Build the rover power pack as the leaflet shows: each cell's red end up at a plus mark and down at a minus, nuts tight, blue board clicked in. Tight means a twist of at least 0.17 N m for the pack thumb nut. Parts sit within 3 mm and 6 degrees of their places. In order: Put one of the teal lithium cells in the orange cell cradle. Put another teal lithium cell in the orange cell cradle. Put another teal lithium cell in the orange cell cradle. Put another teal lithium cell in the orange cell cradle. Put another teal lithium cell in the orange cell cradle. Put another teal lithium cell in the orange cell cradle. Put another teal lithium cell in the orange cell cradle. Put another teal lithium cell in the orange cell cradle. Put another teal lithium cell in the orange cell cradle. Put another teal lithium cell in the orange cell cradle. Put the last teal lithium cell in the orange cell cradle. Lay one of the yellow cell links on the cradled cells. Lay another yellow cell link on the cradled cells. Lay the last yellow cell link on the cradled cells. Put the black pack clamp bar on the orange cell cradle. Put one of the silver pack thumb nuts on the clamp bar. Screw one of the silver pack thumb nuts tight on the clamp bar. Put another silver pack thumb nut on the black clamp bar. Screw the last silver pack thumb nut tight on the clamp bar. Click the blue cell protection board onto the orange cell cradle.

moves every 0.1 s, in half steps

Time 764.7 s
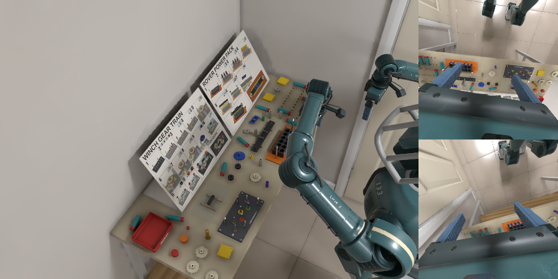C550 R644803534500600500441500419110e715773531 L576787490500600500441499419110e552740420

hold
R500494500e500494500 L500494500
R500482500e500482500 L500482500e500482500
R500466500e499470502 L500466500e500466500
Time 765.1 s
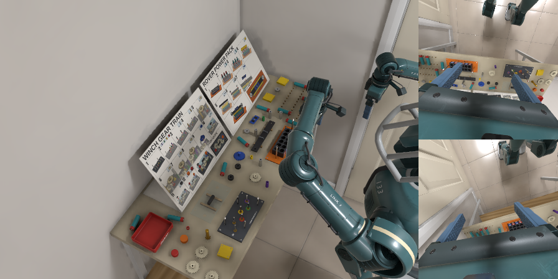C550 R644800534500600500441500419110e715772531 L576784490500600500441499419110e552738420

R500452500e495464503 L500452500e502456501
R500446500e492466506 L500446500e502454501
R500452500e494464505 L500452500e502456501
R500460500e500458500 L500460500e500458500
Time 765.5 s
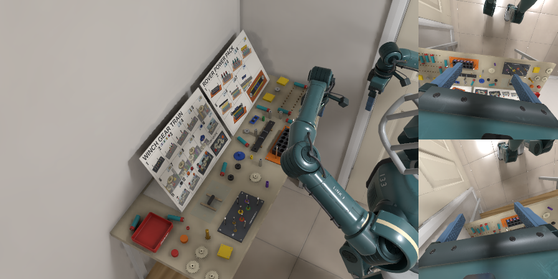C550 R644789534499600500441500419110e713764532 L576773490500600500441499419110e552728420

R500464500e502454499 L500462500e500460500
R500470500e508450494 L500470500e498464499
Re508464494 L500486500e496478499
R500496500
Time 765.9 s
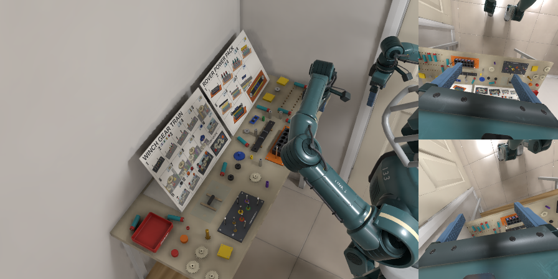C550 R644784534500600500441500419110e715755531 L576768490500600500441499419110e552721420

hold
hold
hold
hold
R494502500499502502500
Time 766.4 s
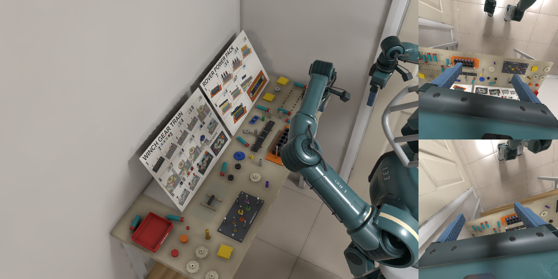C550 R644784534500600500441500419110e715755531 L576768490500600500441499419110e552721420

R480506505494510507500
R460510507488520511500
R437514511482530518500
R416518511477536521500e455544527
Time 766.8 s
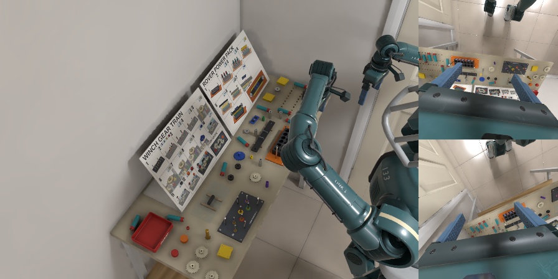C550 R635786535490599493431488429110e710761535 L576768490500600500441499419110e552721420

R397520510474542519500e440544528
R384518506470546516500e423544530
R376518498467546513500e416542526
R371516492468546510500e407536521
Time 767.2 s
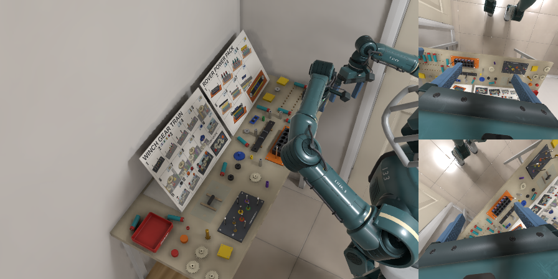C550 R611790537473593476415466461110e693770541 L576768490500600500441499419110e552721420

R375512485470542504500e408526515
R385510479475536501500e414514511
R402508478480530498500e426508506
R424504480486524498500e441504502
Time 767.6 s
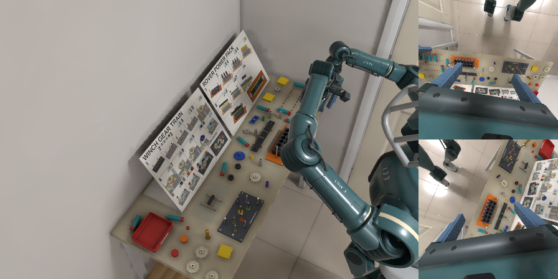C550 R586793533465587466408461493110e674774544 L576769490500600499441499419110e552721420

R451500488492516500500e463500500
R475500493496508501500e484500499
hold
hold
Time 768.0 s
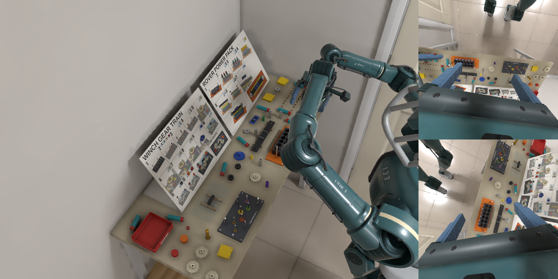C550 R579793531463586465408461502110e668774544 L576768490500600500441499419110e552721420

hold
R498500499500500500500
R488504497497508497500e488512497
R471512494490522493500e467530491
R457522490481534488500e451546484
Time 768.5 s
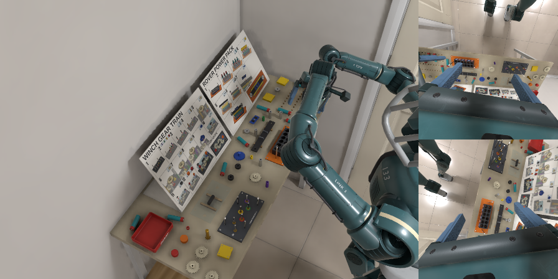C550 R576794530462586465408463510110e665777543 L576768490500600500441499419110e552721420

R452528486475540485500e445558476
R461528485477538485500e451554474
R474522488482528491500e469540479
R489512495491514495500e487520488
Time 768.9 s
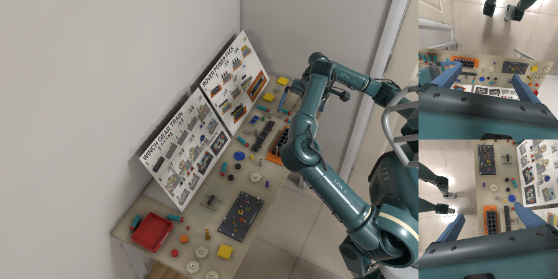C550 R568800527461583460411477540110e655788538 L576768490500600500441499419110e552721420

hold
hold
hold
hold
B505498503
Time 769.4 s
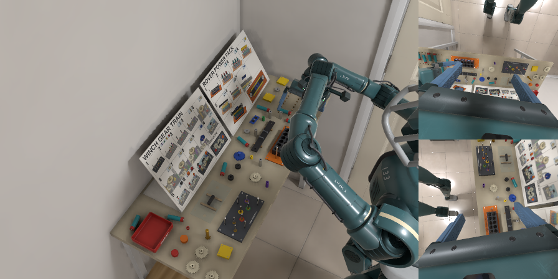C550 R567800527461583460412478542110e654789537 L576768490500600500441499419110e552721420

B517494508
B532490515
B544486521
B550484525
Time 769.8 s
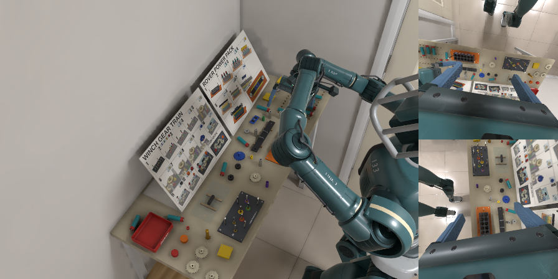C550 R555800534462583459410478538110e642789548 L565768497499600500445499417110e544721427

B551484525
B547485523
B536488518
B523492512
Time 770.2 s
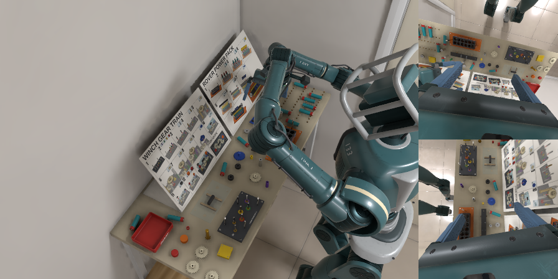C550 R534801545466583456408478531110e620789564 L546769509500600499451499413110e531721437

B509497504
R503496497
hold
hold
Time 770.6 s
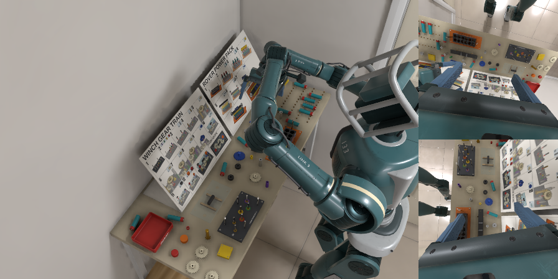C550 R532800546466583456407478531110e617789566 L545768510500600500451499413110e529721438

hold
hold
hold
R498506499506496502500 L493502494503502497500
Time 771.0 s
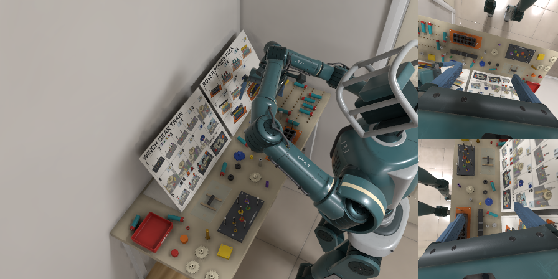C550 R532800546466583456407478531110e617789566 L545768510500600500451499413110e529721438

R496516501512492503492 L481508486507504491500
R494528500521488506500 L466516474513504485500
R491542502529482506488 L454520464520504481500
R489554501540476507500 L442528454527502479500
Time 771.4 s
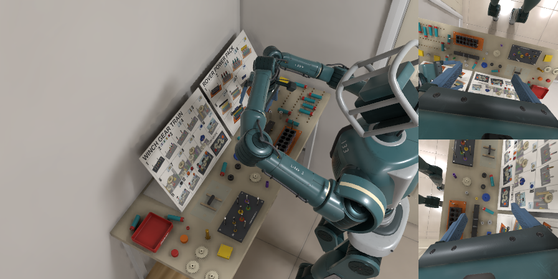C550 R531806546466588466406471518094e617790566 L538771505510599509449513415110e520726427

R487560501543472508492 L436534448531498478500
R487564502546470505500 L433540445531492480500
R486566504547468503491 L434544446530486484500e471560383
R487568502546468501500 L434550448531478488500e485556385
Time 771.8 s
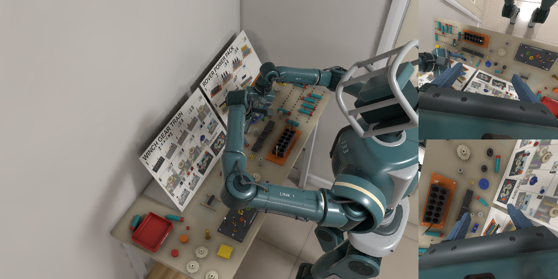C550 R528820547467594490407466485077e616791565 L524780493523591533458540419110e510740402

R487568502547468497492 L434554448527472491500e497556389
R487568502547468495500 L433560445524468496500e508550394
R489568503544470492487 L434562446520464502500
R489570503541472489500 L434568446515458506500
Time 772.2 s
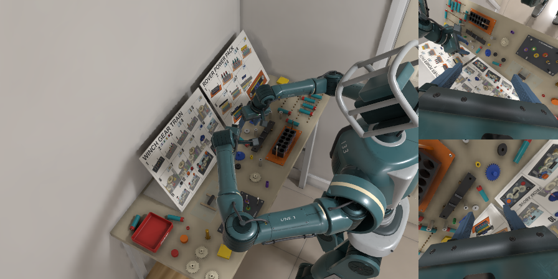C550 R525836547471594516414481453060e612793562 L510793482516582555479557421110e511751378

R489566503536474490481 L436570448509456511500
R491560502527480491500 L439570451505458512500
R494550500519488493487 L450560458501464513500
R498536501511494497500 L463544469499474512500
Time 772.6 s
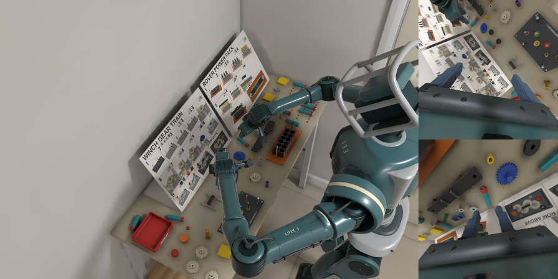C550 R523849547474591532421499438034e607796558 L497808471491580560499560420110e515756366

R499522502 L476528481498484508500
R500510500 L490512491499492504500
hold
hold
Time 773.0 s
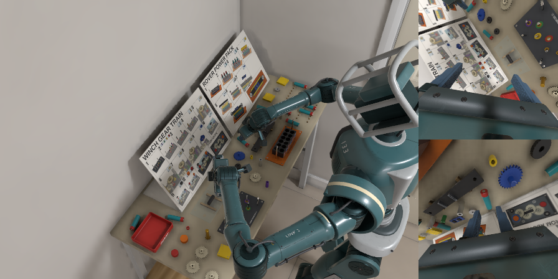C550 R523852547473590533422500437034e607797557 L494811469483579558503560420110e516757364

L500500500
hold
R502502501
hold
R500500500
R500500500
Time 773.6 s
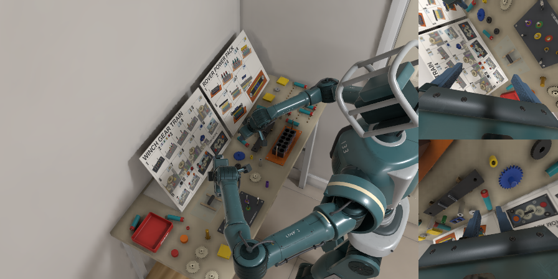C550 R523852547473591533422500438034e607797557 L494811469483580558503560420110e516757364

R501508498500498500500
R502520499
R505534497500496500500
R506544495500496500500e509520490
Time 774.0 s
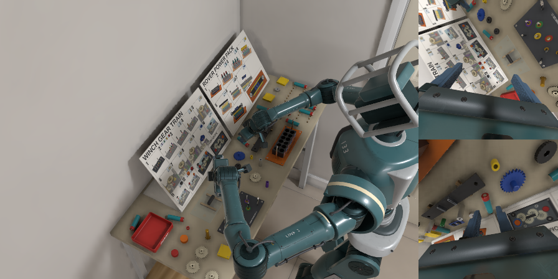C550 R523857547473591533423500436034e608798557 L494811469483580558503560420110e516757364

R505544497500496500500e508522488
R502538499
R501526498
R500514500
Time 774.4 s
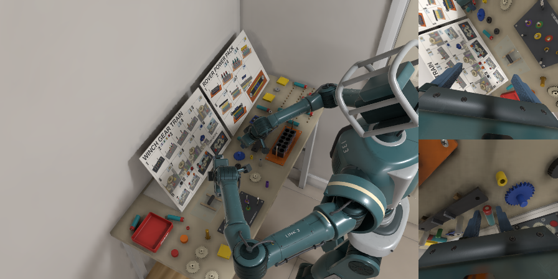C550 R524865547472591532424500435034e609802554 L494811469483579558503560420110e516757364

R500504500
hold
R502502501500500500479
hold
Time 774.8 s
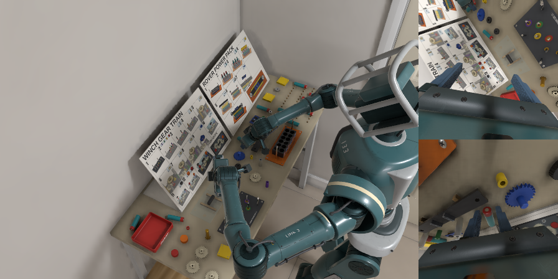C550 R524865546472590532424499435028e609802554 L494811469483579558503560420110e516757364

hold
hold
hold
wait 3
R499496502
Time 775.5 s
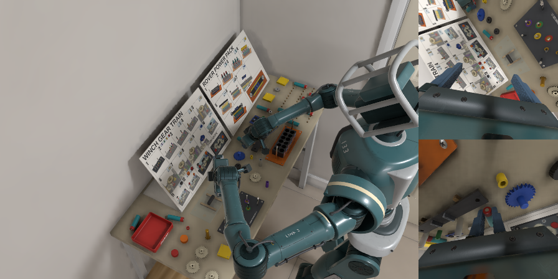C550 R524865546472591532424499435017e609802554 L494811469483579558503560420110e516757364

R500488500
R498470499
R501454498499502502500 L500500500
R504446495494510507500
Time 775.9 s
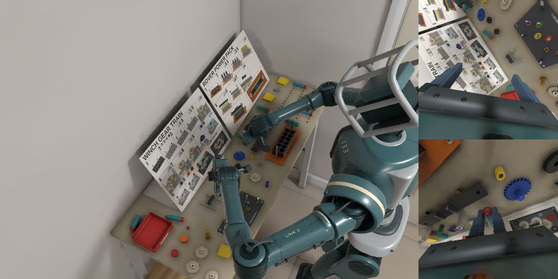C550 R524859547472590532424499435017e609800556 L494811469483580558503560420110e516757364

R509444490487518515500
R515452485480528526500
R521462479474540534500
R525470478468546539500
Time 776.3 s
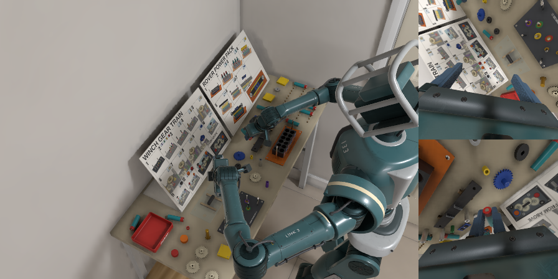C550 R528849543462589526414477455017e617800560 L494811469483579558503560420110e516757364

R527474479462548539500
R526476481458548538500e571528500
R527474485455548539500
R531472488452546536500
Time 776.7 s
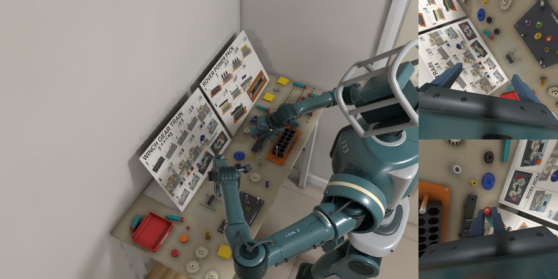C550 R534843539445582517417444500017e632805560 L494811469483579558503560420110e516757364

R533470493449544533500
R535472495445542532500
R538474498443542531500
R541476503442540527500
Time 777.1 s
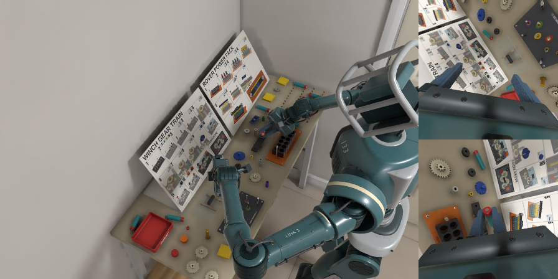C550 R541836538429571506440436549017e651806560 L494811469483579558503560420110e516757364

R542480506438536526500
R545484509436534525500
R547488511436530521500
R548494514436528519500
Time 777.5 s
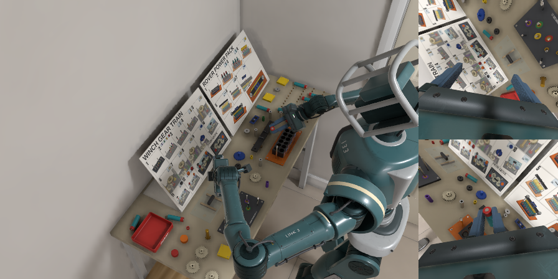C550 R551832540418557494467461586017e670800558 L494811469483579558503560420110e516757364

R546500515437524517500
R538508513448518514500
R528512512462514510500
R517512507477508506500
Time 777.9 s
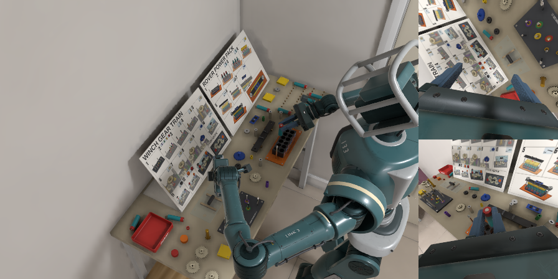C550 R560833543411544487484496599017e681791557 L494811469483579558503560420110e516757364

R507508504
R502506501498500499500
hold
R500500500500500500500
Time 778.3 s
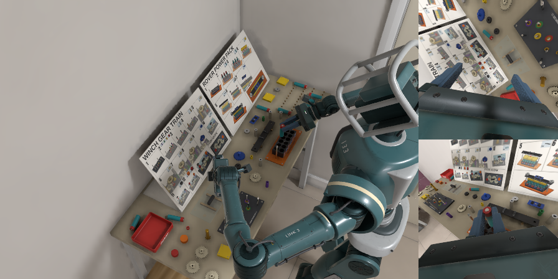C550 R561834543410542486485500599017e682790558 L494811469483580558503560420110e516757364

R500500500
hold
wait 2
R500508500
R501516498
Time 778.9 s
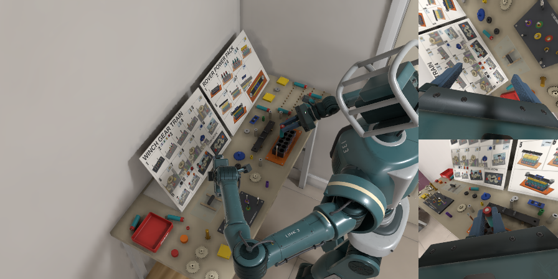C550 R561836543411543486485500599017e682790557 L494811469483580558503560420110e516757364

R499528498
R498536499
R498532499
R500520500
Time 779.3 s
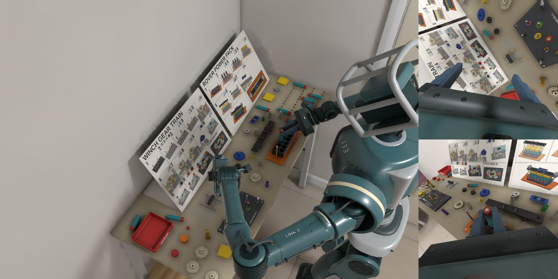C550 R560842543410542486485500599017e680793557 L494811469483580558503559420110e516757364

R500510500
hold
hold
R500500500
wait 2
R500502500
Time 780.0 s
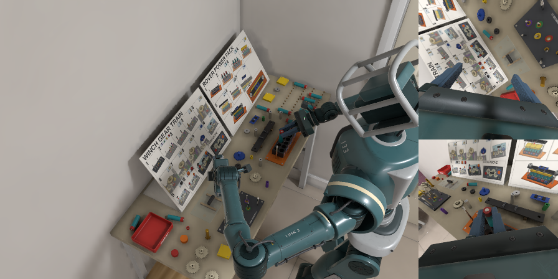C550 R560843543410542486485500599017e680794557 L494811469483580558503560420110e516757364

R500504500
R500508500
R500514500
R502522501
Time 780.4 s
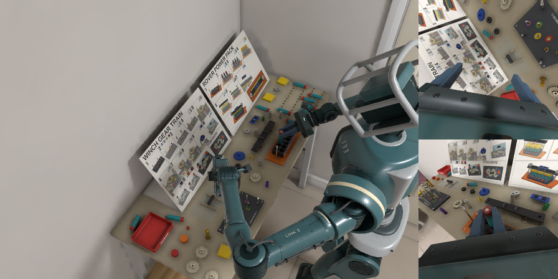C550 R560844543410541486485500599017e679794557 L494811469483579558503560420110e516757364

R502532501
R504542501
R504542501
R504540501
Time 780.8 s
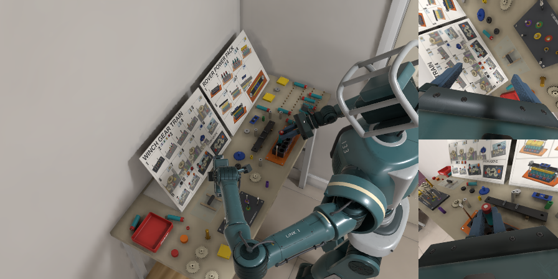C550 R560847543409540486485500599018e678794557 L494811469483579558503560420110e516757364

R504534501
hold
hold
hold
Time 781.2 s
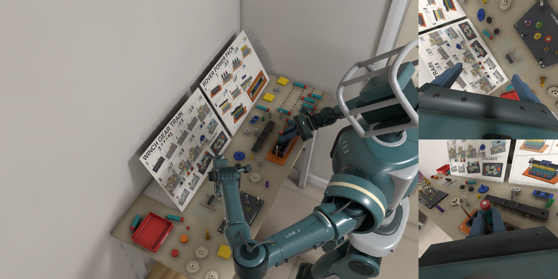C550 R560849543409540486485500599017e677795557 L494811469483579558503560420110e516757364

R504514501
R504506501
R504490501
R504472501
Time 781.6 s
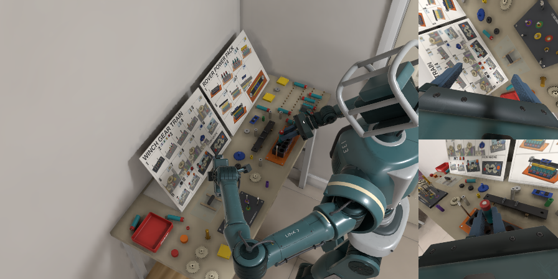C550 R560848543410542486485500599017e678795557 L494811469483580558503559420110e516757364

R500454500
R501448498
R501452498
R500460500
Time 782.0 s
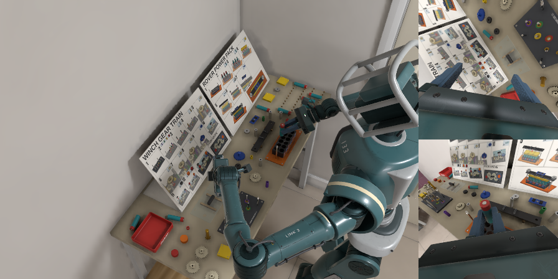C550 R561837543411543486485500599017e681792556 L494811469483579558503560420110e516757364

R500470500
R500482500
R500492500
hold
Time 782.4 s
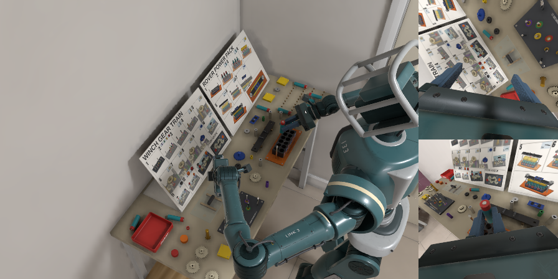C550 R561834543411542486485500599017e682791557 L494811469483580558503560420110e516757364

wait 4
R500502500
R498504499
R498506499
R499508502501502498500
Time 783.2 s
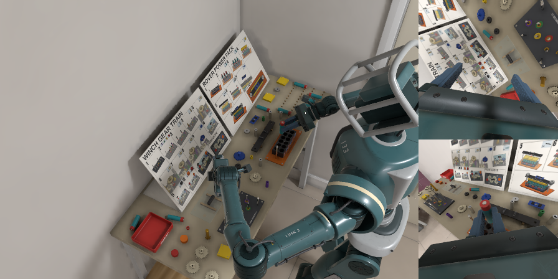C550 R560835543411543486485500599017e682791557 L494811469483580558503560420110e516757364

R499510502
R500512500499500498500e494498505
R500512500e494496507
R500512500e496502501
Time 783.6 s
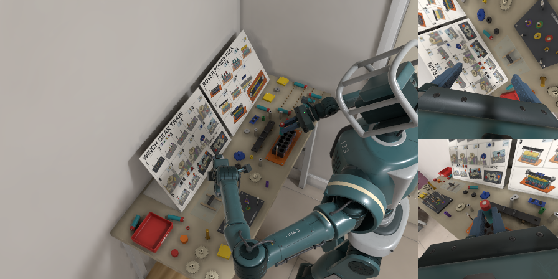C550 R560837543411544487485501599017e681792557 L494811469483580558503559420110e516757364

R500514500e499506498
R500512500e498506499
R500508500e498504499
R500504500e498502499
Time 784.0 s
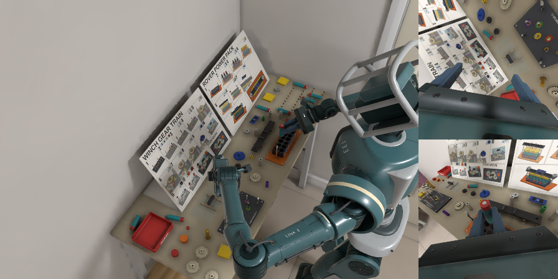C550 R560840543411544487485501599017e681793556 L494811469483580558503559420110e516757364

Re498500499
hold
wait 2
R500508500
R500518500
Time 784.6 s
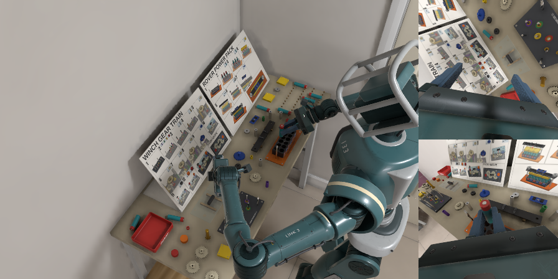C550 R560840543411544487485501599017e680794556 L494811469483579558503560420110e516757364

R500530500
R502538501
R500532500
R500522500
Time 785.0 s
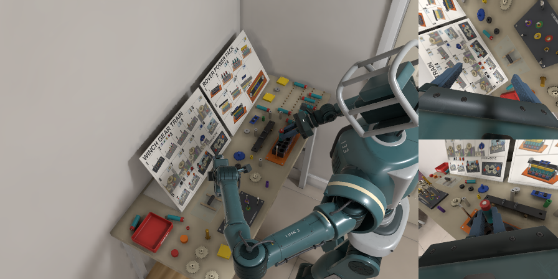C550 R560847543411544487485501599017e679796556 L494811469483580558503559420110e516757364

R500516500
R500512500
R500514500
R502516501
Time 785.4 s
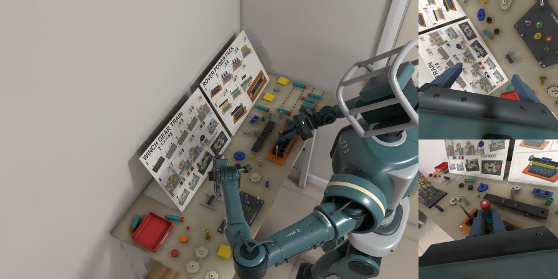C550 R560849543410542487486500599017e678796556 L494811469483579558503560420110e516757364

R502518501
hold
hold
R502508501
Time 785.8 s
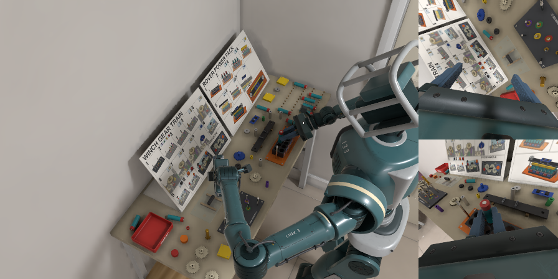C550 R560849543410542487485500599017e677796557 L494811469483579558503560420110e516757364

R502500501
R500496500
R498496499
R498502499
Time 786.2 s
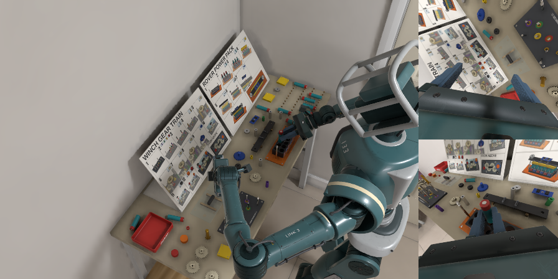C550 R560849543411544487485501599017e678797556 L494811469483580558503559420110e516757364

R498508499
R500512500
R502516501
hold
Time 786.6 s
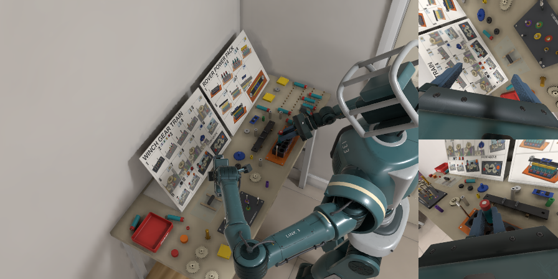C550 R560849543410542487486500599017e677797556 L494811469483579558503560420110e516757364

R502518501
hold
hold
R502506501
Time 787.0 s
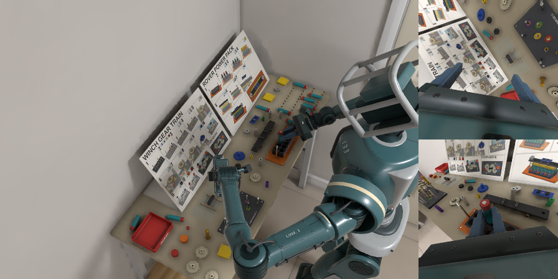C550 R559849543410542487485500599017e677797556 L494811469483579558503560420110e516757364

R502498501
R506496502
R508494502
R506502500
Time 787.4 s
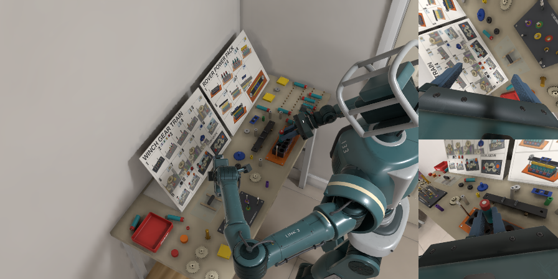C550 R561849544411544487485501599017e678796556 L494811469483580558503560420110e516757364

R502508499
R500512500
R500512500
R501510498
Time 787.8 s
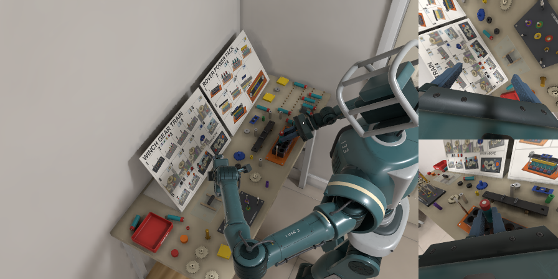C550 R561851544411544487486500599017e678796556 L494811469483580558503559420110e516757364

hold
hold
R500504500
R500510500
R500512500
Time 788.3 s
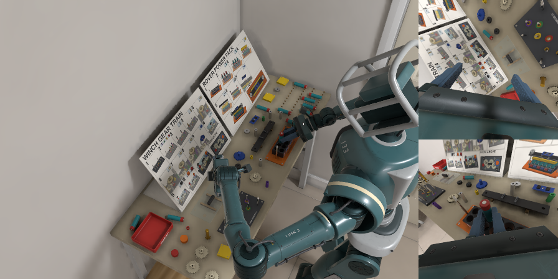C550 R561853544411544487486501599017e677797556 L494811469483580558503560420110e516757364

R501510498
hold
hold
hold
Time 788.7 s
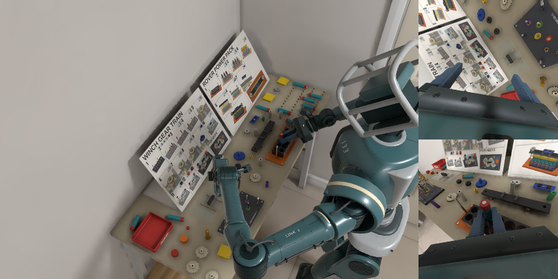C550 R561854544411544487486501599017e677797556 L494811469483580558503559420110e516757364

R500502500500500500515
R500502500500500500508
hold
hold
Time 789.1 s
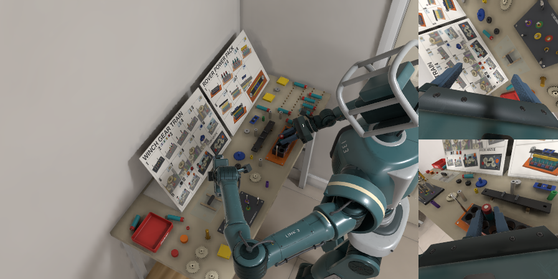C550 R561854544411544487486501599025e677797556 L494811469483580558503560420110e516757364

R500496500
R500492500
R500482500
R500468500
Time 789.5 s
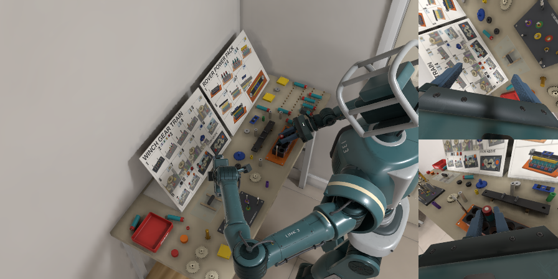C550 R561852544411544487486500599025e678797556 L494811469483580558503560420110e516757364

R500458500e512488501
R500452500
R500454500
R500468500
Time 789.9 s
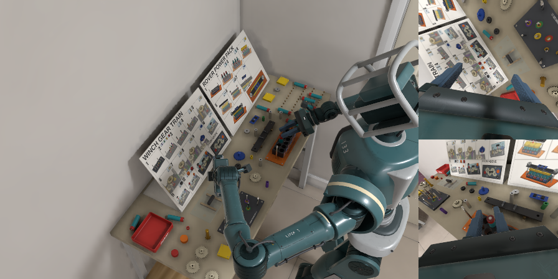C550 R561842544411544487486500599025e680794556 L494811469483580558503559420110e516757364

R498482499
R498492499
hold
hold
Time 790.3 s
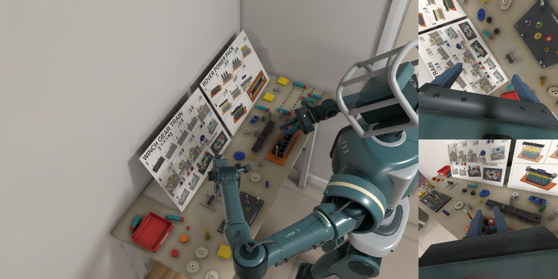C550 R561840544411544487486500599025e681793556 L494811469483580558503560420110e516757364

R503498511499504496500
R506494529496510491503
R512492551497516482500
R516492573496524476505
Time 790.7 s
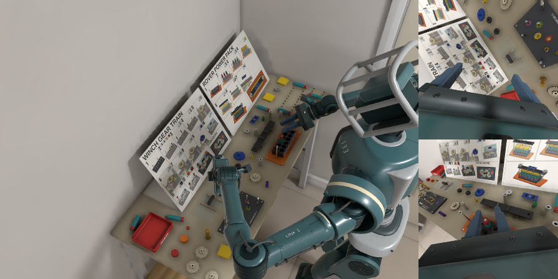C550 R562839550414550492493503600028e682792556 L494811469483579558503560420110e516757364

R522494590494532471500e500486506
R525498603494536469500
R523506607496538470500
R524516605496540470500
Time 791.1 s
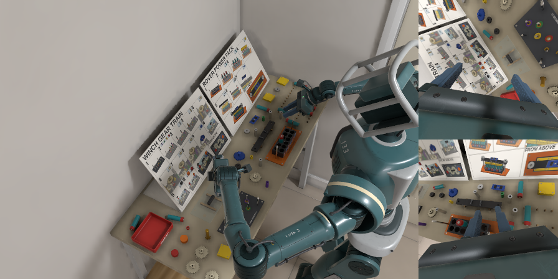C550 R567839571428568510519506598031e681790558 L494811469483579558503560420110e516757364

R523528600498538472500
R522538592499536475500
R517544570500528479500
R511544547502520486500
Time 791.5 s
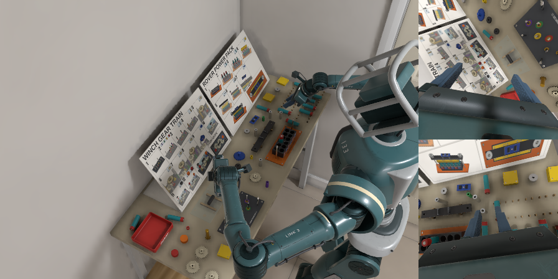C550 R572846590446581525544502590031e674795559 L494811469483580558503559420110e516757364

R507534527502512494500
R504522509
R500510500
R500504500
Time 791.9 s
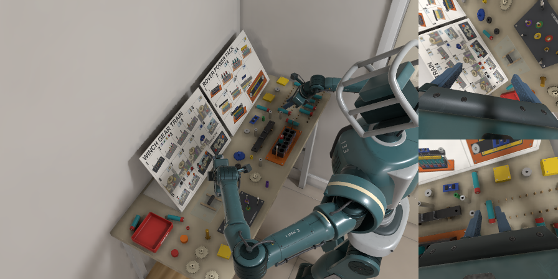C550 R573852594450582528549500587031e672798558 L494811469483580558503560420110e516757364

hold
hold
hold
R500508500
R500518500
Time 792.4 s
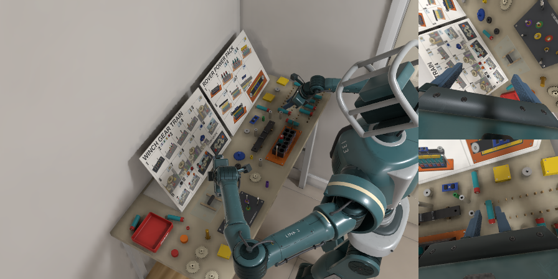C550 R573853594450582528549500587031e672799558 L494811469483579558503560420110e516757364

R502532501
R502542501500502500500
R502542501
R500534500
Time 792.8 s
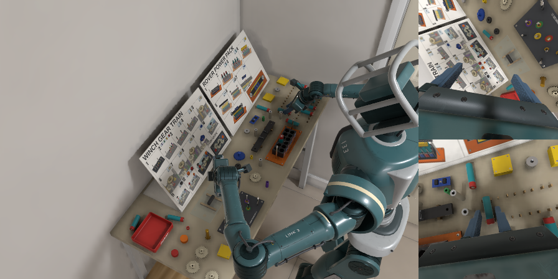C550 R573861594450582529550500587031e671803556 L494811469483580558503559420110e516757364

R500522500
R500512500
R500504500
hold
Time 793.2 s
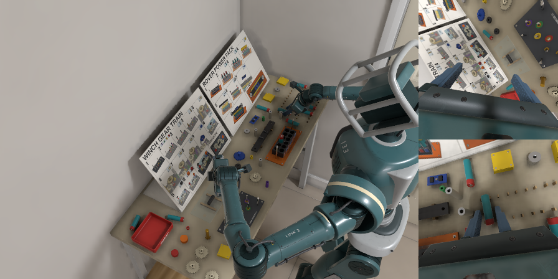C550 R573864594450582529550500587031e670804555 L494811469483580558503560420110e516757364

R500500500500500500482
hold
hold
hold
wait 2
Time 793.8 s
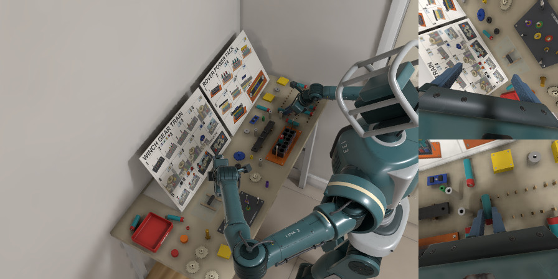C550 R573864594450582529550500587017e670804555 L494811469483580558503560420110e516757364

R500494500
R500488500
R500474500
R499460496498504501500
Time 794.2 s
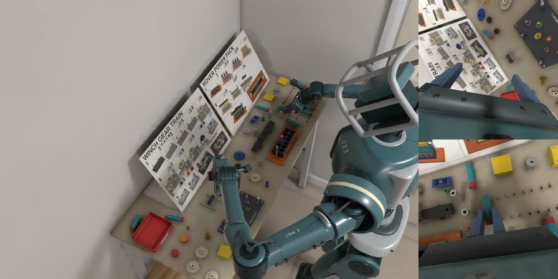C550 R573860594450582529550500586017e671803556 L494811469483580558503559420110e516757364

R498450485490512505500
R498446472482520512500
R494452455470532518500e517500490
R492462441460542524500
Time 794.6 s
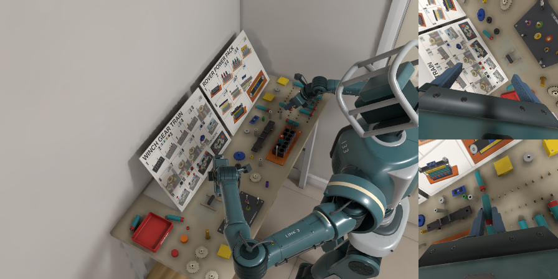C550 R572849586446581524565521573017e674801555 L494811469483579558503560420110e516757364

R488470432452550528500
R488474432449552527500
R488474434445552526500
R488472434443552525500
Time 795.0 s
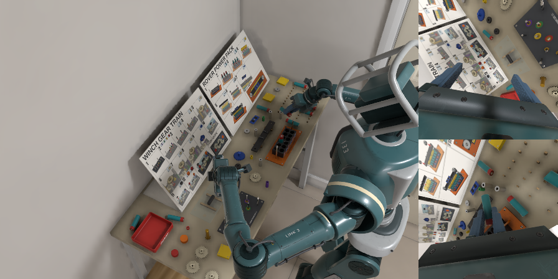C550 R570843572438577515577557528017e675811545 L494811469483580558503560420110e516757364

R490474439444552521500
R490474441440550520500
R491476445438548520500
R490480447439548518500
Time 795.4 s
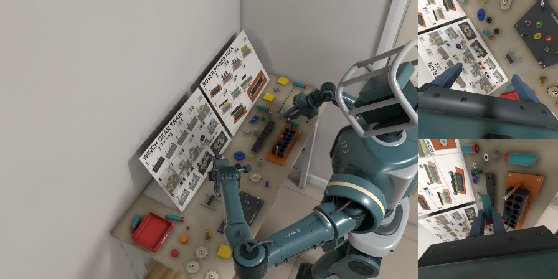C550 R568837559430571506567568470017e673822531 L494811469483580558503559420110e516757364

R492482450437546515500
R495484453434546512500
R496490455433544510500
R497494460435542510500e480524438
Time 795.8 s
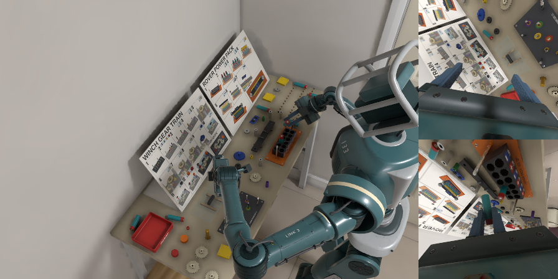C550 R567834549424565497542546421017e667830517 L494811469483580558503559420110e516757364

R498498462435538508500e484518439
R500504465436536506500e482514439
R499510473447528503500
R499514481462520502500
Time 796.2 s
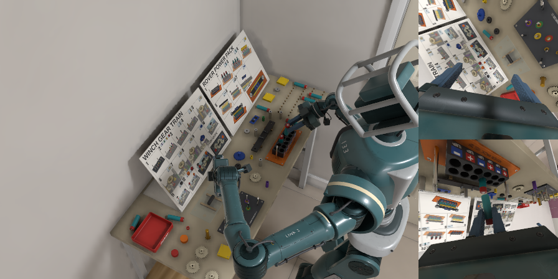C550 R567835543419558490518508402017e663833504 L494811469483579558503560420110e516757364

R501512488479512502500
R502510494491506502500
hold
hold
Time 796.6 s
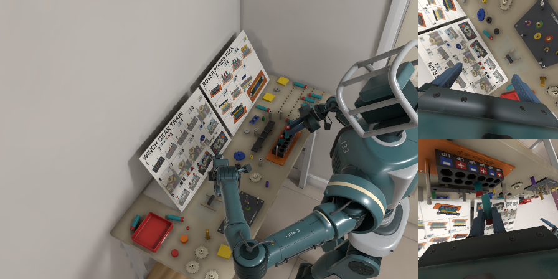C550 R567837541419557489514501401017e663833500 L494811469483580558503559420110e516757364

R498500499500500500500
hold
R500500500
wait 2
R500508500
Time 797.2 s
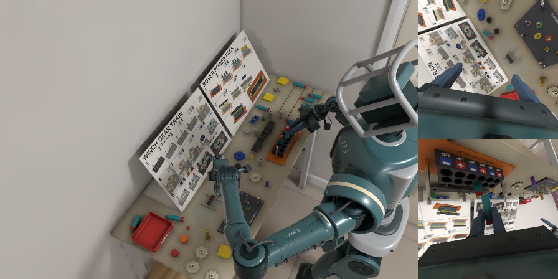C550 R567837541419557489514501401017e663833500 L494811469483580558503560420110e516757364

R502516501
R502528501
R502538501
R502538501
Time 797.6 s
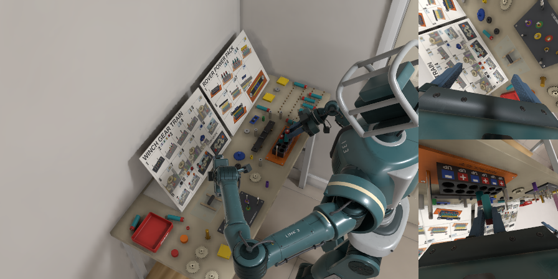C550 R567844542419557489514501401017e664833498 L494811469483580558503560420110e516757364

R502532501
R500528500
R500524500
R500526500
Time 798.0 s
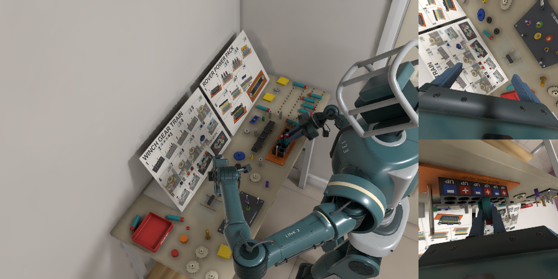C550 R567850542419557489514501401017e664833496 L494811469483580558503560420110e516757364

R500526500
R500520500
R500514500
hold
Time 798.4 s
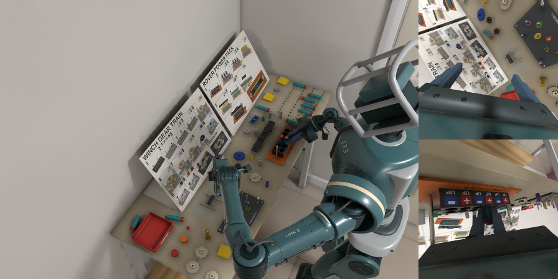C550 R567854542419557489514501401017e664833495 L494811469483580558503560420110e516757364

hold
hold
R500500500500500500515
R500500500500500500508
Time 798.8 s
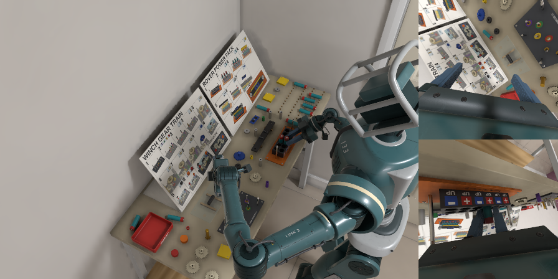C550 R567854542419557489514501401027e664833495 L494811469483580558503560420110e516757364

hold
hold
R500498500
R500492500
R500482500
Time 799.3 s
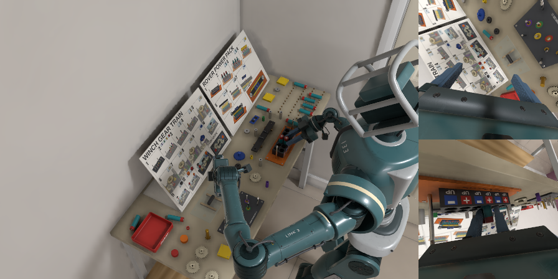C550 R567854542419557489514501401025e664833495 L494811469483580558503560420110e516757364

R500468500
R500456500
R500450500
R500456500
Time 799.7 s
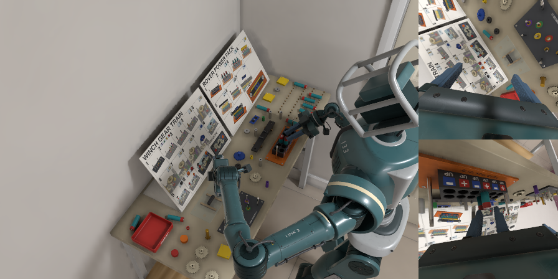C550 R567845542419557490514501401025e664833497 L494811469483580558503560420110e516757364

R500468500
R499482502
hold
hold
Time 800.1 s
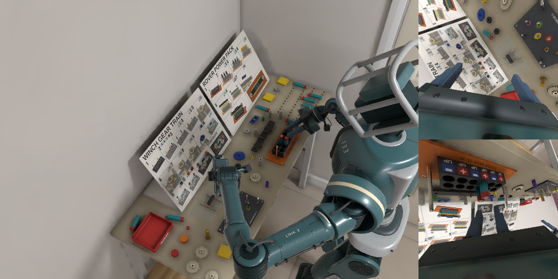C550 R567840542419557489514501401025e663833499 L494811469483580558503560420110e516757364

hold
R498498506507494498500
R496496515518488497500
R493494531533478493500
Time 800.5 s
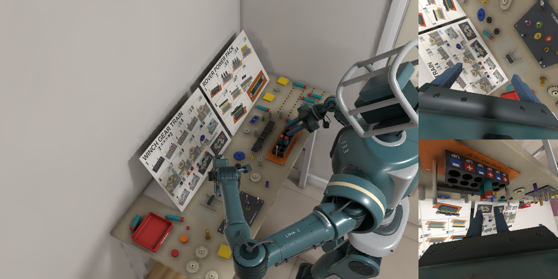C550 R567840544420560490520510403025e663833502 L494811469483579558503560420110e516757364

R489492545548466491500
R486490554558456487500
R485492560563452485500
R486494563563448483500
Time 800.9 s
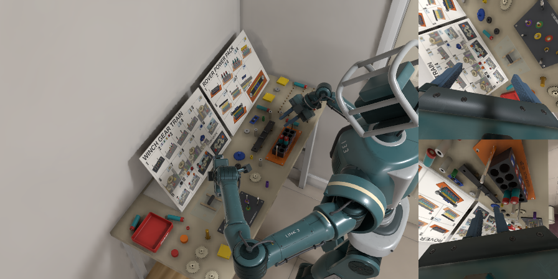C550 R563838556431572494553545428025e662829524 L494811469483580558503560420110e516757364

R486496563561444482500
R486498563557442483500
R484502562556438481500
R484506562552436479500
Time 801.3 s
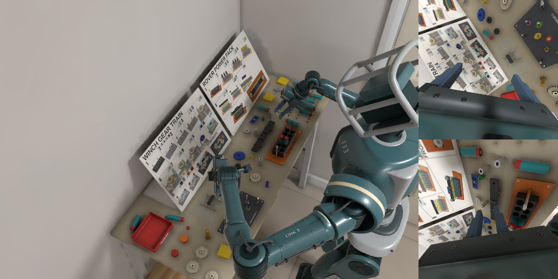C550 R560838570444583499582555483025e658819545 L494811469483580558503560420110e516757364

R486506565550434479500
R487510561544434477500
R484514562542432477500
R484516562540430476500
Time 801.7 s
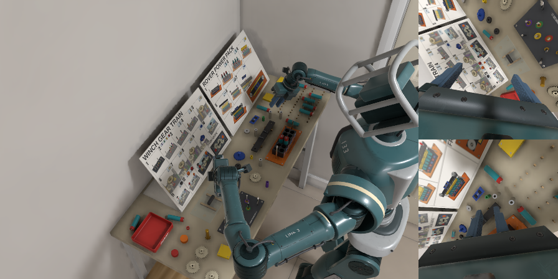C550 R557841584459591503583535543025e650808558 L494811469483580558503559420110e516757364

R485518560538430476500
R485524558532430474500
R486530554528436475500
R490534543520448481500
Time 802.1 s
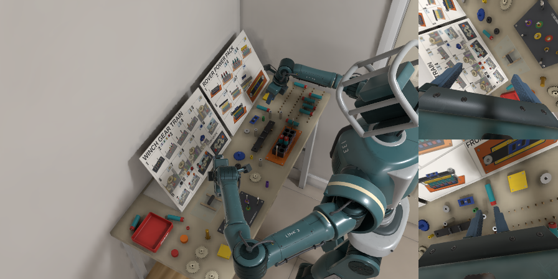C550 R553847596475596509555507583025e638801564 L494811469483580558503559420110e516757364

R492534529514462487500
R496530515509478492500
R496522505
R499512502
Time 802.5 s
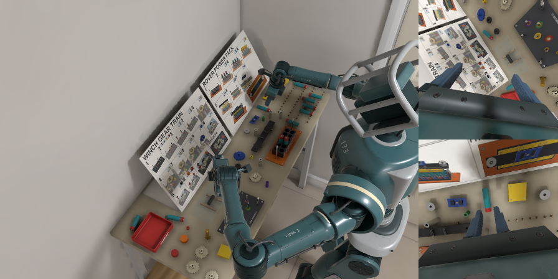C550 R553853599478597510543500590025e633801564 L494811469483580558503560420110e516757364

hold
hold
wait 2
R501508498500502500500
R499518498500504500500
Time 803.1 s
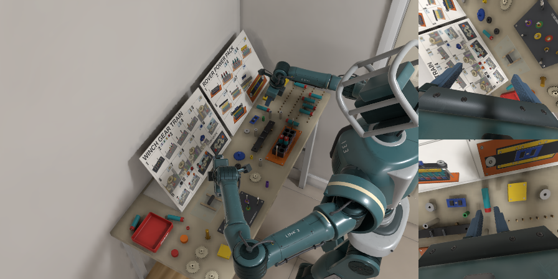C550 R553854599478597511544500590025e633801563 L494811469483580558503560420110e516757364

R497532495500508500500e493518488
R497542495500510500500
R499544496500508500500
R501534498
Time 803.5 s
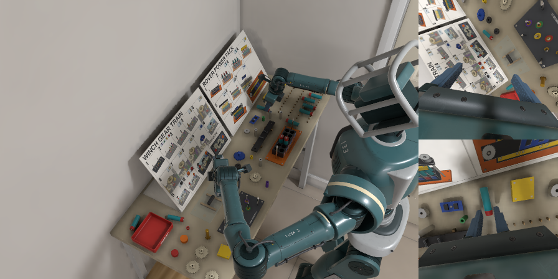C550 R552862598479597512549500587025e632805561 L494811469483580558503559420110e516757364

R501524498
R500512500
R500506500
hold
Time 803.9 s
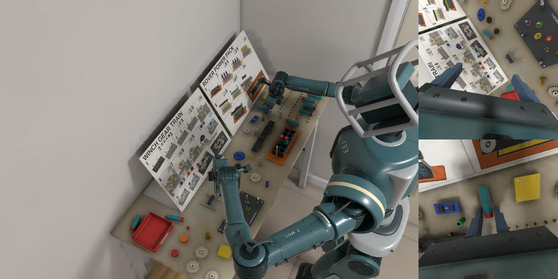C550 R552865598479597512549500587025e632806560 L494811469483580558503560420110e516757364

hold
R499500502500500500488
hold
R500500500
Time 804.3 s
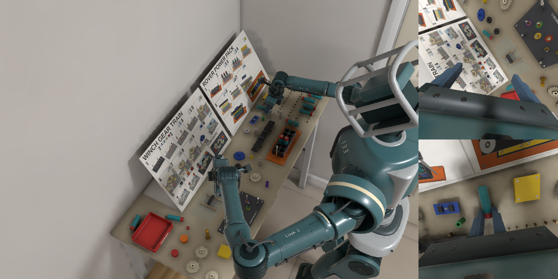C550 R552865598479597512549500587017e631806560 L494811469483580558503560420110e516757364

hold
hold
hold
R500494500
R500486500
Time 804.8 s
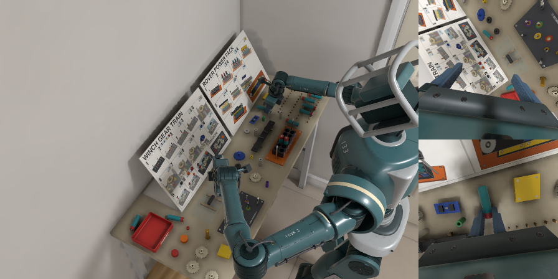C550 R552865598479597512549500587017e632805560 L494811469483580558503559420110e516757364

R501468498500502500500
R501454496499506502500
R501448484497516510500
R501450469493528517500
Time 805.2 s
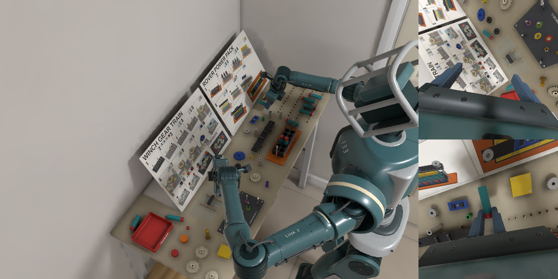C550 R553855596475596513557504582017e635804562 L494811469483580558503560420110e516757364

R501460454489544524500
R500472444483556530500e550530479
R497482437477560535500e549540466
R495484436474564538500e547542459
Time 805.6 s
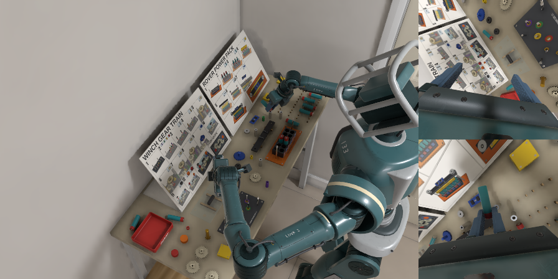C550 R552848583458590513581531550017e645810557 L494811469483580558503560420110e516757364

R496480441471564537500e540542453
R497476445468562539500e534546445
R496474449464560539500
R497474453460556538500
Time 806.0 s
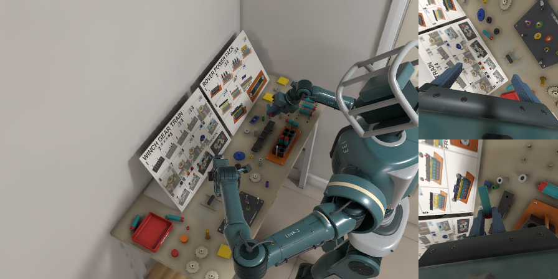C550 R552843571439578516579562498017e654820545 L494811469483580558503560420110e516757364

R501472459458554538500
R505470462455552539500
R508470465451548540500
R511472468449546539500
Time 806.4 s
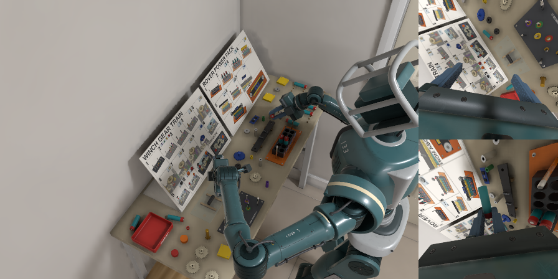C550 R553836563424563517547571448017e657829527 L494811469483580558503560420110e516757364

R517474471445544540500
R522476475443540540500
R527480479440536541500
R530484482440530541500
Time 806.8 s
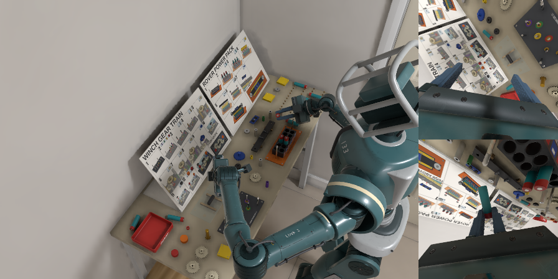C550 R559831558412544517507548412017e659834505 L494811469483580558503560420110e516757364

R534492483438528541500
R535498485443524538500e517492428
R531504488452518530500e518490445
R523510492462512522500e511490462
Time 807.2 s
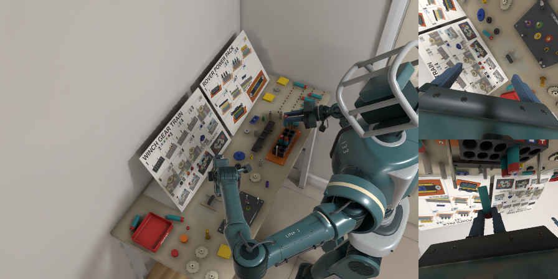C550 R566831555406528518484509402017e662833489 L494811469483580558503560420110e516757364

R513512498477506514500e505494476
R506510500492502506500
R501506498498500501500
hold
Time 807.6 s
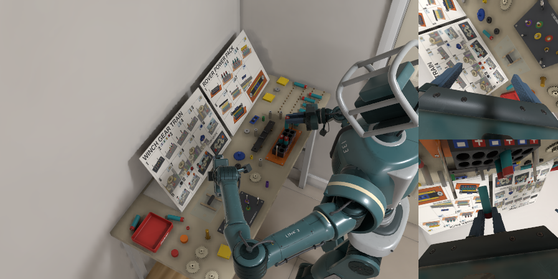C550 R568833555405524518482501402017e663832485 L494811469483580558503560420110e516757364

hold
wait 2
R500508500
R500518500
R500530500e515496504
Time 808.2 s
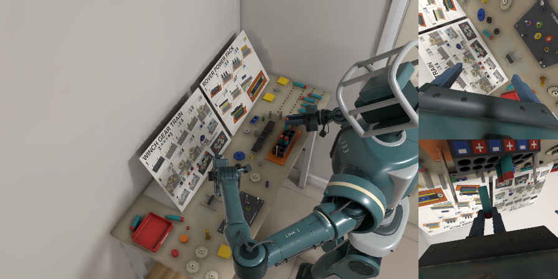C550 R568836555405524518482501402017e663832485 L494811469483580558503560420110e516757364

R500540500e527494514
R502540501e520496510
R502534499
R500528500
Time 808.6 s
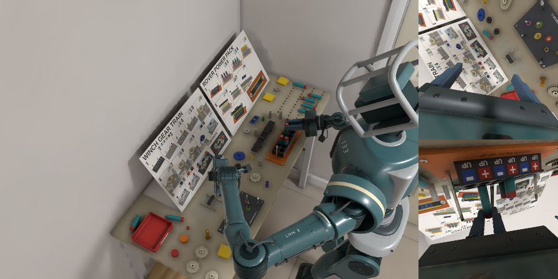C550 R568844555405524518482501402017e667831487 L494811469483580558503559420110e516757364

R498524499
R501530498
R502528499
R502522501
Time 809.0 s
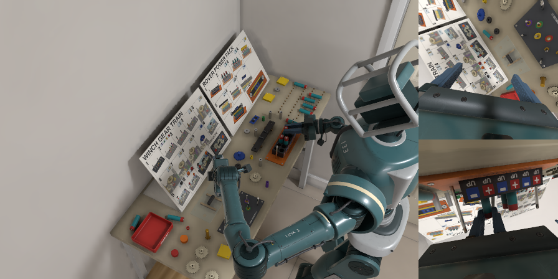C550 R568849555405524518482501402017e666831486 L494811469483580558503559420110e516757364

R502516501
hold
R501502498500500500500
hold
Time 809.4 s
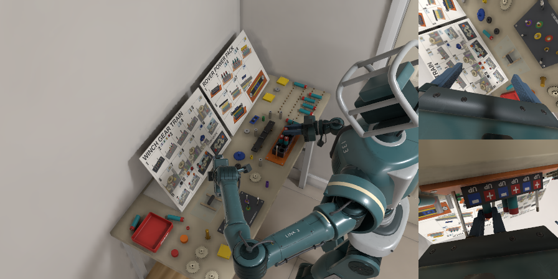C550 R568851555405524518482501402017e666831486 L494811469483580558503560420110e516757364

hold
R502500501500500500514
R502500501500500500508
hold
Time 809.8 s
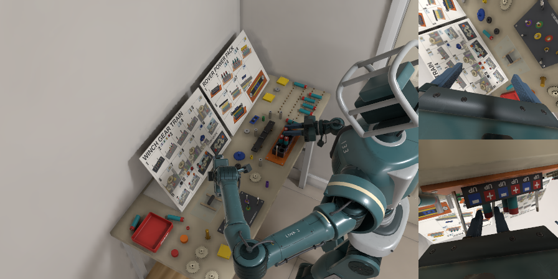C550 R568851555405524518482501402025e666831486 L494811469483580558503560420110e516757364

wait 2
R500496500
R500490500
R500480500
R500470500
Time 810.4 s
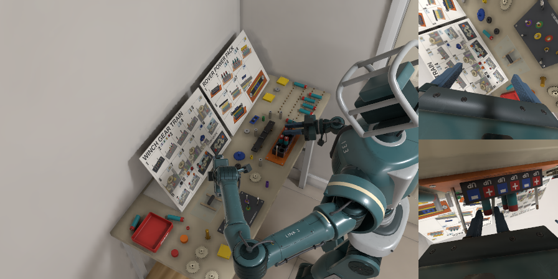C550 R568848555405524518482501402025e666831486 L494811469483580558503560420110e516757364

R500464500
R500462500
R500468500
R500480500
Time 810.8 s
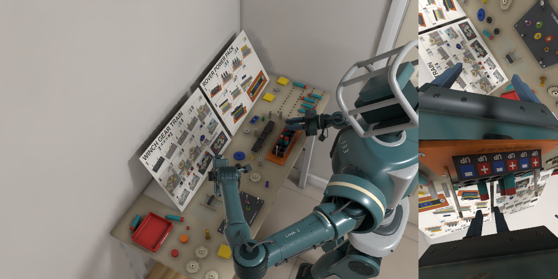C550 R568841555405524518482501402025e667831487 L494811469483580558503560420110e516757364

R500490500
hold
hold
hold
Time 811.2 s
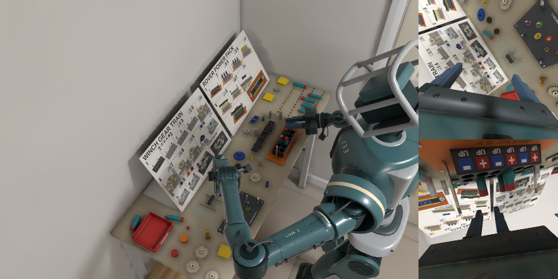C550 R568840555405524518482501402025e667831487 L494811469483580558503560420110e516757364

L490506497496502505497
L477514491493504510489
L458526486487506517500
L442540479480508526489
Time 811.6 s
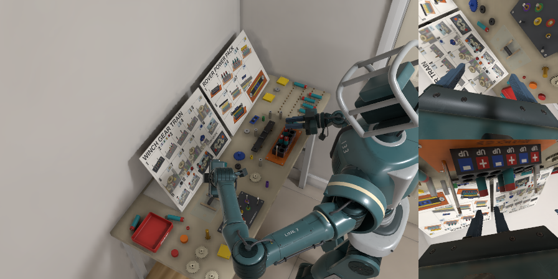C550 R568840555405524518482501402025e667831487 L487816467477582553494553415095e515758365

L428554475475510530500e488500526
L418564472470510533487
L413574471467512534500
L415584469465512534482
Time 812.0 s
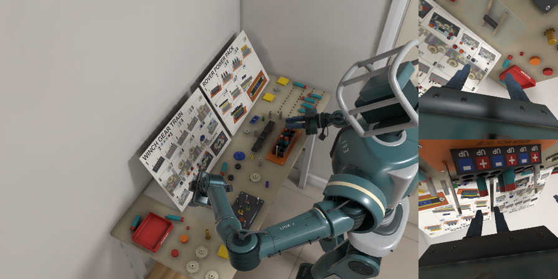C550 R568840555405524518482501402025e667831487 L469831461461584537476529407073e512759372

L420590473466512530500
L428592475468510526470
L443584480474508519500
L461572485481506515474
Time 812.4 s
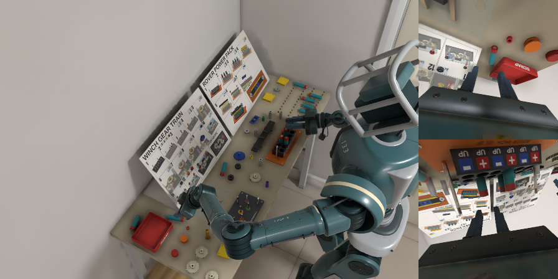C550 R568840555405524518482501402025e667831487 L455850456448583522466503406039e509767383

L479548492491502508500
L494528498
L500512500
L500504500
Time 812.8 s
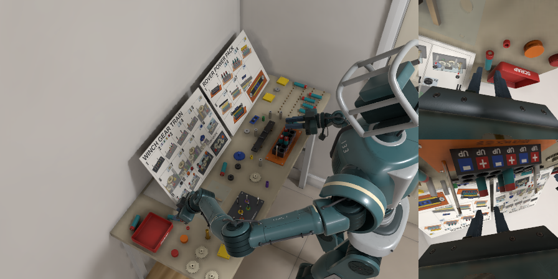C550 R568840555405524518482501402025e667831487 L453855455446582520465500406026e509771387

hold
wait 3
L504506501499496502500
L506512502499492502500
L507524504500488500500
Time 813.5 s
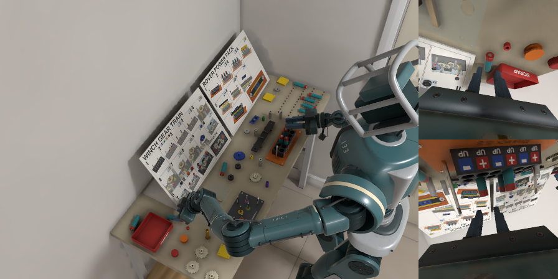C550 R568840555405524518482501402025e667831487 L454856455445582518468500405026e509772388

L505530504500486500500
L506532502500490500500
L504526501500496500500
L501520498
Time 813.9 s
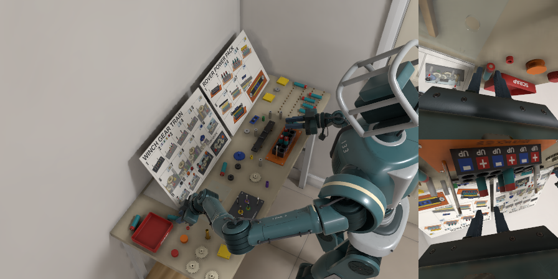C550 R568840555405524518482501402025e667831487 L454863455444582514475500403026e510777391

L500510500
L499504502
hold
L500500500
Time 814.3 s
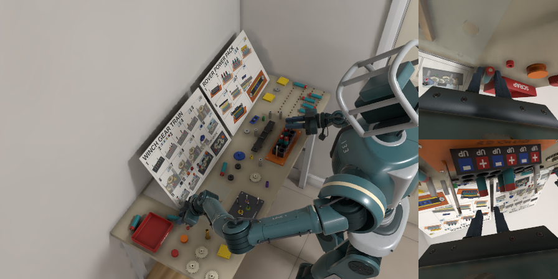C550 R568840555405524518482501402025e667831487 L454864456444582514475500403026e510777392

L500500500500500500487
hold
hold
hold
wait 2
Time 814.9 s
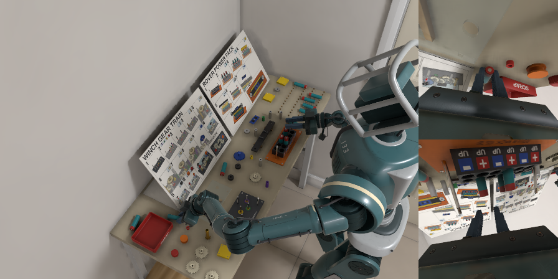C550 R568840555405524518482501402025e667831487 L454864456444582514475500403017e510777392

L500494500
L502486501
L505470504502498499500e496478491
L514456510506496495500e495470488
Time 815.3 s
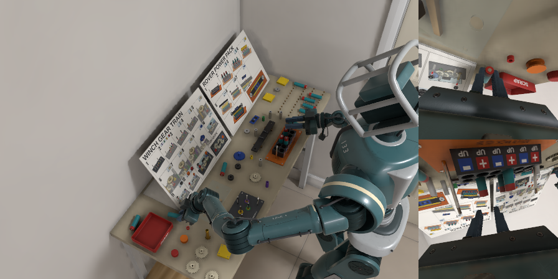C550 R568840555405524518482501402025e667831487 L455860456445582515476501403017e510775391

L533444524513492491500e497472480
L553440540523486486500e497472480
L573448556531482480500e500486485
L589460567534478475500e501500496
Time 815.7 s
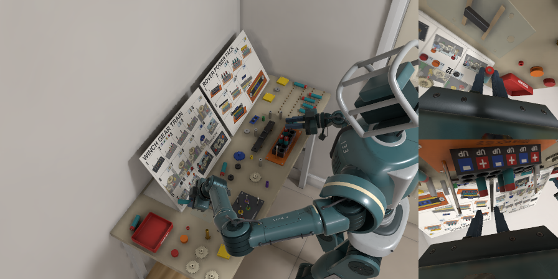C550 R568839555405524518482501402025e667831487 L469848466453585524489522403017e509770387

L595474573535476471500e501508504
L599480576538476469500e501518511
L597480574537476467500e501516513
L597476574535476464500e501518519
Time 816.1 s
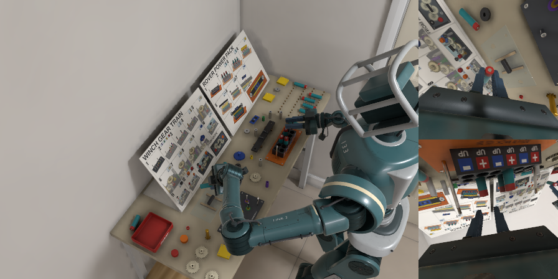C550 R568840555405524518482501402025e667831487 L490843482468586540515547413017e509773389

L596474571531476463500
L595472573531476459500
L592474570529476458500
L590476570527478458500
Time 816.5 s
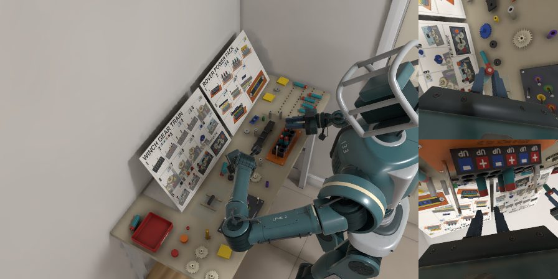C550 R568840555405524518482501402025e667831487 L511837498485583554546554430017e510778394

L588478569525478457500
L587480567521478456500
L587484567520480454500e513536541
L584486568518480451500e517538542
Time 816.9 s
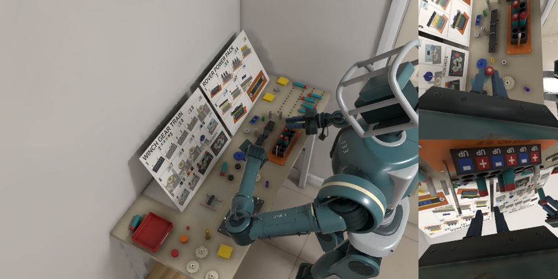C550 R568840555405524518482501402025e667831487 L531833513503575566573543447017e512786403

L583488566516480451500e523544544
L580490563514482452500e527546543
L578494562514484452500e532546542
L573502558511486453500
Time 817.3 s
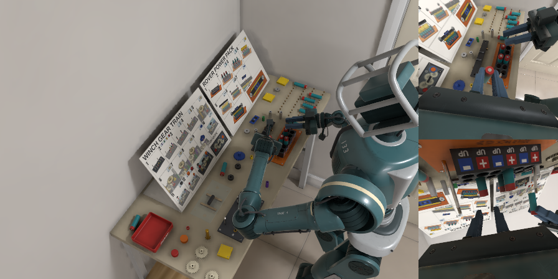C550 R568840555405524518482501402025e667831487 L548831527520564574591516461017e518796413

L559510548507488462500
L544516536504492472500
L524514519504496485500
L510512507502498492500
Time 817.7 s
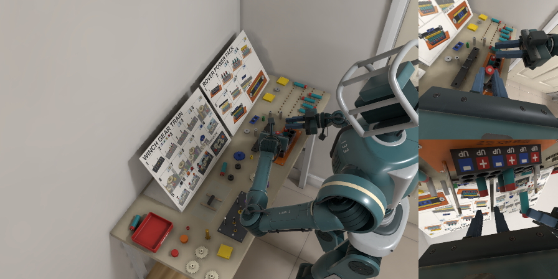C550 R568840555405524518482501402025e667831487 L556834533527558577594500467017e525803418

L502508501
L502504501
hold
hold
hold
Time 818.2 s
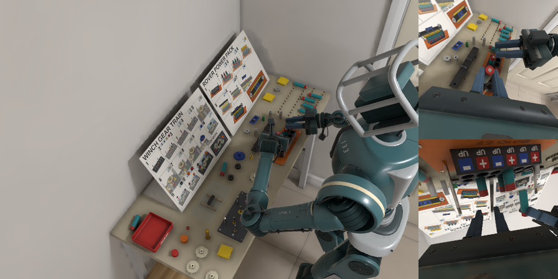C550 R568840555405524518482501402025e667831487 L557835534527558577594500467017e525804418

L500506500
L500516500
L502530501
L502538501
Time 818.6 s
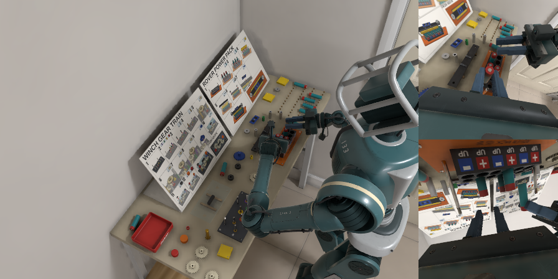C550 R568840555405524518482501402025e667831487 L557840534527558577594500467017e526805418

L502536501
L502532501
L502528501
L500524500
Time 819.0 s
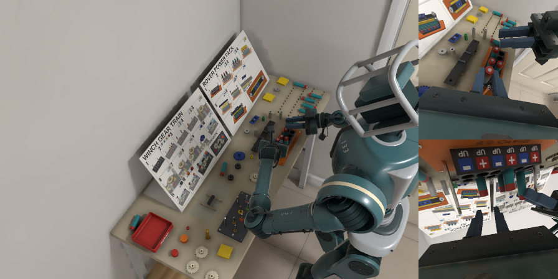C550 R568840555405524518482501402025e667831487 L557846534527557577594500467017e528808419

L501528498
L501528498
L501522498
L501516498
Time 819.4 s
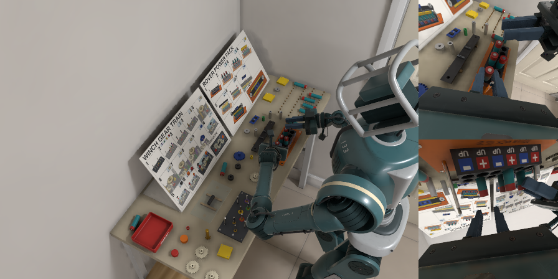C550 R568840555405524518482501402025e667831487 L557852534527557577594500467017e530810419

hold
hold
hold
L502500499498500499515
L502500499498500499508
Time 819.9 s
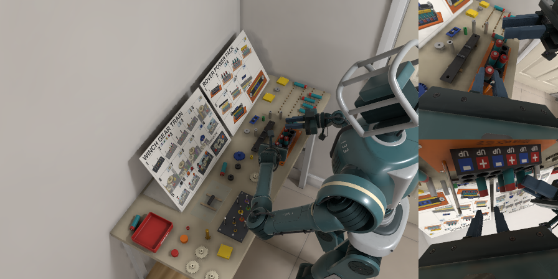C550 R568840555405524518482501402025e667831487 L557852534527557577594500467018e530810419

L501500498500502500500
hold
L498498501
L500494500
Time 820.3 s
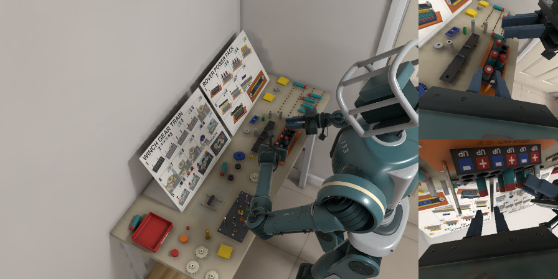C550 R568840555405524518482501402025e667831487 L557852534528557577594500466025e530810419

L500484500
L500474500
L500464500
L499460502
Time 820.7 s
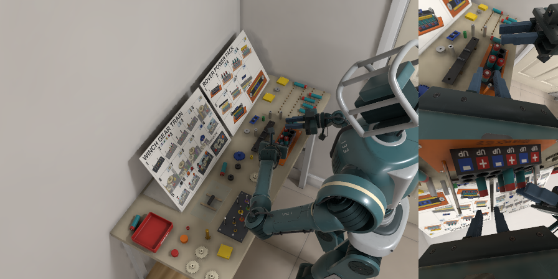C550 R568840555405524518482501402025e667831487 L557847534528557577594500466025e529808418

L499464502
L500476500
L500486500
L500494500
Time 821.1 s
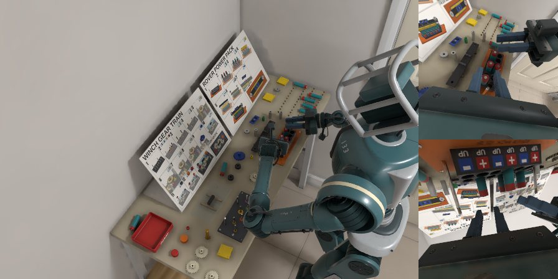C550 R568840555405524518482501402025e667831487 L557841534528558577594500466025e527807419

hold
hold
R501496502500492500500 L491494495502496492500
R504490507501482498500 L481488488507492481500
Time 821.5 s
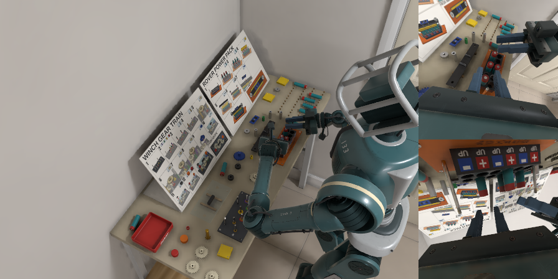C550 R568839555404524515484501401025e668831489 L556841533528556578595498467025e527807418

R508484515500470494500 L465480475514486465500
R511478520498460491500 L450474465521480450500
R514472525496452484500 L437466457524474438500
R517472528496452478500 L430462455528470433500
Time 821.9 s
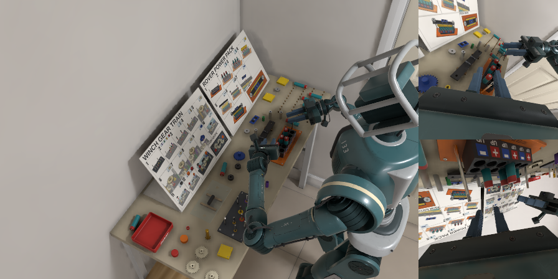C550 R570835559406531488513500401025e671829511 L546835527532534588592468479025e527810404

R517474528495458474500 L425464451528466431500
R514480523495468474500 L425466449531466430500
R510488515497480480500 L427464450530464432500
R505492510499490487500 L426468447530462432500
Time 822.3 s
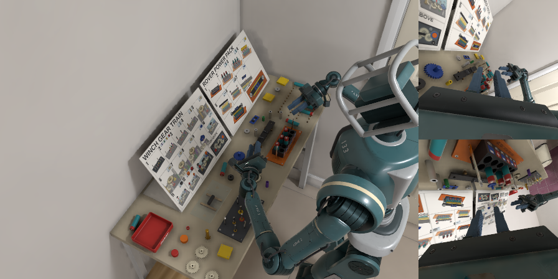C550 R573830564419546464536492407025e671821533 L530826516517501599569428489025e543823390

R503496505500496494500 L425468449530462432500
L425470449528462431500
L427470450528462431500
L429470450528462433500
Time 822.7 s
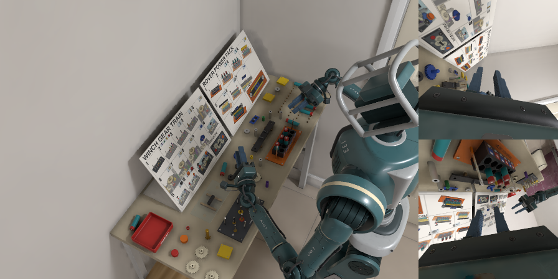C550 R573830564421548463538491408025e670820536 L514819505483480597528405485025e559830386

L427472450528462433500
L426474452528460433500
L426476452525460434500
L427476450523462434500
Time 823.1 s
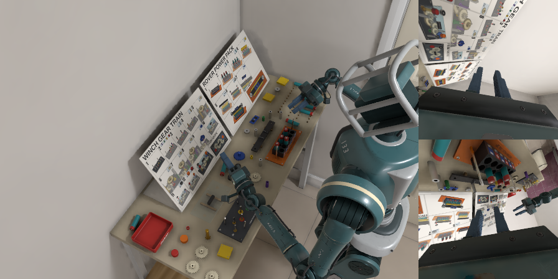C550 R573830564420548463538491408025e670820536 L497813495447481582485406469025e569833388

L427476450521464435500
L426478452521464435500
L428480452518464437500
L427482450516466436500
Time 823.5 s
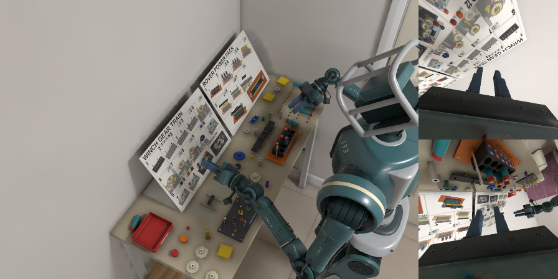C550 R573830564420548463538491408025e670820536 L481808484423503563454428448025e566833393

L426484452514468437500
L428488452512468437500
L430490453512472437500
L437492457508476438500
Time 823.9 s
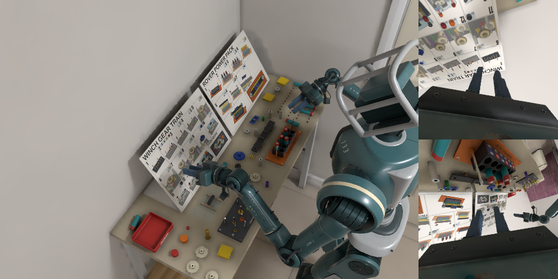C550 R573830564420548463538491408025e670820536 L465805473420536547441460430025e553829405

L459500476499486446500
L484506499490500454500
L517520528481518463500
L544532548475532472500
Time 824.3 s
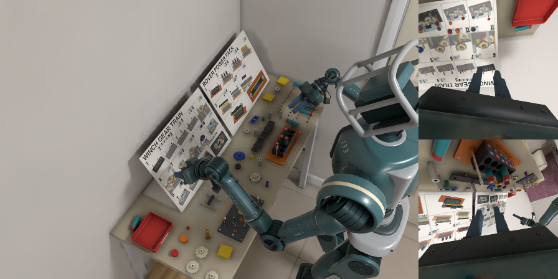C550 R573830564420548463538491408025e670820536 L461807473438566543430478432025e540820414

L563546564473542478500
L569554572474548480500
L570562574478552481500
L573568573480552482500
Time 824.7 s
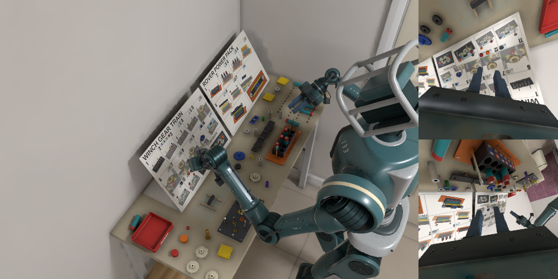C550 R573830564420548463538491408025e670820536 L475819488465582545409480465025e538817419

L575576573485554481500
L573582573489554480500
L569588570491552481500
L563588562494548484500
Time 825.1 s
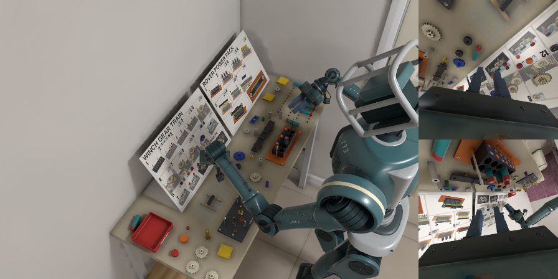C550 R573830564420548463538491408025e670820536 L491837503495590543400492505025e539815426

L553584548498540487500
L536572533498528491500
L518548518499514496500
L508528509
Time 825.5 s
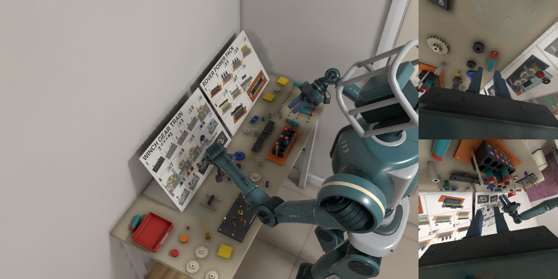C550 R573830564420548463538491408025e670820536 L499852511511591540404500528025e540813431

L501512502
L501504498500500500500
hold
hold
hold
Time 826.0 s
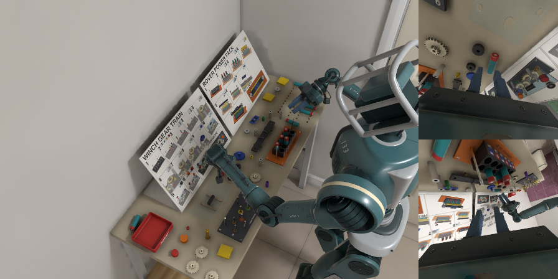C550 R573830564420548463538491408025e670820536 L499854512512591541404500528025e540813431

L496508499
L493516496
L490524493500498500500
L488532492
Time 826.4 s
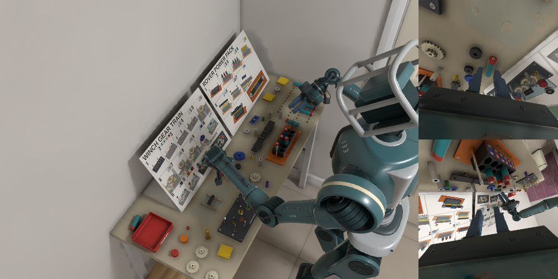C550 R573830564420548463538491408025e670820536 L498857511511591541404500527025e540813431

L491534493500498500500
L495530496
L498520499
L500510500
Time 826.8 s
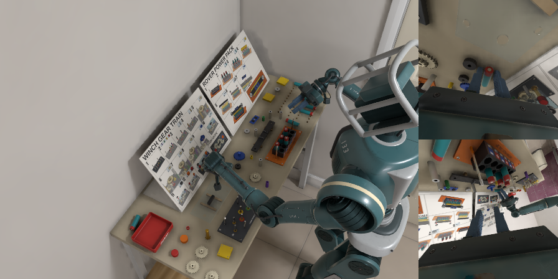C550 R573830564420548463538491408025e670820536 L496863510511591541404500526025e540813431

L500504500
hold
L500502500500500500488
hold
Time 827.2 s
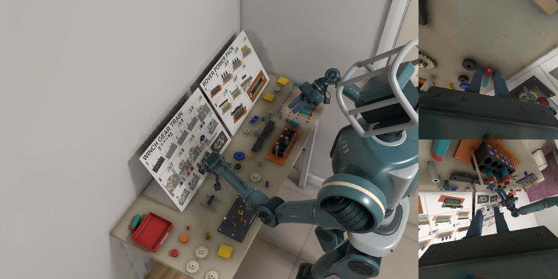C550 R573830564420548463538491408025e670820536 L496863510511591541404499526020e540813431

hold
hold
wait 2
L502498501
L502490501
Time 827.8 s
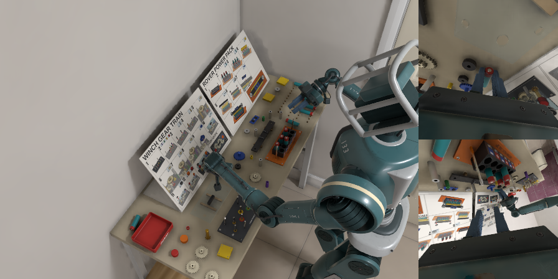C550 R573830564420548463538491408025e670820536 L496863510511591541404500526017e540813431

L501474502501502502500
L501458502503506505500
L507450504507518512500
L514446510512530522500
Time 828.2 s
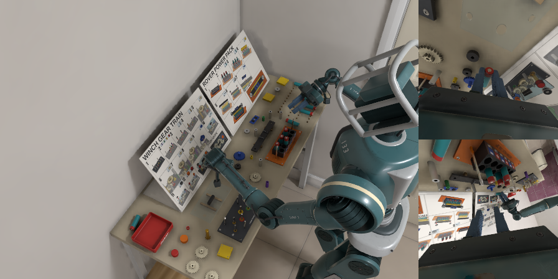C550 R573830564420548463538491408025e670820536 L497855511509590543406494533017e540814429

L525456515518542532500
L532466520519550541500
L536470525522556548500e518526472
L540472526519556551500
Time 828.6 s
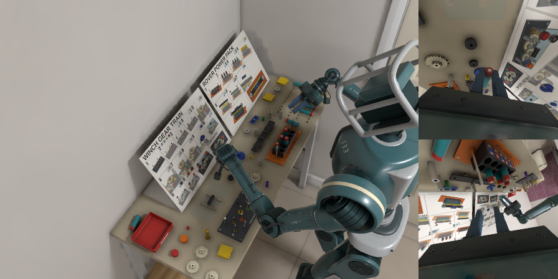C550 R573830564420548463538491408025e670820536 L504847515500585553430462561017e543819423

L544470527517554555500
L548466528517554557500
L552466528513552558500
L559466527510550561500
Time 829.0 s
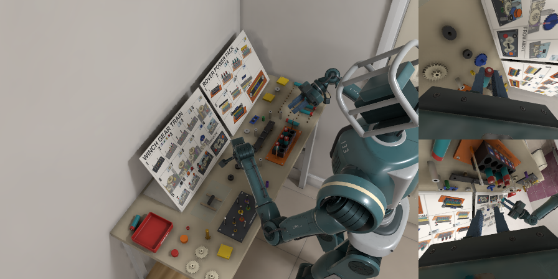C550 R573830564420548463538491408025e670820536 L516840521489576564482435574017e544822417

L563466526510548561500
L568468526508546565500
L572470523504544566500e502504494
L579470523502542567500
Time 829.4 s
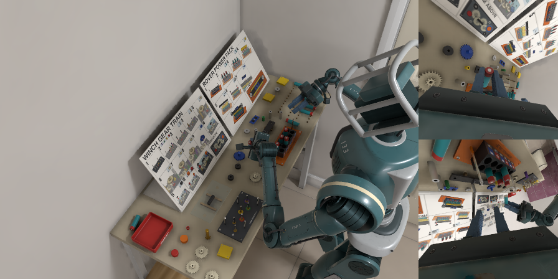C550 R573830564420548463538491408025e670821536 L531834526479564574540437566017e543822414

L583474522501538569500
L584478520501536569500
L585488516498532566500
L583498516496528563500e515504521
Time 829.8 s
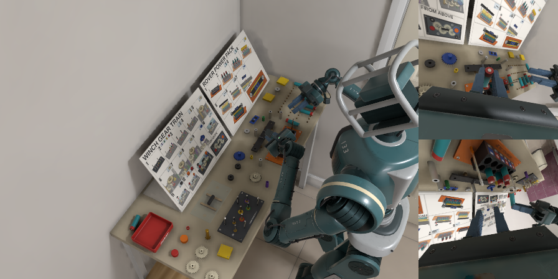C550 R573830564420548463538491408025e670821536 L550830530470551581582470549017e544822417

L569508512497522553500e518506518
L550516508497516539500e514504510
L528516504498510522500
L512512501500504508500
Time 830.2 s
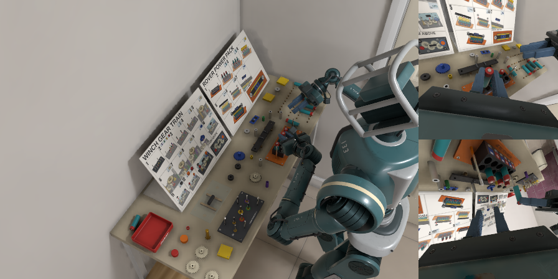C550 R573830564420548463538491408025e670820536 L561832531466542584592498538017e547823420

L504508501
L500504500500500500500
L500500500
hold
hold
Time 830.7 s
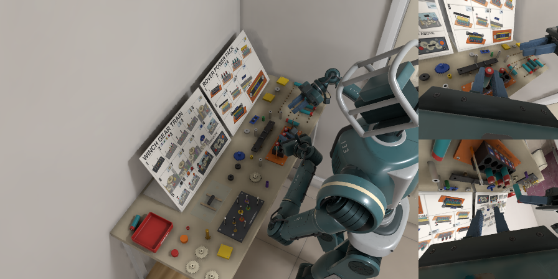C550 R573830564420548463538491408025e670820536 L562833531466542584593499538017e547823420

L500508500
L498518499
L498532499
L498540499
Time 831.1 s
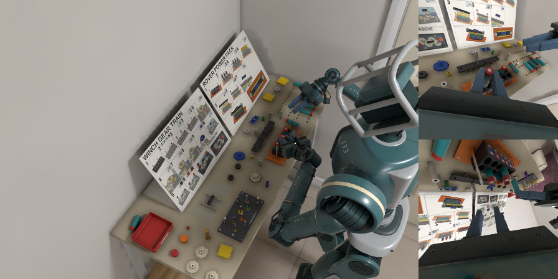C550 R573830564420548463538491408025e670820536 L561838532466542584593499538017e548824419

L500540500
L500536500
L500530500
L500524500
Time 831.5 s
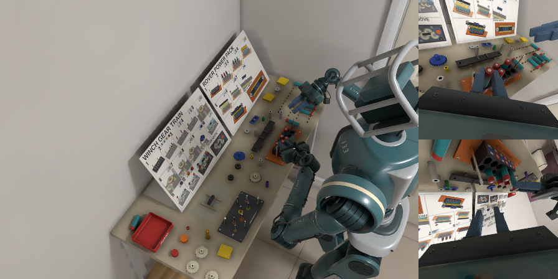C550 R573830564420548463538491408025e670820536 L561846532466542584593499538017e550825417

L500526500
L500528500
L501522498499500502500
L501516498
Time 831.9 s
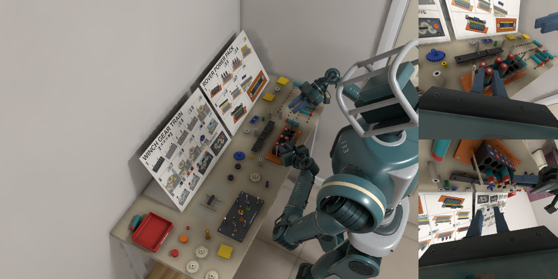C550 R573830564420548463538491408025e670820536 L561851532466541584593499538017e551826417

hold
hold
hold
L501500498498500499515
L501500498498500499508
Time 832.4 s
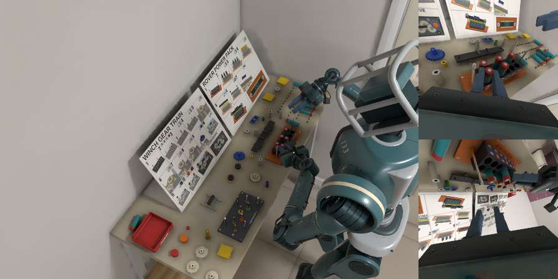C550 R573830564420548463538491408025e670820536 L561852532466542584593499538021e552827417

hold
hold
L499498502
L499492502
L500482500
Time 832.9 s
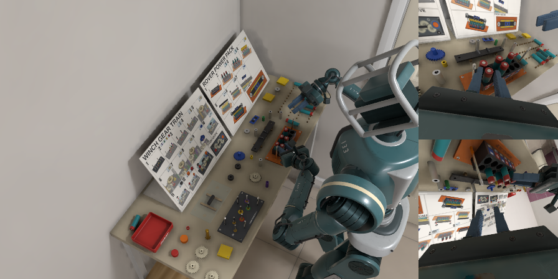C550 R573830564420548463538491408025e670820536 L561851532466542584593500538025e551826417

L500472500
L498464499
L498458499
L498462499
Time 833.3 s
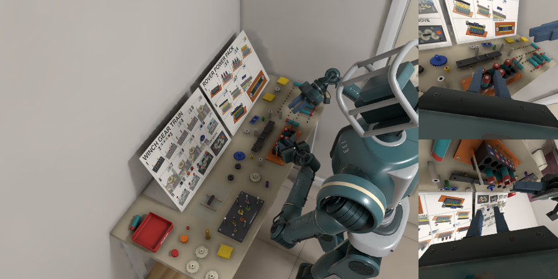C550 R573830564420548463538491408025e670820536 L561843532466542584593500538025e549825418

L499472502
L501484502
L500494500
hold
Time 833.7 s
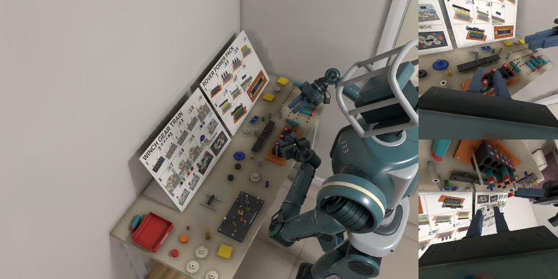C550 R573830564420548463538491408025e670820536 L561839532466542584593500538025e548824419

L500500500
hold
hold
R505500506509494498500 L496494493
R510500515518488497503 L490484483
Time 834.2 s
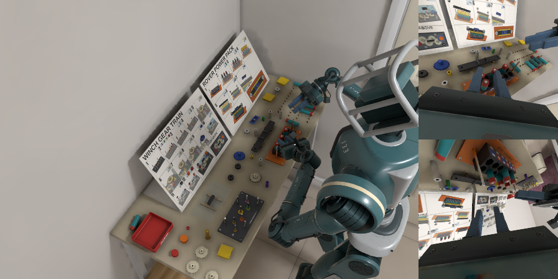C550 R574830565422550463540495409025e671820536 L560838531466542584593500538025e548824418

R521500529530478496500 L482474470
R528500541541468493505 L475466457
R535500554550458492500 L466462444
R540502557555450491500e496452557 L463464439
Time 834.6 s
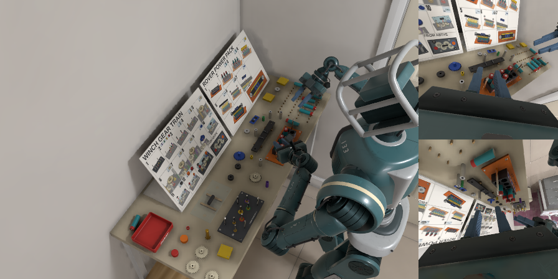C550 R580830575436567463564520425031e671812547 L554831520466542584593500538025e541822410

R542506558553446490500e493452552 L467472443
R539510559549444489500 L472480452
R541512562546440490500 L478488467
R541516560543438489500 L487494480
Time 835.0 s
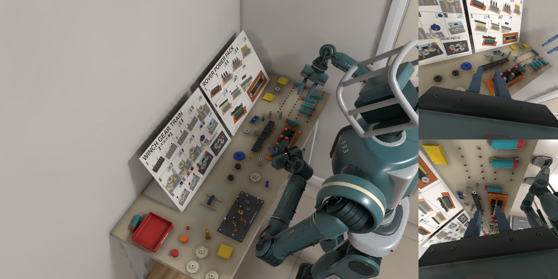C550 R589832588457584467589534470031e669801558 L549827511466542584593500538025e536819400

R542520558537436486500 L495500490
R541522562535432485500
R541524562531430486500
R541528560525428484500e463482521 L500500500
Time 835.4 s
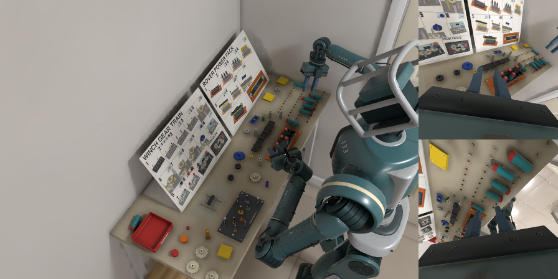C550 R598838601484595474593524527031e664792565 L549827510466542584593500538025e535818398

R542532558520428481500e455490518
R538536557516428480500e457494513
R536538556512430481500
R533542553507434481500
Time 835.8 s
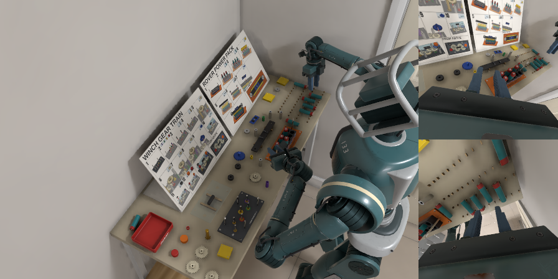C550 R607846614510598482568506573031e654790569 L549827510466542584593500538025e535818398

R526546541504448485500
R519546528503464488500
R508536515502480494500
R501524504502492499500
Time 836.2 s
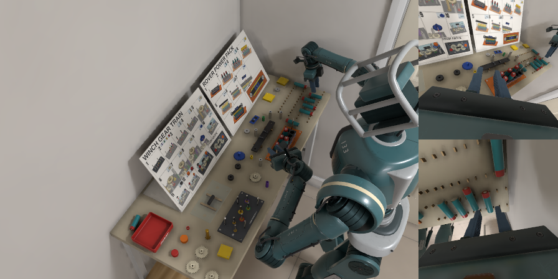C550 R611854619521597487549501587031e647791569 L549827510466542584593500538025e535818398

R500514500
hold
hold
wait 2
R500508500
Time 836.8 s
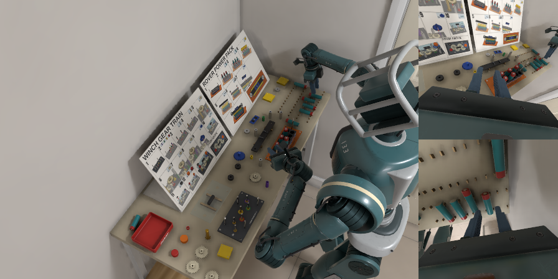C550 R611856619521597488549500587031e647792569 L549827510466542584593500538025e535818398

R500516500
R500528500
R500536500
R500536500500502500500
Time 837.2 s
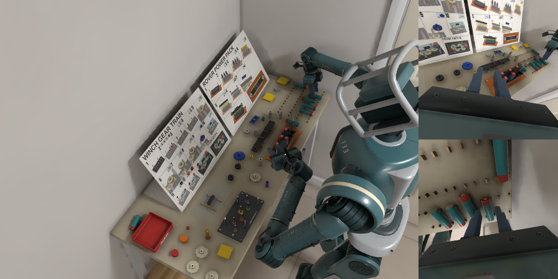C550 R611862619521597488549500587031e646793568 L549827510466542584593500538025e535818398

R500532500
R499520502
R500512500
hold
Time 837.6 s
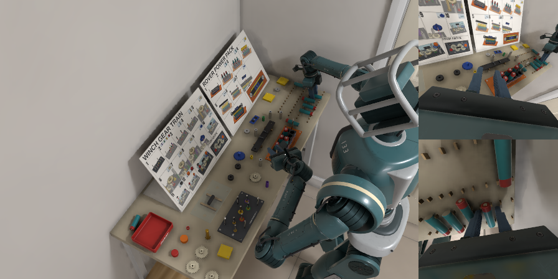C550 R611866619521597488550500587031e643795567 L549827510466542584593500538025e535818398

hold
R500502500500500500482
hold
hold
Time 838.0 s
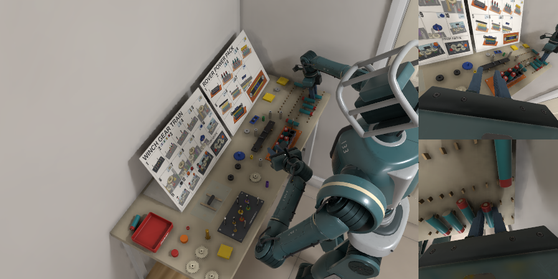C550 R610866619520597488550500587018e643795567 L549827510466542584593500538025e535818398

hold
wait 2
R502496501
R502488501
R499470498
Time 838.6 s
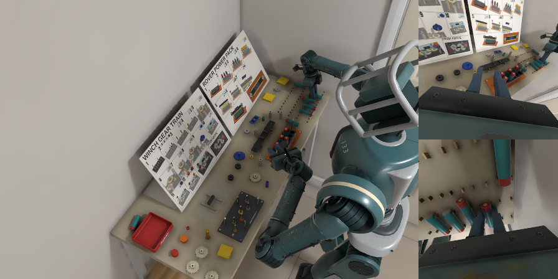C550 R611865619521597488550500587017e644795568 L549827510466542584593500538025e535818398

R492452491501498504500
R483438479502496515500
R473432463502496528500e578482497
R462438443505494541500
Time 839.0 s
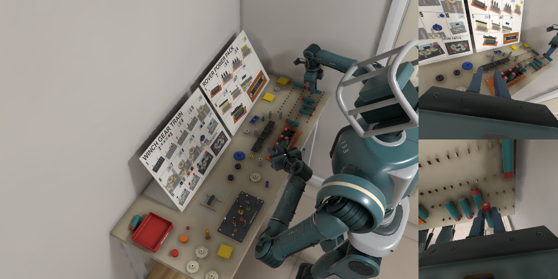C550 R607852614510599491548503588017e656791568 L549827510466542584593500538025e535818398

R453448430509492548500
R455462433510492546500e588442490
R459474440507492540500e566452488
R460478445506492537500e552488478
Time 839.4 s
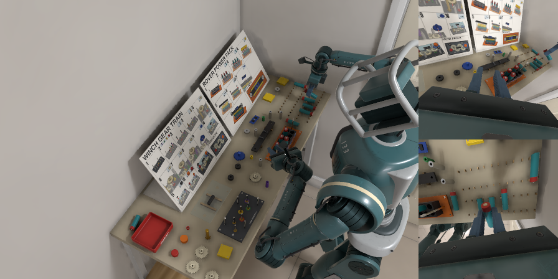C550 R598843600478598498540511591017e675781565 L549826510466542584593500538025e535818398

R456476435509492542500e553542455
R453472424513492549500e557574431
R454472420517492555500
R453472416519492556500
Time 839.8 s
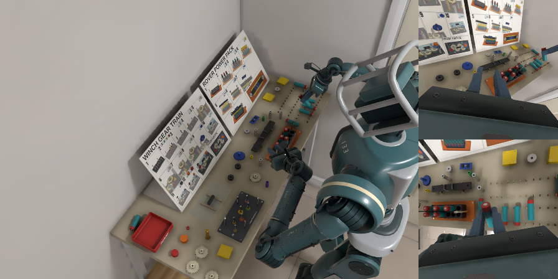C550 R588837584445584504529514595017e687793552 L549827510466542584593500538025e535818398

R452476413521492556500
R451478411521492556500
R455486412521494556500
R458494413522496554500
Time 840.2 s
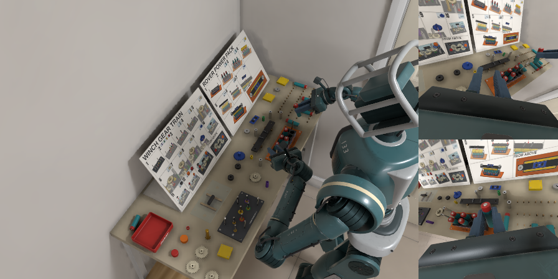C550 R578833566416553513520508598017e693808529 L549827510466542584593500538025e535818398

R464504423520498547500
R471514442517498536500
R482520462510498524500
R493518481505500512500
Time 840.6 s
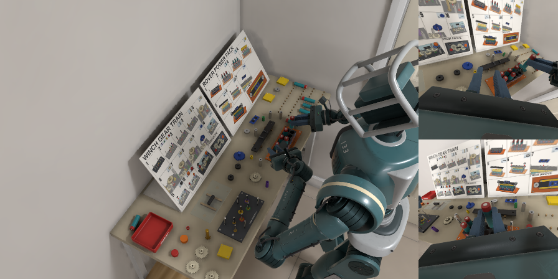C550 R572835553405525517518501598017e694812519 L549827510466542584593500538025e535818398

R498512493
R499504498
hold
hold
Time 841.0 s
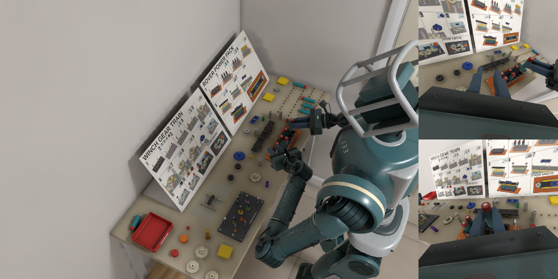C550 R571836552404523517518500598017e694811520 L549827510466542584593500538025e535818398

hold
R500506500
R500516500
R501530502
R501538502
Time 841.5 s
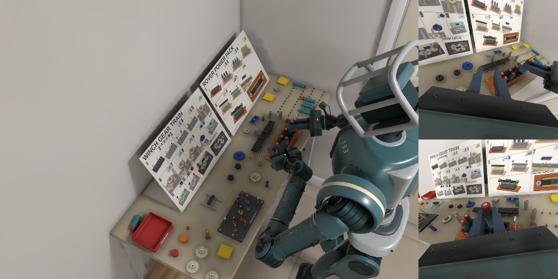C550 R571840552404523517518500598017e694810524 L549827510466542584593500538025e535818398

R501538502
R502534501
R502528501
R500524500
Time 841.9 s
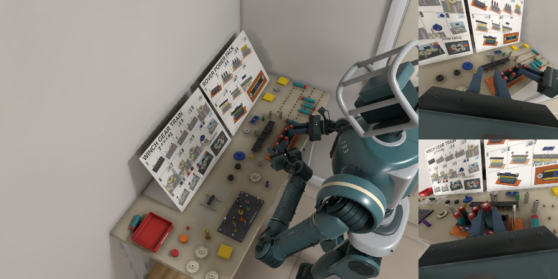C550 R572847552404523517518500598017e693806533 L549827510466542584593500538025e535818398

R500524500
R500524500
R500520500
R500514500
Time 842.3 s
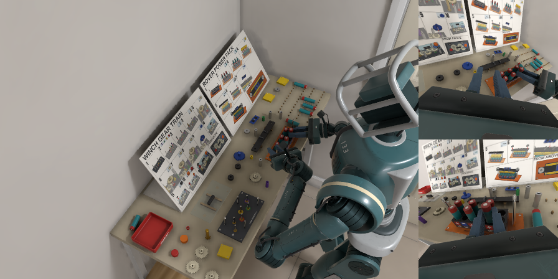C550 R571852552404523517518500598017e690805537 L549827510466542584593500538025e535818398

hold
hold
hold
R500500500500500500514
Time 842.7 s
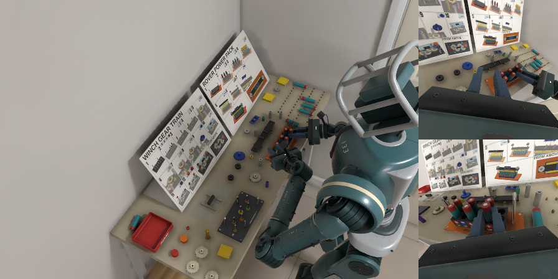C550 R571853552404523517518500598017e690805538 L549827510466542584593500538025e535818398

R500500500500500500508
hold
hold
R500498500
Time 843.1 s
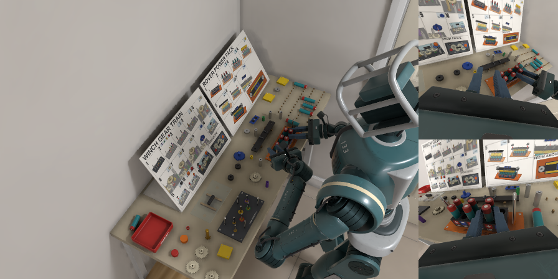C550 R571853552404523517518500598025e690805538 L549827510466542584593500538025e535818398

R500494500
R500484500
R500470500
R500460500
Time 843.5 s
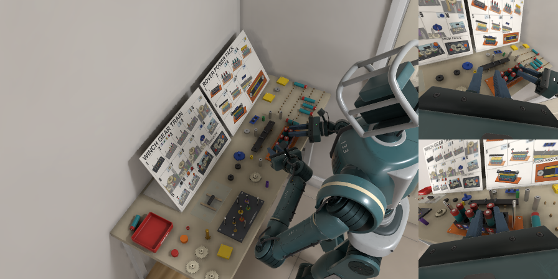C550 R572848552404523517518500598025e692805535 L549827510466542584593500538025e535818398

R498454499
R498458499
R501470498
R500482500
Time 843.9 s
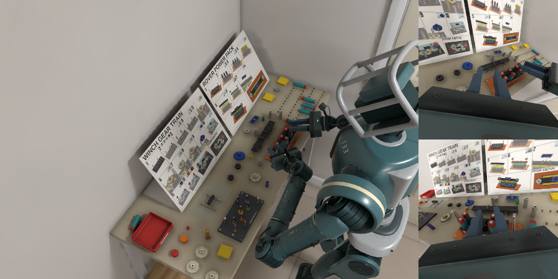C550 R572841552404524517518500598025e694809525 L549827510466542584593500538025e535818398

hold
hold
hold
R506498508499500498500e503494505
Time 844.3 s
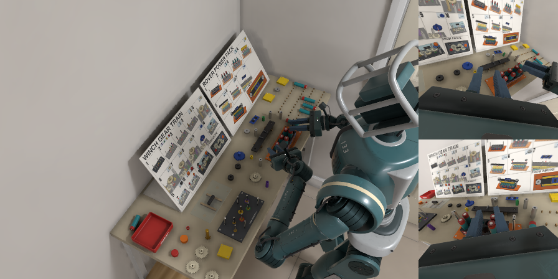C550 R572840552404524517518500598025e694810524 L549827510466542584593500538025e535818398

R513494520497502495503e506496495
R524492538496506491500e507500481
R534490556496510486504e509502477
R544490571493512481500
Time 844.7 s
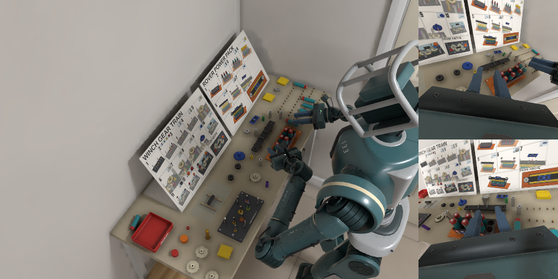C550 R578838562408532521523501597030e696809521 L549827510466542584593500538025e535818398

R550492581492512479500
R554498586492514477500
R554502586492514477500
R553508584492514477500
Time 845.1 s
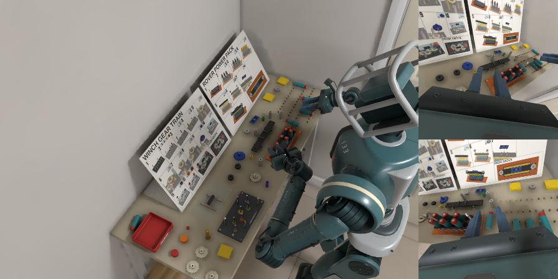C550 R589838580417549527532503595030e698805525 L549827510466542584593500538025e535818398

R552514586492514477500
R554520586494516477500
R553526584493516479500e495478538
R550534579493514479500e491478539
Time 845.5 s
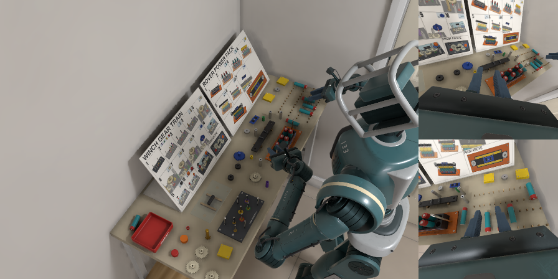C550 R601843599430563532543502590030e698800533 L549827510466542584593500538025e535818398

R544538571495512482500e488486534
R533540553498510487500e486494525
R524538534499508489500
R513530518
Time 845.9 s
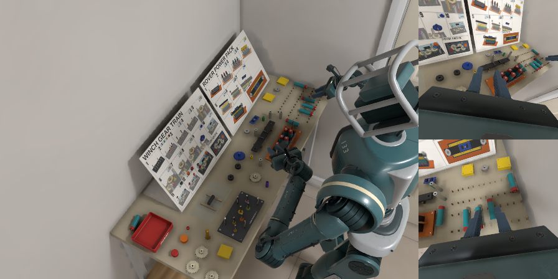C550 R608851609438570535549500587030e695799539 L549827510466542584593500538025e535818398

R505520506
R500510500
R500504500
hold
hold
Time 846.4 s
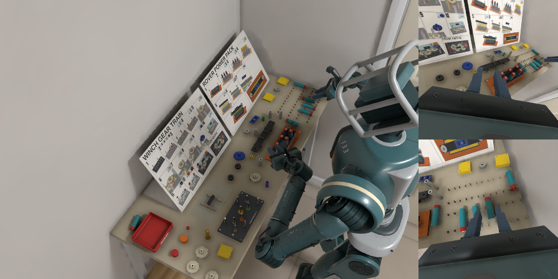C550 R608853609438570535549500587030e694799539 L549827510466542584593500538025e535818398

hold
R500508500
R499516502500498500500
R499526502500496500500
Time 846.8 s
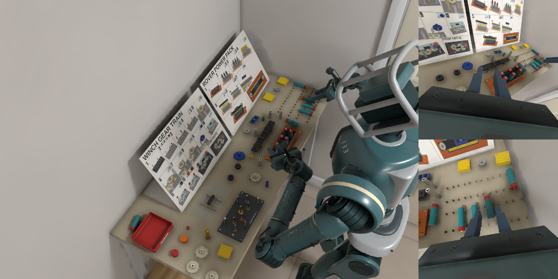C550 R608856610438570534548500588030e694800539 L549827510466542584593500538025e535818398

R497532503500496500500
R498534501
R500530500
R500520500
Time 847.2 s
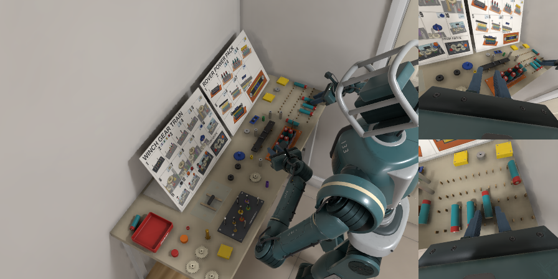C550 R608863610438571533547500588030e691802539 L549827510466542584593500538025e535818398

R500510500
hold
hold
R500500500500500500482
hold
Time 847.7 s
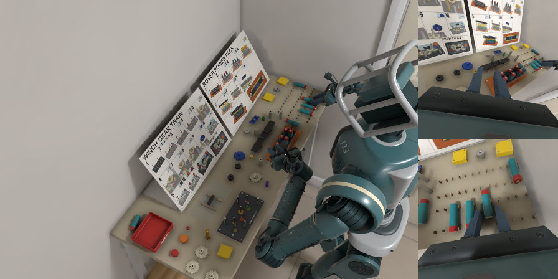C550 R608863610438571533547500588030e691803539 L549827510466542584593500538025e535818398

hold
hold
hold
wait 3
R500496500
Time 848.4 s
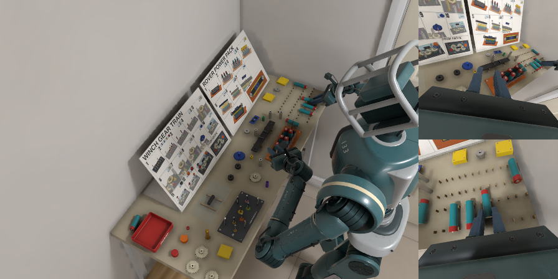C550 R608863610438571533547500588017e691803539 L549827510466542584593500538025e535818398

R500486500
R499468496496502501500
R495454488489504501500
R487442473476510504500
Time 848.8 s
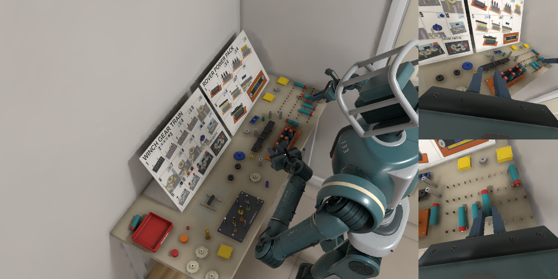C550 R607856608438572531549506587017e693800540 L549827510466542584593500538025e535818398

R479438457460520507500
R470442439445528509500
R463450427435534508500
R459456424430536505500
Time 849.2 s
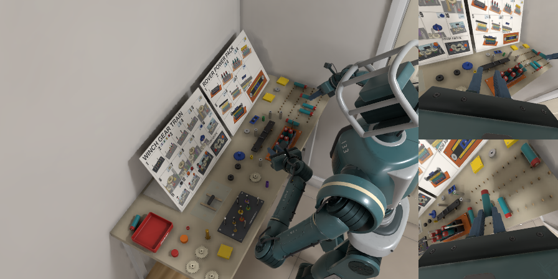C550 R600844594438577512565542563017e694797542 L549827510466542584593500538025e535818398

R457460425427538502500
R455460427426540495500
R455462431428540490500
R454464437427542485500e467474549
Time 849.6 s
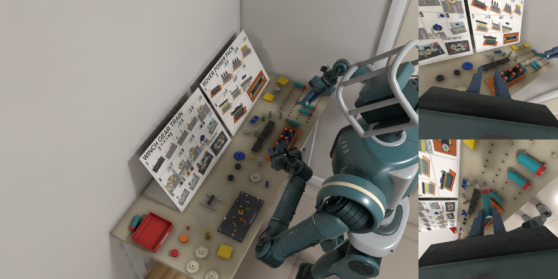C550 R590835578441580487579560511017e689794549 L549827510466542584593500538025e535818398

R453468441430540482500e465470550
R451470444431540478500
R452474449433540472500
R451482453434540469500
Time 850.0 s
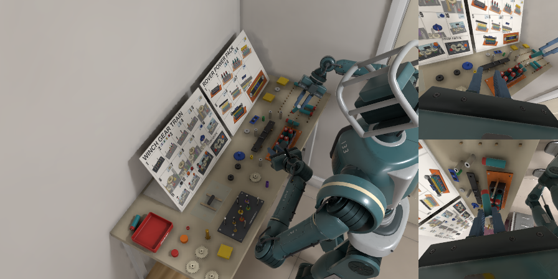C550 R579829566448577462584537460017e680788560 L549827510466542584593500538025e535818398

R452494457440536468500e438514526
R459510468452528472500
R468520474465520477500
R482520484479512486500
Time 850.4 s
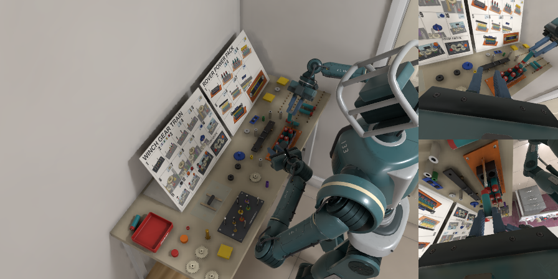C550 R571832559454571447578503437017e668793564 L549827510466542584593500538025e535818398

R491514493491506495500
R499508498
hold
hold
hold
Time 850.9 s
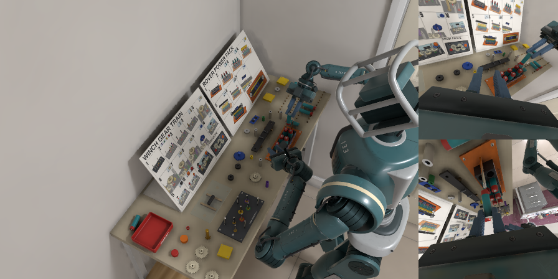C550 R571833559454570446577501436017e667794563 L549827510466542584593500538025e535818398

hold
R500508500
R498518499
R498530499
R498538501
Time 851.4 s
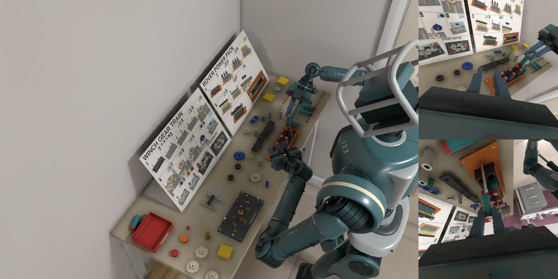C550 R571837559454570446577501436017e666796562 L549827510466542584593500538025e535818398

R498540499
R500534500501500498500
R500528500
R500524500
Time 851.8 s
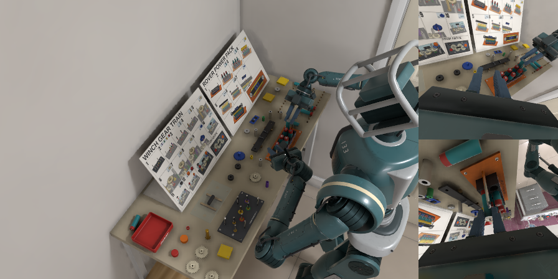C550 R570845559454571446577500436017e665799561 L549827510466542584593500538025e535818398

R500526500
R500528500
R500524500
R499518502
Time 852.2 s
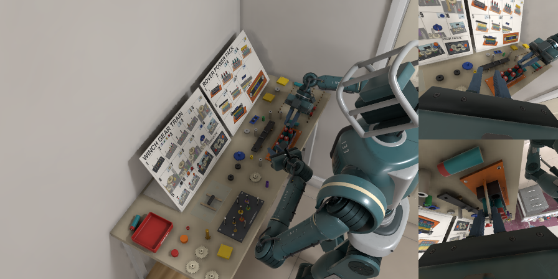C550 R571850559454571446577501436017e664801560 L549827510466542584593500538025e535818398

R499508502
hold
hold
hold
R499500502500500500515
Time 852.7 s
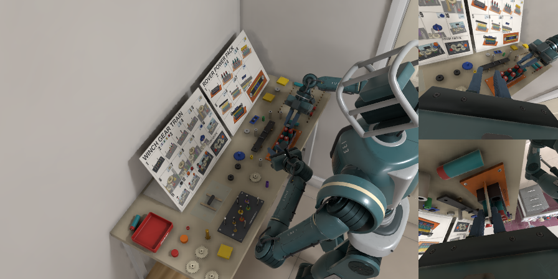C550 R571851559454571446577501436017e664802560 L549827510466542584593500538025e535818398

R499500502500500500508
hold
hold
R501498498
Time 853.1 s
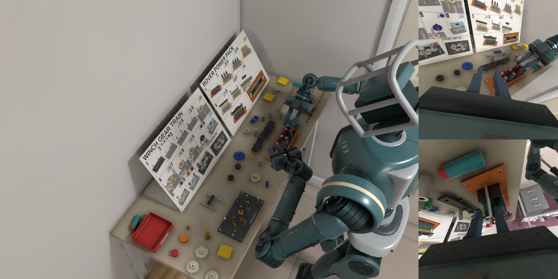C550 R570851559454571446577501436025e664802560 L549827510466542584593500538025e535818398

R500494500
R500484500
R500472500
R500466500
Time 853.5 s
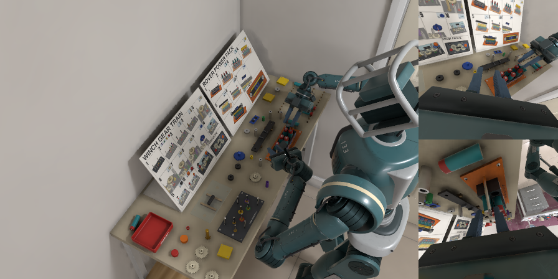C550 R570847559454571446577501436025e664800560 L549827510466542584593500538025e535818398

R500460500
R499464502
R498472499
R500486500
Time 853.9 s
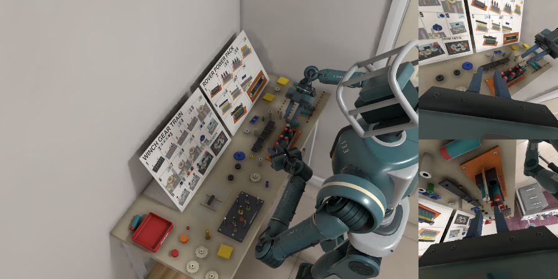C550 R570840559454571446577501436025e665797562 L549827510466542584593500538025e535818398

R500494500
hold
hold
hold
R501500502507496504500e503504497
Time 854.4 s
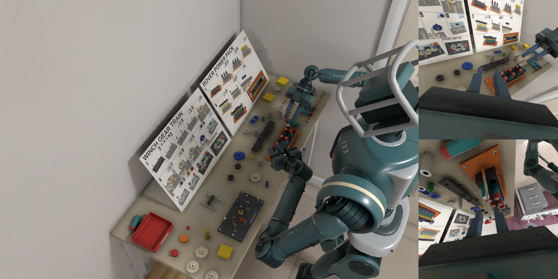C550 R570840559454571446577501436025e666796562 L549827510466542584593500538025e535818398

R505498506516492509500
R508498509527484514500
R511496513540476520500
R513496518549468525500
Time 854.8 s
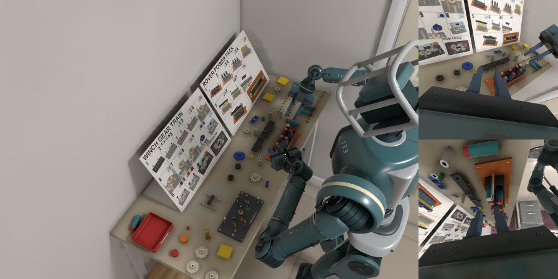C550 R572839561452577458584526451025e669794562 L549827510466542584593500538025e535818398

R515496519555464524500
R515496519560460522500
R515496519562460518500
R515498521563458514500e527462501
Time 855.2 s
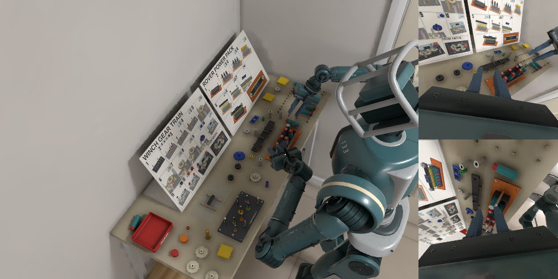C550 R576838566449584480586551496025e676785563 L549827510466542584593500538025e535818398

R515500521562458509500
R515502521563458506500
R515502519562458501500
R515504519563456497500
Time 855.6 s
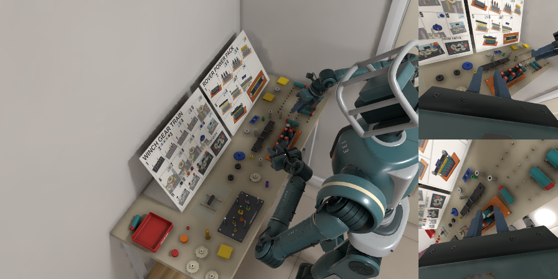C550 R579838570449586505577543548025e680776564 L549827510466542584593500538025e535818398

R515506521560458492500
R513510520557460489500
R514516517554464486500
R511522513543472489500
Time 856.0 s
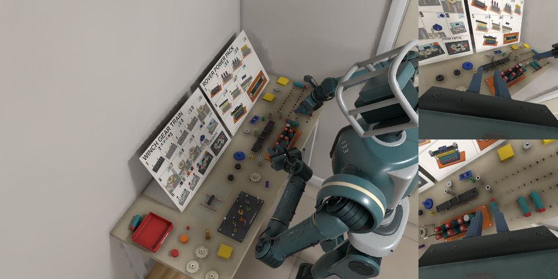C550 R582841573451583526560510580025e680774564 L549827510466542584593500538025e535818398

R505526510527482493500
R503524505514490496500
R502518501505496497500
R500510500
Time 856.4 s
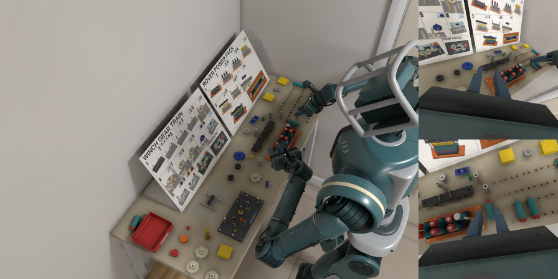C550 R583846574452582531554500584025e681779563 L549827510466542584593500538025e535818398

R500504500
hold
hold
hold
R500508500
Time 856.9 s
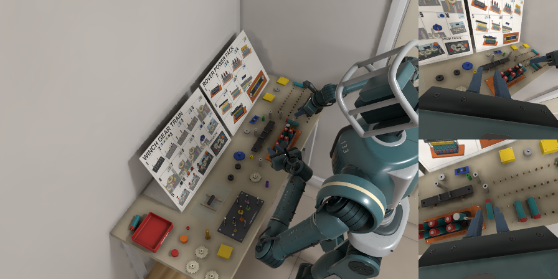C550 R583846574452582531554500584025e681779563 L549827510466542584593500538025e535818398

R501518498
R503534497
R506546495
R506552495
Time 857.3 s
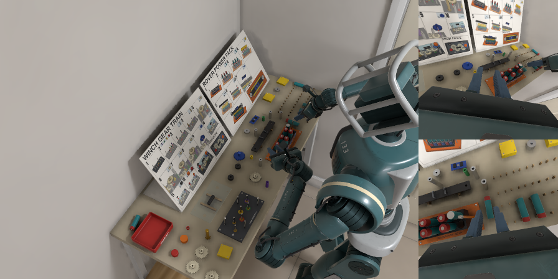C550 R583853574452582531554500584025e681785560 L549827510466542584593500538025e535818398

R504552495e499536483
R501546496
R501536498
R502524499
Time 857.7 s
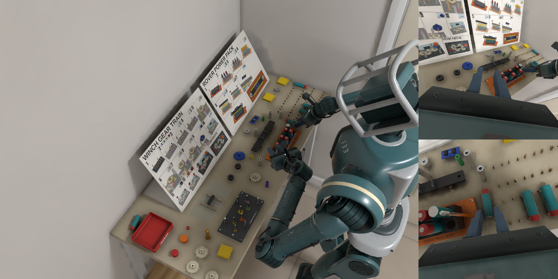C550 R584863573452582531555500584025e681793557 L549827510466542584593500538025e535818398

R500512500
R500506500
hold
hold
R500502500500500500488
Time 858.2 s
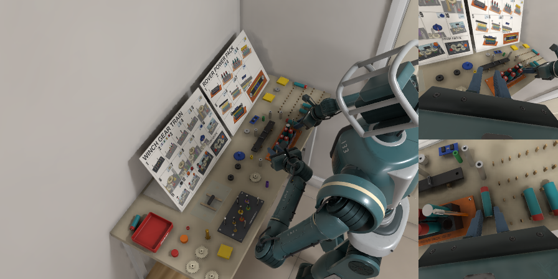C550 R584864573452582531555500584025e681794556 L549827510466542584593500538025e535818398

hold
hold
hold
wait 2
R501496502
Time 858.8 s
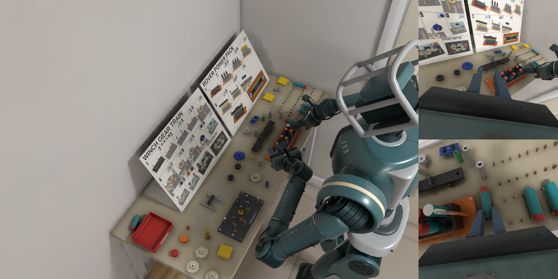C550 R583864573451582531554501584017e681794556 L549827510466542584593500538025e535818398

R501488502
R500468500
R500452500
R499438496496502501500
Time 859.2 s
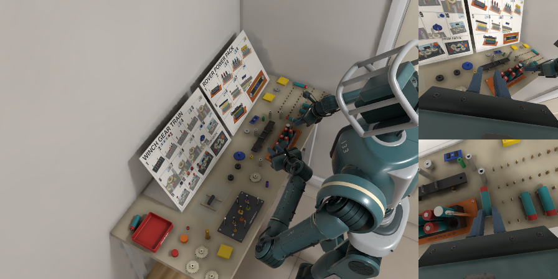C550 R584858573452582531554500584017e681789558 L549827510466542584593500538025e535818398

R496432491491506504500
R490436476477514508500e498448522
R483446464463522512500e497462516
R476456452450532515500e498486506
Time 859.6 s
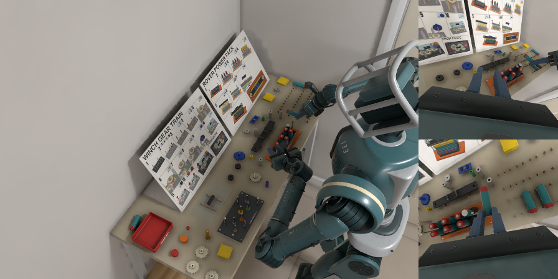C550 R582845568450584522562517576017e681779562 L549827510466542584593500538025e535818398

R473464442439538516500
R471468442433540514500
R470468444431540509500
R469468447430540505500
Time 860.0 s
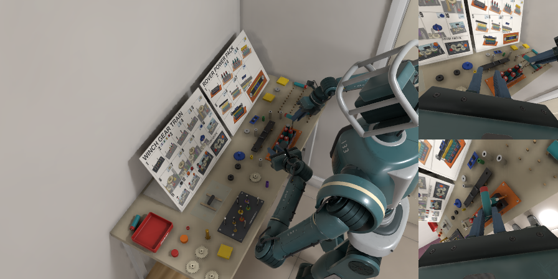C550 R576837556445583497577552537017e681783561 L549827510466542584593500538025e535818398

R468472451430540499500
R469476456429538494500e473538499
R469478462430536490500e470538497
R468482466430534484500
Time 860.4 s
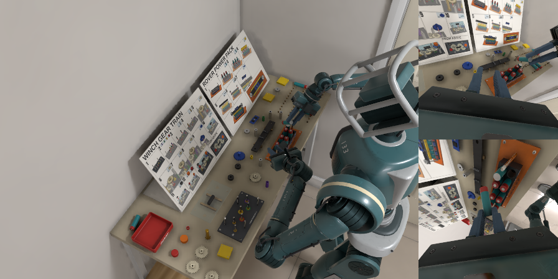C550 R569831546443576470582555483017e675792560 L549827510466542584593500538025e535818398

R467486470429532480500 L500500500502500501500
R470494475432530476500
R471502479437526474500
R473510484448520477500
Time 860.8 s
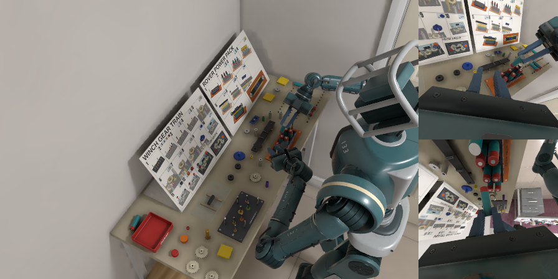C550 R562830541445563445580520443017e666802559 L549827510466542584593500538025e535818398

R481514488463514483500
R490512493480508490500
R497508497491504495500
R500506500
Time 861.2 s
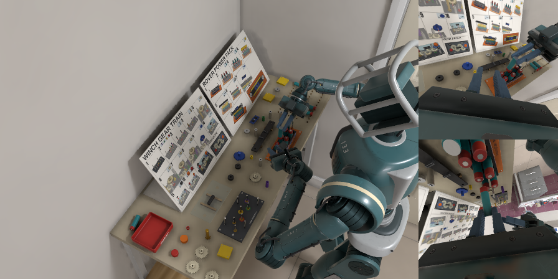C550 R559832539447557438576501436017e662806557 L549827510466542584593500538025e535818398

hold
hold
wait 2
R498502499
R496508499
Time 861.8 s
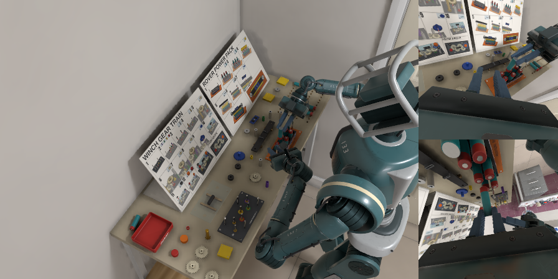C550 R559833539447557438576501435017e662806557 L549827510466542584593500538025e535818398

R497520497
R499530498
R501536498
R500536500
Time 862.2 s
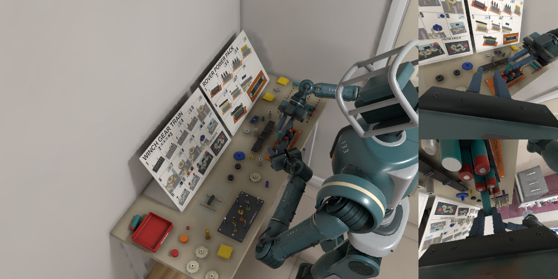C550 R559839539447557438576501435017e661808556 L549827510466542584593500538025e535818398

R500530500
R500524500
R500522500
R500520500
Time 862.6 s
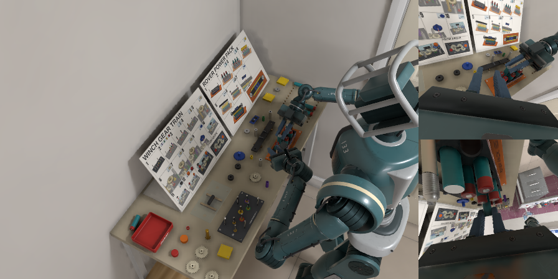C550 R559845539446557438576501435017e660810554 L549827510466542584593500538025e535818398

R500518500
R500512500
R500506500
hold
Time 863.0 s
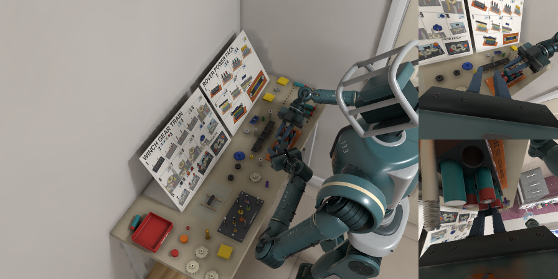C550 R559848539446557438576501435017e660811553 L549827510466542584593500538025e535818398

hold
hold
R500498500500498500515
R500498500500498500508
hold
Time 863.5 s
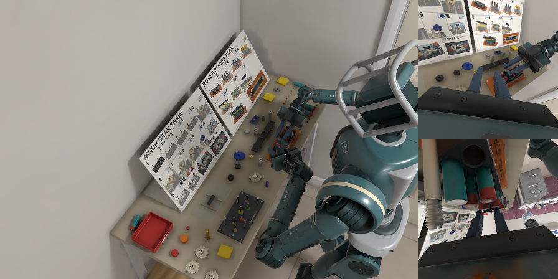C550 R559847539447557437577501436025e660811554 L549827510466542584593500538025e535818398

hold
R500498500
R500492500
R499482502
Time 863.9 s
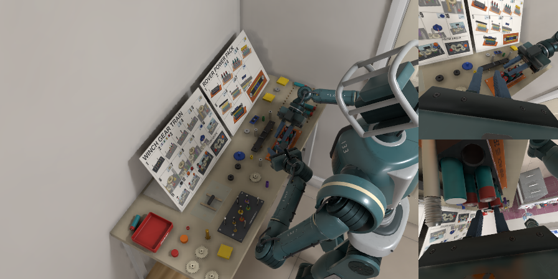C550 R559847539447557437577501436025e660810554 L549827510466542584593500538025e535818398

R500472500
R500468500e503494505
R500472500
R500484500
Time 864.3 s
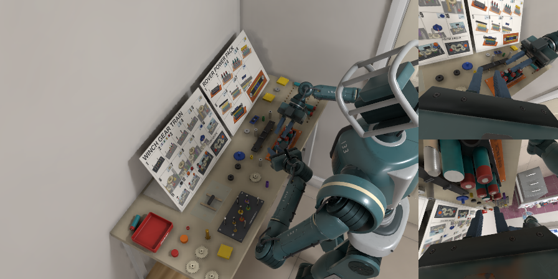C550 R559841539447557437577501436025e660809555 L549827510466542584593500538025e535818398

R500494500
hold
hold
R504498507504496499500
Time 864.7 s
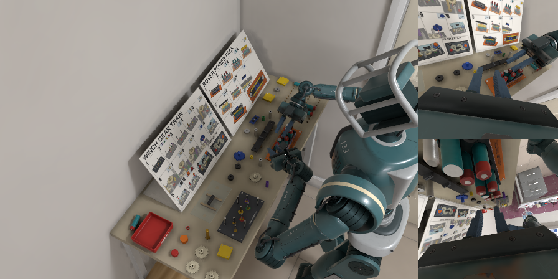C550 R559840539447557437577501436025e660809555 L549827510466542584593500538025e535818398

R512496518510488501503
R522492533520476502500
R530492546530466503500
R540492557537456502500
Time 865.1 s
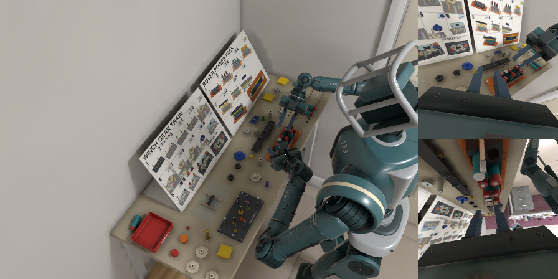C550 R564838547459568439588512455028e659804559 L549827510466542584593500538025e535818398

R546492565537448502503
R547496570535444502500
R545500567534442499500
R545504567530440498500
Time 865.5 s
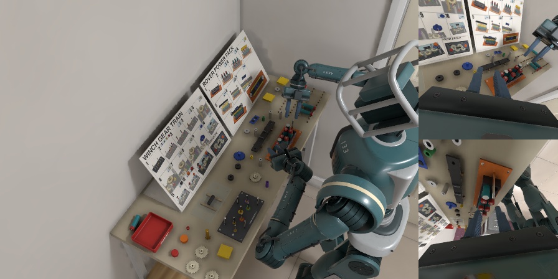C550 R574838562484583447598519500031e655796565 L549827510466542584593500538025e535818398

R545510567526440497500
R545514567522438496500
R545516567521436493500e473476515
R545522567517436492500e474468518
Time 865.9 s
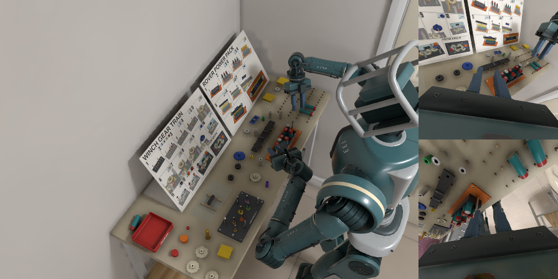C550 R584841576510591460587512548031e649792569 L549827510466542584593500538025e535818398

R546526565513436491500e477472514
R544532563510438488500
R540536557506444487500
R529540544503458490500
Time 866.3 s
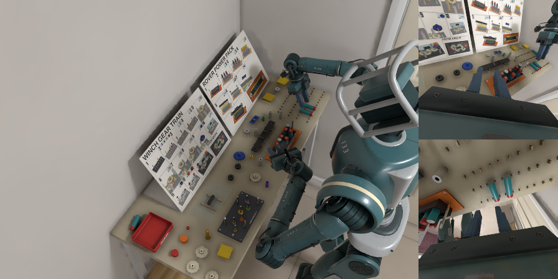C550 R594849590532591475558502581031e643788571 L549827510466542584593500538025e535818398

R520540531502470492500
R510532517501482496500
R503520505
R500512500
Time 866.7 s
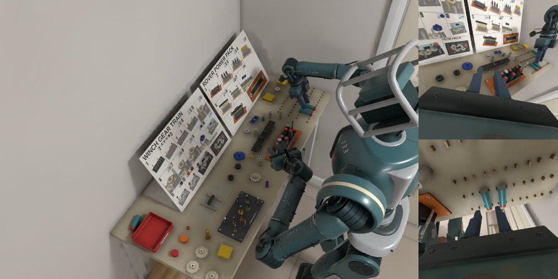C550 R596855593537590479549500587031e640790570 L549827510466542584593500538025e535818398

hold
hold
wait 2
R500506500
R500516500
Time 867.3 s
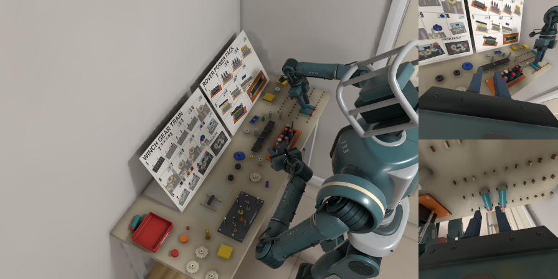C550 R596856593537591479549500587031e640790570 L549827510466542584593500538025e535818398

R500528500
R500536500
R499536498
R498530499
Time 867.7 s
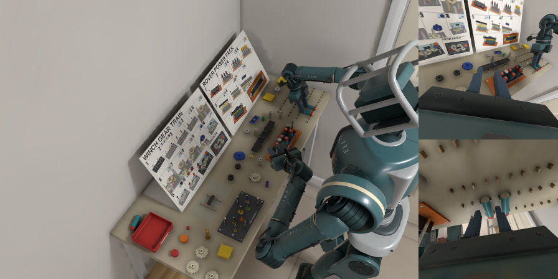C550 R596862592537590479549500587031e638793569 L549827510466542584593500538025e535818398

R500520500
R500512500
hold
hold
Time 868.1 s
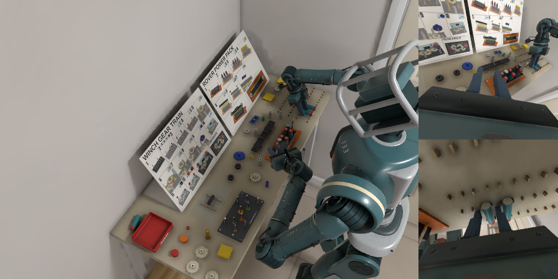C550 R596866592537591479549500587031e637794568 L549827510466542584593500538025e535818398

R500500500502500501482
hold
hold
hold
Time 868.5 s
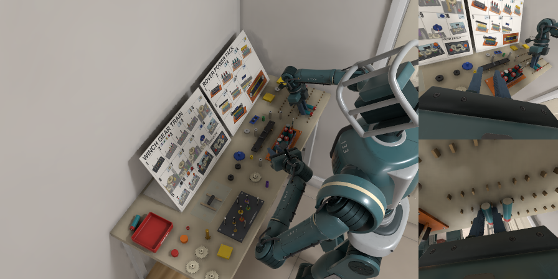C550 R596866593537591480549500587017e638794568 L549827510466542584593500538025e535818398

R502500499
R510500495
R520500489
R523500486
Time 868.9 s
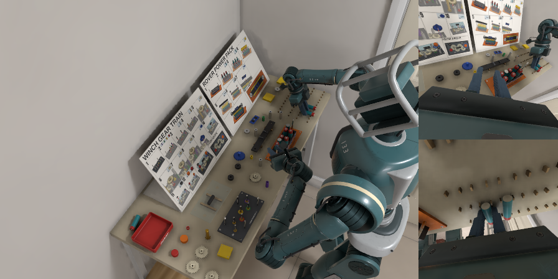C550 R598866591537591480549500587017e641794568 L549827510466542584593500538025e535818398

R522500488
R513500491
R508500494499500498514
R507502496497500497508
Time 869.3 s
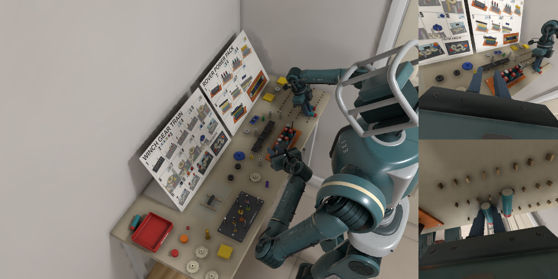C550 R600865590536591480549499587019e644793569 L548827510466542584593500538025e535818398

hold
hold
hold
hold
R497502497
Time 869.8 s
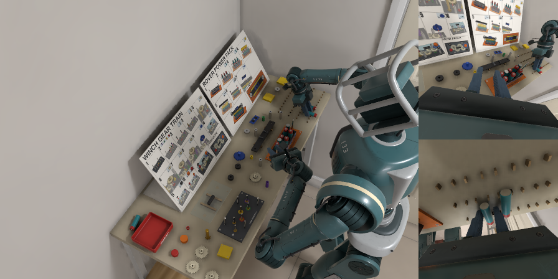C550 R600865591536591480550500587025e644793569 L549827510466542584593500538025e535818398

R485502502
R476500510
R475500514
R485500508
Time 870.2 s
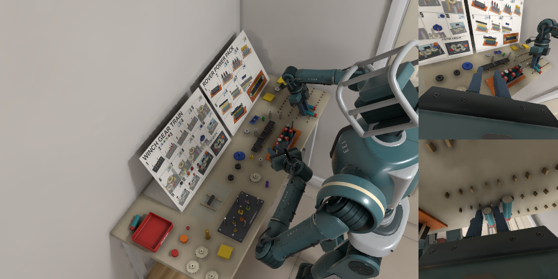C550 R596865592537591479549500587025e638794568 L549827510466542584593500538025e535818398

hold
hold
R500500500500500500488
hold
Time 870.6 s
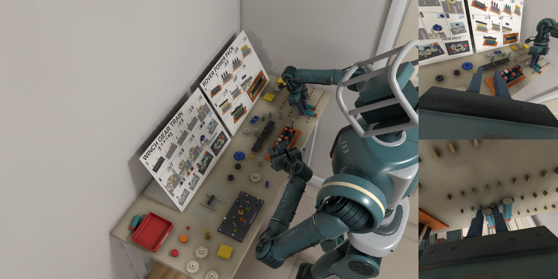C550 R596866592537590479549500587019e637794568 L549827510466542584593500538025e535818398

hold
hold
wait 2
R500494500
R500486500
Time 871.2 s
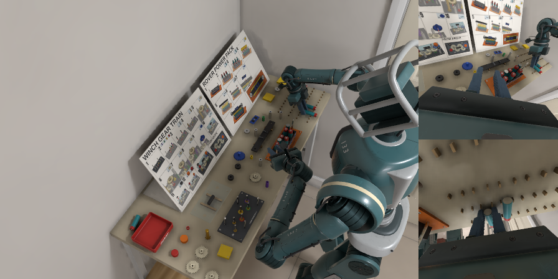C550 R596865592537591479549500587017e637794568 L549827510466542584593500538025e535818398

R497468497499498504500
R492450491494496507500
R481438480485488515500
R466434465476480526500
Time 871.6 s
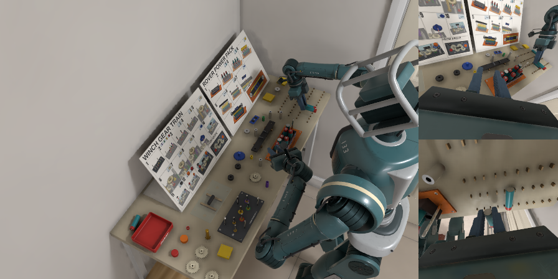C550 R592853589530592475543511590017e641790570 L549827510466542584593500538025e535818398

R453438453468472539500
R448450443463466548500
R446458441466462555500
R448460441469464558500
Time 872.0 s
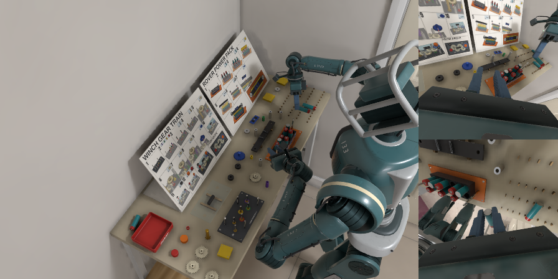C550 R581842577505590457508543590017e646788571 L549827510466542584593500538025e535818398

R451454440472464561500
R456452444477466564500
R462454445481468567500
R465456446484470568500e539512488
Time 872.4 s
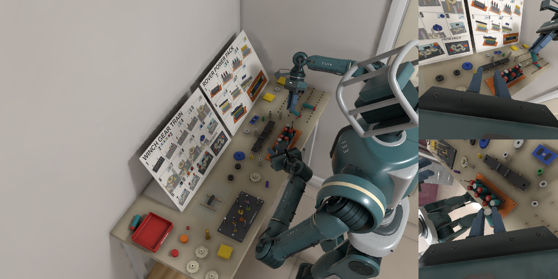C550 R572832565476577441462548579017e653788570 L549827510466542584593500538025e535818398

R471466448488474569500
R475478449492476571500
R478492452499480570500
R482504455502484567500
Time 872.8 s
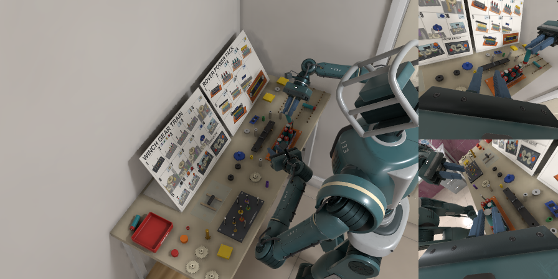C550 R567828554451556433430521568017e662793565 L549827510466542584593500538025e535818398

R486514463500488556500
R489520472502492542500
R494518484502496523500
R498512491501498511500
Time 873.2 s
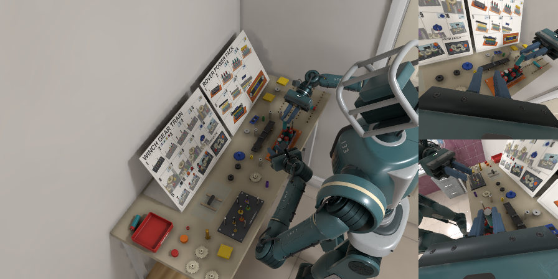C550 R565831549441542431424500565017e666800560 L549827510466542584593500538025e535818398

hold
hold
R500502500
hold
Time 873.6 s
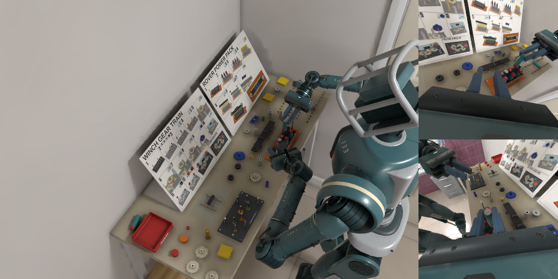C550 R565832548441542431424499565017e666801559 L549827510466542584593500538025e535818398

R500500500
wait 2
R500506500
R500514500
R498526499
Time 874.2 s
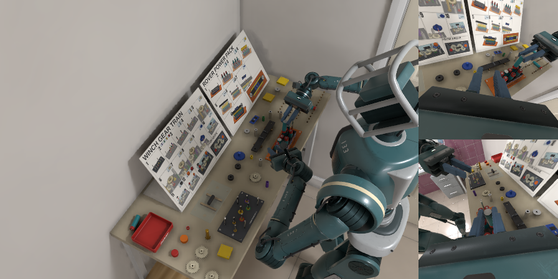C550 R565834549441542431424499565017e666801559 L549827510466542584593500538025e535818398

R498536499
R498536499
R499534498
R500528500
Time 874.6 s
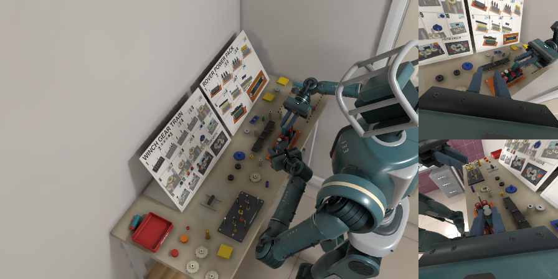C550 R564842548441542431424499565017e664805557 L549827510466542584593500538025e535818398

R500522500
R500520500
R500522500
R500516500
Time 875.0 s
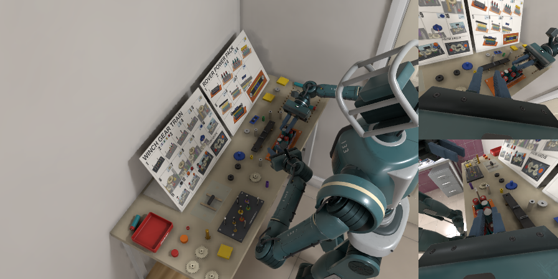C550 R564846548441542431424500565017e663807556 L549827510466542584593500538025e535818398

R500510500
R500506500
hold
hold
hold
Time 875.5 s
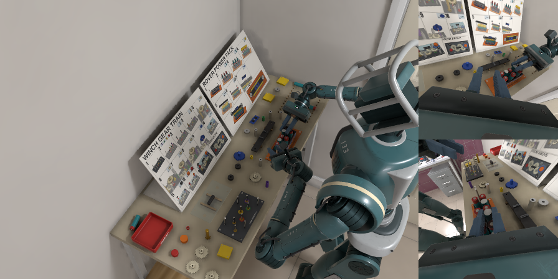C550 R564847548441542431424499565017e663807555 L549827510466542584593500538025e535818398

R500500500500498500514
R500500500500498500508
hold
hold
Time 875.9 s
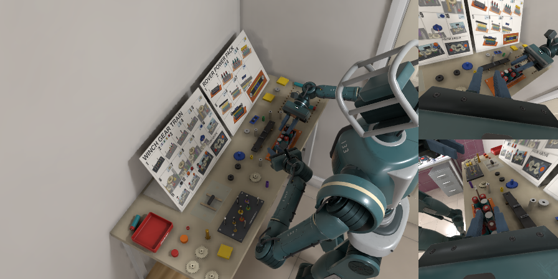C550 R564847548442542431423499564025e662807556 L549827510466542584593500538025e535818398

R500496500
R500492500
R500484500
R500474500
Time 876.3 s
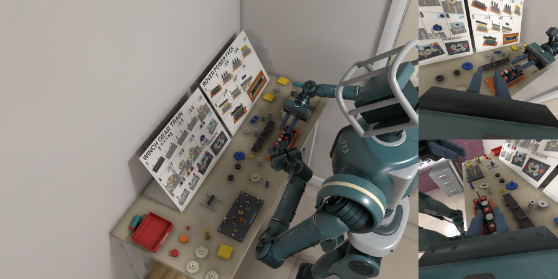C550 R564845548442542431423499564025e663807556 L549827510466542584593500538025e535818398

R500472500
R500478500
R500486500
hold
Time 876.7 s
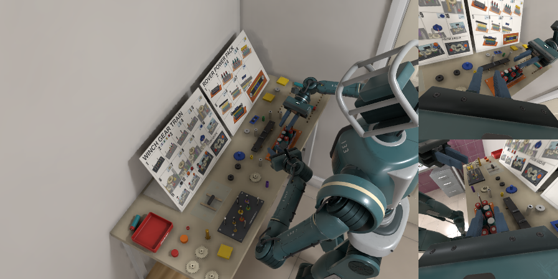C550 R564840548442542431423499564025e664805557 L549827510466542584593500538025e535818398

R500498500
hold
hold
R504498507500502494500
R512496518499506483503
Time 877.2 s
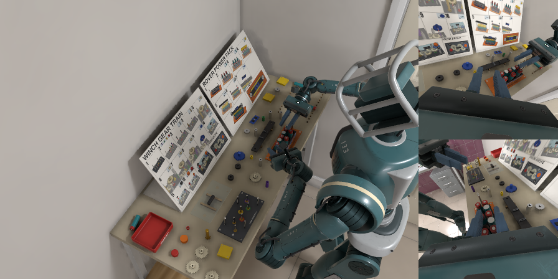C550 R565840550443544431424503565025e664804558 L549827510466542584593500538025e535818398

R522494531501510469500
R531492544501514454505
R538490557501518444500
R541494566504524437500
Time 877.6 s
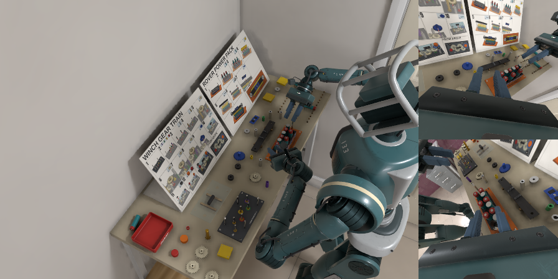C550 R572838560454563437438527573030e665794564 L549827510466542584593500538025e535818398

R545496569506528435500
R545500567508530438500
R545506567511534439500
R545508567515536442500
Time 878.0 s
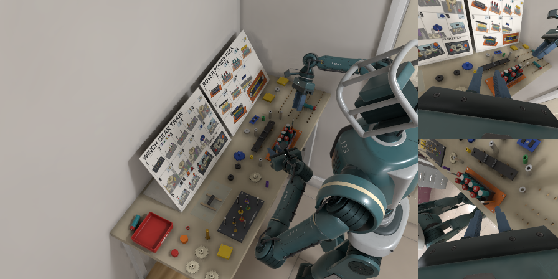C550 R582839575476584451475544586030e663785569 L549827510466542584593500538025e535818398

R545512567518538445500
R546518565522540446500
R544522565525542449500
R544526565528542452500
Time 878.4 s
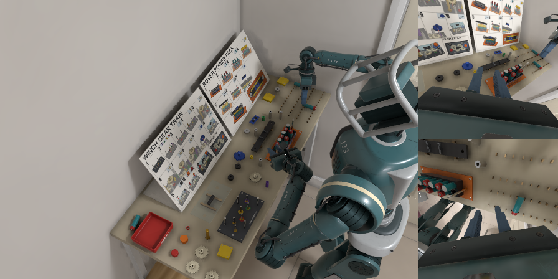C550 R592843589499595470519530594030e659783571 L549827510466542584593500538025e535818398

R542532562529540456500
R538536557529536463500
R528540541525528472500
R519540528518520482500
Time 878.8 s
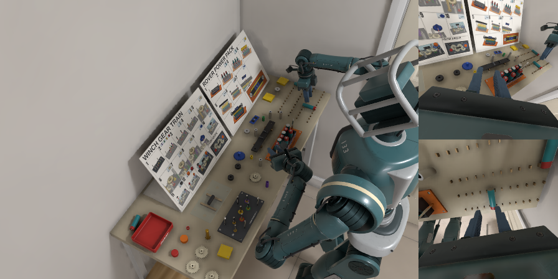C550 R599851600519597486547504588030e654785571 L549827510466542584593500538025e535818398

R510532515509510490500
R505520506
R500510500502500501500
hold
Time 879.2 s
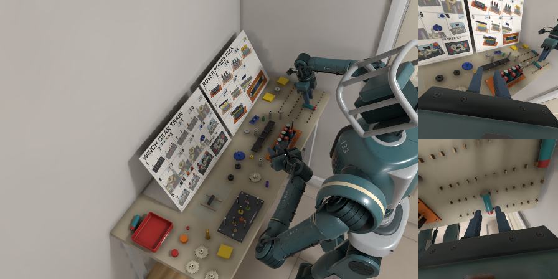C550 R600855601521597488549500587030e652787570 L549827510466542584593500538025e535818398

hold
hold
R500502500
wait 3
R500506500
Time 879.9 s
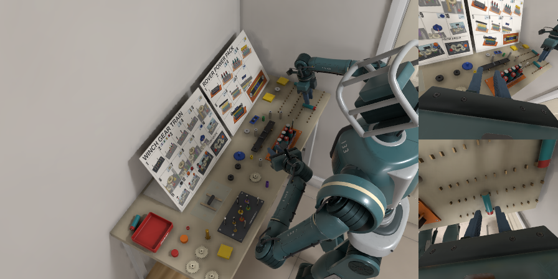C550 R601855601521597488549500587030e652787570 L549827510466542584593500538025e535818398

R500516500
R500528500
R500536500
R500536500
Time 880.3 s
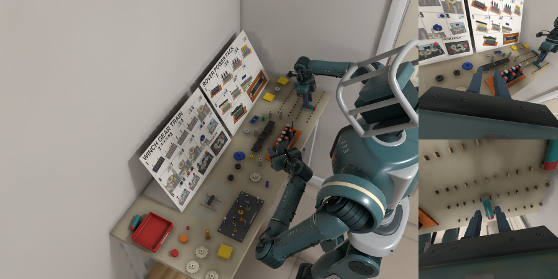C550 R600861601521597488549500587030e651789570 L549827510466542584593500538025e535818398

R500532500500498500500
R502520501
R500512500
hold
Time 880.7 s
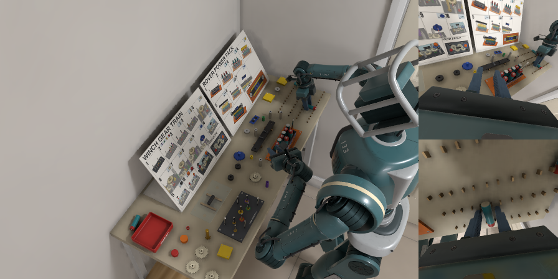C550 R601866601521597488549500587030e649791569 L549827510466542584593500538025e535818398

hold
R500502500500500500483
hold
hold
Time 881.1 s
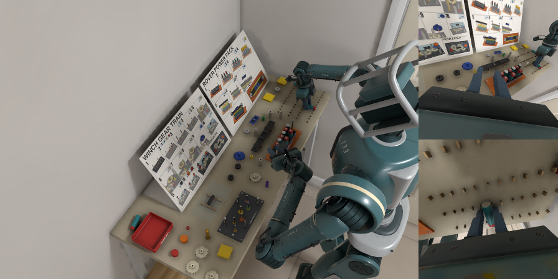C550 R600866601521597488548500587018e649791569 L549827510466542584593500538025e535818398

hold
hold
R512502495
R522502488
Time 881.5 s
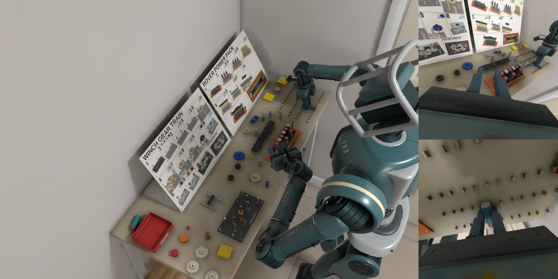C550 R601866601521597488549500587017e650791569 L549827510466542584593500538025e535818398

R529502485
R527502485
R517502490
R513502491497500495514
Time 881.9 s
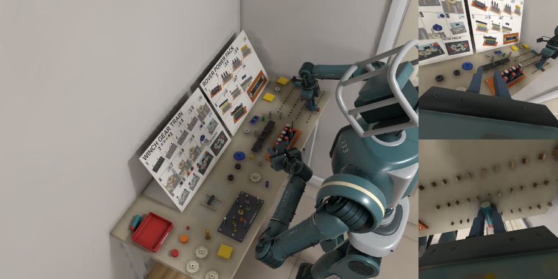C550 R605866599519598489549500587017e656789569 L548827510466542584593499538025e535818398

R513502491497500495508
hold
hold
hold
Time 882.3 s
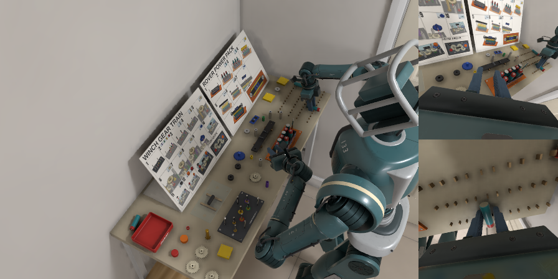C550 R605866600519598490549499587024e656789569 L548827510466542584593500538025e535818398

hold
R500502494
R487502501
R476502505
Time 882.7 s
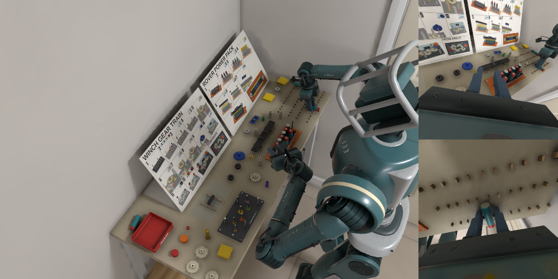C550 R604866600521597489549500587025e654790569 L549827510466542584593500538025e535818398

R471502513 L499500502
R481502509
R490502505
hold
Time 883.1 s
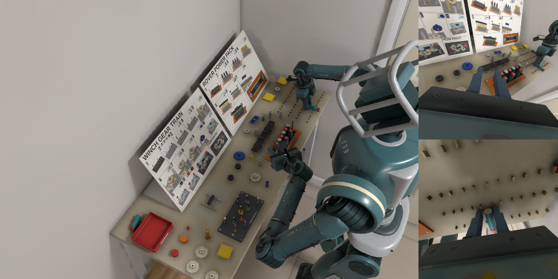C550 R601866601522597488549500587025e649791569 L549827510466542584593500538025e535818398

hold
R498502501502500501488
hold
hold
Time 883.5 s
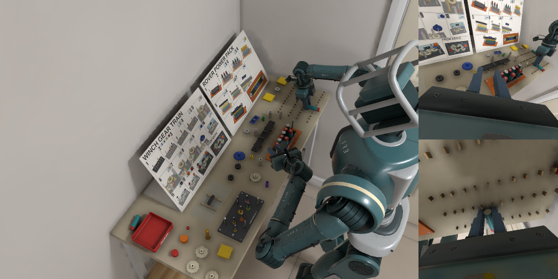C550 R600866601522597488549500587018e649791569 L549827510466542584593500538025e535818398

hold
R502502501
R504502499
R507502498
R507502498
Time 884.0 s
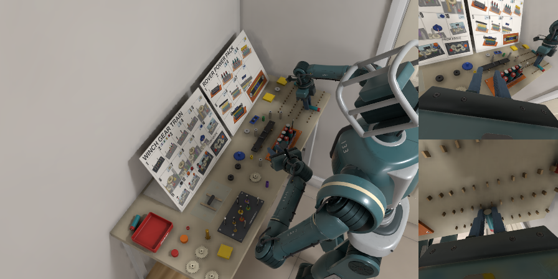C550 R601866601521597489549500587017e650791569 L549827510466542584593500538025e535818398

R507502498
hold
R502502499500500500515
R502502499500500500508
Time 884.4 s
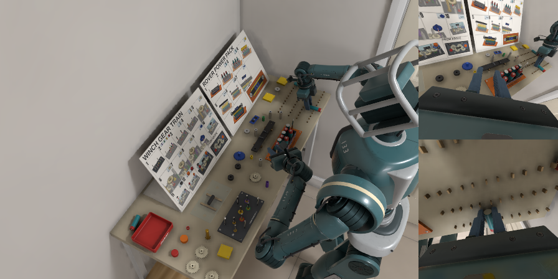C550 R602866601521597489549499587019e651791569 L549827510466542584593500538025e535818398

hold
R499502498
hold
hold
R498502501
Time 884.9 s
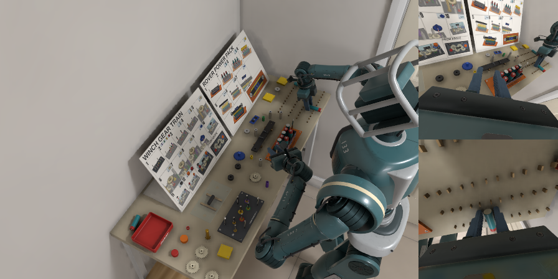C550 R602866601521597489549500587025e651791569 L549827510466542584593500538025e535818398

R495502503
hold
R493502504
hold
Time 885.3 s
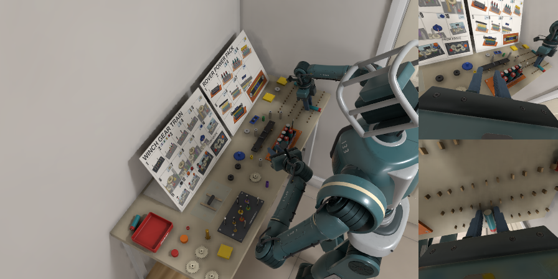C550 R601866601522597488549500587025e650791569 L549827510466542584593500538025e535818398

R495502503499500502500
hold
hold
R498502501502500501488
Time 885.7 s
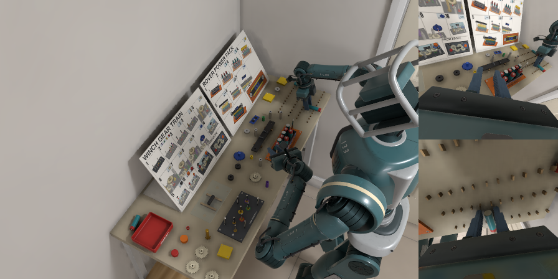C550 R601866601521597488549500587025e650791569 L549827510466542584593500538025e535818398

hold
hold
hold
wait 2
R500496500
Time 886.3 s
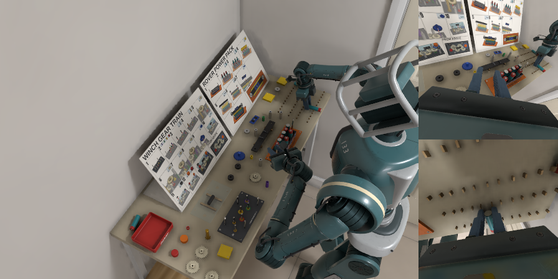C550 R601866601521597488549500587017e650791569 L549827510466542584593500538025e535818398

R500486500500500500500
R497466497498500501500
R492448491496496507500
R481436478491490516500
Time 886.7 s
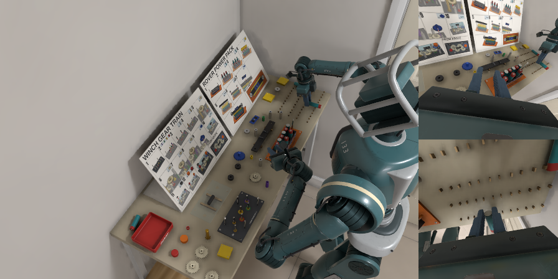C550 R599857600517598487546503589017e652788570 L549827510466542584593500538025e535818398

R469432462484484527500e534478504
R455436446481478538500
R448446433478472548500
R446452428480468557500
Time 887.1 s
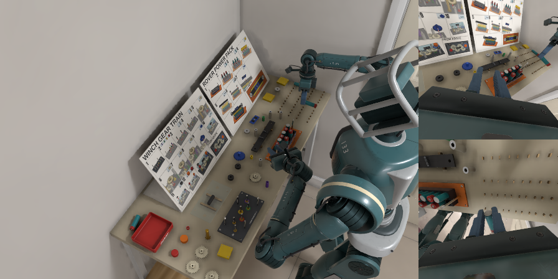C550 R589844587491596474524527593017e661783570 L549827510466542584593500538025e535818398

R448456427481468559500
R450454427484470562500
R454454428488472565500
R458458428493474567500
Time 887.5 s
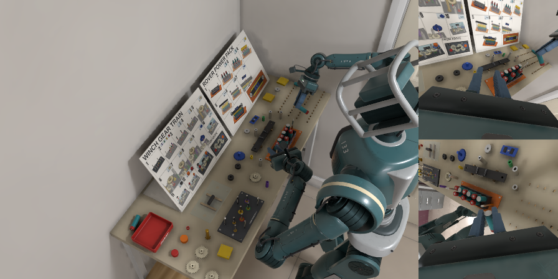C550 R579834571456580460487539591017e671775569 L549827510466542584593500538025e535818398

R464462429497476568500
R467468432499480568500
R471474435502484567500
R474486438506488564500e518516488
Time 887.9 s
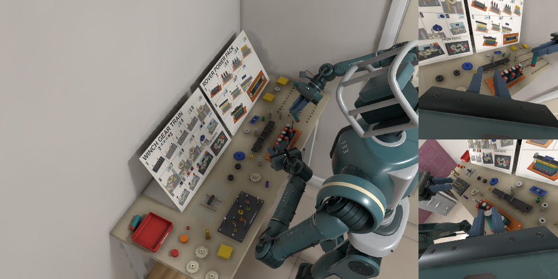C550 R572827556429552452458523588017e676765568 L549827510466542584593500538025e535818398

R478498440509492563500e529574471
R485510450507494554500e533604457
R490514464507496541500e521598456
R495514476504498524500
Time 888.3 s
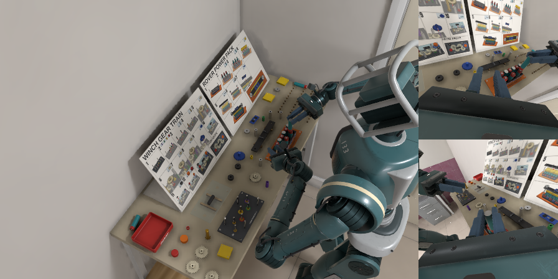C550 R569829546416526452450501587017e682784560 L549827510466542584593500538025e535818398

R498512487501500511500
R499508496
hold
hold
hold
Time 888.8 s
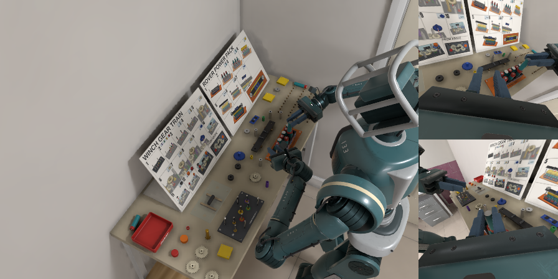C550 R569831546416524452450500587017e683788558 L549827510466542584593500538025e535818398

hold
R500506500
R500514500499500502500
R500524500
R500534500
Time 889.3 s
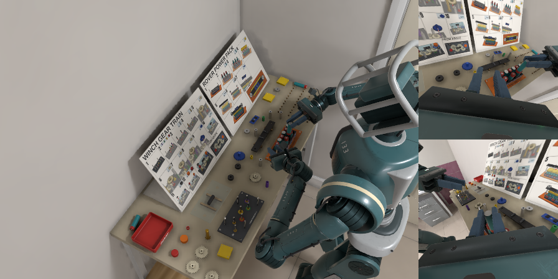C550 R569833546416523452450500587017e682791557 L549827510466542584593500538025e535818398

R499536498
R499534498498500499500
R500528500
R500522500
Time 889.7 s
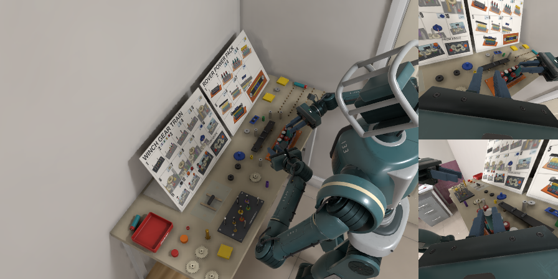C550 R569841545416523451450501587017e681796554 L549827510466542584593500538025e535818398

R500520500
R500518500
R500514500
R500510500
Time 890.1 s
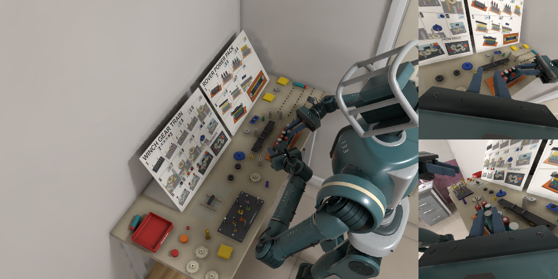C550 R569845545416523451450501587017e680799553 L549827510466542584593500538025e535818398

hold
hold
hold
R500500500500500500515
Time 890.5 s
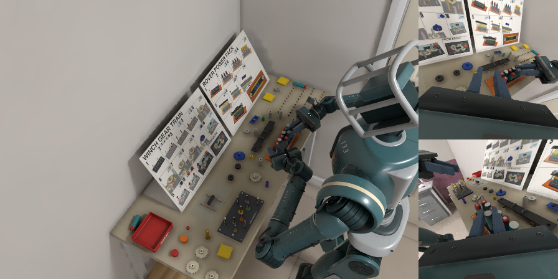C550 R569845545416523452450501587017e680800553 L549827510466542584593500538025e535818398

R500500500500500500508
hold
hold
R500498500
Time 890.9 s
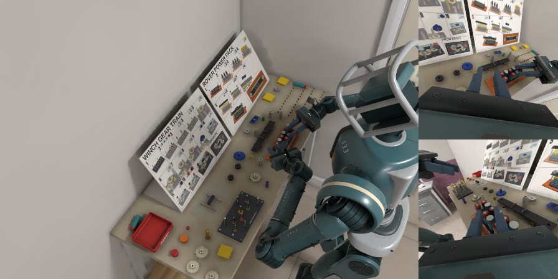C550 R569845545416523452450501587025e680800553 L549827510466542584593500538025e535818398

R500494500
R500488500
R500480500
R500478500
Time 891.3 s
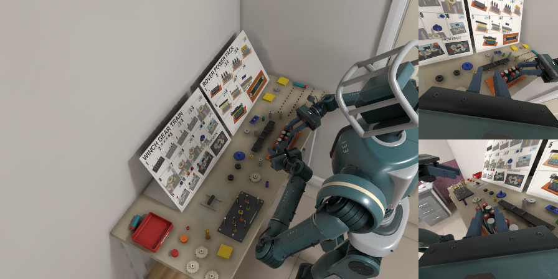C550 R569842545416523452450501587025e680798554 L549827510466542584593500538025e535818398

R500482500
R500488500
hold
hold
hold
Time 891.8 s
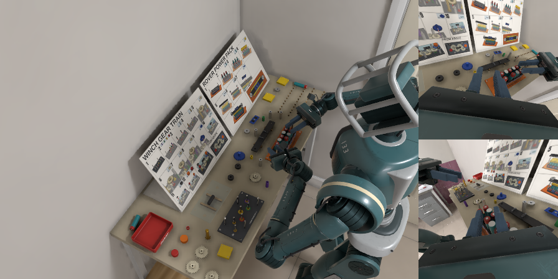C550 R569840545416523452450501587025e681796554 L549827510466542584593500538025e535818398

R504500514505500497506
R510496532513500491511
R517494557524500482500
R523492578534498475512
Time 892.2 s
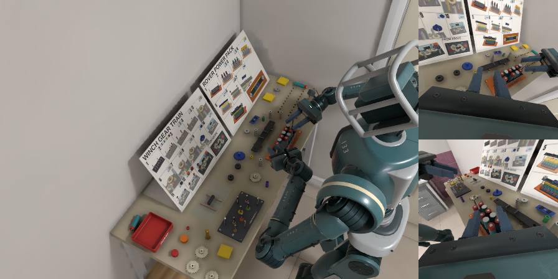C550 R571839552418534454450496587036e681788559 L549827510466542584593500538025e535818398

R530492598542498468500
R532492613548496464513
R533496616549494460500
R535500616545492459513
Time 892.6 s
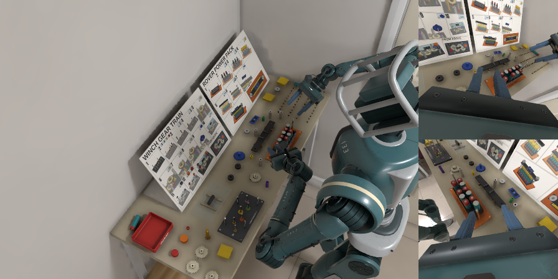C550 R578838575433567469444481580058e677767568 L549827510466542584593500538025e535818398

R537506617543490458500
R535512616544490456508
R535516618543490452500
R533520616541488451500
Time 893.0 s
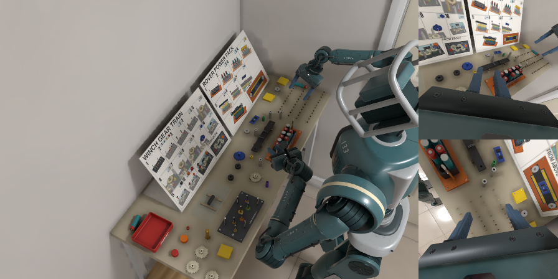C550 R586840601461592492431477568075e671776569 L549827510466542584593500538025e535818398

R532524611539486453500
R532528611535484450500
R532534607531484451500
R525538595527486456505
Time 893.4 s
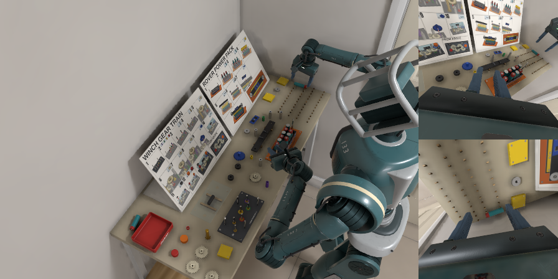C550 R594846626496599515418488556075e654785571 L549827510466542584593500538025e535818398

R518542574521488462500
R513540549514490473500
R505532524508494486497
R498524506
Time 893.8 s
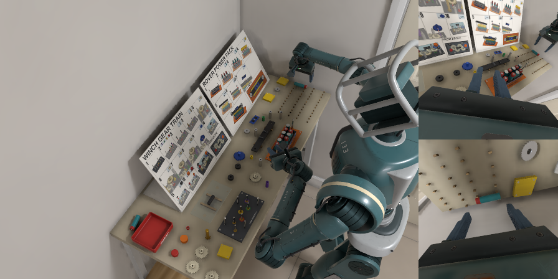C550 R597853639515595526413500550080e640788571 L549827510466542584593500538025e535818398

R496516499
hold
hold
R499502498
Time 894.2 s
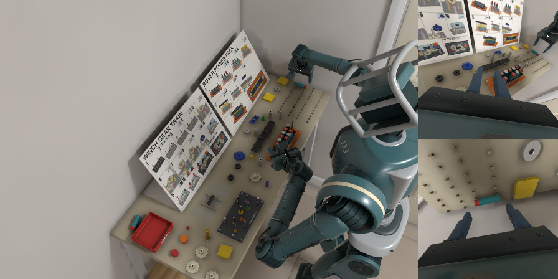C550 R597855639515595527413500550077e639789570 L549827510466542584593500538025e535818398

hold
hold
hold
R500508500
R500516500
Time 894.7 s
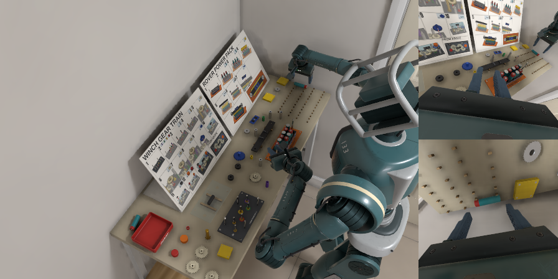C550 R597856639515595527413500549077e639789570 L549827510466542584593500538025e535818398

R498528499500498500500
R498536499
R500536500
R500528500
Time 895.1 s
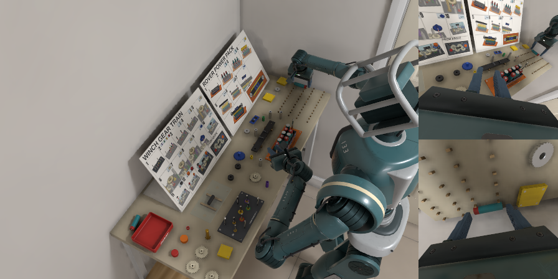C550 R597863639515595527413500549077e636791569 L549827510466542584593500538025e535818398

R500518500
R500510500
hold
R500502500
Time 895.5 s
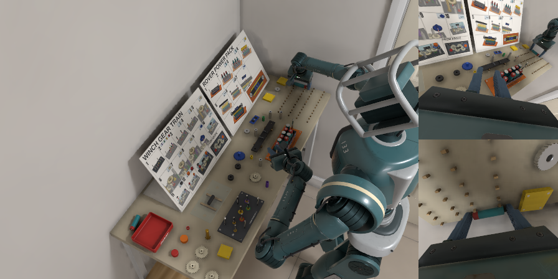C550 R597866639515595527413500549077e635792569 L549827510466542584593500538025e535818398

R500502500500500500480
hold
R500500500
hold
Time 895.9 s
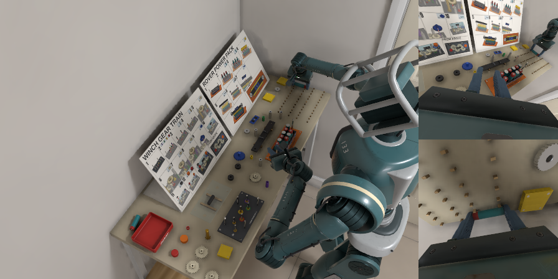C550 R597866639515595527413500549064e635792568 L549827510466542584593500538025e535818398

hold
hold
R500494500501500498504
R500488500
R501472498499502502500
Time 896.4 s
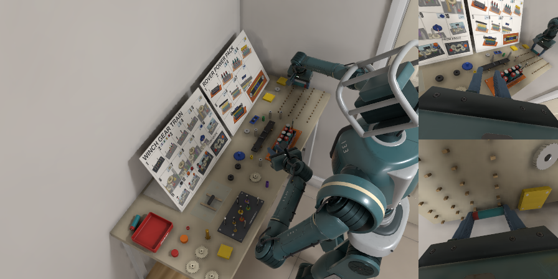C550 R597864639515595527413500549064e635792569 L549827510466542584593500538025e535818398

R499456496499506504500
R500440485500520506500
R495436474499536512500
R495446461497552518500
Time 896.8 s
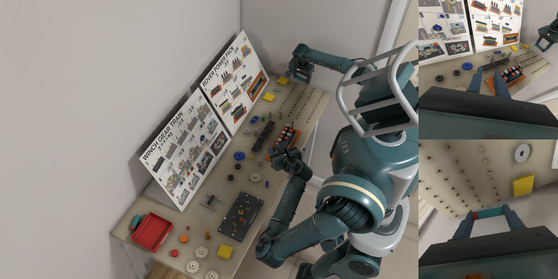C550 R596851634513596524424494565064e642788571 L549827510466542584593500538025e535818398

R493460452496566522500
R491476445496574522500e528506496
R489492443494576521500
R489500443493578519500
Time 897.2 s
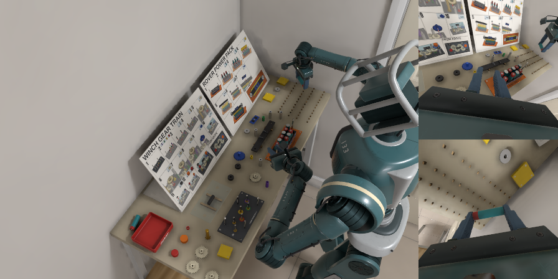C550 R594847622508599514472489595064e649788570 L549827510466542584593500538025e535818398

R491500443491580516500
R489500443489580516500
R489500443490580514500
R487498442488580511500
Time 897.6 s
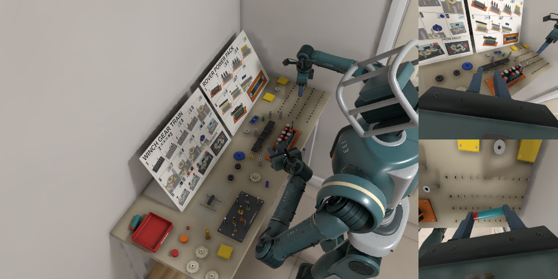C550 R592846610501600503533496594064e654790568 L549827510466542584593500538025e535818398

R487498442487580509500e513520489
R487498444486578506500e508524488
R487498442484580504500
R487498444483580501500
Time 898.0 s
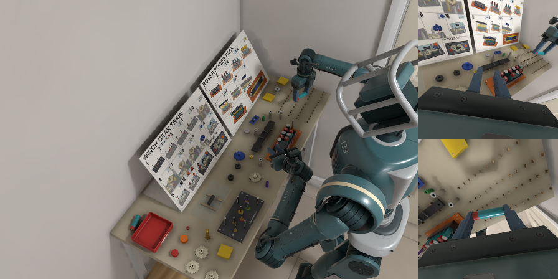C550 R589846597496600493581508559064e657795566 L549827510466542584593500538025e535818398

R487500444483580501500
R486498446482580499500
R484496446480580496500
R484498446479578494500e500532479
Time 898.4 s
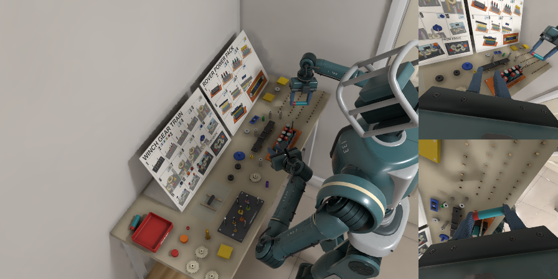C550 R586845585489598483599511501064e659799563 L549827510466542584593500538025e535818398

R486504446477576491500
R489518453479566492500
R490530462483554493500
R495538476487536494500
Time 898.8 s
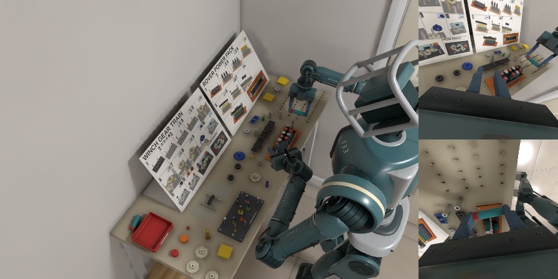C550 R583850576485595475590503456064e659806558 L549827510466542584593500538025e535818398

R498536487492520498500
R498526493498508499500
R498516499
hold
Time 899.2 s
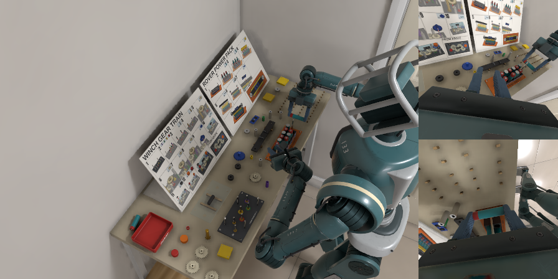C550 R583855575484595474587501450064e659809556 L549827510466542584593500538025e535818398

R502502501500500500500
hold
R500500500
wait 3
R500506500
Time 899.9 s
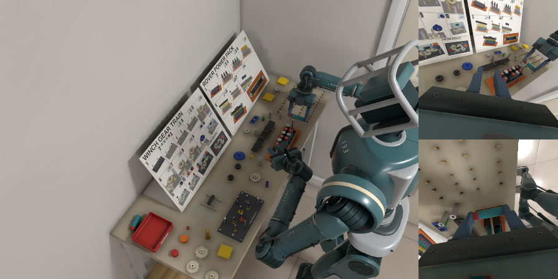C550 R583855575484595474587501450064e659809556 L549827510466542584593500538025e535818398

R500516500
R500528500
R500536500
R500534500
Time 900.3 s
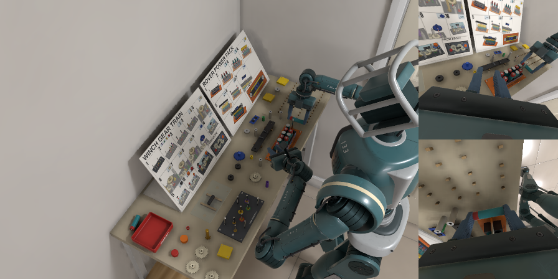C550 R583861575484595473587501450064e658810555 L549827510466542584593500538025e535818398

R500526500
R500518500
R498508499
hold
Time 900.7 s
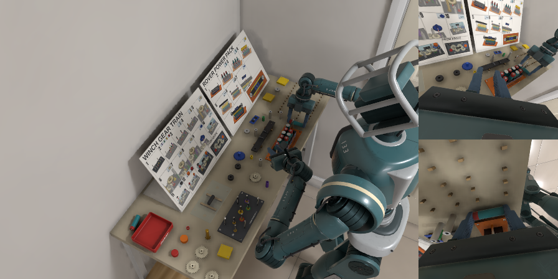C550 R583865575484595474587501450064e658811554 L549827510466542584593500538025e535818398

R500500500
hold
hold
R500500500500500500514
R500500500500500500510
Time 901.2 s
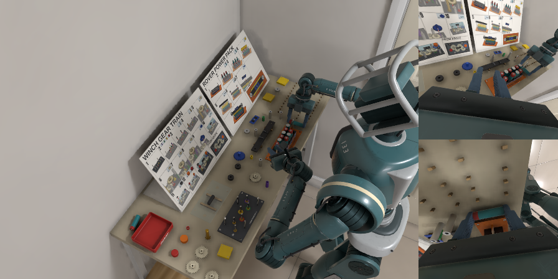C550 R583865575484595474587501450068e658811554 L549827510466542584593500538025e535818398

hold
hold
R500498500
R500492500
R500482500
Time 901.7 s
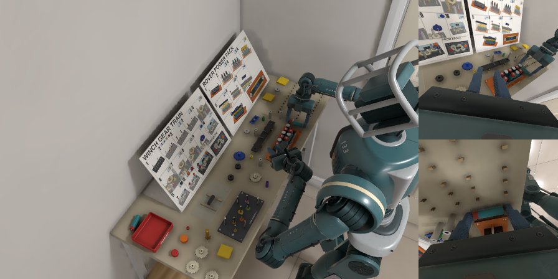C550 R583864575484595474587501450074e658811554 L549827510466542584593500538025e535818398

R500472500e501498502
R500462500
R500456500
R500460500
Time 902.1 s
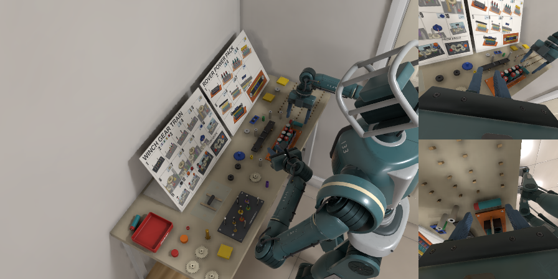C550 R583856575484595474587501450074e658809555 L549827510466542584593500538025e535818398

R500474500
R500486500
R500494500
R500498500
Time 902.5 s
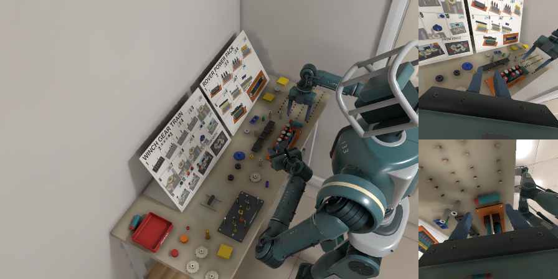C550 R583853575484595474587501450074e659808556 L549827510466542584593500538025e535818398

hold
hold
R502498501503494503503
R502496501507486506490
R504492499514472510500
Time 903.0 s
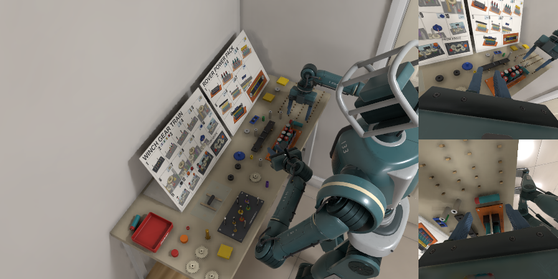C550 R583852575483595475589504455074e660808556 L549827510466542584593500538025e535818398

R507490498521460514480
R507486496526450518500
R510484495532442520470e542480498
R510484495534438518500
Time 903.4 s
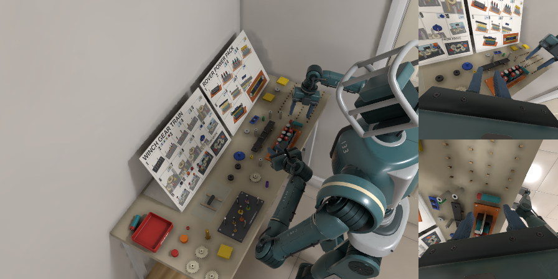C550 R585849574478597488597522493061e668804556 L549827510466542584593500538025e535818398

R509484496535438514474
R509482496536440512500
R509482496537440511485
R509482496540440507500
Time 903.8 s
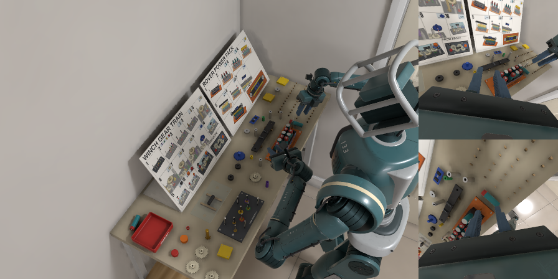C550 R587845573471596503586525544028e677796557 L549827510466542584593500538025e535818398

R509484496541440503500
R507490496537446500500
R507498496534452499500
R505508497527462499500
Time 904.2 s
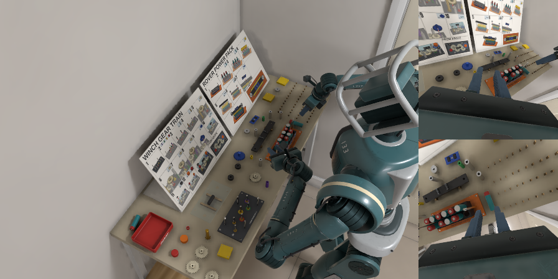C550 R589843572465592517559507580028e683788558 L549827510466542584593500538025e535818398

R502514499516476501503
R502516499508488500500
R502516501504496499495
hold
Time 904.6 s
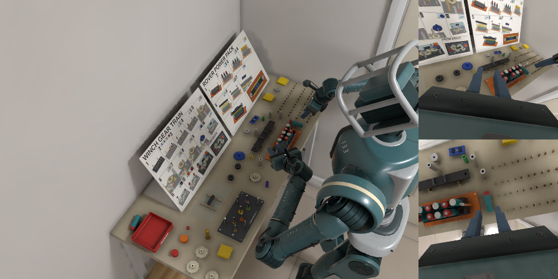C550 R589846572463591521549500587026e684788557 L549827510466542584593500538025e535818398

R500504500
hold
hold
hold
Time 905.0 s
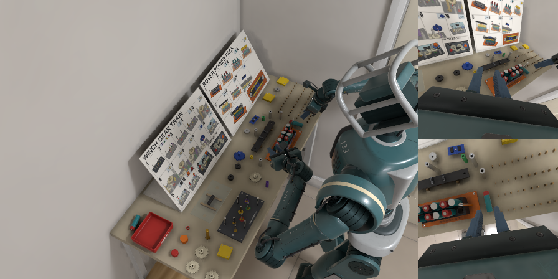C550 R589847571463591521549500587026e684788557 L549827510466542584593500538025e535818398

R500508500
R500518500
R499532498
R499544498
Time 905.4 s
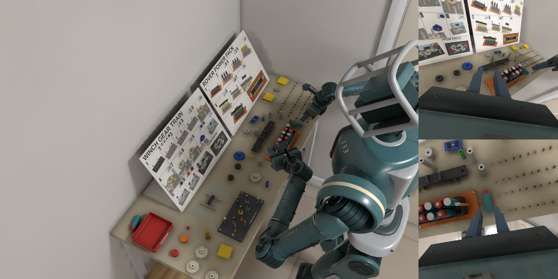C550 R589852571463591521549500587026e683791556 L549827510466542584593500538025e535818398

R498550499500502500500
R498550499
R499544498
R501534498
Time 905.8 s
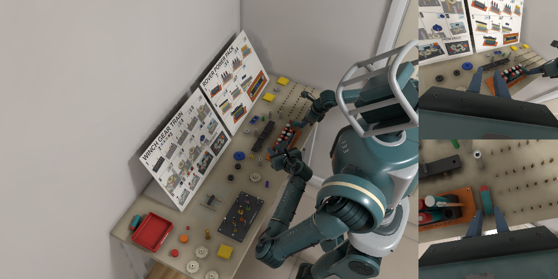C550 R589862571464591521550500587026e682797553 L549827510466542584593500538025e535818398

R500522500
R500512500
hold
hold
R500500500500500500487
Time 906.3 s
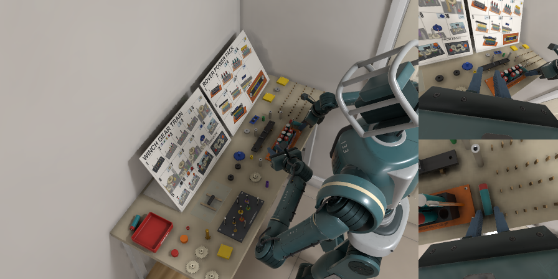C550 R589864571463591521550500586026e682799552 L549827510466542584593500538025e535818398

hold
hold
hold
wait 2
R500494500
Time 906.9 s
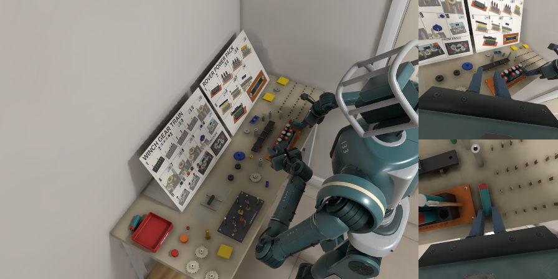C550 R589864571463591521550500587017e682799552 L549827510466542584593500538025e535818398

R500486500
R500468500
R500452500
R499440496497506503500
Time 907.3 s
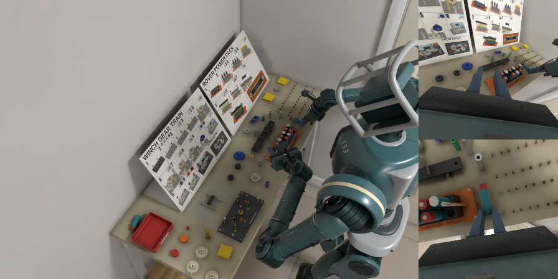C550 R589858571464591521550500586017e683795554 L549827510466542584593500538025e535818398

R496434491491512508500
R491444481483524514500
R486458469475538522500
R480470461465552529500
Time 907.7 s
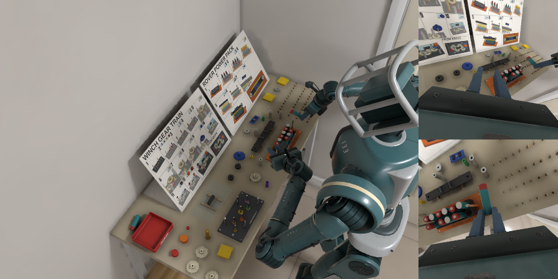C550 R587846567457589518564516575017e685795552 L549827510466542584593500538025e535818398

R475476455457560533500
R475476457453560534500
R473474463451558534500
R474472468446558530500
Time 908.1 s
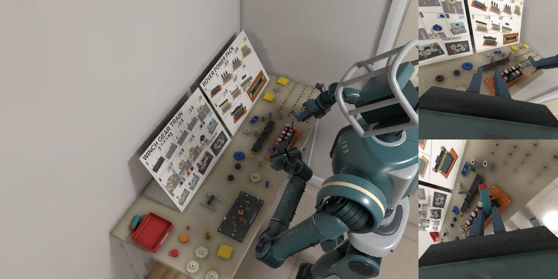C550 R582840558442581510580554528017e686810537 L549827510466542584593500538025e535818398

R475470472442556529500
R479472479440552527500
R480472484438552526500
R484470491437548524500e476534454
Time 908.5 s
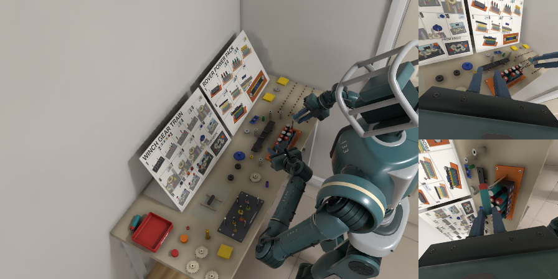C550 R577833553428570503565568467017e681821523 L549827510466542584593500538025e535818398

R488472497433544522500
R491474502427544521500
R494478507426542518500
R497488510429536517500
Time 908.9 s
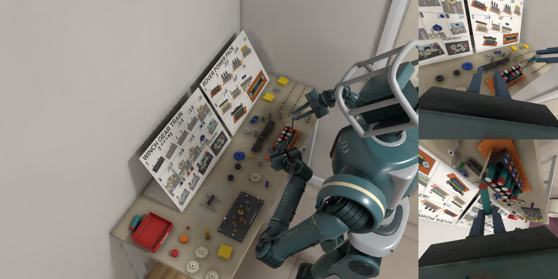C550 R575828554417556494536545418017e674827514 L549827510466542584593500538025e535818398

R501498511431530516500
R501510511440524512500
R501520511456518508500
R502520507474512505500
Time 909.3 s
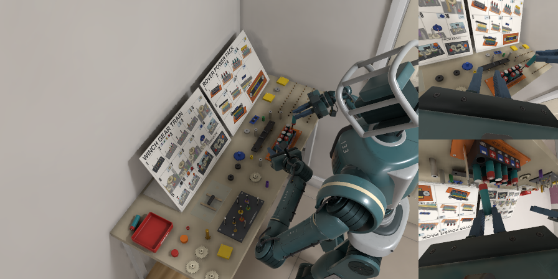C550 R576830556411543488516506401017e670830508 L549827510466542584593500538025e535818398

R501514502489506501500
R500508500
hold
hold
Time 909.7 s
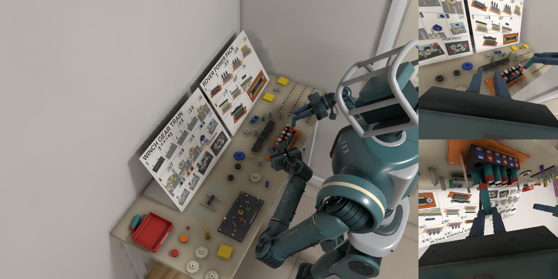C550 R576832557410542489513501401017e670831507 L549827510466542584593500538025e535818398

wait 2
R500506500
R500516500
R500528500
R500536500
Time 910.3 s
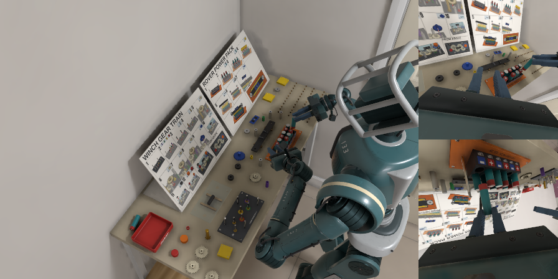C550 R576835557410542489513502401017e670831506 L549827510466542584593500538025e535818398

R500538500
R500534500
R500528500498500499500
R500524500
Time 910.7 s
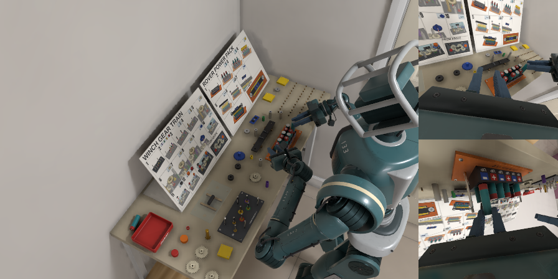C550 R576842557410542489513501401017e669831504 L549827510466542584593500538025e535818398

R500524500
R500524500
R500520500
R500514500
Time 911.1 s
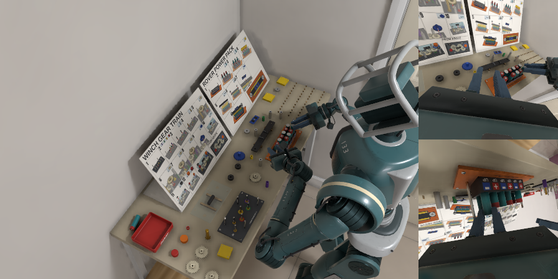C550 R576847557410542489513501401017e669831503 L549827510466542584593500538025e535818398

hold
hold
hold
R500500500500500500515
R500500500500500500508
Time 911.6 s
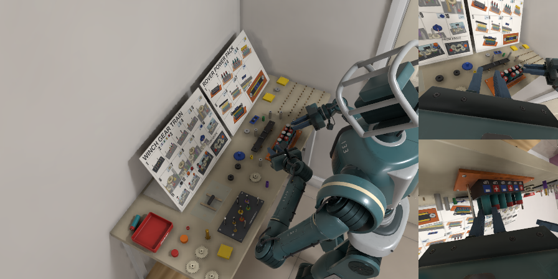C550 R576848557410542489513501401019e669831503 L549827510466542584593500538025e535818398

hold
hold
R500496500
R500492500
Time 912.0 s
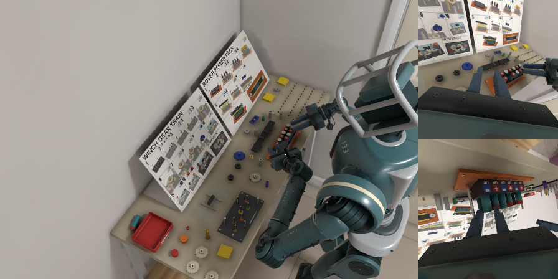C550 R575848557410542489513501401025e669831503 L549827510466542584593500538025e535818398

R502482501
R502468501
R500464500
R500470500
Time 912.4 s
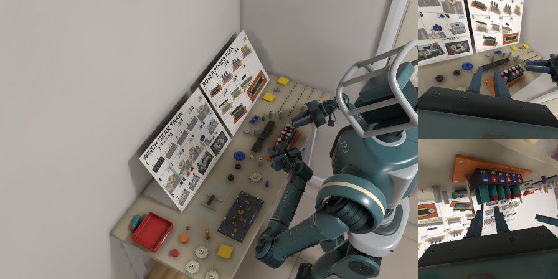C550 R576842557410543488513501401025e670831504 L549827510466542584593500538025e535818398

R500480500
hold
hold
hold
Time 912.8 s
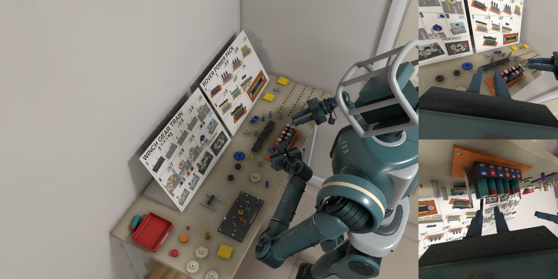C550 R576840557410543488513501401025e670831505 L549827510466542584593500538025e535818398

R504494507
R510484517
R518474532
R525466545
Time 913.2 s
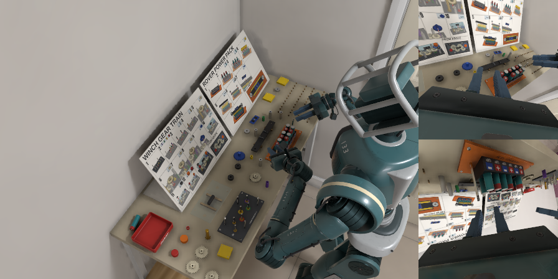C550 R579835562410542488513501401025e671830508 L549827510466542584593500538025e535818398

R531462557
R534464564e501488548
R531472557
R527480549
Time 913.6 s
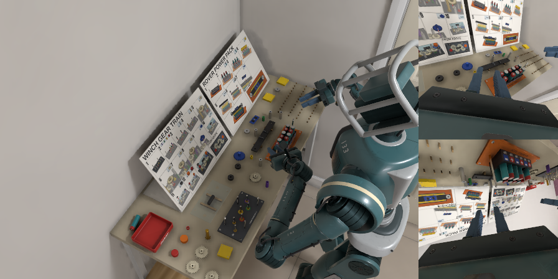C550 R586828574410542488513501401025e672827519 L549827510466542584593500538025e535818398

R519488535
R512494522
R507498510
hold
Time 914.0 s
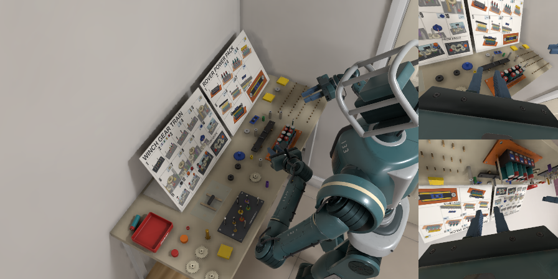C550 R588827579410542488513501401025e672826523 L549827510466542584593500538025e535818398

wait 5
R501502498
hold
hold
hold
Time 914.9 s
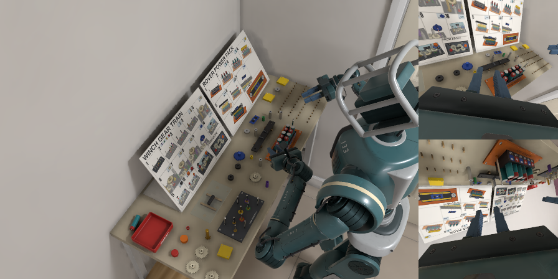C550 R588827578410542488513501401025e672826522 L549827510466542584593500538025e535818398

B502502500
B508507500
B518515501
B527522501
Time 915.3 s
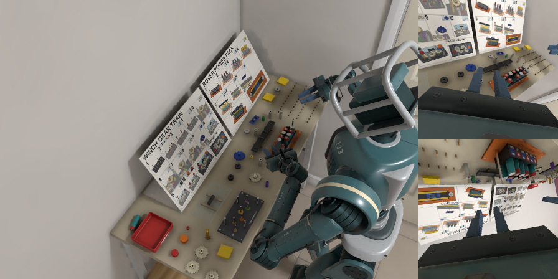C550 R582827577410542488513501401025e668826521 L542826509466542584593500538025e531818397

B534527501
B538530501
B540532501
B539531501
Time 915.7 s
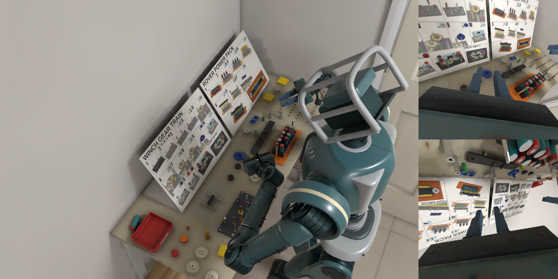C550 R560827574410543488514501401025e647826518 L520827505466542584592499538025e510818393

B534528501
B528523501
B520516501
B511509501
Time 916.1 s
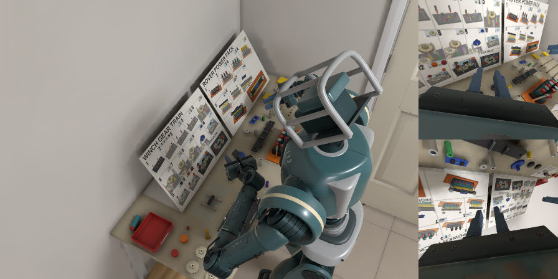C550 R545827571410543488514501401025e630826516 L506827502465542584592499538025e494818390

hold
hold
hold
hold
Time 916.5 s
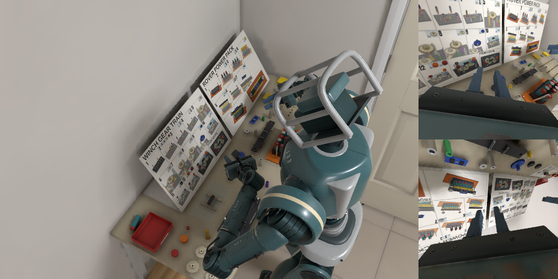C550 R545827571410542488514501401025e630826515 L506827502465542584592500538025e494818390

R498500499
hold
hold
L489498495499498498505
L475494486497496495510
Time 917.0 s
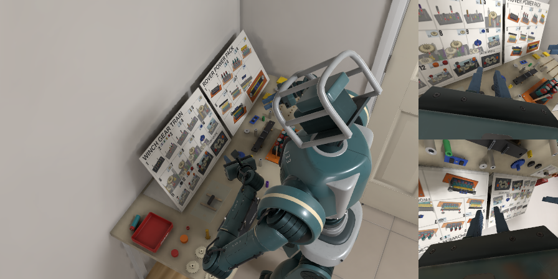C550 R545827571410542488514501401025e629826515 L505826502465542584592499539029e493818390

L455490477494490492500
L437488467491486489510
L420488460487484486500
L408492453485480485512
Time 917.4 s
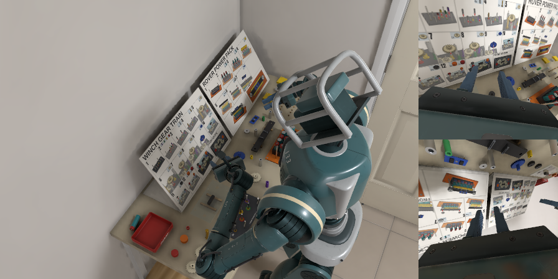C550 R545827571410542488514501401025e629826515 L492824495461551577588495548045e487812385

L400498448485478485500
L402502449486478483512
L404508451487478486500
L404514451487478488509
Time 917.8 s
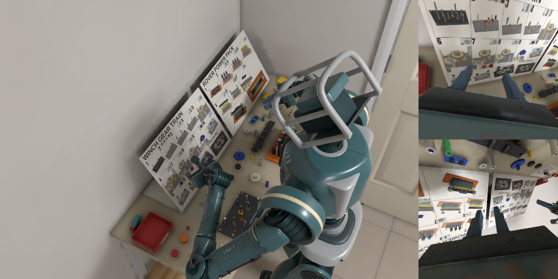C550 R545827571410542488514501401025e629826515 L470824484456563564578491562066e481804377

L402518449487476486500
L406518450487476486503
L404522450487476488500
L404524450486476490500
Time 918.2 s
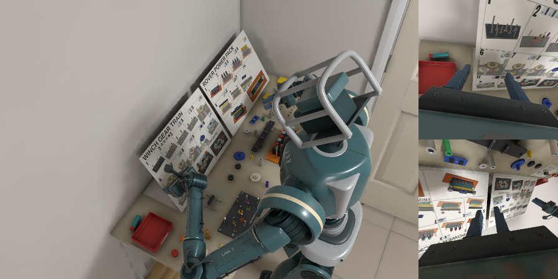C550 R545827571410542488514501401025e629826515 L449829474452573549564491576077e479798373

L404528450486476490500e496492501
L406534450488476490500
L406542450488474490500
L405554448486474492500
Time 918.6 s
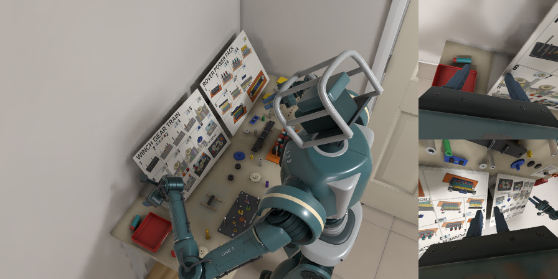C550 R546827571410542488514501401025e629825515 L430832464451579537550492586078e477795373

L398588442479472492500
L408624453476472489500
L493510519501502498500 B500500500
L498508506
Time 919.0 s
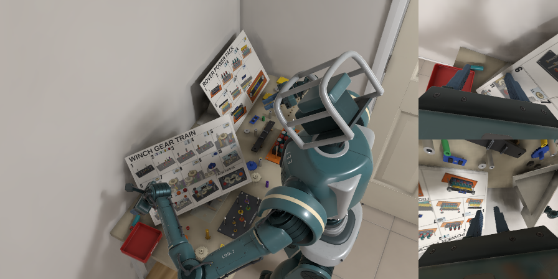C550 R545827570410542488514501401025e629826515 L421833458451580535545489588077e477794371

L495500496
hold
hold
R497500495508496502500 L501498498
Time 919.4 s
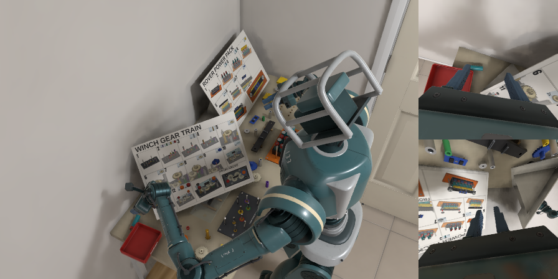C550 R545827571410542488514501401025e630826515 L420833458450580534545490589077e477794371

R493496488517492507506 L504494493
R488492476530486513500 L506488487
R485490466543482517500 L509484484
R481488457554476522500 L509482477
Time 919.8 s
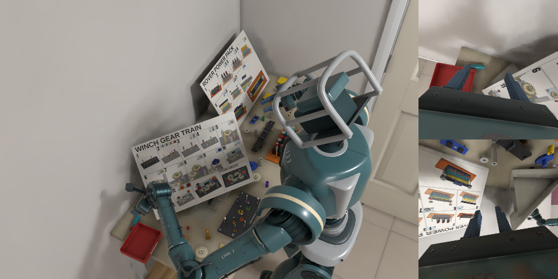C550 R542826566408538487523524406031e629827511 L421831455450580533545491589077e478792368

R478484452560472523500 L511480476
R477484450562472524500 L511478476
R478484448563470526505e485510465 L509478476500500500503
R479484448563470526500e484510470 L510480474
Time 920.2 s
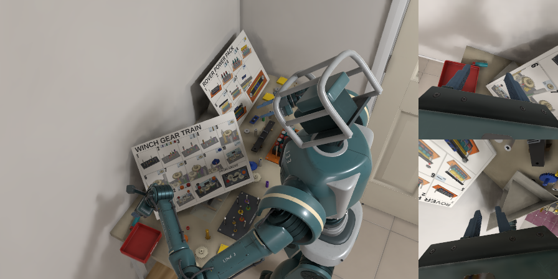C550 R538822555406528483532567433031e627829504 L423826450450580533545491589079e479790363

R478486448566470525508 L511480470500500500490
R478486448566472525500 L510480465
R479486448563472526500 L507480462500500500484
R479486448563470526500 L506482458
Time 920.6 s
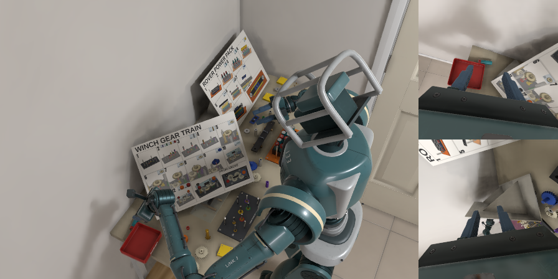C550 R533819544406521474526595481039e625831499 L426822442450580533545491589060e481786355

R479486448564470525505 L507482454500500500492
R479488448564472525500e487504494 L506484456
R480488446564472525503e487504494 L505486462
R482488447564470525500e489502501 L501490473
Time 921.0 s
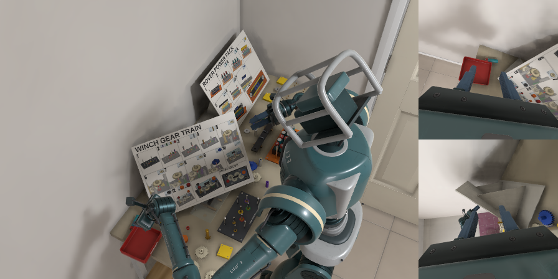C550 R528816532409519463507594533047e623832498 L427818433450580533545491589052e484781347

R483490451562472524500 L503494484
R484490456556474522500
R484492460548476520503 L501500498498500499503
R489496472533484514500
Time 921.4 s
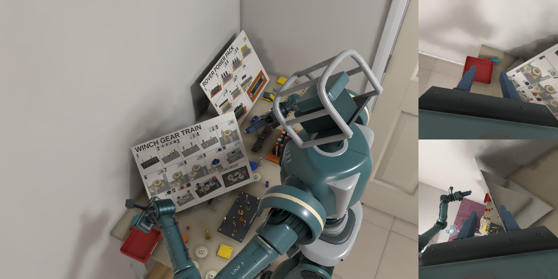C550 R524814522414523455483571568050e621832500 L427817431450580533545491589055e485779345

R494496484521490508500 L500500500500500500495
R498498493512496503500
hold
hold
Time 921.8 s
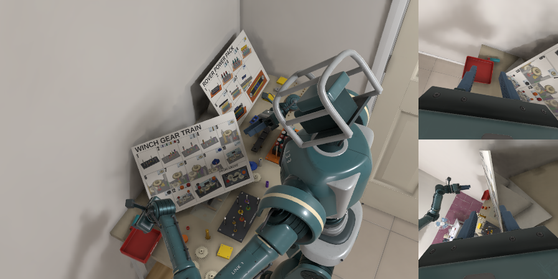C550 R523814520415525454477563575050e621832501 L427817431450580533545491589050e485779345

hold
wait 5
R495504503499498502500
R491508508499496504500
R487516511497494503500
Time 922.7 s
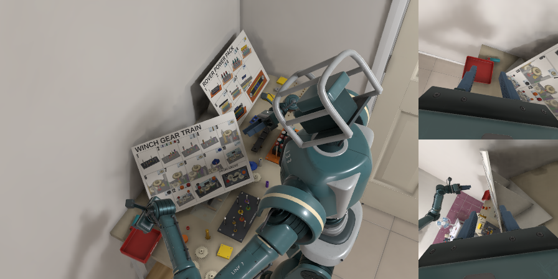C550 R522814520415523452475563574050e620832501 L427817431450580533545491589050e485779345

R482522512497494503500
R476520505497494503500
R472516496497496503500
R470512489
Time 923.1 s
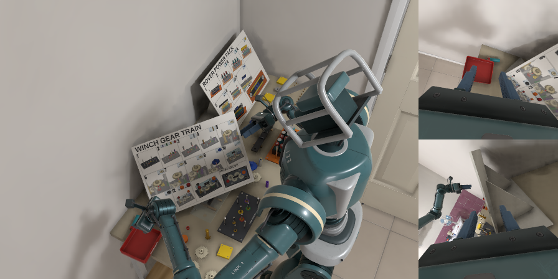C550 R517819521417519448470564571050e616833503 L427817431450580533545491589050e485779345

R470510483
R468506480
R470506481e478506490
R477506485e482506491
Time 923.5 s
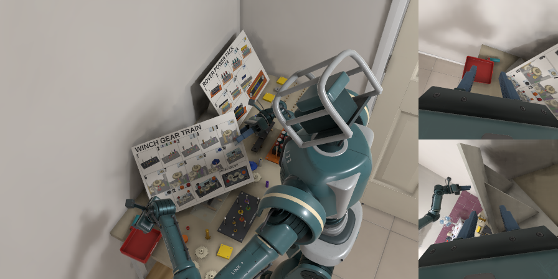C550 R510820518417519448470564571050e611834502 L427817431450580533545491589050e485779345

R486504490e489504495
R493502496e494500498 L500500500
hold
hold
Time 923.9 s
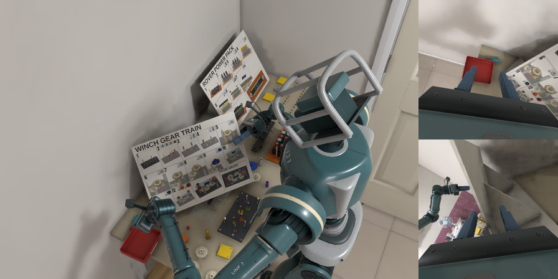C550 R508821516417519448471564571050e610834501 L427817431450580533545491589050e485779345

R500500500500500500460
R500500500500500500460
R500500500500500500460
R500500500500500500464
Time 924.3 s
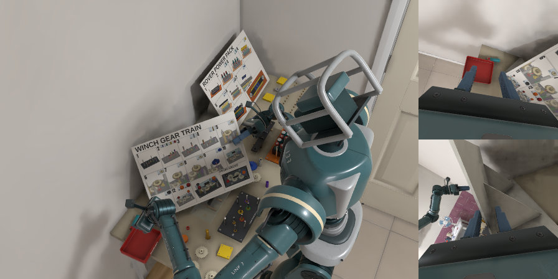C550 R508821516417519448471564571027e610834501 L427817431450580533545491589050e485779345

hold
hold
hold
hold
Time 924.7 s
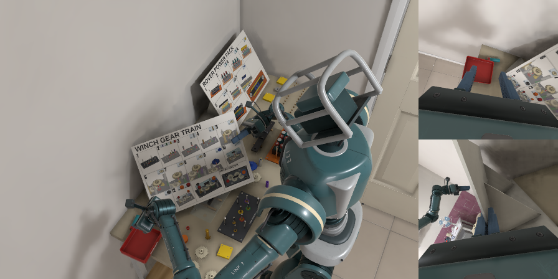C550 R508821516417519448471564571003e610834501 L427817431450580533545491589050e485779345

hold
hold
R501496498
R502494499
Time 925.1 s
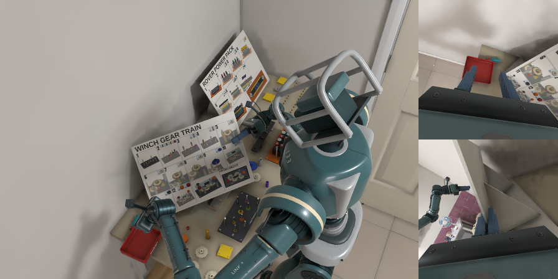C550 R508821516417520448471564571003e610834501 L427817431450580533545491589050e485779345

R502488501
R502482501
R501478498
R501476498
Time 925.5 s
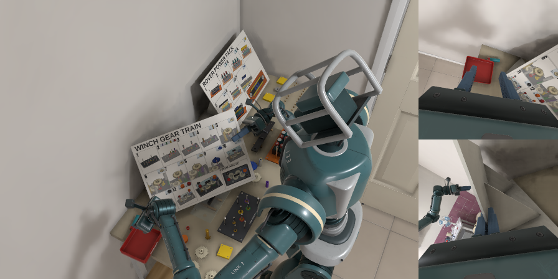C550 R509817516417521448472564571003e610834503 L427817431450580533545491589050e485779345

R502476499
R502478501498500506500
R500486500
R500490500
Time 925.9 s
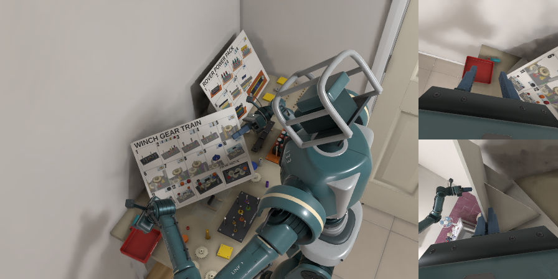C550 R509814516417520448471564571003e609834504 L427817431450580533545491589050e485779345

R501494498497500503500
hold
hold
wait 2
R499496502499498504500
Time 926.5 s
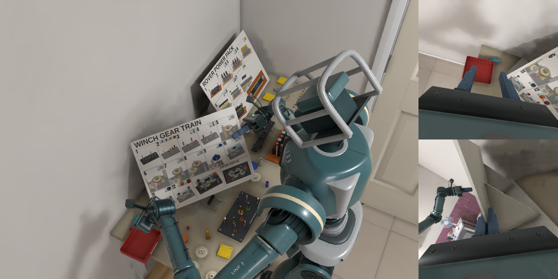C550 R509814516417520448471564571003e609834504 L427817431450580533545491589050e485779345

R498496506499496504500
R497496512499494504500
R493496517499492504500
R492494521501492504500
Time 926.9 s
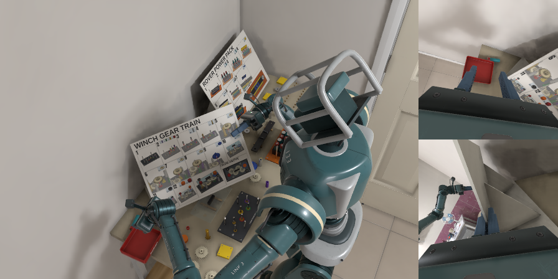C550 R508813519420520443466563570003e607833508 L427817431450580533545491589050e485779345

R490496522501490504500
R485496523501488504500
R481496522501488504500
R479498521501490504500
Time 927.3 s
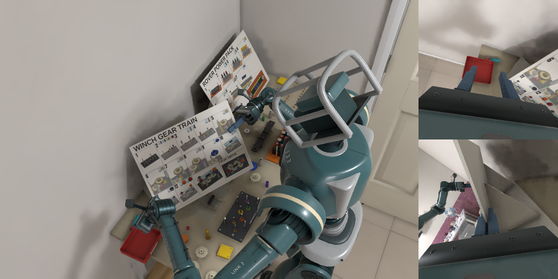C550 R505813524426520436459561567003e601832516 L427817431450580533545491589050e485779345

R477500521501490504500e461490528
R474500519501488504500e456488529
R472500519501488504500e459486528
R474502518499490504500e459484526
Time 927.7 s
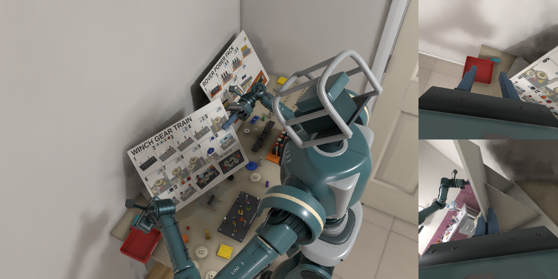C550 R499813528432521430452560564003e593829523 L427817431450580533545491589050e485779345

R472502517499490504500e460484524
R470504516501488504500e458482523
R470504516501488504500e456480523
R470504516499490504500e457478521
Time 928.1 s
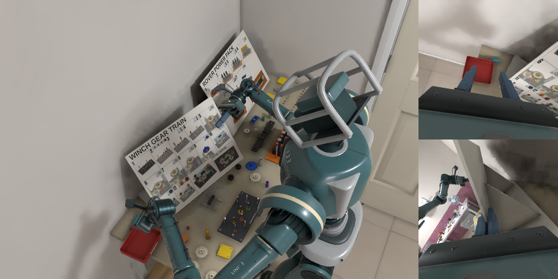C550 R492815532439521423445558560003e584824529 L427817431450580533545491589050e485779345

R469506514499490504500e457476519
R469508514498488506500e453474520
R469508514498488506500e453472518
R469508512501490504500e456472514
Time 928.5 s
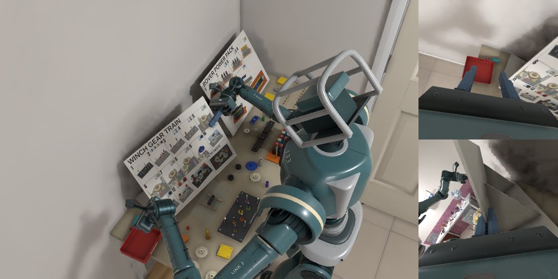C550 R485817535447521418438556555003e574818534 L427817431450580533545491589050e485779345

R474506509501494502500e463476512
R484504506499496504500e474484509
R491500504497498503500e481490507
R496498501e489496503
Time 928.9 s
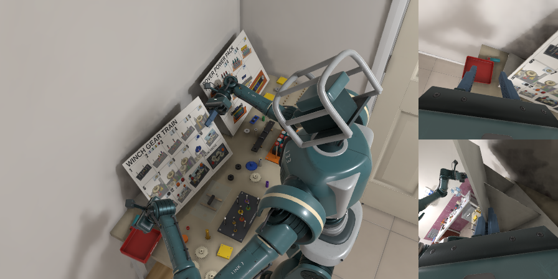C550 R482818536449521417436555553003e568814536 L427817431450580533545491589050e485779345

Re494500500
R500498500
R500498500496498501500
hold
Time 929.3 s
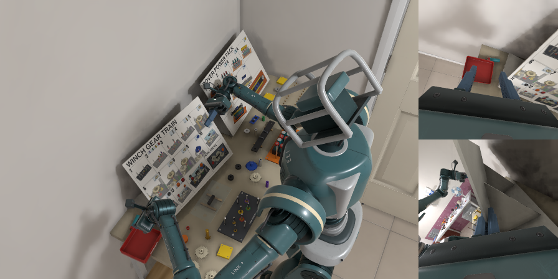C550 R482818536450521416436556552003e568814536 L427817431450580533545491589050e485779345

hold
hold
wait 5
R500498500497500503500
R498502499
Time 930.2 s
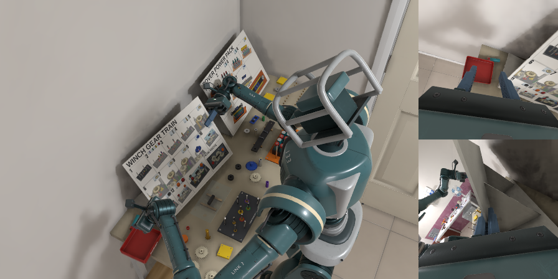C550 R482818536450521416436556552003e568813536 L427817431450580533545491589050e485779345

R494506498499498504500
R493510496
R495510496
R496512499497500503500
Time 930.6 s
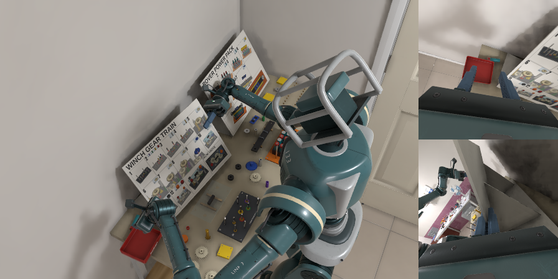C550 R480821536450521416435555552003e566813536 L427817431450580533545491589050e485779345

R498510501
R500510500
R500510500
R500510500
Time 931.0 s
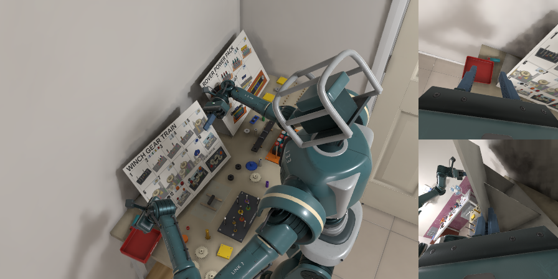C550 R480824536450521416434554552003e566813536 L427817431450580533545491589050e485779345

R500506500
R501504498
R500504500498500499500
hold
R500502500
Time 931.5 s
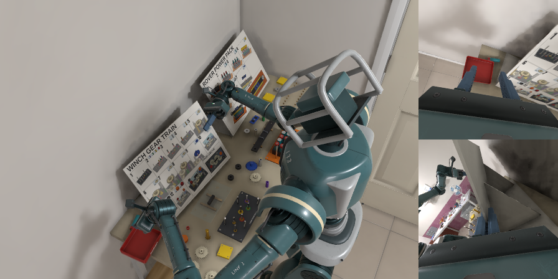C550 R480824536450521416434554552003e566813536 L427817431450580533545491589050e485779345

hold
R500504500501500498517
hold
R500500500
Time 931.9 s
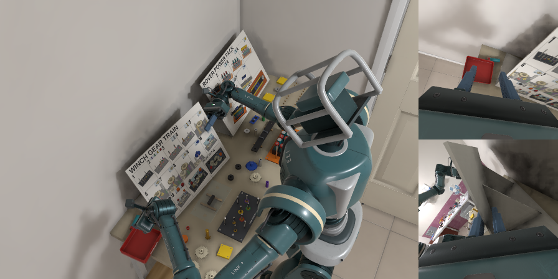C550 R480825536450522416434554553020e566813536 L427817431450580533545491589050e485779345

hold
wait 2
R501498502
R506496508
R510496517
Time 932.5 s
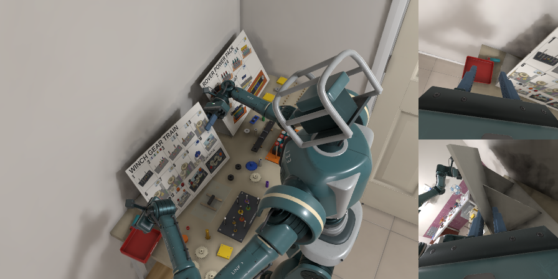C550 R481824537450521416434554552020e566813536 L427817431450580533545491589050e485779345

R514494523
R519490528
R520490531501500498503
R523492528503504497500
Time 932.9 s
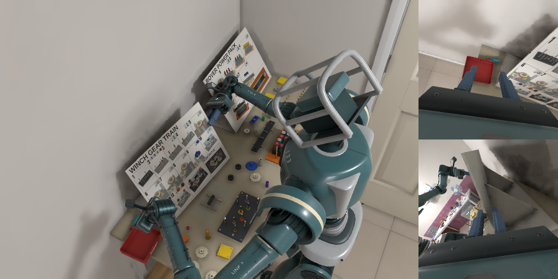C550 R484823542451522416434554552023e568811539 L427817431450580533545491589050e485779345

R523494521506510495488
R526498510509518492500e546532490
R526502497513524491489
R526506489516530488500
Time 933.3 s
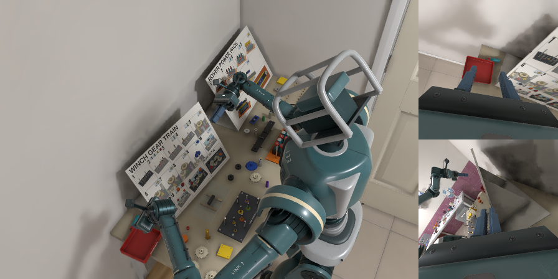C550 R490822545442530424445554564003e578817538 L427817431450580533545491589050e485779345

R523508484517532486495 L500500500500500500503
R519518476516532488500 L498502501
R512526472516530488500 L496508505500500500489
R505536468516528488500 L495514509
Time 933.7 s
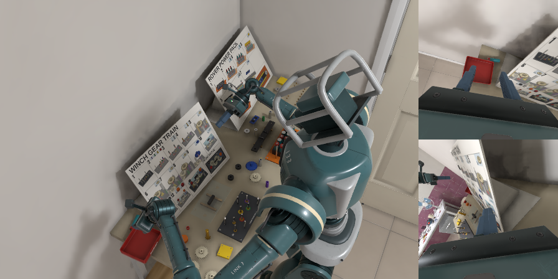C550 R494825540430545445468549581000e592824532 L427818431450580533545491589051e485780345

R498544464515526490500e534528456 L494520513500500500485
R496546463515526490500e525526451 L491524516
R496548463513526489500 L488528519500498500493
R496548463513526489500 L490528522
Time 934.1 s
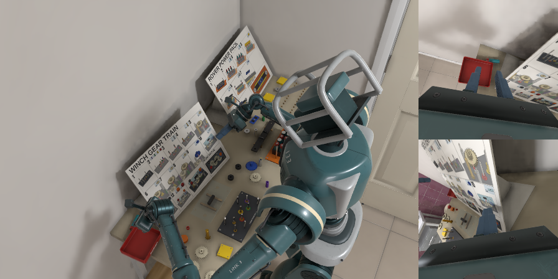C550 R494835532425556466489541591000e599830522 L425823435450580533544491589029e483783349

R497546466515526490500 L490528520500500500492
R499540468513524491500 L489528518
R499534473510520493500 L490528520500500500493
R499524483508514494500 L490528520
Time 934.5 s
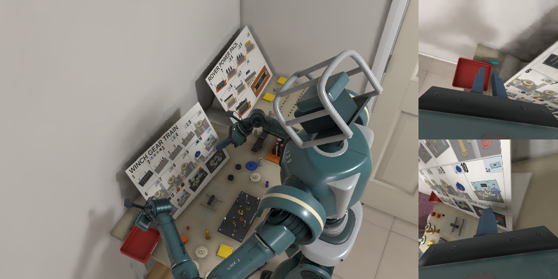C550 R493844525424564485509532594000e602833511 L422829439450580533544491589014e482787354

R499514489506508495500 L490530520500500500495
R497506497 L490530520
R493504502 L490528520500500500493
R488500507 L491524518
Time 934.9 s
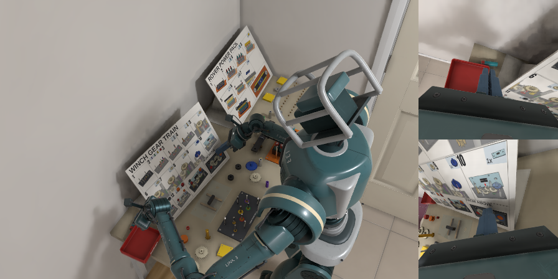C550 R492846524425565489513530595000e601834509 L420836444450580533544491589000e481791359

R483498508 L492520514
R483500510 L495516509
R483500510 L498510506
R483500510 L499504504
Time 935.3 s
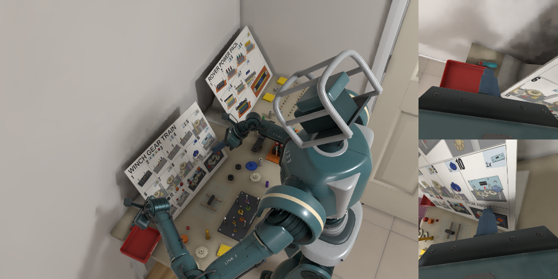C550 R489846526425565489513530595000e598833511 L419839446450580533544491589000e481793362

R481500509e480500498
R480500511
R482500512
R483500510
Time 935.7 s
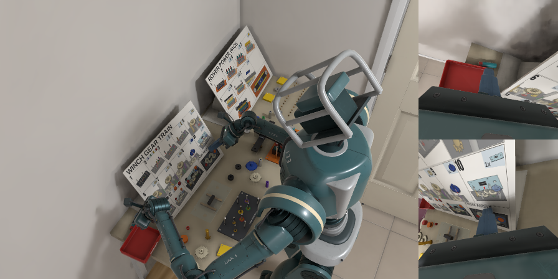C550 R485846528425566489513530595000e593833512 L419839446450580533544491589000e481793362

R483500510
R483500510
R483500510
R485502508
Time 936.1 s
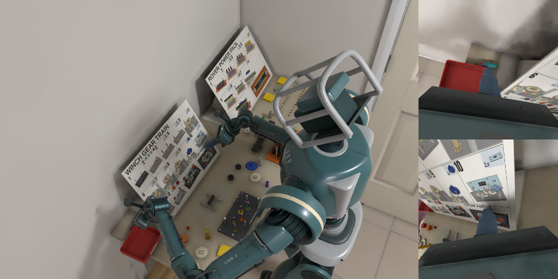C550 R481846531425565489513530595000e590832513 L419839446450580533544491589000e481793362

R492500506
R504492501
R515482500
R526470497
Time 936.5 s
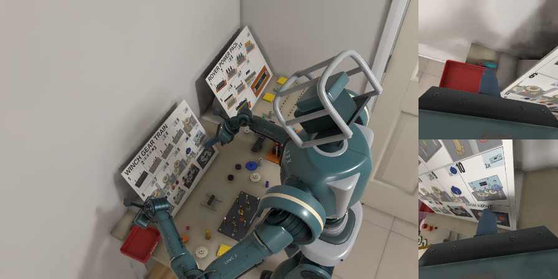C550 R481844531425565489513530595000e590832514 L419839446450580533544491589000e481793362

R532462497
R534458497
R534460497
R528468498
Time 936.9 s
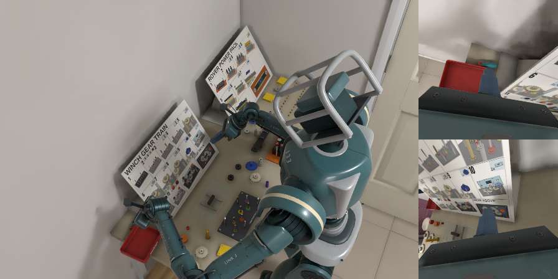C550 R489835530425565489513530595000e594832515 L419839446450580533544491589000e481793362

R520476497
R511488497
hold
hold
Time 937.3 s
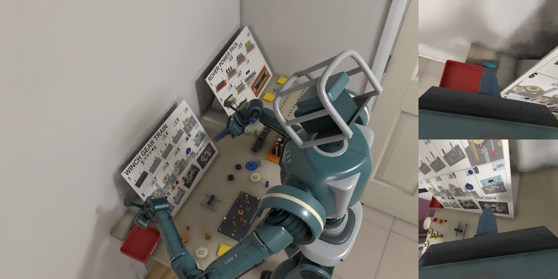C550 R492832530425565489513530595000e596832516 L419839446450580533544491589000e481793362

hold
hold
hold
R498500501
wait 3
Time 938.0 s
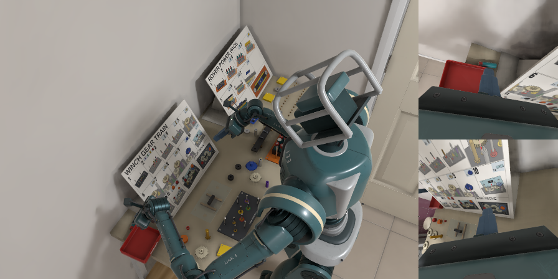C550 R491832530425565489512530595000e595832516 L419839446450580533544491589000e481793362

L497502503
L495504509
L493508517
L489512524
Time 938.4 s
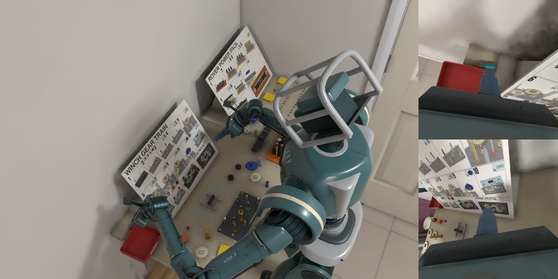C550 R491832530425565489512530595000e595832516 L417841449450580533544491589000e480794364

L492510527
L498508529
L505506526
L511504528
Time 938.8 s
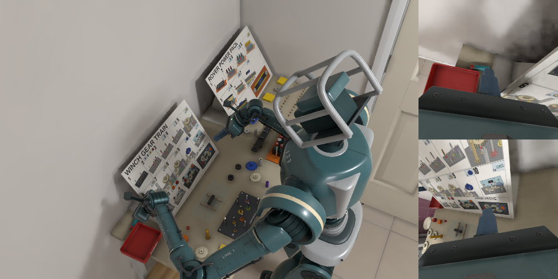C550 R491832530425565489512530595000e595832516 L417842455450580533544491589000e479796370

L515500529
L517500528
L515500527
L515500529
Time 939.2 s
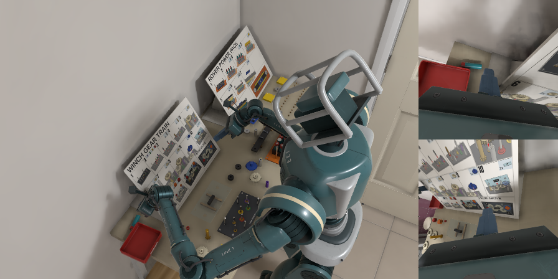C550 R491832530425565489512530595000e595832516 L421842461450580533544491589000e479797374

L515500527
L515498527
L515498527
L515500527
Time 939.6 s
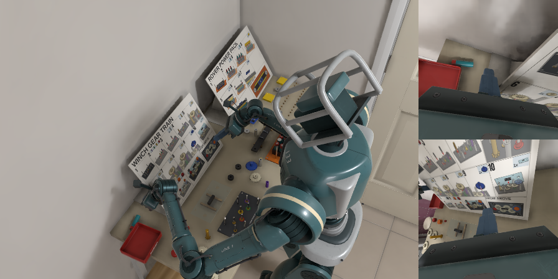C550 R491832530425565489512530595000e595832516 L424842467450580533544491589000e478799379

L516502525
L517502528
L515500527
L515500527
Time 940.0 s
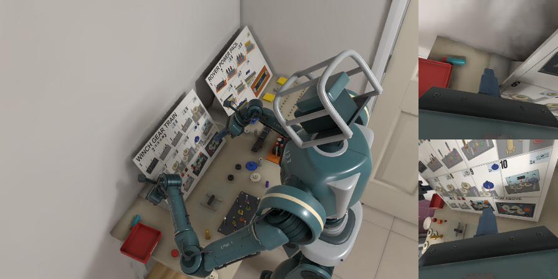C550 R491832530425565489512530595000e595832516 L427842473450580533544491589000e478800383

L514500525
L514500523
L510500517
L505500512
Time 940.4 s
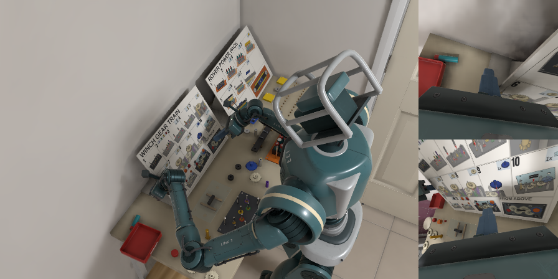C550 R491832530425565489512530595000e595832516 L430842477450580533544491589000e478801387

L502498501
L498498491
L494498477
L492498469
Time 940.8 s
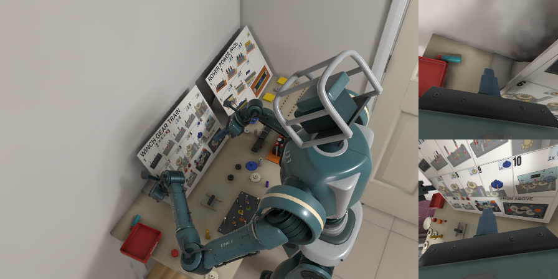C550 R491832530425565489512530595000e595832516 L429842474450580533544491589000e478800386

L491498460
L490502455498500499514
L491508452497500497509
L492514448495498496514
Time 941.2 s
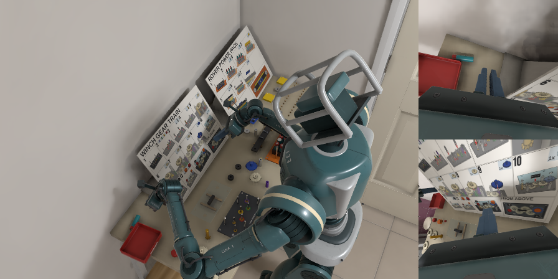C550 R491832530425565489512530595000e595832516 L427843464451581531544492590008e479799377

L494520448492498498500
L497526447490498497513
L497528447489498495500
L497528447489496495506
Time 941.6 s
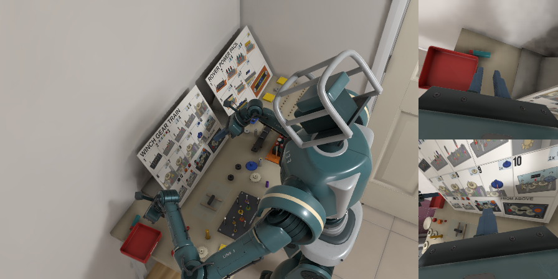C550 R491832530425565489512530595000e595832516 L426848453453585524542497591028e480798371

L497524453491496495500
L499522460492498498500
L498516470494500498500
L499508483
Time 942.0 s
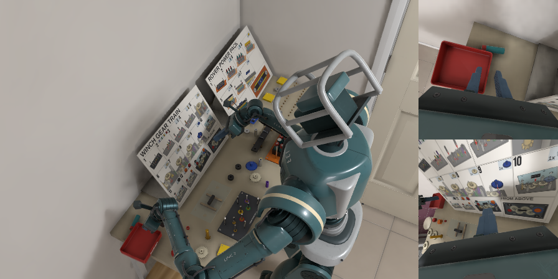C550 R491832530425565489512530595000e595832516 L426852445454587520541501591029e481797366

L500504492
L501502498500500500506
hold
hold
hold
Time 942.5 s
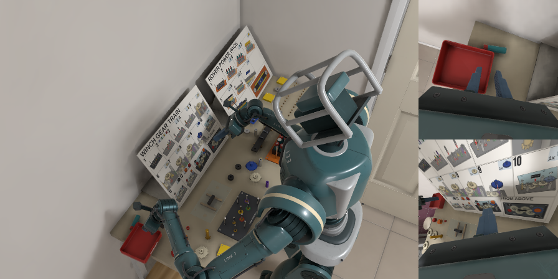C550 R491832530425565489512530595000e595832516 L426853444454587520541501591029e481797366

L500500500500500500506
hold
L500500500500500500497
hold
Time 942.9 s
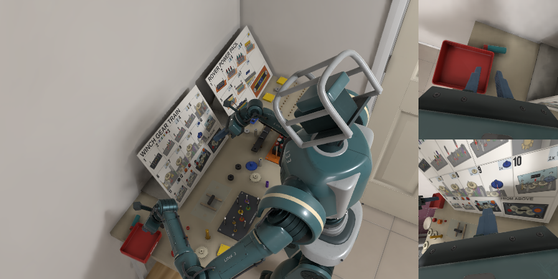C550 R491832530425565489512530595000e595832516 L426853444454587520541501591032e481797366

hold
L499504502
L499510502
L501518504500502500500
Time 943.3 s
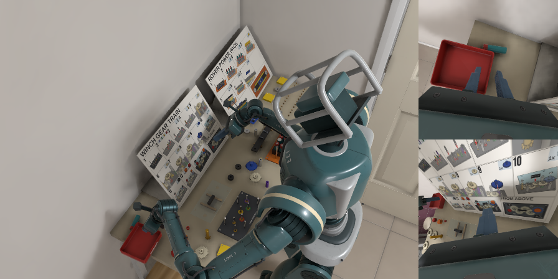C550 R491832530425565489512530595000e595832516 L426854445454587520541501591032e481797366

L500524506
L498526506500502500500
L499526504
L500526500
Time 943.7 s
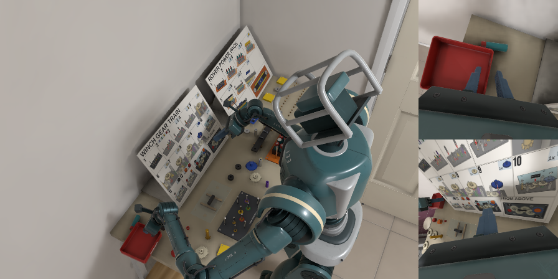C550 R491832530425565489512530595000e595832516 L425860446454587520542501591032e482799368

L501522498
L502516501
L502510501
L500504500
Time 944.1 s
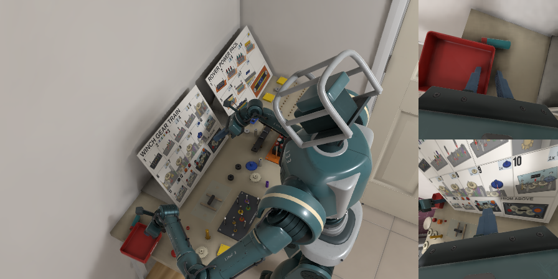C550 R491832530425565489512530595000e595832516 L426863446454587520542501591032e482801368

hold
hold
L499500502500502500496
hold
L500500500500500500496
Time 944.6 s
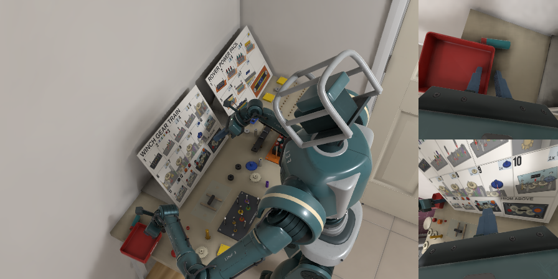C550 R491832530425565489512530595000e595832516 L425863446454587520543501590028e482800369

hold
L500500500500500500496
hold
L500500500500500500496
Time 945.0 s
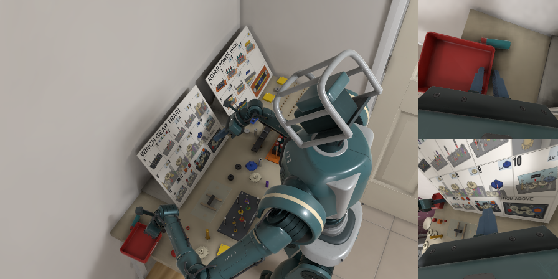C550 R491832530425565489512530595000e595832516 L425863446454587520543501590020e482800369

hold
L500500500500500500496
hold
L500500500500500500497
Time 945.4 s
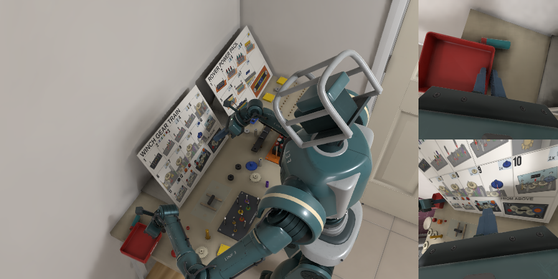C550 R491832530425565489512530595000e595832516 L425863446454587520543501590012e482800369

hold
L500500500500500500497
hold
L500500500500500500497
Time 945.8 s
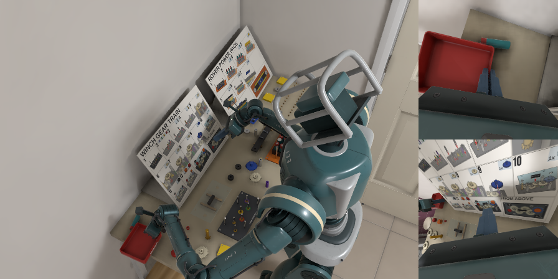C550 R491832530425565489512530595000e595832516 L425863446454587521543501590003e482800369

hold
hold
L502498499498500499506
L505496497
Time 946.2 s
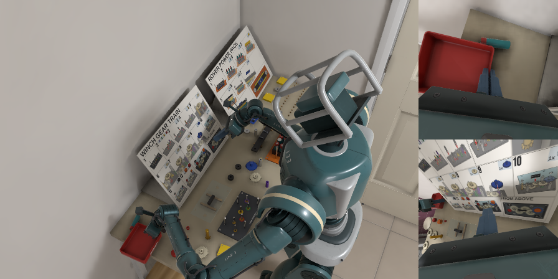C550 R491832530425565489512530595000e595832516 L426863446455587520543501590002e482800368

L508494494500496500500
L513494491500492500500
L518496487500490500500
L521498483500486500500
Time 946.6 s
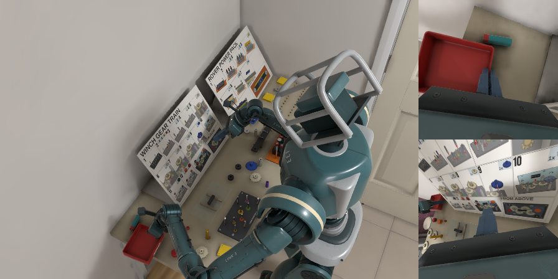C550 R491832530425565489512530595000e595832516 L429862444454587518538501592003e483800367

L526498482500484500500
L526498482500484500500e513512489
L526500482500484500500
L526500481500482500500
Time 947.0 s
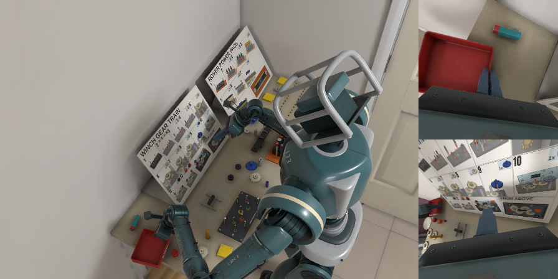C550 R491832530425565489512530595000e595832516 L434862440452587513527501596003e486802364

L526498482498482501500
L528500481498484501500
L528500483500484500500
L534506475497480495500
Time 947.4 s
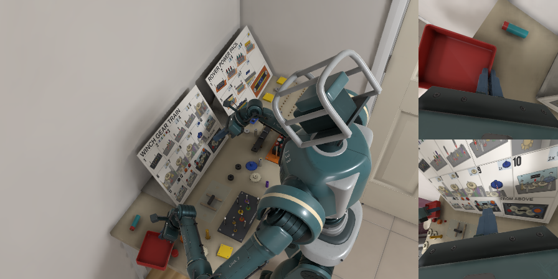C550 R491833530425566489513530595000e595832516 L439861437449586508516500599005e488803361

L539506472497478495506
L544508471495478494506
L549512468496476493506
L549514468496476493506
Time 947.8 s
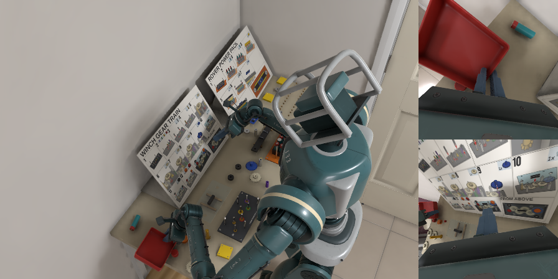C550 R491833530425565489513530595000e595832516 L443860434447585503504499600011e489804360

L550516464495476490500
L547518466495476490506
L547518468496478491500
L544516469496478491506
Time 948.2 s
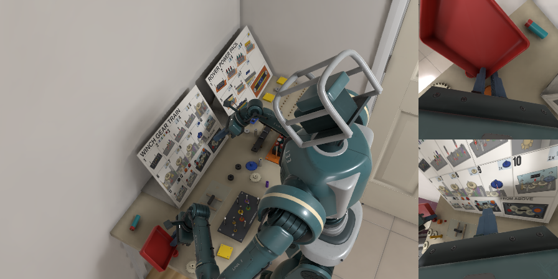C550 R491833530425565489512530595000e595832516 L450859429447585495490499599012e491805358

L547522468496478491506
L549526468497480489500
L536530477499484489497
L515520490500490494500
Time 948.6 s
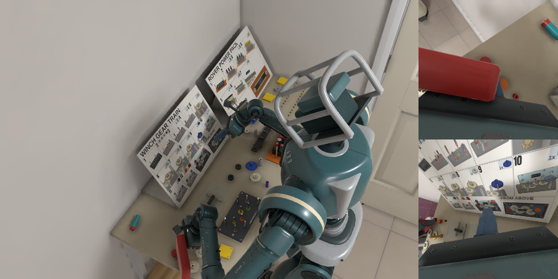C550 R492832530425565489512530595000e595832516 L457860424449585488477500597004e494807357

L512522493
L510522495498498491521
hold
hold
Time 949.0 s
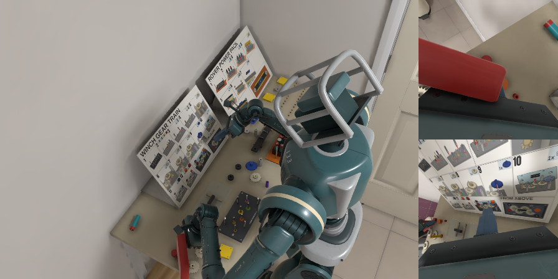C550 R492832530425565489512530595000e595832516 L457860424450585487475500597014e494808358

L506522493
hold
hold
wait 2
L506522493498500493477
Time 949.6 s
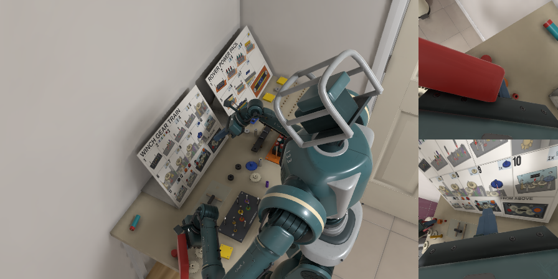C550 R492832530425565489512530595000e595832516 L457860425449585487475500597023e494808358

hold
L504522495
hold
hold
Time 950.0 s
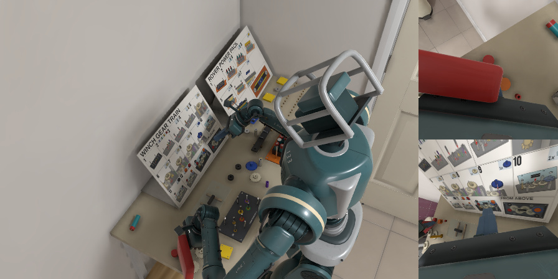C550 R492832530425565489512530595000e595832516 L458861423450585486474501597003e494808357

hold
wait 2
L501516502
L501512502
L501504502
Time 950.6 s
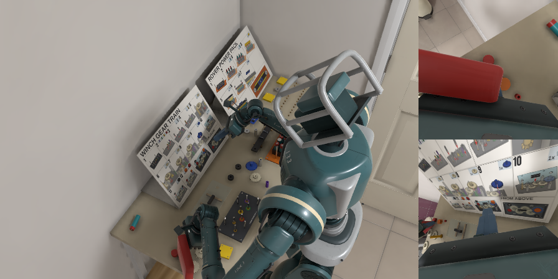C550 R491832530425565489512530595000e595832516 L458860423451586486474502597003e494808358

L501494502
L499482502
L498472499
L499472502501502498500
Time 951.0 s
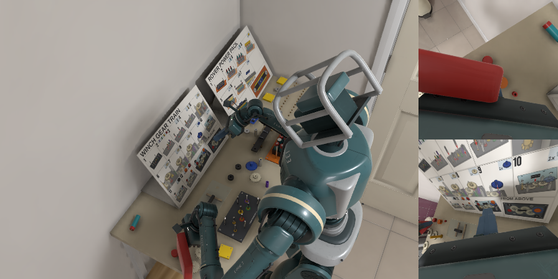C550 R491832530425565489512530595000e595832516 L458856424452587487475501597003e493806357

L498476506501506498500
L496482513498512499500
L494488519499520498500
L494496527499528496500
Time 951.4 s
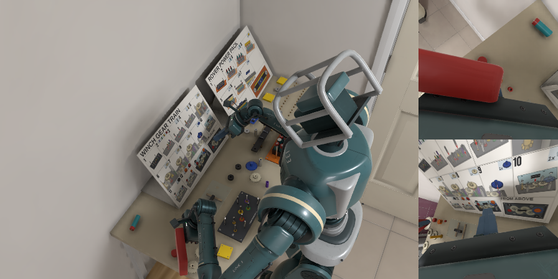C550 R491832530425565489512530595000e595832516 L457853427452588492487502599003e491804357

L491500533499532496500
L492504535499534496500
L492504535499534496500
L493502533499534496500
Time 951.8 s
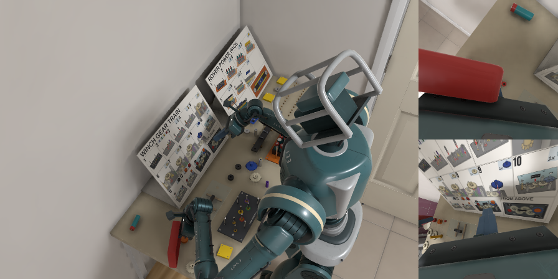C550 R491832530425565489512530595000e595832516 L456854435455589503513503599003e489803359

L493502533499534496500
L493502533499536496500
L493504533499534496500
L494506529499530496500
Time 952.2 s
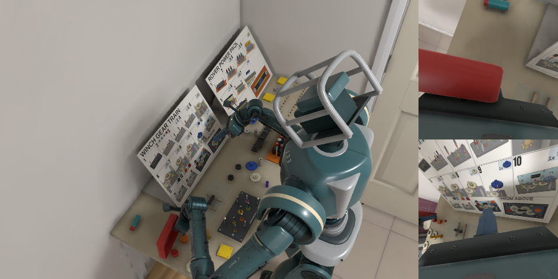C550 R491832530425565489512530595000e595832516 L454854442460591513538503592003e487801360

L494508527499526498500
L497514518499518498500
L499520510499512498500
L500522506
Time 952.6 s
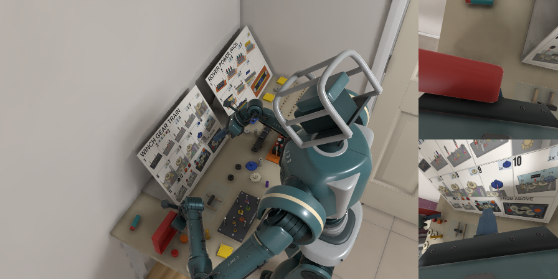C550 R491832530425565489512530595000e595832516 L453858445464592517549503587003e486801362

L499520502
L500516500
L501510498
hold
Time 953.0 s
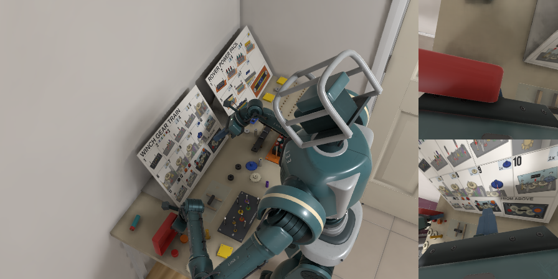C550 R491832530425565489512530595000e595832516 L453861445464592517549503587003e486803363

hold
L500500500
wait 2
L495500503
L490500505
L482500512
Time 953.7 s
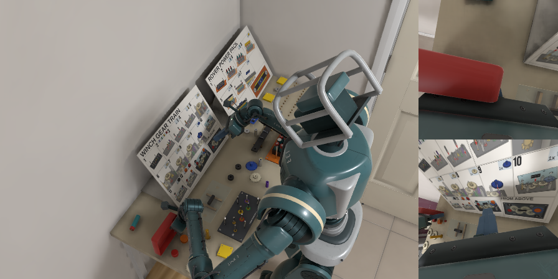C550 R491832530425565489512530595000e595832516 L452861446464592517549503587003e486803364

L473500515
L468500518
L466500517
L467500520
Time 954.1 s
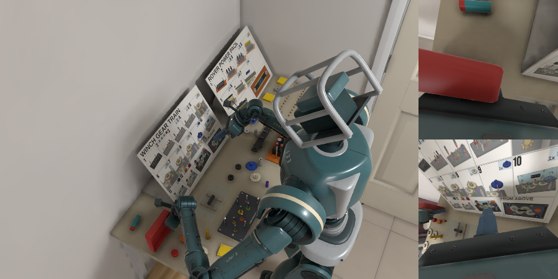C550 R491832530425565489513530595000e595832516 L446861450464592517549503587003e484803368

L467500520
L472504517
L478504512
L488506507
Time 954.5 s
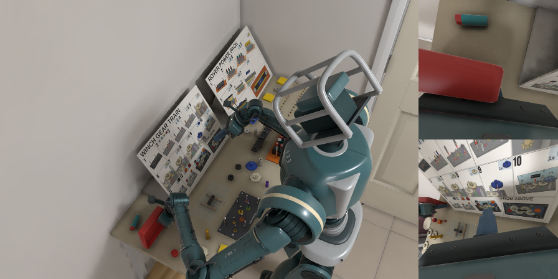C550 R491832530425565489513530595000e595832516 L439862453464592517549503587003e483803374

L495508503
L498512499
L500512500
L500508500
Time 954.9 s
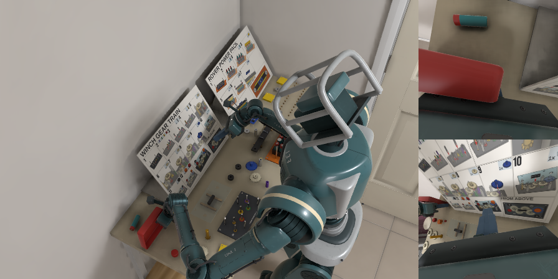C550 R491832530425565489512530595000e595832516 L438864454464592517549503587003e483804374

L500510500500502500519
hold
hold
hold
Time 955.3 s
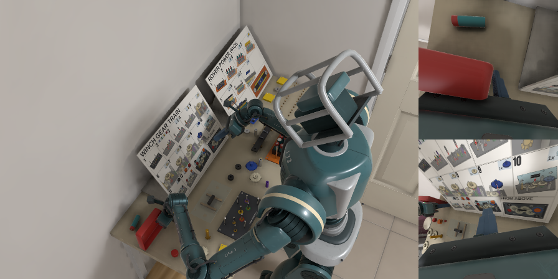C550 R492832530425565489512530595000e595832516 L438864454464591518550502586021e483804374

hold
hold
L502504494499498502500
L504498495503498505500
R500500500 L504490495509498511500
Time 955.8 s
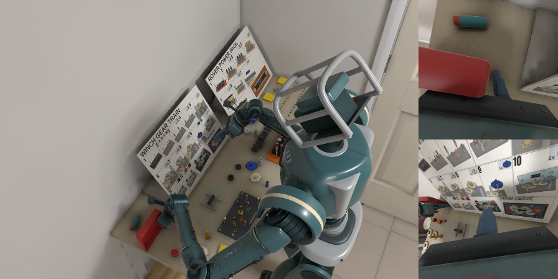C550 R491832530425565489512530595000e595832516 L439864454462591519549503587022e483804373

L501482498512498518500
L500482500512498522500
L498486499514500525500
L498486499515500527500
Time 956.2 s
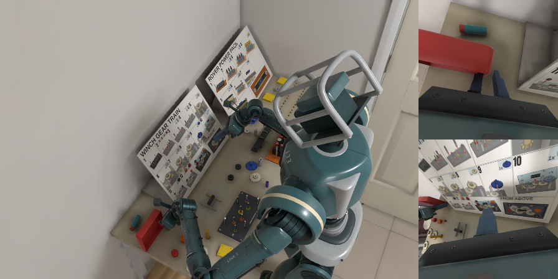C550 R491832530425565489512530595000e595832516 L439860454448581527548502587022e486805367

L498486499515500527500
L499486502516500525500
L498484501514500525500
L496484499513500527500
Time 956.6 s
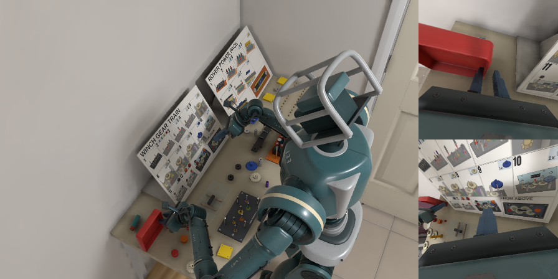C550 R491832530425565489512530595000e595832516 L439857454434566536548501588022e491807363

L498484501515500527500
L498486501515500527500
L498488501515500527500
L498488499513500527500
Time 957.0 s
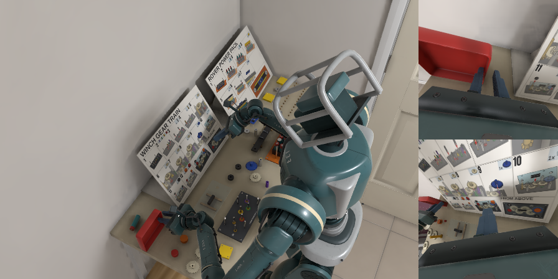C550 R491832530425565489512530595000e595832516 L438853454422547542548500588022e496811360

L500490500512500524500e532524497
L499492502510500517500
L499496502507500510500
L498498499
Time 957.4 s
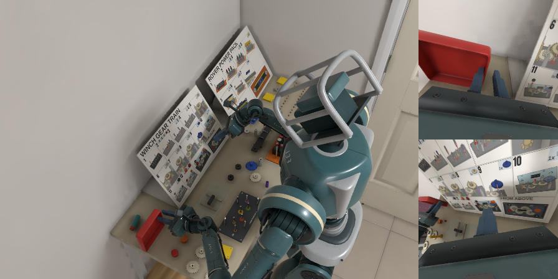C550 R491832530425565489512530595000e595832516 L438852454417533545548500588022e501815359

L500500500501500502500
hold
L500500500
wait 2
L497500495
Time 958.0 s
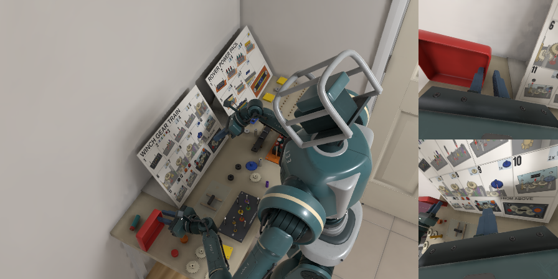C550 R491832530425565489512530595000e595832516 L438852454417531545548500588022e501815359

L494500492500500500478
L495500494
hold
hold
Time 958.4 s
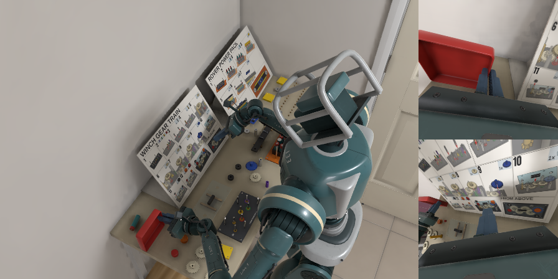C550 R491832530425565489512530595000e595832516 L437852453417531546548500588003e501814359

hold
hold
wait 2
L500496500497500497500
L499492502494500492500
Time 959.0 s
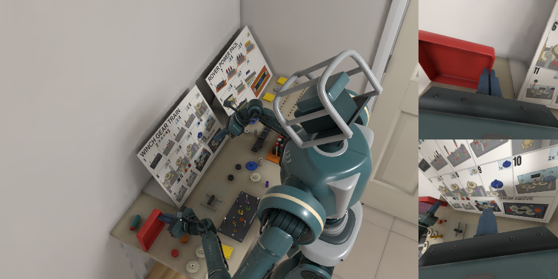C550 R491832530425565489512530595000e595832516 L437851453417533545548500588002e501814359

L501488504490500483500
L501490504488500476500
L501494504484500475500
L499498502485500473500
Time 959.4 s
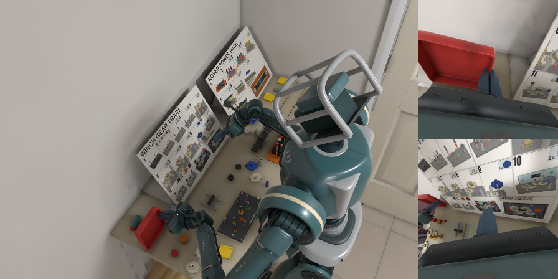C550 R491832530425565489512530595000e595832516 L437850454423549541548501588002e495809359

L499500502485500473500
L500500500485500473500
L502500501485500473500
L502502501484500470500
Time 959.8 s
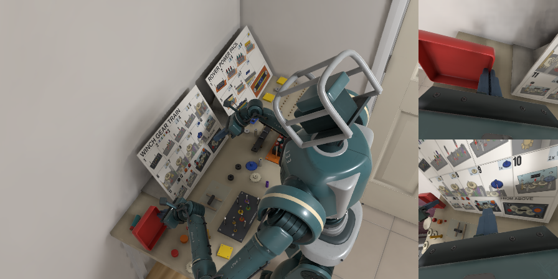C550 R491832530425565489512530595000e595832516 L437850454436569534548501588002e488805362

L502504501484500470500
L502506501485500473500
L502508499485500473500
L502510499485500473500
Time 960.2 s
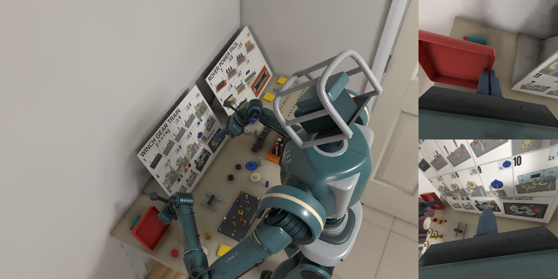C550 R491832530425565489513530595000e595832516 L438851454453584525548501588002e483802368

L502508499485500473500
L502508499483500472500
L504508499485500473500
L504508499485500473500
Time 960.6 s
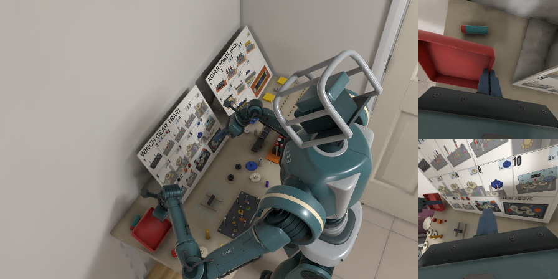C550 R491832530425565489513530595000e595832516 L438853453472595514548501587002e480800376

L502508499485500473500
L502510501485502473500
L502514501485500473500
L502514499483500472500
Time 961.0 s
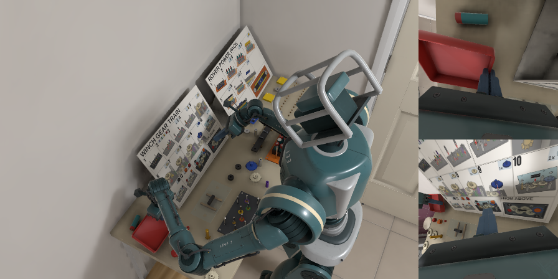C550 R491832530425565489513530595000e595832516 L438856453493600503549501587002e477798386

L502514499483500472500
L502512501484500475500
L502512501486500475500
L502512501486500477500
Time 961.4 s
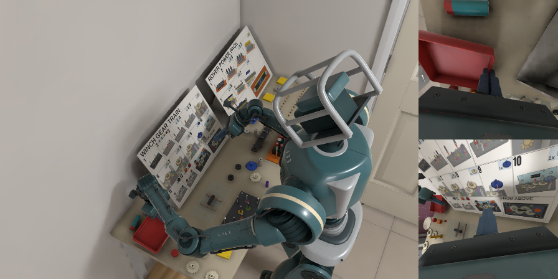C550 R491832530425565489513530595000e595832516 L439859453513599491549501587002e476796399

L500512500488500482500
L500512500493500488500
L500512500494500492500
L500510500495502494500
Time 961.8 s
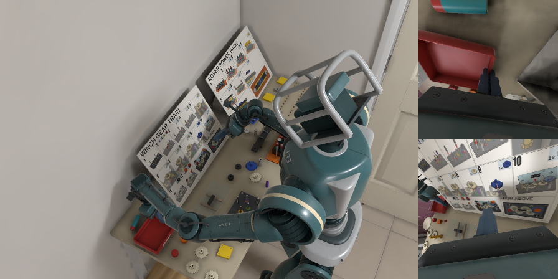C550 R491832530425565489513530595000e595832516 L438861453524596485549501587002e477794409

L500506500497502495500
L501506498499500498500
hold
hold
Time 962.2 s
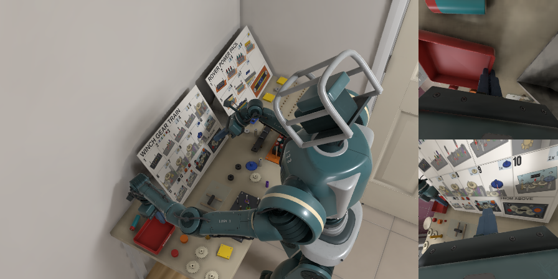C550 R491832530425565489512530595000e595832516 L438862454526595484550501587002e477793412

L501502498498500499520
L501498498
L500494500
L498488499
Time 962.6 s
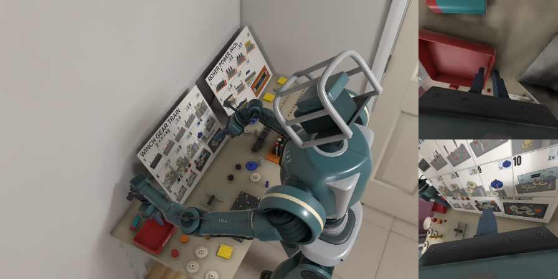C550 R491833530425565489512530595000e595832516 L438862453526595483550502587022e477793412

L498480499
L499474502
L498472499503500503500
L495472496506500508500
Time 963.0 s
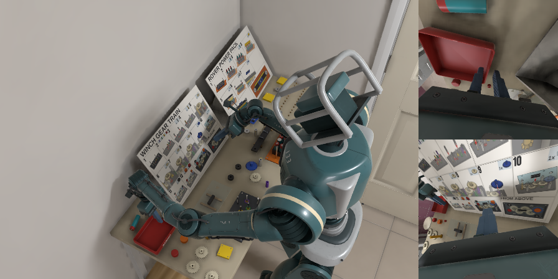C550 R491832530425565489512530595000e595832516 L438856453525595484550502587022e475792409

L490480493510498517500
L483484493512498522500
L480486490515500527500
L480488490516500530500
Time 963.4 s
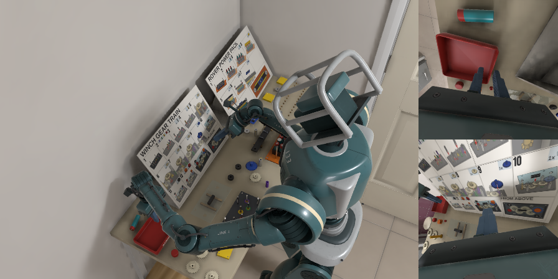C550 R491832530425565489512530595000e595832516 L435852452510599493549502587022e474794396

L482490489516500530500
L484490491515500527500
L488492492511500520500
L493494496507500510500
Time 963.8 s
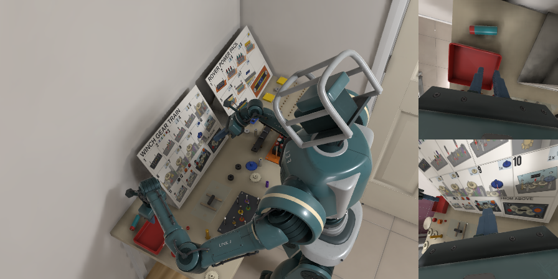C550 R491832530425565489512530595000e595832516 L432850450490599503549502587022e476795383

L496496499505500506500
L498500499
hold
hold
hold
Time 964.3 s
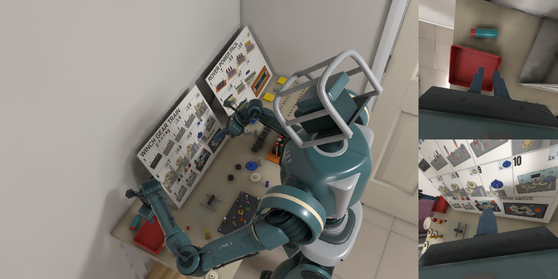C550 R491832530425565489512530595000e595832516 L432850449487599506549501587022e476796382

R511500497503496497514e502500499
R526502491509490490510
R546504484517480484500
R567508478523470478510
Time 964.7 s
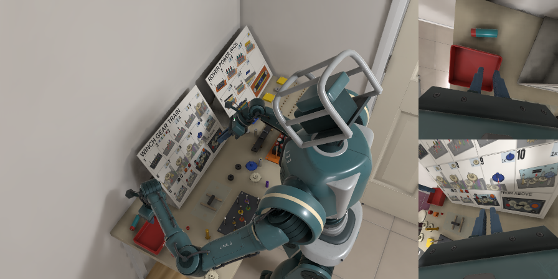C550 R497833528431571488506522597010e598831519 L432850449488599506549501587022e476796382

R587518471527462470500
R599528468529454465512e544478544
R596542469526452466500e544480536
R585552472521456469500e542482527
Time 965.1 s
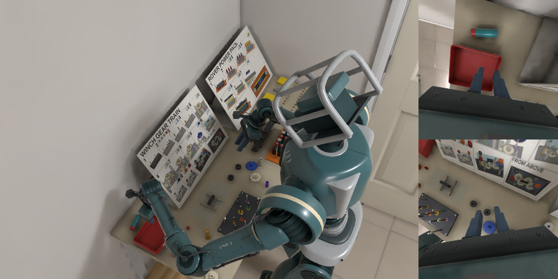C550 R517839521454587486478504598027e608826527 L432850449488599506549501587022e476796382

R567554478515466475500
R544546486509478484500
R523534492505488491500
R509522498501496496505
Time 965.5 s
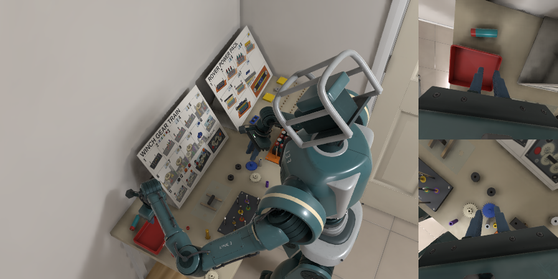C550 R527849518468594487460499592027e614824530 L432850449488599506549501587022e476796382

R502510499
R500502500
R498500499500500500497
hold
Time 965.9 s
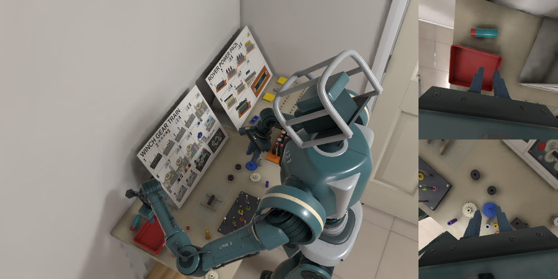C550 R527850517469594487460500592032e615824530 L432850449488599506549501587022e476796382

hold
hold
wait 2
R500508500
R501520502
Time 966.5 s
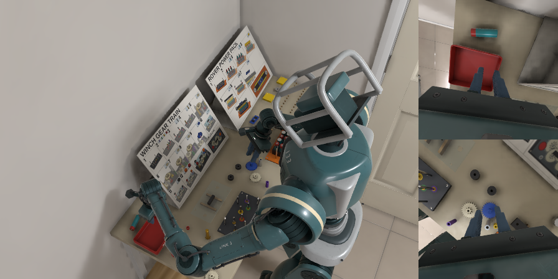C550 R527851517469594487460500592029e615824529 L432850449488599506549501587022e476796382

R501534502
R501542504
R501542502
R502534501
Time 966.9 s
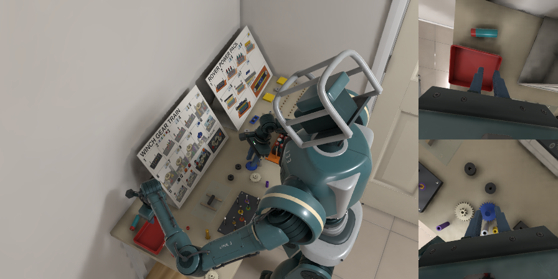C550 R527860518469594487460500592029e617824528 L432850449488599506549501587022e476796382

R500522500e505504489
R500514500e503504490
Re503502497
hold
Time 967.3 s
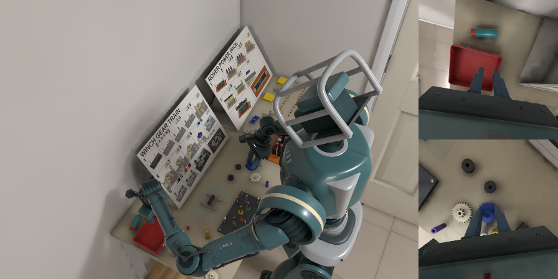C550 R527863518469594487460500592029e618825527 L432850449488599506549501587022e476796382

R500498500500500500478
hold
R499500502
hold
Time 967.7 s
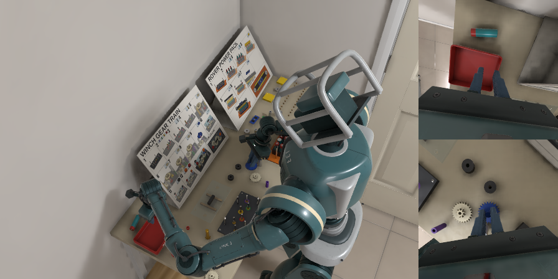C550 R527862518469594487460500592012e618825527 L432850449488599506549501587022e476796382

hold
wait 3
R500496500
R500486500
R500468500
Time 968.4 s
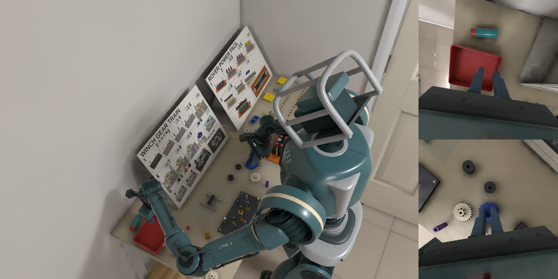C550 R528860518469594487460500592011e618824527 L432850449488599506549501587022e476796382

R498452501
R492440506
R485434515e465498519
R476450526
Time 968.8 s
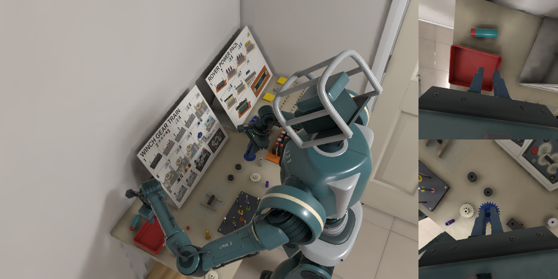C550 R525847521469594487460500592011e613824531 L432850449488599506549501587022e476796382

R467468534499500502500
R462488539
R462502539
R470518533
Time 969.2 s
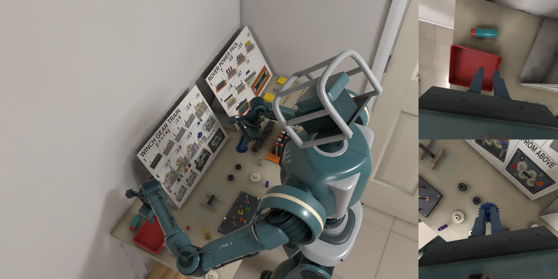C550 R517846529468594486460500592011e605822535 L432850449488599506549501587022e476796382

R478530525
R485536515
R494538505e504508485
R499530502
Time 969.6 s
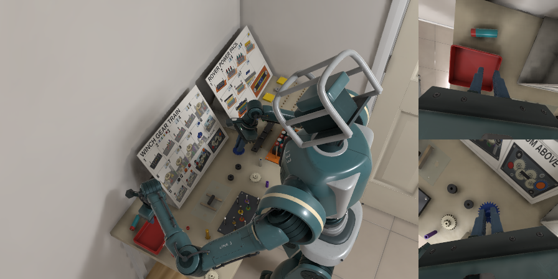C550 R515853532468594486460500592011e604823534 L432850449488599506549501587022e476796382

R499518502
R500508500
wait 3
R500500500
hold
hold
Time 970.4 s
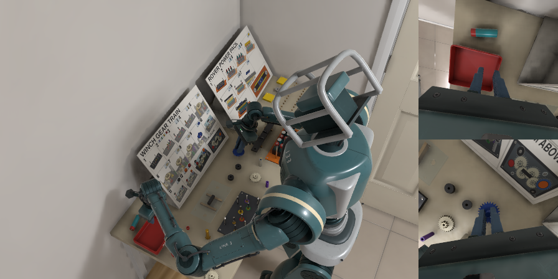C550 R515855532468594487460499592011e604823533 L432850449488599506549501587022e476796382

R500508500
R500516500
R500524500
R500528500
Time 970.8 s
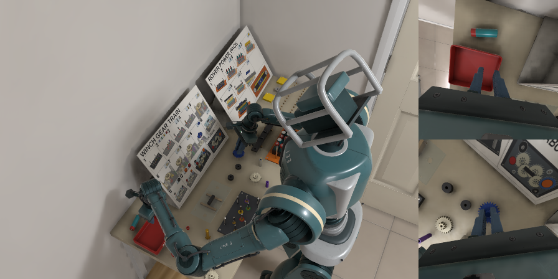C550 R515858532468594487460500592011e605824533 L432850449488599506549501587022e476796382

R500524500
R500518500
R501512498
R501506498
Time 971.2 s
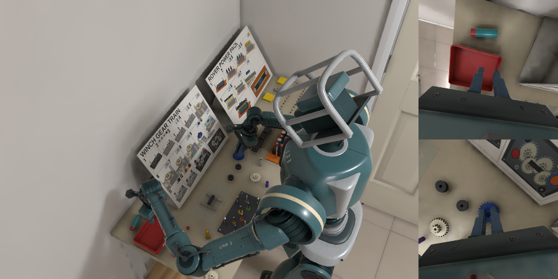C550 R515862532468594487460499592011e606824532 L432850449488599506549501587022e476796382

hold
hold
R500502500500500500514
R500502500500500500511
hold
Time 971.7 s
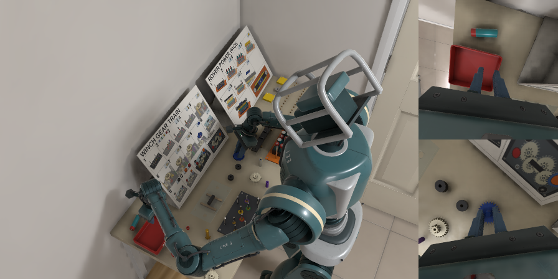C550 R515863532468594487460499592022e606824532 L432850449488599506549501587022e476796382

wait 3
R500498500
R500494500
R500484500
R500472500
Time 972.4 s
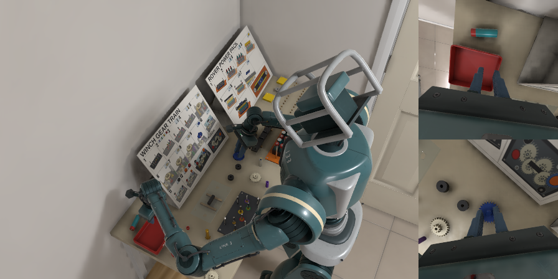C550 R515861532468594487460499592022e605824532 L432850449488599506549501587022e476796382

R500464500
R499458502e492498506
R499462502
R500474500
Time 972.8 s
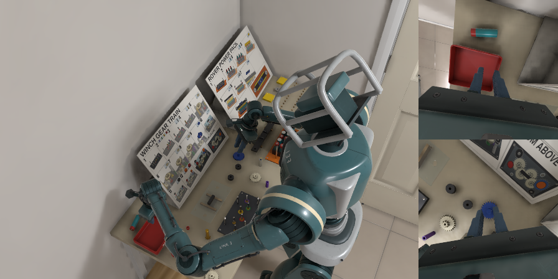C550 R515853532468594487460499592022e604823534 L432850449488599506549501587022e476796382

R500486500
hold
R500498500
hold
hold
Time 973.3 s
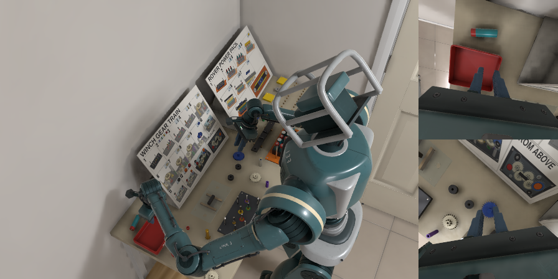C550 R515851532468594487460499592022e603823534 L432850449488599506549501587022e476796382

R507496498500494500500
R514488496501484498500
R525482493501470498500
R534476489501456496503
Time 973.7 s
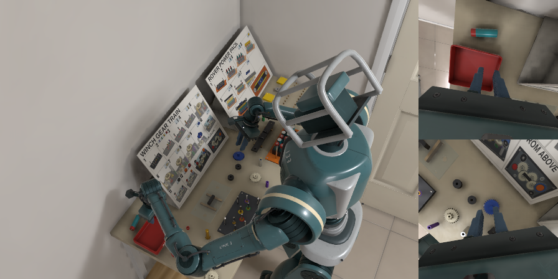C550 R518848531470594483449499586022e605821537 L432850449488599506549501587022e476796382

R543474487501446496500
R548476485499440498500e517476528
R551478483498436499496e521466535
R551482483496436499500e525456543
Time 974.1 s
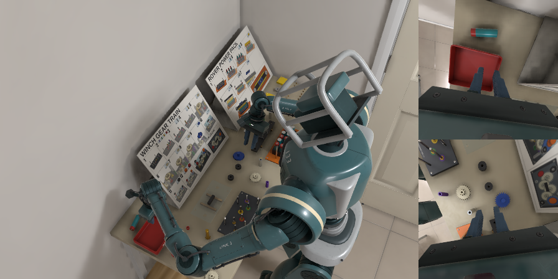C550 R528843527482595473417500556021e609814544 L432850449488599506549501587022e476796382

R550490485494440500500
R544500486493446502500
R534512489493456502500
R525520493496470501500
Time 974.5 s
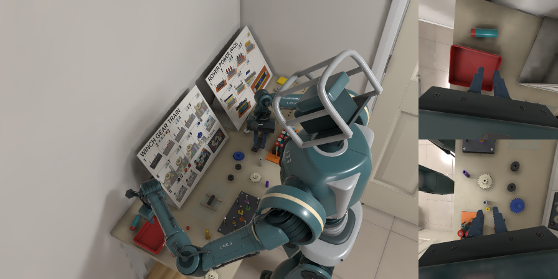C550 R537843524493593464402500518021e614808549 L432850449488599506549501587022e476796382

R514522496498486499500
R504518499498494499500
R500510500
hold
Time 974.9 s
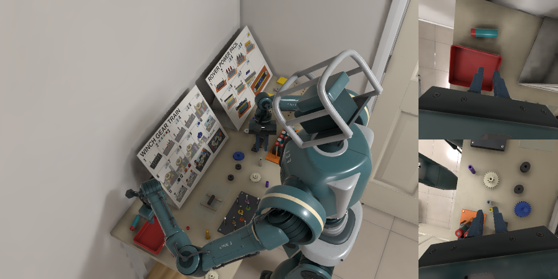C550 R539847524496593462401500511021e615808549 L432850449488599506549501587022e476796382

hold
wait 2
R500508500
R498518499
R498532499
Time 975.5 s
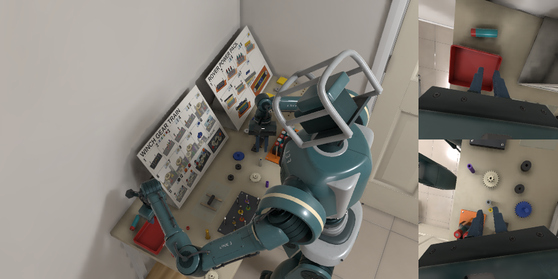C550 R539849524496593463401500511021e615809548 L432850449488599506549501587022e476796382

R499542498
R499548498
R498548499e503516484
R500540500
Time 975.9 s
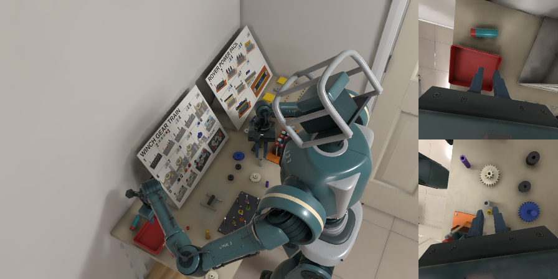C550 R539859523496593462401500511021e615811546 L432850449488599506549501587022e476796382

R500532500
R500520500
R500512500
hold
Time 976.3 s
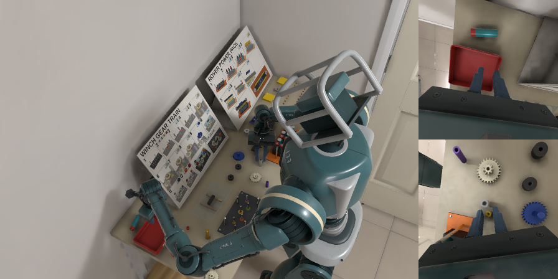C550 R538864523496593462401500511021e616813544 L432850449488599506549501587022e476796382

hold
R500500500500500500486
hold
hold
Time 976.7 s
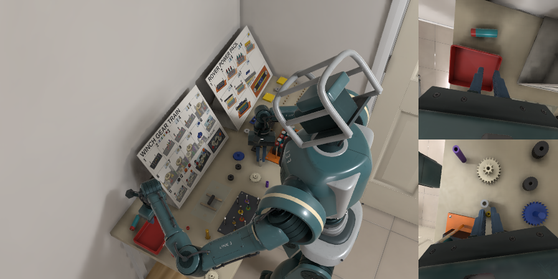C550 R539864523496593463401500511012e616813544 L432850449488599506549501587022e476796382

hold
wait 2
R500494500500500500504
R500486500
R500472500
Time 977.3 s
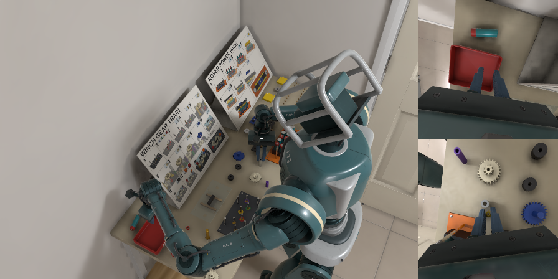C550 R539862523496593462401500511012e616812545 L432850449488599506549501587022e476796382

R499458502
R498444501
R496436501500500500500e490490512
R491444504e485496510
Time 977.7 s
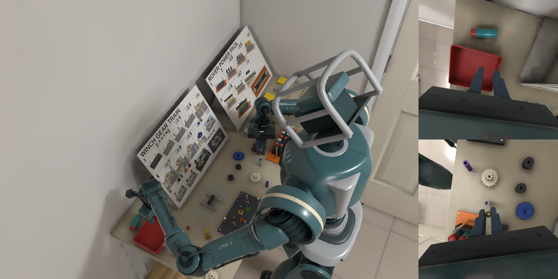C550 R538851524496593463401500511012e615810547 L432850449488599506549501587022e476796382

R484460506
R478480510
R473494513499500502500
R471506513
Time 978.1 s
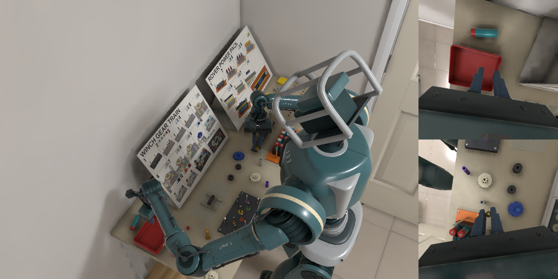C550 R534845526495593463401499511012e609810549 L432850449488599506549501587022e476796382

R474514511
R479524508
R486532506
R493536504
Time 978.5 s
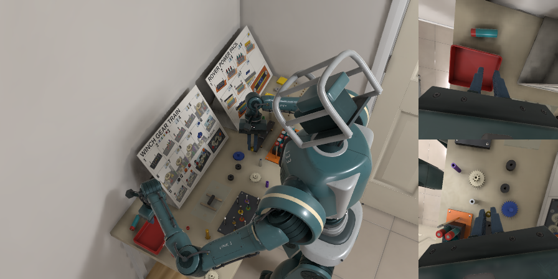C550 R529850528495593462401499511012e606811548 L432850449488599506549501587022e476796382

R497534503
R499526502
R500516500
hold
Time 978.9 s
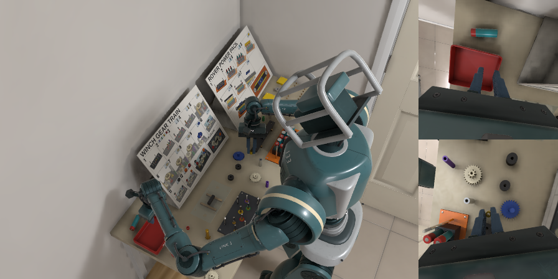C550 R529856528495593463401499511012e606812547 L432850449488599506549501587022e476796382

R500502500
hold
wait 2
R501506498
R501514498
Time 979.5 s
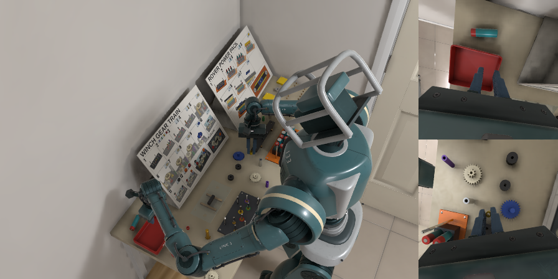C550 R529857528495593463401499511012e606813547 L432850449488599506549501587022e476796382

R500524500
R500528500
R501526498e501510488
R500518500
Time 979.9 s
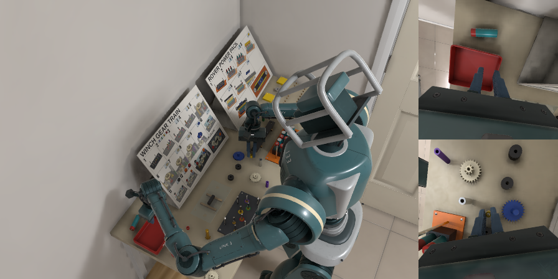C550 R529862528495593462401499511012e606814545 L432850449488599506549501587022e476796382

R500510500
R500506500
R500504500
hold
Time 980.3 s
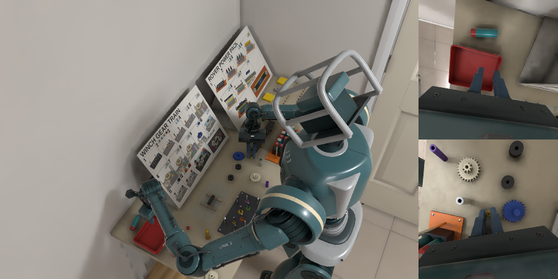C550 R529864528495593463401499511012e606815544 L432850449488599506549501587022e476796382

hold
R500500500500500500514
R500500500500500500509
hold
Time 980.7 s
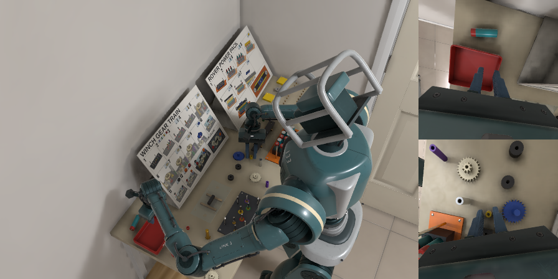C550 R529864528495593463401499511021e606815544 L432850449488599506549501587022e476796382

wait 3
R500498500
R500494500
R500488500
R500476500
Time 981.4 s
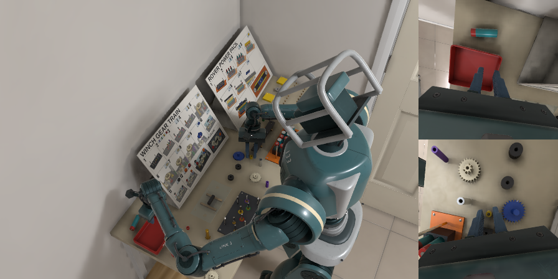C550 R529863528495593463401499511021e606814545 L432850449488599506549501587022e476796382

R500462500
R500452500
R500452500
R499462502
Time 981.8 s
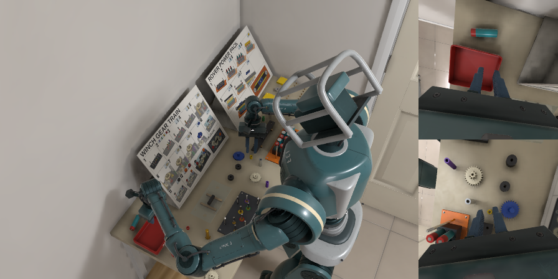C550 R529853528495593463401499511021e606812547 L432850449488599506549501587022e476796382

R500476500
R500488500
hold
hold
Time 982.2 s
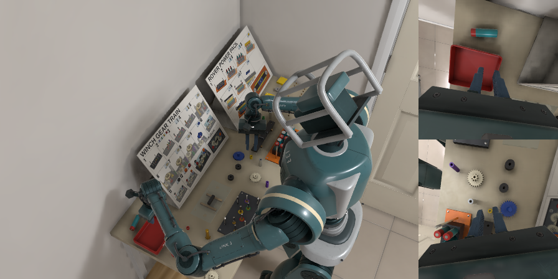C550 R529850528495593463401499511021e605811548 L432850449488599506549501587022e476796382

hold
R501494511498506501500 L494496500501498504505
R502482523496512505500e518496501 L484492504502496509506
R504468543495522511500e532490505 L471490506504492514500
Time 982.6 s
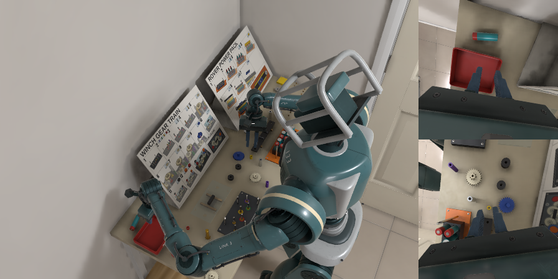C550 R529847531489592461402496518021e607810548 L429849450483598506547503588028e476795382

R505458562492532514500 L459488507508488521507
R506450581491540516500 L446490507511484528500
R508446594492546521500 L439494510512482531513
R508448602493548523500e556482495 L440504512513484529500
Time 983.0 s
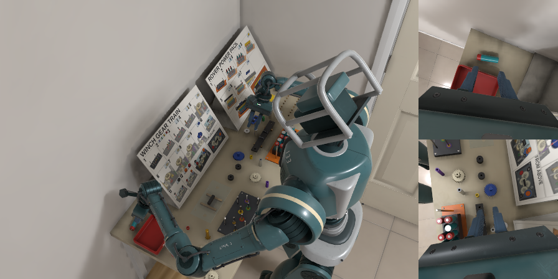C550 R531836550465586463414485548021e619805551 L417847452463592511535503594048e476796382

R508454602493548523500e543494487 L447514510511486526523
R507466600496546522500e536502483 L461524505508490521500
R509472600498546522500e528508481 L474528505506494514520
R507482585500540521500 L487524502504496507500
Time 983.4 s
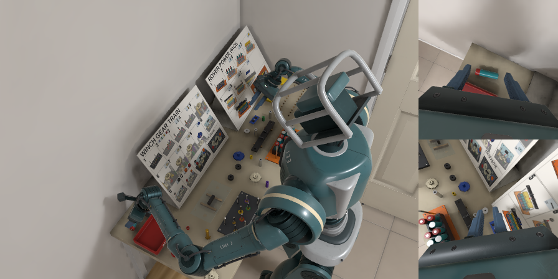C550 R533828572440577478439474575021e627805547 L409852453450586514528501596077e477799383

R504488572501534517500 L496518501
R503494549501522513500 L498508499
R503498532502514509500
hold
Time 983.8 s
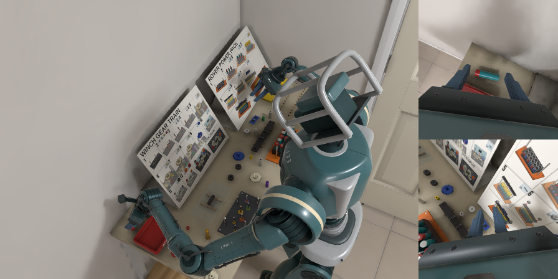C550 R534827582431571488453469583021e629807544 L409854453449585514528501596077e478800384

R501500504
R500500500 L500500500
hold
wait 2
L502508501500502500500
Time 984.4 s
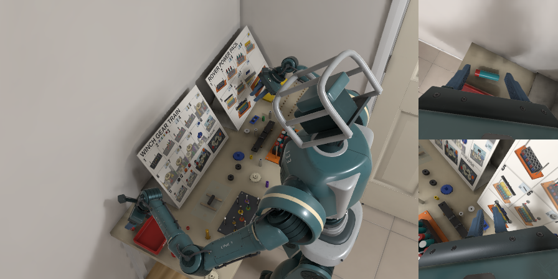C550 R534827582431571488453469583021e629807544 L409854453449585514528501596077e478800384

L501516502
L501526502500504500500
L499534502
L502534501500504500500
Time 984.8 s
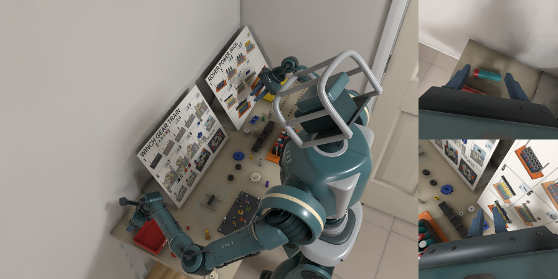C550 R534827582431571488453469583021e629807544 L409860454450585515530501595077e479801385

L502528501
L501518498
L500512500
hold
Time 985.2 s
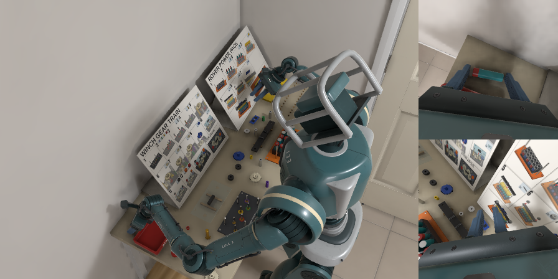C550 R534827582431571488453469583021e629807544 L409864454450585516531501595077e480802386

hold
L500500500500500500480
hold
hold
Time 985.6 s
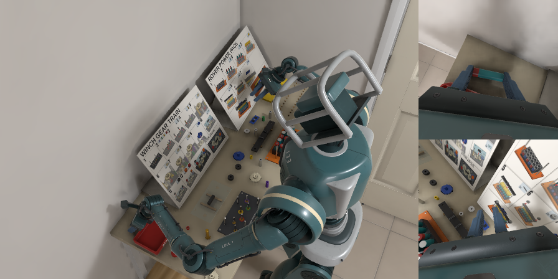C550 R534827582431571488453469583021e629807544 L409864454450585516531501595065e480803386

hold
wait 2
L500494500500500500504
L500486500
L501472496
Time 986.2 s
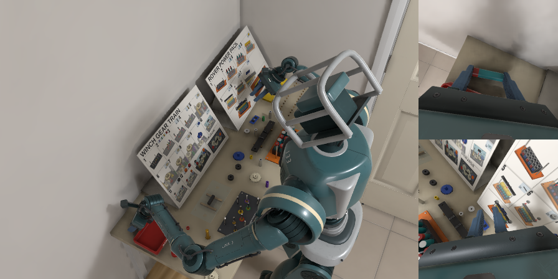C550 R534827582431571488453469583021e629807544 L409862454450585515531501595064e479802385

L503462490
L510454478
L518450466
L525454449
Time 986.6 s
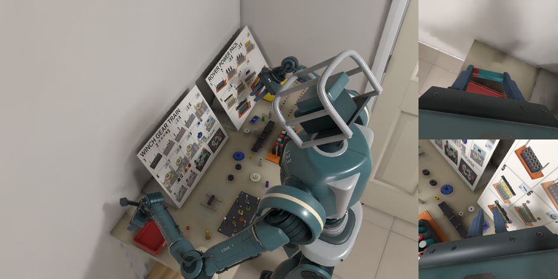C550 R534827582431571488453469583021e629807544 L412853449450585515531501595064e479799377

L532462440500500500500
L540468447
L545470465
L553474497500502500500
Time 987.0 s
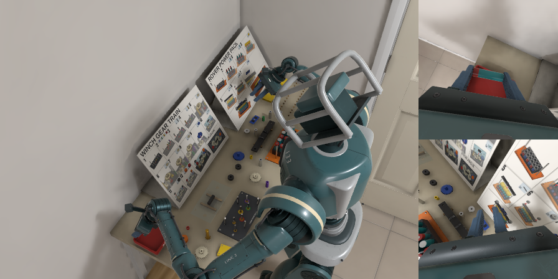C550 R534827582431571488453469583021e629807544 L420845439450585516531501595064e481795363

L561478528500504500500
L571482556500506500500
L576486576500506500500
L574488582500504500500
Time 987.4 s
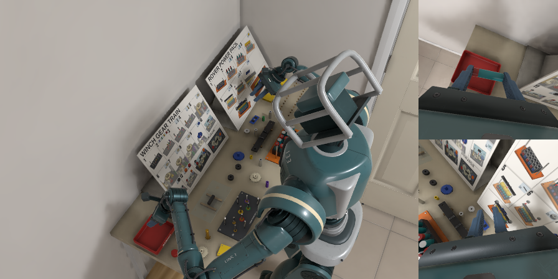C550 R534827582431571488453469583021e629807544 L435841449450585518535501594064e481798367

L578490585501506498500
L578494585501506498500
L578498585500506500500
L578500585500506500500
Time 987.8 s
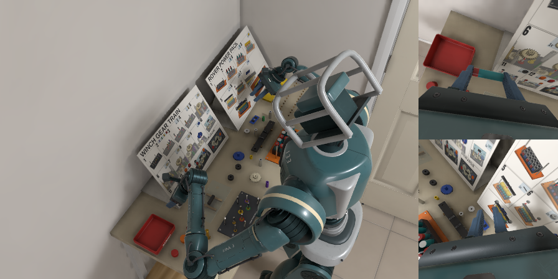C550 R534827582431571488453469583021e629807544 L452840467451585520539501592064e481803382

L578502585500506500500
L577506580500506500500
L578508583500506500500
L578512583500506500500
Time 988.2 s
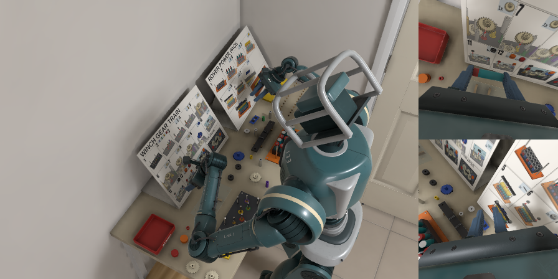C550 R534827582431572488453469583021e629807544 L469841485452585522543501590064e484807401

L578514583500506500500
L578518583500506500500
L575520580502506501500
L567524569502506499500
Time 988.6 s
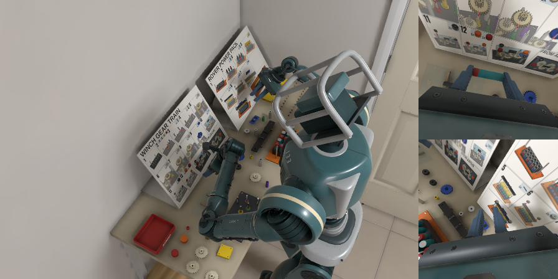C550 R534827582431572488453469583021e629807544 L486845503452585523546502589064e492809419

L556530558501506498500
L537532538500504500500
L521530521
L510524509
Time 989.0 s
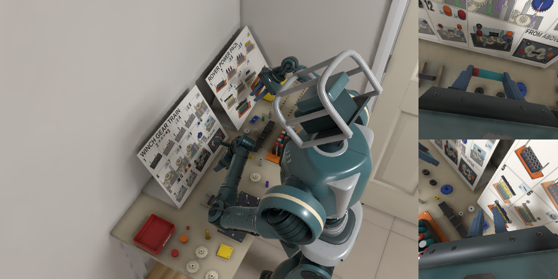C550 R534827582431571488453469583021e629807544 L495852512453585525549502587064e498811427

L503514503
L500508500
hold
hold
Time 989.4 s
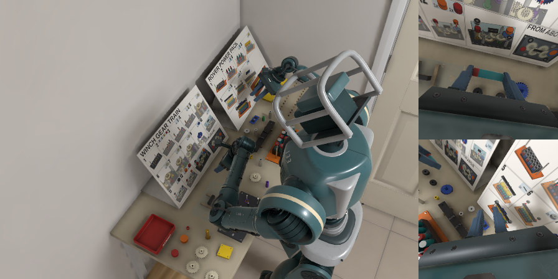C550 R534827582431571488453469583021e629807544 L495854512453585525549501587064e499811428

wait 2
L500506500
L500516500
L501528498
L501536498
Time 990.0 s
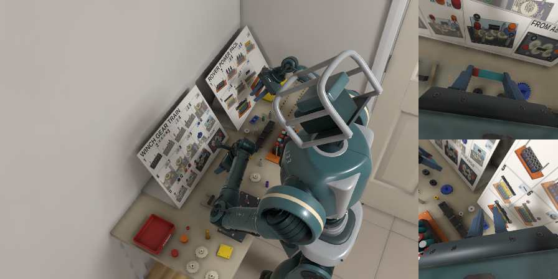C550 R534827582431571488453469583021e629807544 L495857512454585525549501587064e500812427

L500534500
L500526500
L502516501
L500510500
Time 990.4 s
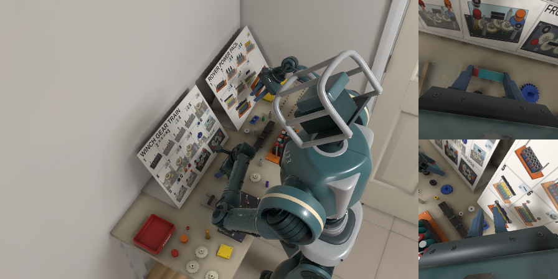C550 R534827582431571488453469583021e629807544 L495863512453585525549501587064e501813427

L500504500
hold
hold
L500500500500500500514
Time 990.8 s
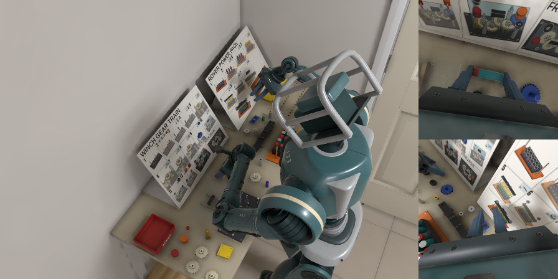C550 R534827582431571488453469583021e629807544 L495864512454585525549501587064e502814427

L500500500500500500510
hold
hold
L500498500
L500494500
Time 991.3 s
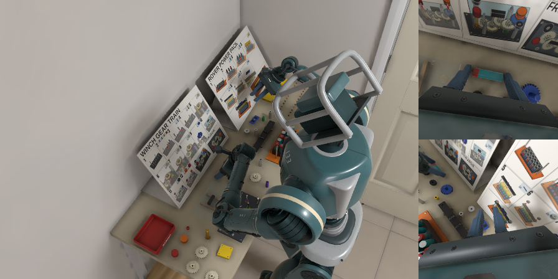C550 R534827582431571488453469583021e629807544 L495864512454585525549501587074e501814427

L500490500
L500478500
L500466500e498496501
L500458500
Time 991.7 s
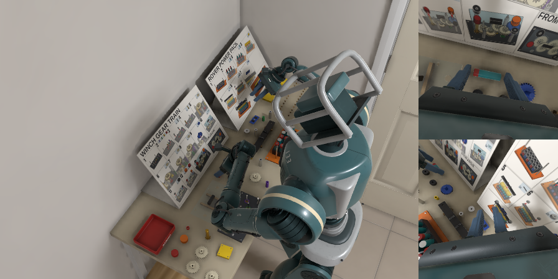C550 R534827582431571488453469583021e629807544 L495859512454585525549501587074e501813427

L500458500
L498466499
L498478501
L500490500
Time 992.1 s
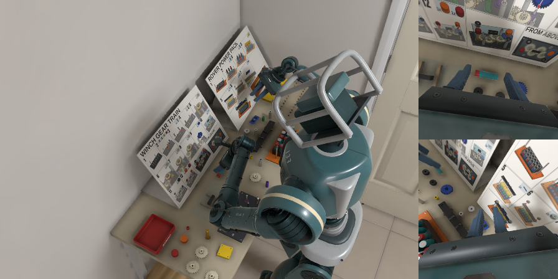C550 R534827582431571488453469583021e629807544 L495852512453585525549501587074e499811427

hold
hold
hold
L494494492
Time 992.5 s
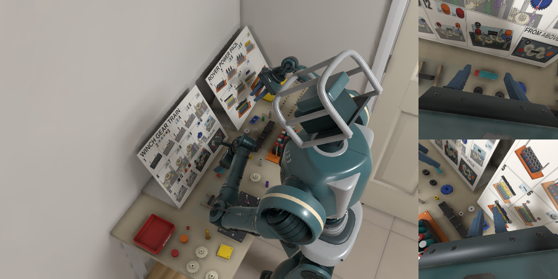C550 R534827582431571488453469583021e629807544 L495851512453585525549501587074e499811427

L488486482
L479478465
L471470448
L461466433
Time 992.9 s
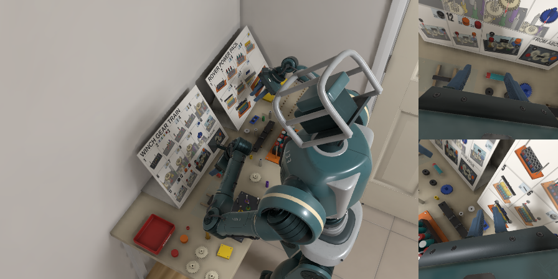C550 R534827582431571488453469583021e629807544 L490845503454585525549501587074e494811421

L455466425
L452470420
L453474418
L453484418
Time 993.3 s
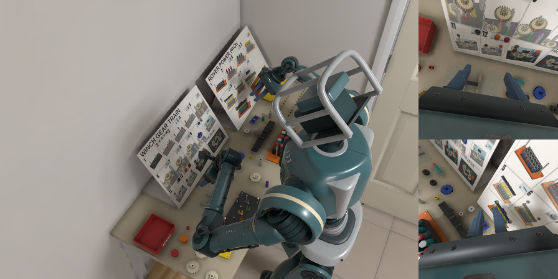C550 R534827582431571488453469583021e629807544 L480839485454585525549501587074e486809404

L454492420
L460496430
L467500441
L478502460
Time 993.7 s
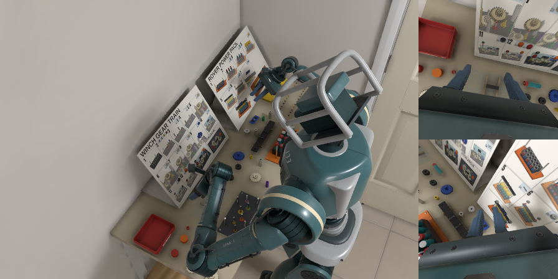C550 R534827582431571488453469583021e629807544 L472839471454585525549501587074e482806387

L484502475
L493502490
hold
hold
hold
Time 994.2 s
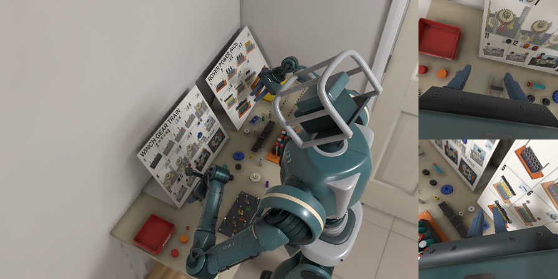C550 R534827582431571488453469583021e629807544 L471839469454585525549501587074e482805383

B499497500
B497492500
B495486500
B493480500
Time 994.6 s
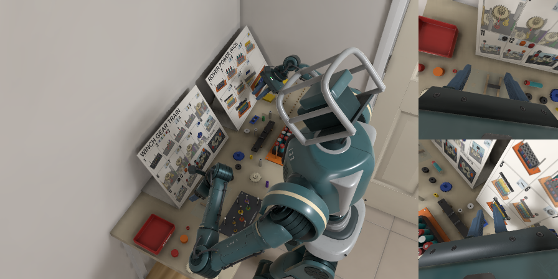C550 R537827585431572488453469583021e631807546 L474839472454585525549501587074e484805385

B492476500
B490472500
B489469499
B488466499
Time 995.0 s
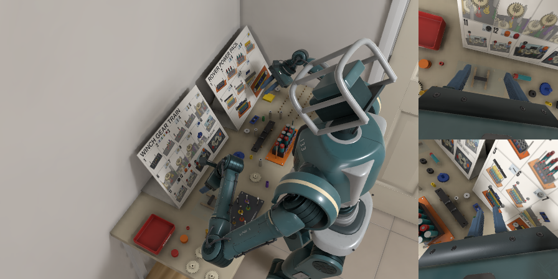C550 R548827594431571488453469583021e641807555 L484839481454585525549501587074e494805394

B488465500
B488465500
L501500498 B488465500
B489467499
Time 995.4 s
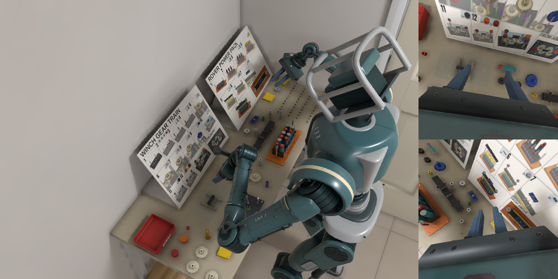C550 R560827605431571488453469583021e653807566 L497839492454585525549501587074e506805405

B489469499
B490473500
B492477500
B494482500
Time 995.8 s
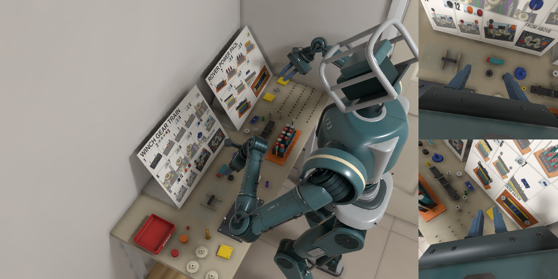C550 R569827613431571488454469583021e663807574 L506839500454585525549501587074e516805413

B496487500
B497492500
hold
hold
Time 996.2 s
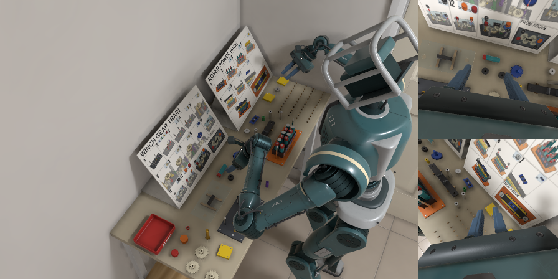C550 R572827615431571488454469583021e666807577 L508839502454585525549501587074e519805416

hold
hold
hold
L502498501498504499500
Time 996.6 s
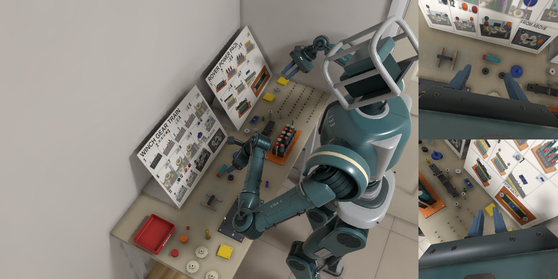C550 R571827615431571488454469583021e666807577 L508839502454585525550501587074e519805416

L504498501494510498500
L506494502491520495500
L510492501487530494500
L512490501488536492500
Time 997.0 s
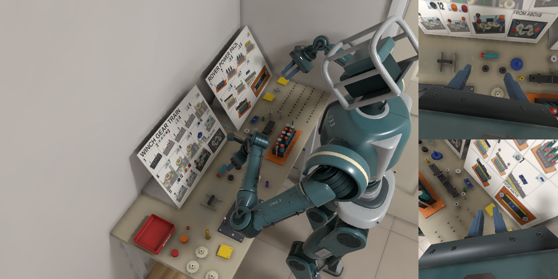C550 R571827615431571488454469583021e666807577 L510837502461589526564506576074e517802416

L514490502486538492497
L509490505486528490507
L506494508489514488492
L501498511492488485500
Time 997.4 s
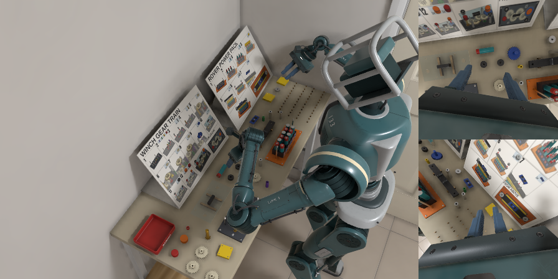C550 R571827615431571488454469583021e666807577 L512836503473593523576507565066e514798418

L494502513494462486482
L487506517495442488500
L484510518497430489489
L484512518496426493500
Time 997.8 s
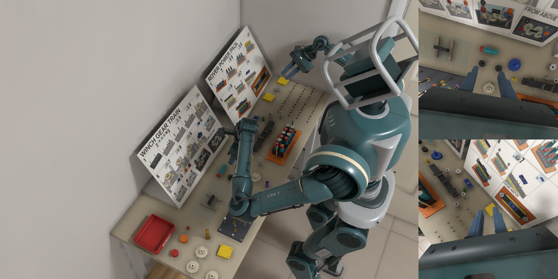C550 R571827615431571488454469583021e666807577 L509837507475596508540503592043e515801429

L486512519495426496492
L486514521496426499500e502490557
L484516518496426501500e489468551
L482516518496426505500e489462551
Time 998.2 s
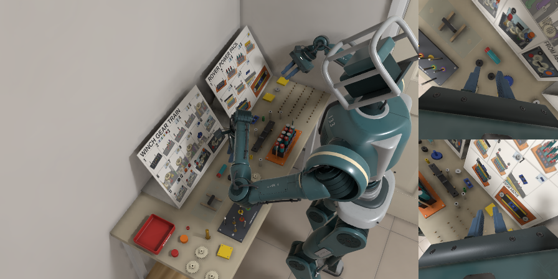C550 R571827615431571488454469583021e666807577 L505841511476597490484507599036e516799442

L484516520495426509500e502476557
L484518518495428511500
L484522518494426513503
L487526517495432517500
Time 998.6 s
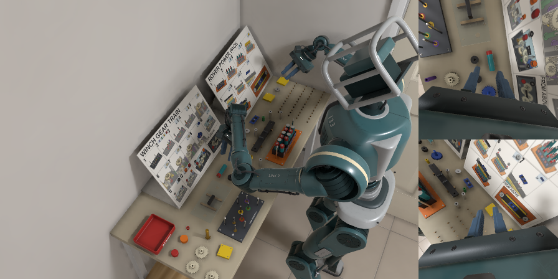C550 R571827615431571488454469583021e666807577 L501845516478594473434506575039e519796455

L489530516495440517500
L490532512496454513495
L493534509497468510500
L497528503498484506500
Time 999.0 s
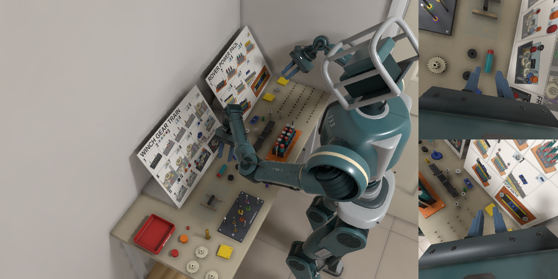C550 R571827615431571488454469583021e666807577 L499852518480591463414501550034e526797465

L499520502499494502500
hold
L500504500
hold
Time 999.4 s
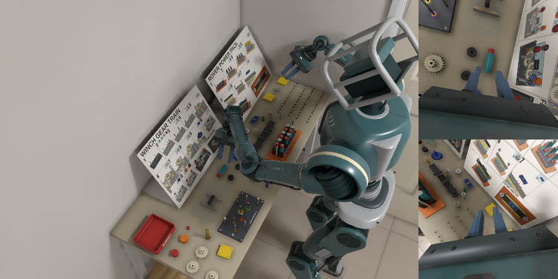C550 R571827615431571488454469583021e666807577 L499854518480591463413501549034e527797466

L500500500
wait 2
L500508500
L498516499
L499528498
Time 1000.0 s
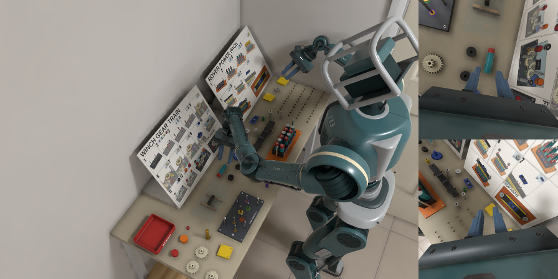C550 R571827615431571488454469583021e666807577 L499856518480591463413500549034e527798466

L499534498
L501536498
L500530500
L500520500
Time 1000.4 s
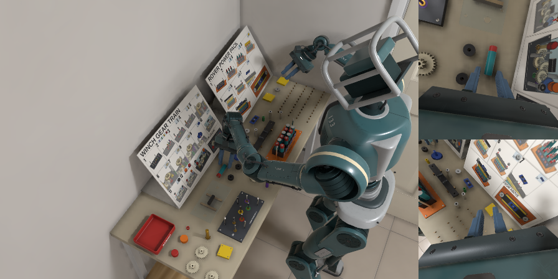C550 R571827615431571488454469583021e666807577 L499863518480591463413501549034e530799467

L500512500
hold
hold
L500500500499500502479
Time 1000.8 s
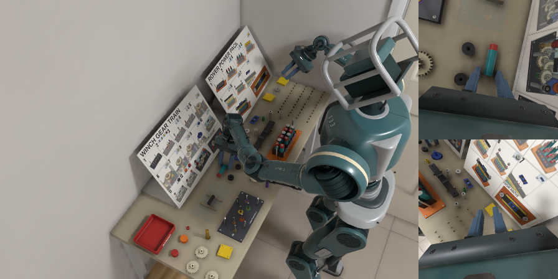C550 R571827615431571488454469583021e666807577 L499864518480591463413501549034e530800468

hold
L500500500500500500500
hold
hold
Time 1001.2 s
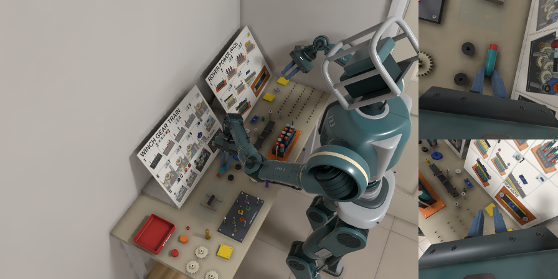C550 R571827615431571488454469583021e666807577 L499864518479590463413500549017e530800468

hold
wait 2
L500494500
L500486500
L503468503504500501500
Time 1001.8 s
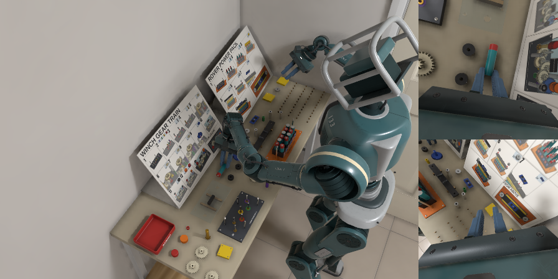C550 R571827615431571488454469583021e666807577 L499862518479591463413500549017e530799467

L510452507508498500500
L525438514517496499500
L540432520529492500500
L559438527541490501500
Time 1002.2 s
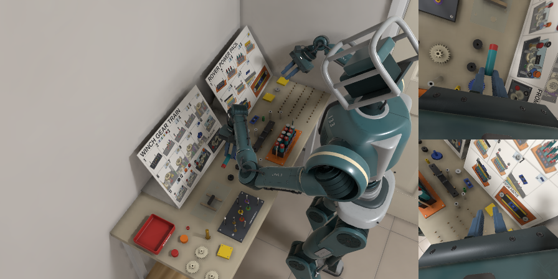C550 R571827615431571488454469583021e666807577 L506848521480596479411491545017e525801460

L574442534551488498500e496530449
L582448534556486495500
L582454532558484494500
L583458530559484492500
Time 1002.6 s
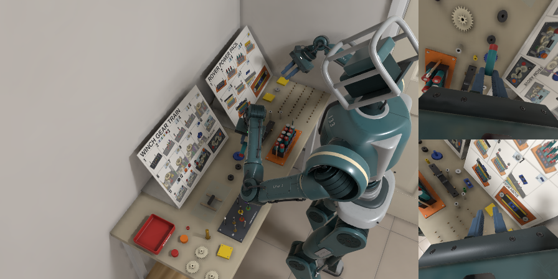C550 R571827615431571488454469583021e666807577 L524837528483597520407478528017e527809449

L582458528557486489500
L580464525558488486500
L581470521559490484500
L582474519559490484500
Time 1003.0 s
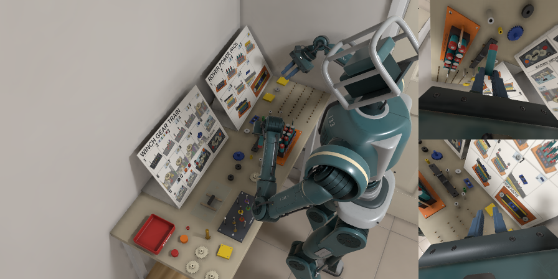C550 R571827615431571488454469583021e666807577 L543830533490581558403480510017e536820438

L579480516556490481500
L577488516556494479500
L571498512552496479500
L560510509542496483500
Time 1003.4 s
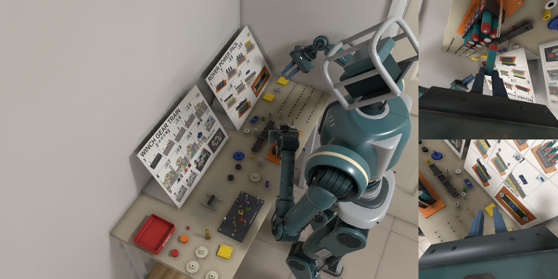C550 R571827615431571488454469583021e666807577 L559828536498553585400495501017e551830424

L546518507533498487500
L528518504521500492500
L513514499
L502508499502500499500
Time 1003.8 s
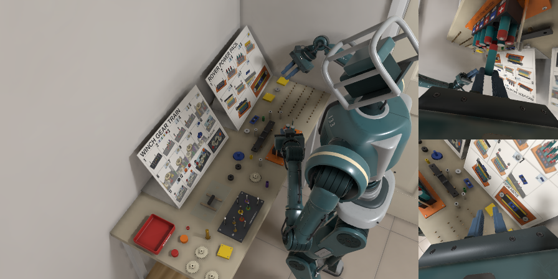C550 R571827615431571488454469583021e666807577 L564831536500542591400500500017e560833416

hold
hold
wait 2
L501504502
L504510501
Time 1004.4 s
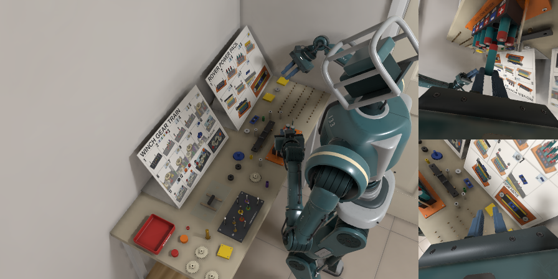C550 R571827615431571488454469583021e666807577 L564832537500541591400500500017e560833416

L504520501
L502530501
L502536501
L502536499
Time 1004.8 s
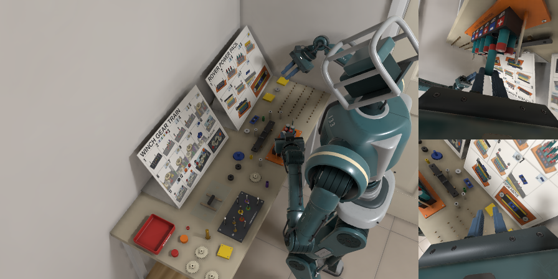C550 R571827615431571488454469583021e666807577 L565837537500541591400501499017e562833414

L502530499
L501524498
L500520500
L500518500
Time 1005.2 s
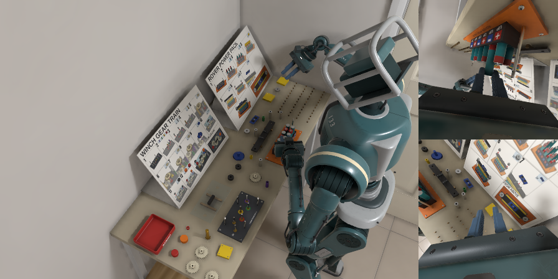C550 R571827615431571488454469583021e666807577 L565843537500541591400500499017e563833413

L502514501
L501510498
hold
hold
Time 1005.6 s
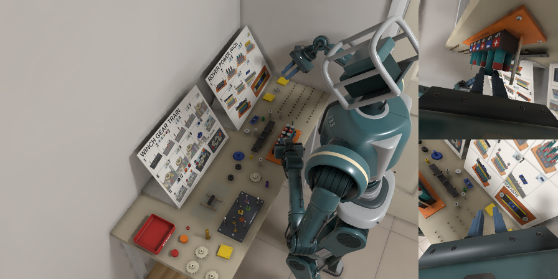C550 R571827615431571488454469583021e666807577 L565845537500541591400500499017e563833413

hold
L500500500498500499514
L500500500498500499508
L500500500
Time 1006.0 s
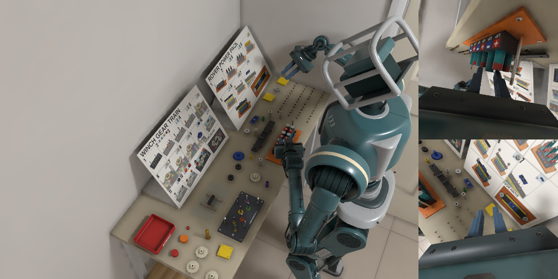C550 R571827615431571488454469583021e666807577 L565845537500542591400501499025e563833413

L500500500
L500498500
L500492500
L500486500
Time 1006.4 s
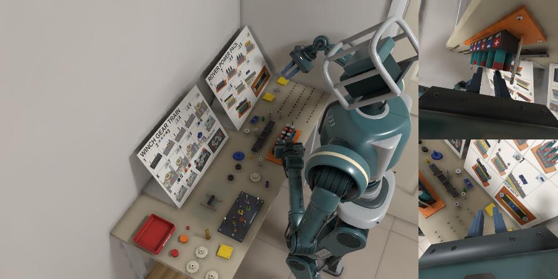C550 R571827615431571488454469583021e666807577 L565845537500542591400501499025e563833413

L500478500
L500476500
L500480500
L499488502
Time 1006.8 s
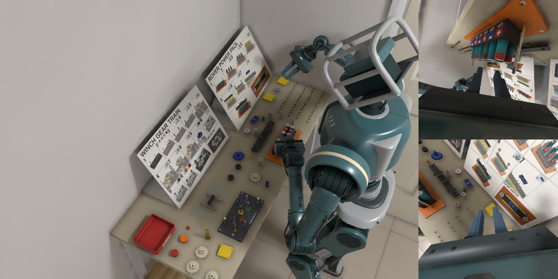C550 R571827615431571488454469583021e666807577 L565840537500542591400500499025e562833414

hold
hold
hold
R496504501497506497505 L490494497501500502500
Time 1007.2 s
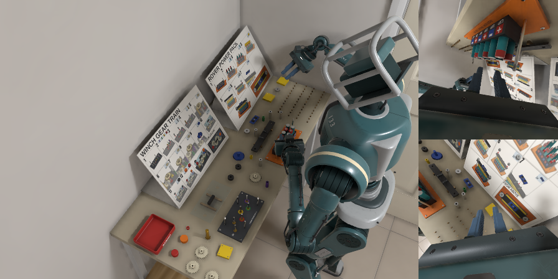C550 R571827615431572489454469583021e666807577 L565839537500542591400500499025e562833414

R491508504493514494509 L479488494503496505500
R484516506491526489500 L460480488502492507500
R479526508485538485509 L444474484503490511500
R472534511482548482500 L428468481504488514500
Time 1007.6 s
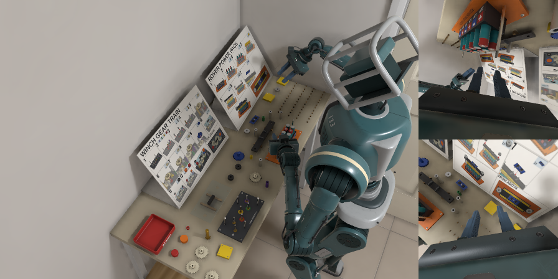C550 R567831617436577497472481594039e664807578 L555834534491539592400493493025e560832412

R467540513481554480509 L416466480506486516500
R467542513482558482500e452520501 L410470478507486519500
R467546513484558485508e446528493 L409478476507484521500
R468550510487556488500e447528489 L411486476505486520500
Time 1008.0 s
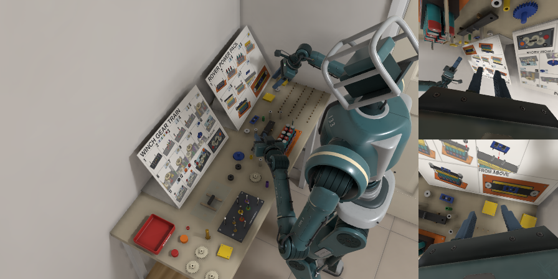C550 R560841620448585510512496599055e654811579 L536828530476532592404480482025e555829407

R472552511489552488504e450526486 L417494478503488520500
R479554508492542491500e457524483 L423498480503488518500
R486548504495528494500e471520483 L438500484504490514500
R493536502499516498500 L456502487503492511500
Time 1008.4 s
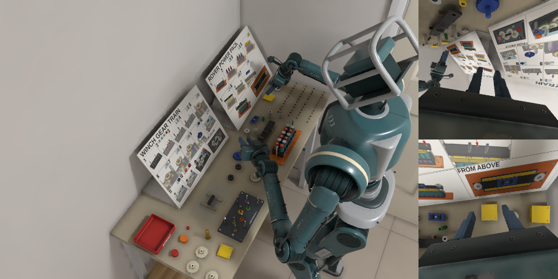C550 R556852621457588518539500592060e644816576 L520828526466526590408469474025e552827404

R498522501 L473502492502496507500
R500512500 L487502496
hold
hold
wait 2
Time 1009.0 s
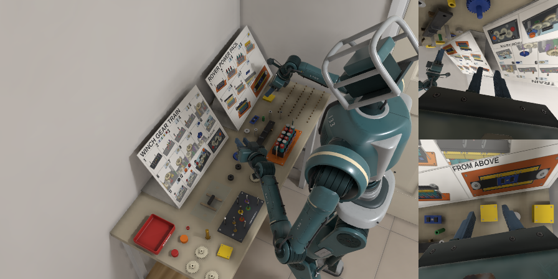C550 R556854621457588519540500592060e644817575 L518828525464525590409468473025e552827403

R498506499500506500500
R498516499500510500500
R498528499500516500500
R498534499500518500500
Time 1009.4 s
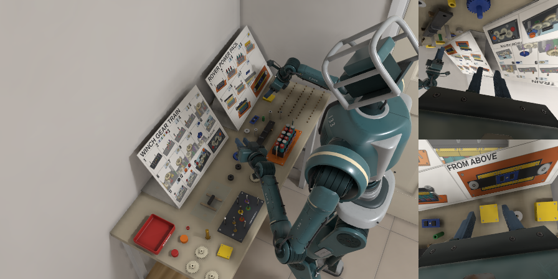C550 R555858621459588522547500588060e643818573 L518828525464525590409468473025e552827403

R497534497500514500500
R499530498500510500500
R500522500
R500512500
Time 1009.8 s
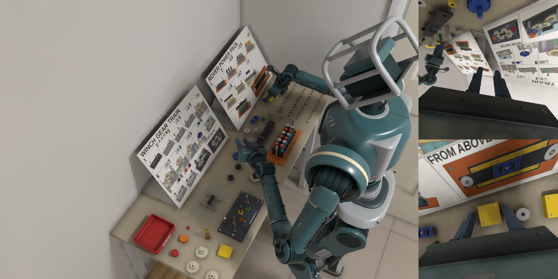C550 R555864621460588525554500584060e642821570 L518828525464525590409468473025e552827403

hold
hold
R500500500500500500476
hold
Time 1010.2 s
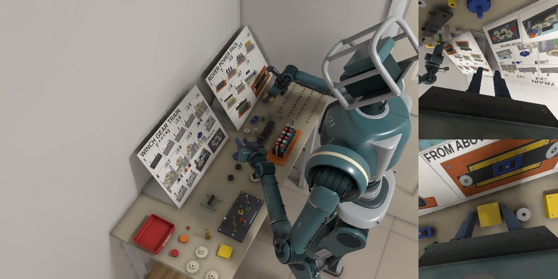C550 R555865621460588525554500584054e642821570 L518828525464525590409468473025e552827403

hold
hold
hold
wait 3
R500494500
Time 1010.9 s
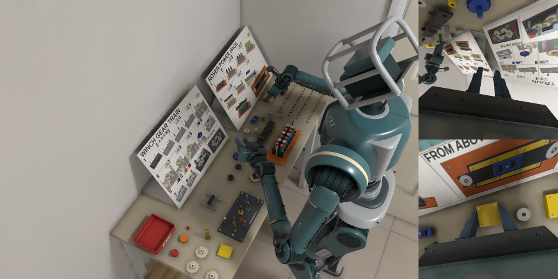C550 R555865621460588525554500584045e642821570 L518828525464525590409468473025e552827403

R500486500
R501472498500498500500
R502458494501496498500
R502444480499488496500e505490512
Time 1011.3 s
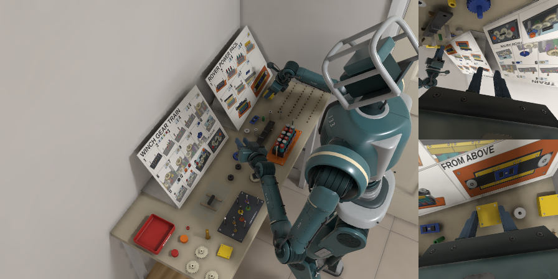C550 R555857620461589525552499586045e642819572 L518828525464525590409468473025e552827403

R503436459498476493500e510488515
R508442436498460491500e518484518
R510454413497448489500
R513466398497438489500
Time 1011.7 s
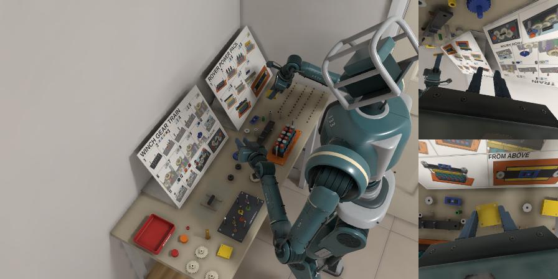C550 R557845604461592511521497598045e646816575 L518828525464525590409468473025e552827403

R516474386495430488500
R517478384494430492500
R517478382495428496500e509492505
R517480382494428500500e504498501
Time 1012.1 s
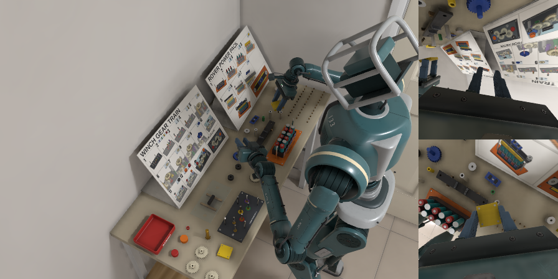C550 R560840579465593489468499595045e650813578 L518828525464525590409468473025e552827403

R518484380491428502500e502500501
R519492385490430505500e501504496
R518498388491432510500e500508492
R516508403491440510500
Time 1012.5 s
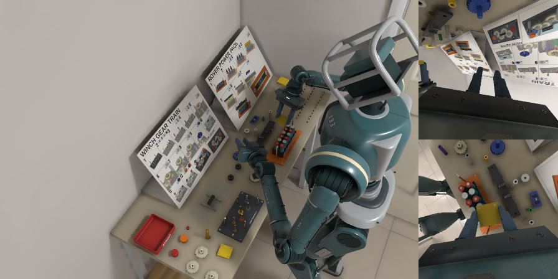C550 R564839554472590468426501567045e650814577 L518828525464525590409468473025e552827403

R514516423491452510500
R509524446494468507500
R504524470497484503500
R501520488498494501500
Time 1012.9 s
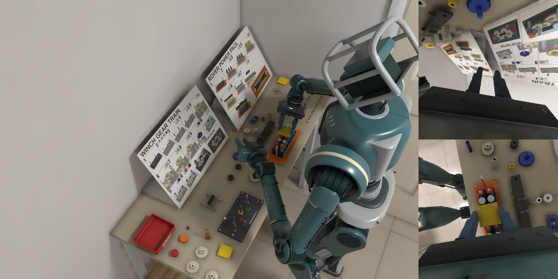C550 R566843544476588459413500550045e650816575 L518828525464525590409468473025e552827403

R501514496499498502500
hold
R499502502
hold
hold
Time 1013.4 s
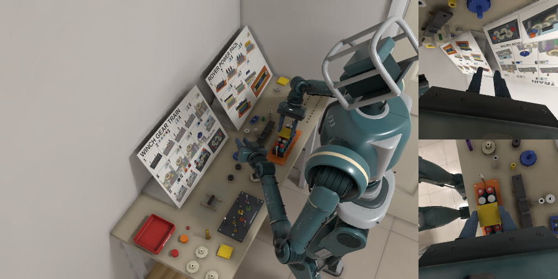C550 R566845544475588459413499550045e651816574 L518828525464525590409468473025e552827403

hold
R500502500
R500504500
R498506499
R498508499501500498500
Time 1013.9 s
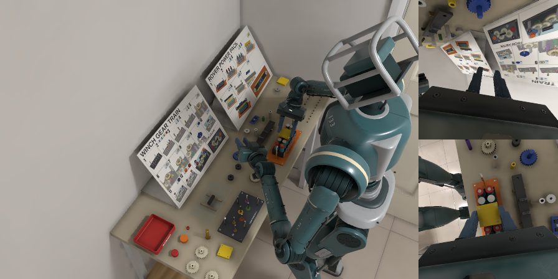C550 R565846544476588459413499550045e651816574 L518828525464525590409468473025e552827403

R498508499
R498508499
R500506500
R500504500
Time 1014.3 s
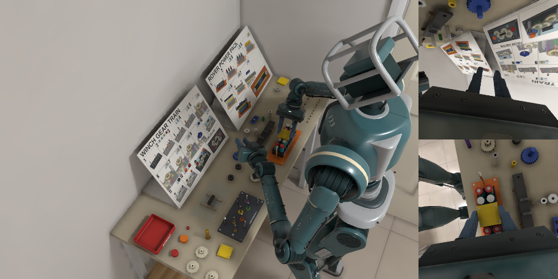C550 R565847544476588459413500550045e651816574 L518828525464525590409468473025e552827403

hold
hold
hold
R500502500
R500506500
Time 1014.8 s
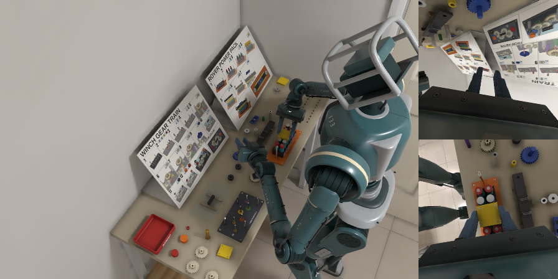C550 R565848544476588459413500550045e651817574 L518828525464525590409468473025e552827403

R500508500
R500506500
hold
R500502500500500500515
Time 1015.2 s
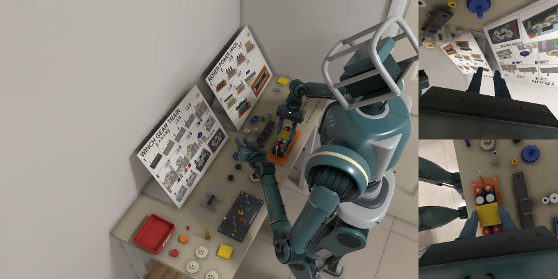C550 R565849544476588459413500550045e651817573 L518828525464525590409468473025e552827403

R502500501500500500510
hold
R500500500
hold
R500494500
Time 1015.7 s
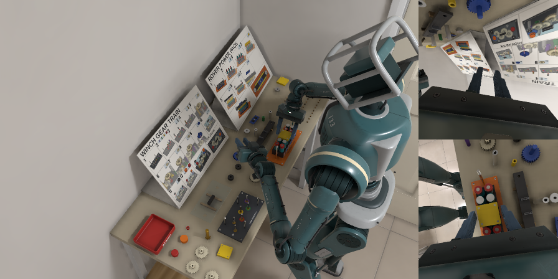C550 R565849544476588459413500550055e651817573 L518828525464525590409468473025e552827403

R500486500
R500474500
R500466500e491498504
R500468500
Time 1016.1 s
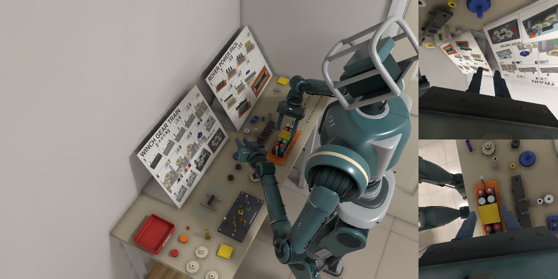C550 R565843544476588459413499550055e650816574 L518828525464525590409468473025e552827403

R500478500
R500488500
hold
hold
hold
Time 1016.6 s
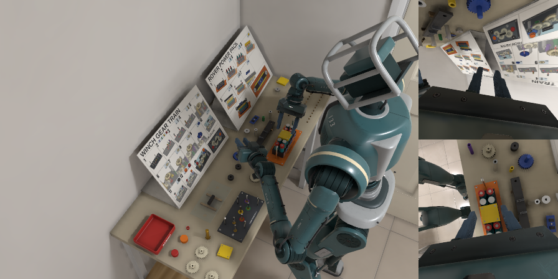C550 R565841544476588459413500550055e649816575 L518828525464525590409468473025e552827403

R500496508498508499500 L498500487495498494503
R503492520495518496500 L494500469492498485511
R507484533491532495500 L489498445487496473500
R509478548490546493500 L483500422482494462511
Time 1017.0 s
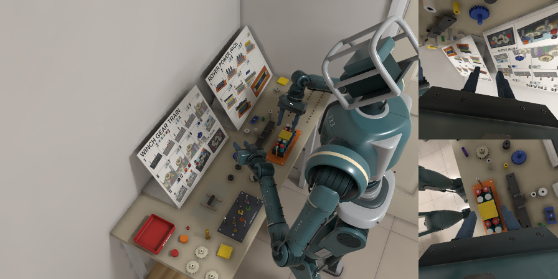C550 R566839548472587460421503561055e652814576 L516828518466535587407477473036e548823398

R510474559488556492500e537492496 L482502403478492454500
R512474568486564492500e538496490 L481504393473490449511
R513476572485566494500e539496488 L479506386469486447500
R513482572487564494500e535498485 L478510388469482449504
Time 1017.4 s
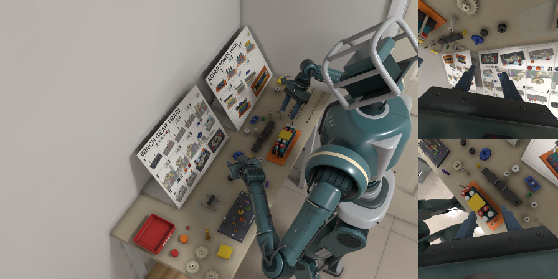C550 R569833563460585466457515589055e660813574 L512829496477562575406505467056e538807382

R514488573487564496500e530502482 L479514386466480451500
R513492572488562499500e527506479 L479518386466478453500
R513498572490558499500e522510475 L480520388465476457500
R513502572489556501500 L479522386462474458500
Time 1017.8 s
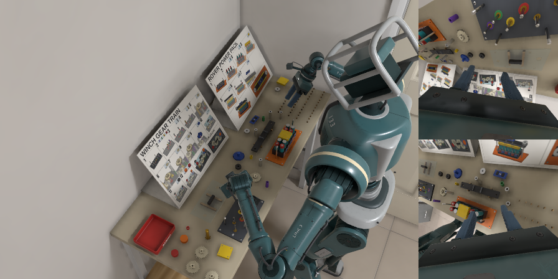C550 R572831579448583480502525597055e666814569 L508833471492584553419525448059e535790370

R510506565491550504500 L479528384459470461500
R509506555493542504500 L479532384457470463500
R508504538495530503500 L479534384456468466500
R505504524498518501500 L479536386454468470500
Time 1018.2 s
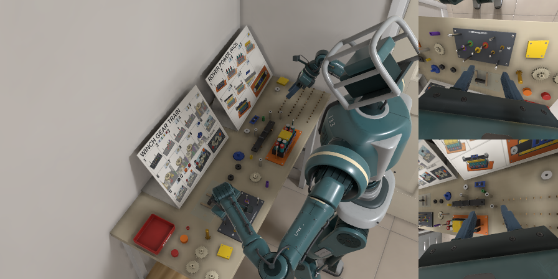C550 R574832591441581492531532589055e668816565 L503839446508597524441524423059e534782367

R501502511499508502500 L482542389453470474500
L484546397456472479500
L487550421465478484500
L491550445474484488500
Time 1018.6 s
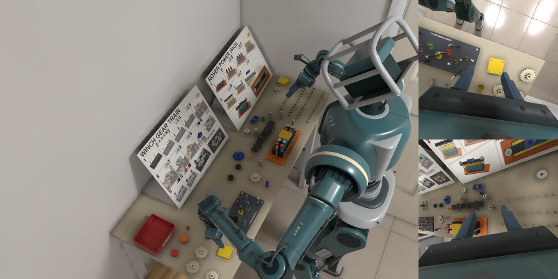C550 R574832592440580494534533588055e669817564 L499848425522597497461506408059e533783369

L494540469485492496500
L498524487494498500500
L501514496
hold
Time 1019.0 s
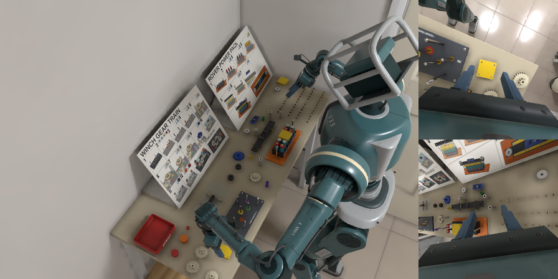C550 R574832592440580494534532588055e669817564 L498854420524597491464500407059e533786370

hold
hold
hold
L500508500
L501516502
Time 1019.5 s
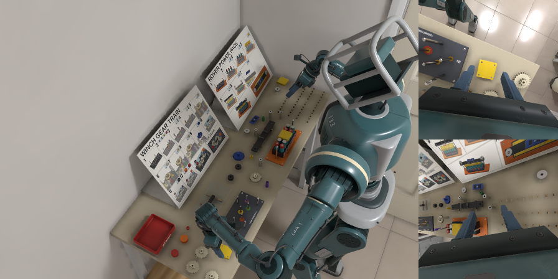C550 R574832592440580494534532588055e669817564 L498856420524597491464500407059e533787370

L501528502
L502534501500502500500
L502534501
L502530501
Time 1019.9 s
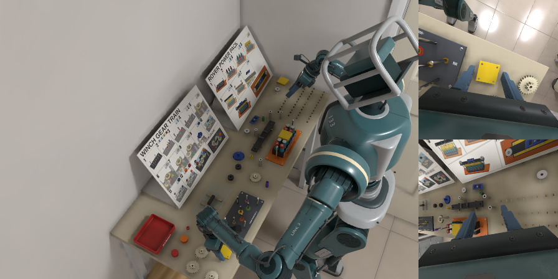C550 R574832592440580494534532588055e669817564 L498863421524597491463500407059e533790372

L502520501
L500510500
L500504500
L500502500500500500477
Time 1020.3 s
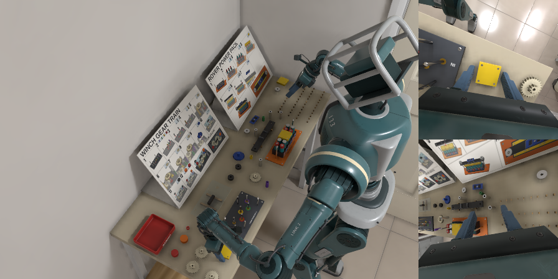C550 R574832592440580494534532588055e669817564 L499865421524597491463500407059e534791372

hold
hold
hold
hold
hold
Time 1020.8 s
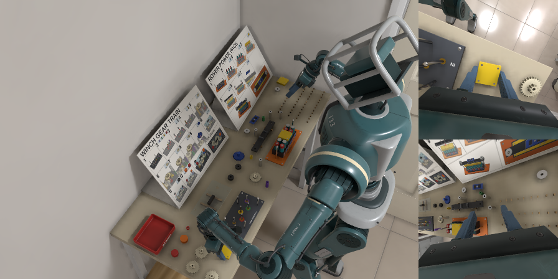C550 R574832592440580494534532588055e669817564 L499865421524597491463500407045e534791372

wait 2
L499496502
L501488502
L501470504
L504450509500498500500
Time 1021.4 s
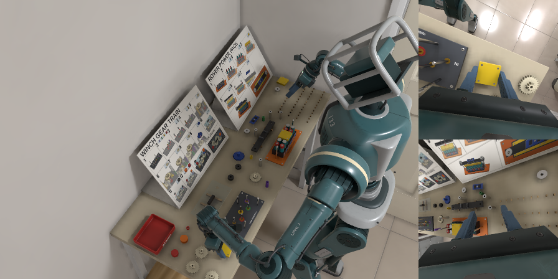C550 R574832592440580494534532588055e669817564 L499860422524597491464500407045e533790372

L512432524499490502500
L523422544499484502500
L534430568499478502500
L545446584499470502500
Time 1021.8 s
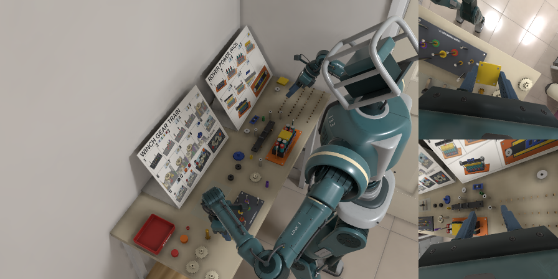C550 R574832592440580494534532588055e669817564 L505845433523597493477499403045e532788372

L550468595501466502500
L554484601501464502500
L556496603501464502500
L554498603501464502500e480542563
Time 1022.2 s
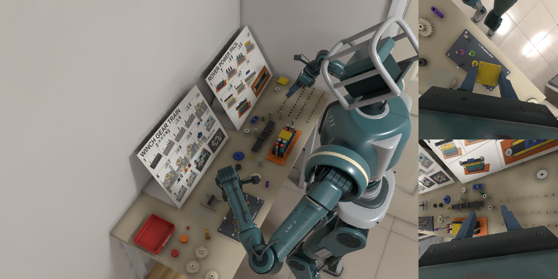C550 R574832592440580494534532588055e669817564 L517842455521598500503499400045e529798382

L554498603501464502500e477532566
L554496603501462502500e477528572
L554494601502462501500e480528577
R500502500 L554492603502464501500e478522583
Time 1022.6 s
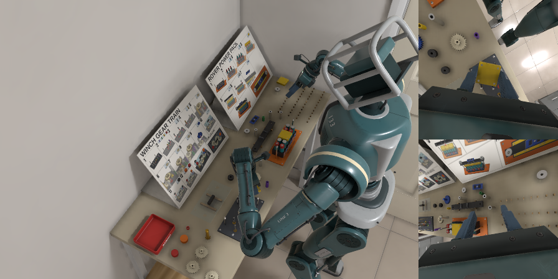C550 R574832592440580494534532588055e669817564 L529841477519598506531500405045e524805399

L554490603502464501500e483518589
L556490601502462499500e496524594
L556492601503462497500
L554492601502464499500
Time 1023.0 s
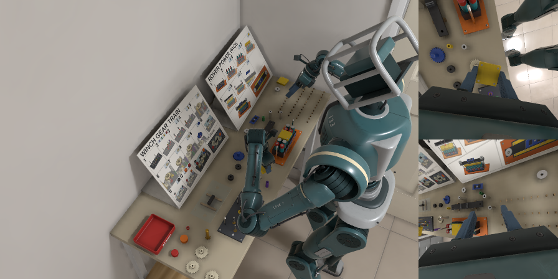C550 R574832592440580494534532588055e669817564 L541839499517598512556501417045e523810420

L554494601502464499500
L556496601503464497500
L554498601503464497500
L551502596503464497500
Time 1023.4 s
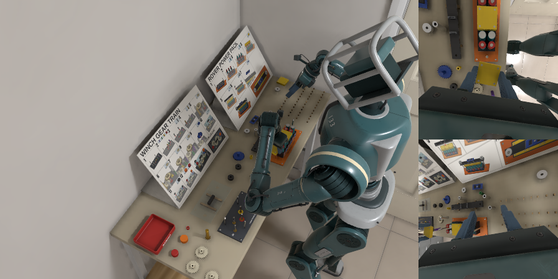C550 R574832592440580494534532588055e669817564 L553839521515597518576501435045e530815442

L547510584505468497500
L538518569505474497500
L525524545502484499500
L514526525501492498500
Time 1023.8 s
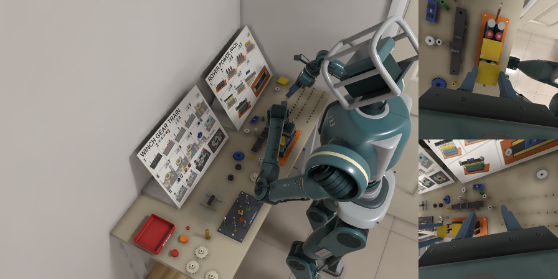C550 R574832592440580494534532588055e669817564 L561843535513597522586500449045e539817454

L505520510500496500500
L499514502
L498508499
hold
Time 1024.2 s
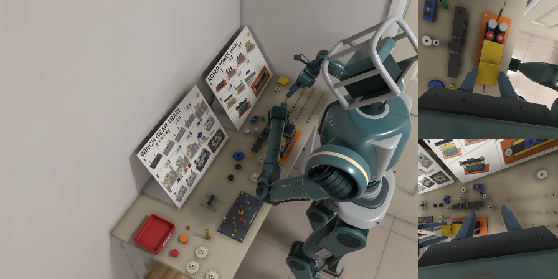C550 R574832592440580494534532588055e669817564 L561845535512597522587500450045e540818454

hold
L500500500
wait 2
L499502498
L497504497
L497508497
L499510498
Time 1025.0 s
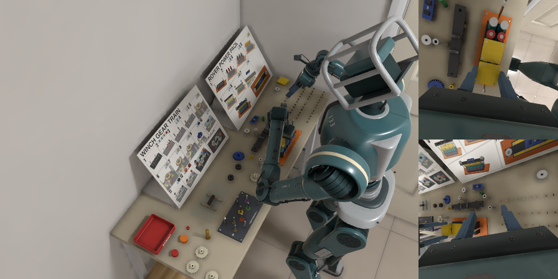C550 R574832592440580494534532588055e669817564 L560846535512597522587500450045e540818453

L500506500
L501504502
hold
L501500502
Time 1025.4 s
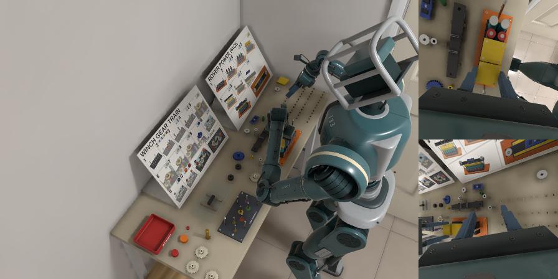C550 R574832592440580494534532588055e669817564 L560847535512597522587500450045e540818453

L501502502
L501504502
hold
L500502500
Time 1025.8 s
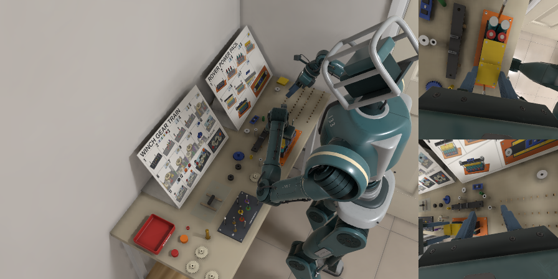C550 R574832592440580494534532588055e669817564 L561848536512597522587500450045e540818454

hold
L500502500
hold
hold
L500504500
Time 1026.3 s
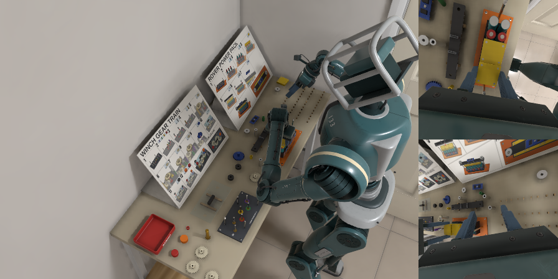C550 R574832592440580494534532588055e669817564 L561848536512597522587500450045e540818454

L500506500
L500506500
L500506500
hold
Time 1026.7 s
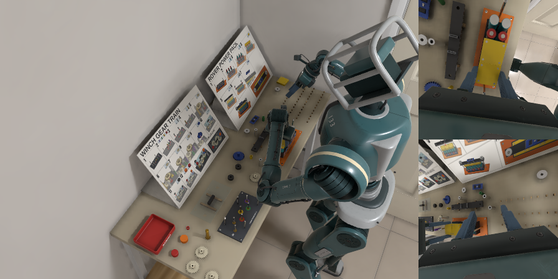C550 R574832592440580494534532588055e669817564 L561849536512597522587500450045e541819453

L500502500502502501514
L500502500500502500510
L500500500500500500500
hold
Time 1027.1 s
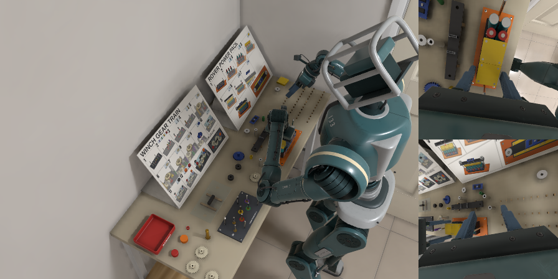C550 R574832592440580494534532588055e669817564 L561850536512597522586501449055e541819453

hold
L500494500
L500486500
L502472501
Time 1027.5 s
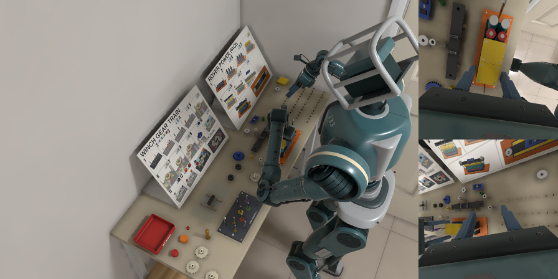C550 R574832592440580494534532588055e669817564 L561848535512597523586501450055e541818453

L500462500
L500464500
L500474500
L500486500
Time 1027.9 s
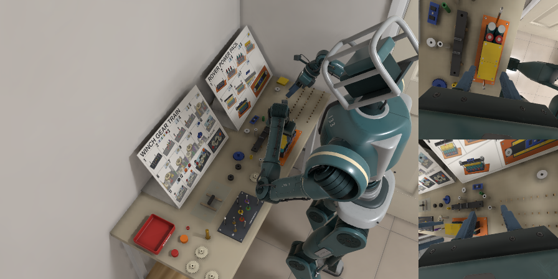C550 R574832592440580494534532588055e669817564 L561841535512597523586501450055e540817455

hold
hold
hold
R489488503501496502500 L487492494502502501500
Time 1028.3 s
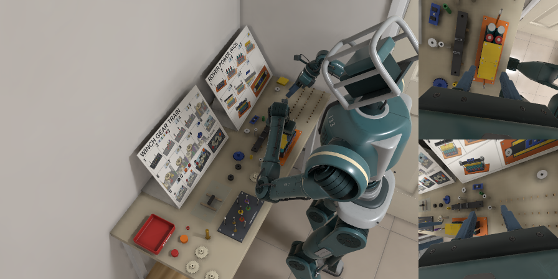C550 R574832592440580494534532588055e669817564 L560840535512597523586501449055e540817456

R476476505503490505500 L473482486506506502500
R455458510505484506500 L449470473509510505500
R438442513508478509500 L428460461512514508500
R422432517514474508500e426476562 L411452449514520510500e444476434
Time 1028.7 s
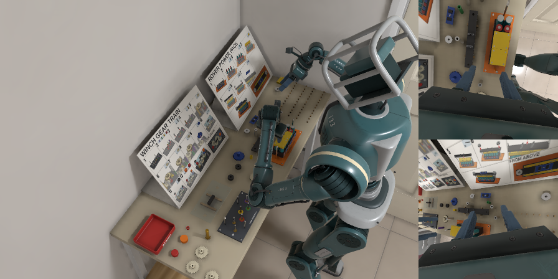C550 R563822595437577489520529594055e661814573 L548833528510595529581509442055e533815448

R409428520521472508500e411470564 L398446443516522515500e441470425
R405432520524476505500e404464558 L394448442517522520500e448470419
R408442522527482501500e406464546 L398454442515522521500e457470419
R414452523532488499500e410464532 L398456442514522525500
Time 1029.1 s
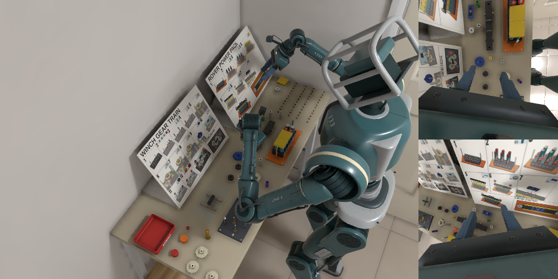C550 R543808600438578493503511599055e640806585 L525821516502592540567528431055e521809431

R424464524532490497505e421466523 L396462443512522531500
R455484533532488489500e444468519 L396468443511522534500
R489504547533486480500 L398472442508522536500
R525524559531480471500 L396474441505522539500
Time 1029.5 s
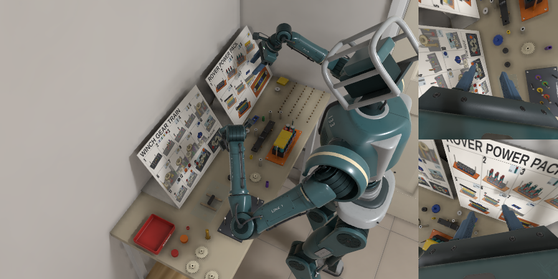C550 R535806608447585507492487599060e627799590 L502814503487587548544548425055e517801413

R554540565527474464500 L398480442504522543500
R570552568524472459500 L407486446501520540500
R573560571522470459500 L420488454498518535500
R573568573518468457500 L441492466499512527500
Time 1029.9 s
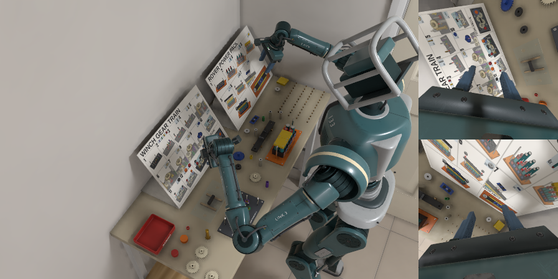C550 R550818623473595514464476590060e632792595 L483811493471580552518558421055e518795398

R573574571517468455500 L464498479499508518500
R575580572513466454500e501494502 L484500491
R573584571511466455500e494500498
R569590566508468457500
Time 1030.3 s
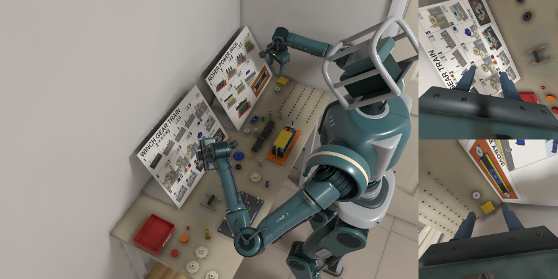C550 R567836639502598520436486576060e633790595 L480810491467579552513559420055e518794395

R562590559505472460500
R547582547503478470500
R530568532502484480500
R515546515501492490500
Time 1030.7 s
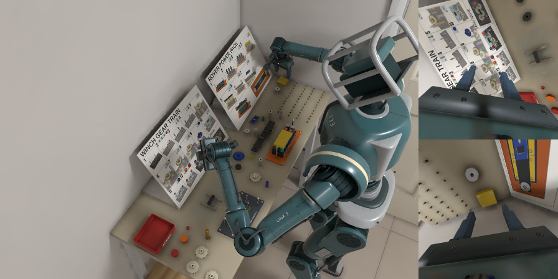C550 R576853648519595523424500565060e628791594 L480811491467579552513559420055e518794395

R505526504501498496500
R500512500
hold
R498502499
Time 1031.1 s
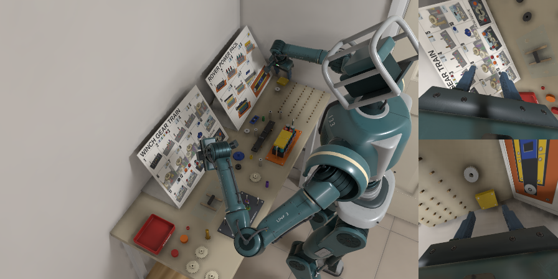C550 R576855648520595524424500565060e627792594 L480811491467579552513559420055e518794395

hold
hold
hold
R500506500500496500500
R499516502500492500500
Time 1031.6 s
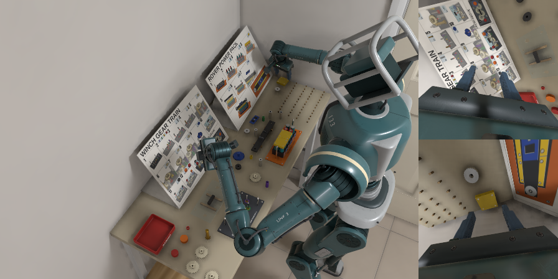C550 R576857648519595524422500563060e627793594 L480811491467579552513559420055e518794395

R499528502500490500500
R500534500500490500500
R500534500500492500500
R499530502500494500500
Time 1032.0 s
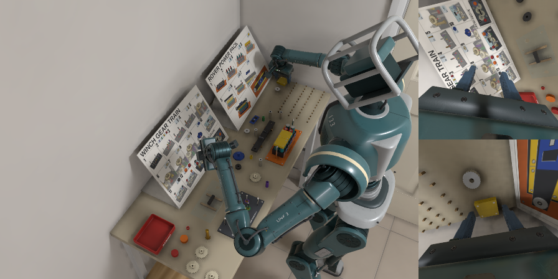C550 R576864649518595525418500558060e626794592 L480811491467579552513559420055e518794395

R500520500
R500510500
hold
hold
R500500500500500500476
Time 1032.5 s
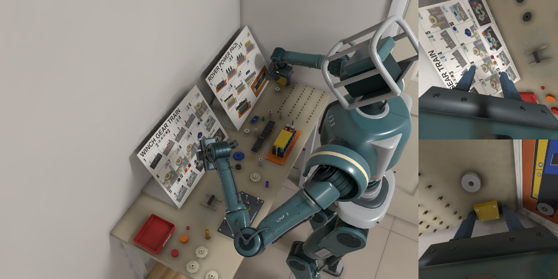C550 R576866649518595525418500557060e625795592 L480811491467579552513559420055e518794395

hold
hold
hold
hold
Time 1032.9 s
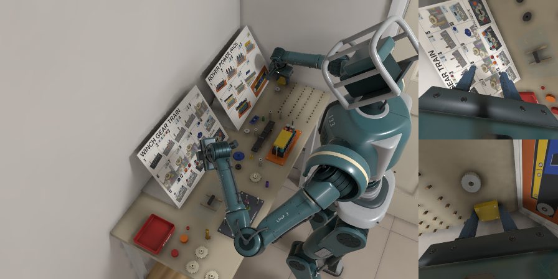C550 R576866649518595525418500557045e625795592 L480811491467579552513559420055e518794395

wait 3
R500494500
R500488500
R501472498499502502500
R500458492499506502500
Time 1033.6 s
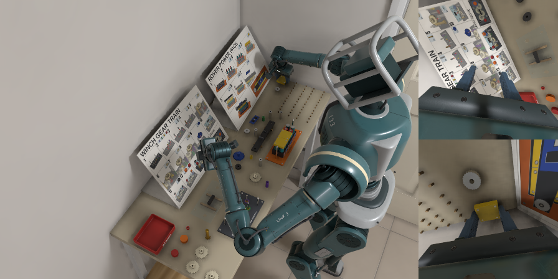C550 R576863648517595525418500558045e627794593 L480811491467579552513559420055e518794395

R500444477500520506500
R498434462499534512500e533494507
R500442444499550516500
R500458429498564520500
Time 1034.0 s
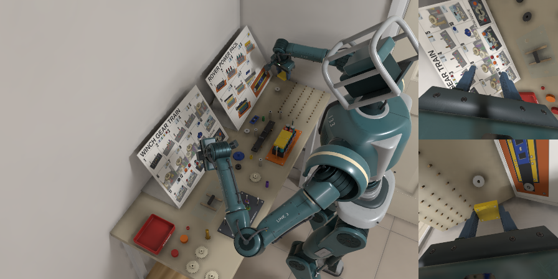C550 R576850640515597521435493576045e634793594 L480811491467579552513559420055e518794395

R500476421496572520500
R499488416494576519500
R497492416493576519500
R497490416493578517500e524528482
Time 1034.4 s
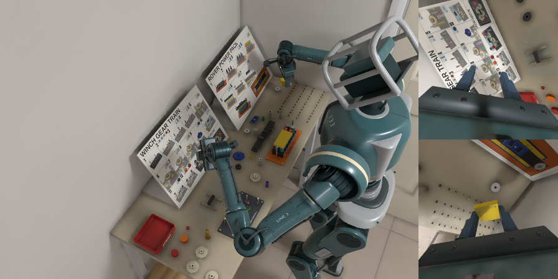C550 R576845623509599511486490599045e642796592 L480811491467579552513559420055e518794395

R497488416492578514500e521524483
R497488416490578512500e523506494
R497486416488578511500e522492502
R495486415487578509500e521498498
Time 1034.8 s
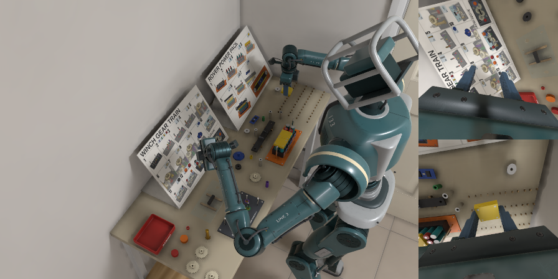C550 R575842604502600501545498590045e647798591 L480811491467579552513559420055e518794395

R495488417488578507500e515500498
R495490415486578504500e512508493
R495492417484578504500e512506495
R494494419483578501500e510508493
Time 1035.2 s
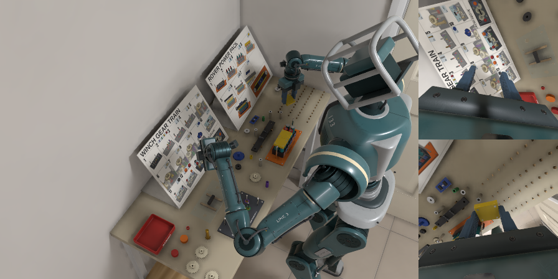C550 R574840586495600491587508549045e650799590 L480811491467579552513559420055e518794395

R495496417480578498500
R495496417480576498500
R495500422481574494500
R495502424479574494500
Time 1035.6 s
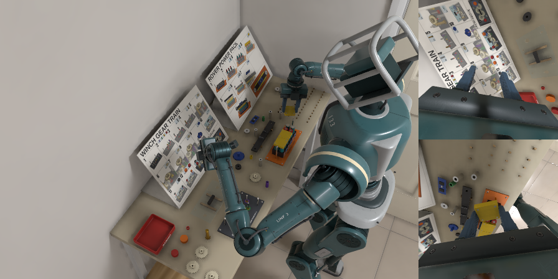C550 R573839568489598481599510492045e651804585 L480811491467579552513559420055e518794395

R495510430479566492500
R495516444483552493500
R498522464489534495500
R500526479494520498500
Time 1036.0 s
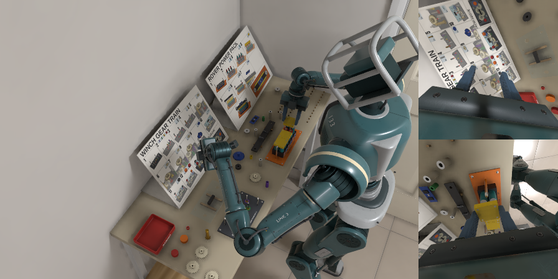C550 R572842556485595474589501453045e651812579 L480811491467579552513559420055e518794395

R498522491
R499514498
hold
R500502500498500499500
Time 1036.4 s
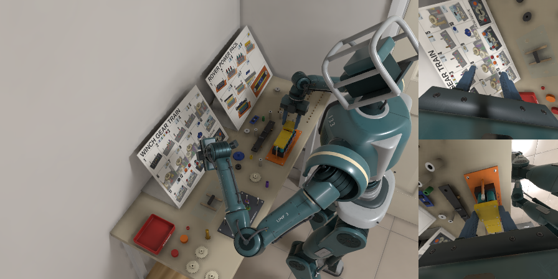C550 R572845555484595473587501450045e652813577 L480811491467579552513559420055e518794395

hold
R500500500500500500500
hold
hold
R501502502
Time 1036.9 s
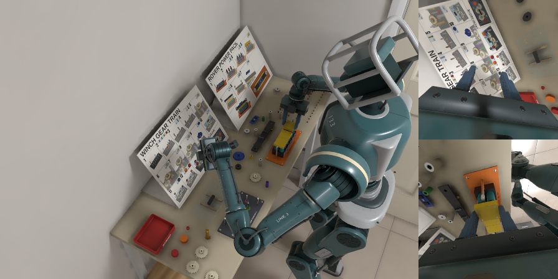C550 R572846555484595473587501450045e652813577 L480811491467579552513559420055e518794395

R503504505499500502500
R501506504
R501508502
R500506500
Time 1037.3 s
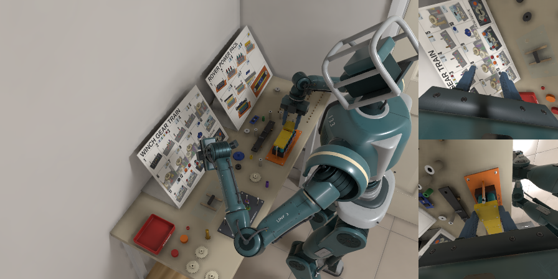C550 R572847555483595473587501450045e654813577 L480811491467579552513559420055e518794395

hold
R499502498
R497502495
hold
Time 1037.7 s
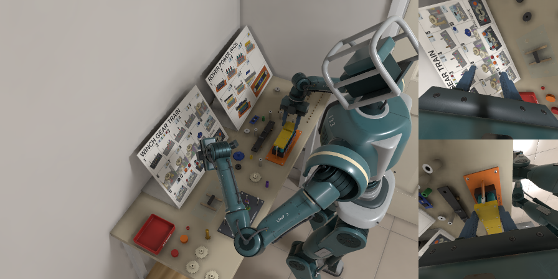C550 R572847555483595473587501450045e653813577 L480811491467579552513559420055e518794395

R499502498
R500504500
R500506500
hold
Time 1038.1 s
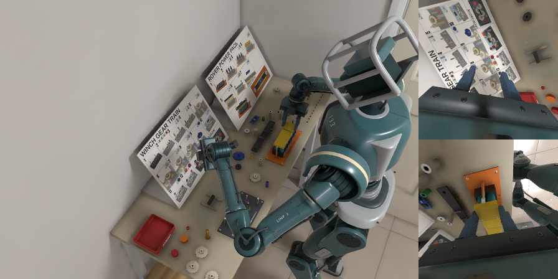C550 R571848555483595473587501450045e653813577 L480811491467579552513559420055e518794395

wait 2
R500502500
R500504500
R500506500
R500506500
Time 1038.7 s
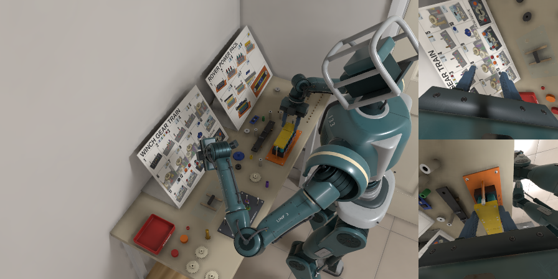C550 R571849555483595473587501450045e654813576 L480811491467579552513559420055e518794395

hold
R502502501500500500514
R502502501500500500510
hold
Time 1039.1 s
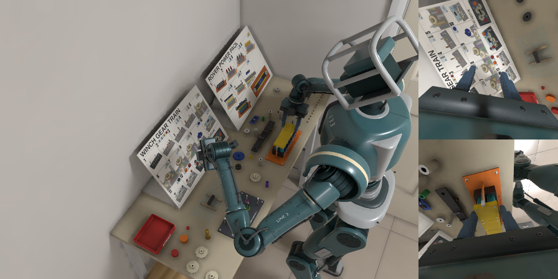C550 R572850555483595473587501450054e654813576 L480811491467579552513559420055e518794395

hold
R498498499
R498494499
R500486500
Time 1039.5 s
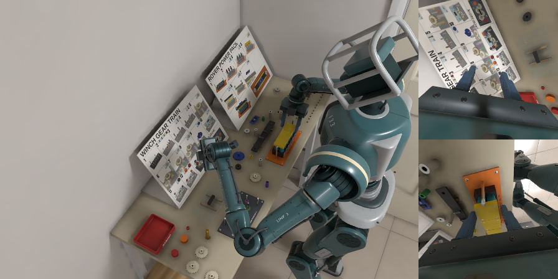C550 R571849555483595473587501450055e654813576 L480811491467579552513559420055e518794395

R502474501
R499466502
R500468500
R500476500
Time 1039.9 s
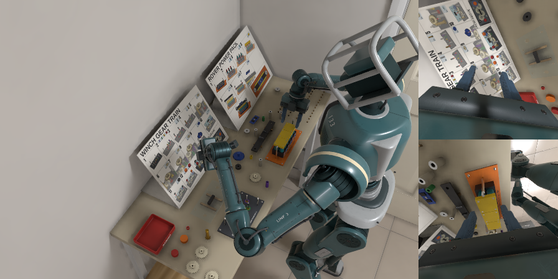C550 R572842555483595473587502450055e652812578 L480811491467579552513559420055e518794395

R500488500
hold
hold
R493498502502500499500
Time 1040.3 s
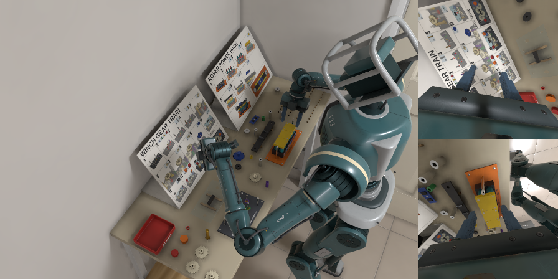C550 R571841555483595473587501450055e652812578 L480811491467579552513559420055e518794395

R482496505506500495496
R468500510510500493500e449500510
R456504514515500492493e436490519
R444508519520500489500e421482523
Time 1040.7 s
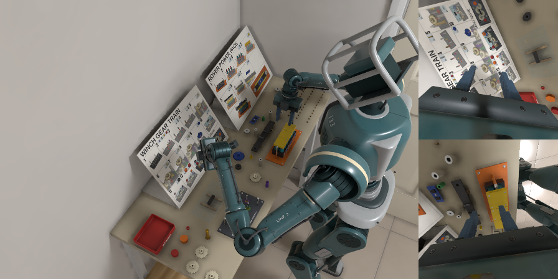C550 R564842557489598481587501450046e642811581 L480811491467579552513559420055e518794395

R436514521522500488500e410482516
R436524521522500488500e414482509
R444534519520500489500e429486500
R458538515515500492500
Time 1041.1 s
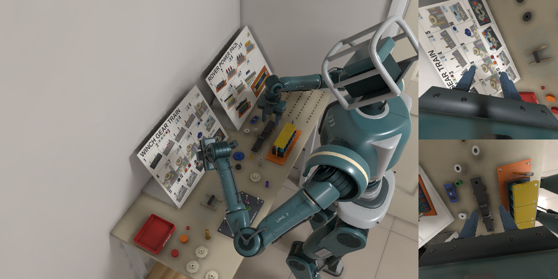C550 R551848562498600497587500451046e624808583 L480811491467579552513559420055e518794395

R473536509510498495503 L500500500
R486528504
R496518501502500501496
R500510500
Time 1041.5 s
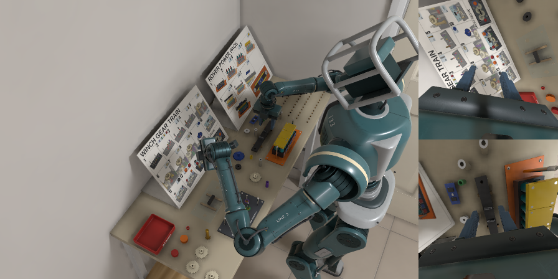C550 R548853563500600500587500451045e619809581 L480811491467579552513559420055e518794395

hold
hold
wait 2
R500508500
R498516499
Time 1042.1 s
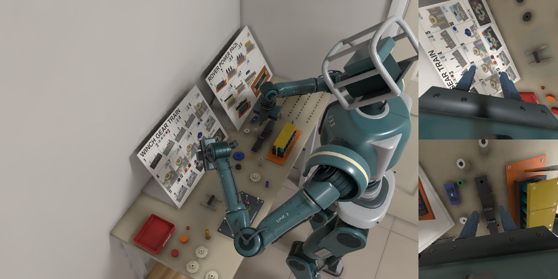C550 R548855563500600500587500451045e620809581 L480811491467579552513559420055e518794395

R498528499
R498536499500502500500
R498534499
R498528501
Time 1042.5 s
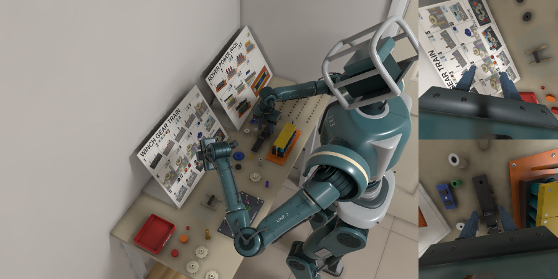C550 R547861563500600500587500450045e620811579 L480811491467579552513559420055e518794395

R500520500
R500510500
R500504500
hold
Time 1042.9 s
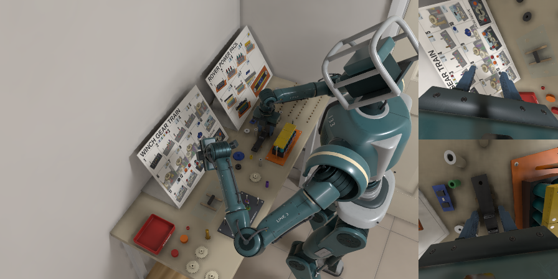C550 R547864562500600500587500450045e620811579 L480811491467579552513559420055e518794395

hold
R500500500500500500473
hold
hold
hold
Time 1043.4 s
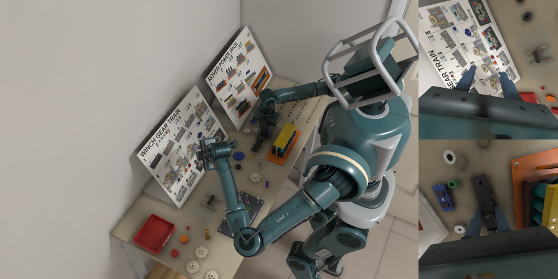C550 R547864562500600500587500450028e620811579 L480811491467579552513559420055e518794395

hold
hold
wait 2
R500494500
R500486500
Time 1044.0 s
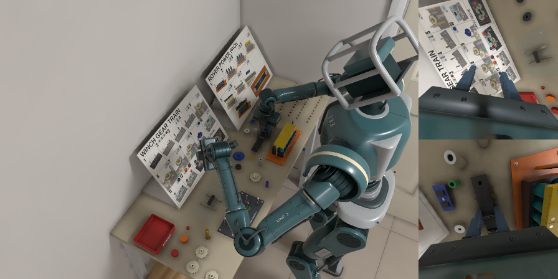C550 R547863562500600500587500450027e620811579 L480811491467579552513559420055e518794395

R499470502
R500454500
R503436497
R510428495
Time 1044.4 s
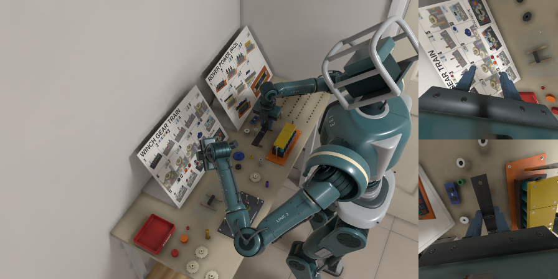C550 R548852562500600500587500450027e620809581 L480811491467579552513559420055e518794395

R522430488e503470526
R535440481e512466531
R549458473498500499500e525468530
R560472465e535478525
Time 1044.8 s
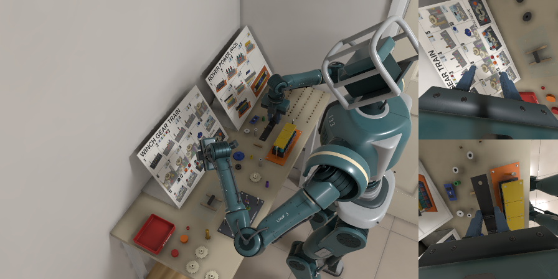C550 R557840557499600500587501450027e622803587 L480811491467579552513559420055e518794395

R562486464e537490515
R557498467
R543508475498500499500
R530514484
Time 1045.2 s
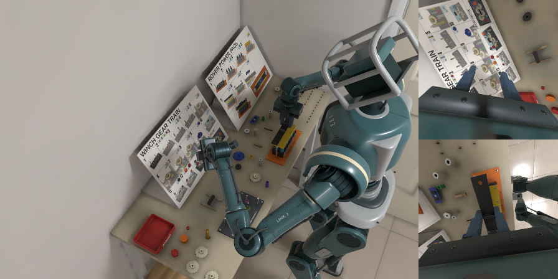C550 R568840551499600499587500450027e630802589 L480811491467579552513559420055e518794395

R515514492
R506512495
hold
R500502500
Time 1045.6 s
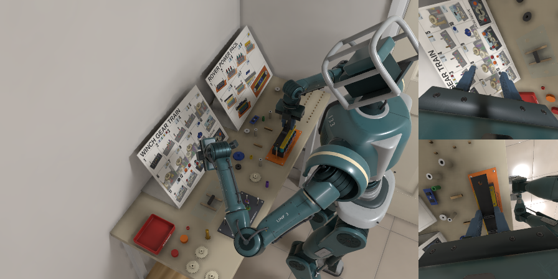C550 R569842550499600499587500450027e632802588 L480811491467579552513559420055e518794395

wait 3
R500502500
R499504502
R499508502
R500510500
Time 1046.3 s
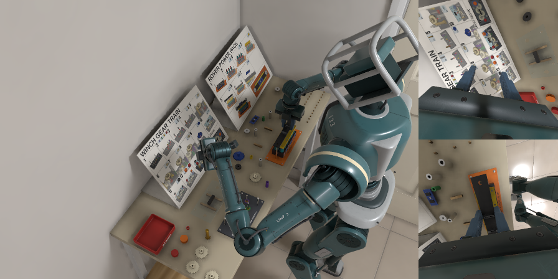C550 R569843550500600499587500450027e632802588 L480811491467579552513559420055e518794395

R500510500
R500510500
R500508500
hold
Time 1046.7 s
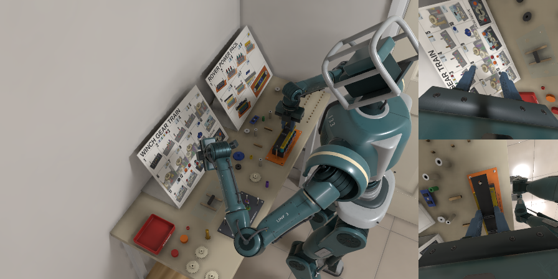C550 R569845550499600499587500450027e633803588 L480811491467579552513559420055e518794395

hold
R500500500
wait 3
R500504500
R500506500
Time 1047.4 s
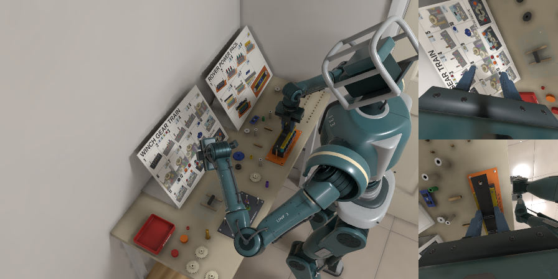C550 R569846550500600499587500450027e633803588 L480811491467579552513559420055e518794395

R500508500
R500510500
R500510500
R500508500
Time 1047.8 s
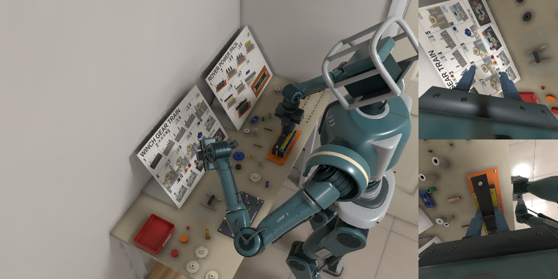C550 R569847550500600499587500450027e634803588 L480811491467579552513559420055e518794395

hold
R500504500500500500514
R500504500499500502511
hold
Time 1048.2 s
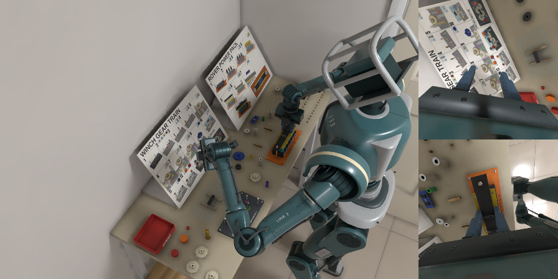C550 R569847550499600500587501450027e633804587 L480811491467579552513559420055e518794395

hold
hold
hold
hold
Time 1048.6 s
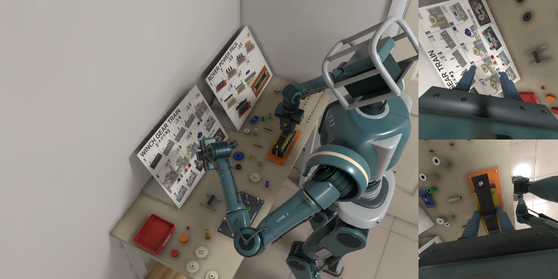C550 R569848550499600499587501450038e634804588 L480811491467579552513559420055e518794395

hold
hold
R502498499
R502492499
R500480500
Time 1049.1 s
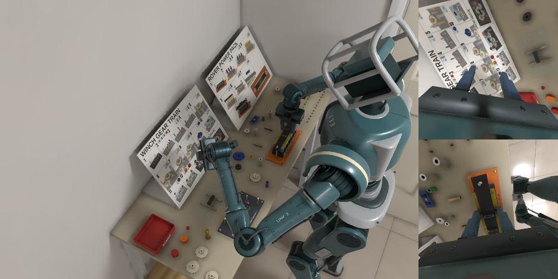C550 R569846550499600499587501450038e634803588 L480811491467579552513559420055e518794395

R500472500
R500474500
R500480500
R500490500
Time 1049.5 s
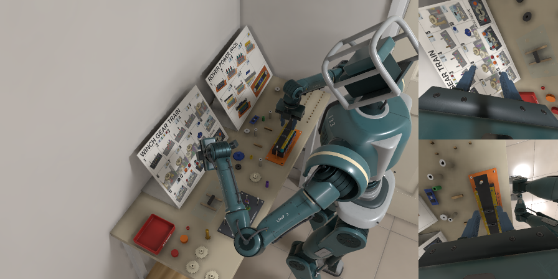C550 R569841550499600499587501450038e633802588 L480811491467579552513559420055e518794395

hold
hold
R489498503500494500500
R474496509501486498500
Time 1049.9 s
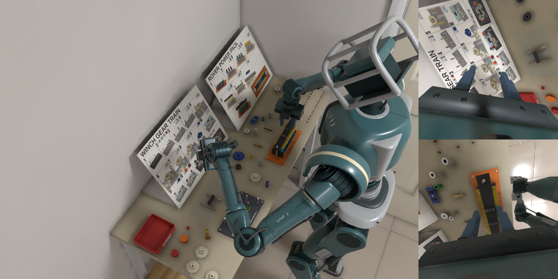C550 R568841551499600499588501453038e632802588 L480810491467579552513559420055e518794395

R456494514501472498500
R438492522500462500500
R424496526500452500500e441476504
R415500530500446500500e434466506
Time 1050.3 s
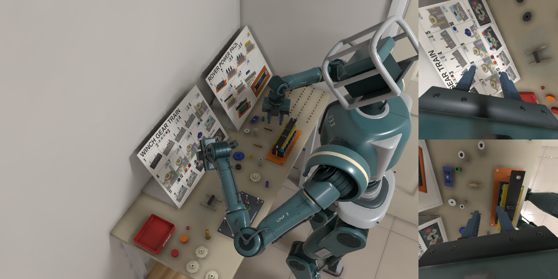C550 R553840556500600500599500483038e621799589 L480811491467579552513559420055e518794395

R409508534500444500500e432472497
R410518532500446500500
R415528530500448500500
R424536526502452501500
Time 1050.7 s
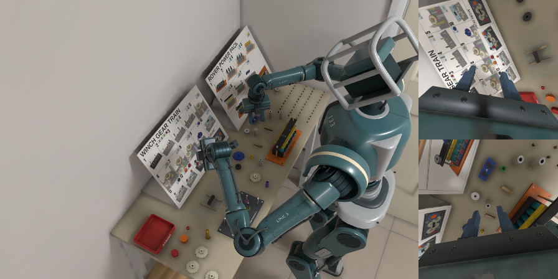C550 R534845563501600499597499523038e606795586 L480811491467579552513559420055e518794395

R440540520501462502500
R456542514499472502500
R476534510499486502500
R493522504501496502500
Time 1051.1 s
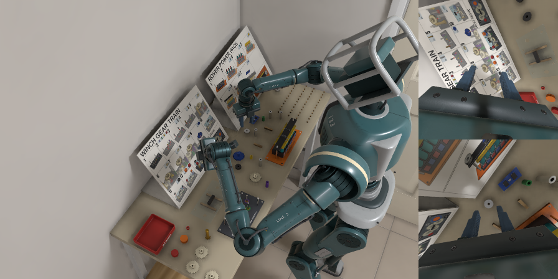C550 R526852566500600500592500540038e599795582 L480811491467579552513559420055e518794395

R500512500
R501506498500500500500
hold
hold
R500500500
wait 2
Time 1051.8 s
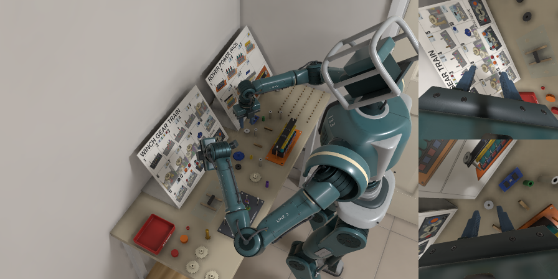C550 R526854565500600500592500540038e599795582 L480811491467579552513559420055e518794395

R500508500
R502518501
R502532501
R502542501
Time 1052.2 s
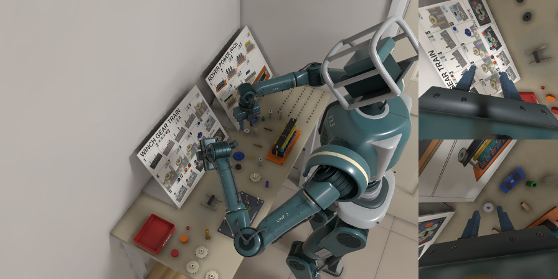C550 R526859565500600500592500540038e599797581 L480811491467579552513559420055e518794395

R500542500
R500536500
R502524501
R500514500
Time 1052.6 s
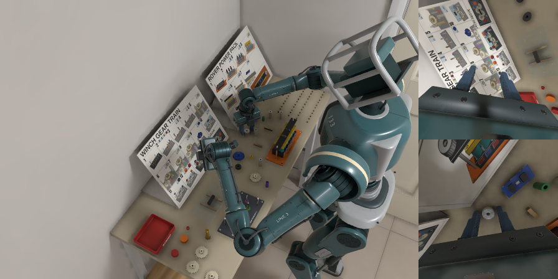C550 R526866566500600500592500540038e599799579 L480811491467579552513559420055e518794395

hold
hold
R500500500500500500477
hold
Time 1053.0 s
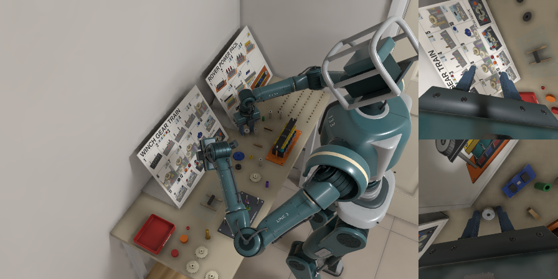C550 R526866566500600500592500540033e599800579 L480811491467579552513559420055e518794395

hold
hold
hold
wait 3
R500494500
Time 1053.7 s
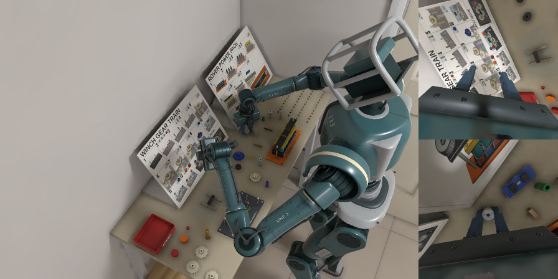C550 R526866565500600500592500540024e599800579 L480811491467579552513559420055e518794395

R500486500
R500470500
R503456497500496500500
R510442488500488500500
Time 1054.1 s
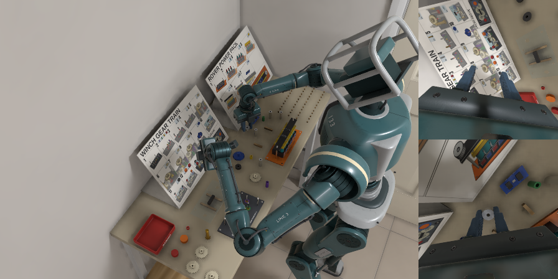C550 R527858565500600500591500542024e599798581 L480811491467579552513559420055e518794395

R517434476500476500500
R531434459498456499500
R544442442499440498500
R553452430499426498500
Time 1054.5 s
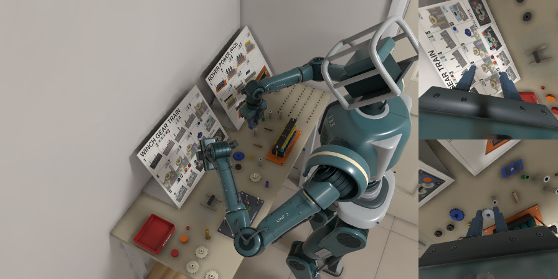C550 R534844555499600500570500572024e602793585 L480811491467579552513559420055e518794395

R558462421498418499500
R561470418498414499500
R561478420498416499500
R558488423499420498500
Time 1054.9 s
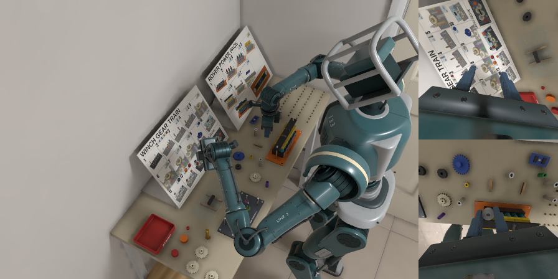C550 R548838537499600499513501599024e604791587 L480811491467579552513559420055e518794395

R551498431501428498500
R539508445500442500500
R528514462498460499500
R514514479498480499500
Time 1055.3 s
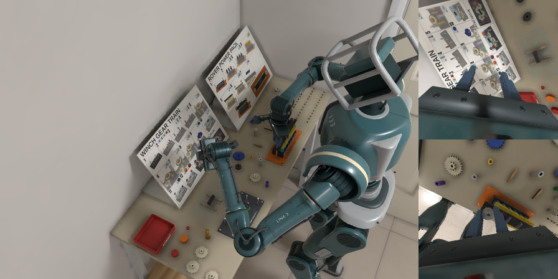C550 R555840526500600499474501597024e602792585 L480811491467579552513559420055e518794395

R504512493
hold
R500502500500500500500
R500500500
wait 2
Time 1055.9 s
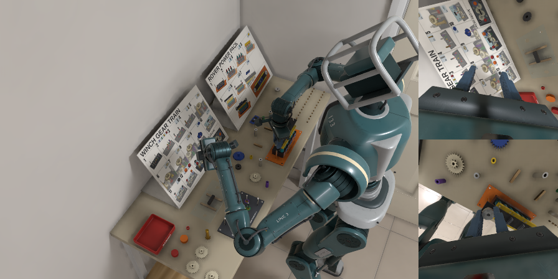C550 R556841526499600499473501596024e602793585 L480811491467579552513559420055e518794395

R500504500
R500506500
R500510500
R500512500
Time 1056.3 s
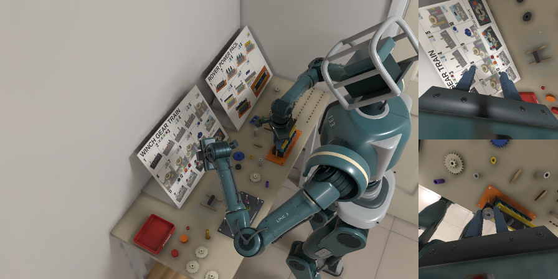C550 R556843526499600499473501596024e602794585 L480811491467579552513559420055e518794395

R500512500
R500512500
R500510500
hold
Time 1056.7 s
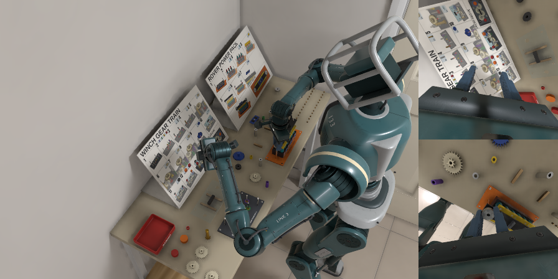C550 R556845526499600499473501596024e603795585 L480811491467579552513559420055e518794395

hold
R500502500500542500500
R500502500500582500500
R500502500500598500500
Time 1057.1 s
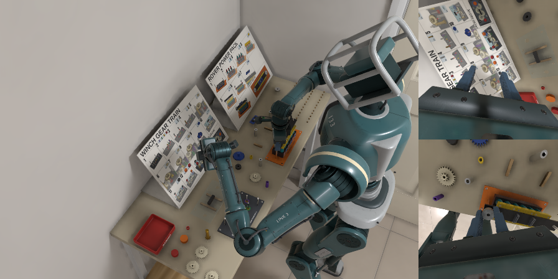C550 R555845526499600499513501599024e604797584 L480811491467579552513559420055e518794395

R501500498500598500500
R501500498500598500500
R501500498498598499500e507514491
R501498498498600499500e503504497
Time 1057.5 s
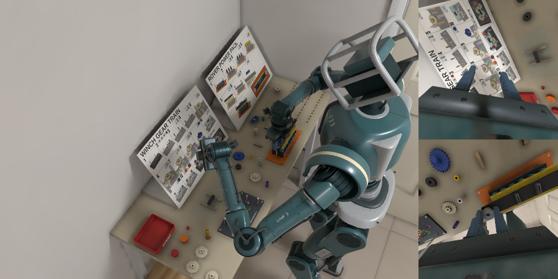C550 R556845526500600499576501565024e606802581 L480810491467579552513559420055e518794395

R501498498500600500500e498500499
R501498498500598500500e498502499
R501498498500596500500
R501498498500598500500
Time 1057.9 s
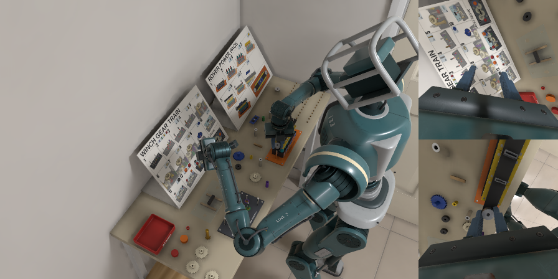C550 R556845526500600499600500495024e606803580 L480811491467579552513559420055e518794395

R501498498500590500500
R501498498500558500500
hold
hold
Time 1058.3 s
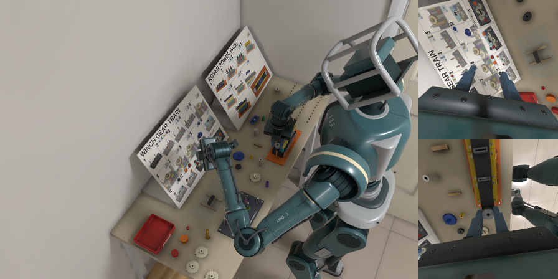C550 R556845526500600499592500461024e607807578 L480811491467579552513559420055e518794395

hold
R501498498500500500514
R501498498500500500507
hold
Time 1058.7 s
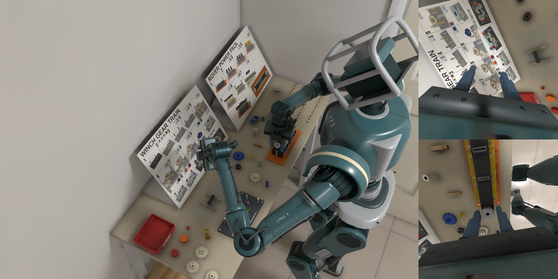C550 R556845526500600499592500461031e607807578 L480811491467579552513559420055e518794395

hold
R500500500500472500500
R500500500500426500500
R499500502500394500500
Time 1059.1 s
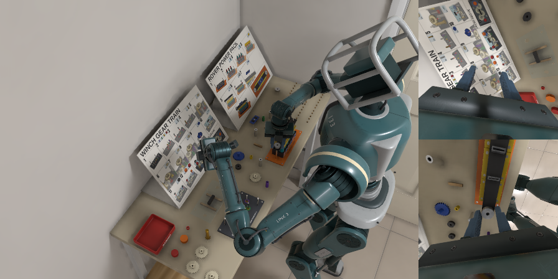C550 R556845526500600499600500497031e606805579 L480811491467579552513559420055e518794395

R499500502500386500500
R500500500500384500500
R500500500500386500500
R498498499500384500500
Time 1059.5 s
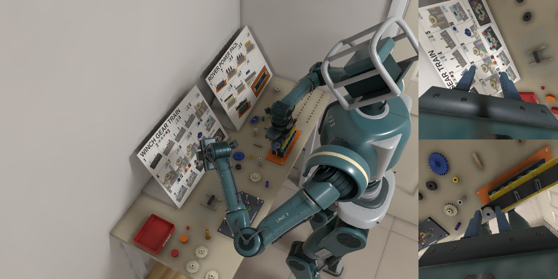C550 R556845526499600499567501575031e604798583 L480811491467579552513559420055e518794395

R500498500498384499500
R499500502500384500500
R499500502500386500500
R500500500500384500500
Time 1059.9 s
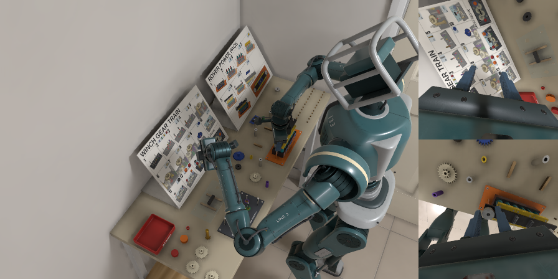C550 R556845526499600499484501599031e602791586 L480811491467579552513559420055e518794395

R500500500500384500500
R500500500500386500500
R500500500500384500500e488466507
R500500500501384498500
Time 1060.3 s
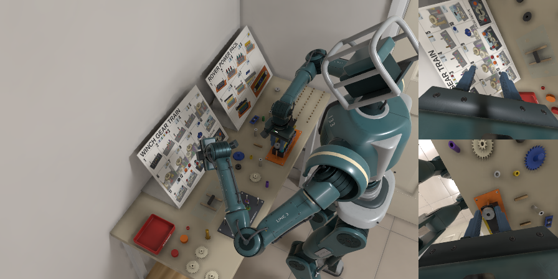C550 R556845526499600499414500552031e599785588 L480810491467579552513559420055e518794395

R498498499500384500500
R500498500500382500500
R499500502500384500500
R500500500500384500500
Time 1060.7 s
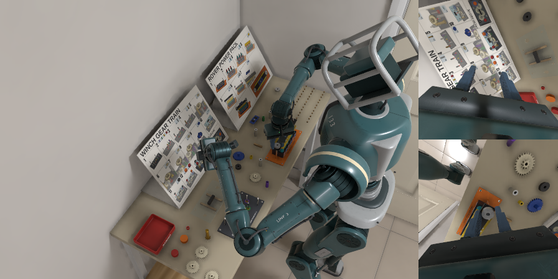C550 R556845526499600498406499466031e597779588 L480811491467579552513559420055e518794395

R500500500500384500500
R500500500502384501500
R500500500502386499500
R500498500501384498500
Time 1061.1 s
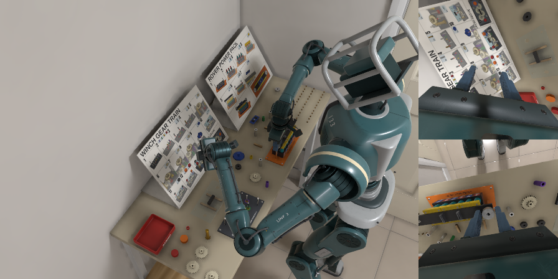C550 R556845526499600499466499406031e595774589 L480811491467579552513559420055e518794395

R498500499500384500500
R500500500500384500500
R500500500501382498500
R500500500501412498483
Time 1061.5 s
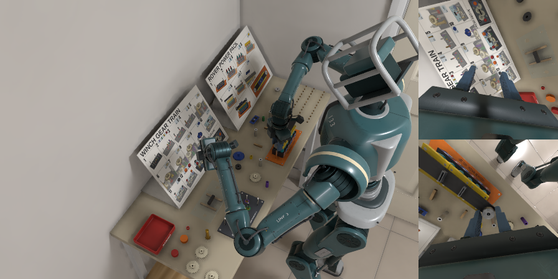C550 R556845525500600499549499413031e593770588 L480811491467579552513559420055e518794395

R499500502500458500500
R499500502500490500500
hold
hold
hold
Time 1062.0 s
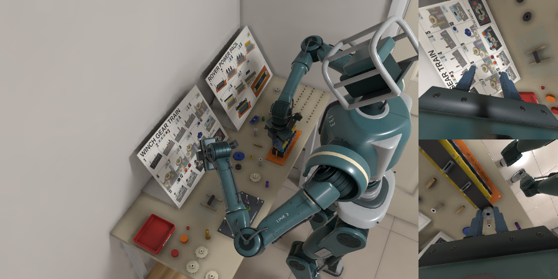C550 R556845525500600498558499418023e593769588 L480811491467579552513559420055e518794395

R499500502502528501500
R499500502500574500500
R499500502499606502500e508514502
R499500502499616502500
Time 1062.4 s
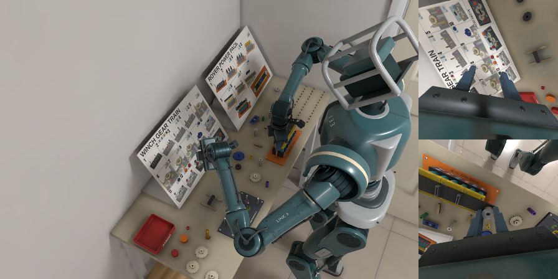C550 R556845525499600499503499400023e594771588 L480811491467579552513559420055e518794395

R499500502500616500500
R500500500500616500500
R500500500500618500500
R500502500500616500500
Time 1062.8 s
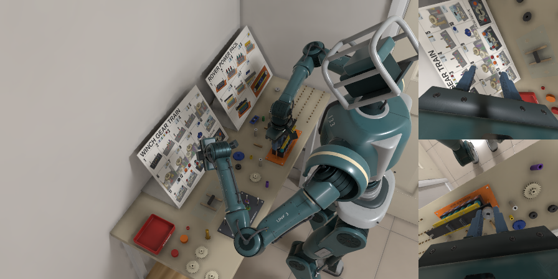C550 R556845526500600499425499434023e596776589 L480811491467579552513559420055e518794395

R500502500499614502500
R500502500499616502500
R501502498500618500500
R499500498499618502500
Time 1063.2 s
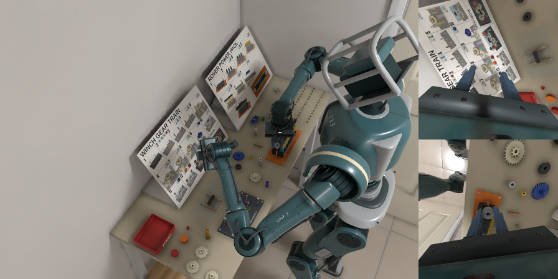C550 R556845526500600499401500517023e598782588 L480811491467579552513559420055e518794395

R499500498499616502500e509520498
R499500498499616502500
R499500498499618502500
R499500498499616502500
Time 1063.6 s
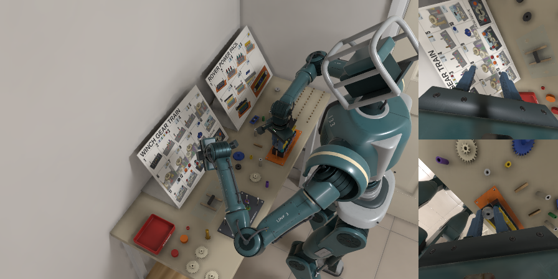C550 R556845526500600499451501587023e600787587 L480811491467579552513559420055e518794395

R499500498499616502500
R498500499499616502500
R498500499499616502500
R498500499499616502500
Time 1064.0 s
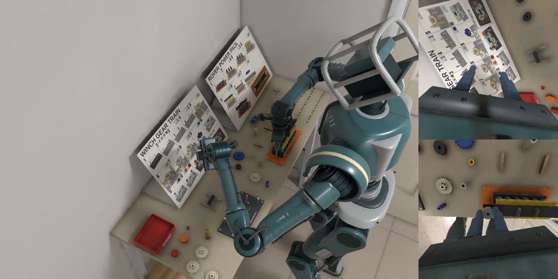C550 R556845526500600499535501594023e603793585 L480811491467579552513559420055e518794395

R498500499500618500500
R498500499500618500500
R498500499500618500500
R498500499500614500500e508526486
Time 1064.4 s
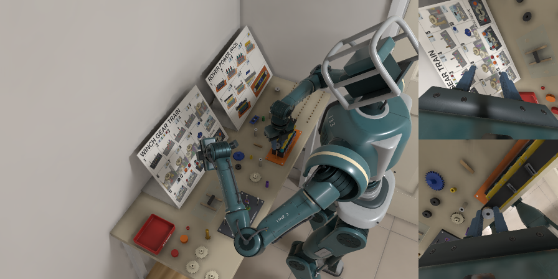C550 R556845526500600498595501532023e605800582 L480811491467579552513559420055e518794395

R500500500502616501500
R500500500500618500500
R500500500500590500500
R500500500500542500500
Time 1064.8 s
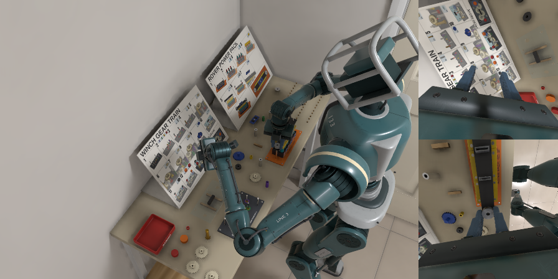C550 R555845526499600499592500460023e607806578 L480811491467579552513559420055e518794395

hold
hold
R501500498500500500515
R501500498500500500507
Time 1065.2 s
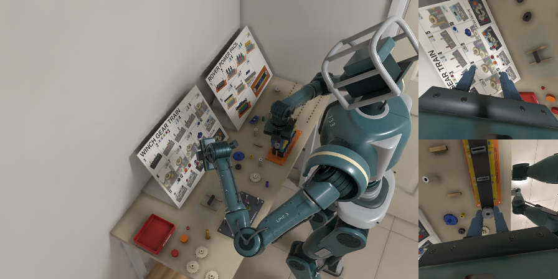C550 R555845526499600499591500459029e607807578 L480811491467579552513559420055e518794395

hold
hold
R500500500500492500500
R499500502500450500500
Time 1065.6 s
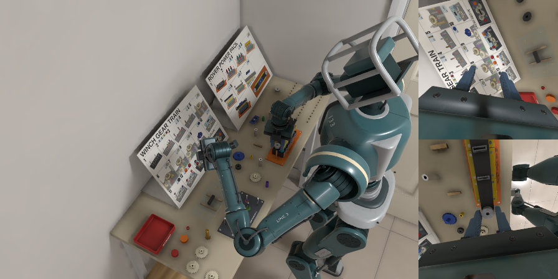C550 R556845525499600499594500466030e607807578 L480811491467579552513559420055e518794395

R499500502500406500500
R499500502500388500500
R500500500500386500500
R500500500500386500500
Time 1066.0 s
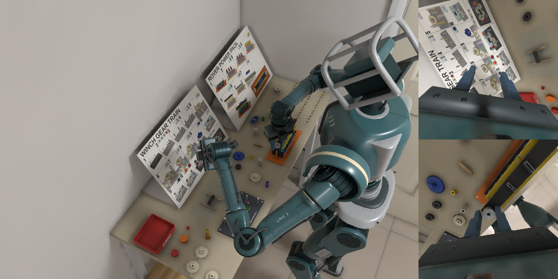C550 R556845526500600499588501547030e605800582 L480811491467579552513559420055e518794395

R500500500500382500500
R500500500500384500500
R500500500500386500500
R500500500500384500500
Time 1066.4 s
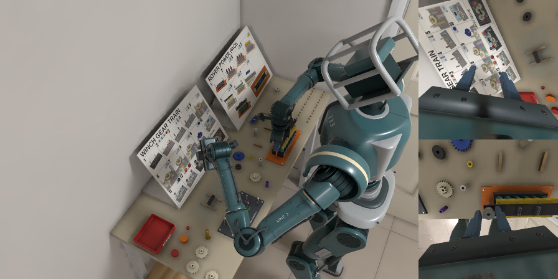C550 R556845525499600499520501598030e602794585 L480811491467579552513559420055e518794395

R499500502500384500500
R499500502500382500500
R500500500500384500500
R500498500500384500500
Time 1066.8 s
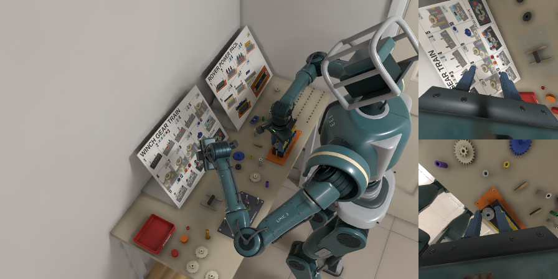C550 R555845526499600499436500577030e600788587 L480811491467579552513559420055e518794395

R500498500500386500500
R500500500500386500500e488468505
R500500500501384498500
R500500500501384498500
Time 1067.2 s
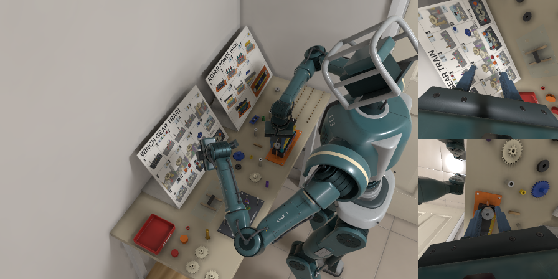C550 R555845525500600499400500499030e598781588 L480811491467579552513559420055e518794395

R500500500500384500500
R499500502500384500500
R499500502500386500500
R500500500500384500500
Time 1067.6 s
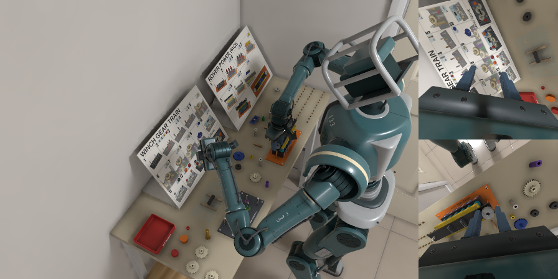C550 R555845526499600499437499423030e596776589 L480811491467579552513559420055e518794395

R500498500500382500500
R500500500500384500500
R500500500502386501500
R500500500502384501500
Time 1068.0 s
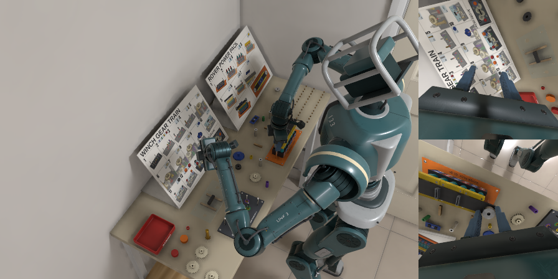C550 R556845526499600499519499402030e594771589 L480811491467579552513559420055e518794395

R500500500501392498483
R498498499501430498500
hold
hold
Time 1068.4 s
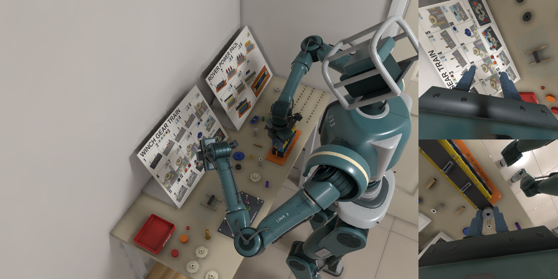C550 R556845525500600499558499418024e593769588 L480811491467579552513559420055e518794395

R498500501499508502500
R498500501499550502500
R498500501500594500500
R499500502500612500500e506514502
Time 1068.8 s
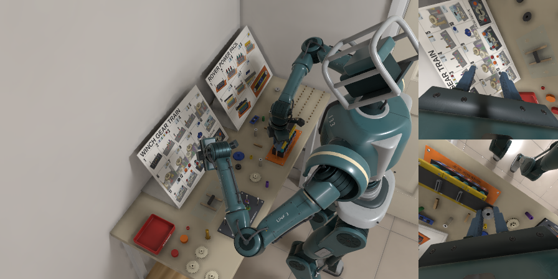C550 R556845525500600499514499401023e594771588 L480811491467579552513559420055e518794395

R499500502500616500500
R499500502500616500500
R498500501499616502500
R498500499499616502500
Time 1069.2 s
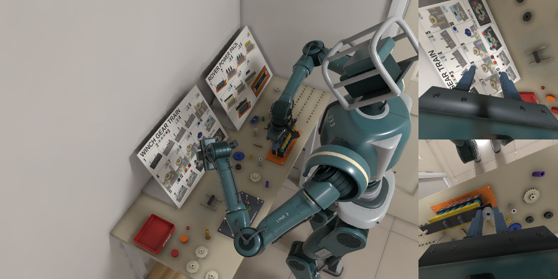C550 R556845526500600499433499426023e595775589 L480810491467579552513559420055e518794395

R498500499500616500500
R498500499500618500500
R498500499499616502500
R498500499499616502500
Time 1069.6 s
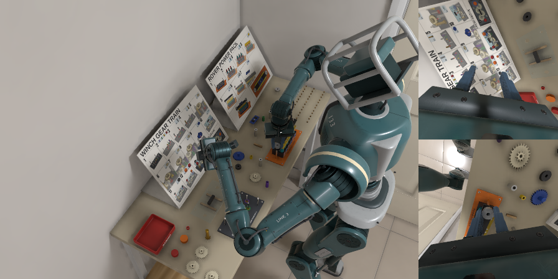C550 R556845526500600499400500505023e597781588 L480811491467579552513559420055e518794395

R498500499499618502500
R498500499499618502500
R498500499499614502500
R498500499499616502500
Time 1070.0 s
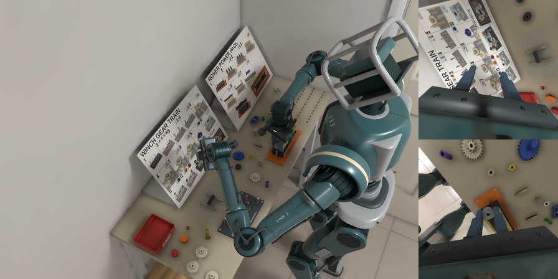C550 R556845526500600498441501581023e600787587 L480811491467579552513559420055e518794395

R498500499499616502500e510522495
R498500499500616500500
R498500499500616500500
R498500499502616501500
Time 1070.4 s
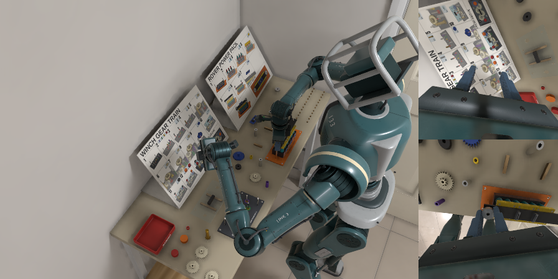C550 R556845526500600498525502597023e602792586 L480811491467579552513559420055e518794395

R498500499502616501500
R498500499500616500500
R498500499500616500500
R498500499500616500500
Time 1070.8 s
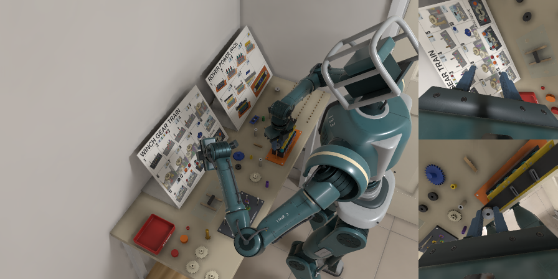C550 R556845526500600498591501542023e605799583 L480811491467579552513559420055e518794395

R498500499500616500500
R500500500502616501500
R500500500502608501500
R501500498500568500500
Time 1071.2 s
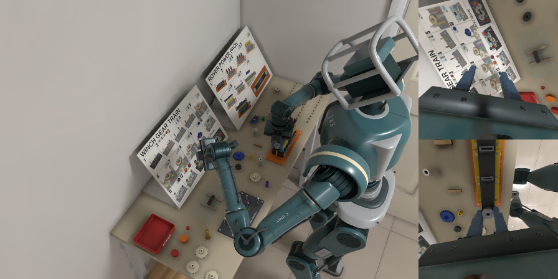C550 R555845526500600499593500463023e607806578 L480811491467579552513559420055e518794395

hold
hold
hold
hold
R501500498500500500515
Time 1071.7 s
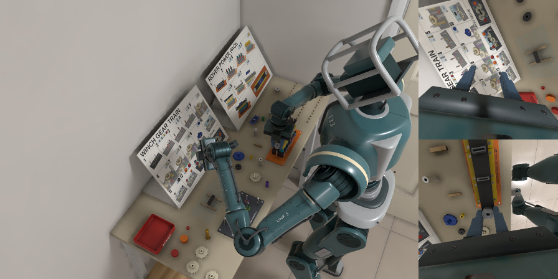C550 R555845526500600499591500459024e608807578 L480811491467579552513559420055e518794395

R501500498500500500507
R500500500
hold
R499500502500492500500
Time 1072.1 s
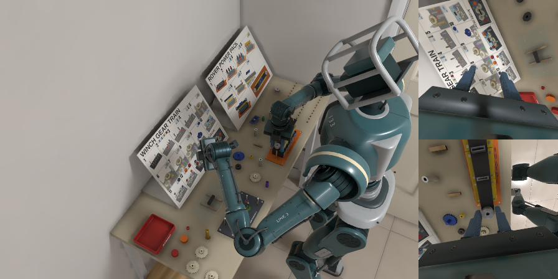C550 R556845526500600499592500460030e608807577 L480811491467579552513559420055e518794395

R499500502500452500500
R500500500500408500500
R500500500500388500500
R500500500500382500500
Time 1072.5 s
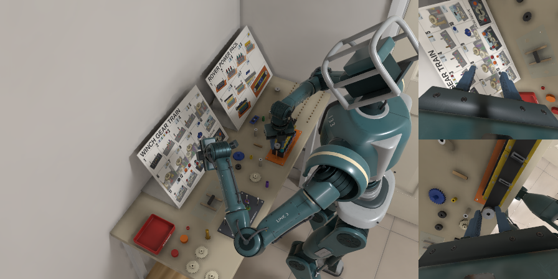C550 R556845526499600499596501527030e606802581 L480811491467579552513559420055e518794395

R500500500500382500500e486460521
R499500502500384500500
R499500502500384500500
R500500500500386500500
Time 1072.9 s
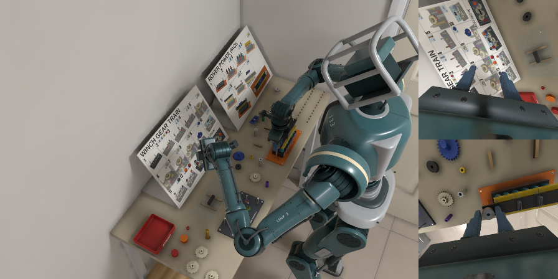C550 R555845526499600499540501592030e603795585 L480811491467579552513559420055e518794395

R500498500500384500500
R500498500501386498500
R499500502501384498500
R500500500500384500500
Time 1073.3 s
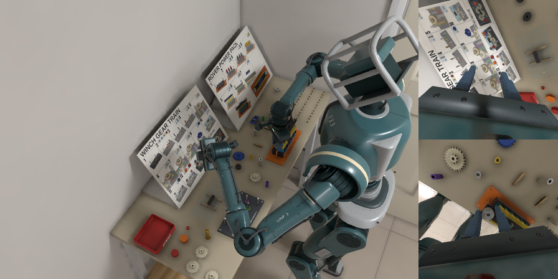C550 R555845526500600499455501589030e600788587 L480811491467579552513559420055e518794395

R500500500500386500500
R500500500500384500500
R498500499500382500500
R500500500501384498500
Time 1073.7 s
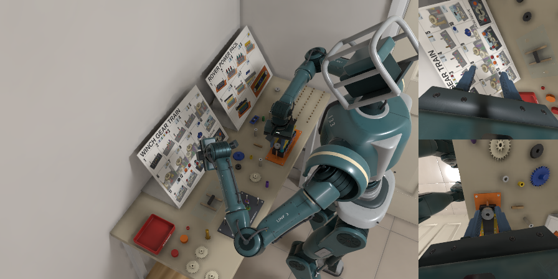C550 R555845526499600499402499522030e598783588 L480811491467579552513559420055e518794395

R500500500501384498500
R499498502500384500500
R499498502500384500500
R500500500501384498500
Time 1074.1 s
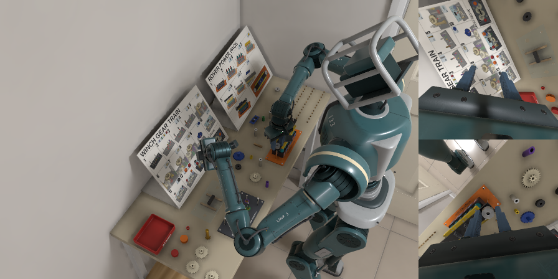C550 R555845526499600499421499439030e596777589 L480811491467579552513559420055e518794395

R498500499500384500500
R500500500500382500500
R502500501501384498500
R500500500501386498500e488472499
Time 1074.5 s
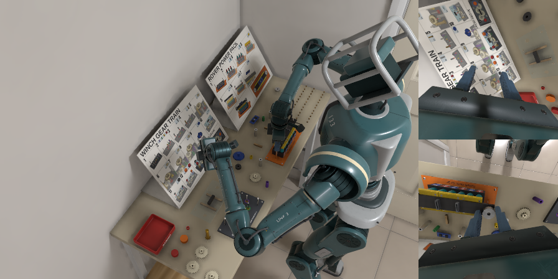C550 R556845526500600499497499400030e595773589 L480811491467579552513559420055e518794395

R498500499500384500500
R500500500500392500483
R500500500500432500500
hold
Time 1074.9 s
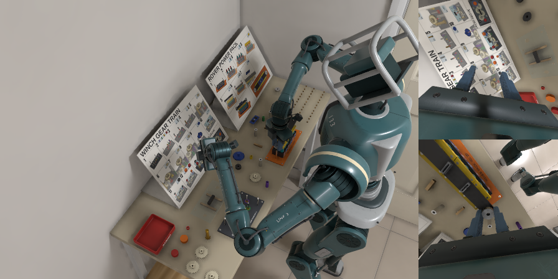C550 R556845525500600498557499418024e593768588 L480811491467579552513559420055e518794395

R497498503502496501500
R497498503502508501500
R499500504500550500500
R499500504499596502500
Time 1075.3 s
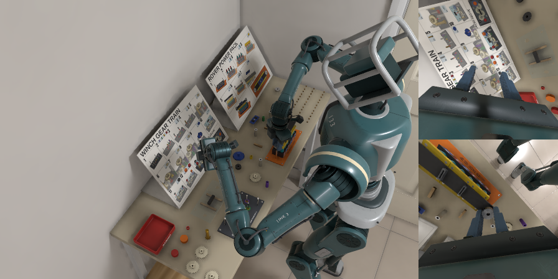C550 R556845525500600498536498407023e593769588 L480811491467579552513559420055e518794395

R499500502500616500500
R499500502500620500500
R499500502500620500500
R499500502500618500500
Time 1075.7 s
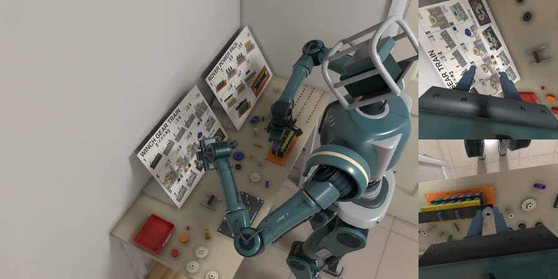C550 R556845526500600498450499414023e595774589 L480811491467579552513559420055e518794395

R499500502500618500500e506518500
R498500501500616500500
R498500499500614500500
R498500499499616502500
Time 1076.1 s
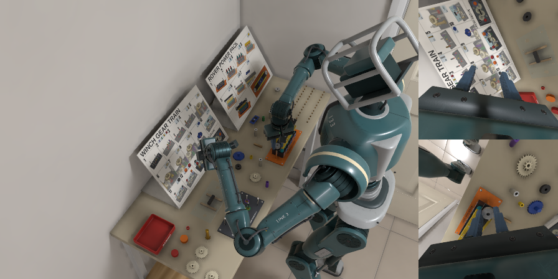C550 R556845526500600499401500484023e597779588 L480810491467579552513559420055e518794395

R498500499499618502500
R498500499499616502500
R498500499499616502500
R498500499500618500500
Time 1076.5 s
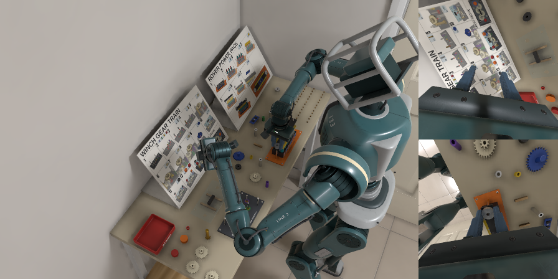C550 R556845526500600499425501566023e599785588 L480810491467579552513559420055e518794395

R498500499500618500500
R498500499499616502500
R498500499499614502500
R498500499500616500500
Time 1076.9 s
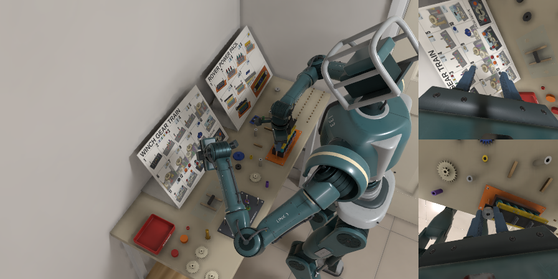C550 R556845526500600498504502600023e602791586 L480811491467579552513559420055e518794395

R498500499500616500500e507522490
R498500499502616501500
R498500499502616501500
R498500499500618500500
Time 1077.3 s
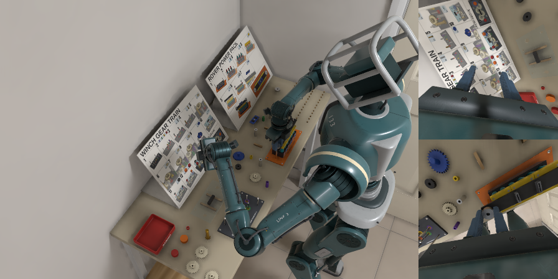C550 R556845526500600499580501560023e604797584 L480811491467579552513559420055e518794395

R498500499500618500500
R498500499500616500500
R500500500500616500500
R500500500500608500500
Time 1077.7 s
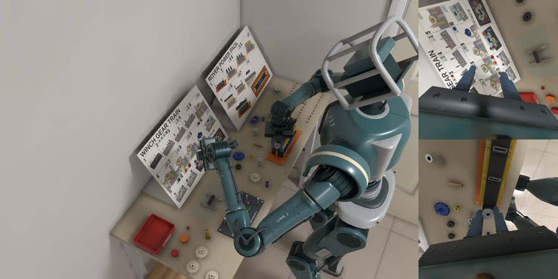C550 R555845526500600498597500478023e607804580 L480811491467579552513559420055e518794395

R500500500500568500500
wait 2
R500500500500500500500
hold
R500500500500500500514
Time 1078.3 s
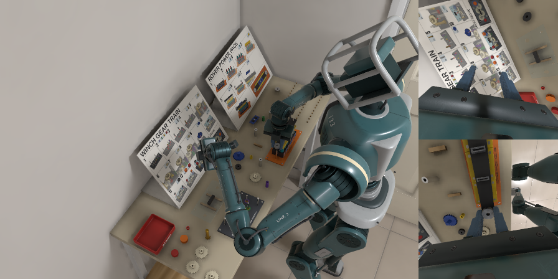C550 R555845526500600498591500459023e608807578 L480811491467579552513559420055e518794395

R500500500500500500507
hold
hold
R500500500500492500500
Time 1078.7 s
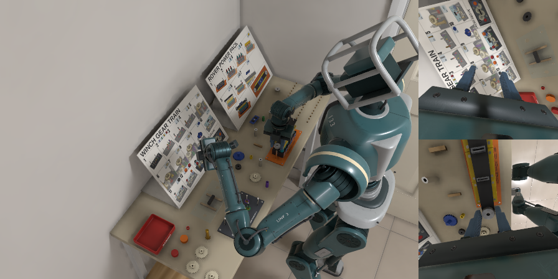C550 R555845526500600498591500458030e608807578 L480811491467579552513559420055e518794395

R500500500500452500500
R500500500500410500500
R500500500500392500500
R500500500500388500500
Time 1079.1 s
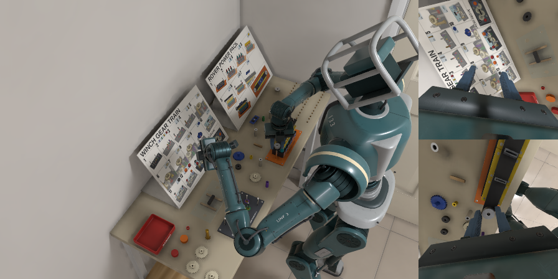C550 R555845526500600499599501513030e606802581 L480811491467579552513559420055e518794395

R499500502500388500500
R500500500500388500500
R500500500500388500500
R500500500500388500500
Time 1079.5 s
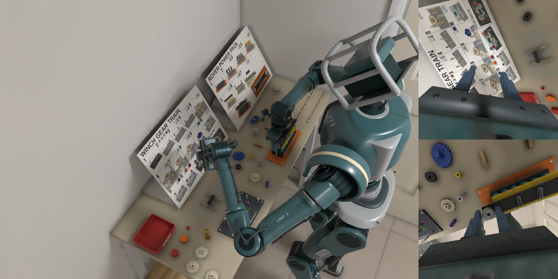C550 R555845526500600499555501583030e603796584 L480811491467579552513559420055e518794395

R500500500500388500500
R502500501500390500500
R499498502500390500500
R499498502500386500500e487466509
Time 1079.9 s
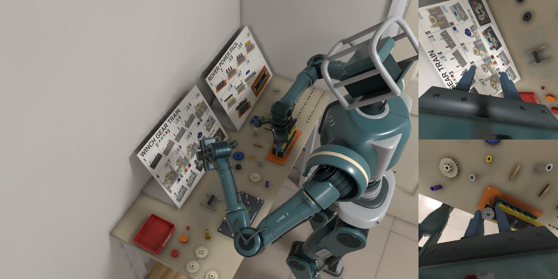C550 R555845526499600499474501596030e601789586 L480811491467579552513559420055e518794395

R500500500500388500500
R500500500500388500500
R500500500500388500500
R500500500500390500500
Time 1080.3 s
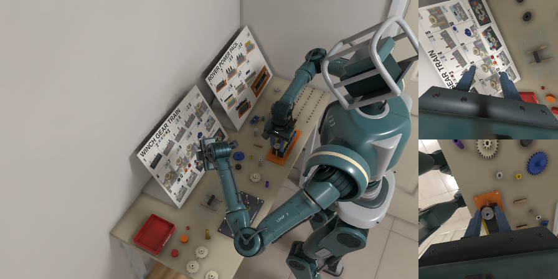C550 R556845526499600499410500543030e599783588 L480811491467579552513559420055e518794395

R500500500501390498500
R500500500501394498483
R500500500500434500500
R500498500500478500500
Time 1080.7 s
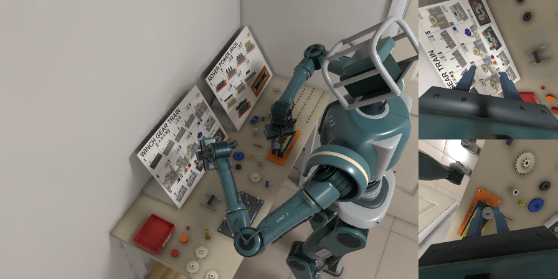C550 R556845526500600499403499475024e597779588 L480811491467579552513559420055e518794395

hold
R498500499500508500500
R498500499500546500500
R498500499500588500500
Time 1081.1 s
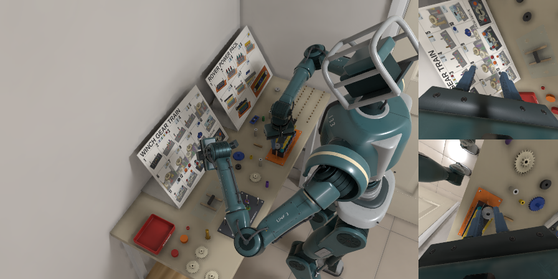C550 R556845526500600499401499488023e597780588 L480810491467579552513559420055e518794395

R498500499500606500500
R498500499499610502500
R498500499499612502500e509520498
R498500499499610502500
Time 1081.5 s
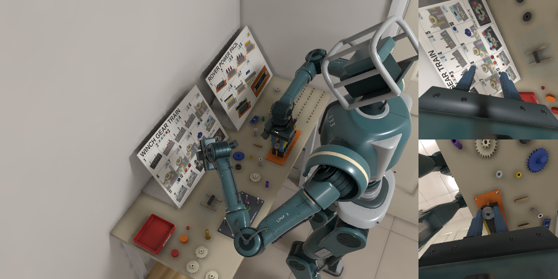C550 R556845526500600499423501564023e599785588 L480811491467579552513559420055e518794395

R498500499499612502500
R496500499499612502500
R496500499499610502500
R496500499499610502500
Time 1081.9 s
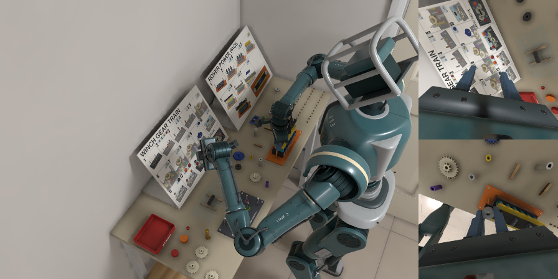C550 R556845526500600499495501600023e601791586 L480810491467579552513559420055e518794395

R498500501500612500500
R498500501500610500500
R498500501502608501500
R498500501502610501500
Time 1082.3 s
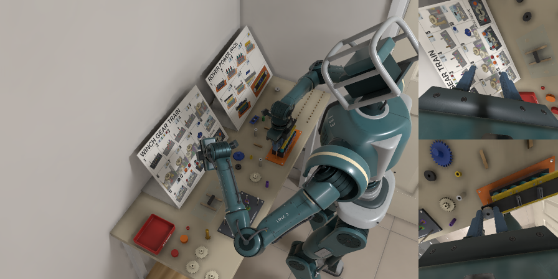C550 R556845526500600498571501571023e604797584 L480811491467579552513559420055e518794395

R498500501502612501500
R498500501502610501500e510524486
R498500501500608500500
R499500502500600500500
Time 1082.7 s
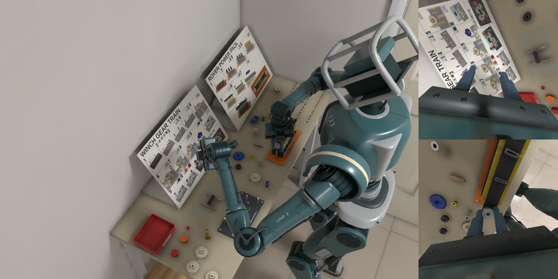C550 R556845526500600498600500494023e606803580 L480810491467579552513559420055e518794395

R500500500500564500500
hold
hold
hold
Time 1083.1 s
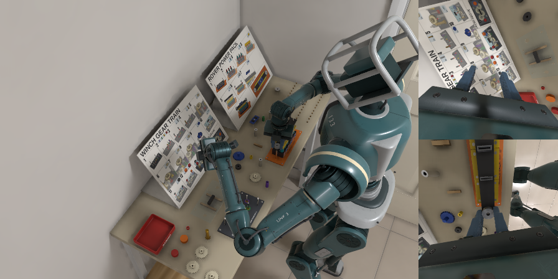C550 R555845526500600498594500467023e607806579 L480811491467579552513559420055e518794395

R500500500502500501514
R500500500502500501509
R500500500500500500500
hold
R500498500
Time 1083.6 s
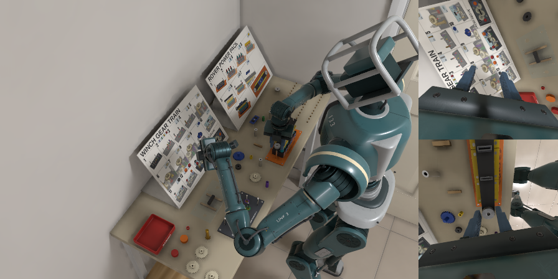C550 R555845526499600499594500467032e607806579 L480811491467579552513559420055e518794395

R500492500
R500482500
R500472500
R500470500
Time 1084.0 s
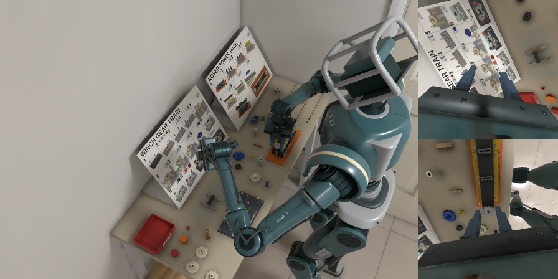C550 R555842526499600499594500467032e606804579 L480811491467579552513559420055e518794395

R500474500
R500484500
R500494500
hold
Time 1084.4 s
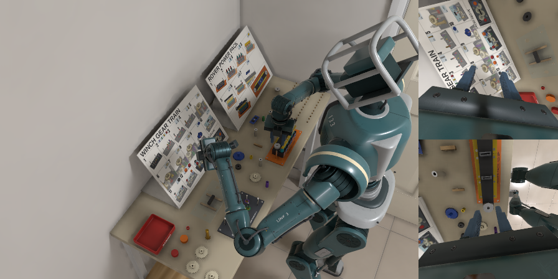C550 R555838526499600499594500467032e605803579 L480811491467579552513559420055e518794395

R500500500
hold
R502500507500502500504
R503498520500508500500
R504496543500516500500
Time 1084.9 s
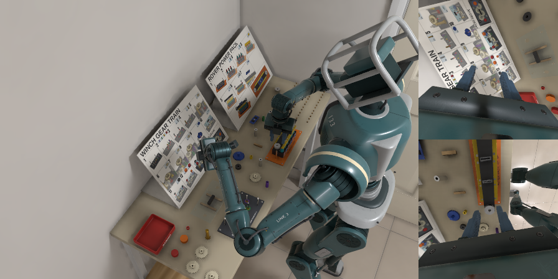C550 R556838529500600499593500463036e606803580 L480811491467579552513559420055e518794395

R507494569500524500500
R511494591500532500500
R513496606500538500500
R514498612500540500500
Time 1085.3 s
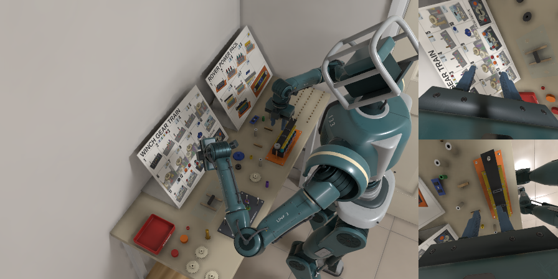C550 R558837550499600499580500440036e618799588 L480811491467579552513559420055e518794395

R512500616500542500504
R513504614501542498500
R512506616501542498500
R513508614500542500497
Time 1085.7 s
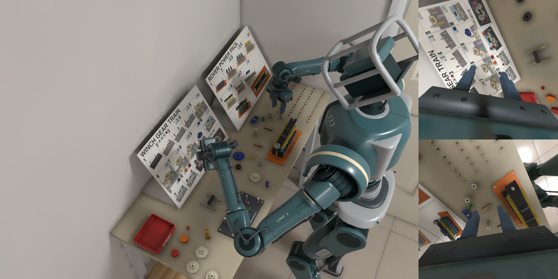C550 R561837575500600499557499418040e632793594 L480811491467579552513559420055e518794395

R514512617502542501500
R514516617502542501500
R514520612500540500500
R513524614502540501500
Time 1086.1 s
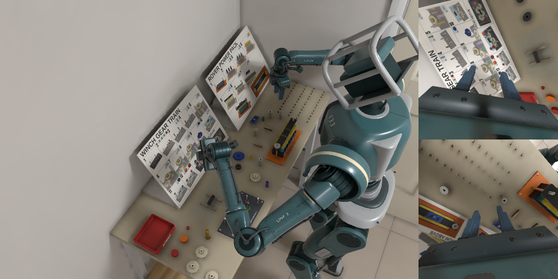C550 R564841601500600499529499404037e639789596 L480811491467579552513559420055e518794395

R512526616502542499500
R512530612502542501500
R511534605502538501500
R511538593502532501500
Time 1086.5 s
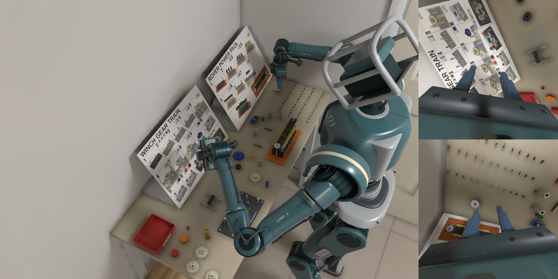C550 R567848625500600499499499400037e637789596 L480811491467579552513559420055e518794395

R506540566502524501500
R501536540502516501500
R499528518
R498516506
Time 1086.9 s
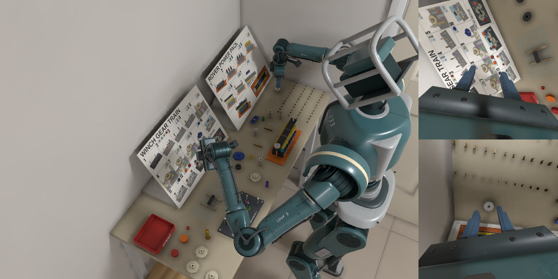C550 R568855633500600500489500401037e632791595 L480811491467579552513559420055e518794395

R498508499
hold
hold
hold
hold
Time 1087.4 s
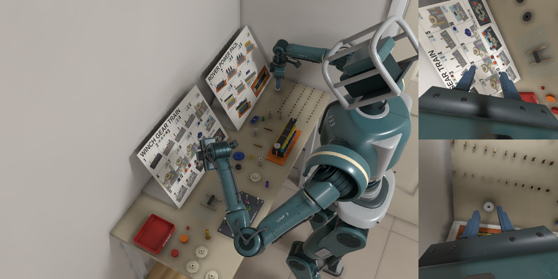C550 R568856633500600500489500401037e632792595 L480811491467579552513559420055e518794395

R500506500
R500516500
R499528498
R499534498
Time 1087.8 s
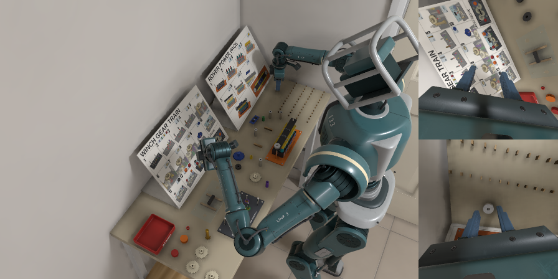C550 R568860632500600500489500401037e631793594 L480811491467579552513559420055e518794395

R498534499
R498530499
R500520500
R500510500
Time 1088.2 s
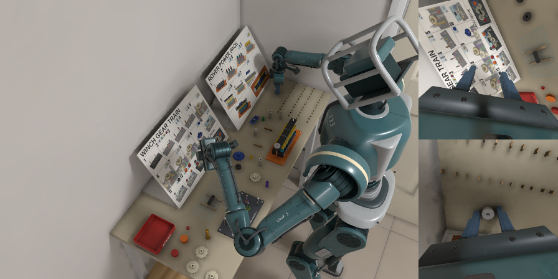C550 R568866632500600500489500401037e629795593 L480811491467579552513559420055e518794395

R500504500
hold
R500500500500500500477
hold
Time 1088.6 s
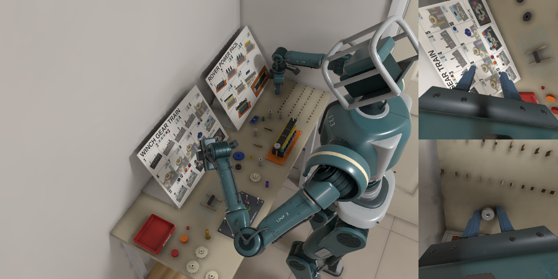C550 R568866632500600500489500401031e629795593 L480811491467579552513559420055e518794395

hold
hold
hold
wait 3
R500494500
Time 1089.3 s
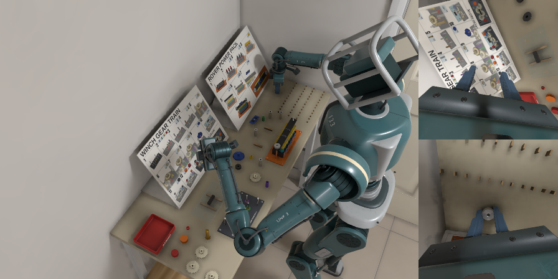C550 R568866632500600500489500401023e629795593 L480811491467579552513559420055e518794395

R500484500
R501464496500496500500
R501446488500492500500
R503434474500478500500
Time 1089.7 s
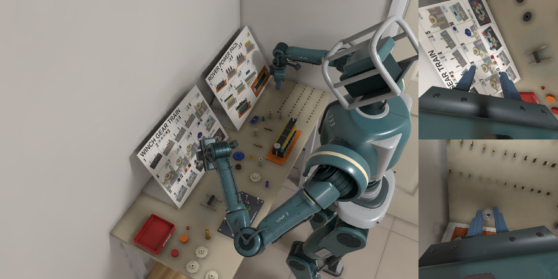C550 R568857630499600501494501400023e632793594 L480811491467579552513559420055e518794395

R507434454498462499500
R511446434498448499500
R512460422498436499500
R514472415499430498500
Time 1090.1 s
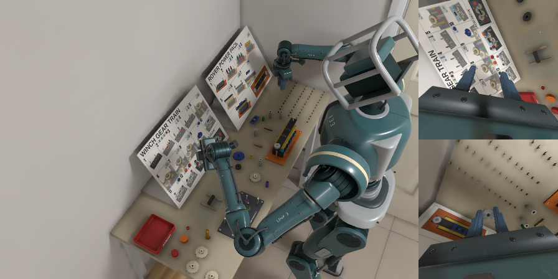C550 R570846616499600500536501407023e642788596 L480811491467579552513559420055e518794395

R513476412498428499500
R511476410498426499500
R513476410498426499500
R513480410498426499500
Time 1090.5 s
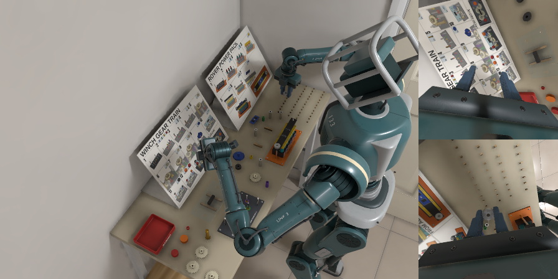C550 R573840596499600500580501440023e647784597 L480811491467579552513559420055e518794395

R511482412498428499500
R511486410498426499500
R511492412498428499500
R512498416500432500500
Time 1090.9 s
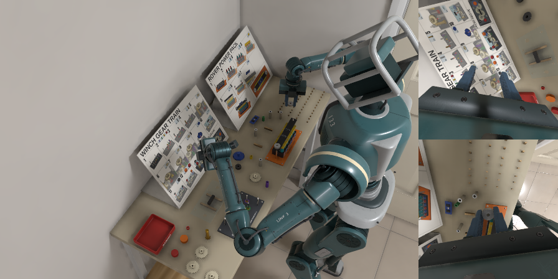C550 R575838576499600500600501491023e648784597 L480811491467579552513559420055e518794395

R509504424500436500500e485508500
R508510438498448499500
R506514458498466499500
R505516476500482500500
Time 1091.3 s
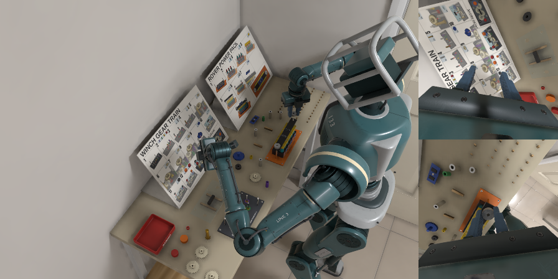C550 R577840564500600499597501525023e645787596 L480811491467579552513559420055e518794395

R501514490500492500500
hold
hold
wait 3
R500504500
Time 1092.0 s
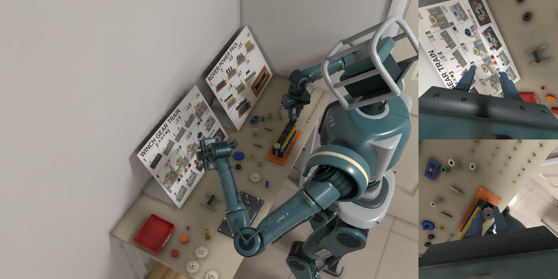C550 R577841563500600499596501527023e645788596 L480811491467579552513559420055e518794395

R500508500
R500512500
R499512502
R500512500
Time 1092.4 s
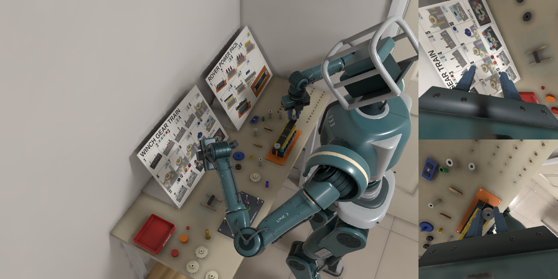C550 R577843564500600499596501527023e645788596 L480811491467579552513559420055e518794395

R500512500
R500512500
R498508499
hold
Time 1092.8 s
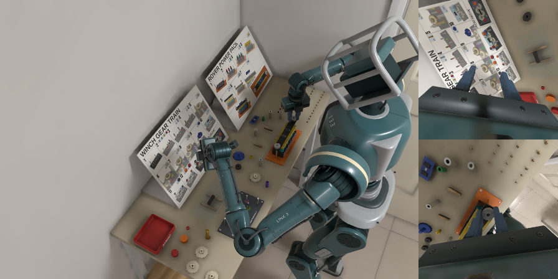C550 R577845563500600499596501527023e645789595 L480810491467579552513559420055e518794395

hold
R499502502500500500515
R499502502500500500507
hold
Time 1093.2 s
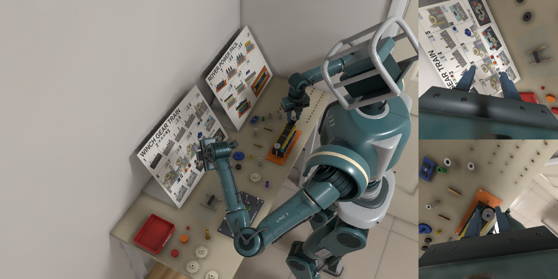C550 R577845564500600499596500527030e645789595 L480811491467579552513559420055e518794395

hold
R500500500499492502500
R498500499499454502500
R500498500500410500500
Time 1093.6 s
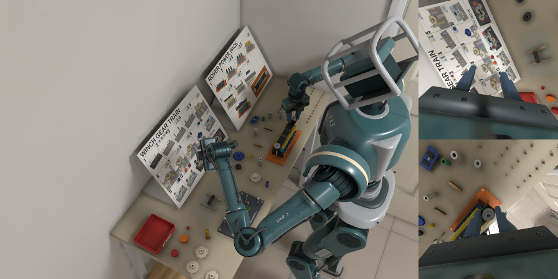C550 R576845563499600499587501550030e645788596 L480811491467579552513559420055e518794395

R500498500501390498500
R500498500500388500500
R501498498500390500500
R500498500500386500500
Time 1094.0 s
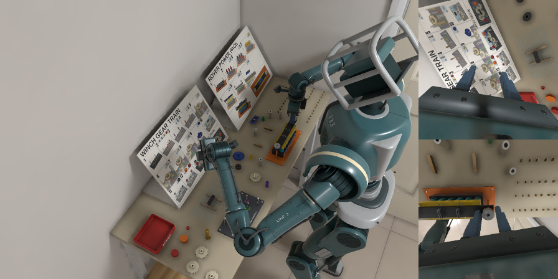C550 R577845563499600499520501598030e644786597 L480811491467579552513559420055e518794395

R500498500500386500500
R500500500500388500500
R500500500500388500500
R500500500500386500500
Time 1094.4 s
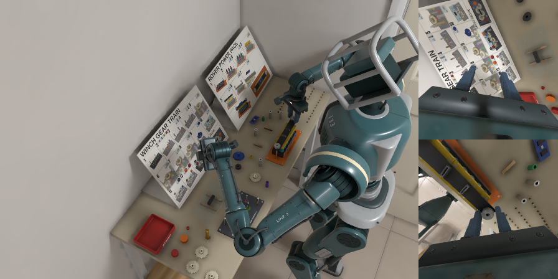C550 R576845563499600500439500579030e644784598 L480811491467579552513559420055e518794395

R500500500500388500500
R500500500500388500500e496484505
R500500500500388500500
R500498500500388500500
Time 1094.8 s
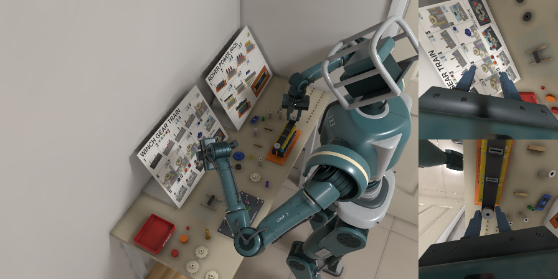C550 R576845563499600499400499506030e643781599 L480811491467579552513559420055e518794395

R500500500501388498500
R500500500501388498500
R500500500500388500500
R500500500500388500500
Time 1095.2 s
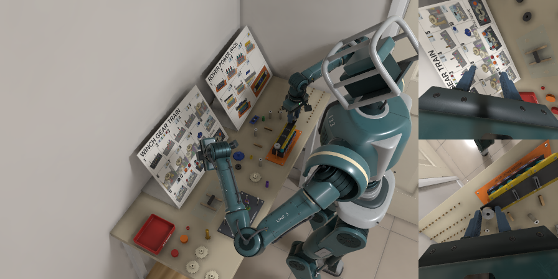C550 R577845563499600499430499428030e642779599 L480811491467579552513559420055e518794395

R500500500500388500500
R500500500500388500500
R500500500501388498500
R500500500501396498483
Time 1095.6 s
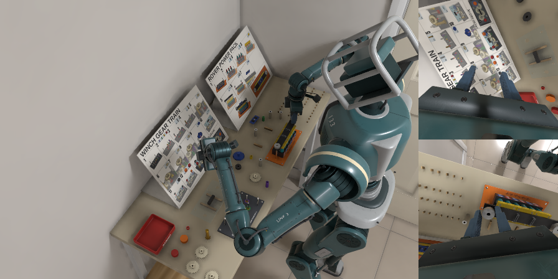C550 R576845563499600499507499400029e642778600 L480811491467579552513559420055e518794395

R500500500500434500500
R501500502500476500500
hold
R499500502500508500500
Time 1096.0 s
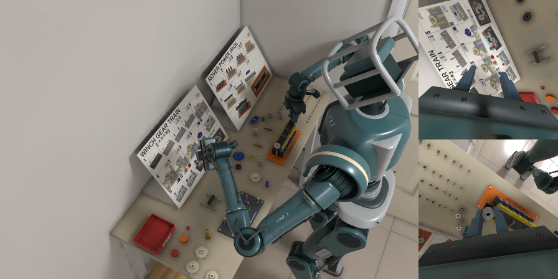C550 R577845563499600499526499403024e642777600 L480811491467579552513559420055e518794395

R499500502500550500500
R499500502500594500500e500500500
R499500502500614500500
R499500502500618500500
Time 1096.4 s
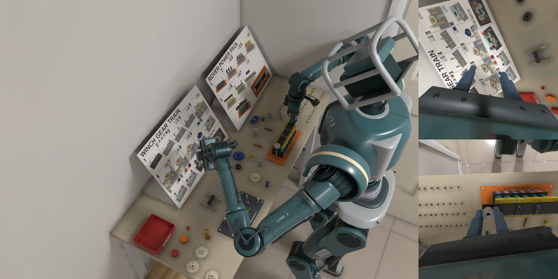C550 R577845563499600499458499409024e642778600 L480811491467579552513559420055e518794395

R500500500500616500500
R500502500500618500500
R500502500500618500500
R500502500500616500500
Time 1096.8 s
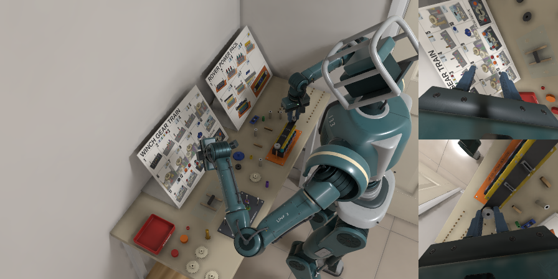C550 R577845563499600499403499476024e643780599 L480811491467579552513559420055e518794395

R500502500500616500500
R500502500500616500500
R498502499500616500500
R498502499500614500500e500504500
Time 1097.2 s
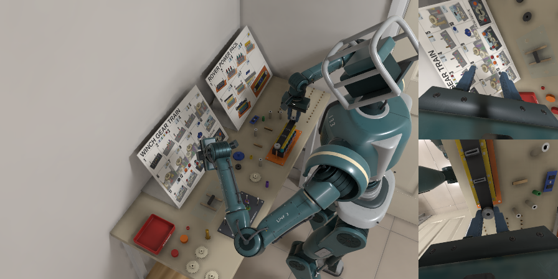C550 R577845563500600499419500559024e643783598 L480811491467579552513559420055e518794395

R498502499499618502500
R498502499500616500500
R498500499500618500500
R498500499502618501500
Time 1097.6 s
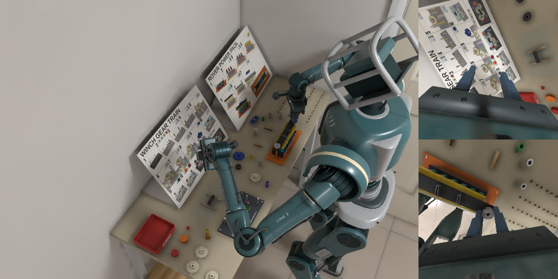C550 R577845563500600499495501600024e644784597 L480811491467579552513559420055e518794395

R498500499502616501500
R498500501499616502500
R498500501501616502500
R498500501502618501500
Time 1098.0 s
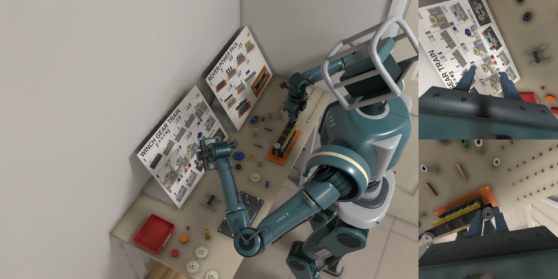C550 R577845563499600499574501567024e645787596 L480810491467579552513559420055e518794395

R498500501500616500500
R498500501500616500500
R498500501500618500500
R499500502500618500500e502510494
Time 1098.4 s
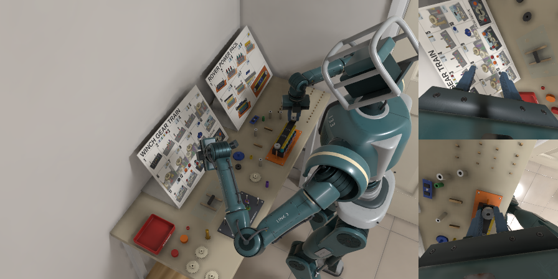C550 R577845563499600499599501486024e645791595 L480810491467579552513559420055e518794395

R499500502500618500500
R499500502500610500500
R500500500500566500500
hold
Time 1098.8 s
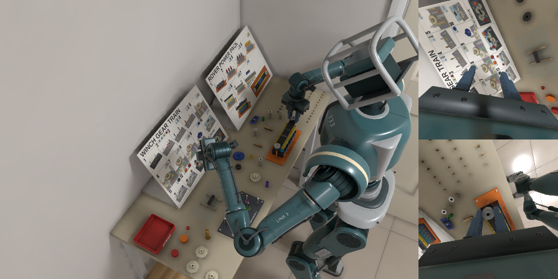C550 R577845563499600499571500430024e646793593 L480811491467579552513559420055e518794395

R500500500500504500500
hold
hold
R500500500500498500514
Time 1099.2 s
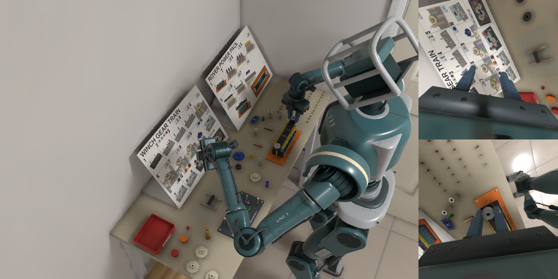C550 R577845563499600499571500429026e646793593 L480811491467579552513559420055e518794395

R500500500500498500507
hold
hold
R500500500500492500500
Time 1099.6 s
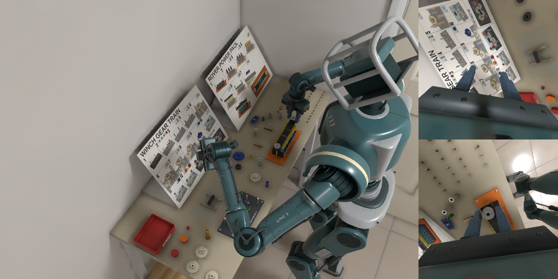C550 R577845563499600499572500430031e646793593 L480811491467579552513559420055e518794395

R500500500500452500500
R500500500500408500500
R500500500500388500500
R500500500500386500500
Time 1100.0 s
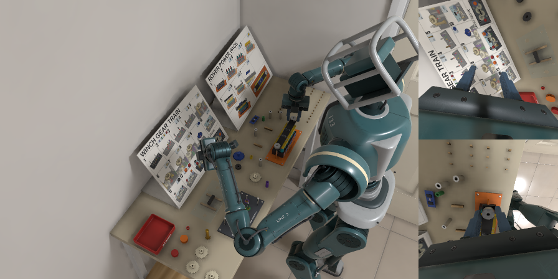C550 R577845563499600499600501491031e645791594 L480811491467579552513559420055e518794395

R499500502500384500500
R499500502500382500500
R500500500500384500500
R500500500500384500500
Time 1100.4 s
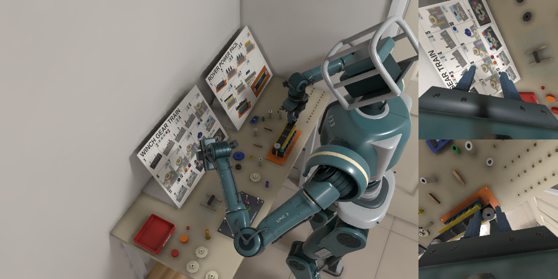C550 R576845563499600499570501571031e645788596 L480811491467579552513559420055e518794395

R500500500500386500500e496482507
R500500500500384500500
R500500500500384500500
R500500500500384500500
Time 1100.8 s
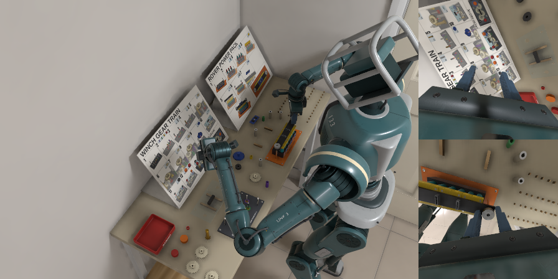C550 R576845563500600499490501600031e644785597 L480811491467579552513559420055e518794395

R500500500500384500500
R500500500500384500500
R500500500500382500500
R500498500500384500500
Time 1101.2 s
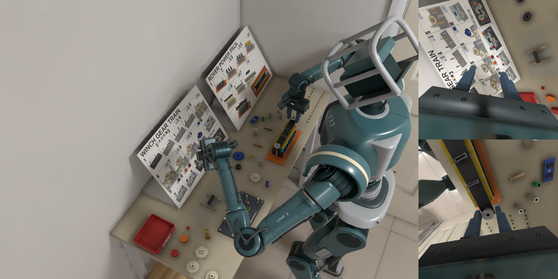C550 R576845563499600500416500555031e643783598 L480811491467579552513559420055e518794395

R502500501500384500500
R500500500498386499500
R500500500498384499500
R499500502500384500500
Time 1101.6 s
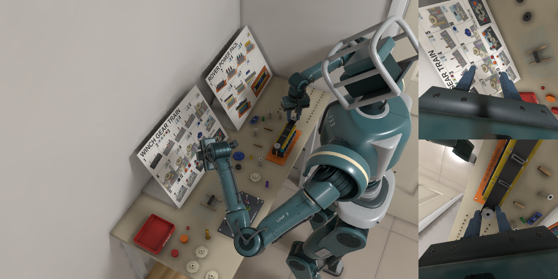C550 R577845563499600499404499471031e643781599 L480811491467579552513559420055e518794395

R500500500502382501500
R500500500500382500500e494486505
R500500500500386500500
R500500500500384500500
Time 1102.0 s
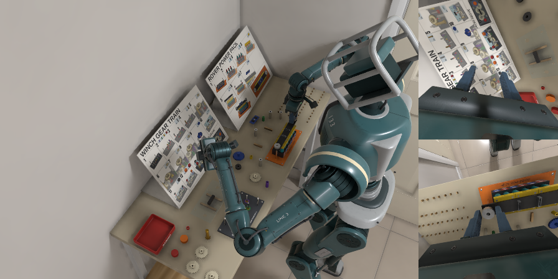C550 R577845563499600499462499408031e642778599 L480811491467579552513559420055e518794395

R500500500501384498500
R500500500501392498483
R500500500500434500500
R500500500500476500500
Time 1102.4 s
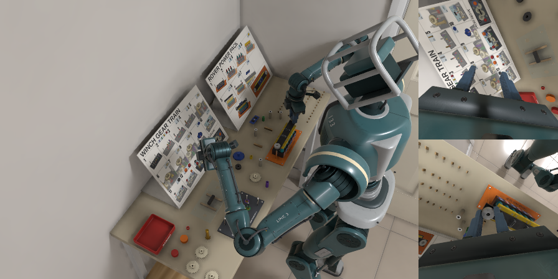C550 R577845563499600499524499403025e642777600 L480811491467579552513559420055e518794395

hold
R499500502500508500500
R499500502500550500500
R499500502500594500500
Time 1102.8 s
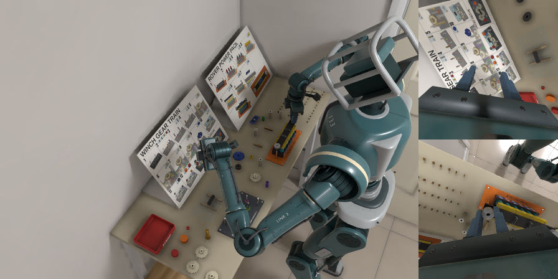C550 R577845563500600499499499400024e642778600 L480811491467579552513559420055e518794395

R499500502500614500500
R499500502500618500500
R499500502502616501500
R500500500502616501500e502502501
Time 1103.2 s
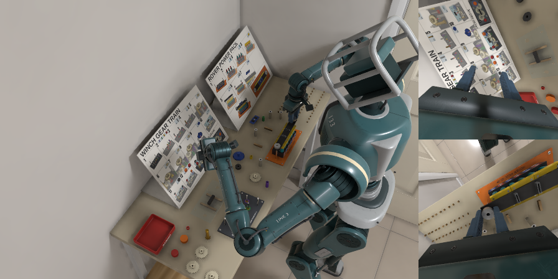C550 R577845563499600499422499438024e642780599 L480811491467579552513559420055e518794395

R500500500500616500500
R500500500500616500500
R500500500500614500500
R500500500500616500500
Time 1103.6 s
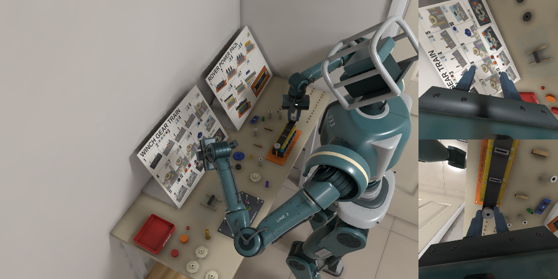C550 R577845563499600499402500521024e643781599 L480811491467579552513559420055e518794395

R498500499500618500500
R498500499500616500500
R498500499502616501500
R498500499502616501500
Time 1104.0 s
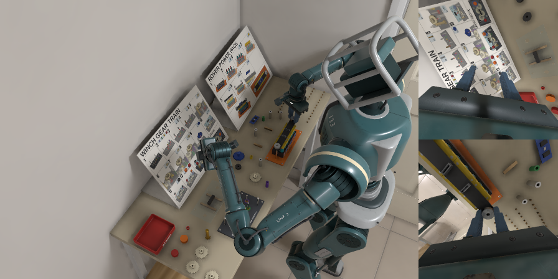C550 R577845563500600499454500589024e644784598 L480811491467579552513559420055e518794395

R498500499500616500500
R498500499499616502500
R498500501501616502500e503506497
R498500501500618500500
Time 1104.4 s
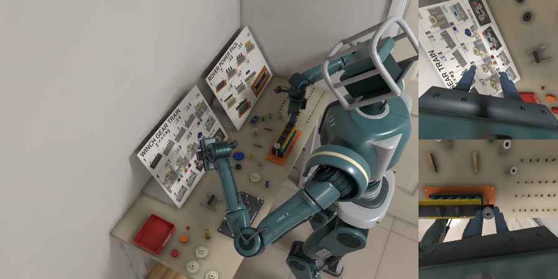C550 R577845563499600499539501592024e644786597 L480810491467579552513559420055e518794395

R498500501500614500500
R498500501502616501500
R498500501502618501500
R498500501502616501500
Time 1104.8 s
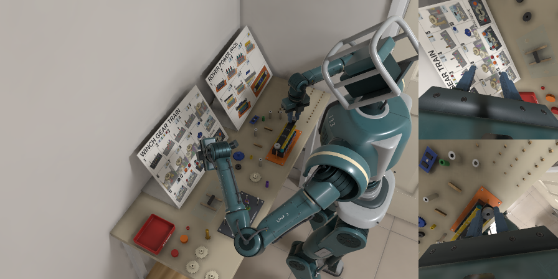C550 R577845563499600499596501527024e645789595 L480811491467579552513559420055e518794395

R499500502500616500500
R499500502500616500500e501508496
R499500502500618500500
R499500502500608500500
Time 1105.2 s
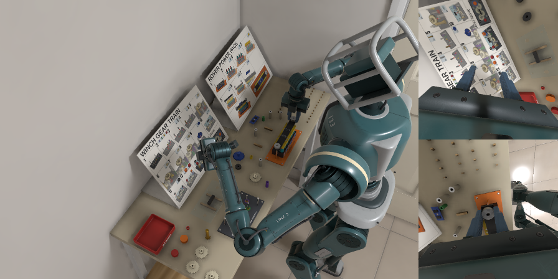C550 R577845563499600499583500444024e646791594 L480811491467579552513559420055e518794395

R500500500500566500500
R500500500500524500500
hold
hold
R500500500500500500514
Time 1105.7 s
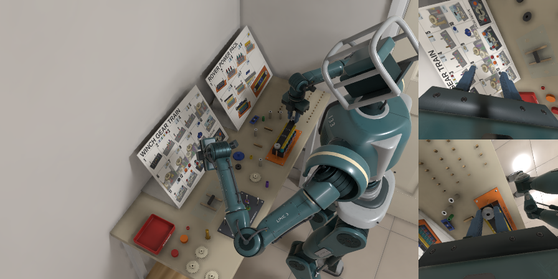C550 R577845563499600499570500429024e646793593 L480811491467579552513559420055e518794395

R500500500500500500507
hold
hold
R500500500500492500500
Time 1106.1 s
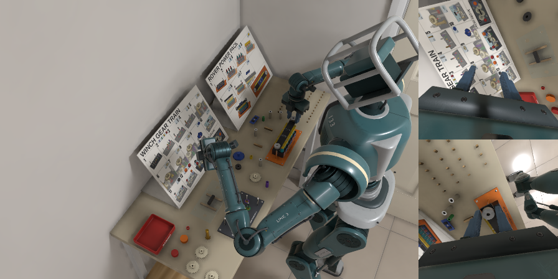C550 R577845563499600499570500429031e646793593 L480811491467579552513559420055e518794395

R500500500500450500500
R500500500500408500500
R499500502500388500500
R500500500500384500500
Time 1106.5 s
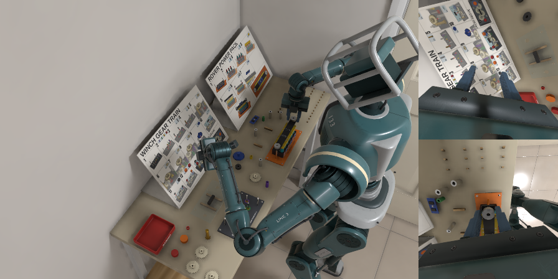C550 R576845563499600499598501479031e645791595 L480811491467579552513559420055e518794395

R500500500500382500500
R500500500502384501500
R500500500500382500500
R500500500500384500500
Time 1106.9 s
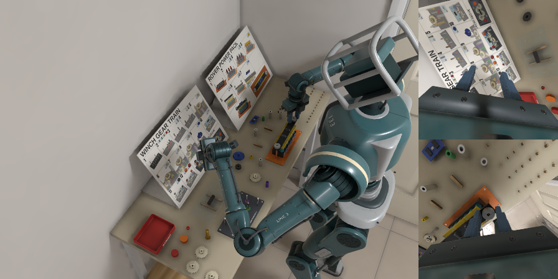C550 R577845563499600499578501563031e645788596 L480811491467579552513559420055e518794395

R499500502500384500500
R502500501500384500500
R500500500500384500500
R500498500500384500500
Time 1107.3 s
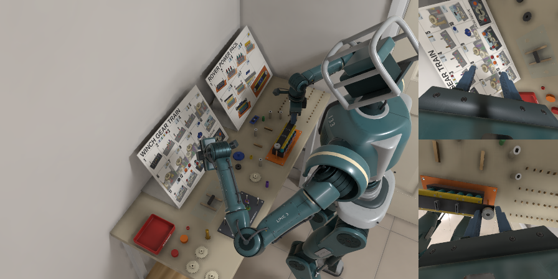C550 R577845563499600499502501600031e644786597 L480811491467579552513559420055e518794395

R500498500500382500500e496482507
R500500500500384500500
R500500500500382500500
R500500500500384500500
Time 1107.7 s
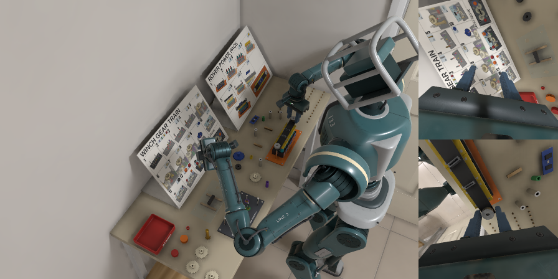C550 R577845563499600500424500565031e643783598 L480811491467579552513559420055e518794395

R500500500500384500500
R500500500501384498500
R500500500500384500500
R500500500500384500500
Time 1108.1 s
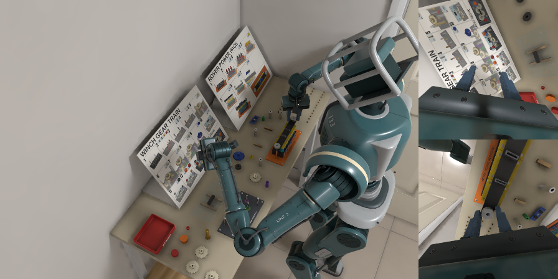C550 R577845563499600499402499482031e643781599 L480811491467579552513559420055e518794395

R500500500500384500500
R500500500501386498500
R500500500501384498500
R500500500500382500500
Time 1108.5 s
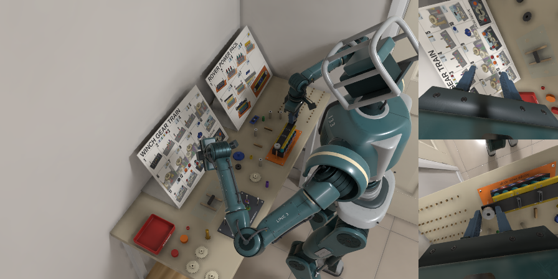C550 R577845563499600499452499412031e642779599 L480811491467579552513559420055e518794395

R500500500500384500500e496482505
R500500500500392500482
R500500500500434500500
R500500500500476500500
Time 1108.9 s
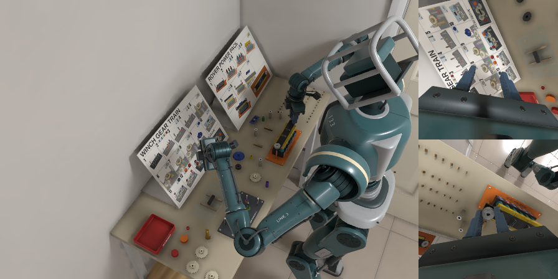C550 R577845563499600499522499402025e642777600 L480811491467579552513559420055e518794395

hold
R499500502500508500500
R499500502500550500500
R499500502500594500500
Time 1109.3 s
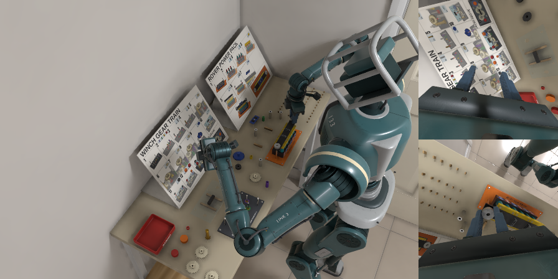C550 R577845563499600499508499400024e642777600 L480811491467579552513559420055e518794395

R499500502500612500500
R499500502500616500500
R500500500500616500500
R500500500500618500500
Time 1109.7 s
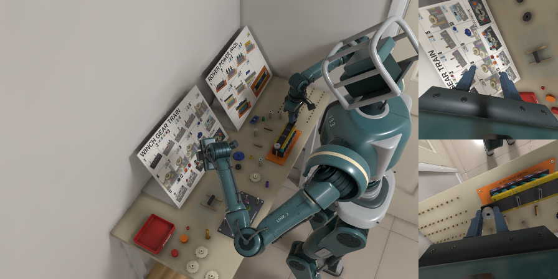C550 R577845563499600499430499429024e642779599 L480811491467579552513559420055e518794395

R500500500500618500500
R500502500500616500500
R500502500500616500500
R500500500500618500500
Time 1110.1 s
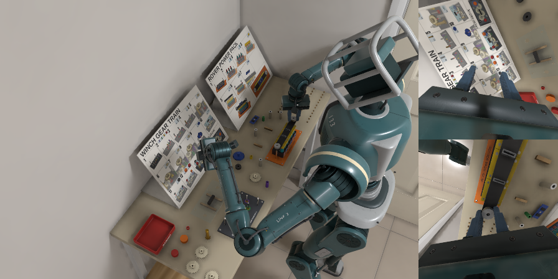C550 R577845563499600499400499510024e643782598 L480810491467579552513559420055e518794395

R500500500500616500500
R498500499499616502500e502504499
R498500499499618502500
R498500499500616500500
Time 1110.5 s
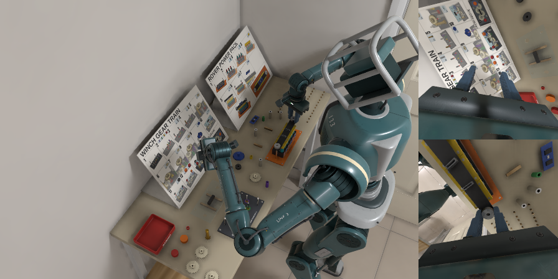C550 R577845563499600499444500583024e644783598 L480811491467579552513559420055e518794395

R498500499500618500500
R498500499500616500500
R498500501502614501500
R498500501502616501500
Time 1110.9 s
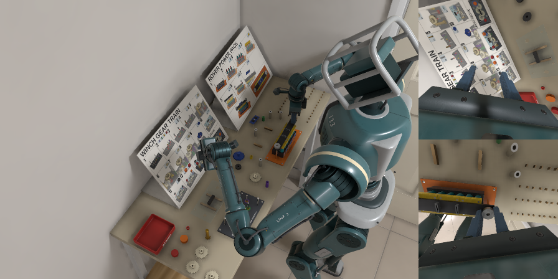C550 R577845563500600499528501596024e644786597 L480810491467579552513559420055e518794395

R498500501502618501500
R498500501502616501500
R498500501502616501500e503508497
R499500502502616501500
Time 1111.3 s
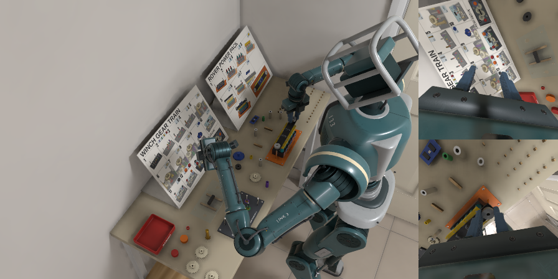C550 R577845563499600499592501538024e645789595 L480810491467579552513559420055e518794395

R499500502502616501500
R499500502500618500500
R499500502500616500500
R500500500500608500500
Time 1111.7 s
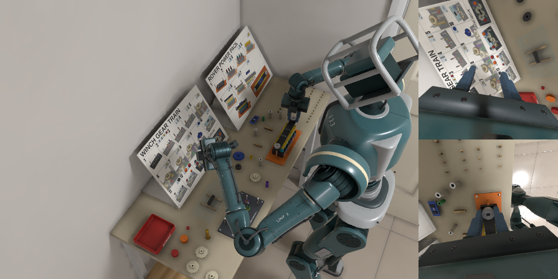C550 R577845563499600499588500453024e646792594 L480811491467579552513559420055e518794395

R500500500500568500500
hold
R500500500500504500500
hold
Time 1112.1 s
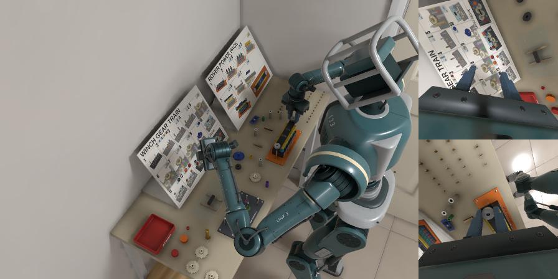C550 R577845563499600499570500429024e646793593 L480811491467579552513559420055e518794395

hold
R500500500500500500515
R500500500500500500507
hold
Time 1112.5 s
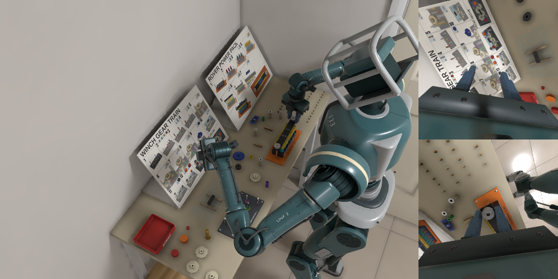C550 R577845563499600499570500428032e646794593 L480811491467579552513559420055e518794395

hold
R500500500500492500500
R500500500500450500500
R500500500500406500500
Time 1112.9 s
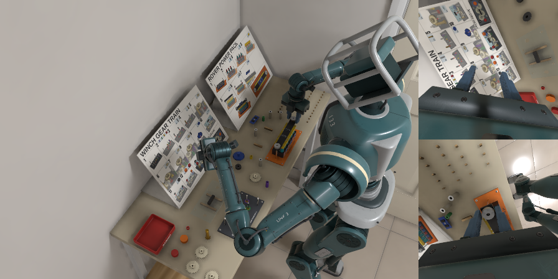C550 R577845563499600499580500440031e646793593 L480811491467579552513559420055e518794395

R500500500500388500500
R499500502500384500500
R499500502500384500500
R502500501500382500500
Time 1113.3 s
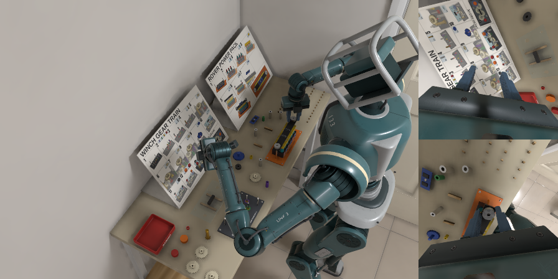C550 R576846563499600499597501523031e645790595 L480811491467579552513559420055e518794395

R500500500500384500500e495482509
R500500500500384500500
R500500500500384500500
R500500500500384500500
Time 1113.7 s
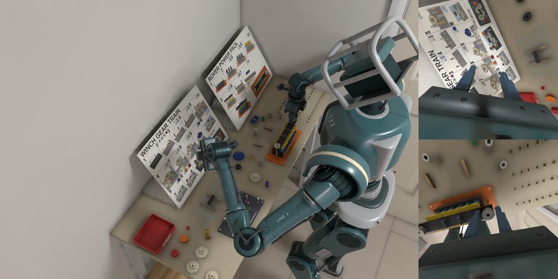C550 R577846563500600499544501590031e644786597 L480811491467579552513559420055e518794395

R500498500500384500500
R500500500500384500500
R500500500500386500500
R500500500500386500500
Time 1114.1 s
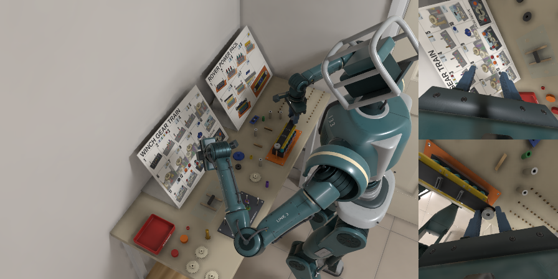C550 R577846563499600500459500591031e644784597 L480811491467579552513559420055e518794395

R500500500500384500500
R500500500500382500500
R500500500500386500500
R500500500500384500500
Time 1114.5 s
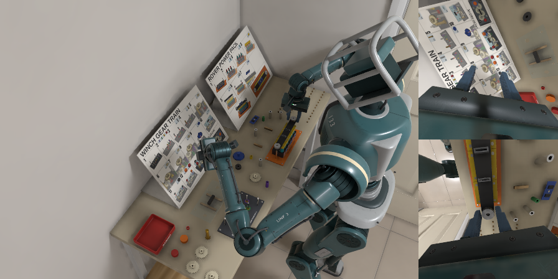C550 R577846563499600500404499526031e643782598 L480811491467579552513559420055e518794395

R500500500501382498500e494484507
R500500500501382498500
R500498500500386500500
R500500500498384499500
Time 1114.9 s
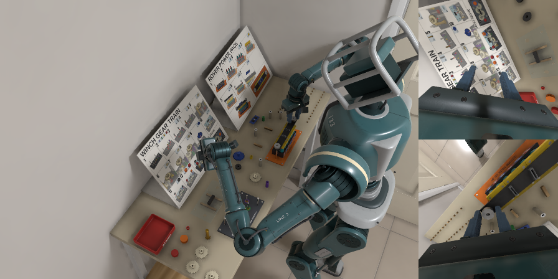C550 R577845563499600499419499442031e642779599 L480811491467579552513559420055e518794395

R500500500500384500500
R500500500501384498500
R500500500501384498500
R500500500500392500482
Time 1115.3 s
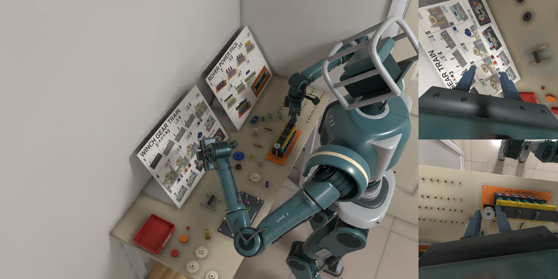C550 R577845563500600499493499400031e642778600 L480811491467579552513559420055e518794395

R500500500500432500500
hold
hold
R499500502500508500500
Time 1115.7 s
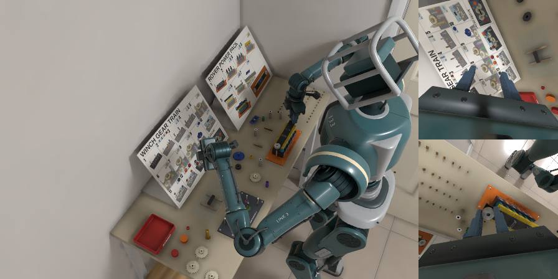C550 R577846563499600499523499403024e641777600 L480811491467579552513559420055e518794395

R499500502500550500500
R499500502500594500500
R499500502500614500500
R499500502500616500500
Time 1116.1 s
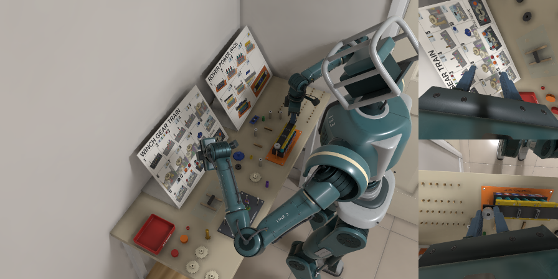C550 R577846563499600499466499406024e642779599 L480811491467579552513559420055e518794395

R499500502500616500500e501504498
R499500502500616500500
R499500502500616500500
R499500502500618500500
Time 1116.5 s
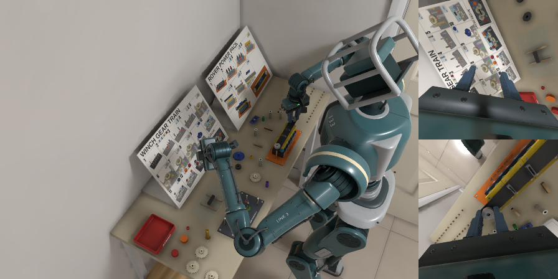C550 R577846563499600499406499467024e643780599 L480811491467579552513559420055e518794395

R499500502502616501500
R499500502502616501500
R499500502500616500500
R500500500500616500500
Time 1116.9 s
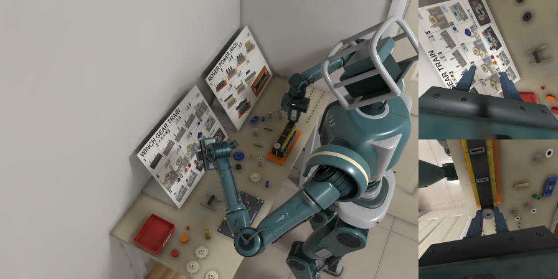C550 R577846563499600499415500552024e643783598 L480811491467579552513559420055e518794395

R500500500500616500500e501504498
R499500502500616500500
R499500502500618500500
R499500502500616500500
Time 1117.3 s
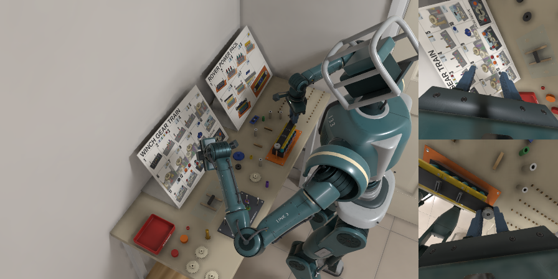C550 R577846563499600499486501599024e644784597 L480811491467579552513559420055e518794395

R499500502500616500500
R499500502500618500500
R499500502500618500500
R499500502500618500500
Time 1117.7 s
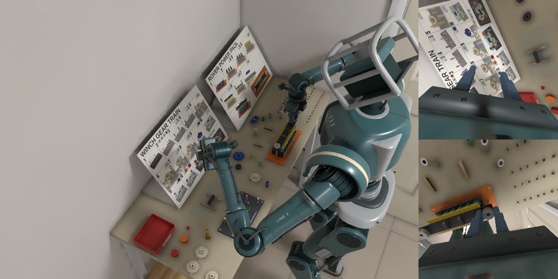C550 R577846563499600499568501573024e645787596 L480811491467579552513559420055e518794395

R499500502500614500500
R499500502500618500500
R499500502500618500500e501508496
R499500502500616500500
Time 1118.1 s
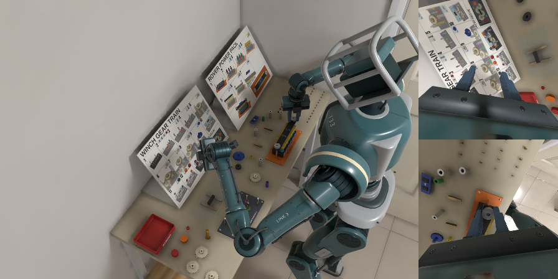C550 R577846563499600499600501494024e645790595 L480811491467579552513559420055e518794395

R500500500500616500500
R500500500500608500500
R500500500500566500500
R500500500500524500500
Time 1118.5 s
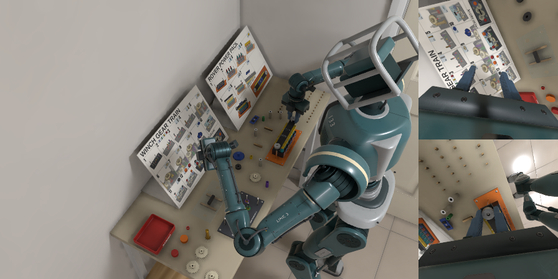C550 R577846563499600499571500429024e646793593 L480811491467579552513559420055e518794395

hold
hold
R500500500500500500515
R500500500500500500507
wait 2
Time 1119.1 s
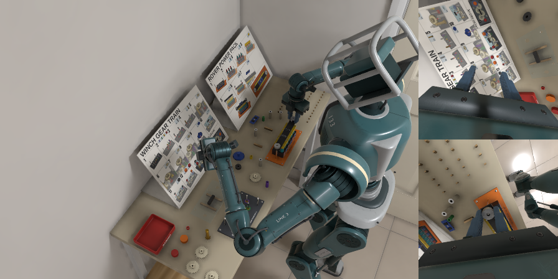C550 R577846563499600499569500428025e646793593 L480811491467579552513559420055e518794395

hold
hold
R500500500500492500500
R500500500500452500500
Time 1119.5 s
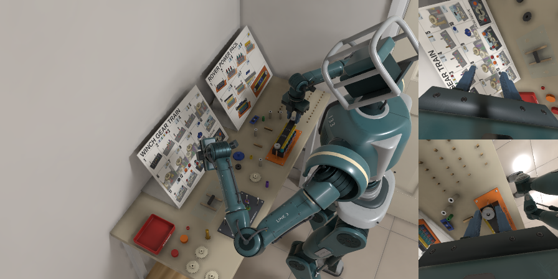C550 R577846563499600499574500433031e646793593 L480811491467579552513559420055e518794395

R500500500500410500500
R499500502500392500500
R500500500500390500500
R500500500500388500500
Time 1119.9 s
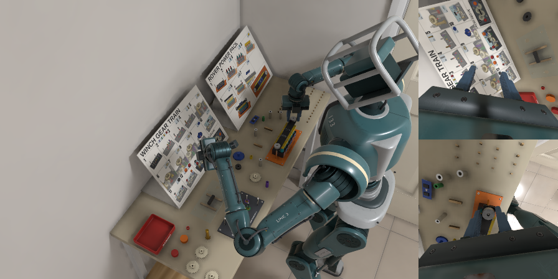C550 R577846563499600499600501508031e645790595 L480811491467579552513559420055e518794395

R500500500500388500500
R500500500500390500500
R500498500500390500500
R500500500500388500500
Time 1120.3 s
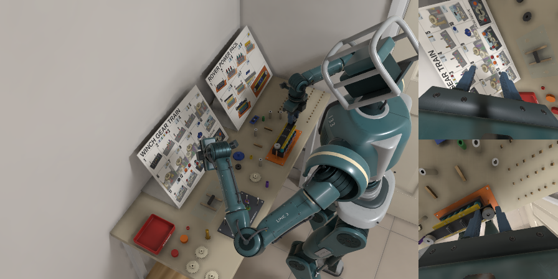C550 R577846563500600499560501580031e645788596 L480811491467579552513559420055e518794395

R500500500500388500500
R501500502500390500500
R499500502500390500500e498482508
R500500500500388500500
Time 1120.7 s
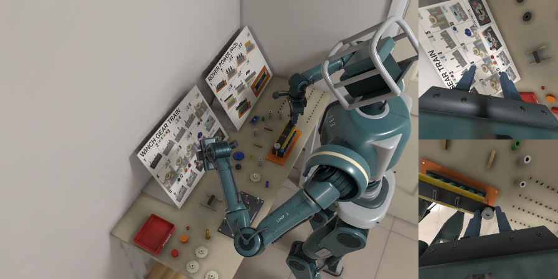C550 R577846563499600500481500598031e644785597 L480810491467579552513559420055e518794395

R500500500500390500500
R501500498500388500500
R500498500500388500500
R500500500500390500500
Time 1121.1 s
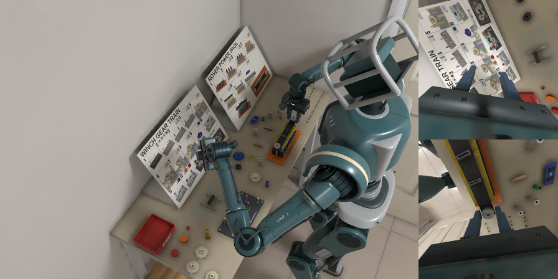C550 R577846563499600500414499551031e643782598 L480811491467579552513559420055e518794395

R500500500500388500500
R500500500500388500500
R500500500501390498500
R500500500501388498500
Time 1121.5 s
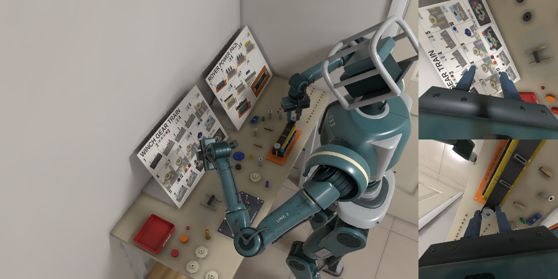C550 R577846563499600500405499469031e643781599 L480811491467579552513559420055e518794395

R500500500498386499500
R499500502500390500500
R500500500500390500500
R500500500500390500500e494484505
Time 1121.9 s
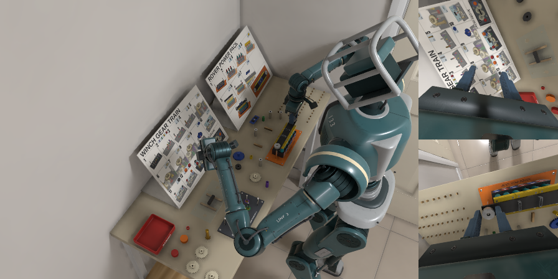C550 R577846563499600499460499408031e642779599 L480811491467579552513559420055e518794395

R500500500500396500482
R500500500500434500500
R500500500501478498500
hold
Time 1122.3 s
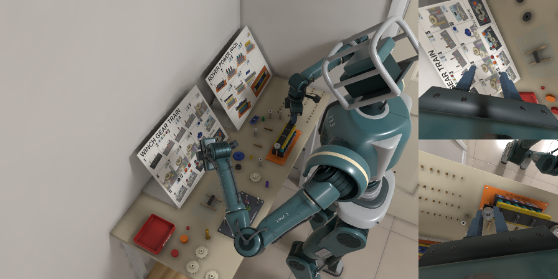C550 R577846563500600499499499400024e641777600 L480811491467579552513559420055e518794395

R499500502500508500500
R499500502500546500500
R499500502500588500500
R499500502500608500500
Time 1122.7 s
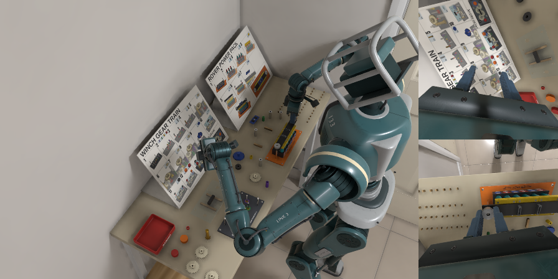C550 R577846563499600499457499410024e642778600 L480811491467579552513559420055e518794395

R499500502500608500500
R499500502502610501500
R499500502502608501500
R499500502500608500500
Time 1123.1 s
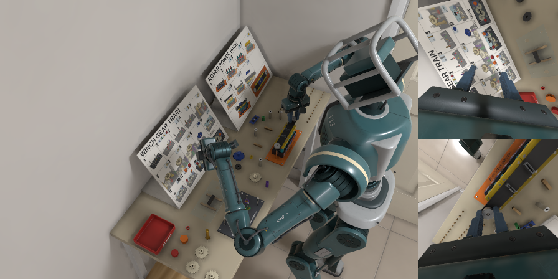C550 R577846563499600499404499472023e643780599 L480811491467579552513559420055e518794395

R500500500500608500500
R500500500500608500500
R500500500500608500500
R500500500500610500500
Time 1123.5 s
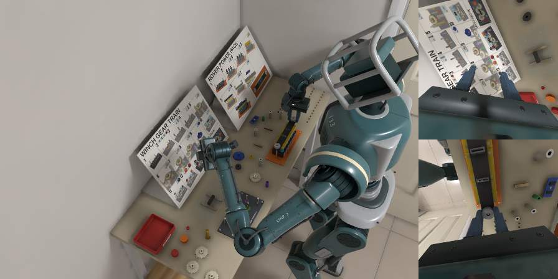C550 R577846563499600499414500551023e643782598 L480811491467579552513559420055e518794395

R499500502500608500500e501504498
R499500502500610500500
R499500502502610501500
R498500501502610501500
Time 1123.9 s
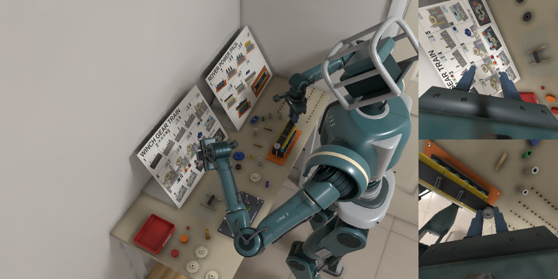C550 R577846563499600499479501598024e644784598 L480811491467579552513559420055e518794395

R498500501500608500500
R498500501500610500500
R499500502502604501500
R499500502502568501500
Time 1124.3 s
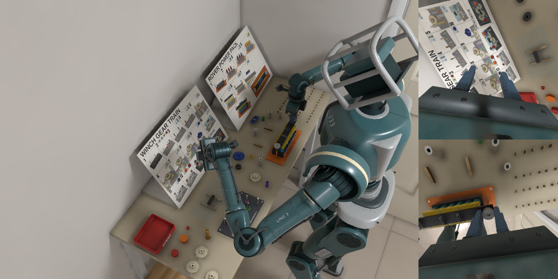C550 R577846563499600499551501586025e644787596 L480811491467579552513559420055e518794395

R500500500500524500500
hold
hold
R500500500500538500500
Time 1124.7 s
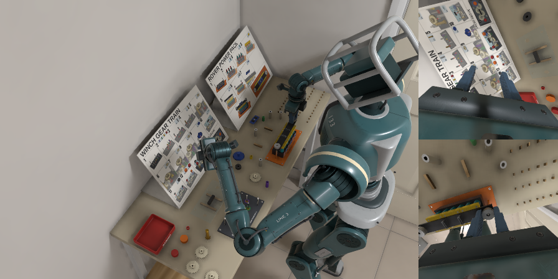C550 R577846563499600499558501581025e645787596 L480811491467579552513559420055e518794395

R500500500500574500500
R500500500500586500500e501504498
R500500500500588500500
R500500500500590500500
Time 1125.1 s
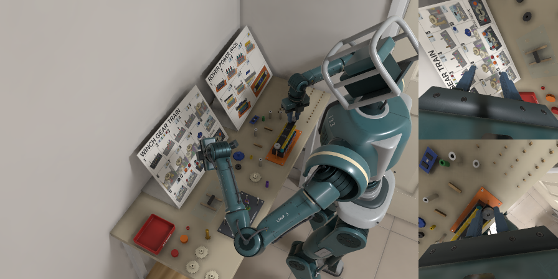C550 R577846563499600499595501530025e645788596 L480811491467579552513559420055e518794395

R500502500500584500500
R500502500500552500500
hold
hold
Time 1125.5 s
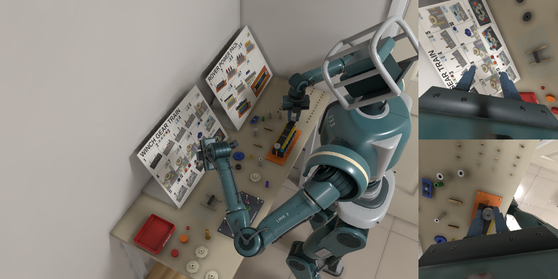C550 R577846563499600499600501499024e645790595 L480811491467579552513559420055e518794395

hold
R500500500500500500514
R500500500500500500507
hold
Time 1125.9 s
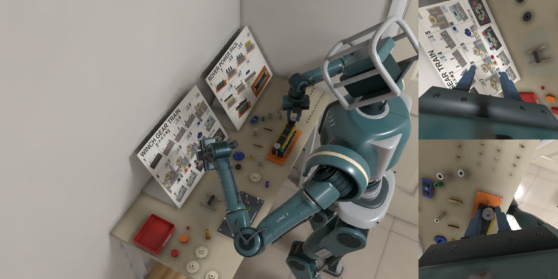C550 R577846563499600499600501499030e645790595 L480811491467579552513559420055e518794395

hold
R500500500500478500500
R500500500500436500500
R500500500500406500500
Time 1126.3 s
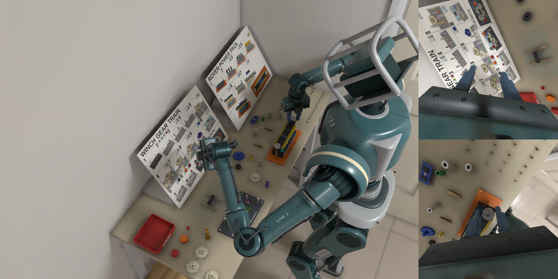C550 R577846563499600499595501531030e645789595 L480811491467579552513559420055e518794395

R500500500500398500500
R500500500500398500500
R500500500500396500500
R500500500500396500500
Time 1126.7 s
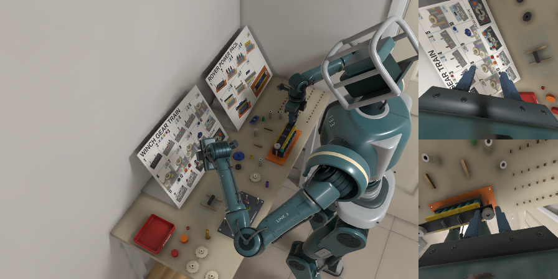C550 R577846563499600499546501589030e645787596 L480811491467579552513559420055e518794395

R500500500500396500500
R500500500500398500500
R500500500500396500500
R500500500500396500500
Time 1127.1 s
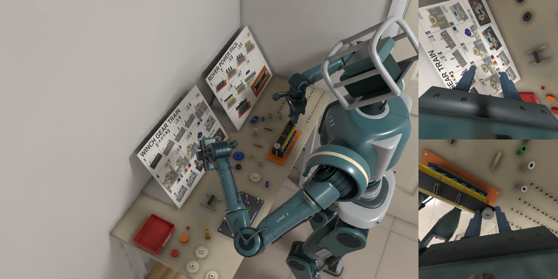C550 R577846563499600499470500595030e644785597 L480811491467579552513559420055e518794395

R500500500500396500500e494482507
R500500500500420500483
R499500502500462500500
hold
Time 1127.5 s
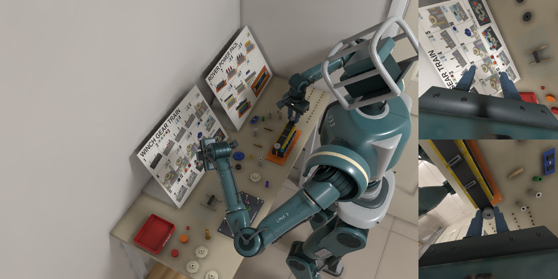C550 R577846563499600499430500571024e643782598 L480811491467579552513559420055e518794395

R499500502
R499500502500524500500
R499500502500562500500
R498500501500590500500
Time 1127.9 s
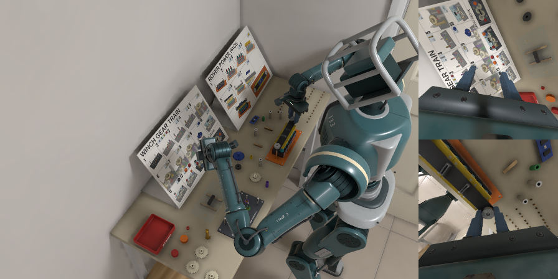C550 R577846563499600499453501588025e644783598 L480810491467579552513559420055e518794395

R498500501500598500500
R499500502502600501500
R499500502502600501500
R499500502500602500500
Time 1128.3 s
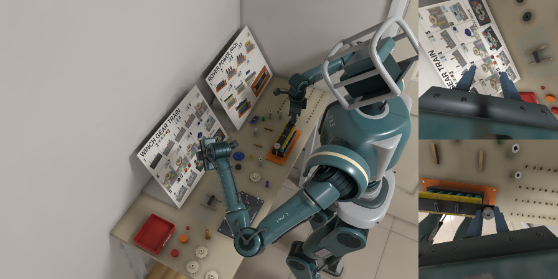C550 R577846563499600499526501597025e644785597 L480811491467579552513559420055e518794395

R499500502500600500500
R499500502500598500500
R500500500500598500500
R502502501501576498500
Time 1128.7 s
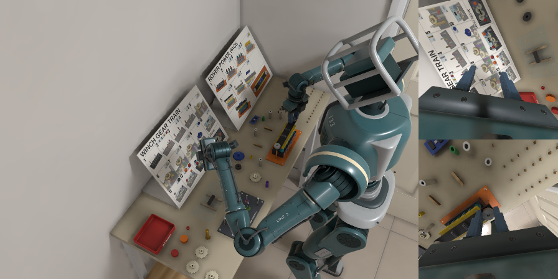C550 R577846563499600499583501555024e645788596 L480811491467579552513559420055e518794395

R500502500501536498500
R500502500500510500500
hold
hold
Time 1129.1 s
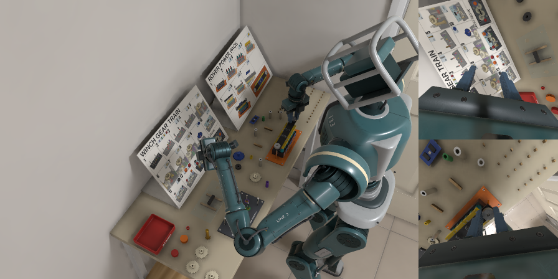C550 R577846563499600499588501548024e645788596 L480811491467579552513559420055e518794395

R500502500500542500500
R500502500500582500500
R500500500500594500500
R500500500500588500500e501506496
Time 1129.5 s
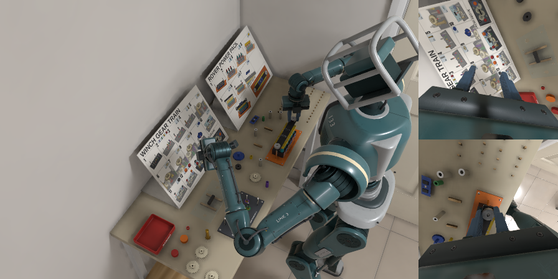C550 R577846563499600499600501495024e645790595 L480811491467579552513559420055e518794395

R500500500500556500500
hold
R500500500500506500500
hold
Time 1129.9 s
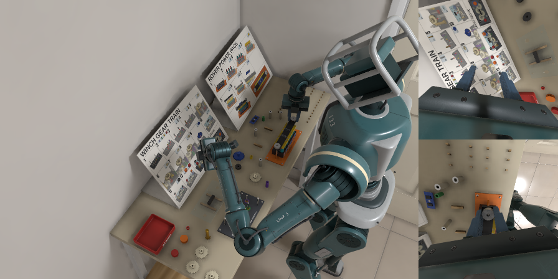C550 R577846563499600499598501479024e646790595 L480811491467579552513559420055e518794395

R500500500500502500515
R500500500500502500509
hold
hold
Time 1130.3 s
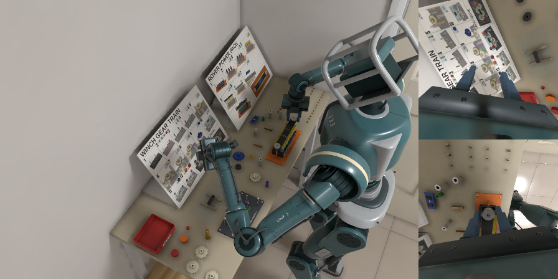C550 R577846563499600499598501478033e646790595 L480811491467579552513559420055e518794395

hold
R500496500
R500488500
R500476500
R498468499
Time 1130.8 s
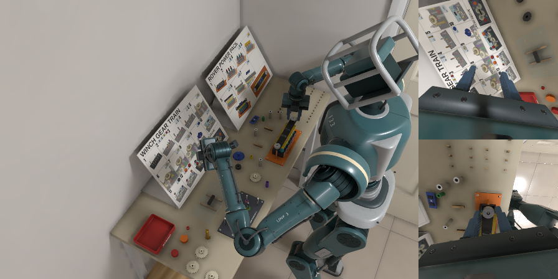C550 R577843563499600499598501478033e645790595 L480811491467579552513559420055e518794395

R498472499
R500480500
R500490500
R500496500
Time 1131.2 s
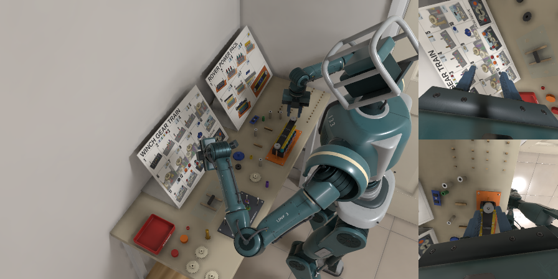C550 R577839563499600499598501478033e645788596 L480811491467579552513559420055e518794395

hold
hold
R497498495500492500500
R493496488500480500500
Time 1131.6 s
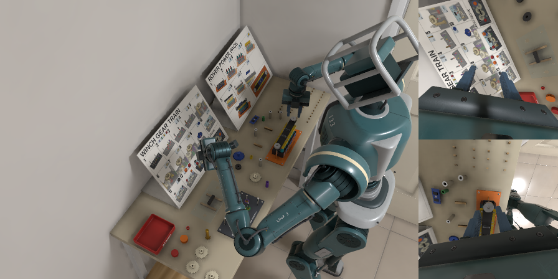C550 R576838563499600499598501483033e644789596 L480811491467579552513559420055e518794395

R488492478500464500500
R484490470500448500500
R478488460500434500500
R475488455500426500500
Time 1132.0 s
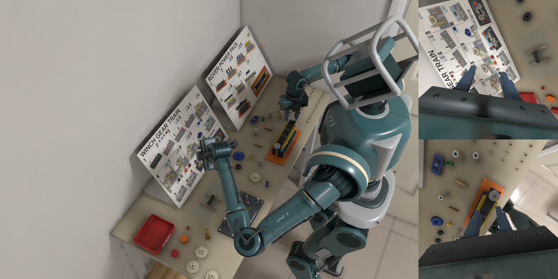C550 R572836555499600499597501525033e637791595 L480811491467579552513559420055e518794395

R475490455500424500500
R473492455500422500500
R473496455500422500500
R473498455501422498500
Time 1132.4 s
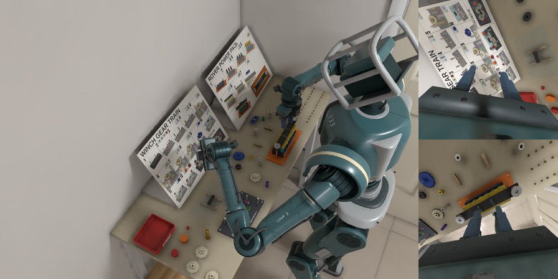C550 R566835545500600499566501575033e625794593 L480811491467579552513559420055e518794395

R475502455501422498500
R476504454500422500500
R476506454500422500500
R475508455500422500500
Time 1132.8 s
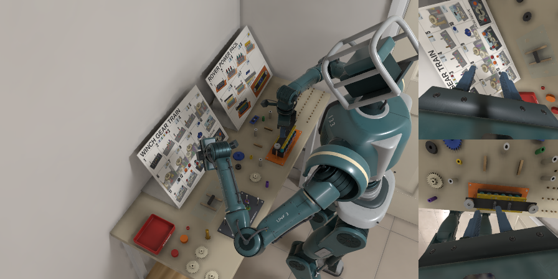C550 R561836535500600500512500599033e613794589 L480811491467579552513559420055e518794395

R475512457500424500500
R476514460500430500500
R482516468500444500500
R486516475498458499500
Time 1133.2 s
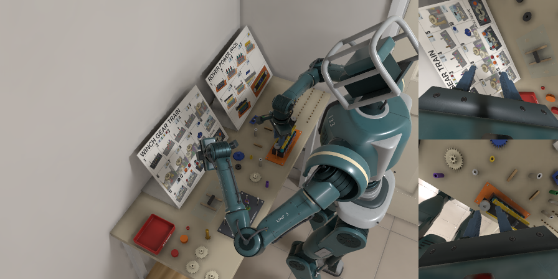C550 R556839527500600500464500593033e604794585 L480811491467579552513559420055e518794395

R492510485498476499500
R498506493500490500500
hold
R500502500
hold
R500500500500500500500
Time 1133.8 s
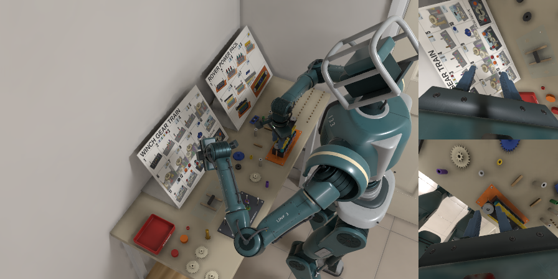C550 R556840526500600500457500590033e602795584 L480811491467579552513559420055e518794395

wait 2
R500506500
R498512499
R498518501
R500522500
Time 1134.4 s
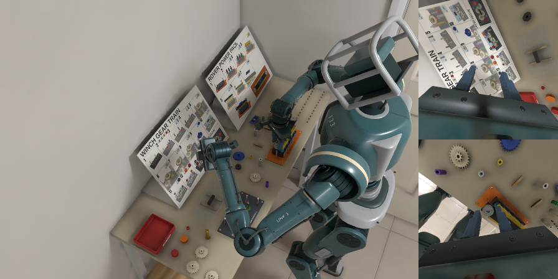C550 R555842526500600500457500590033e602796584 L480811491467579552513559420055e518794395

R502520501
R500514500
hold
R500502500500500500481
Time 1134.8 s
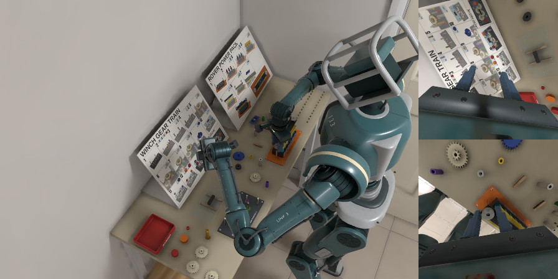C550 R555846526500600500457500590033e603797583 L480811491467579552513559420055e518794395

hold
hold
hold
R500500500500508500500
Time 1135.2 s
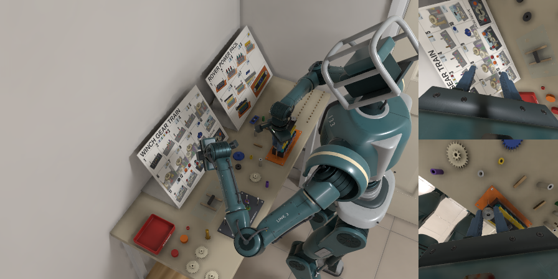C550 R555846526500600500457500590024e603797583 L480811491467579552513559420055e518794395

R500500500500548500500
R500500500499584502500
R500500500499564502500
R500500500502526501500
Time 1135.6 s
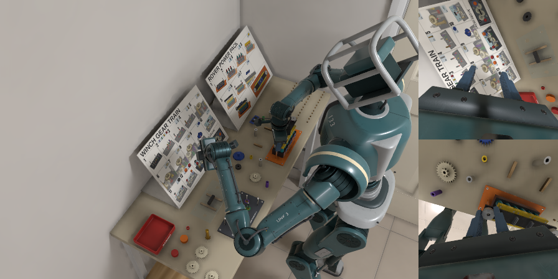C550 R556846526500600499496501600025e605800582 L480811491467579552513559420055e518794395

hold
hold
R500500500500532500500
R500500500500560500500
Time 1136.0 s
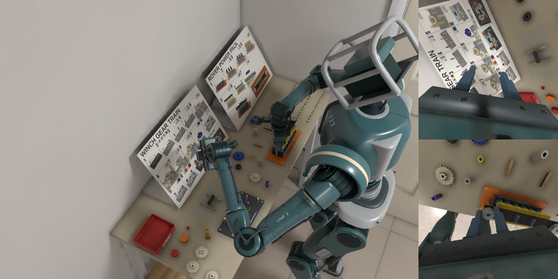C550 R555846526500600500508500600024e605801581 L480811491467579552513559420055e518794395

R500500500500546500500
hold
hold
hold
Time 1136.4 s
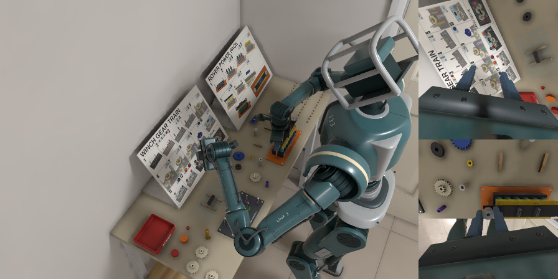C550 R555846526500600500528500596024e606802580 L480811491467579552513559420055e518794395

R500500500502502501514
R500500500502502501509
hold
hold
R500498500
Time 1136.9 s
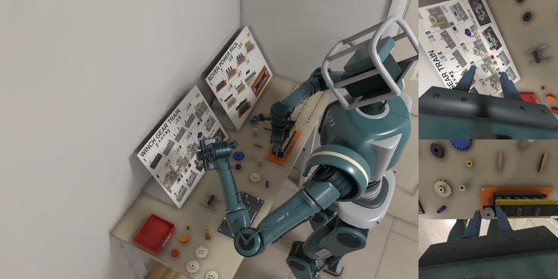C550 R555846526500600500528500596032e605803580 L480811491467579552513559420055e518794395

R500492500
R500482500e491484508
R500472500e485470515
R500470500e485466516
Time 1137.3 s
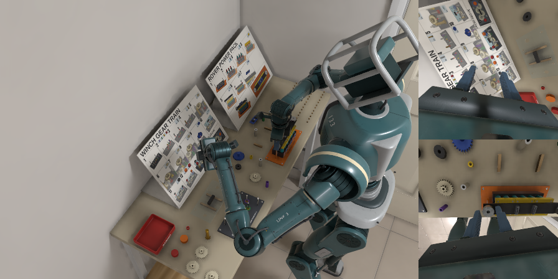C550 R555842526500600500528500596032e604799582 L480811491467579552513559420055e518794395

R500476500e488472513
R500484500e491482508
hold
R500498500
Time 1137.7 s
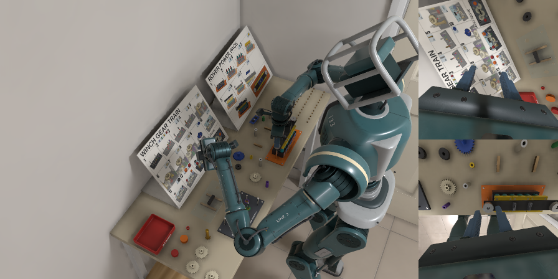C550 R556838526500600500528500596032e602795584 L480811491467579552513559420055e518794395

hold
hold
R495498509500494500504
R492496521500486500503
R487494538498476499500
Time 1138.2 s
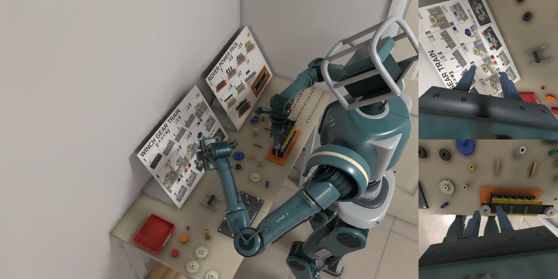C550 R554837529500600500521500598035e602794585 L480811491467579552513559420055e518794395

R483494553498466499500
R478494571500458500500
R473494580500452500503
R472500583500448500500
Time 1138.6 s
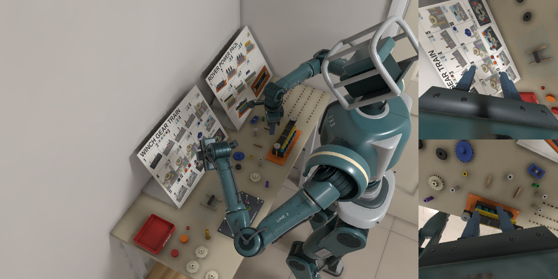C550 R549836545500600500488500599038e607788590 L480811491467579552513559420055e518794395

R470506583500446500500
R472512582498446499500
R472516583500446500500
R472522583500446500500
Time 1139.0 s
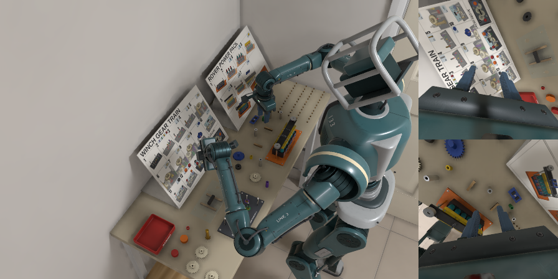C550 R543839563500600500449500586038e611783594 L480811491467579552513559420055e518794395

R472528582500446500500
R474536576500452500500
R476542568500456500500
R483542551500466500500
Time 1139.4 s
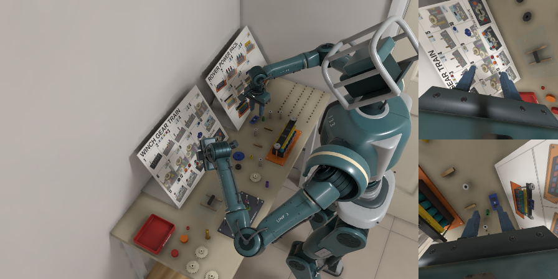C550 R537848579500600499423501564038e611783594 L480811491467579552513559420055e518794395

R488540534502476501500
R493530517502488501500
R498520506500496500500
R500510500
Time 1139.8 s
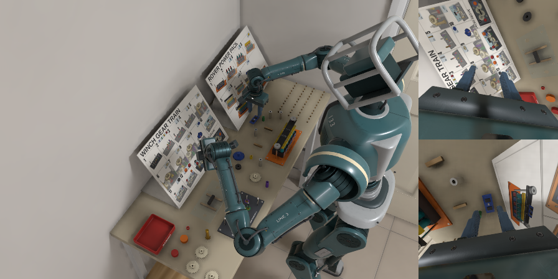C550 R536854582500600500418501557038e609785592 L480811491467579552513559420055e518794395

hold
hold
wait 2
R500508500
R498518501
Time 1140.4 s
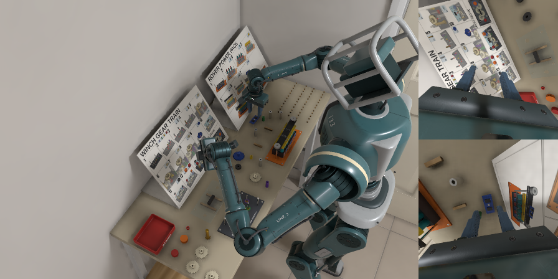C550 R536854582500600500418500557038e609785592 L480811491467579552513559420055e518794395

R498534499
R500544500
R499542502
R498534499
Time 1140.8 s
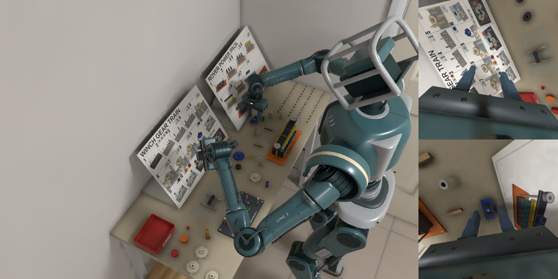C550 R536863583500600500418500558038e608788590 L480811491467579552513559420055e518794395

R501524498
R499512502
R499506502
hold
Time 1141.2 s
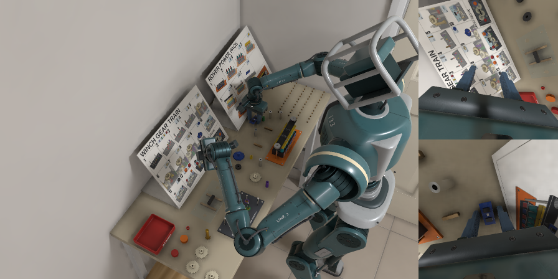C550 R536866583500600500418500558038e607790589 L480811491467579552513559420055e518794395

hold
R500500500500500500475
hold
hold
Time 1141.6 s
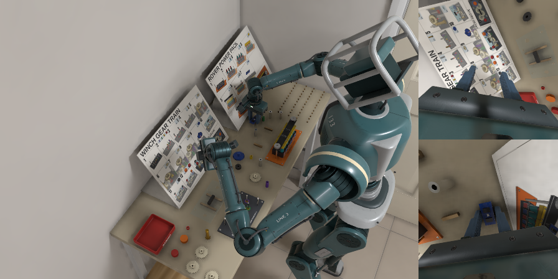C550 R536866583500600500418500558025e607790589 L480811491467579552513559420055e518794395

hold
hold
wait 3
R500494500
R500484500
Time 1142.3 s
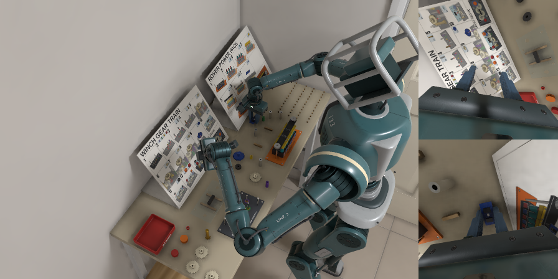C550 R536866583500600500418500557023e607790589 L480811491467579552513559420055e518794395

R500468500
R503454497
R510438486
R520432473500498500500
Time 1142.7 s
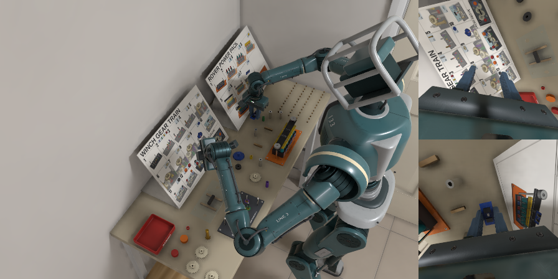C550 R537856581500600500418500557023e610786592 L480811491467579552513559420055e518794395

R536432456500496500500
R548442441498496499500
R556450429498494499500
R561462424498494499500
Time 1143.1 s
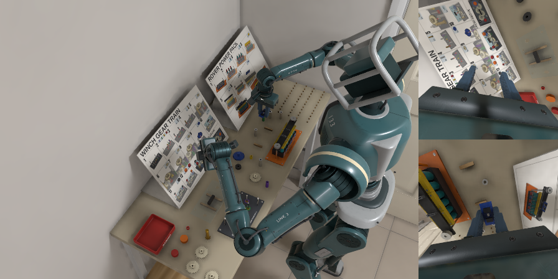C550 R546843569499600500416499554023e617782596 L480811491467579552513559420055e518794395

R564470421498494499500
R565478419498494499500
R559490425500494500500
R552502436501496498500
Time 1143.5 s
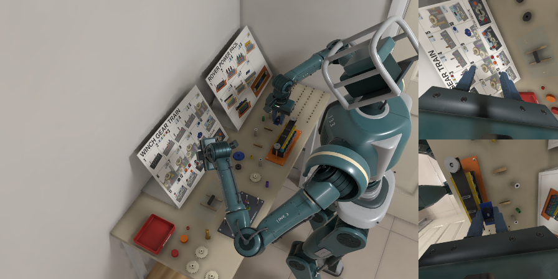C550 R560838552498600500414499551023e621782597 L480811491467579552513559420055e518794395

R537512450499496498500
R523520469
R513520485
R504514495
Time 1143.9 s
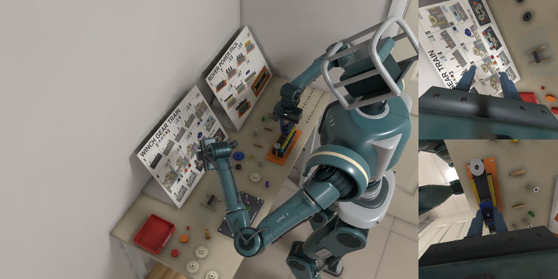C550 R566841545500600499413500549023e621784596 L480811491467579552513559420055e518794395

hold
hold
hold
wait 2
R500504500
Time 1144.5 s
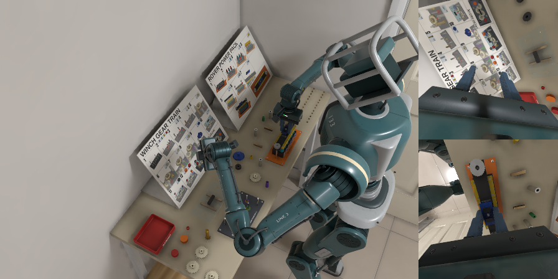C550 R566842544500600499413500549023e621785596 L480811491467579552513559420055e518794395

R500508500
R500510500499500502500
R499512502
R500512500
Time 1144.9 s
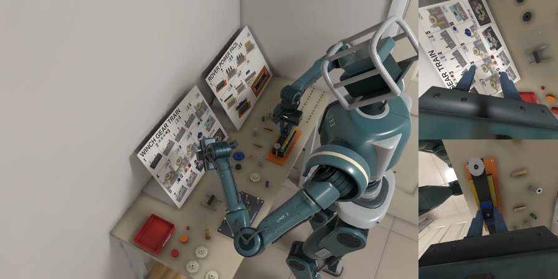C550 R566844544499600499413500549023e622786596 L480811491467579552513559420055e518794395

R500510500
R500510500
R500512500
R500512500
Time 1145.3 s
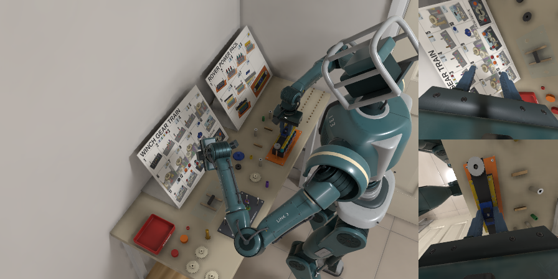C550 R566845544499600499413499549023e622786596 L480810491467579552513559420055e518794395

R500512500
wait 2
R500510500
R500514500498500499500
R500516500496500501500
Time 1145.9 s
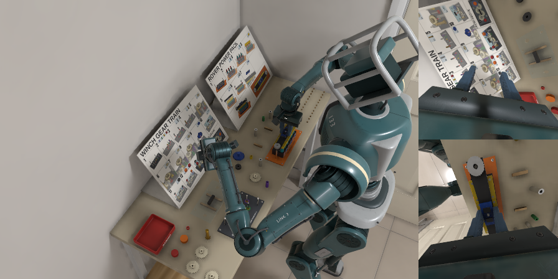C550 R566846544499600499413500549023e622786596 L480810491467579552513559420055e518794395

R500518500493500502500
R500518500500500500500
R500518500507500496500
R500516500503500497500
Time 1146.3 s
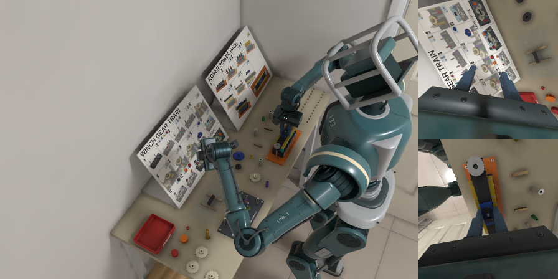C550 R566846544499600499413499549023e622787596 L480810491467579552513559420055e518794395

R500516500496500499500
hold
hold
R500516500500500500500
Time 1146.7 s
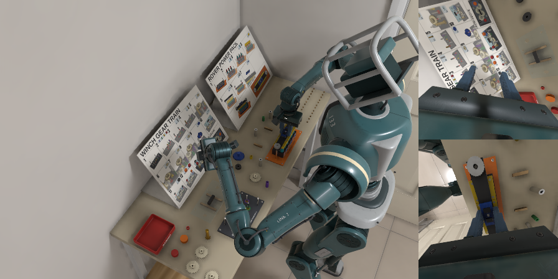C550 R566846544499600498413500549023e622786596 L480810491467579552513559420055e518794395

hold
hold
R500510500
R500506500
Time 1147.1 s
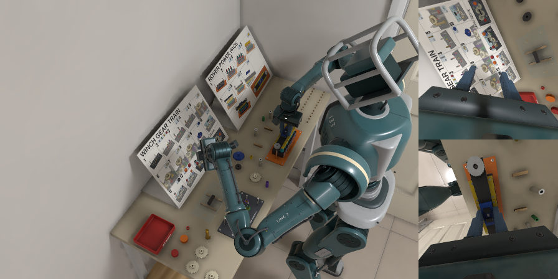C550 R566846544499600498413500549023e622786596 L480811491467579552513559420055e518794395

R500502500
R500498500
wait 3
R500504500
R500508500
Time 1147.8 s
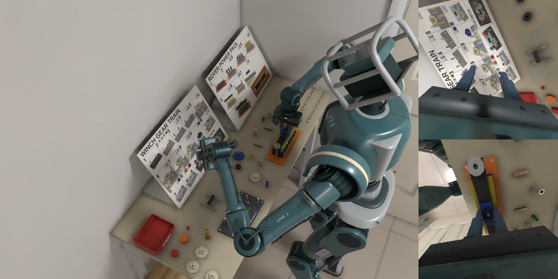C550 R566846544499600498413500549023e622786596 L480810491467579552513559420055e518794395

R500510500
hold
R500506500
R500502500500500500515
R500502500500500500510
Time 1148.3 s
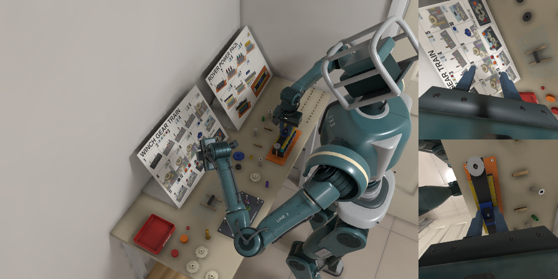C550 R566846544499600498413500549029e622786596 L480811491467579552513559420055e518794395

hold
hold
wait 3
R500496500
R500488500
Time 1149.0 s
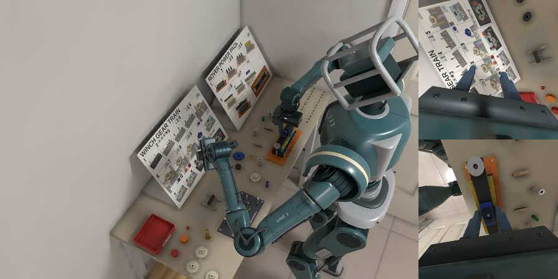C550 R566846544499600498413500549033e622786596 L480810491467579552513559420055e518794395

R500476500
R500466500
R500460500
R499458502
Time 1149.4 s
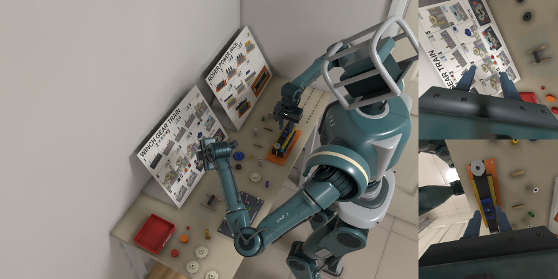C550 R566839544499600498413500549033e622784597 L480811491467579552513559420055e518794395

R500466500
R500478500
R500490500
hold
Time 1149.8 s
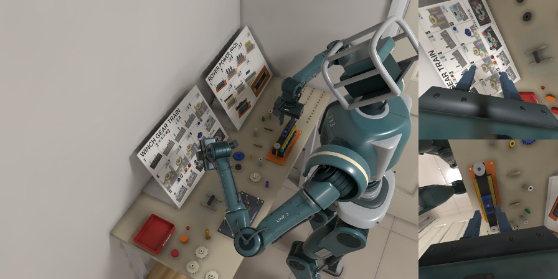C550 R566834544499600498413500549033e621782597 L480811491467579552513559420055e518794395

hold
R503496497
R510488495
R517476490e501484504
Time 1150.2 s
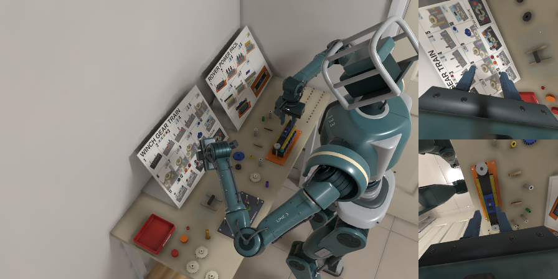C550 R568832544499600498413500549033e621781597 L480811491467579552513559420055e518794395

R525464486
R533456480
R538450478
R535452481
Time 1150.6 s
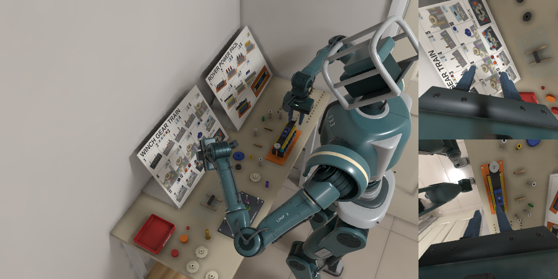C550 R575821539499600499413499549033e622777599 L480811491467579552513559420055e518794395

R530460484
R520474489
R513484491
hold
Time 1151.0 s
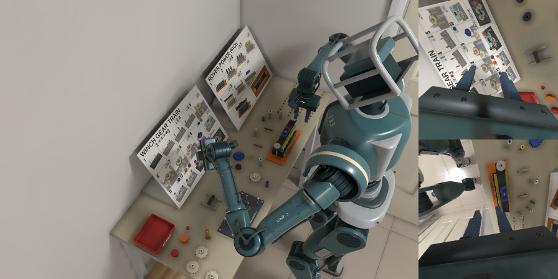C550 R579816537499600499413500549033e621775599 L480811491467579552513559420055e518794395

R502498499
hold
hold
hold
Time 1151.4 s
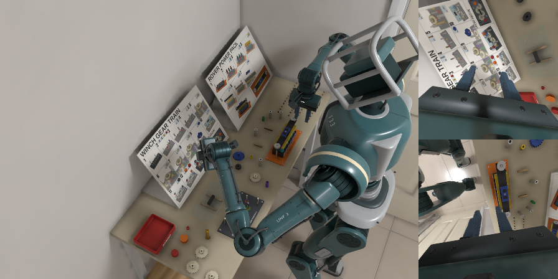C550 R579816537499600498413500549033e621775599 L480811491467579552513559420055e518794395

hold
hold
hold
hold
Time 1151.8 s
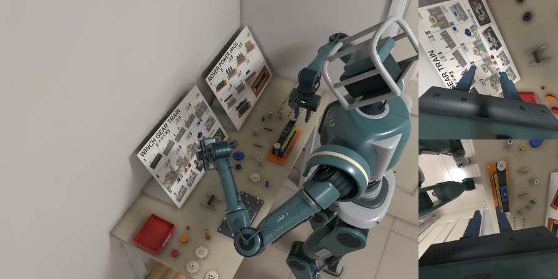C550 R579816537499600498413500549033e621775599 L480811491467579552513559420055e518794395

done
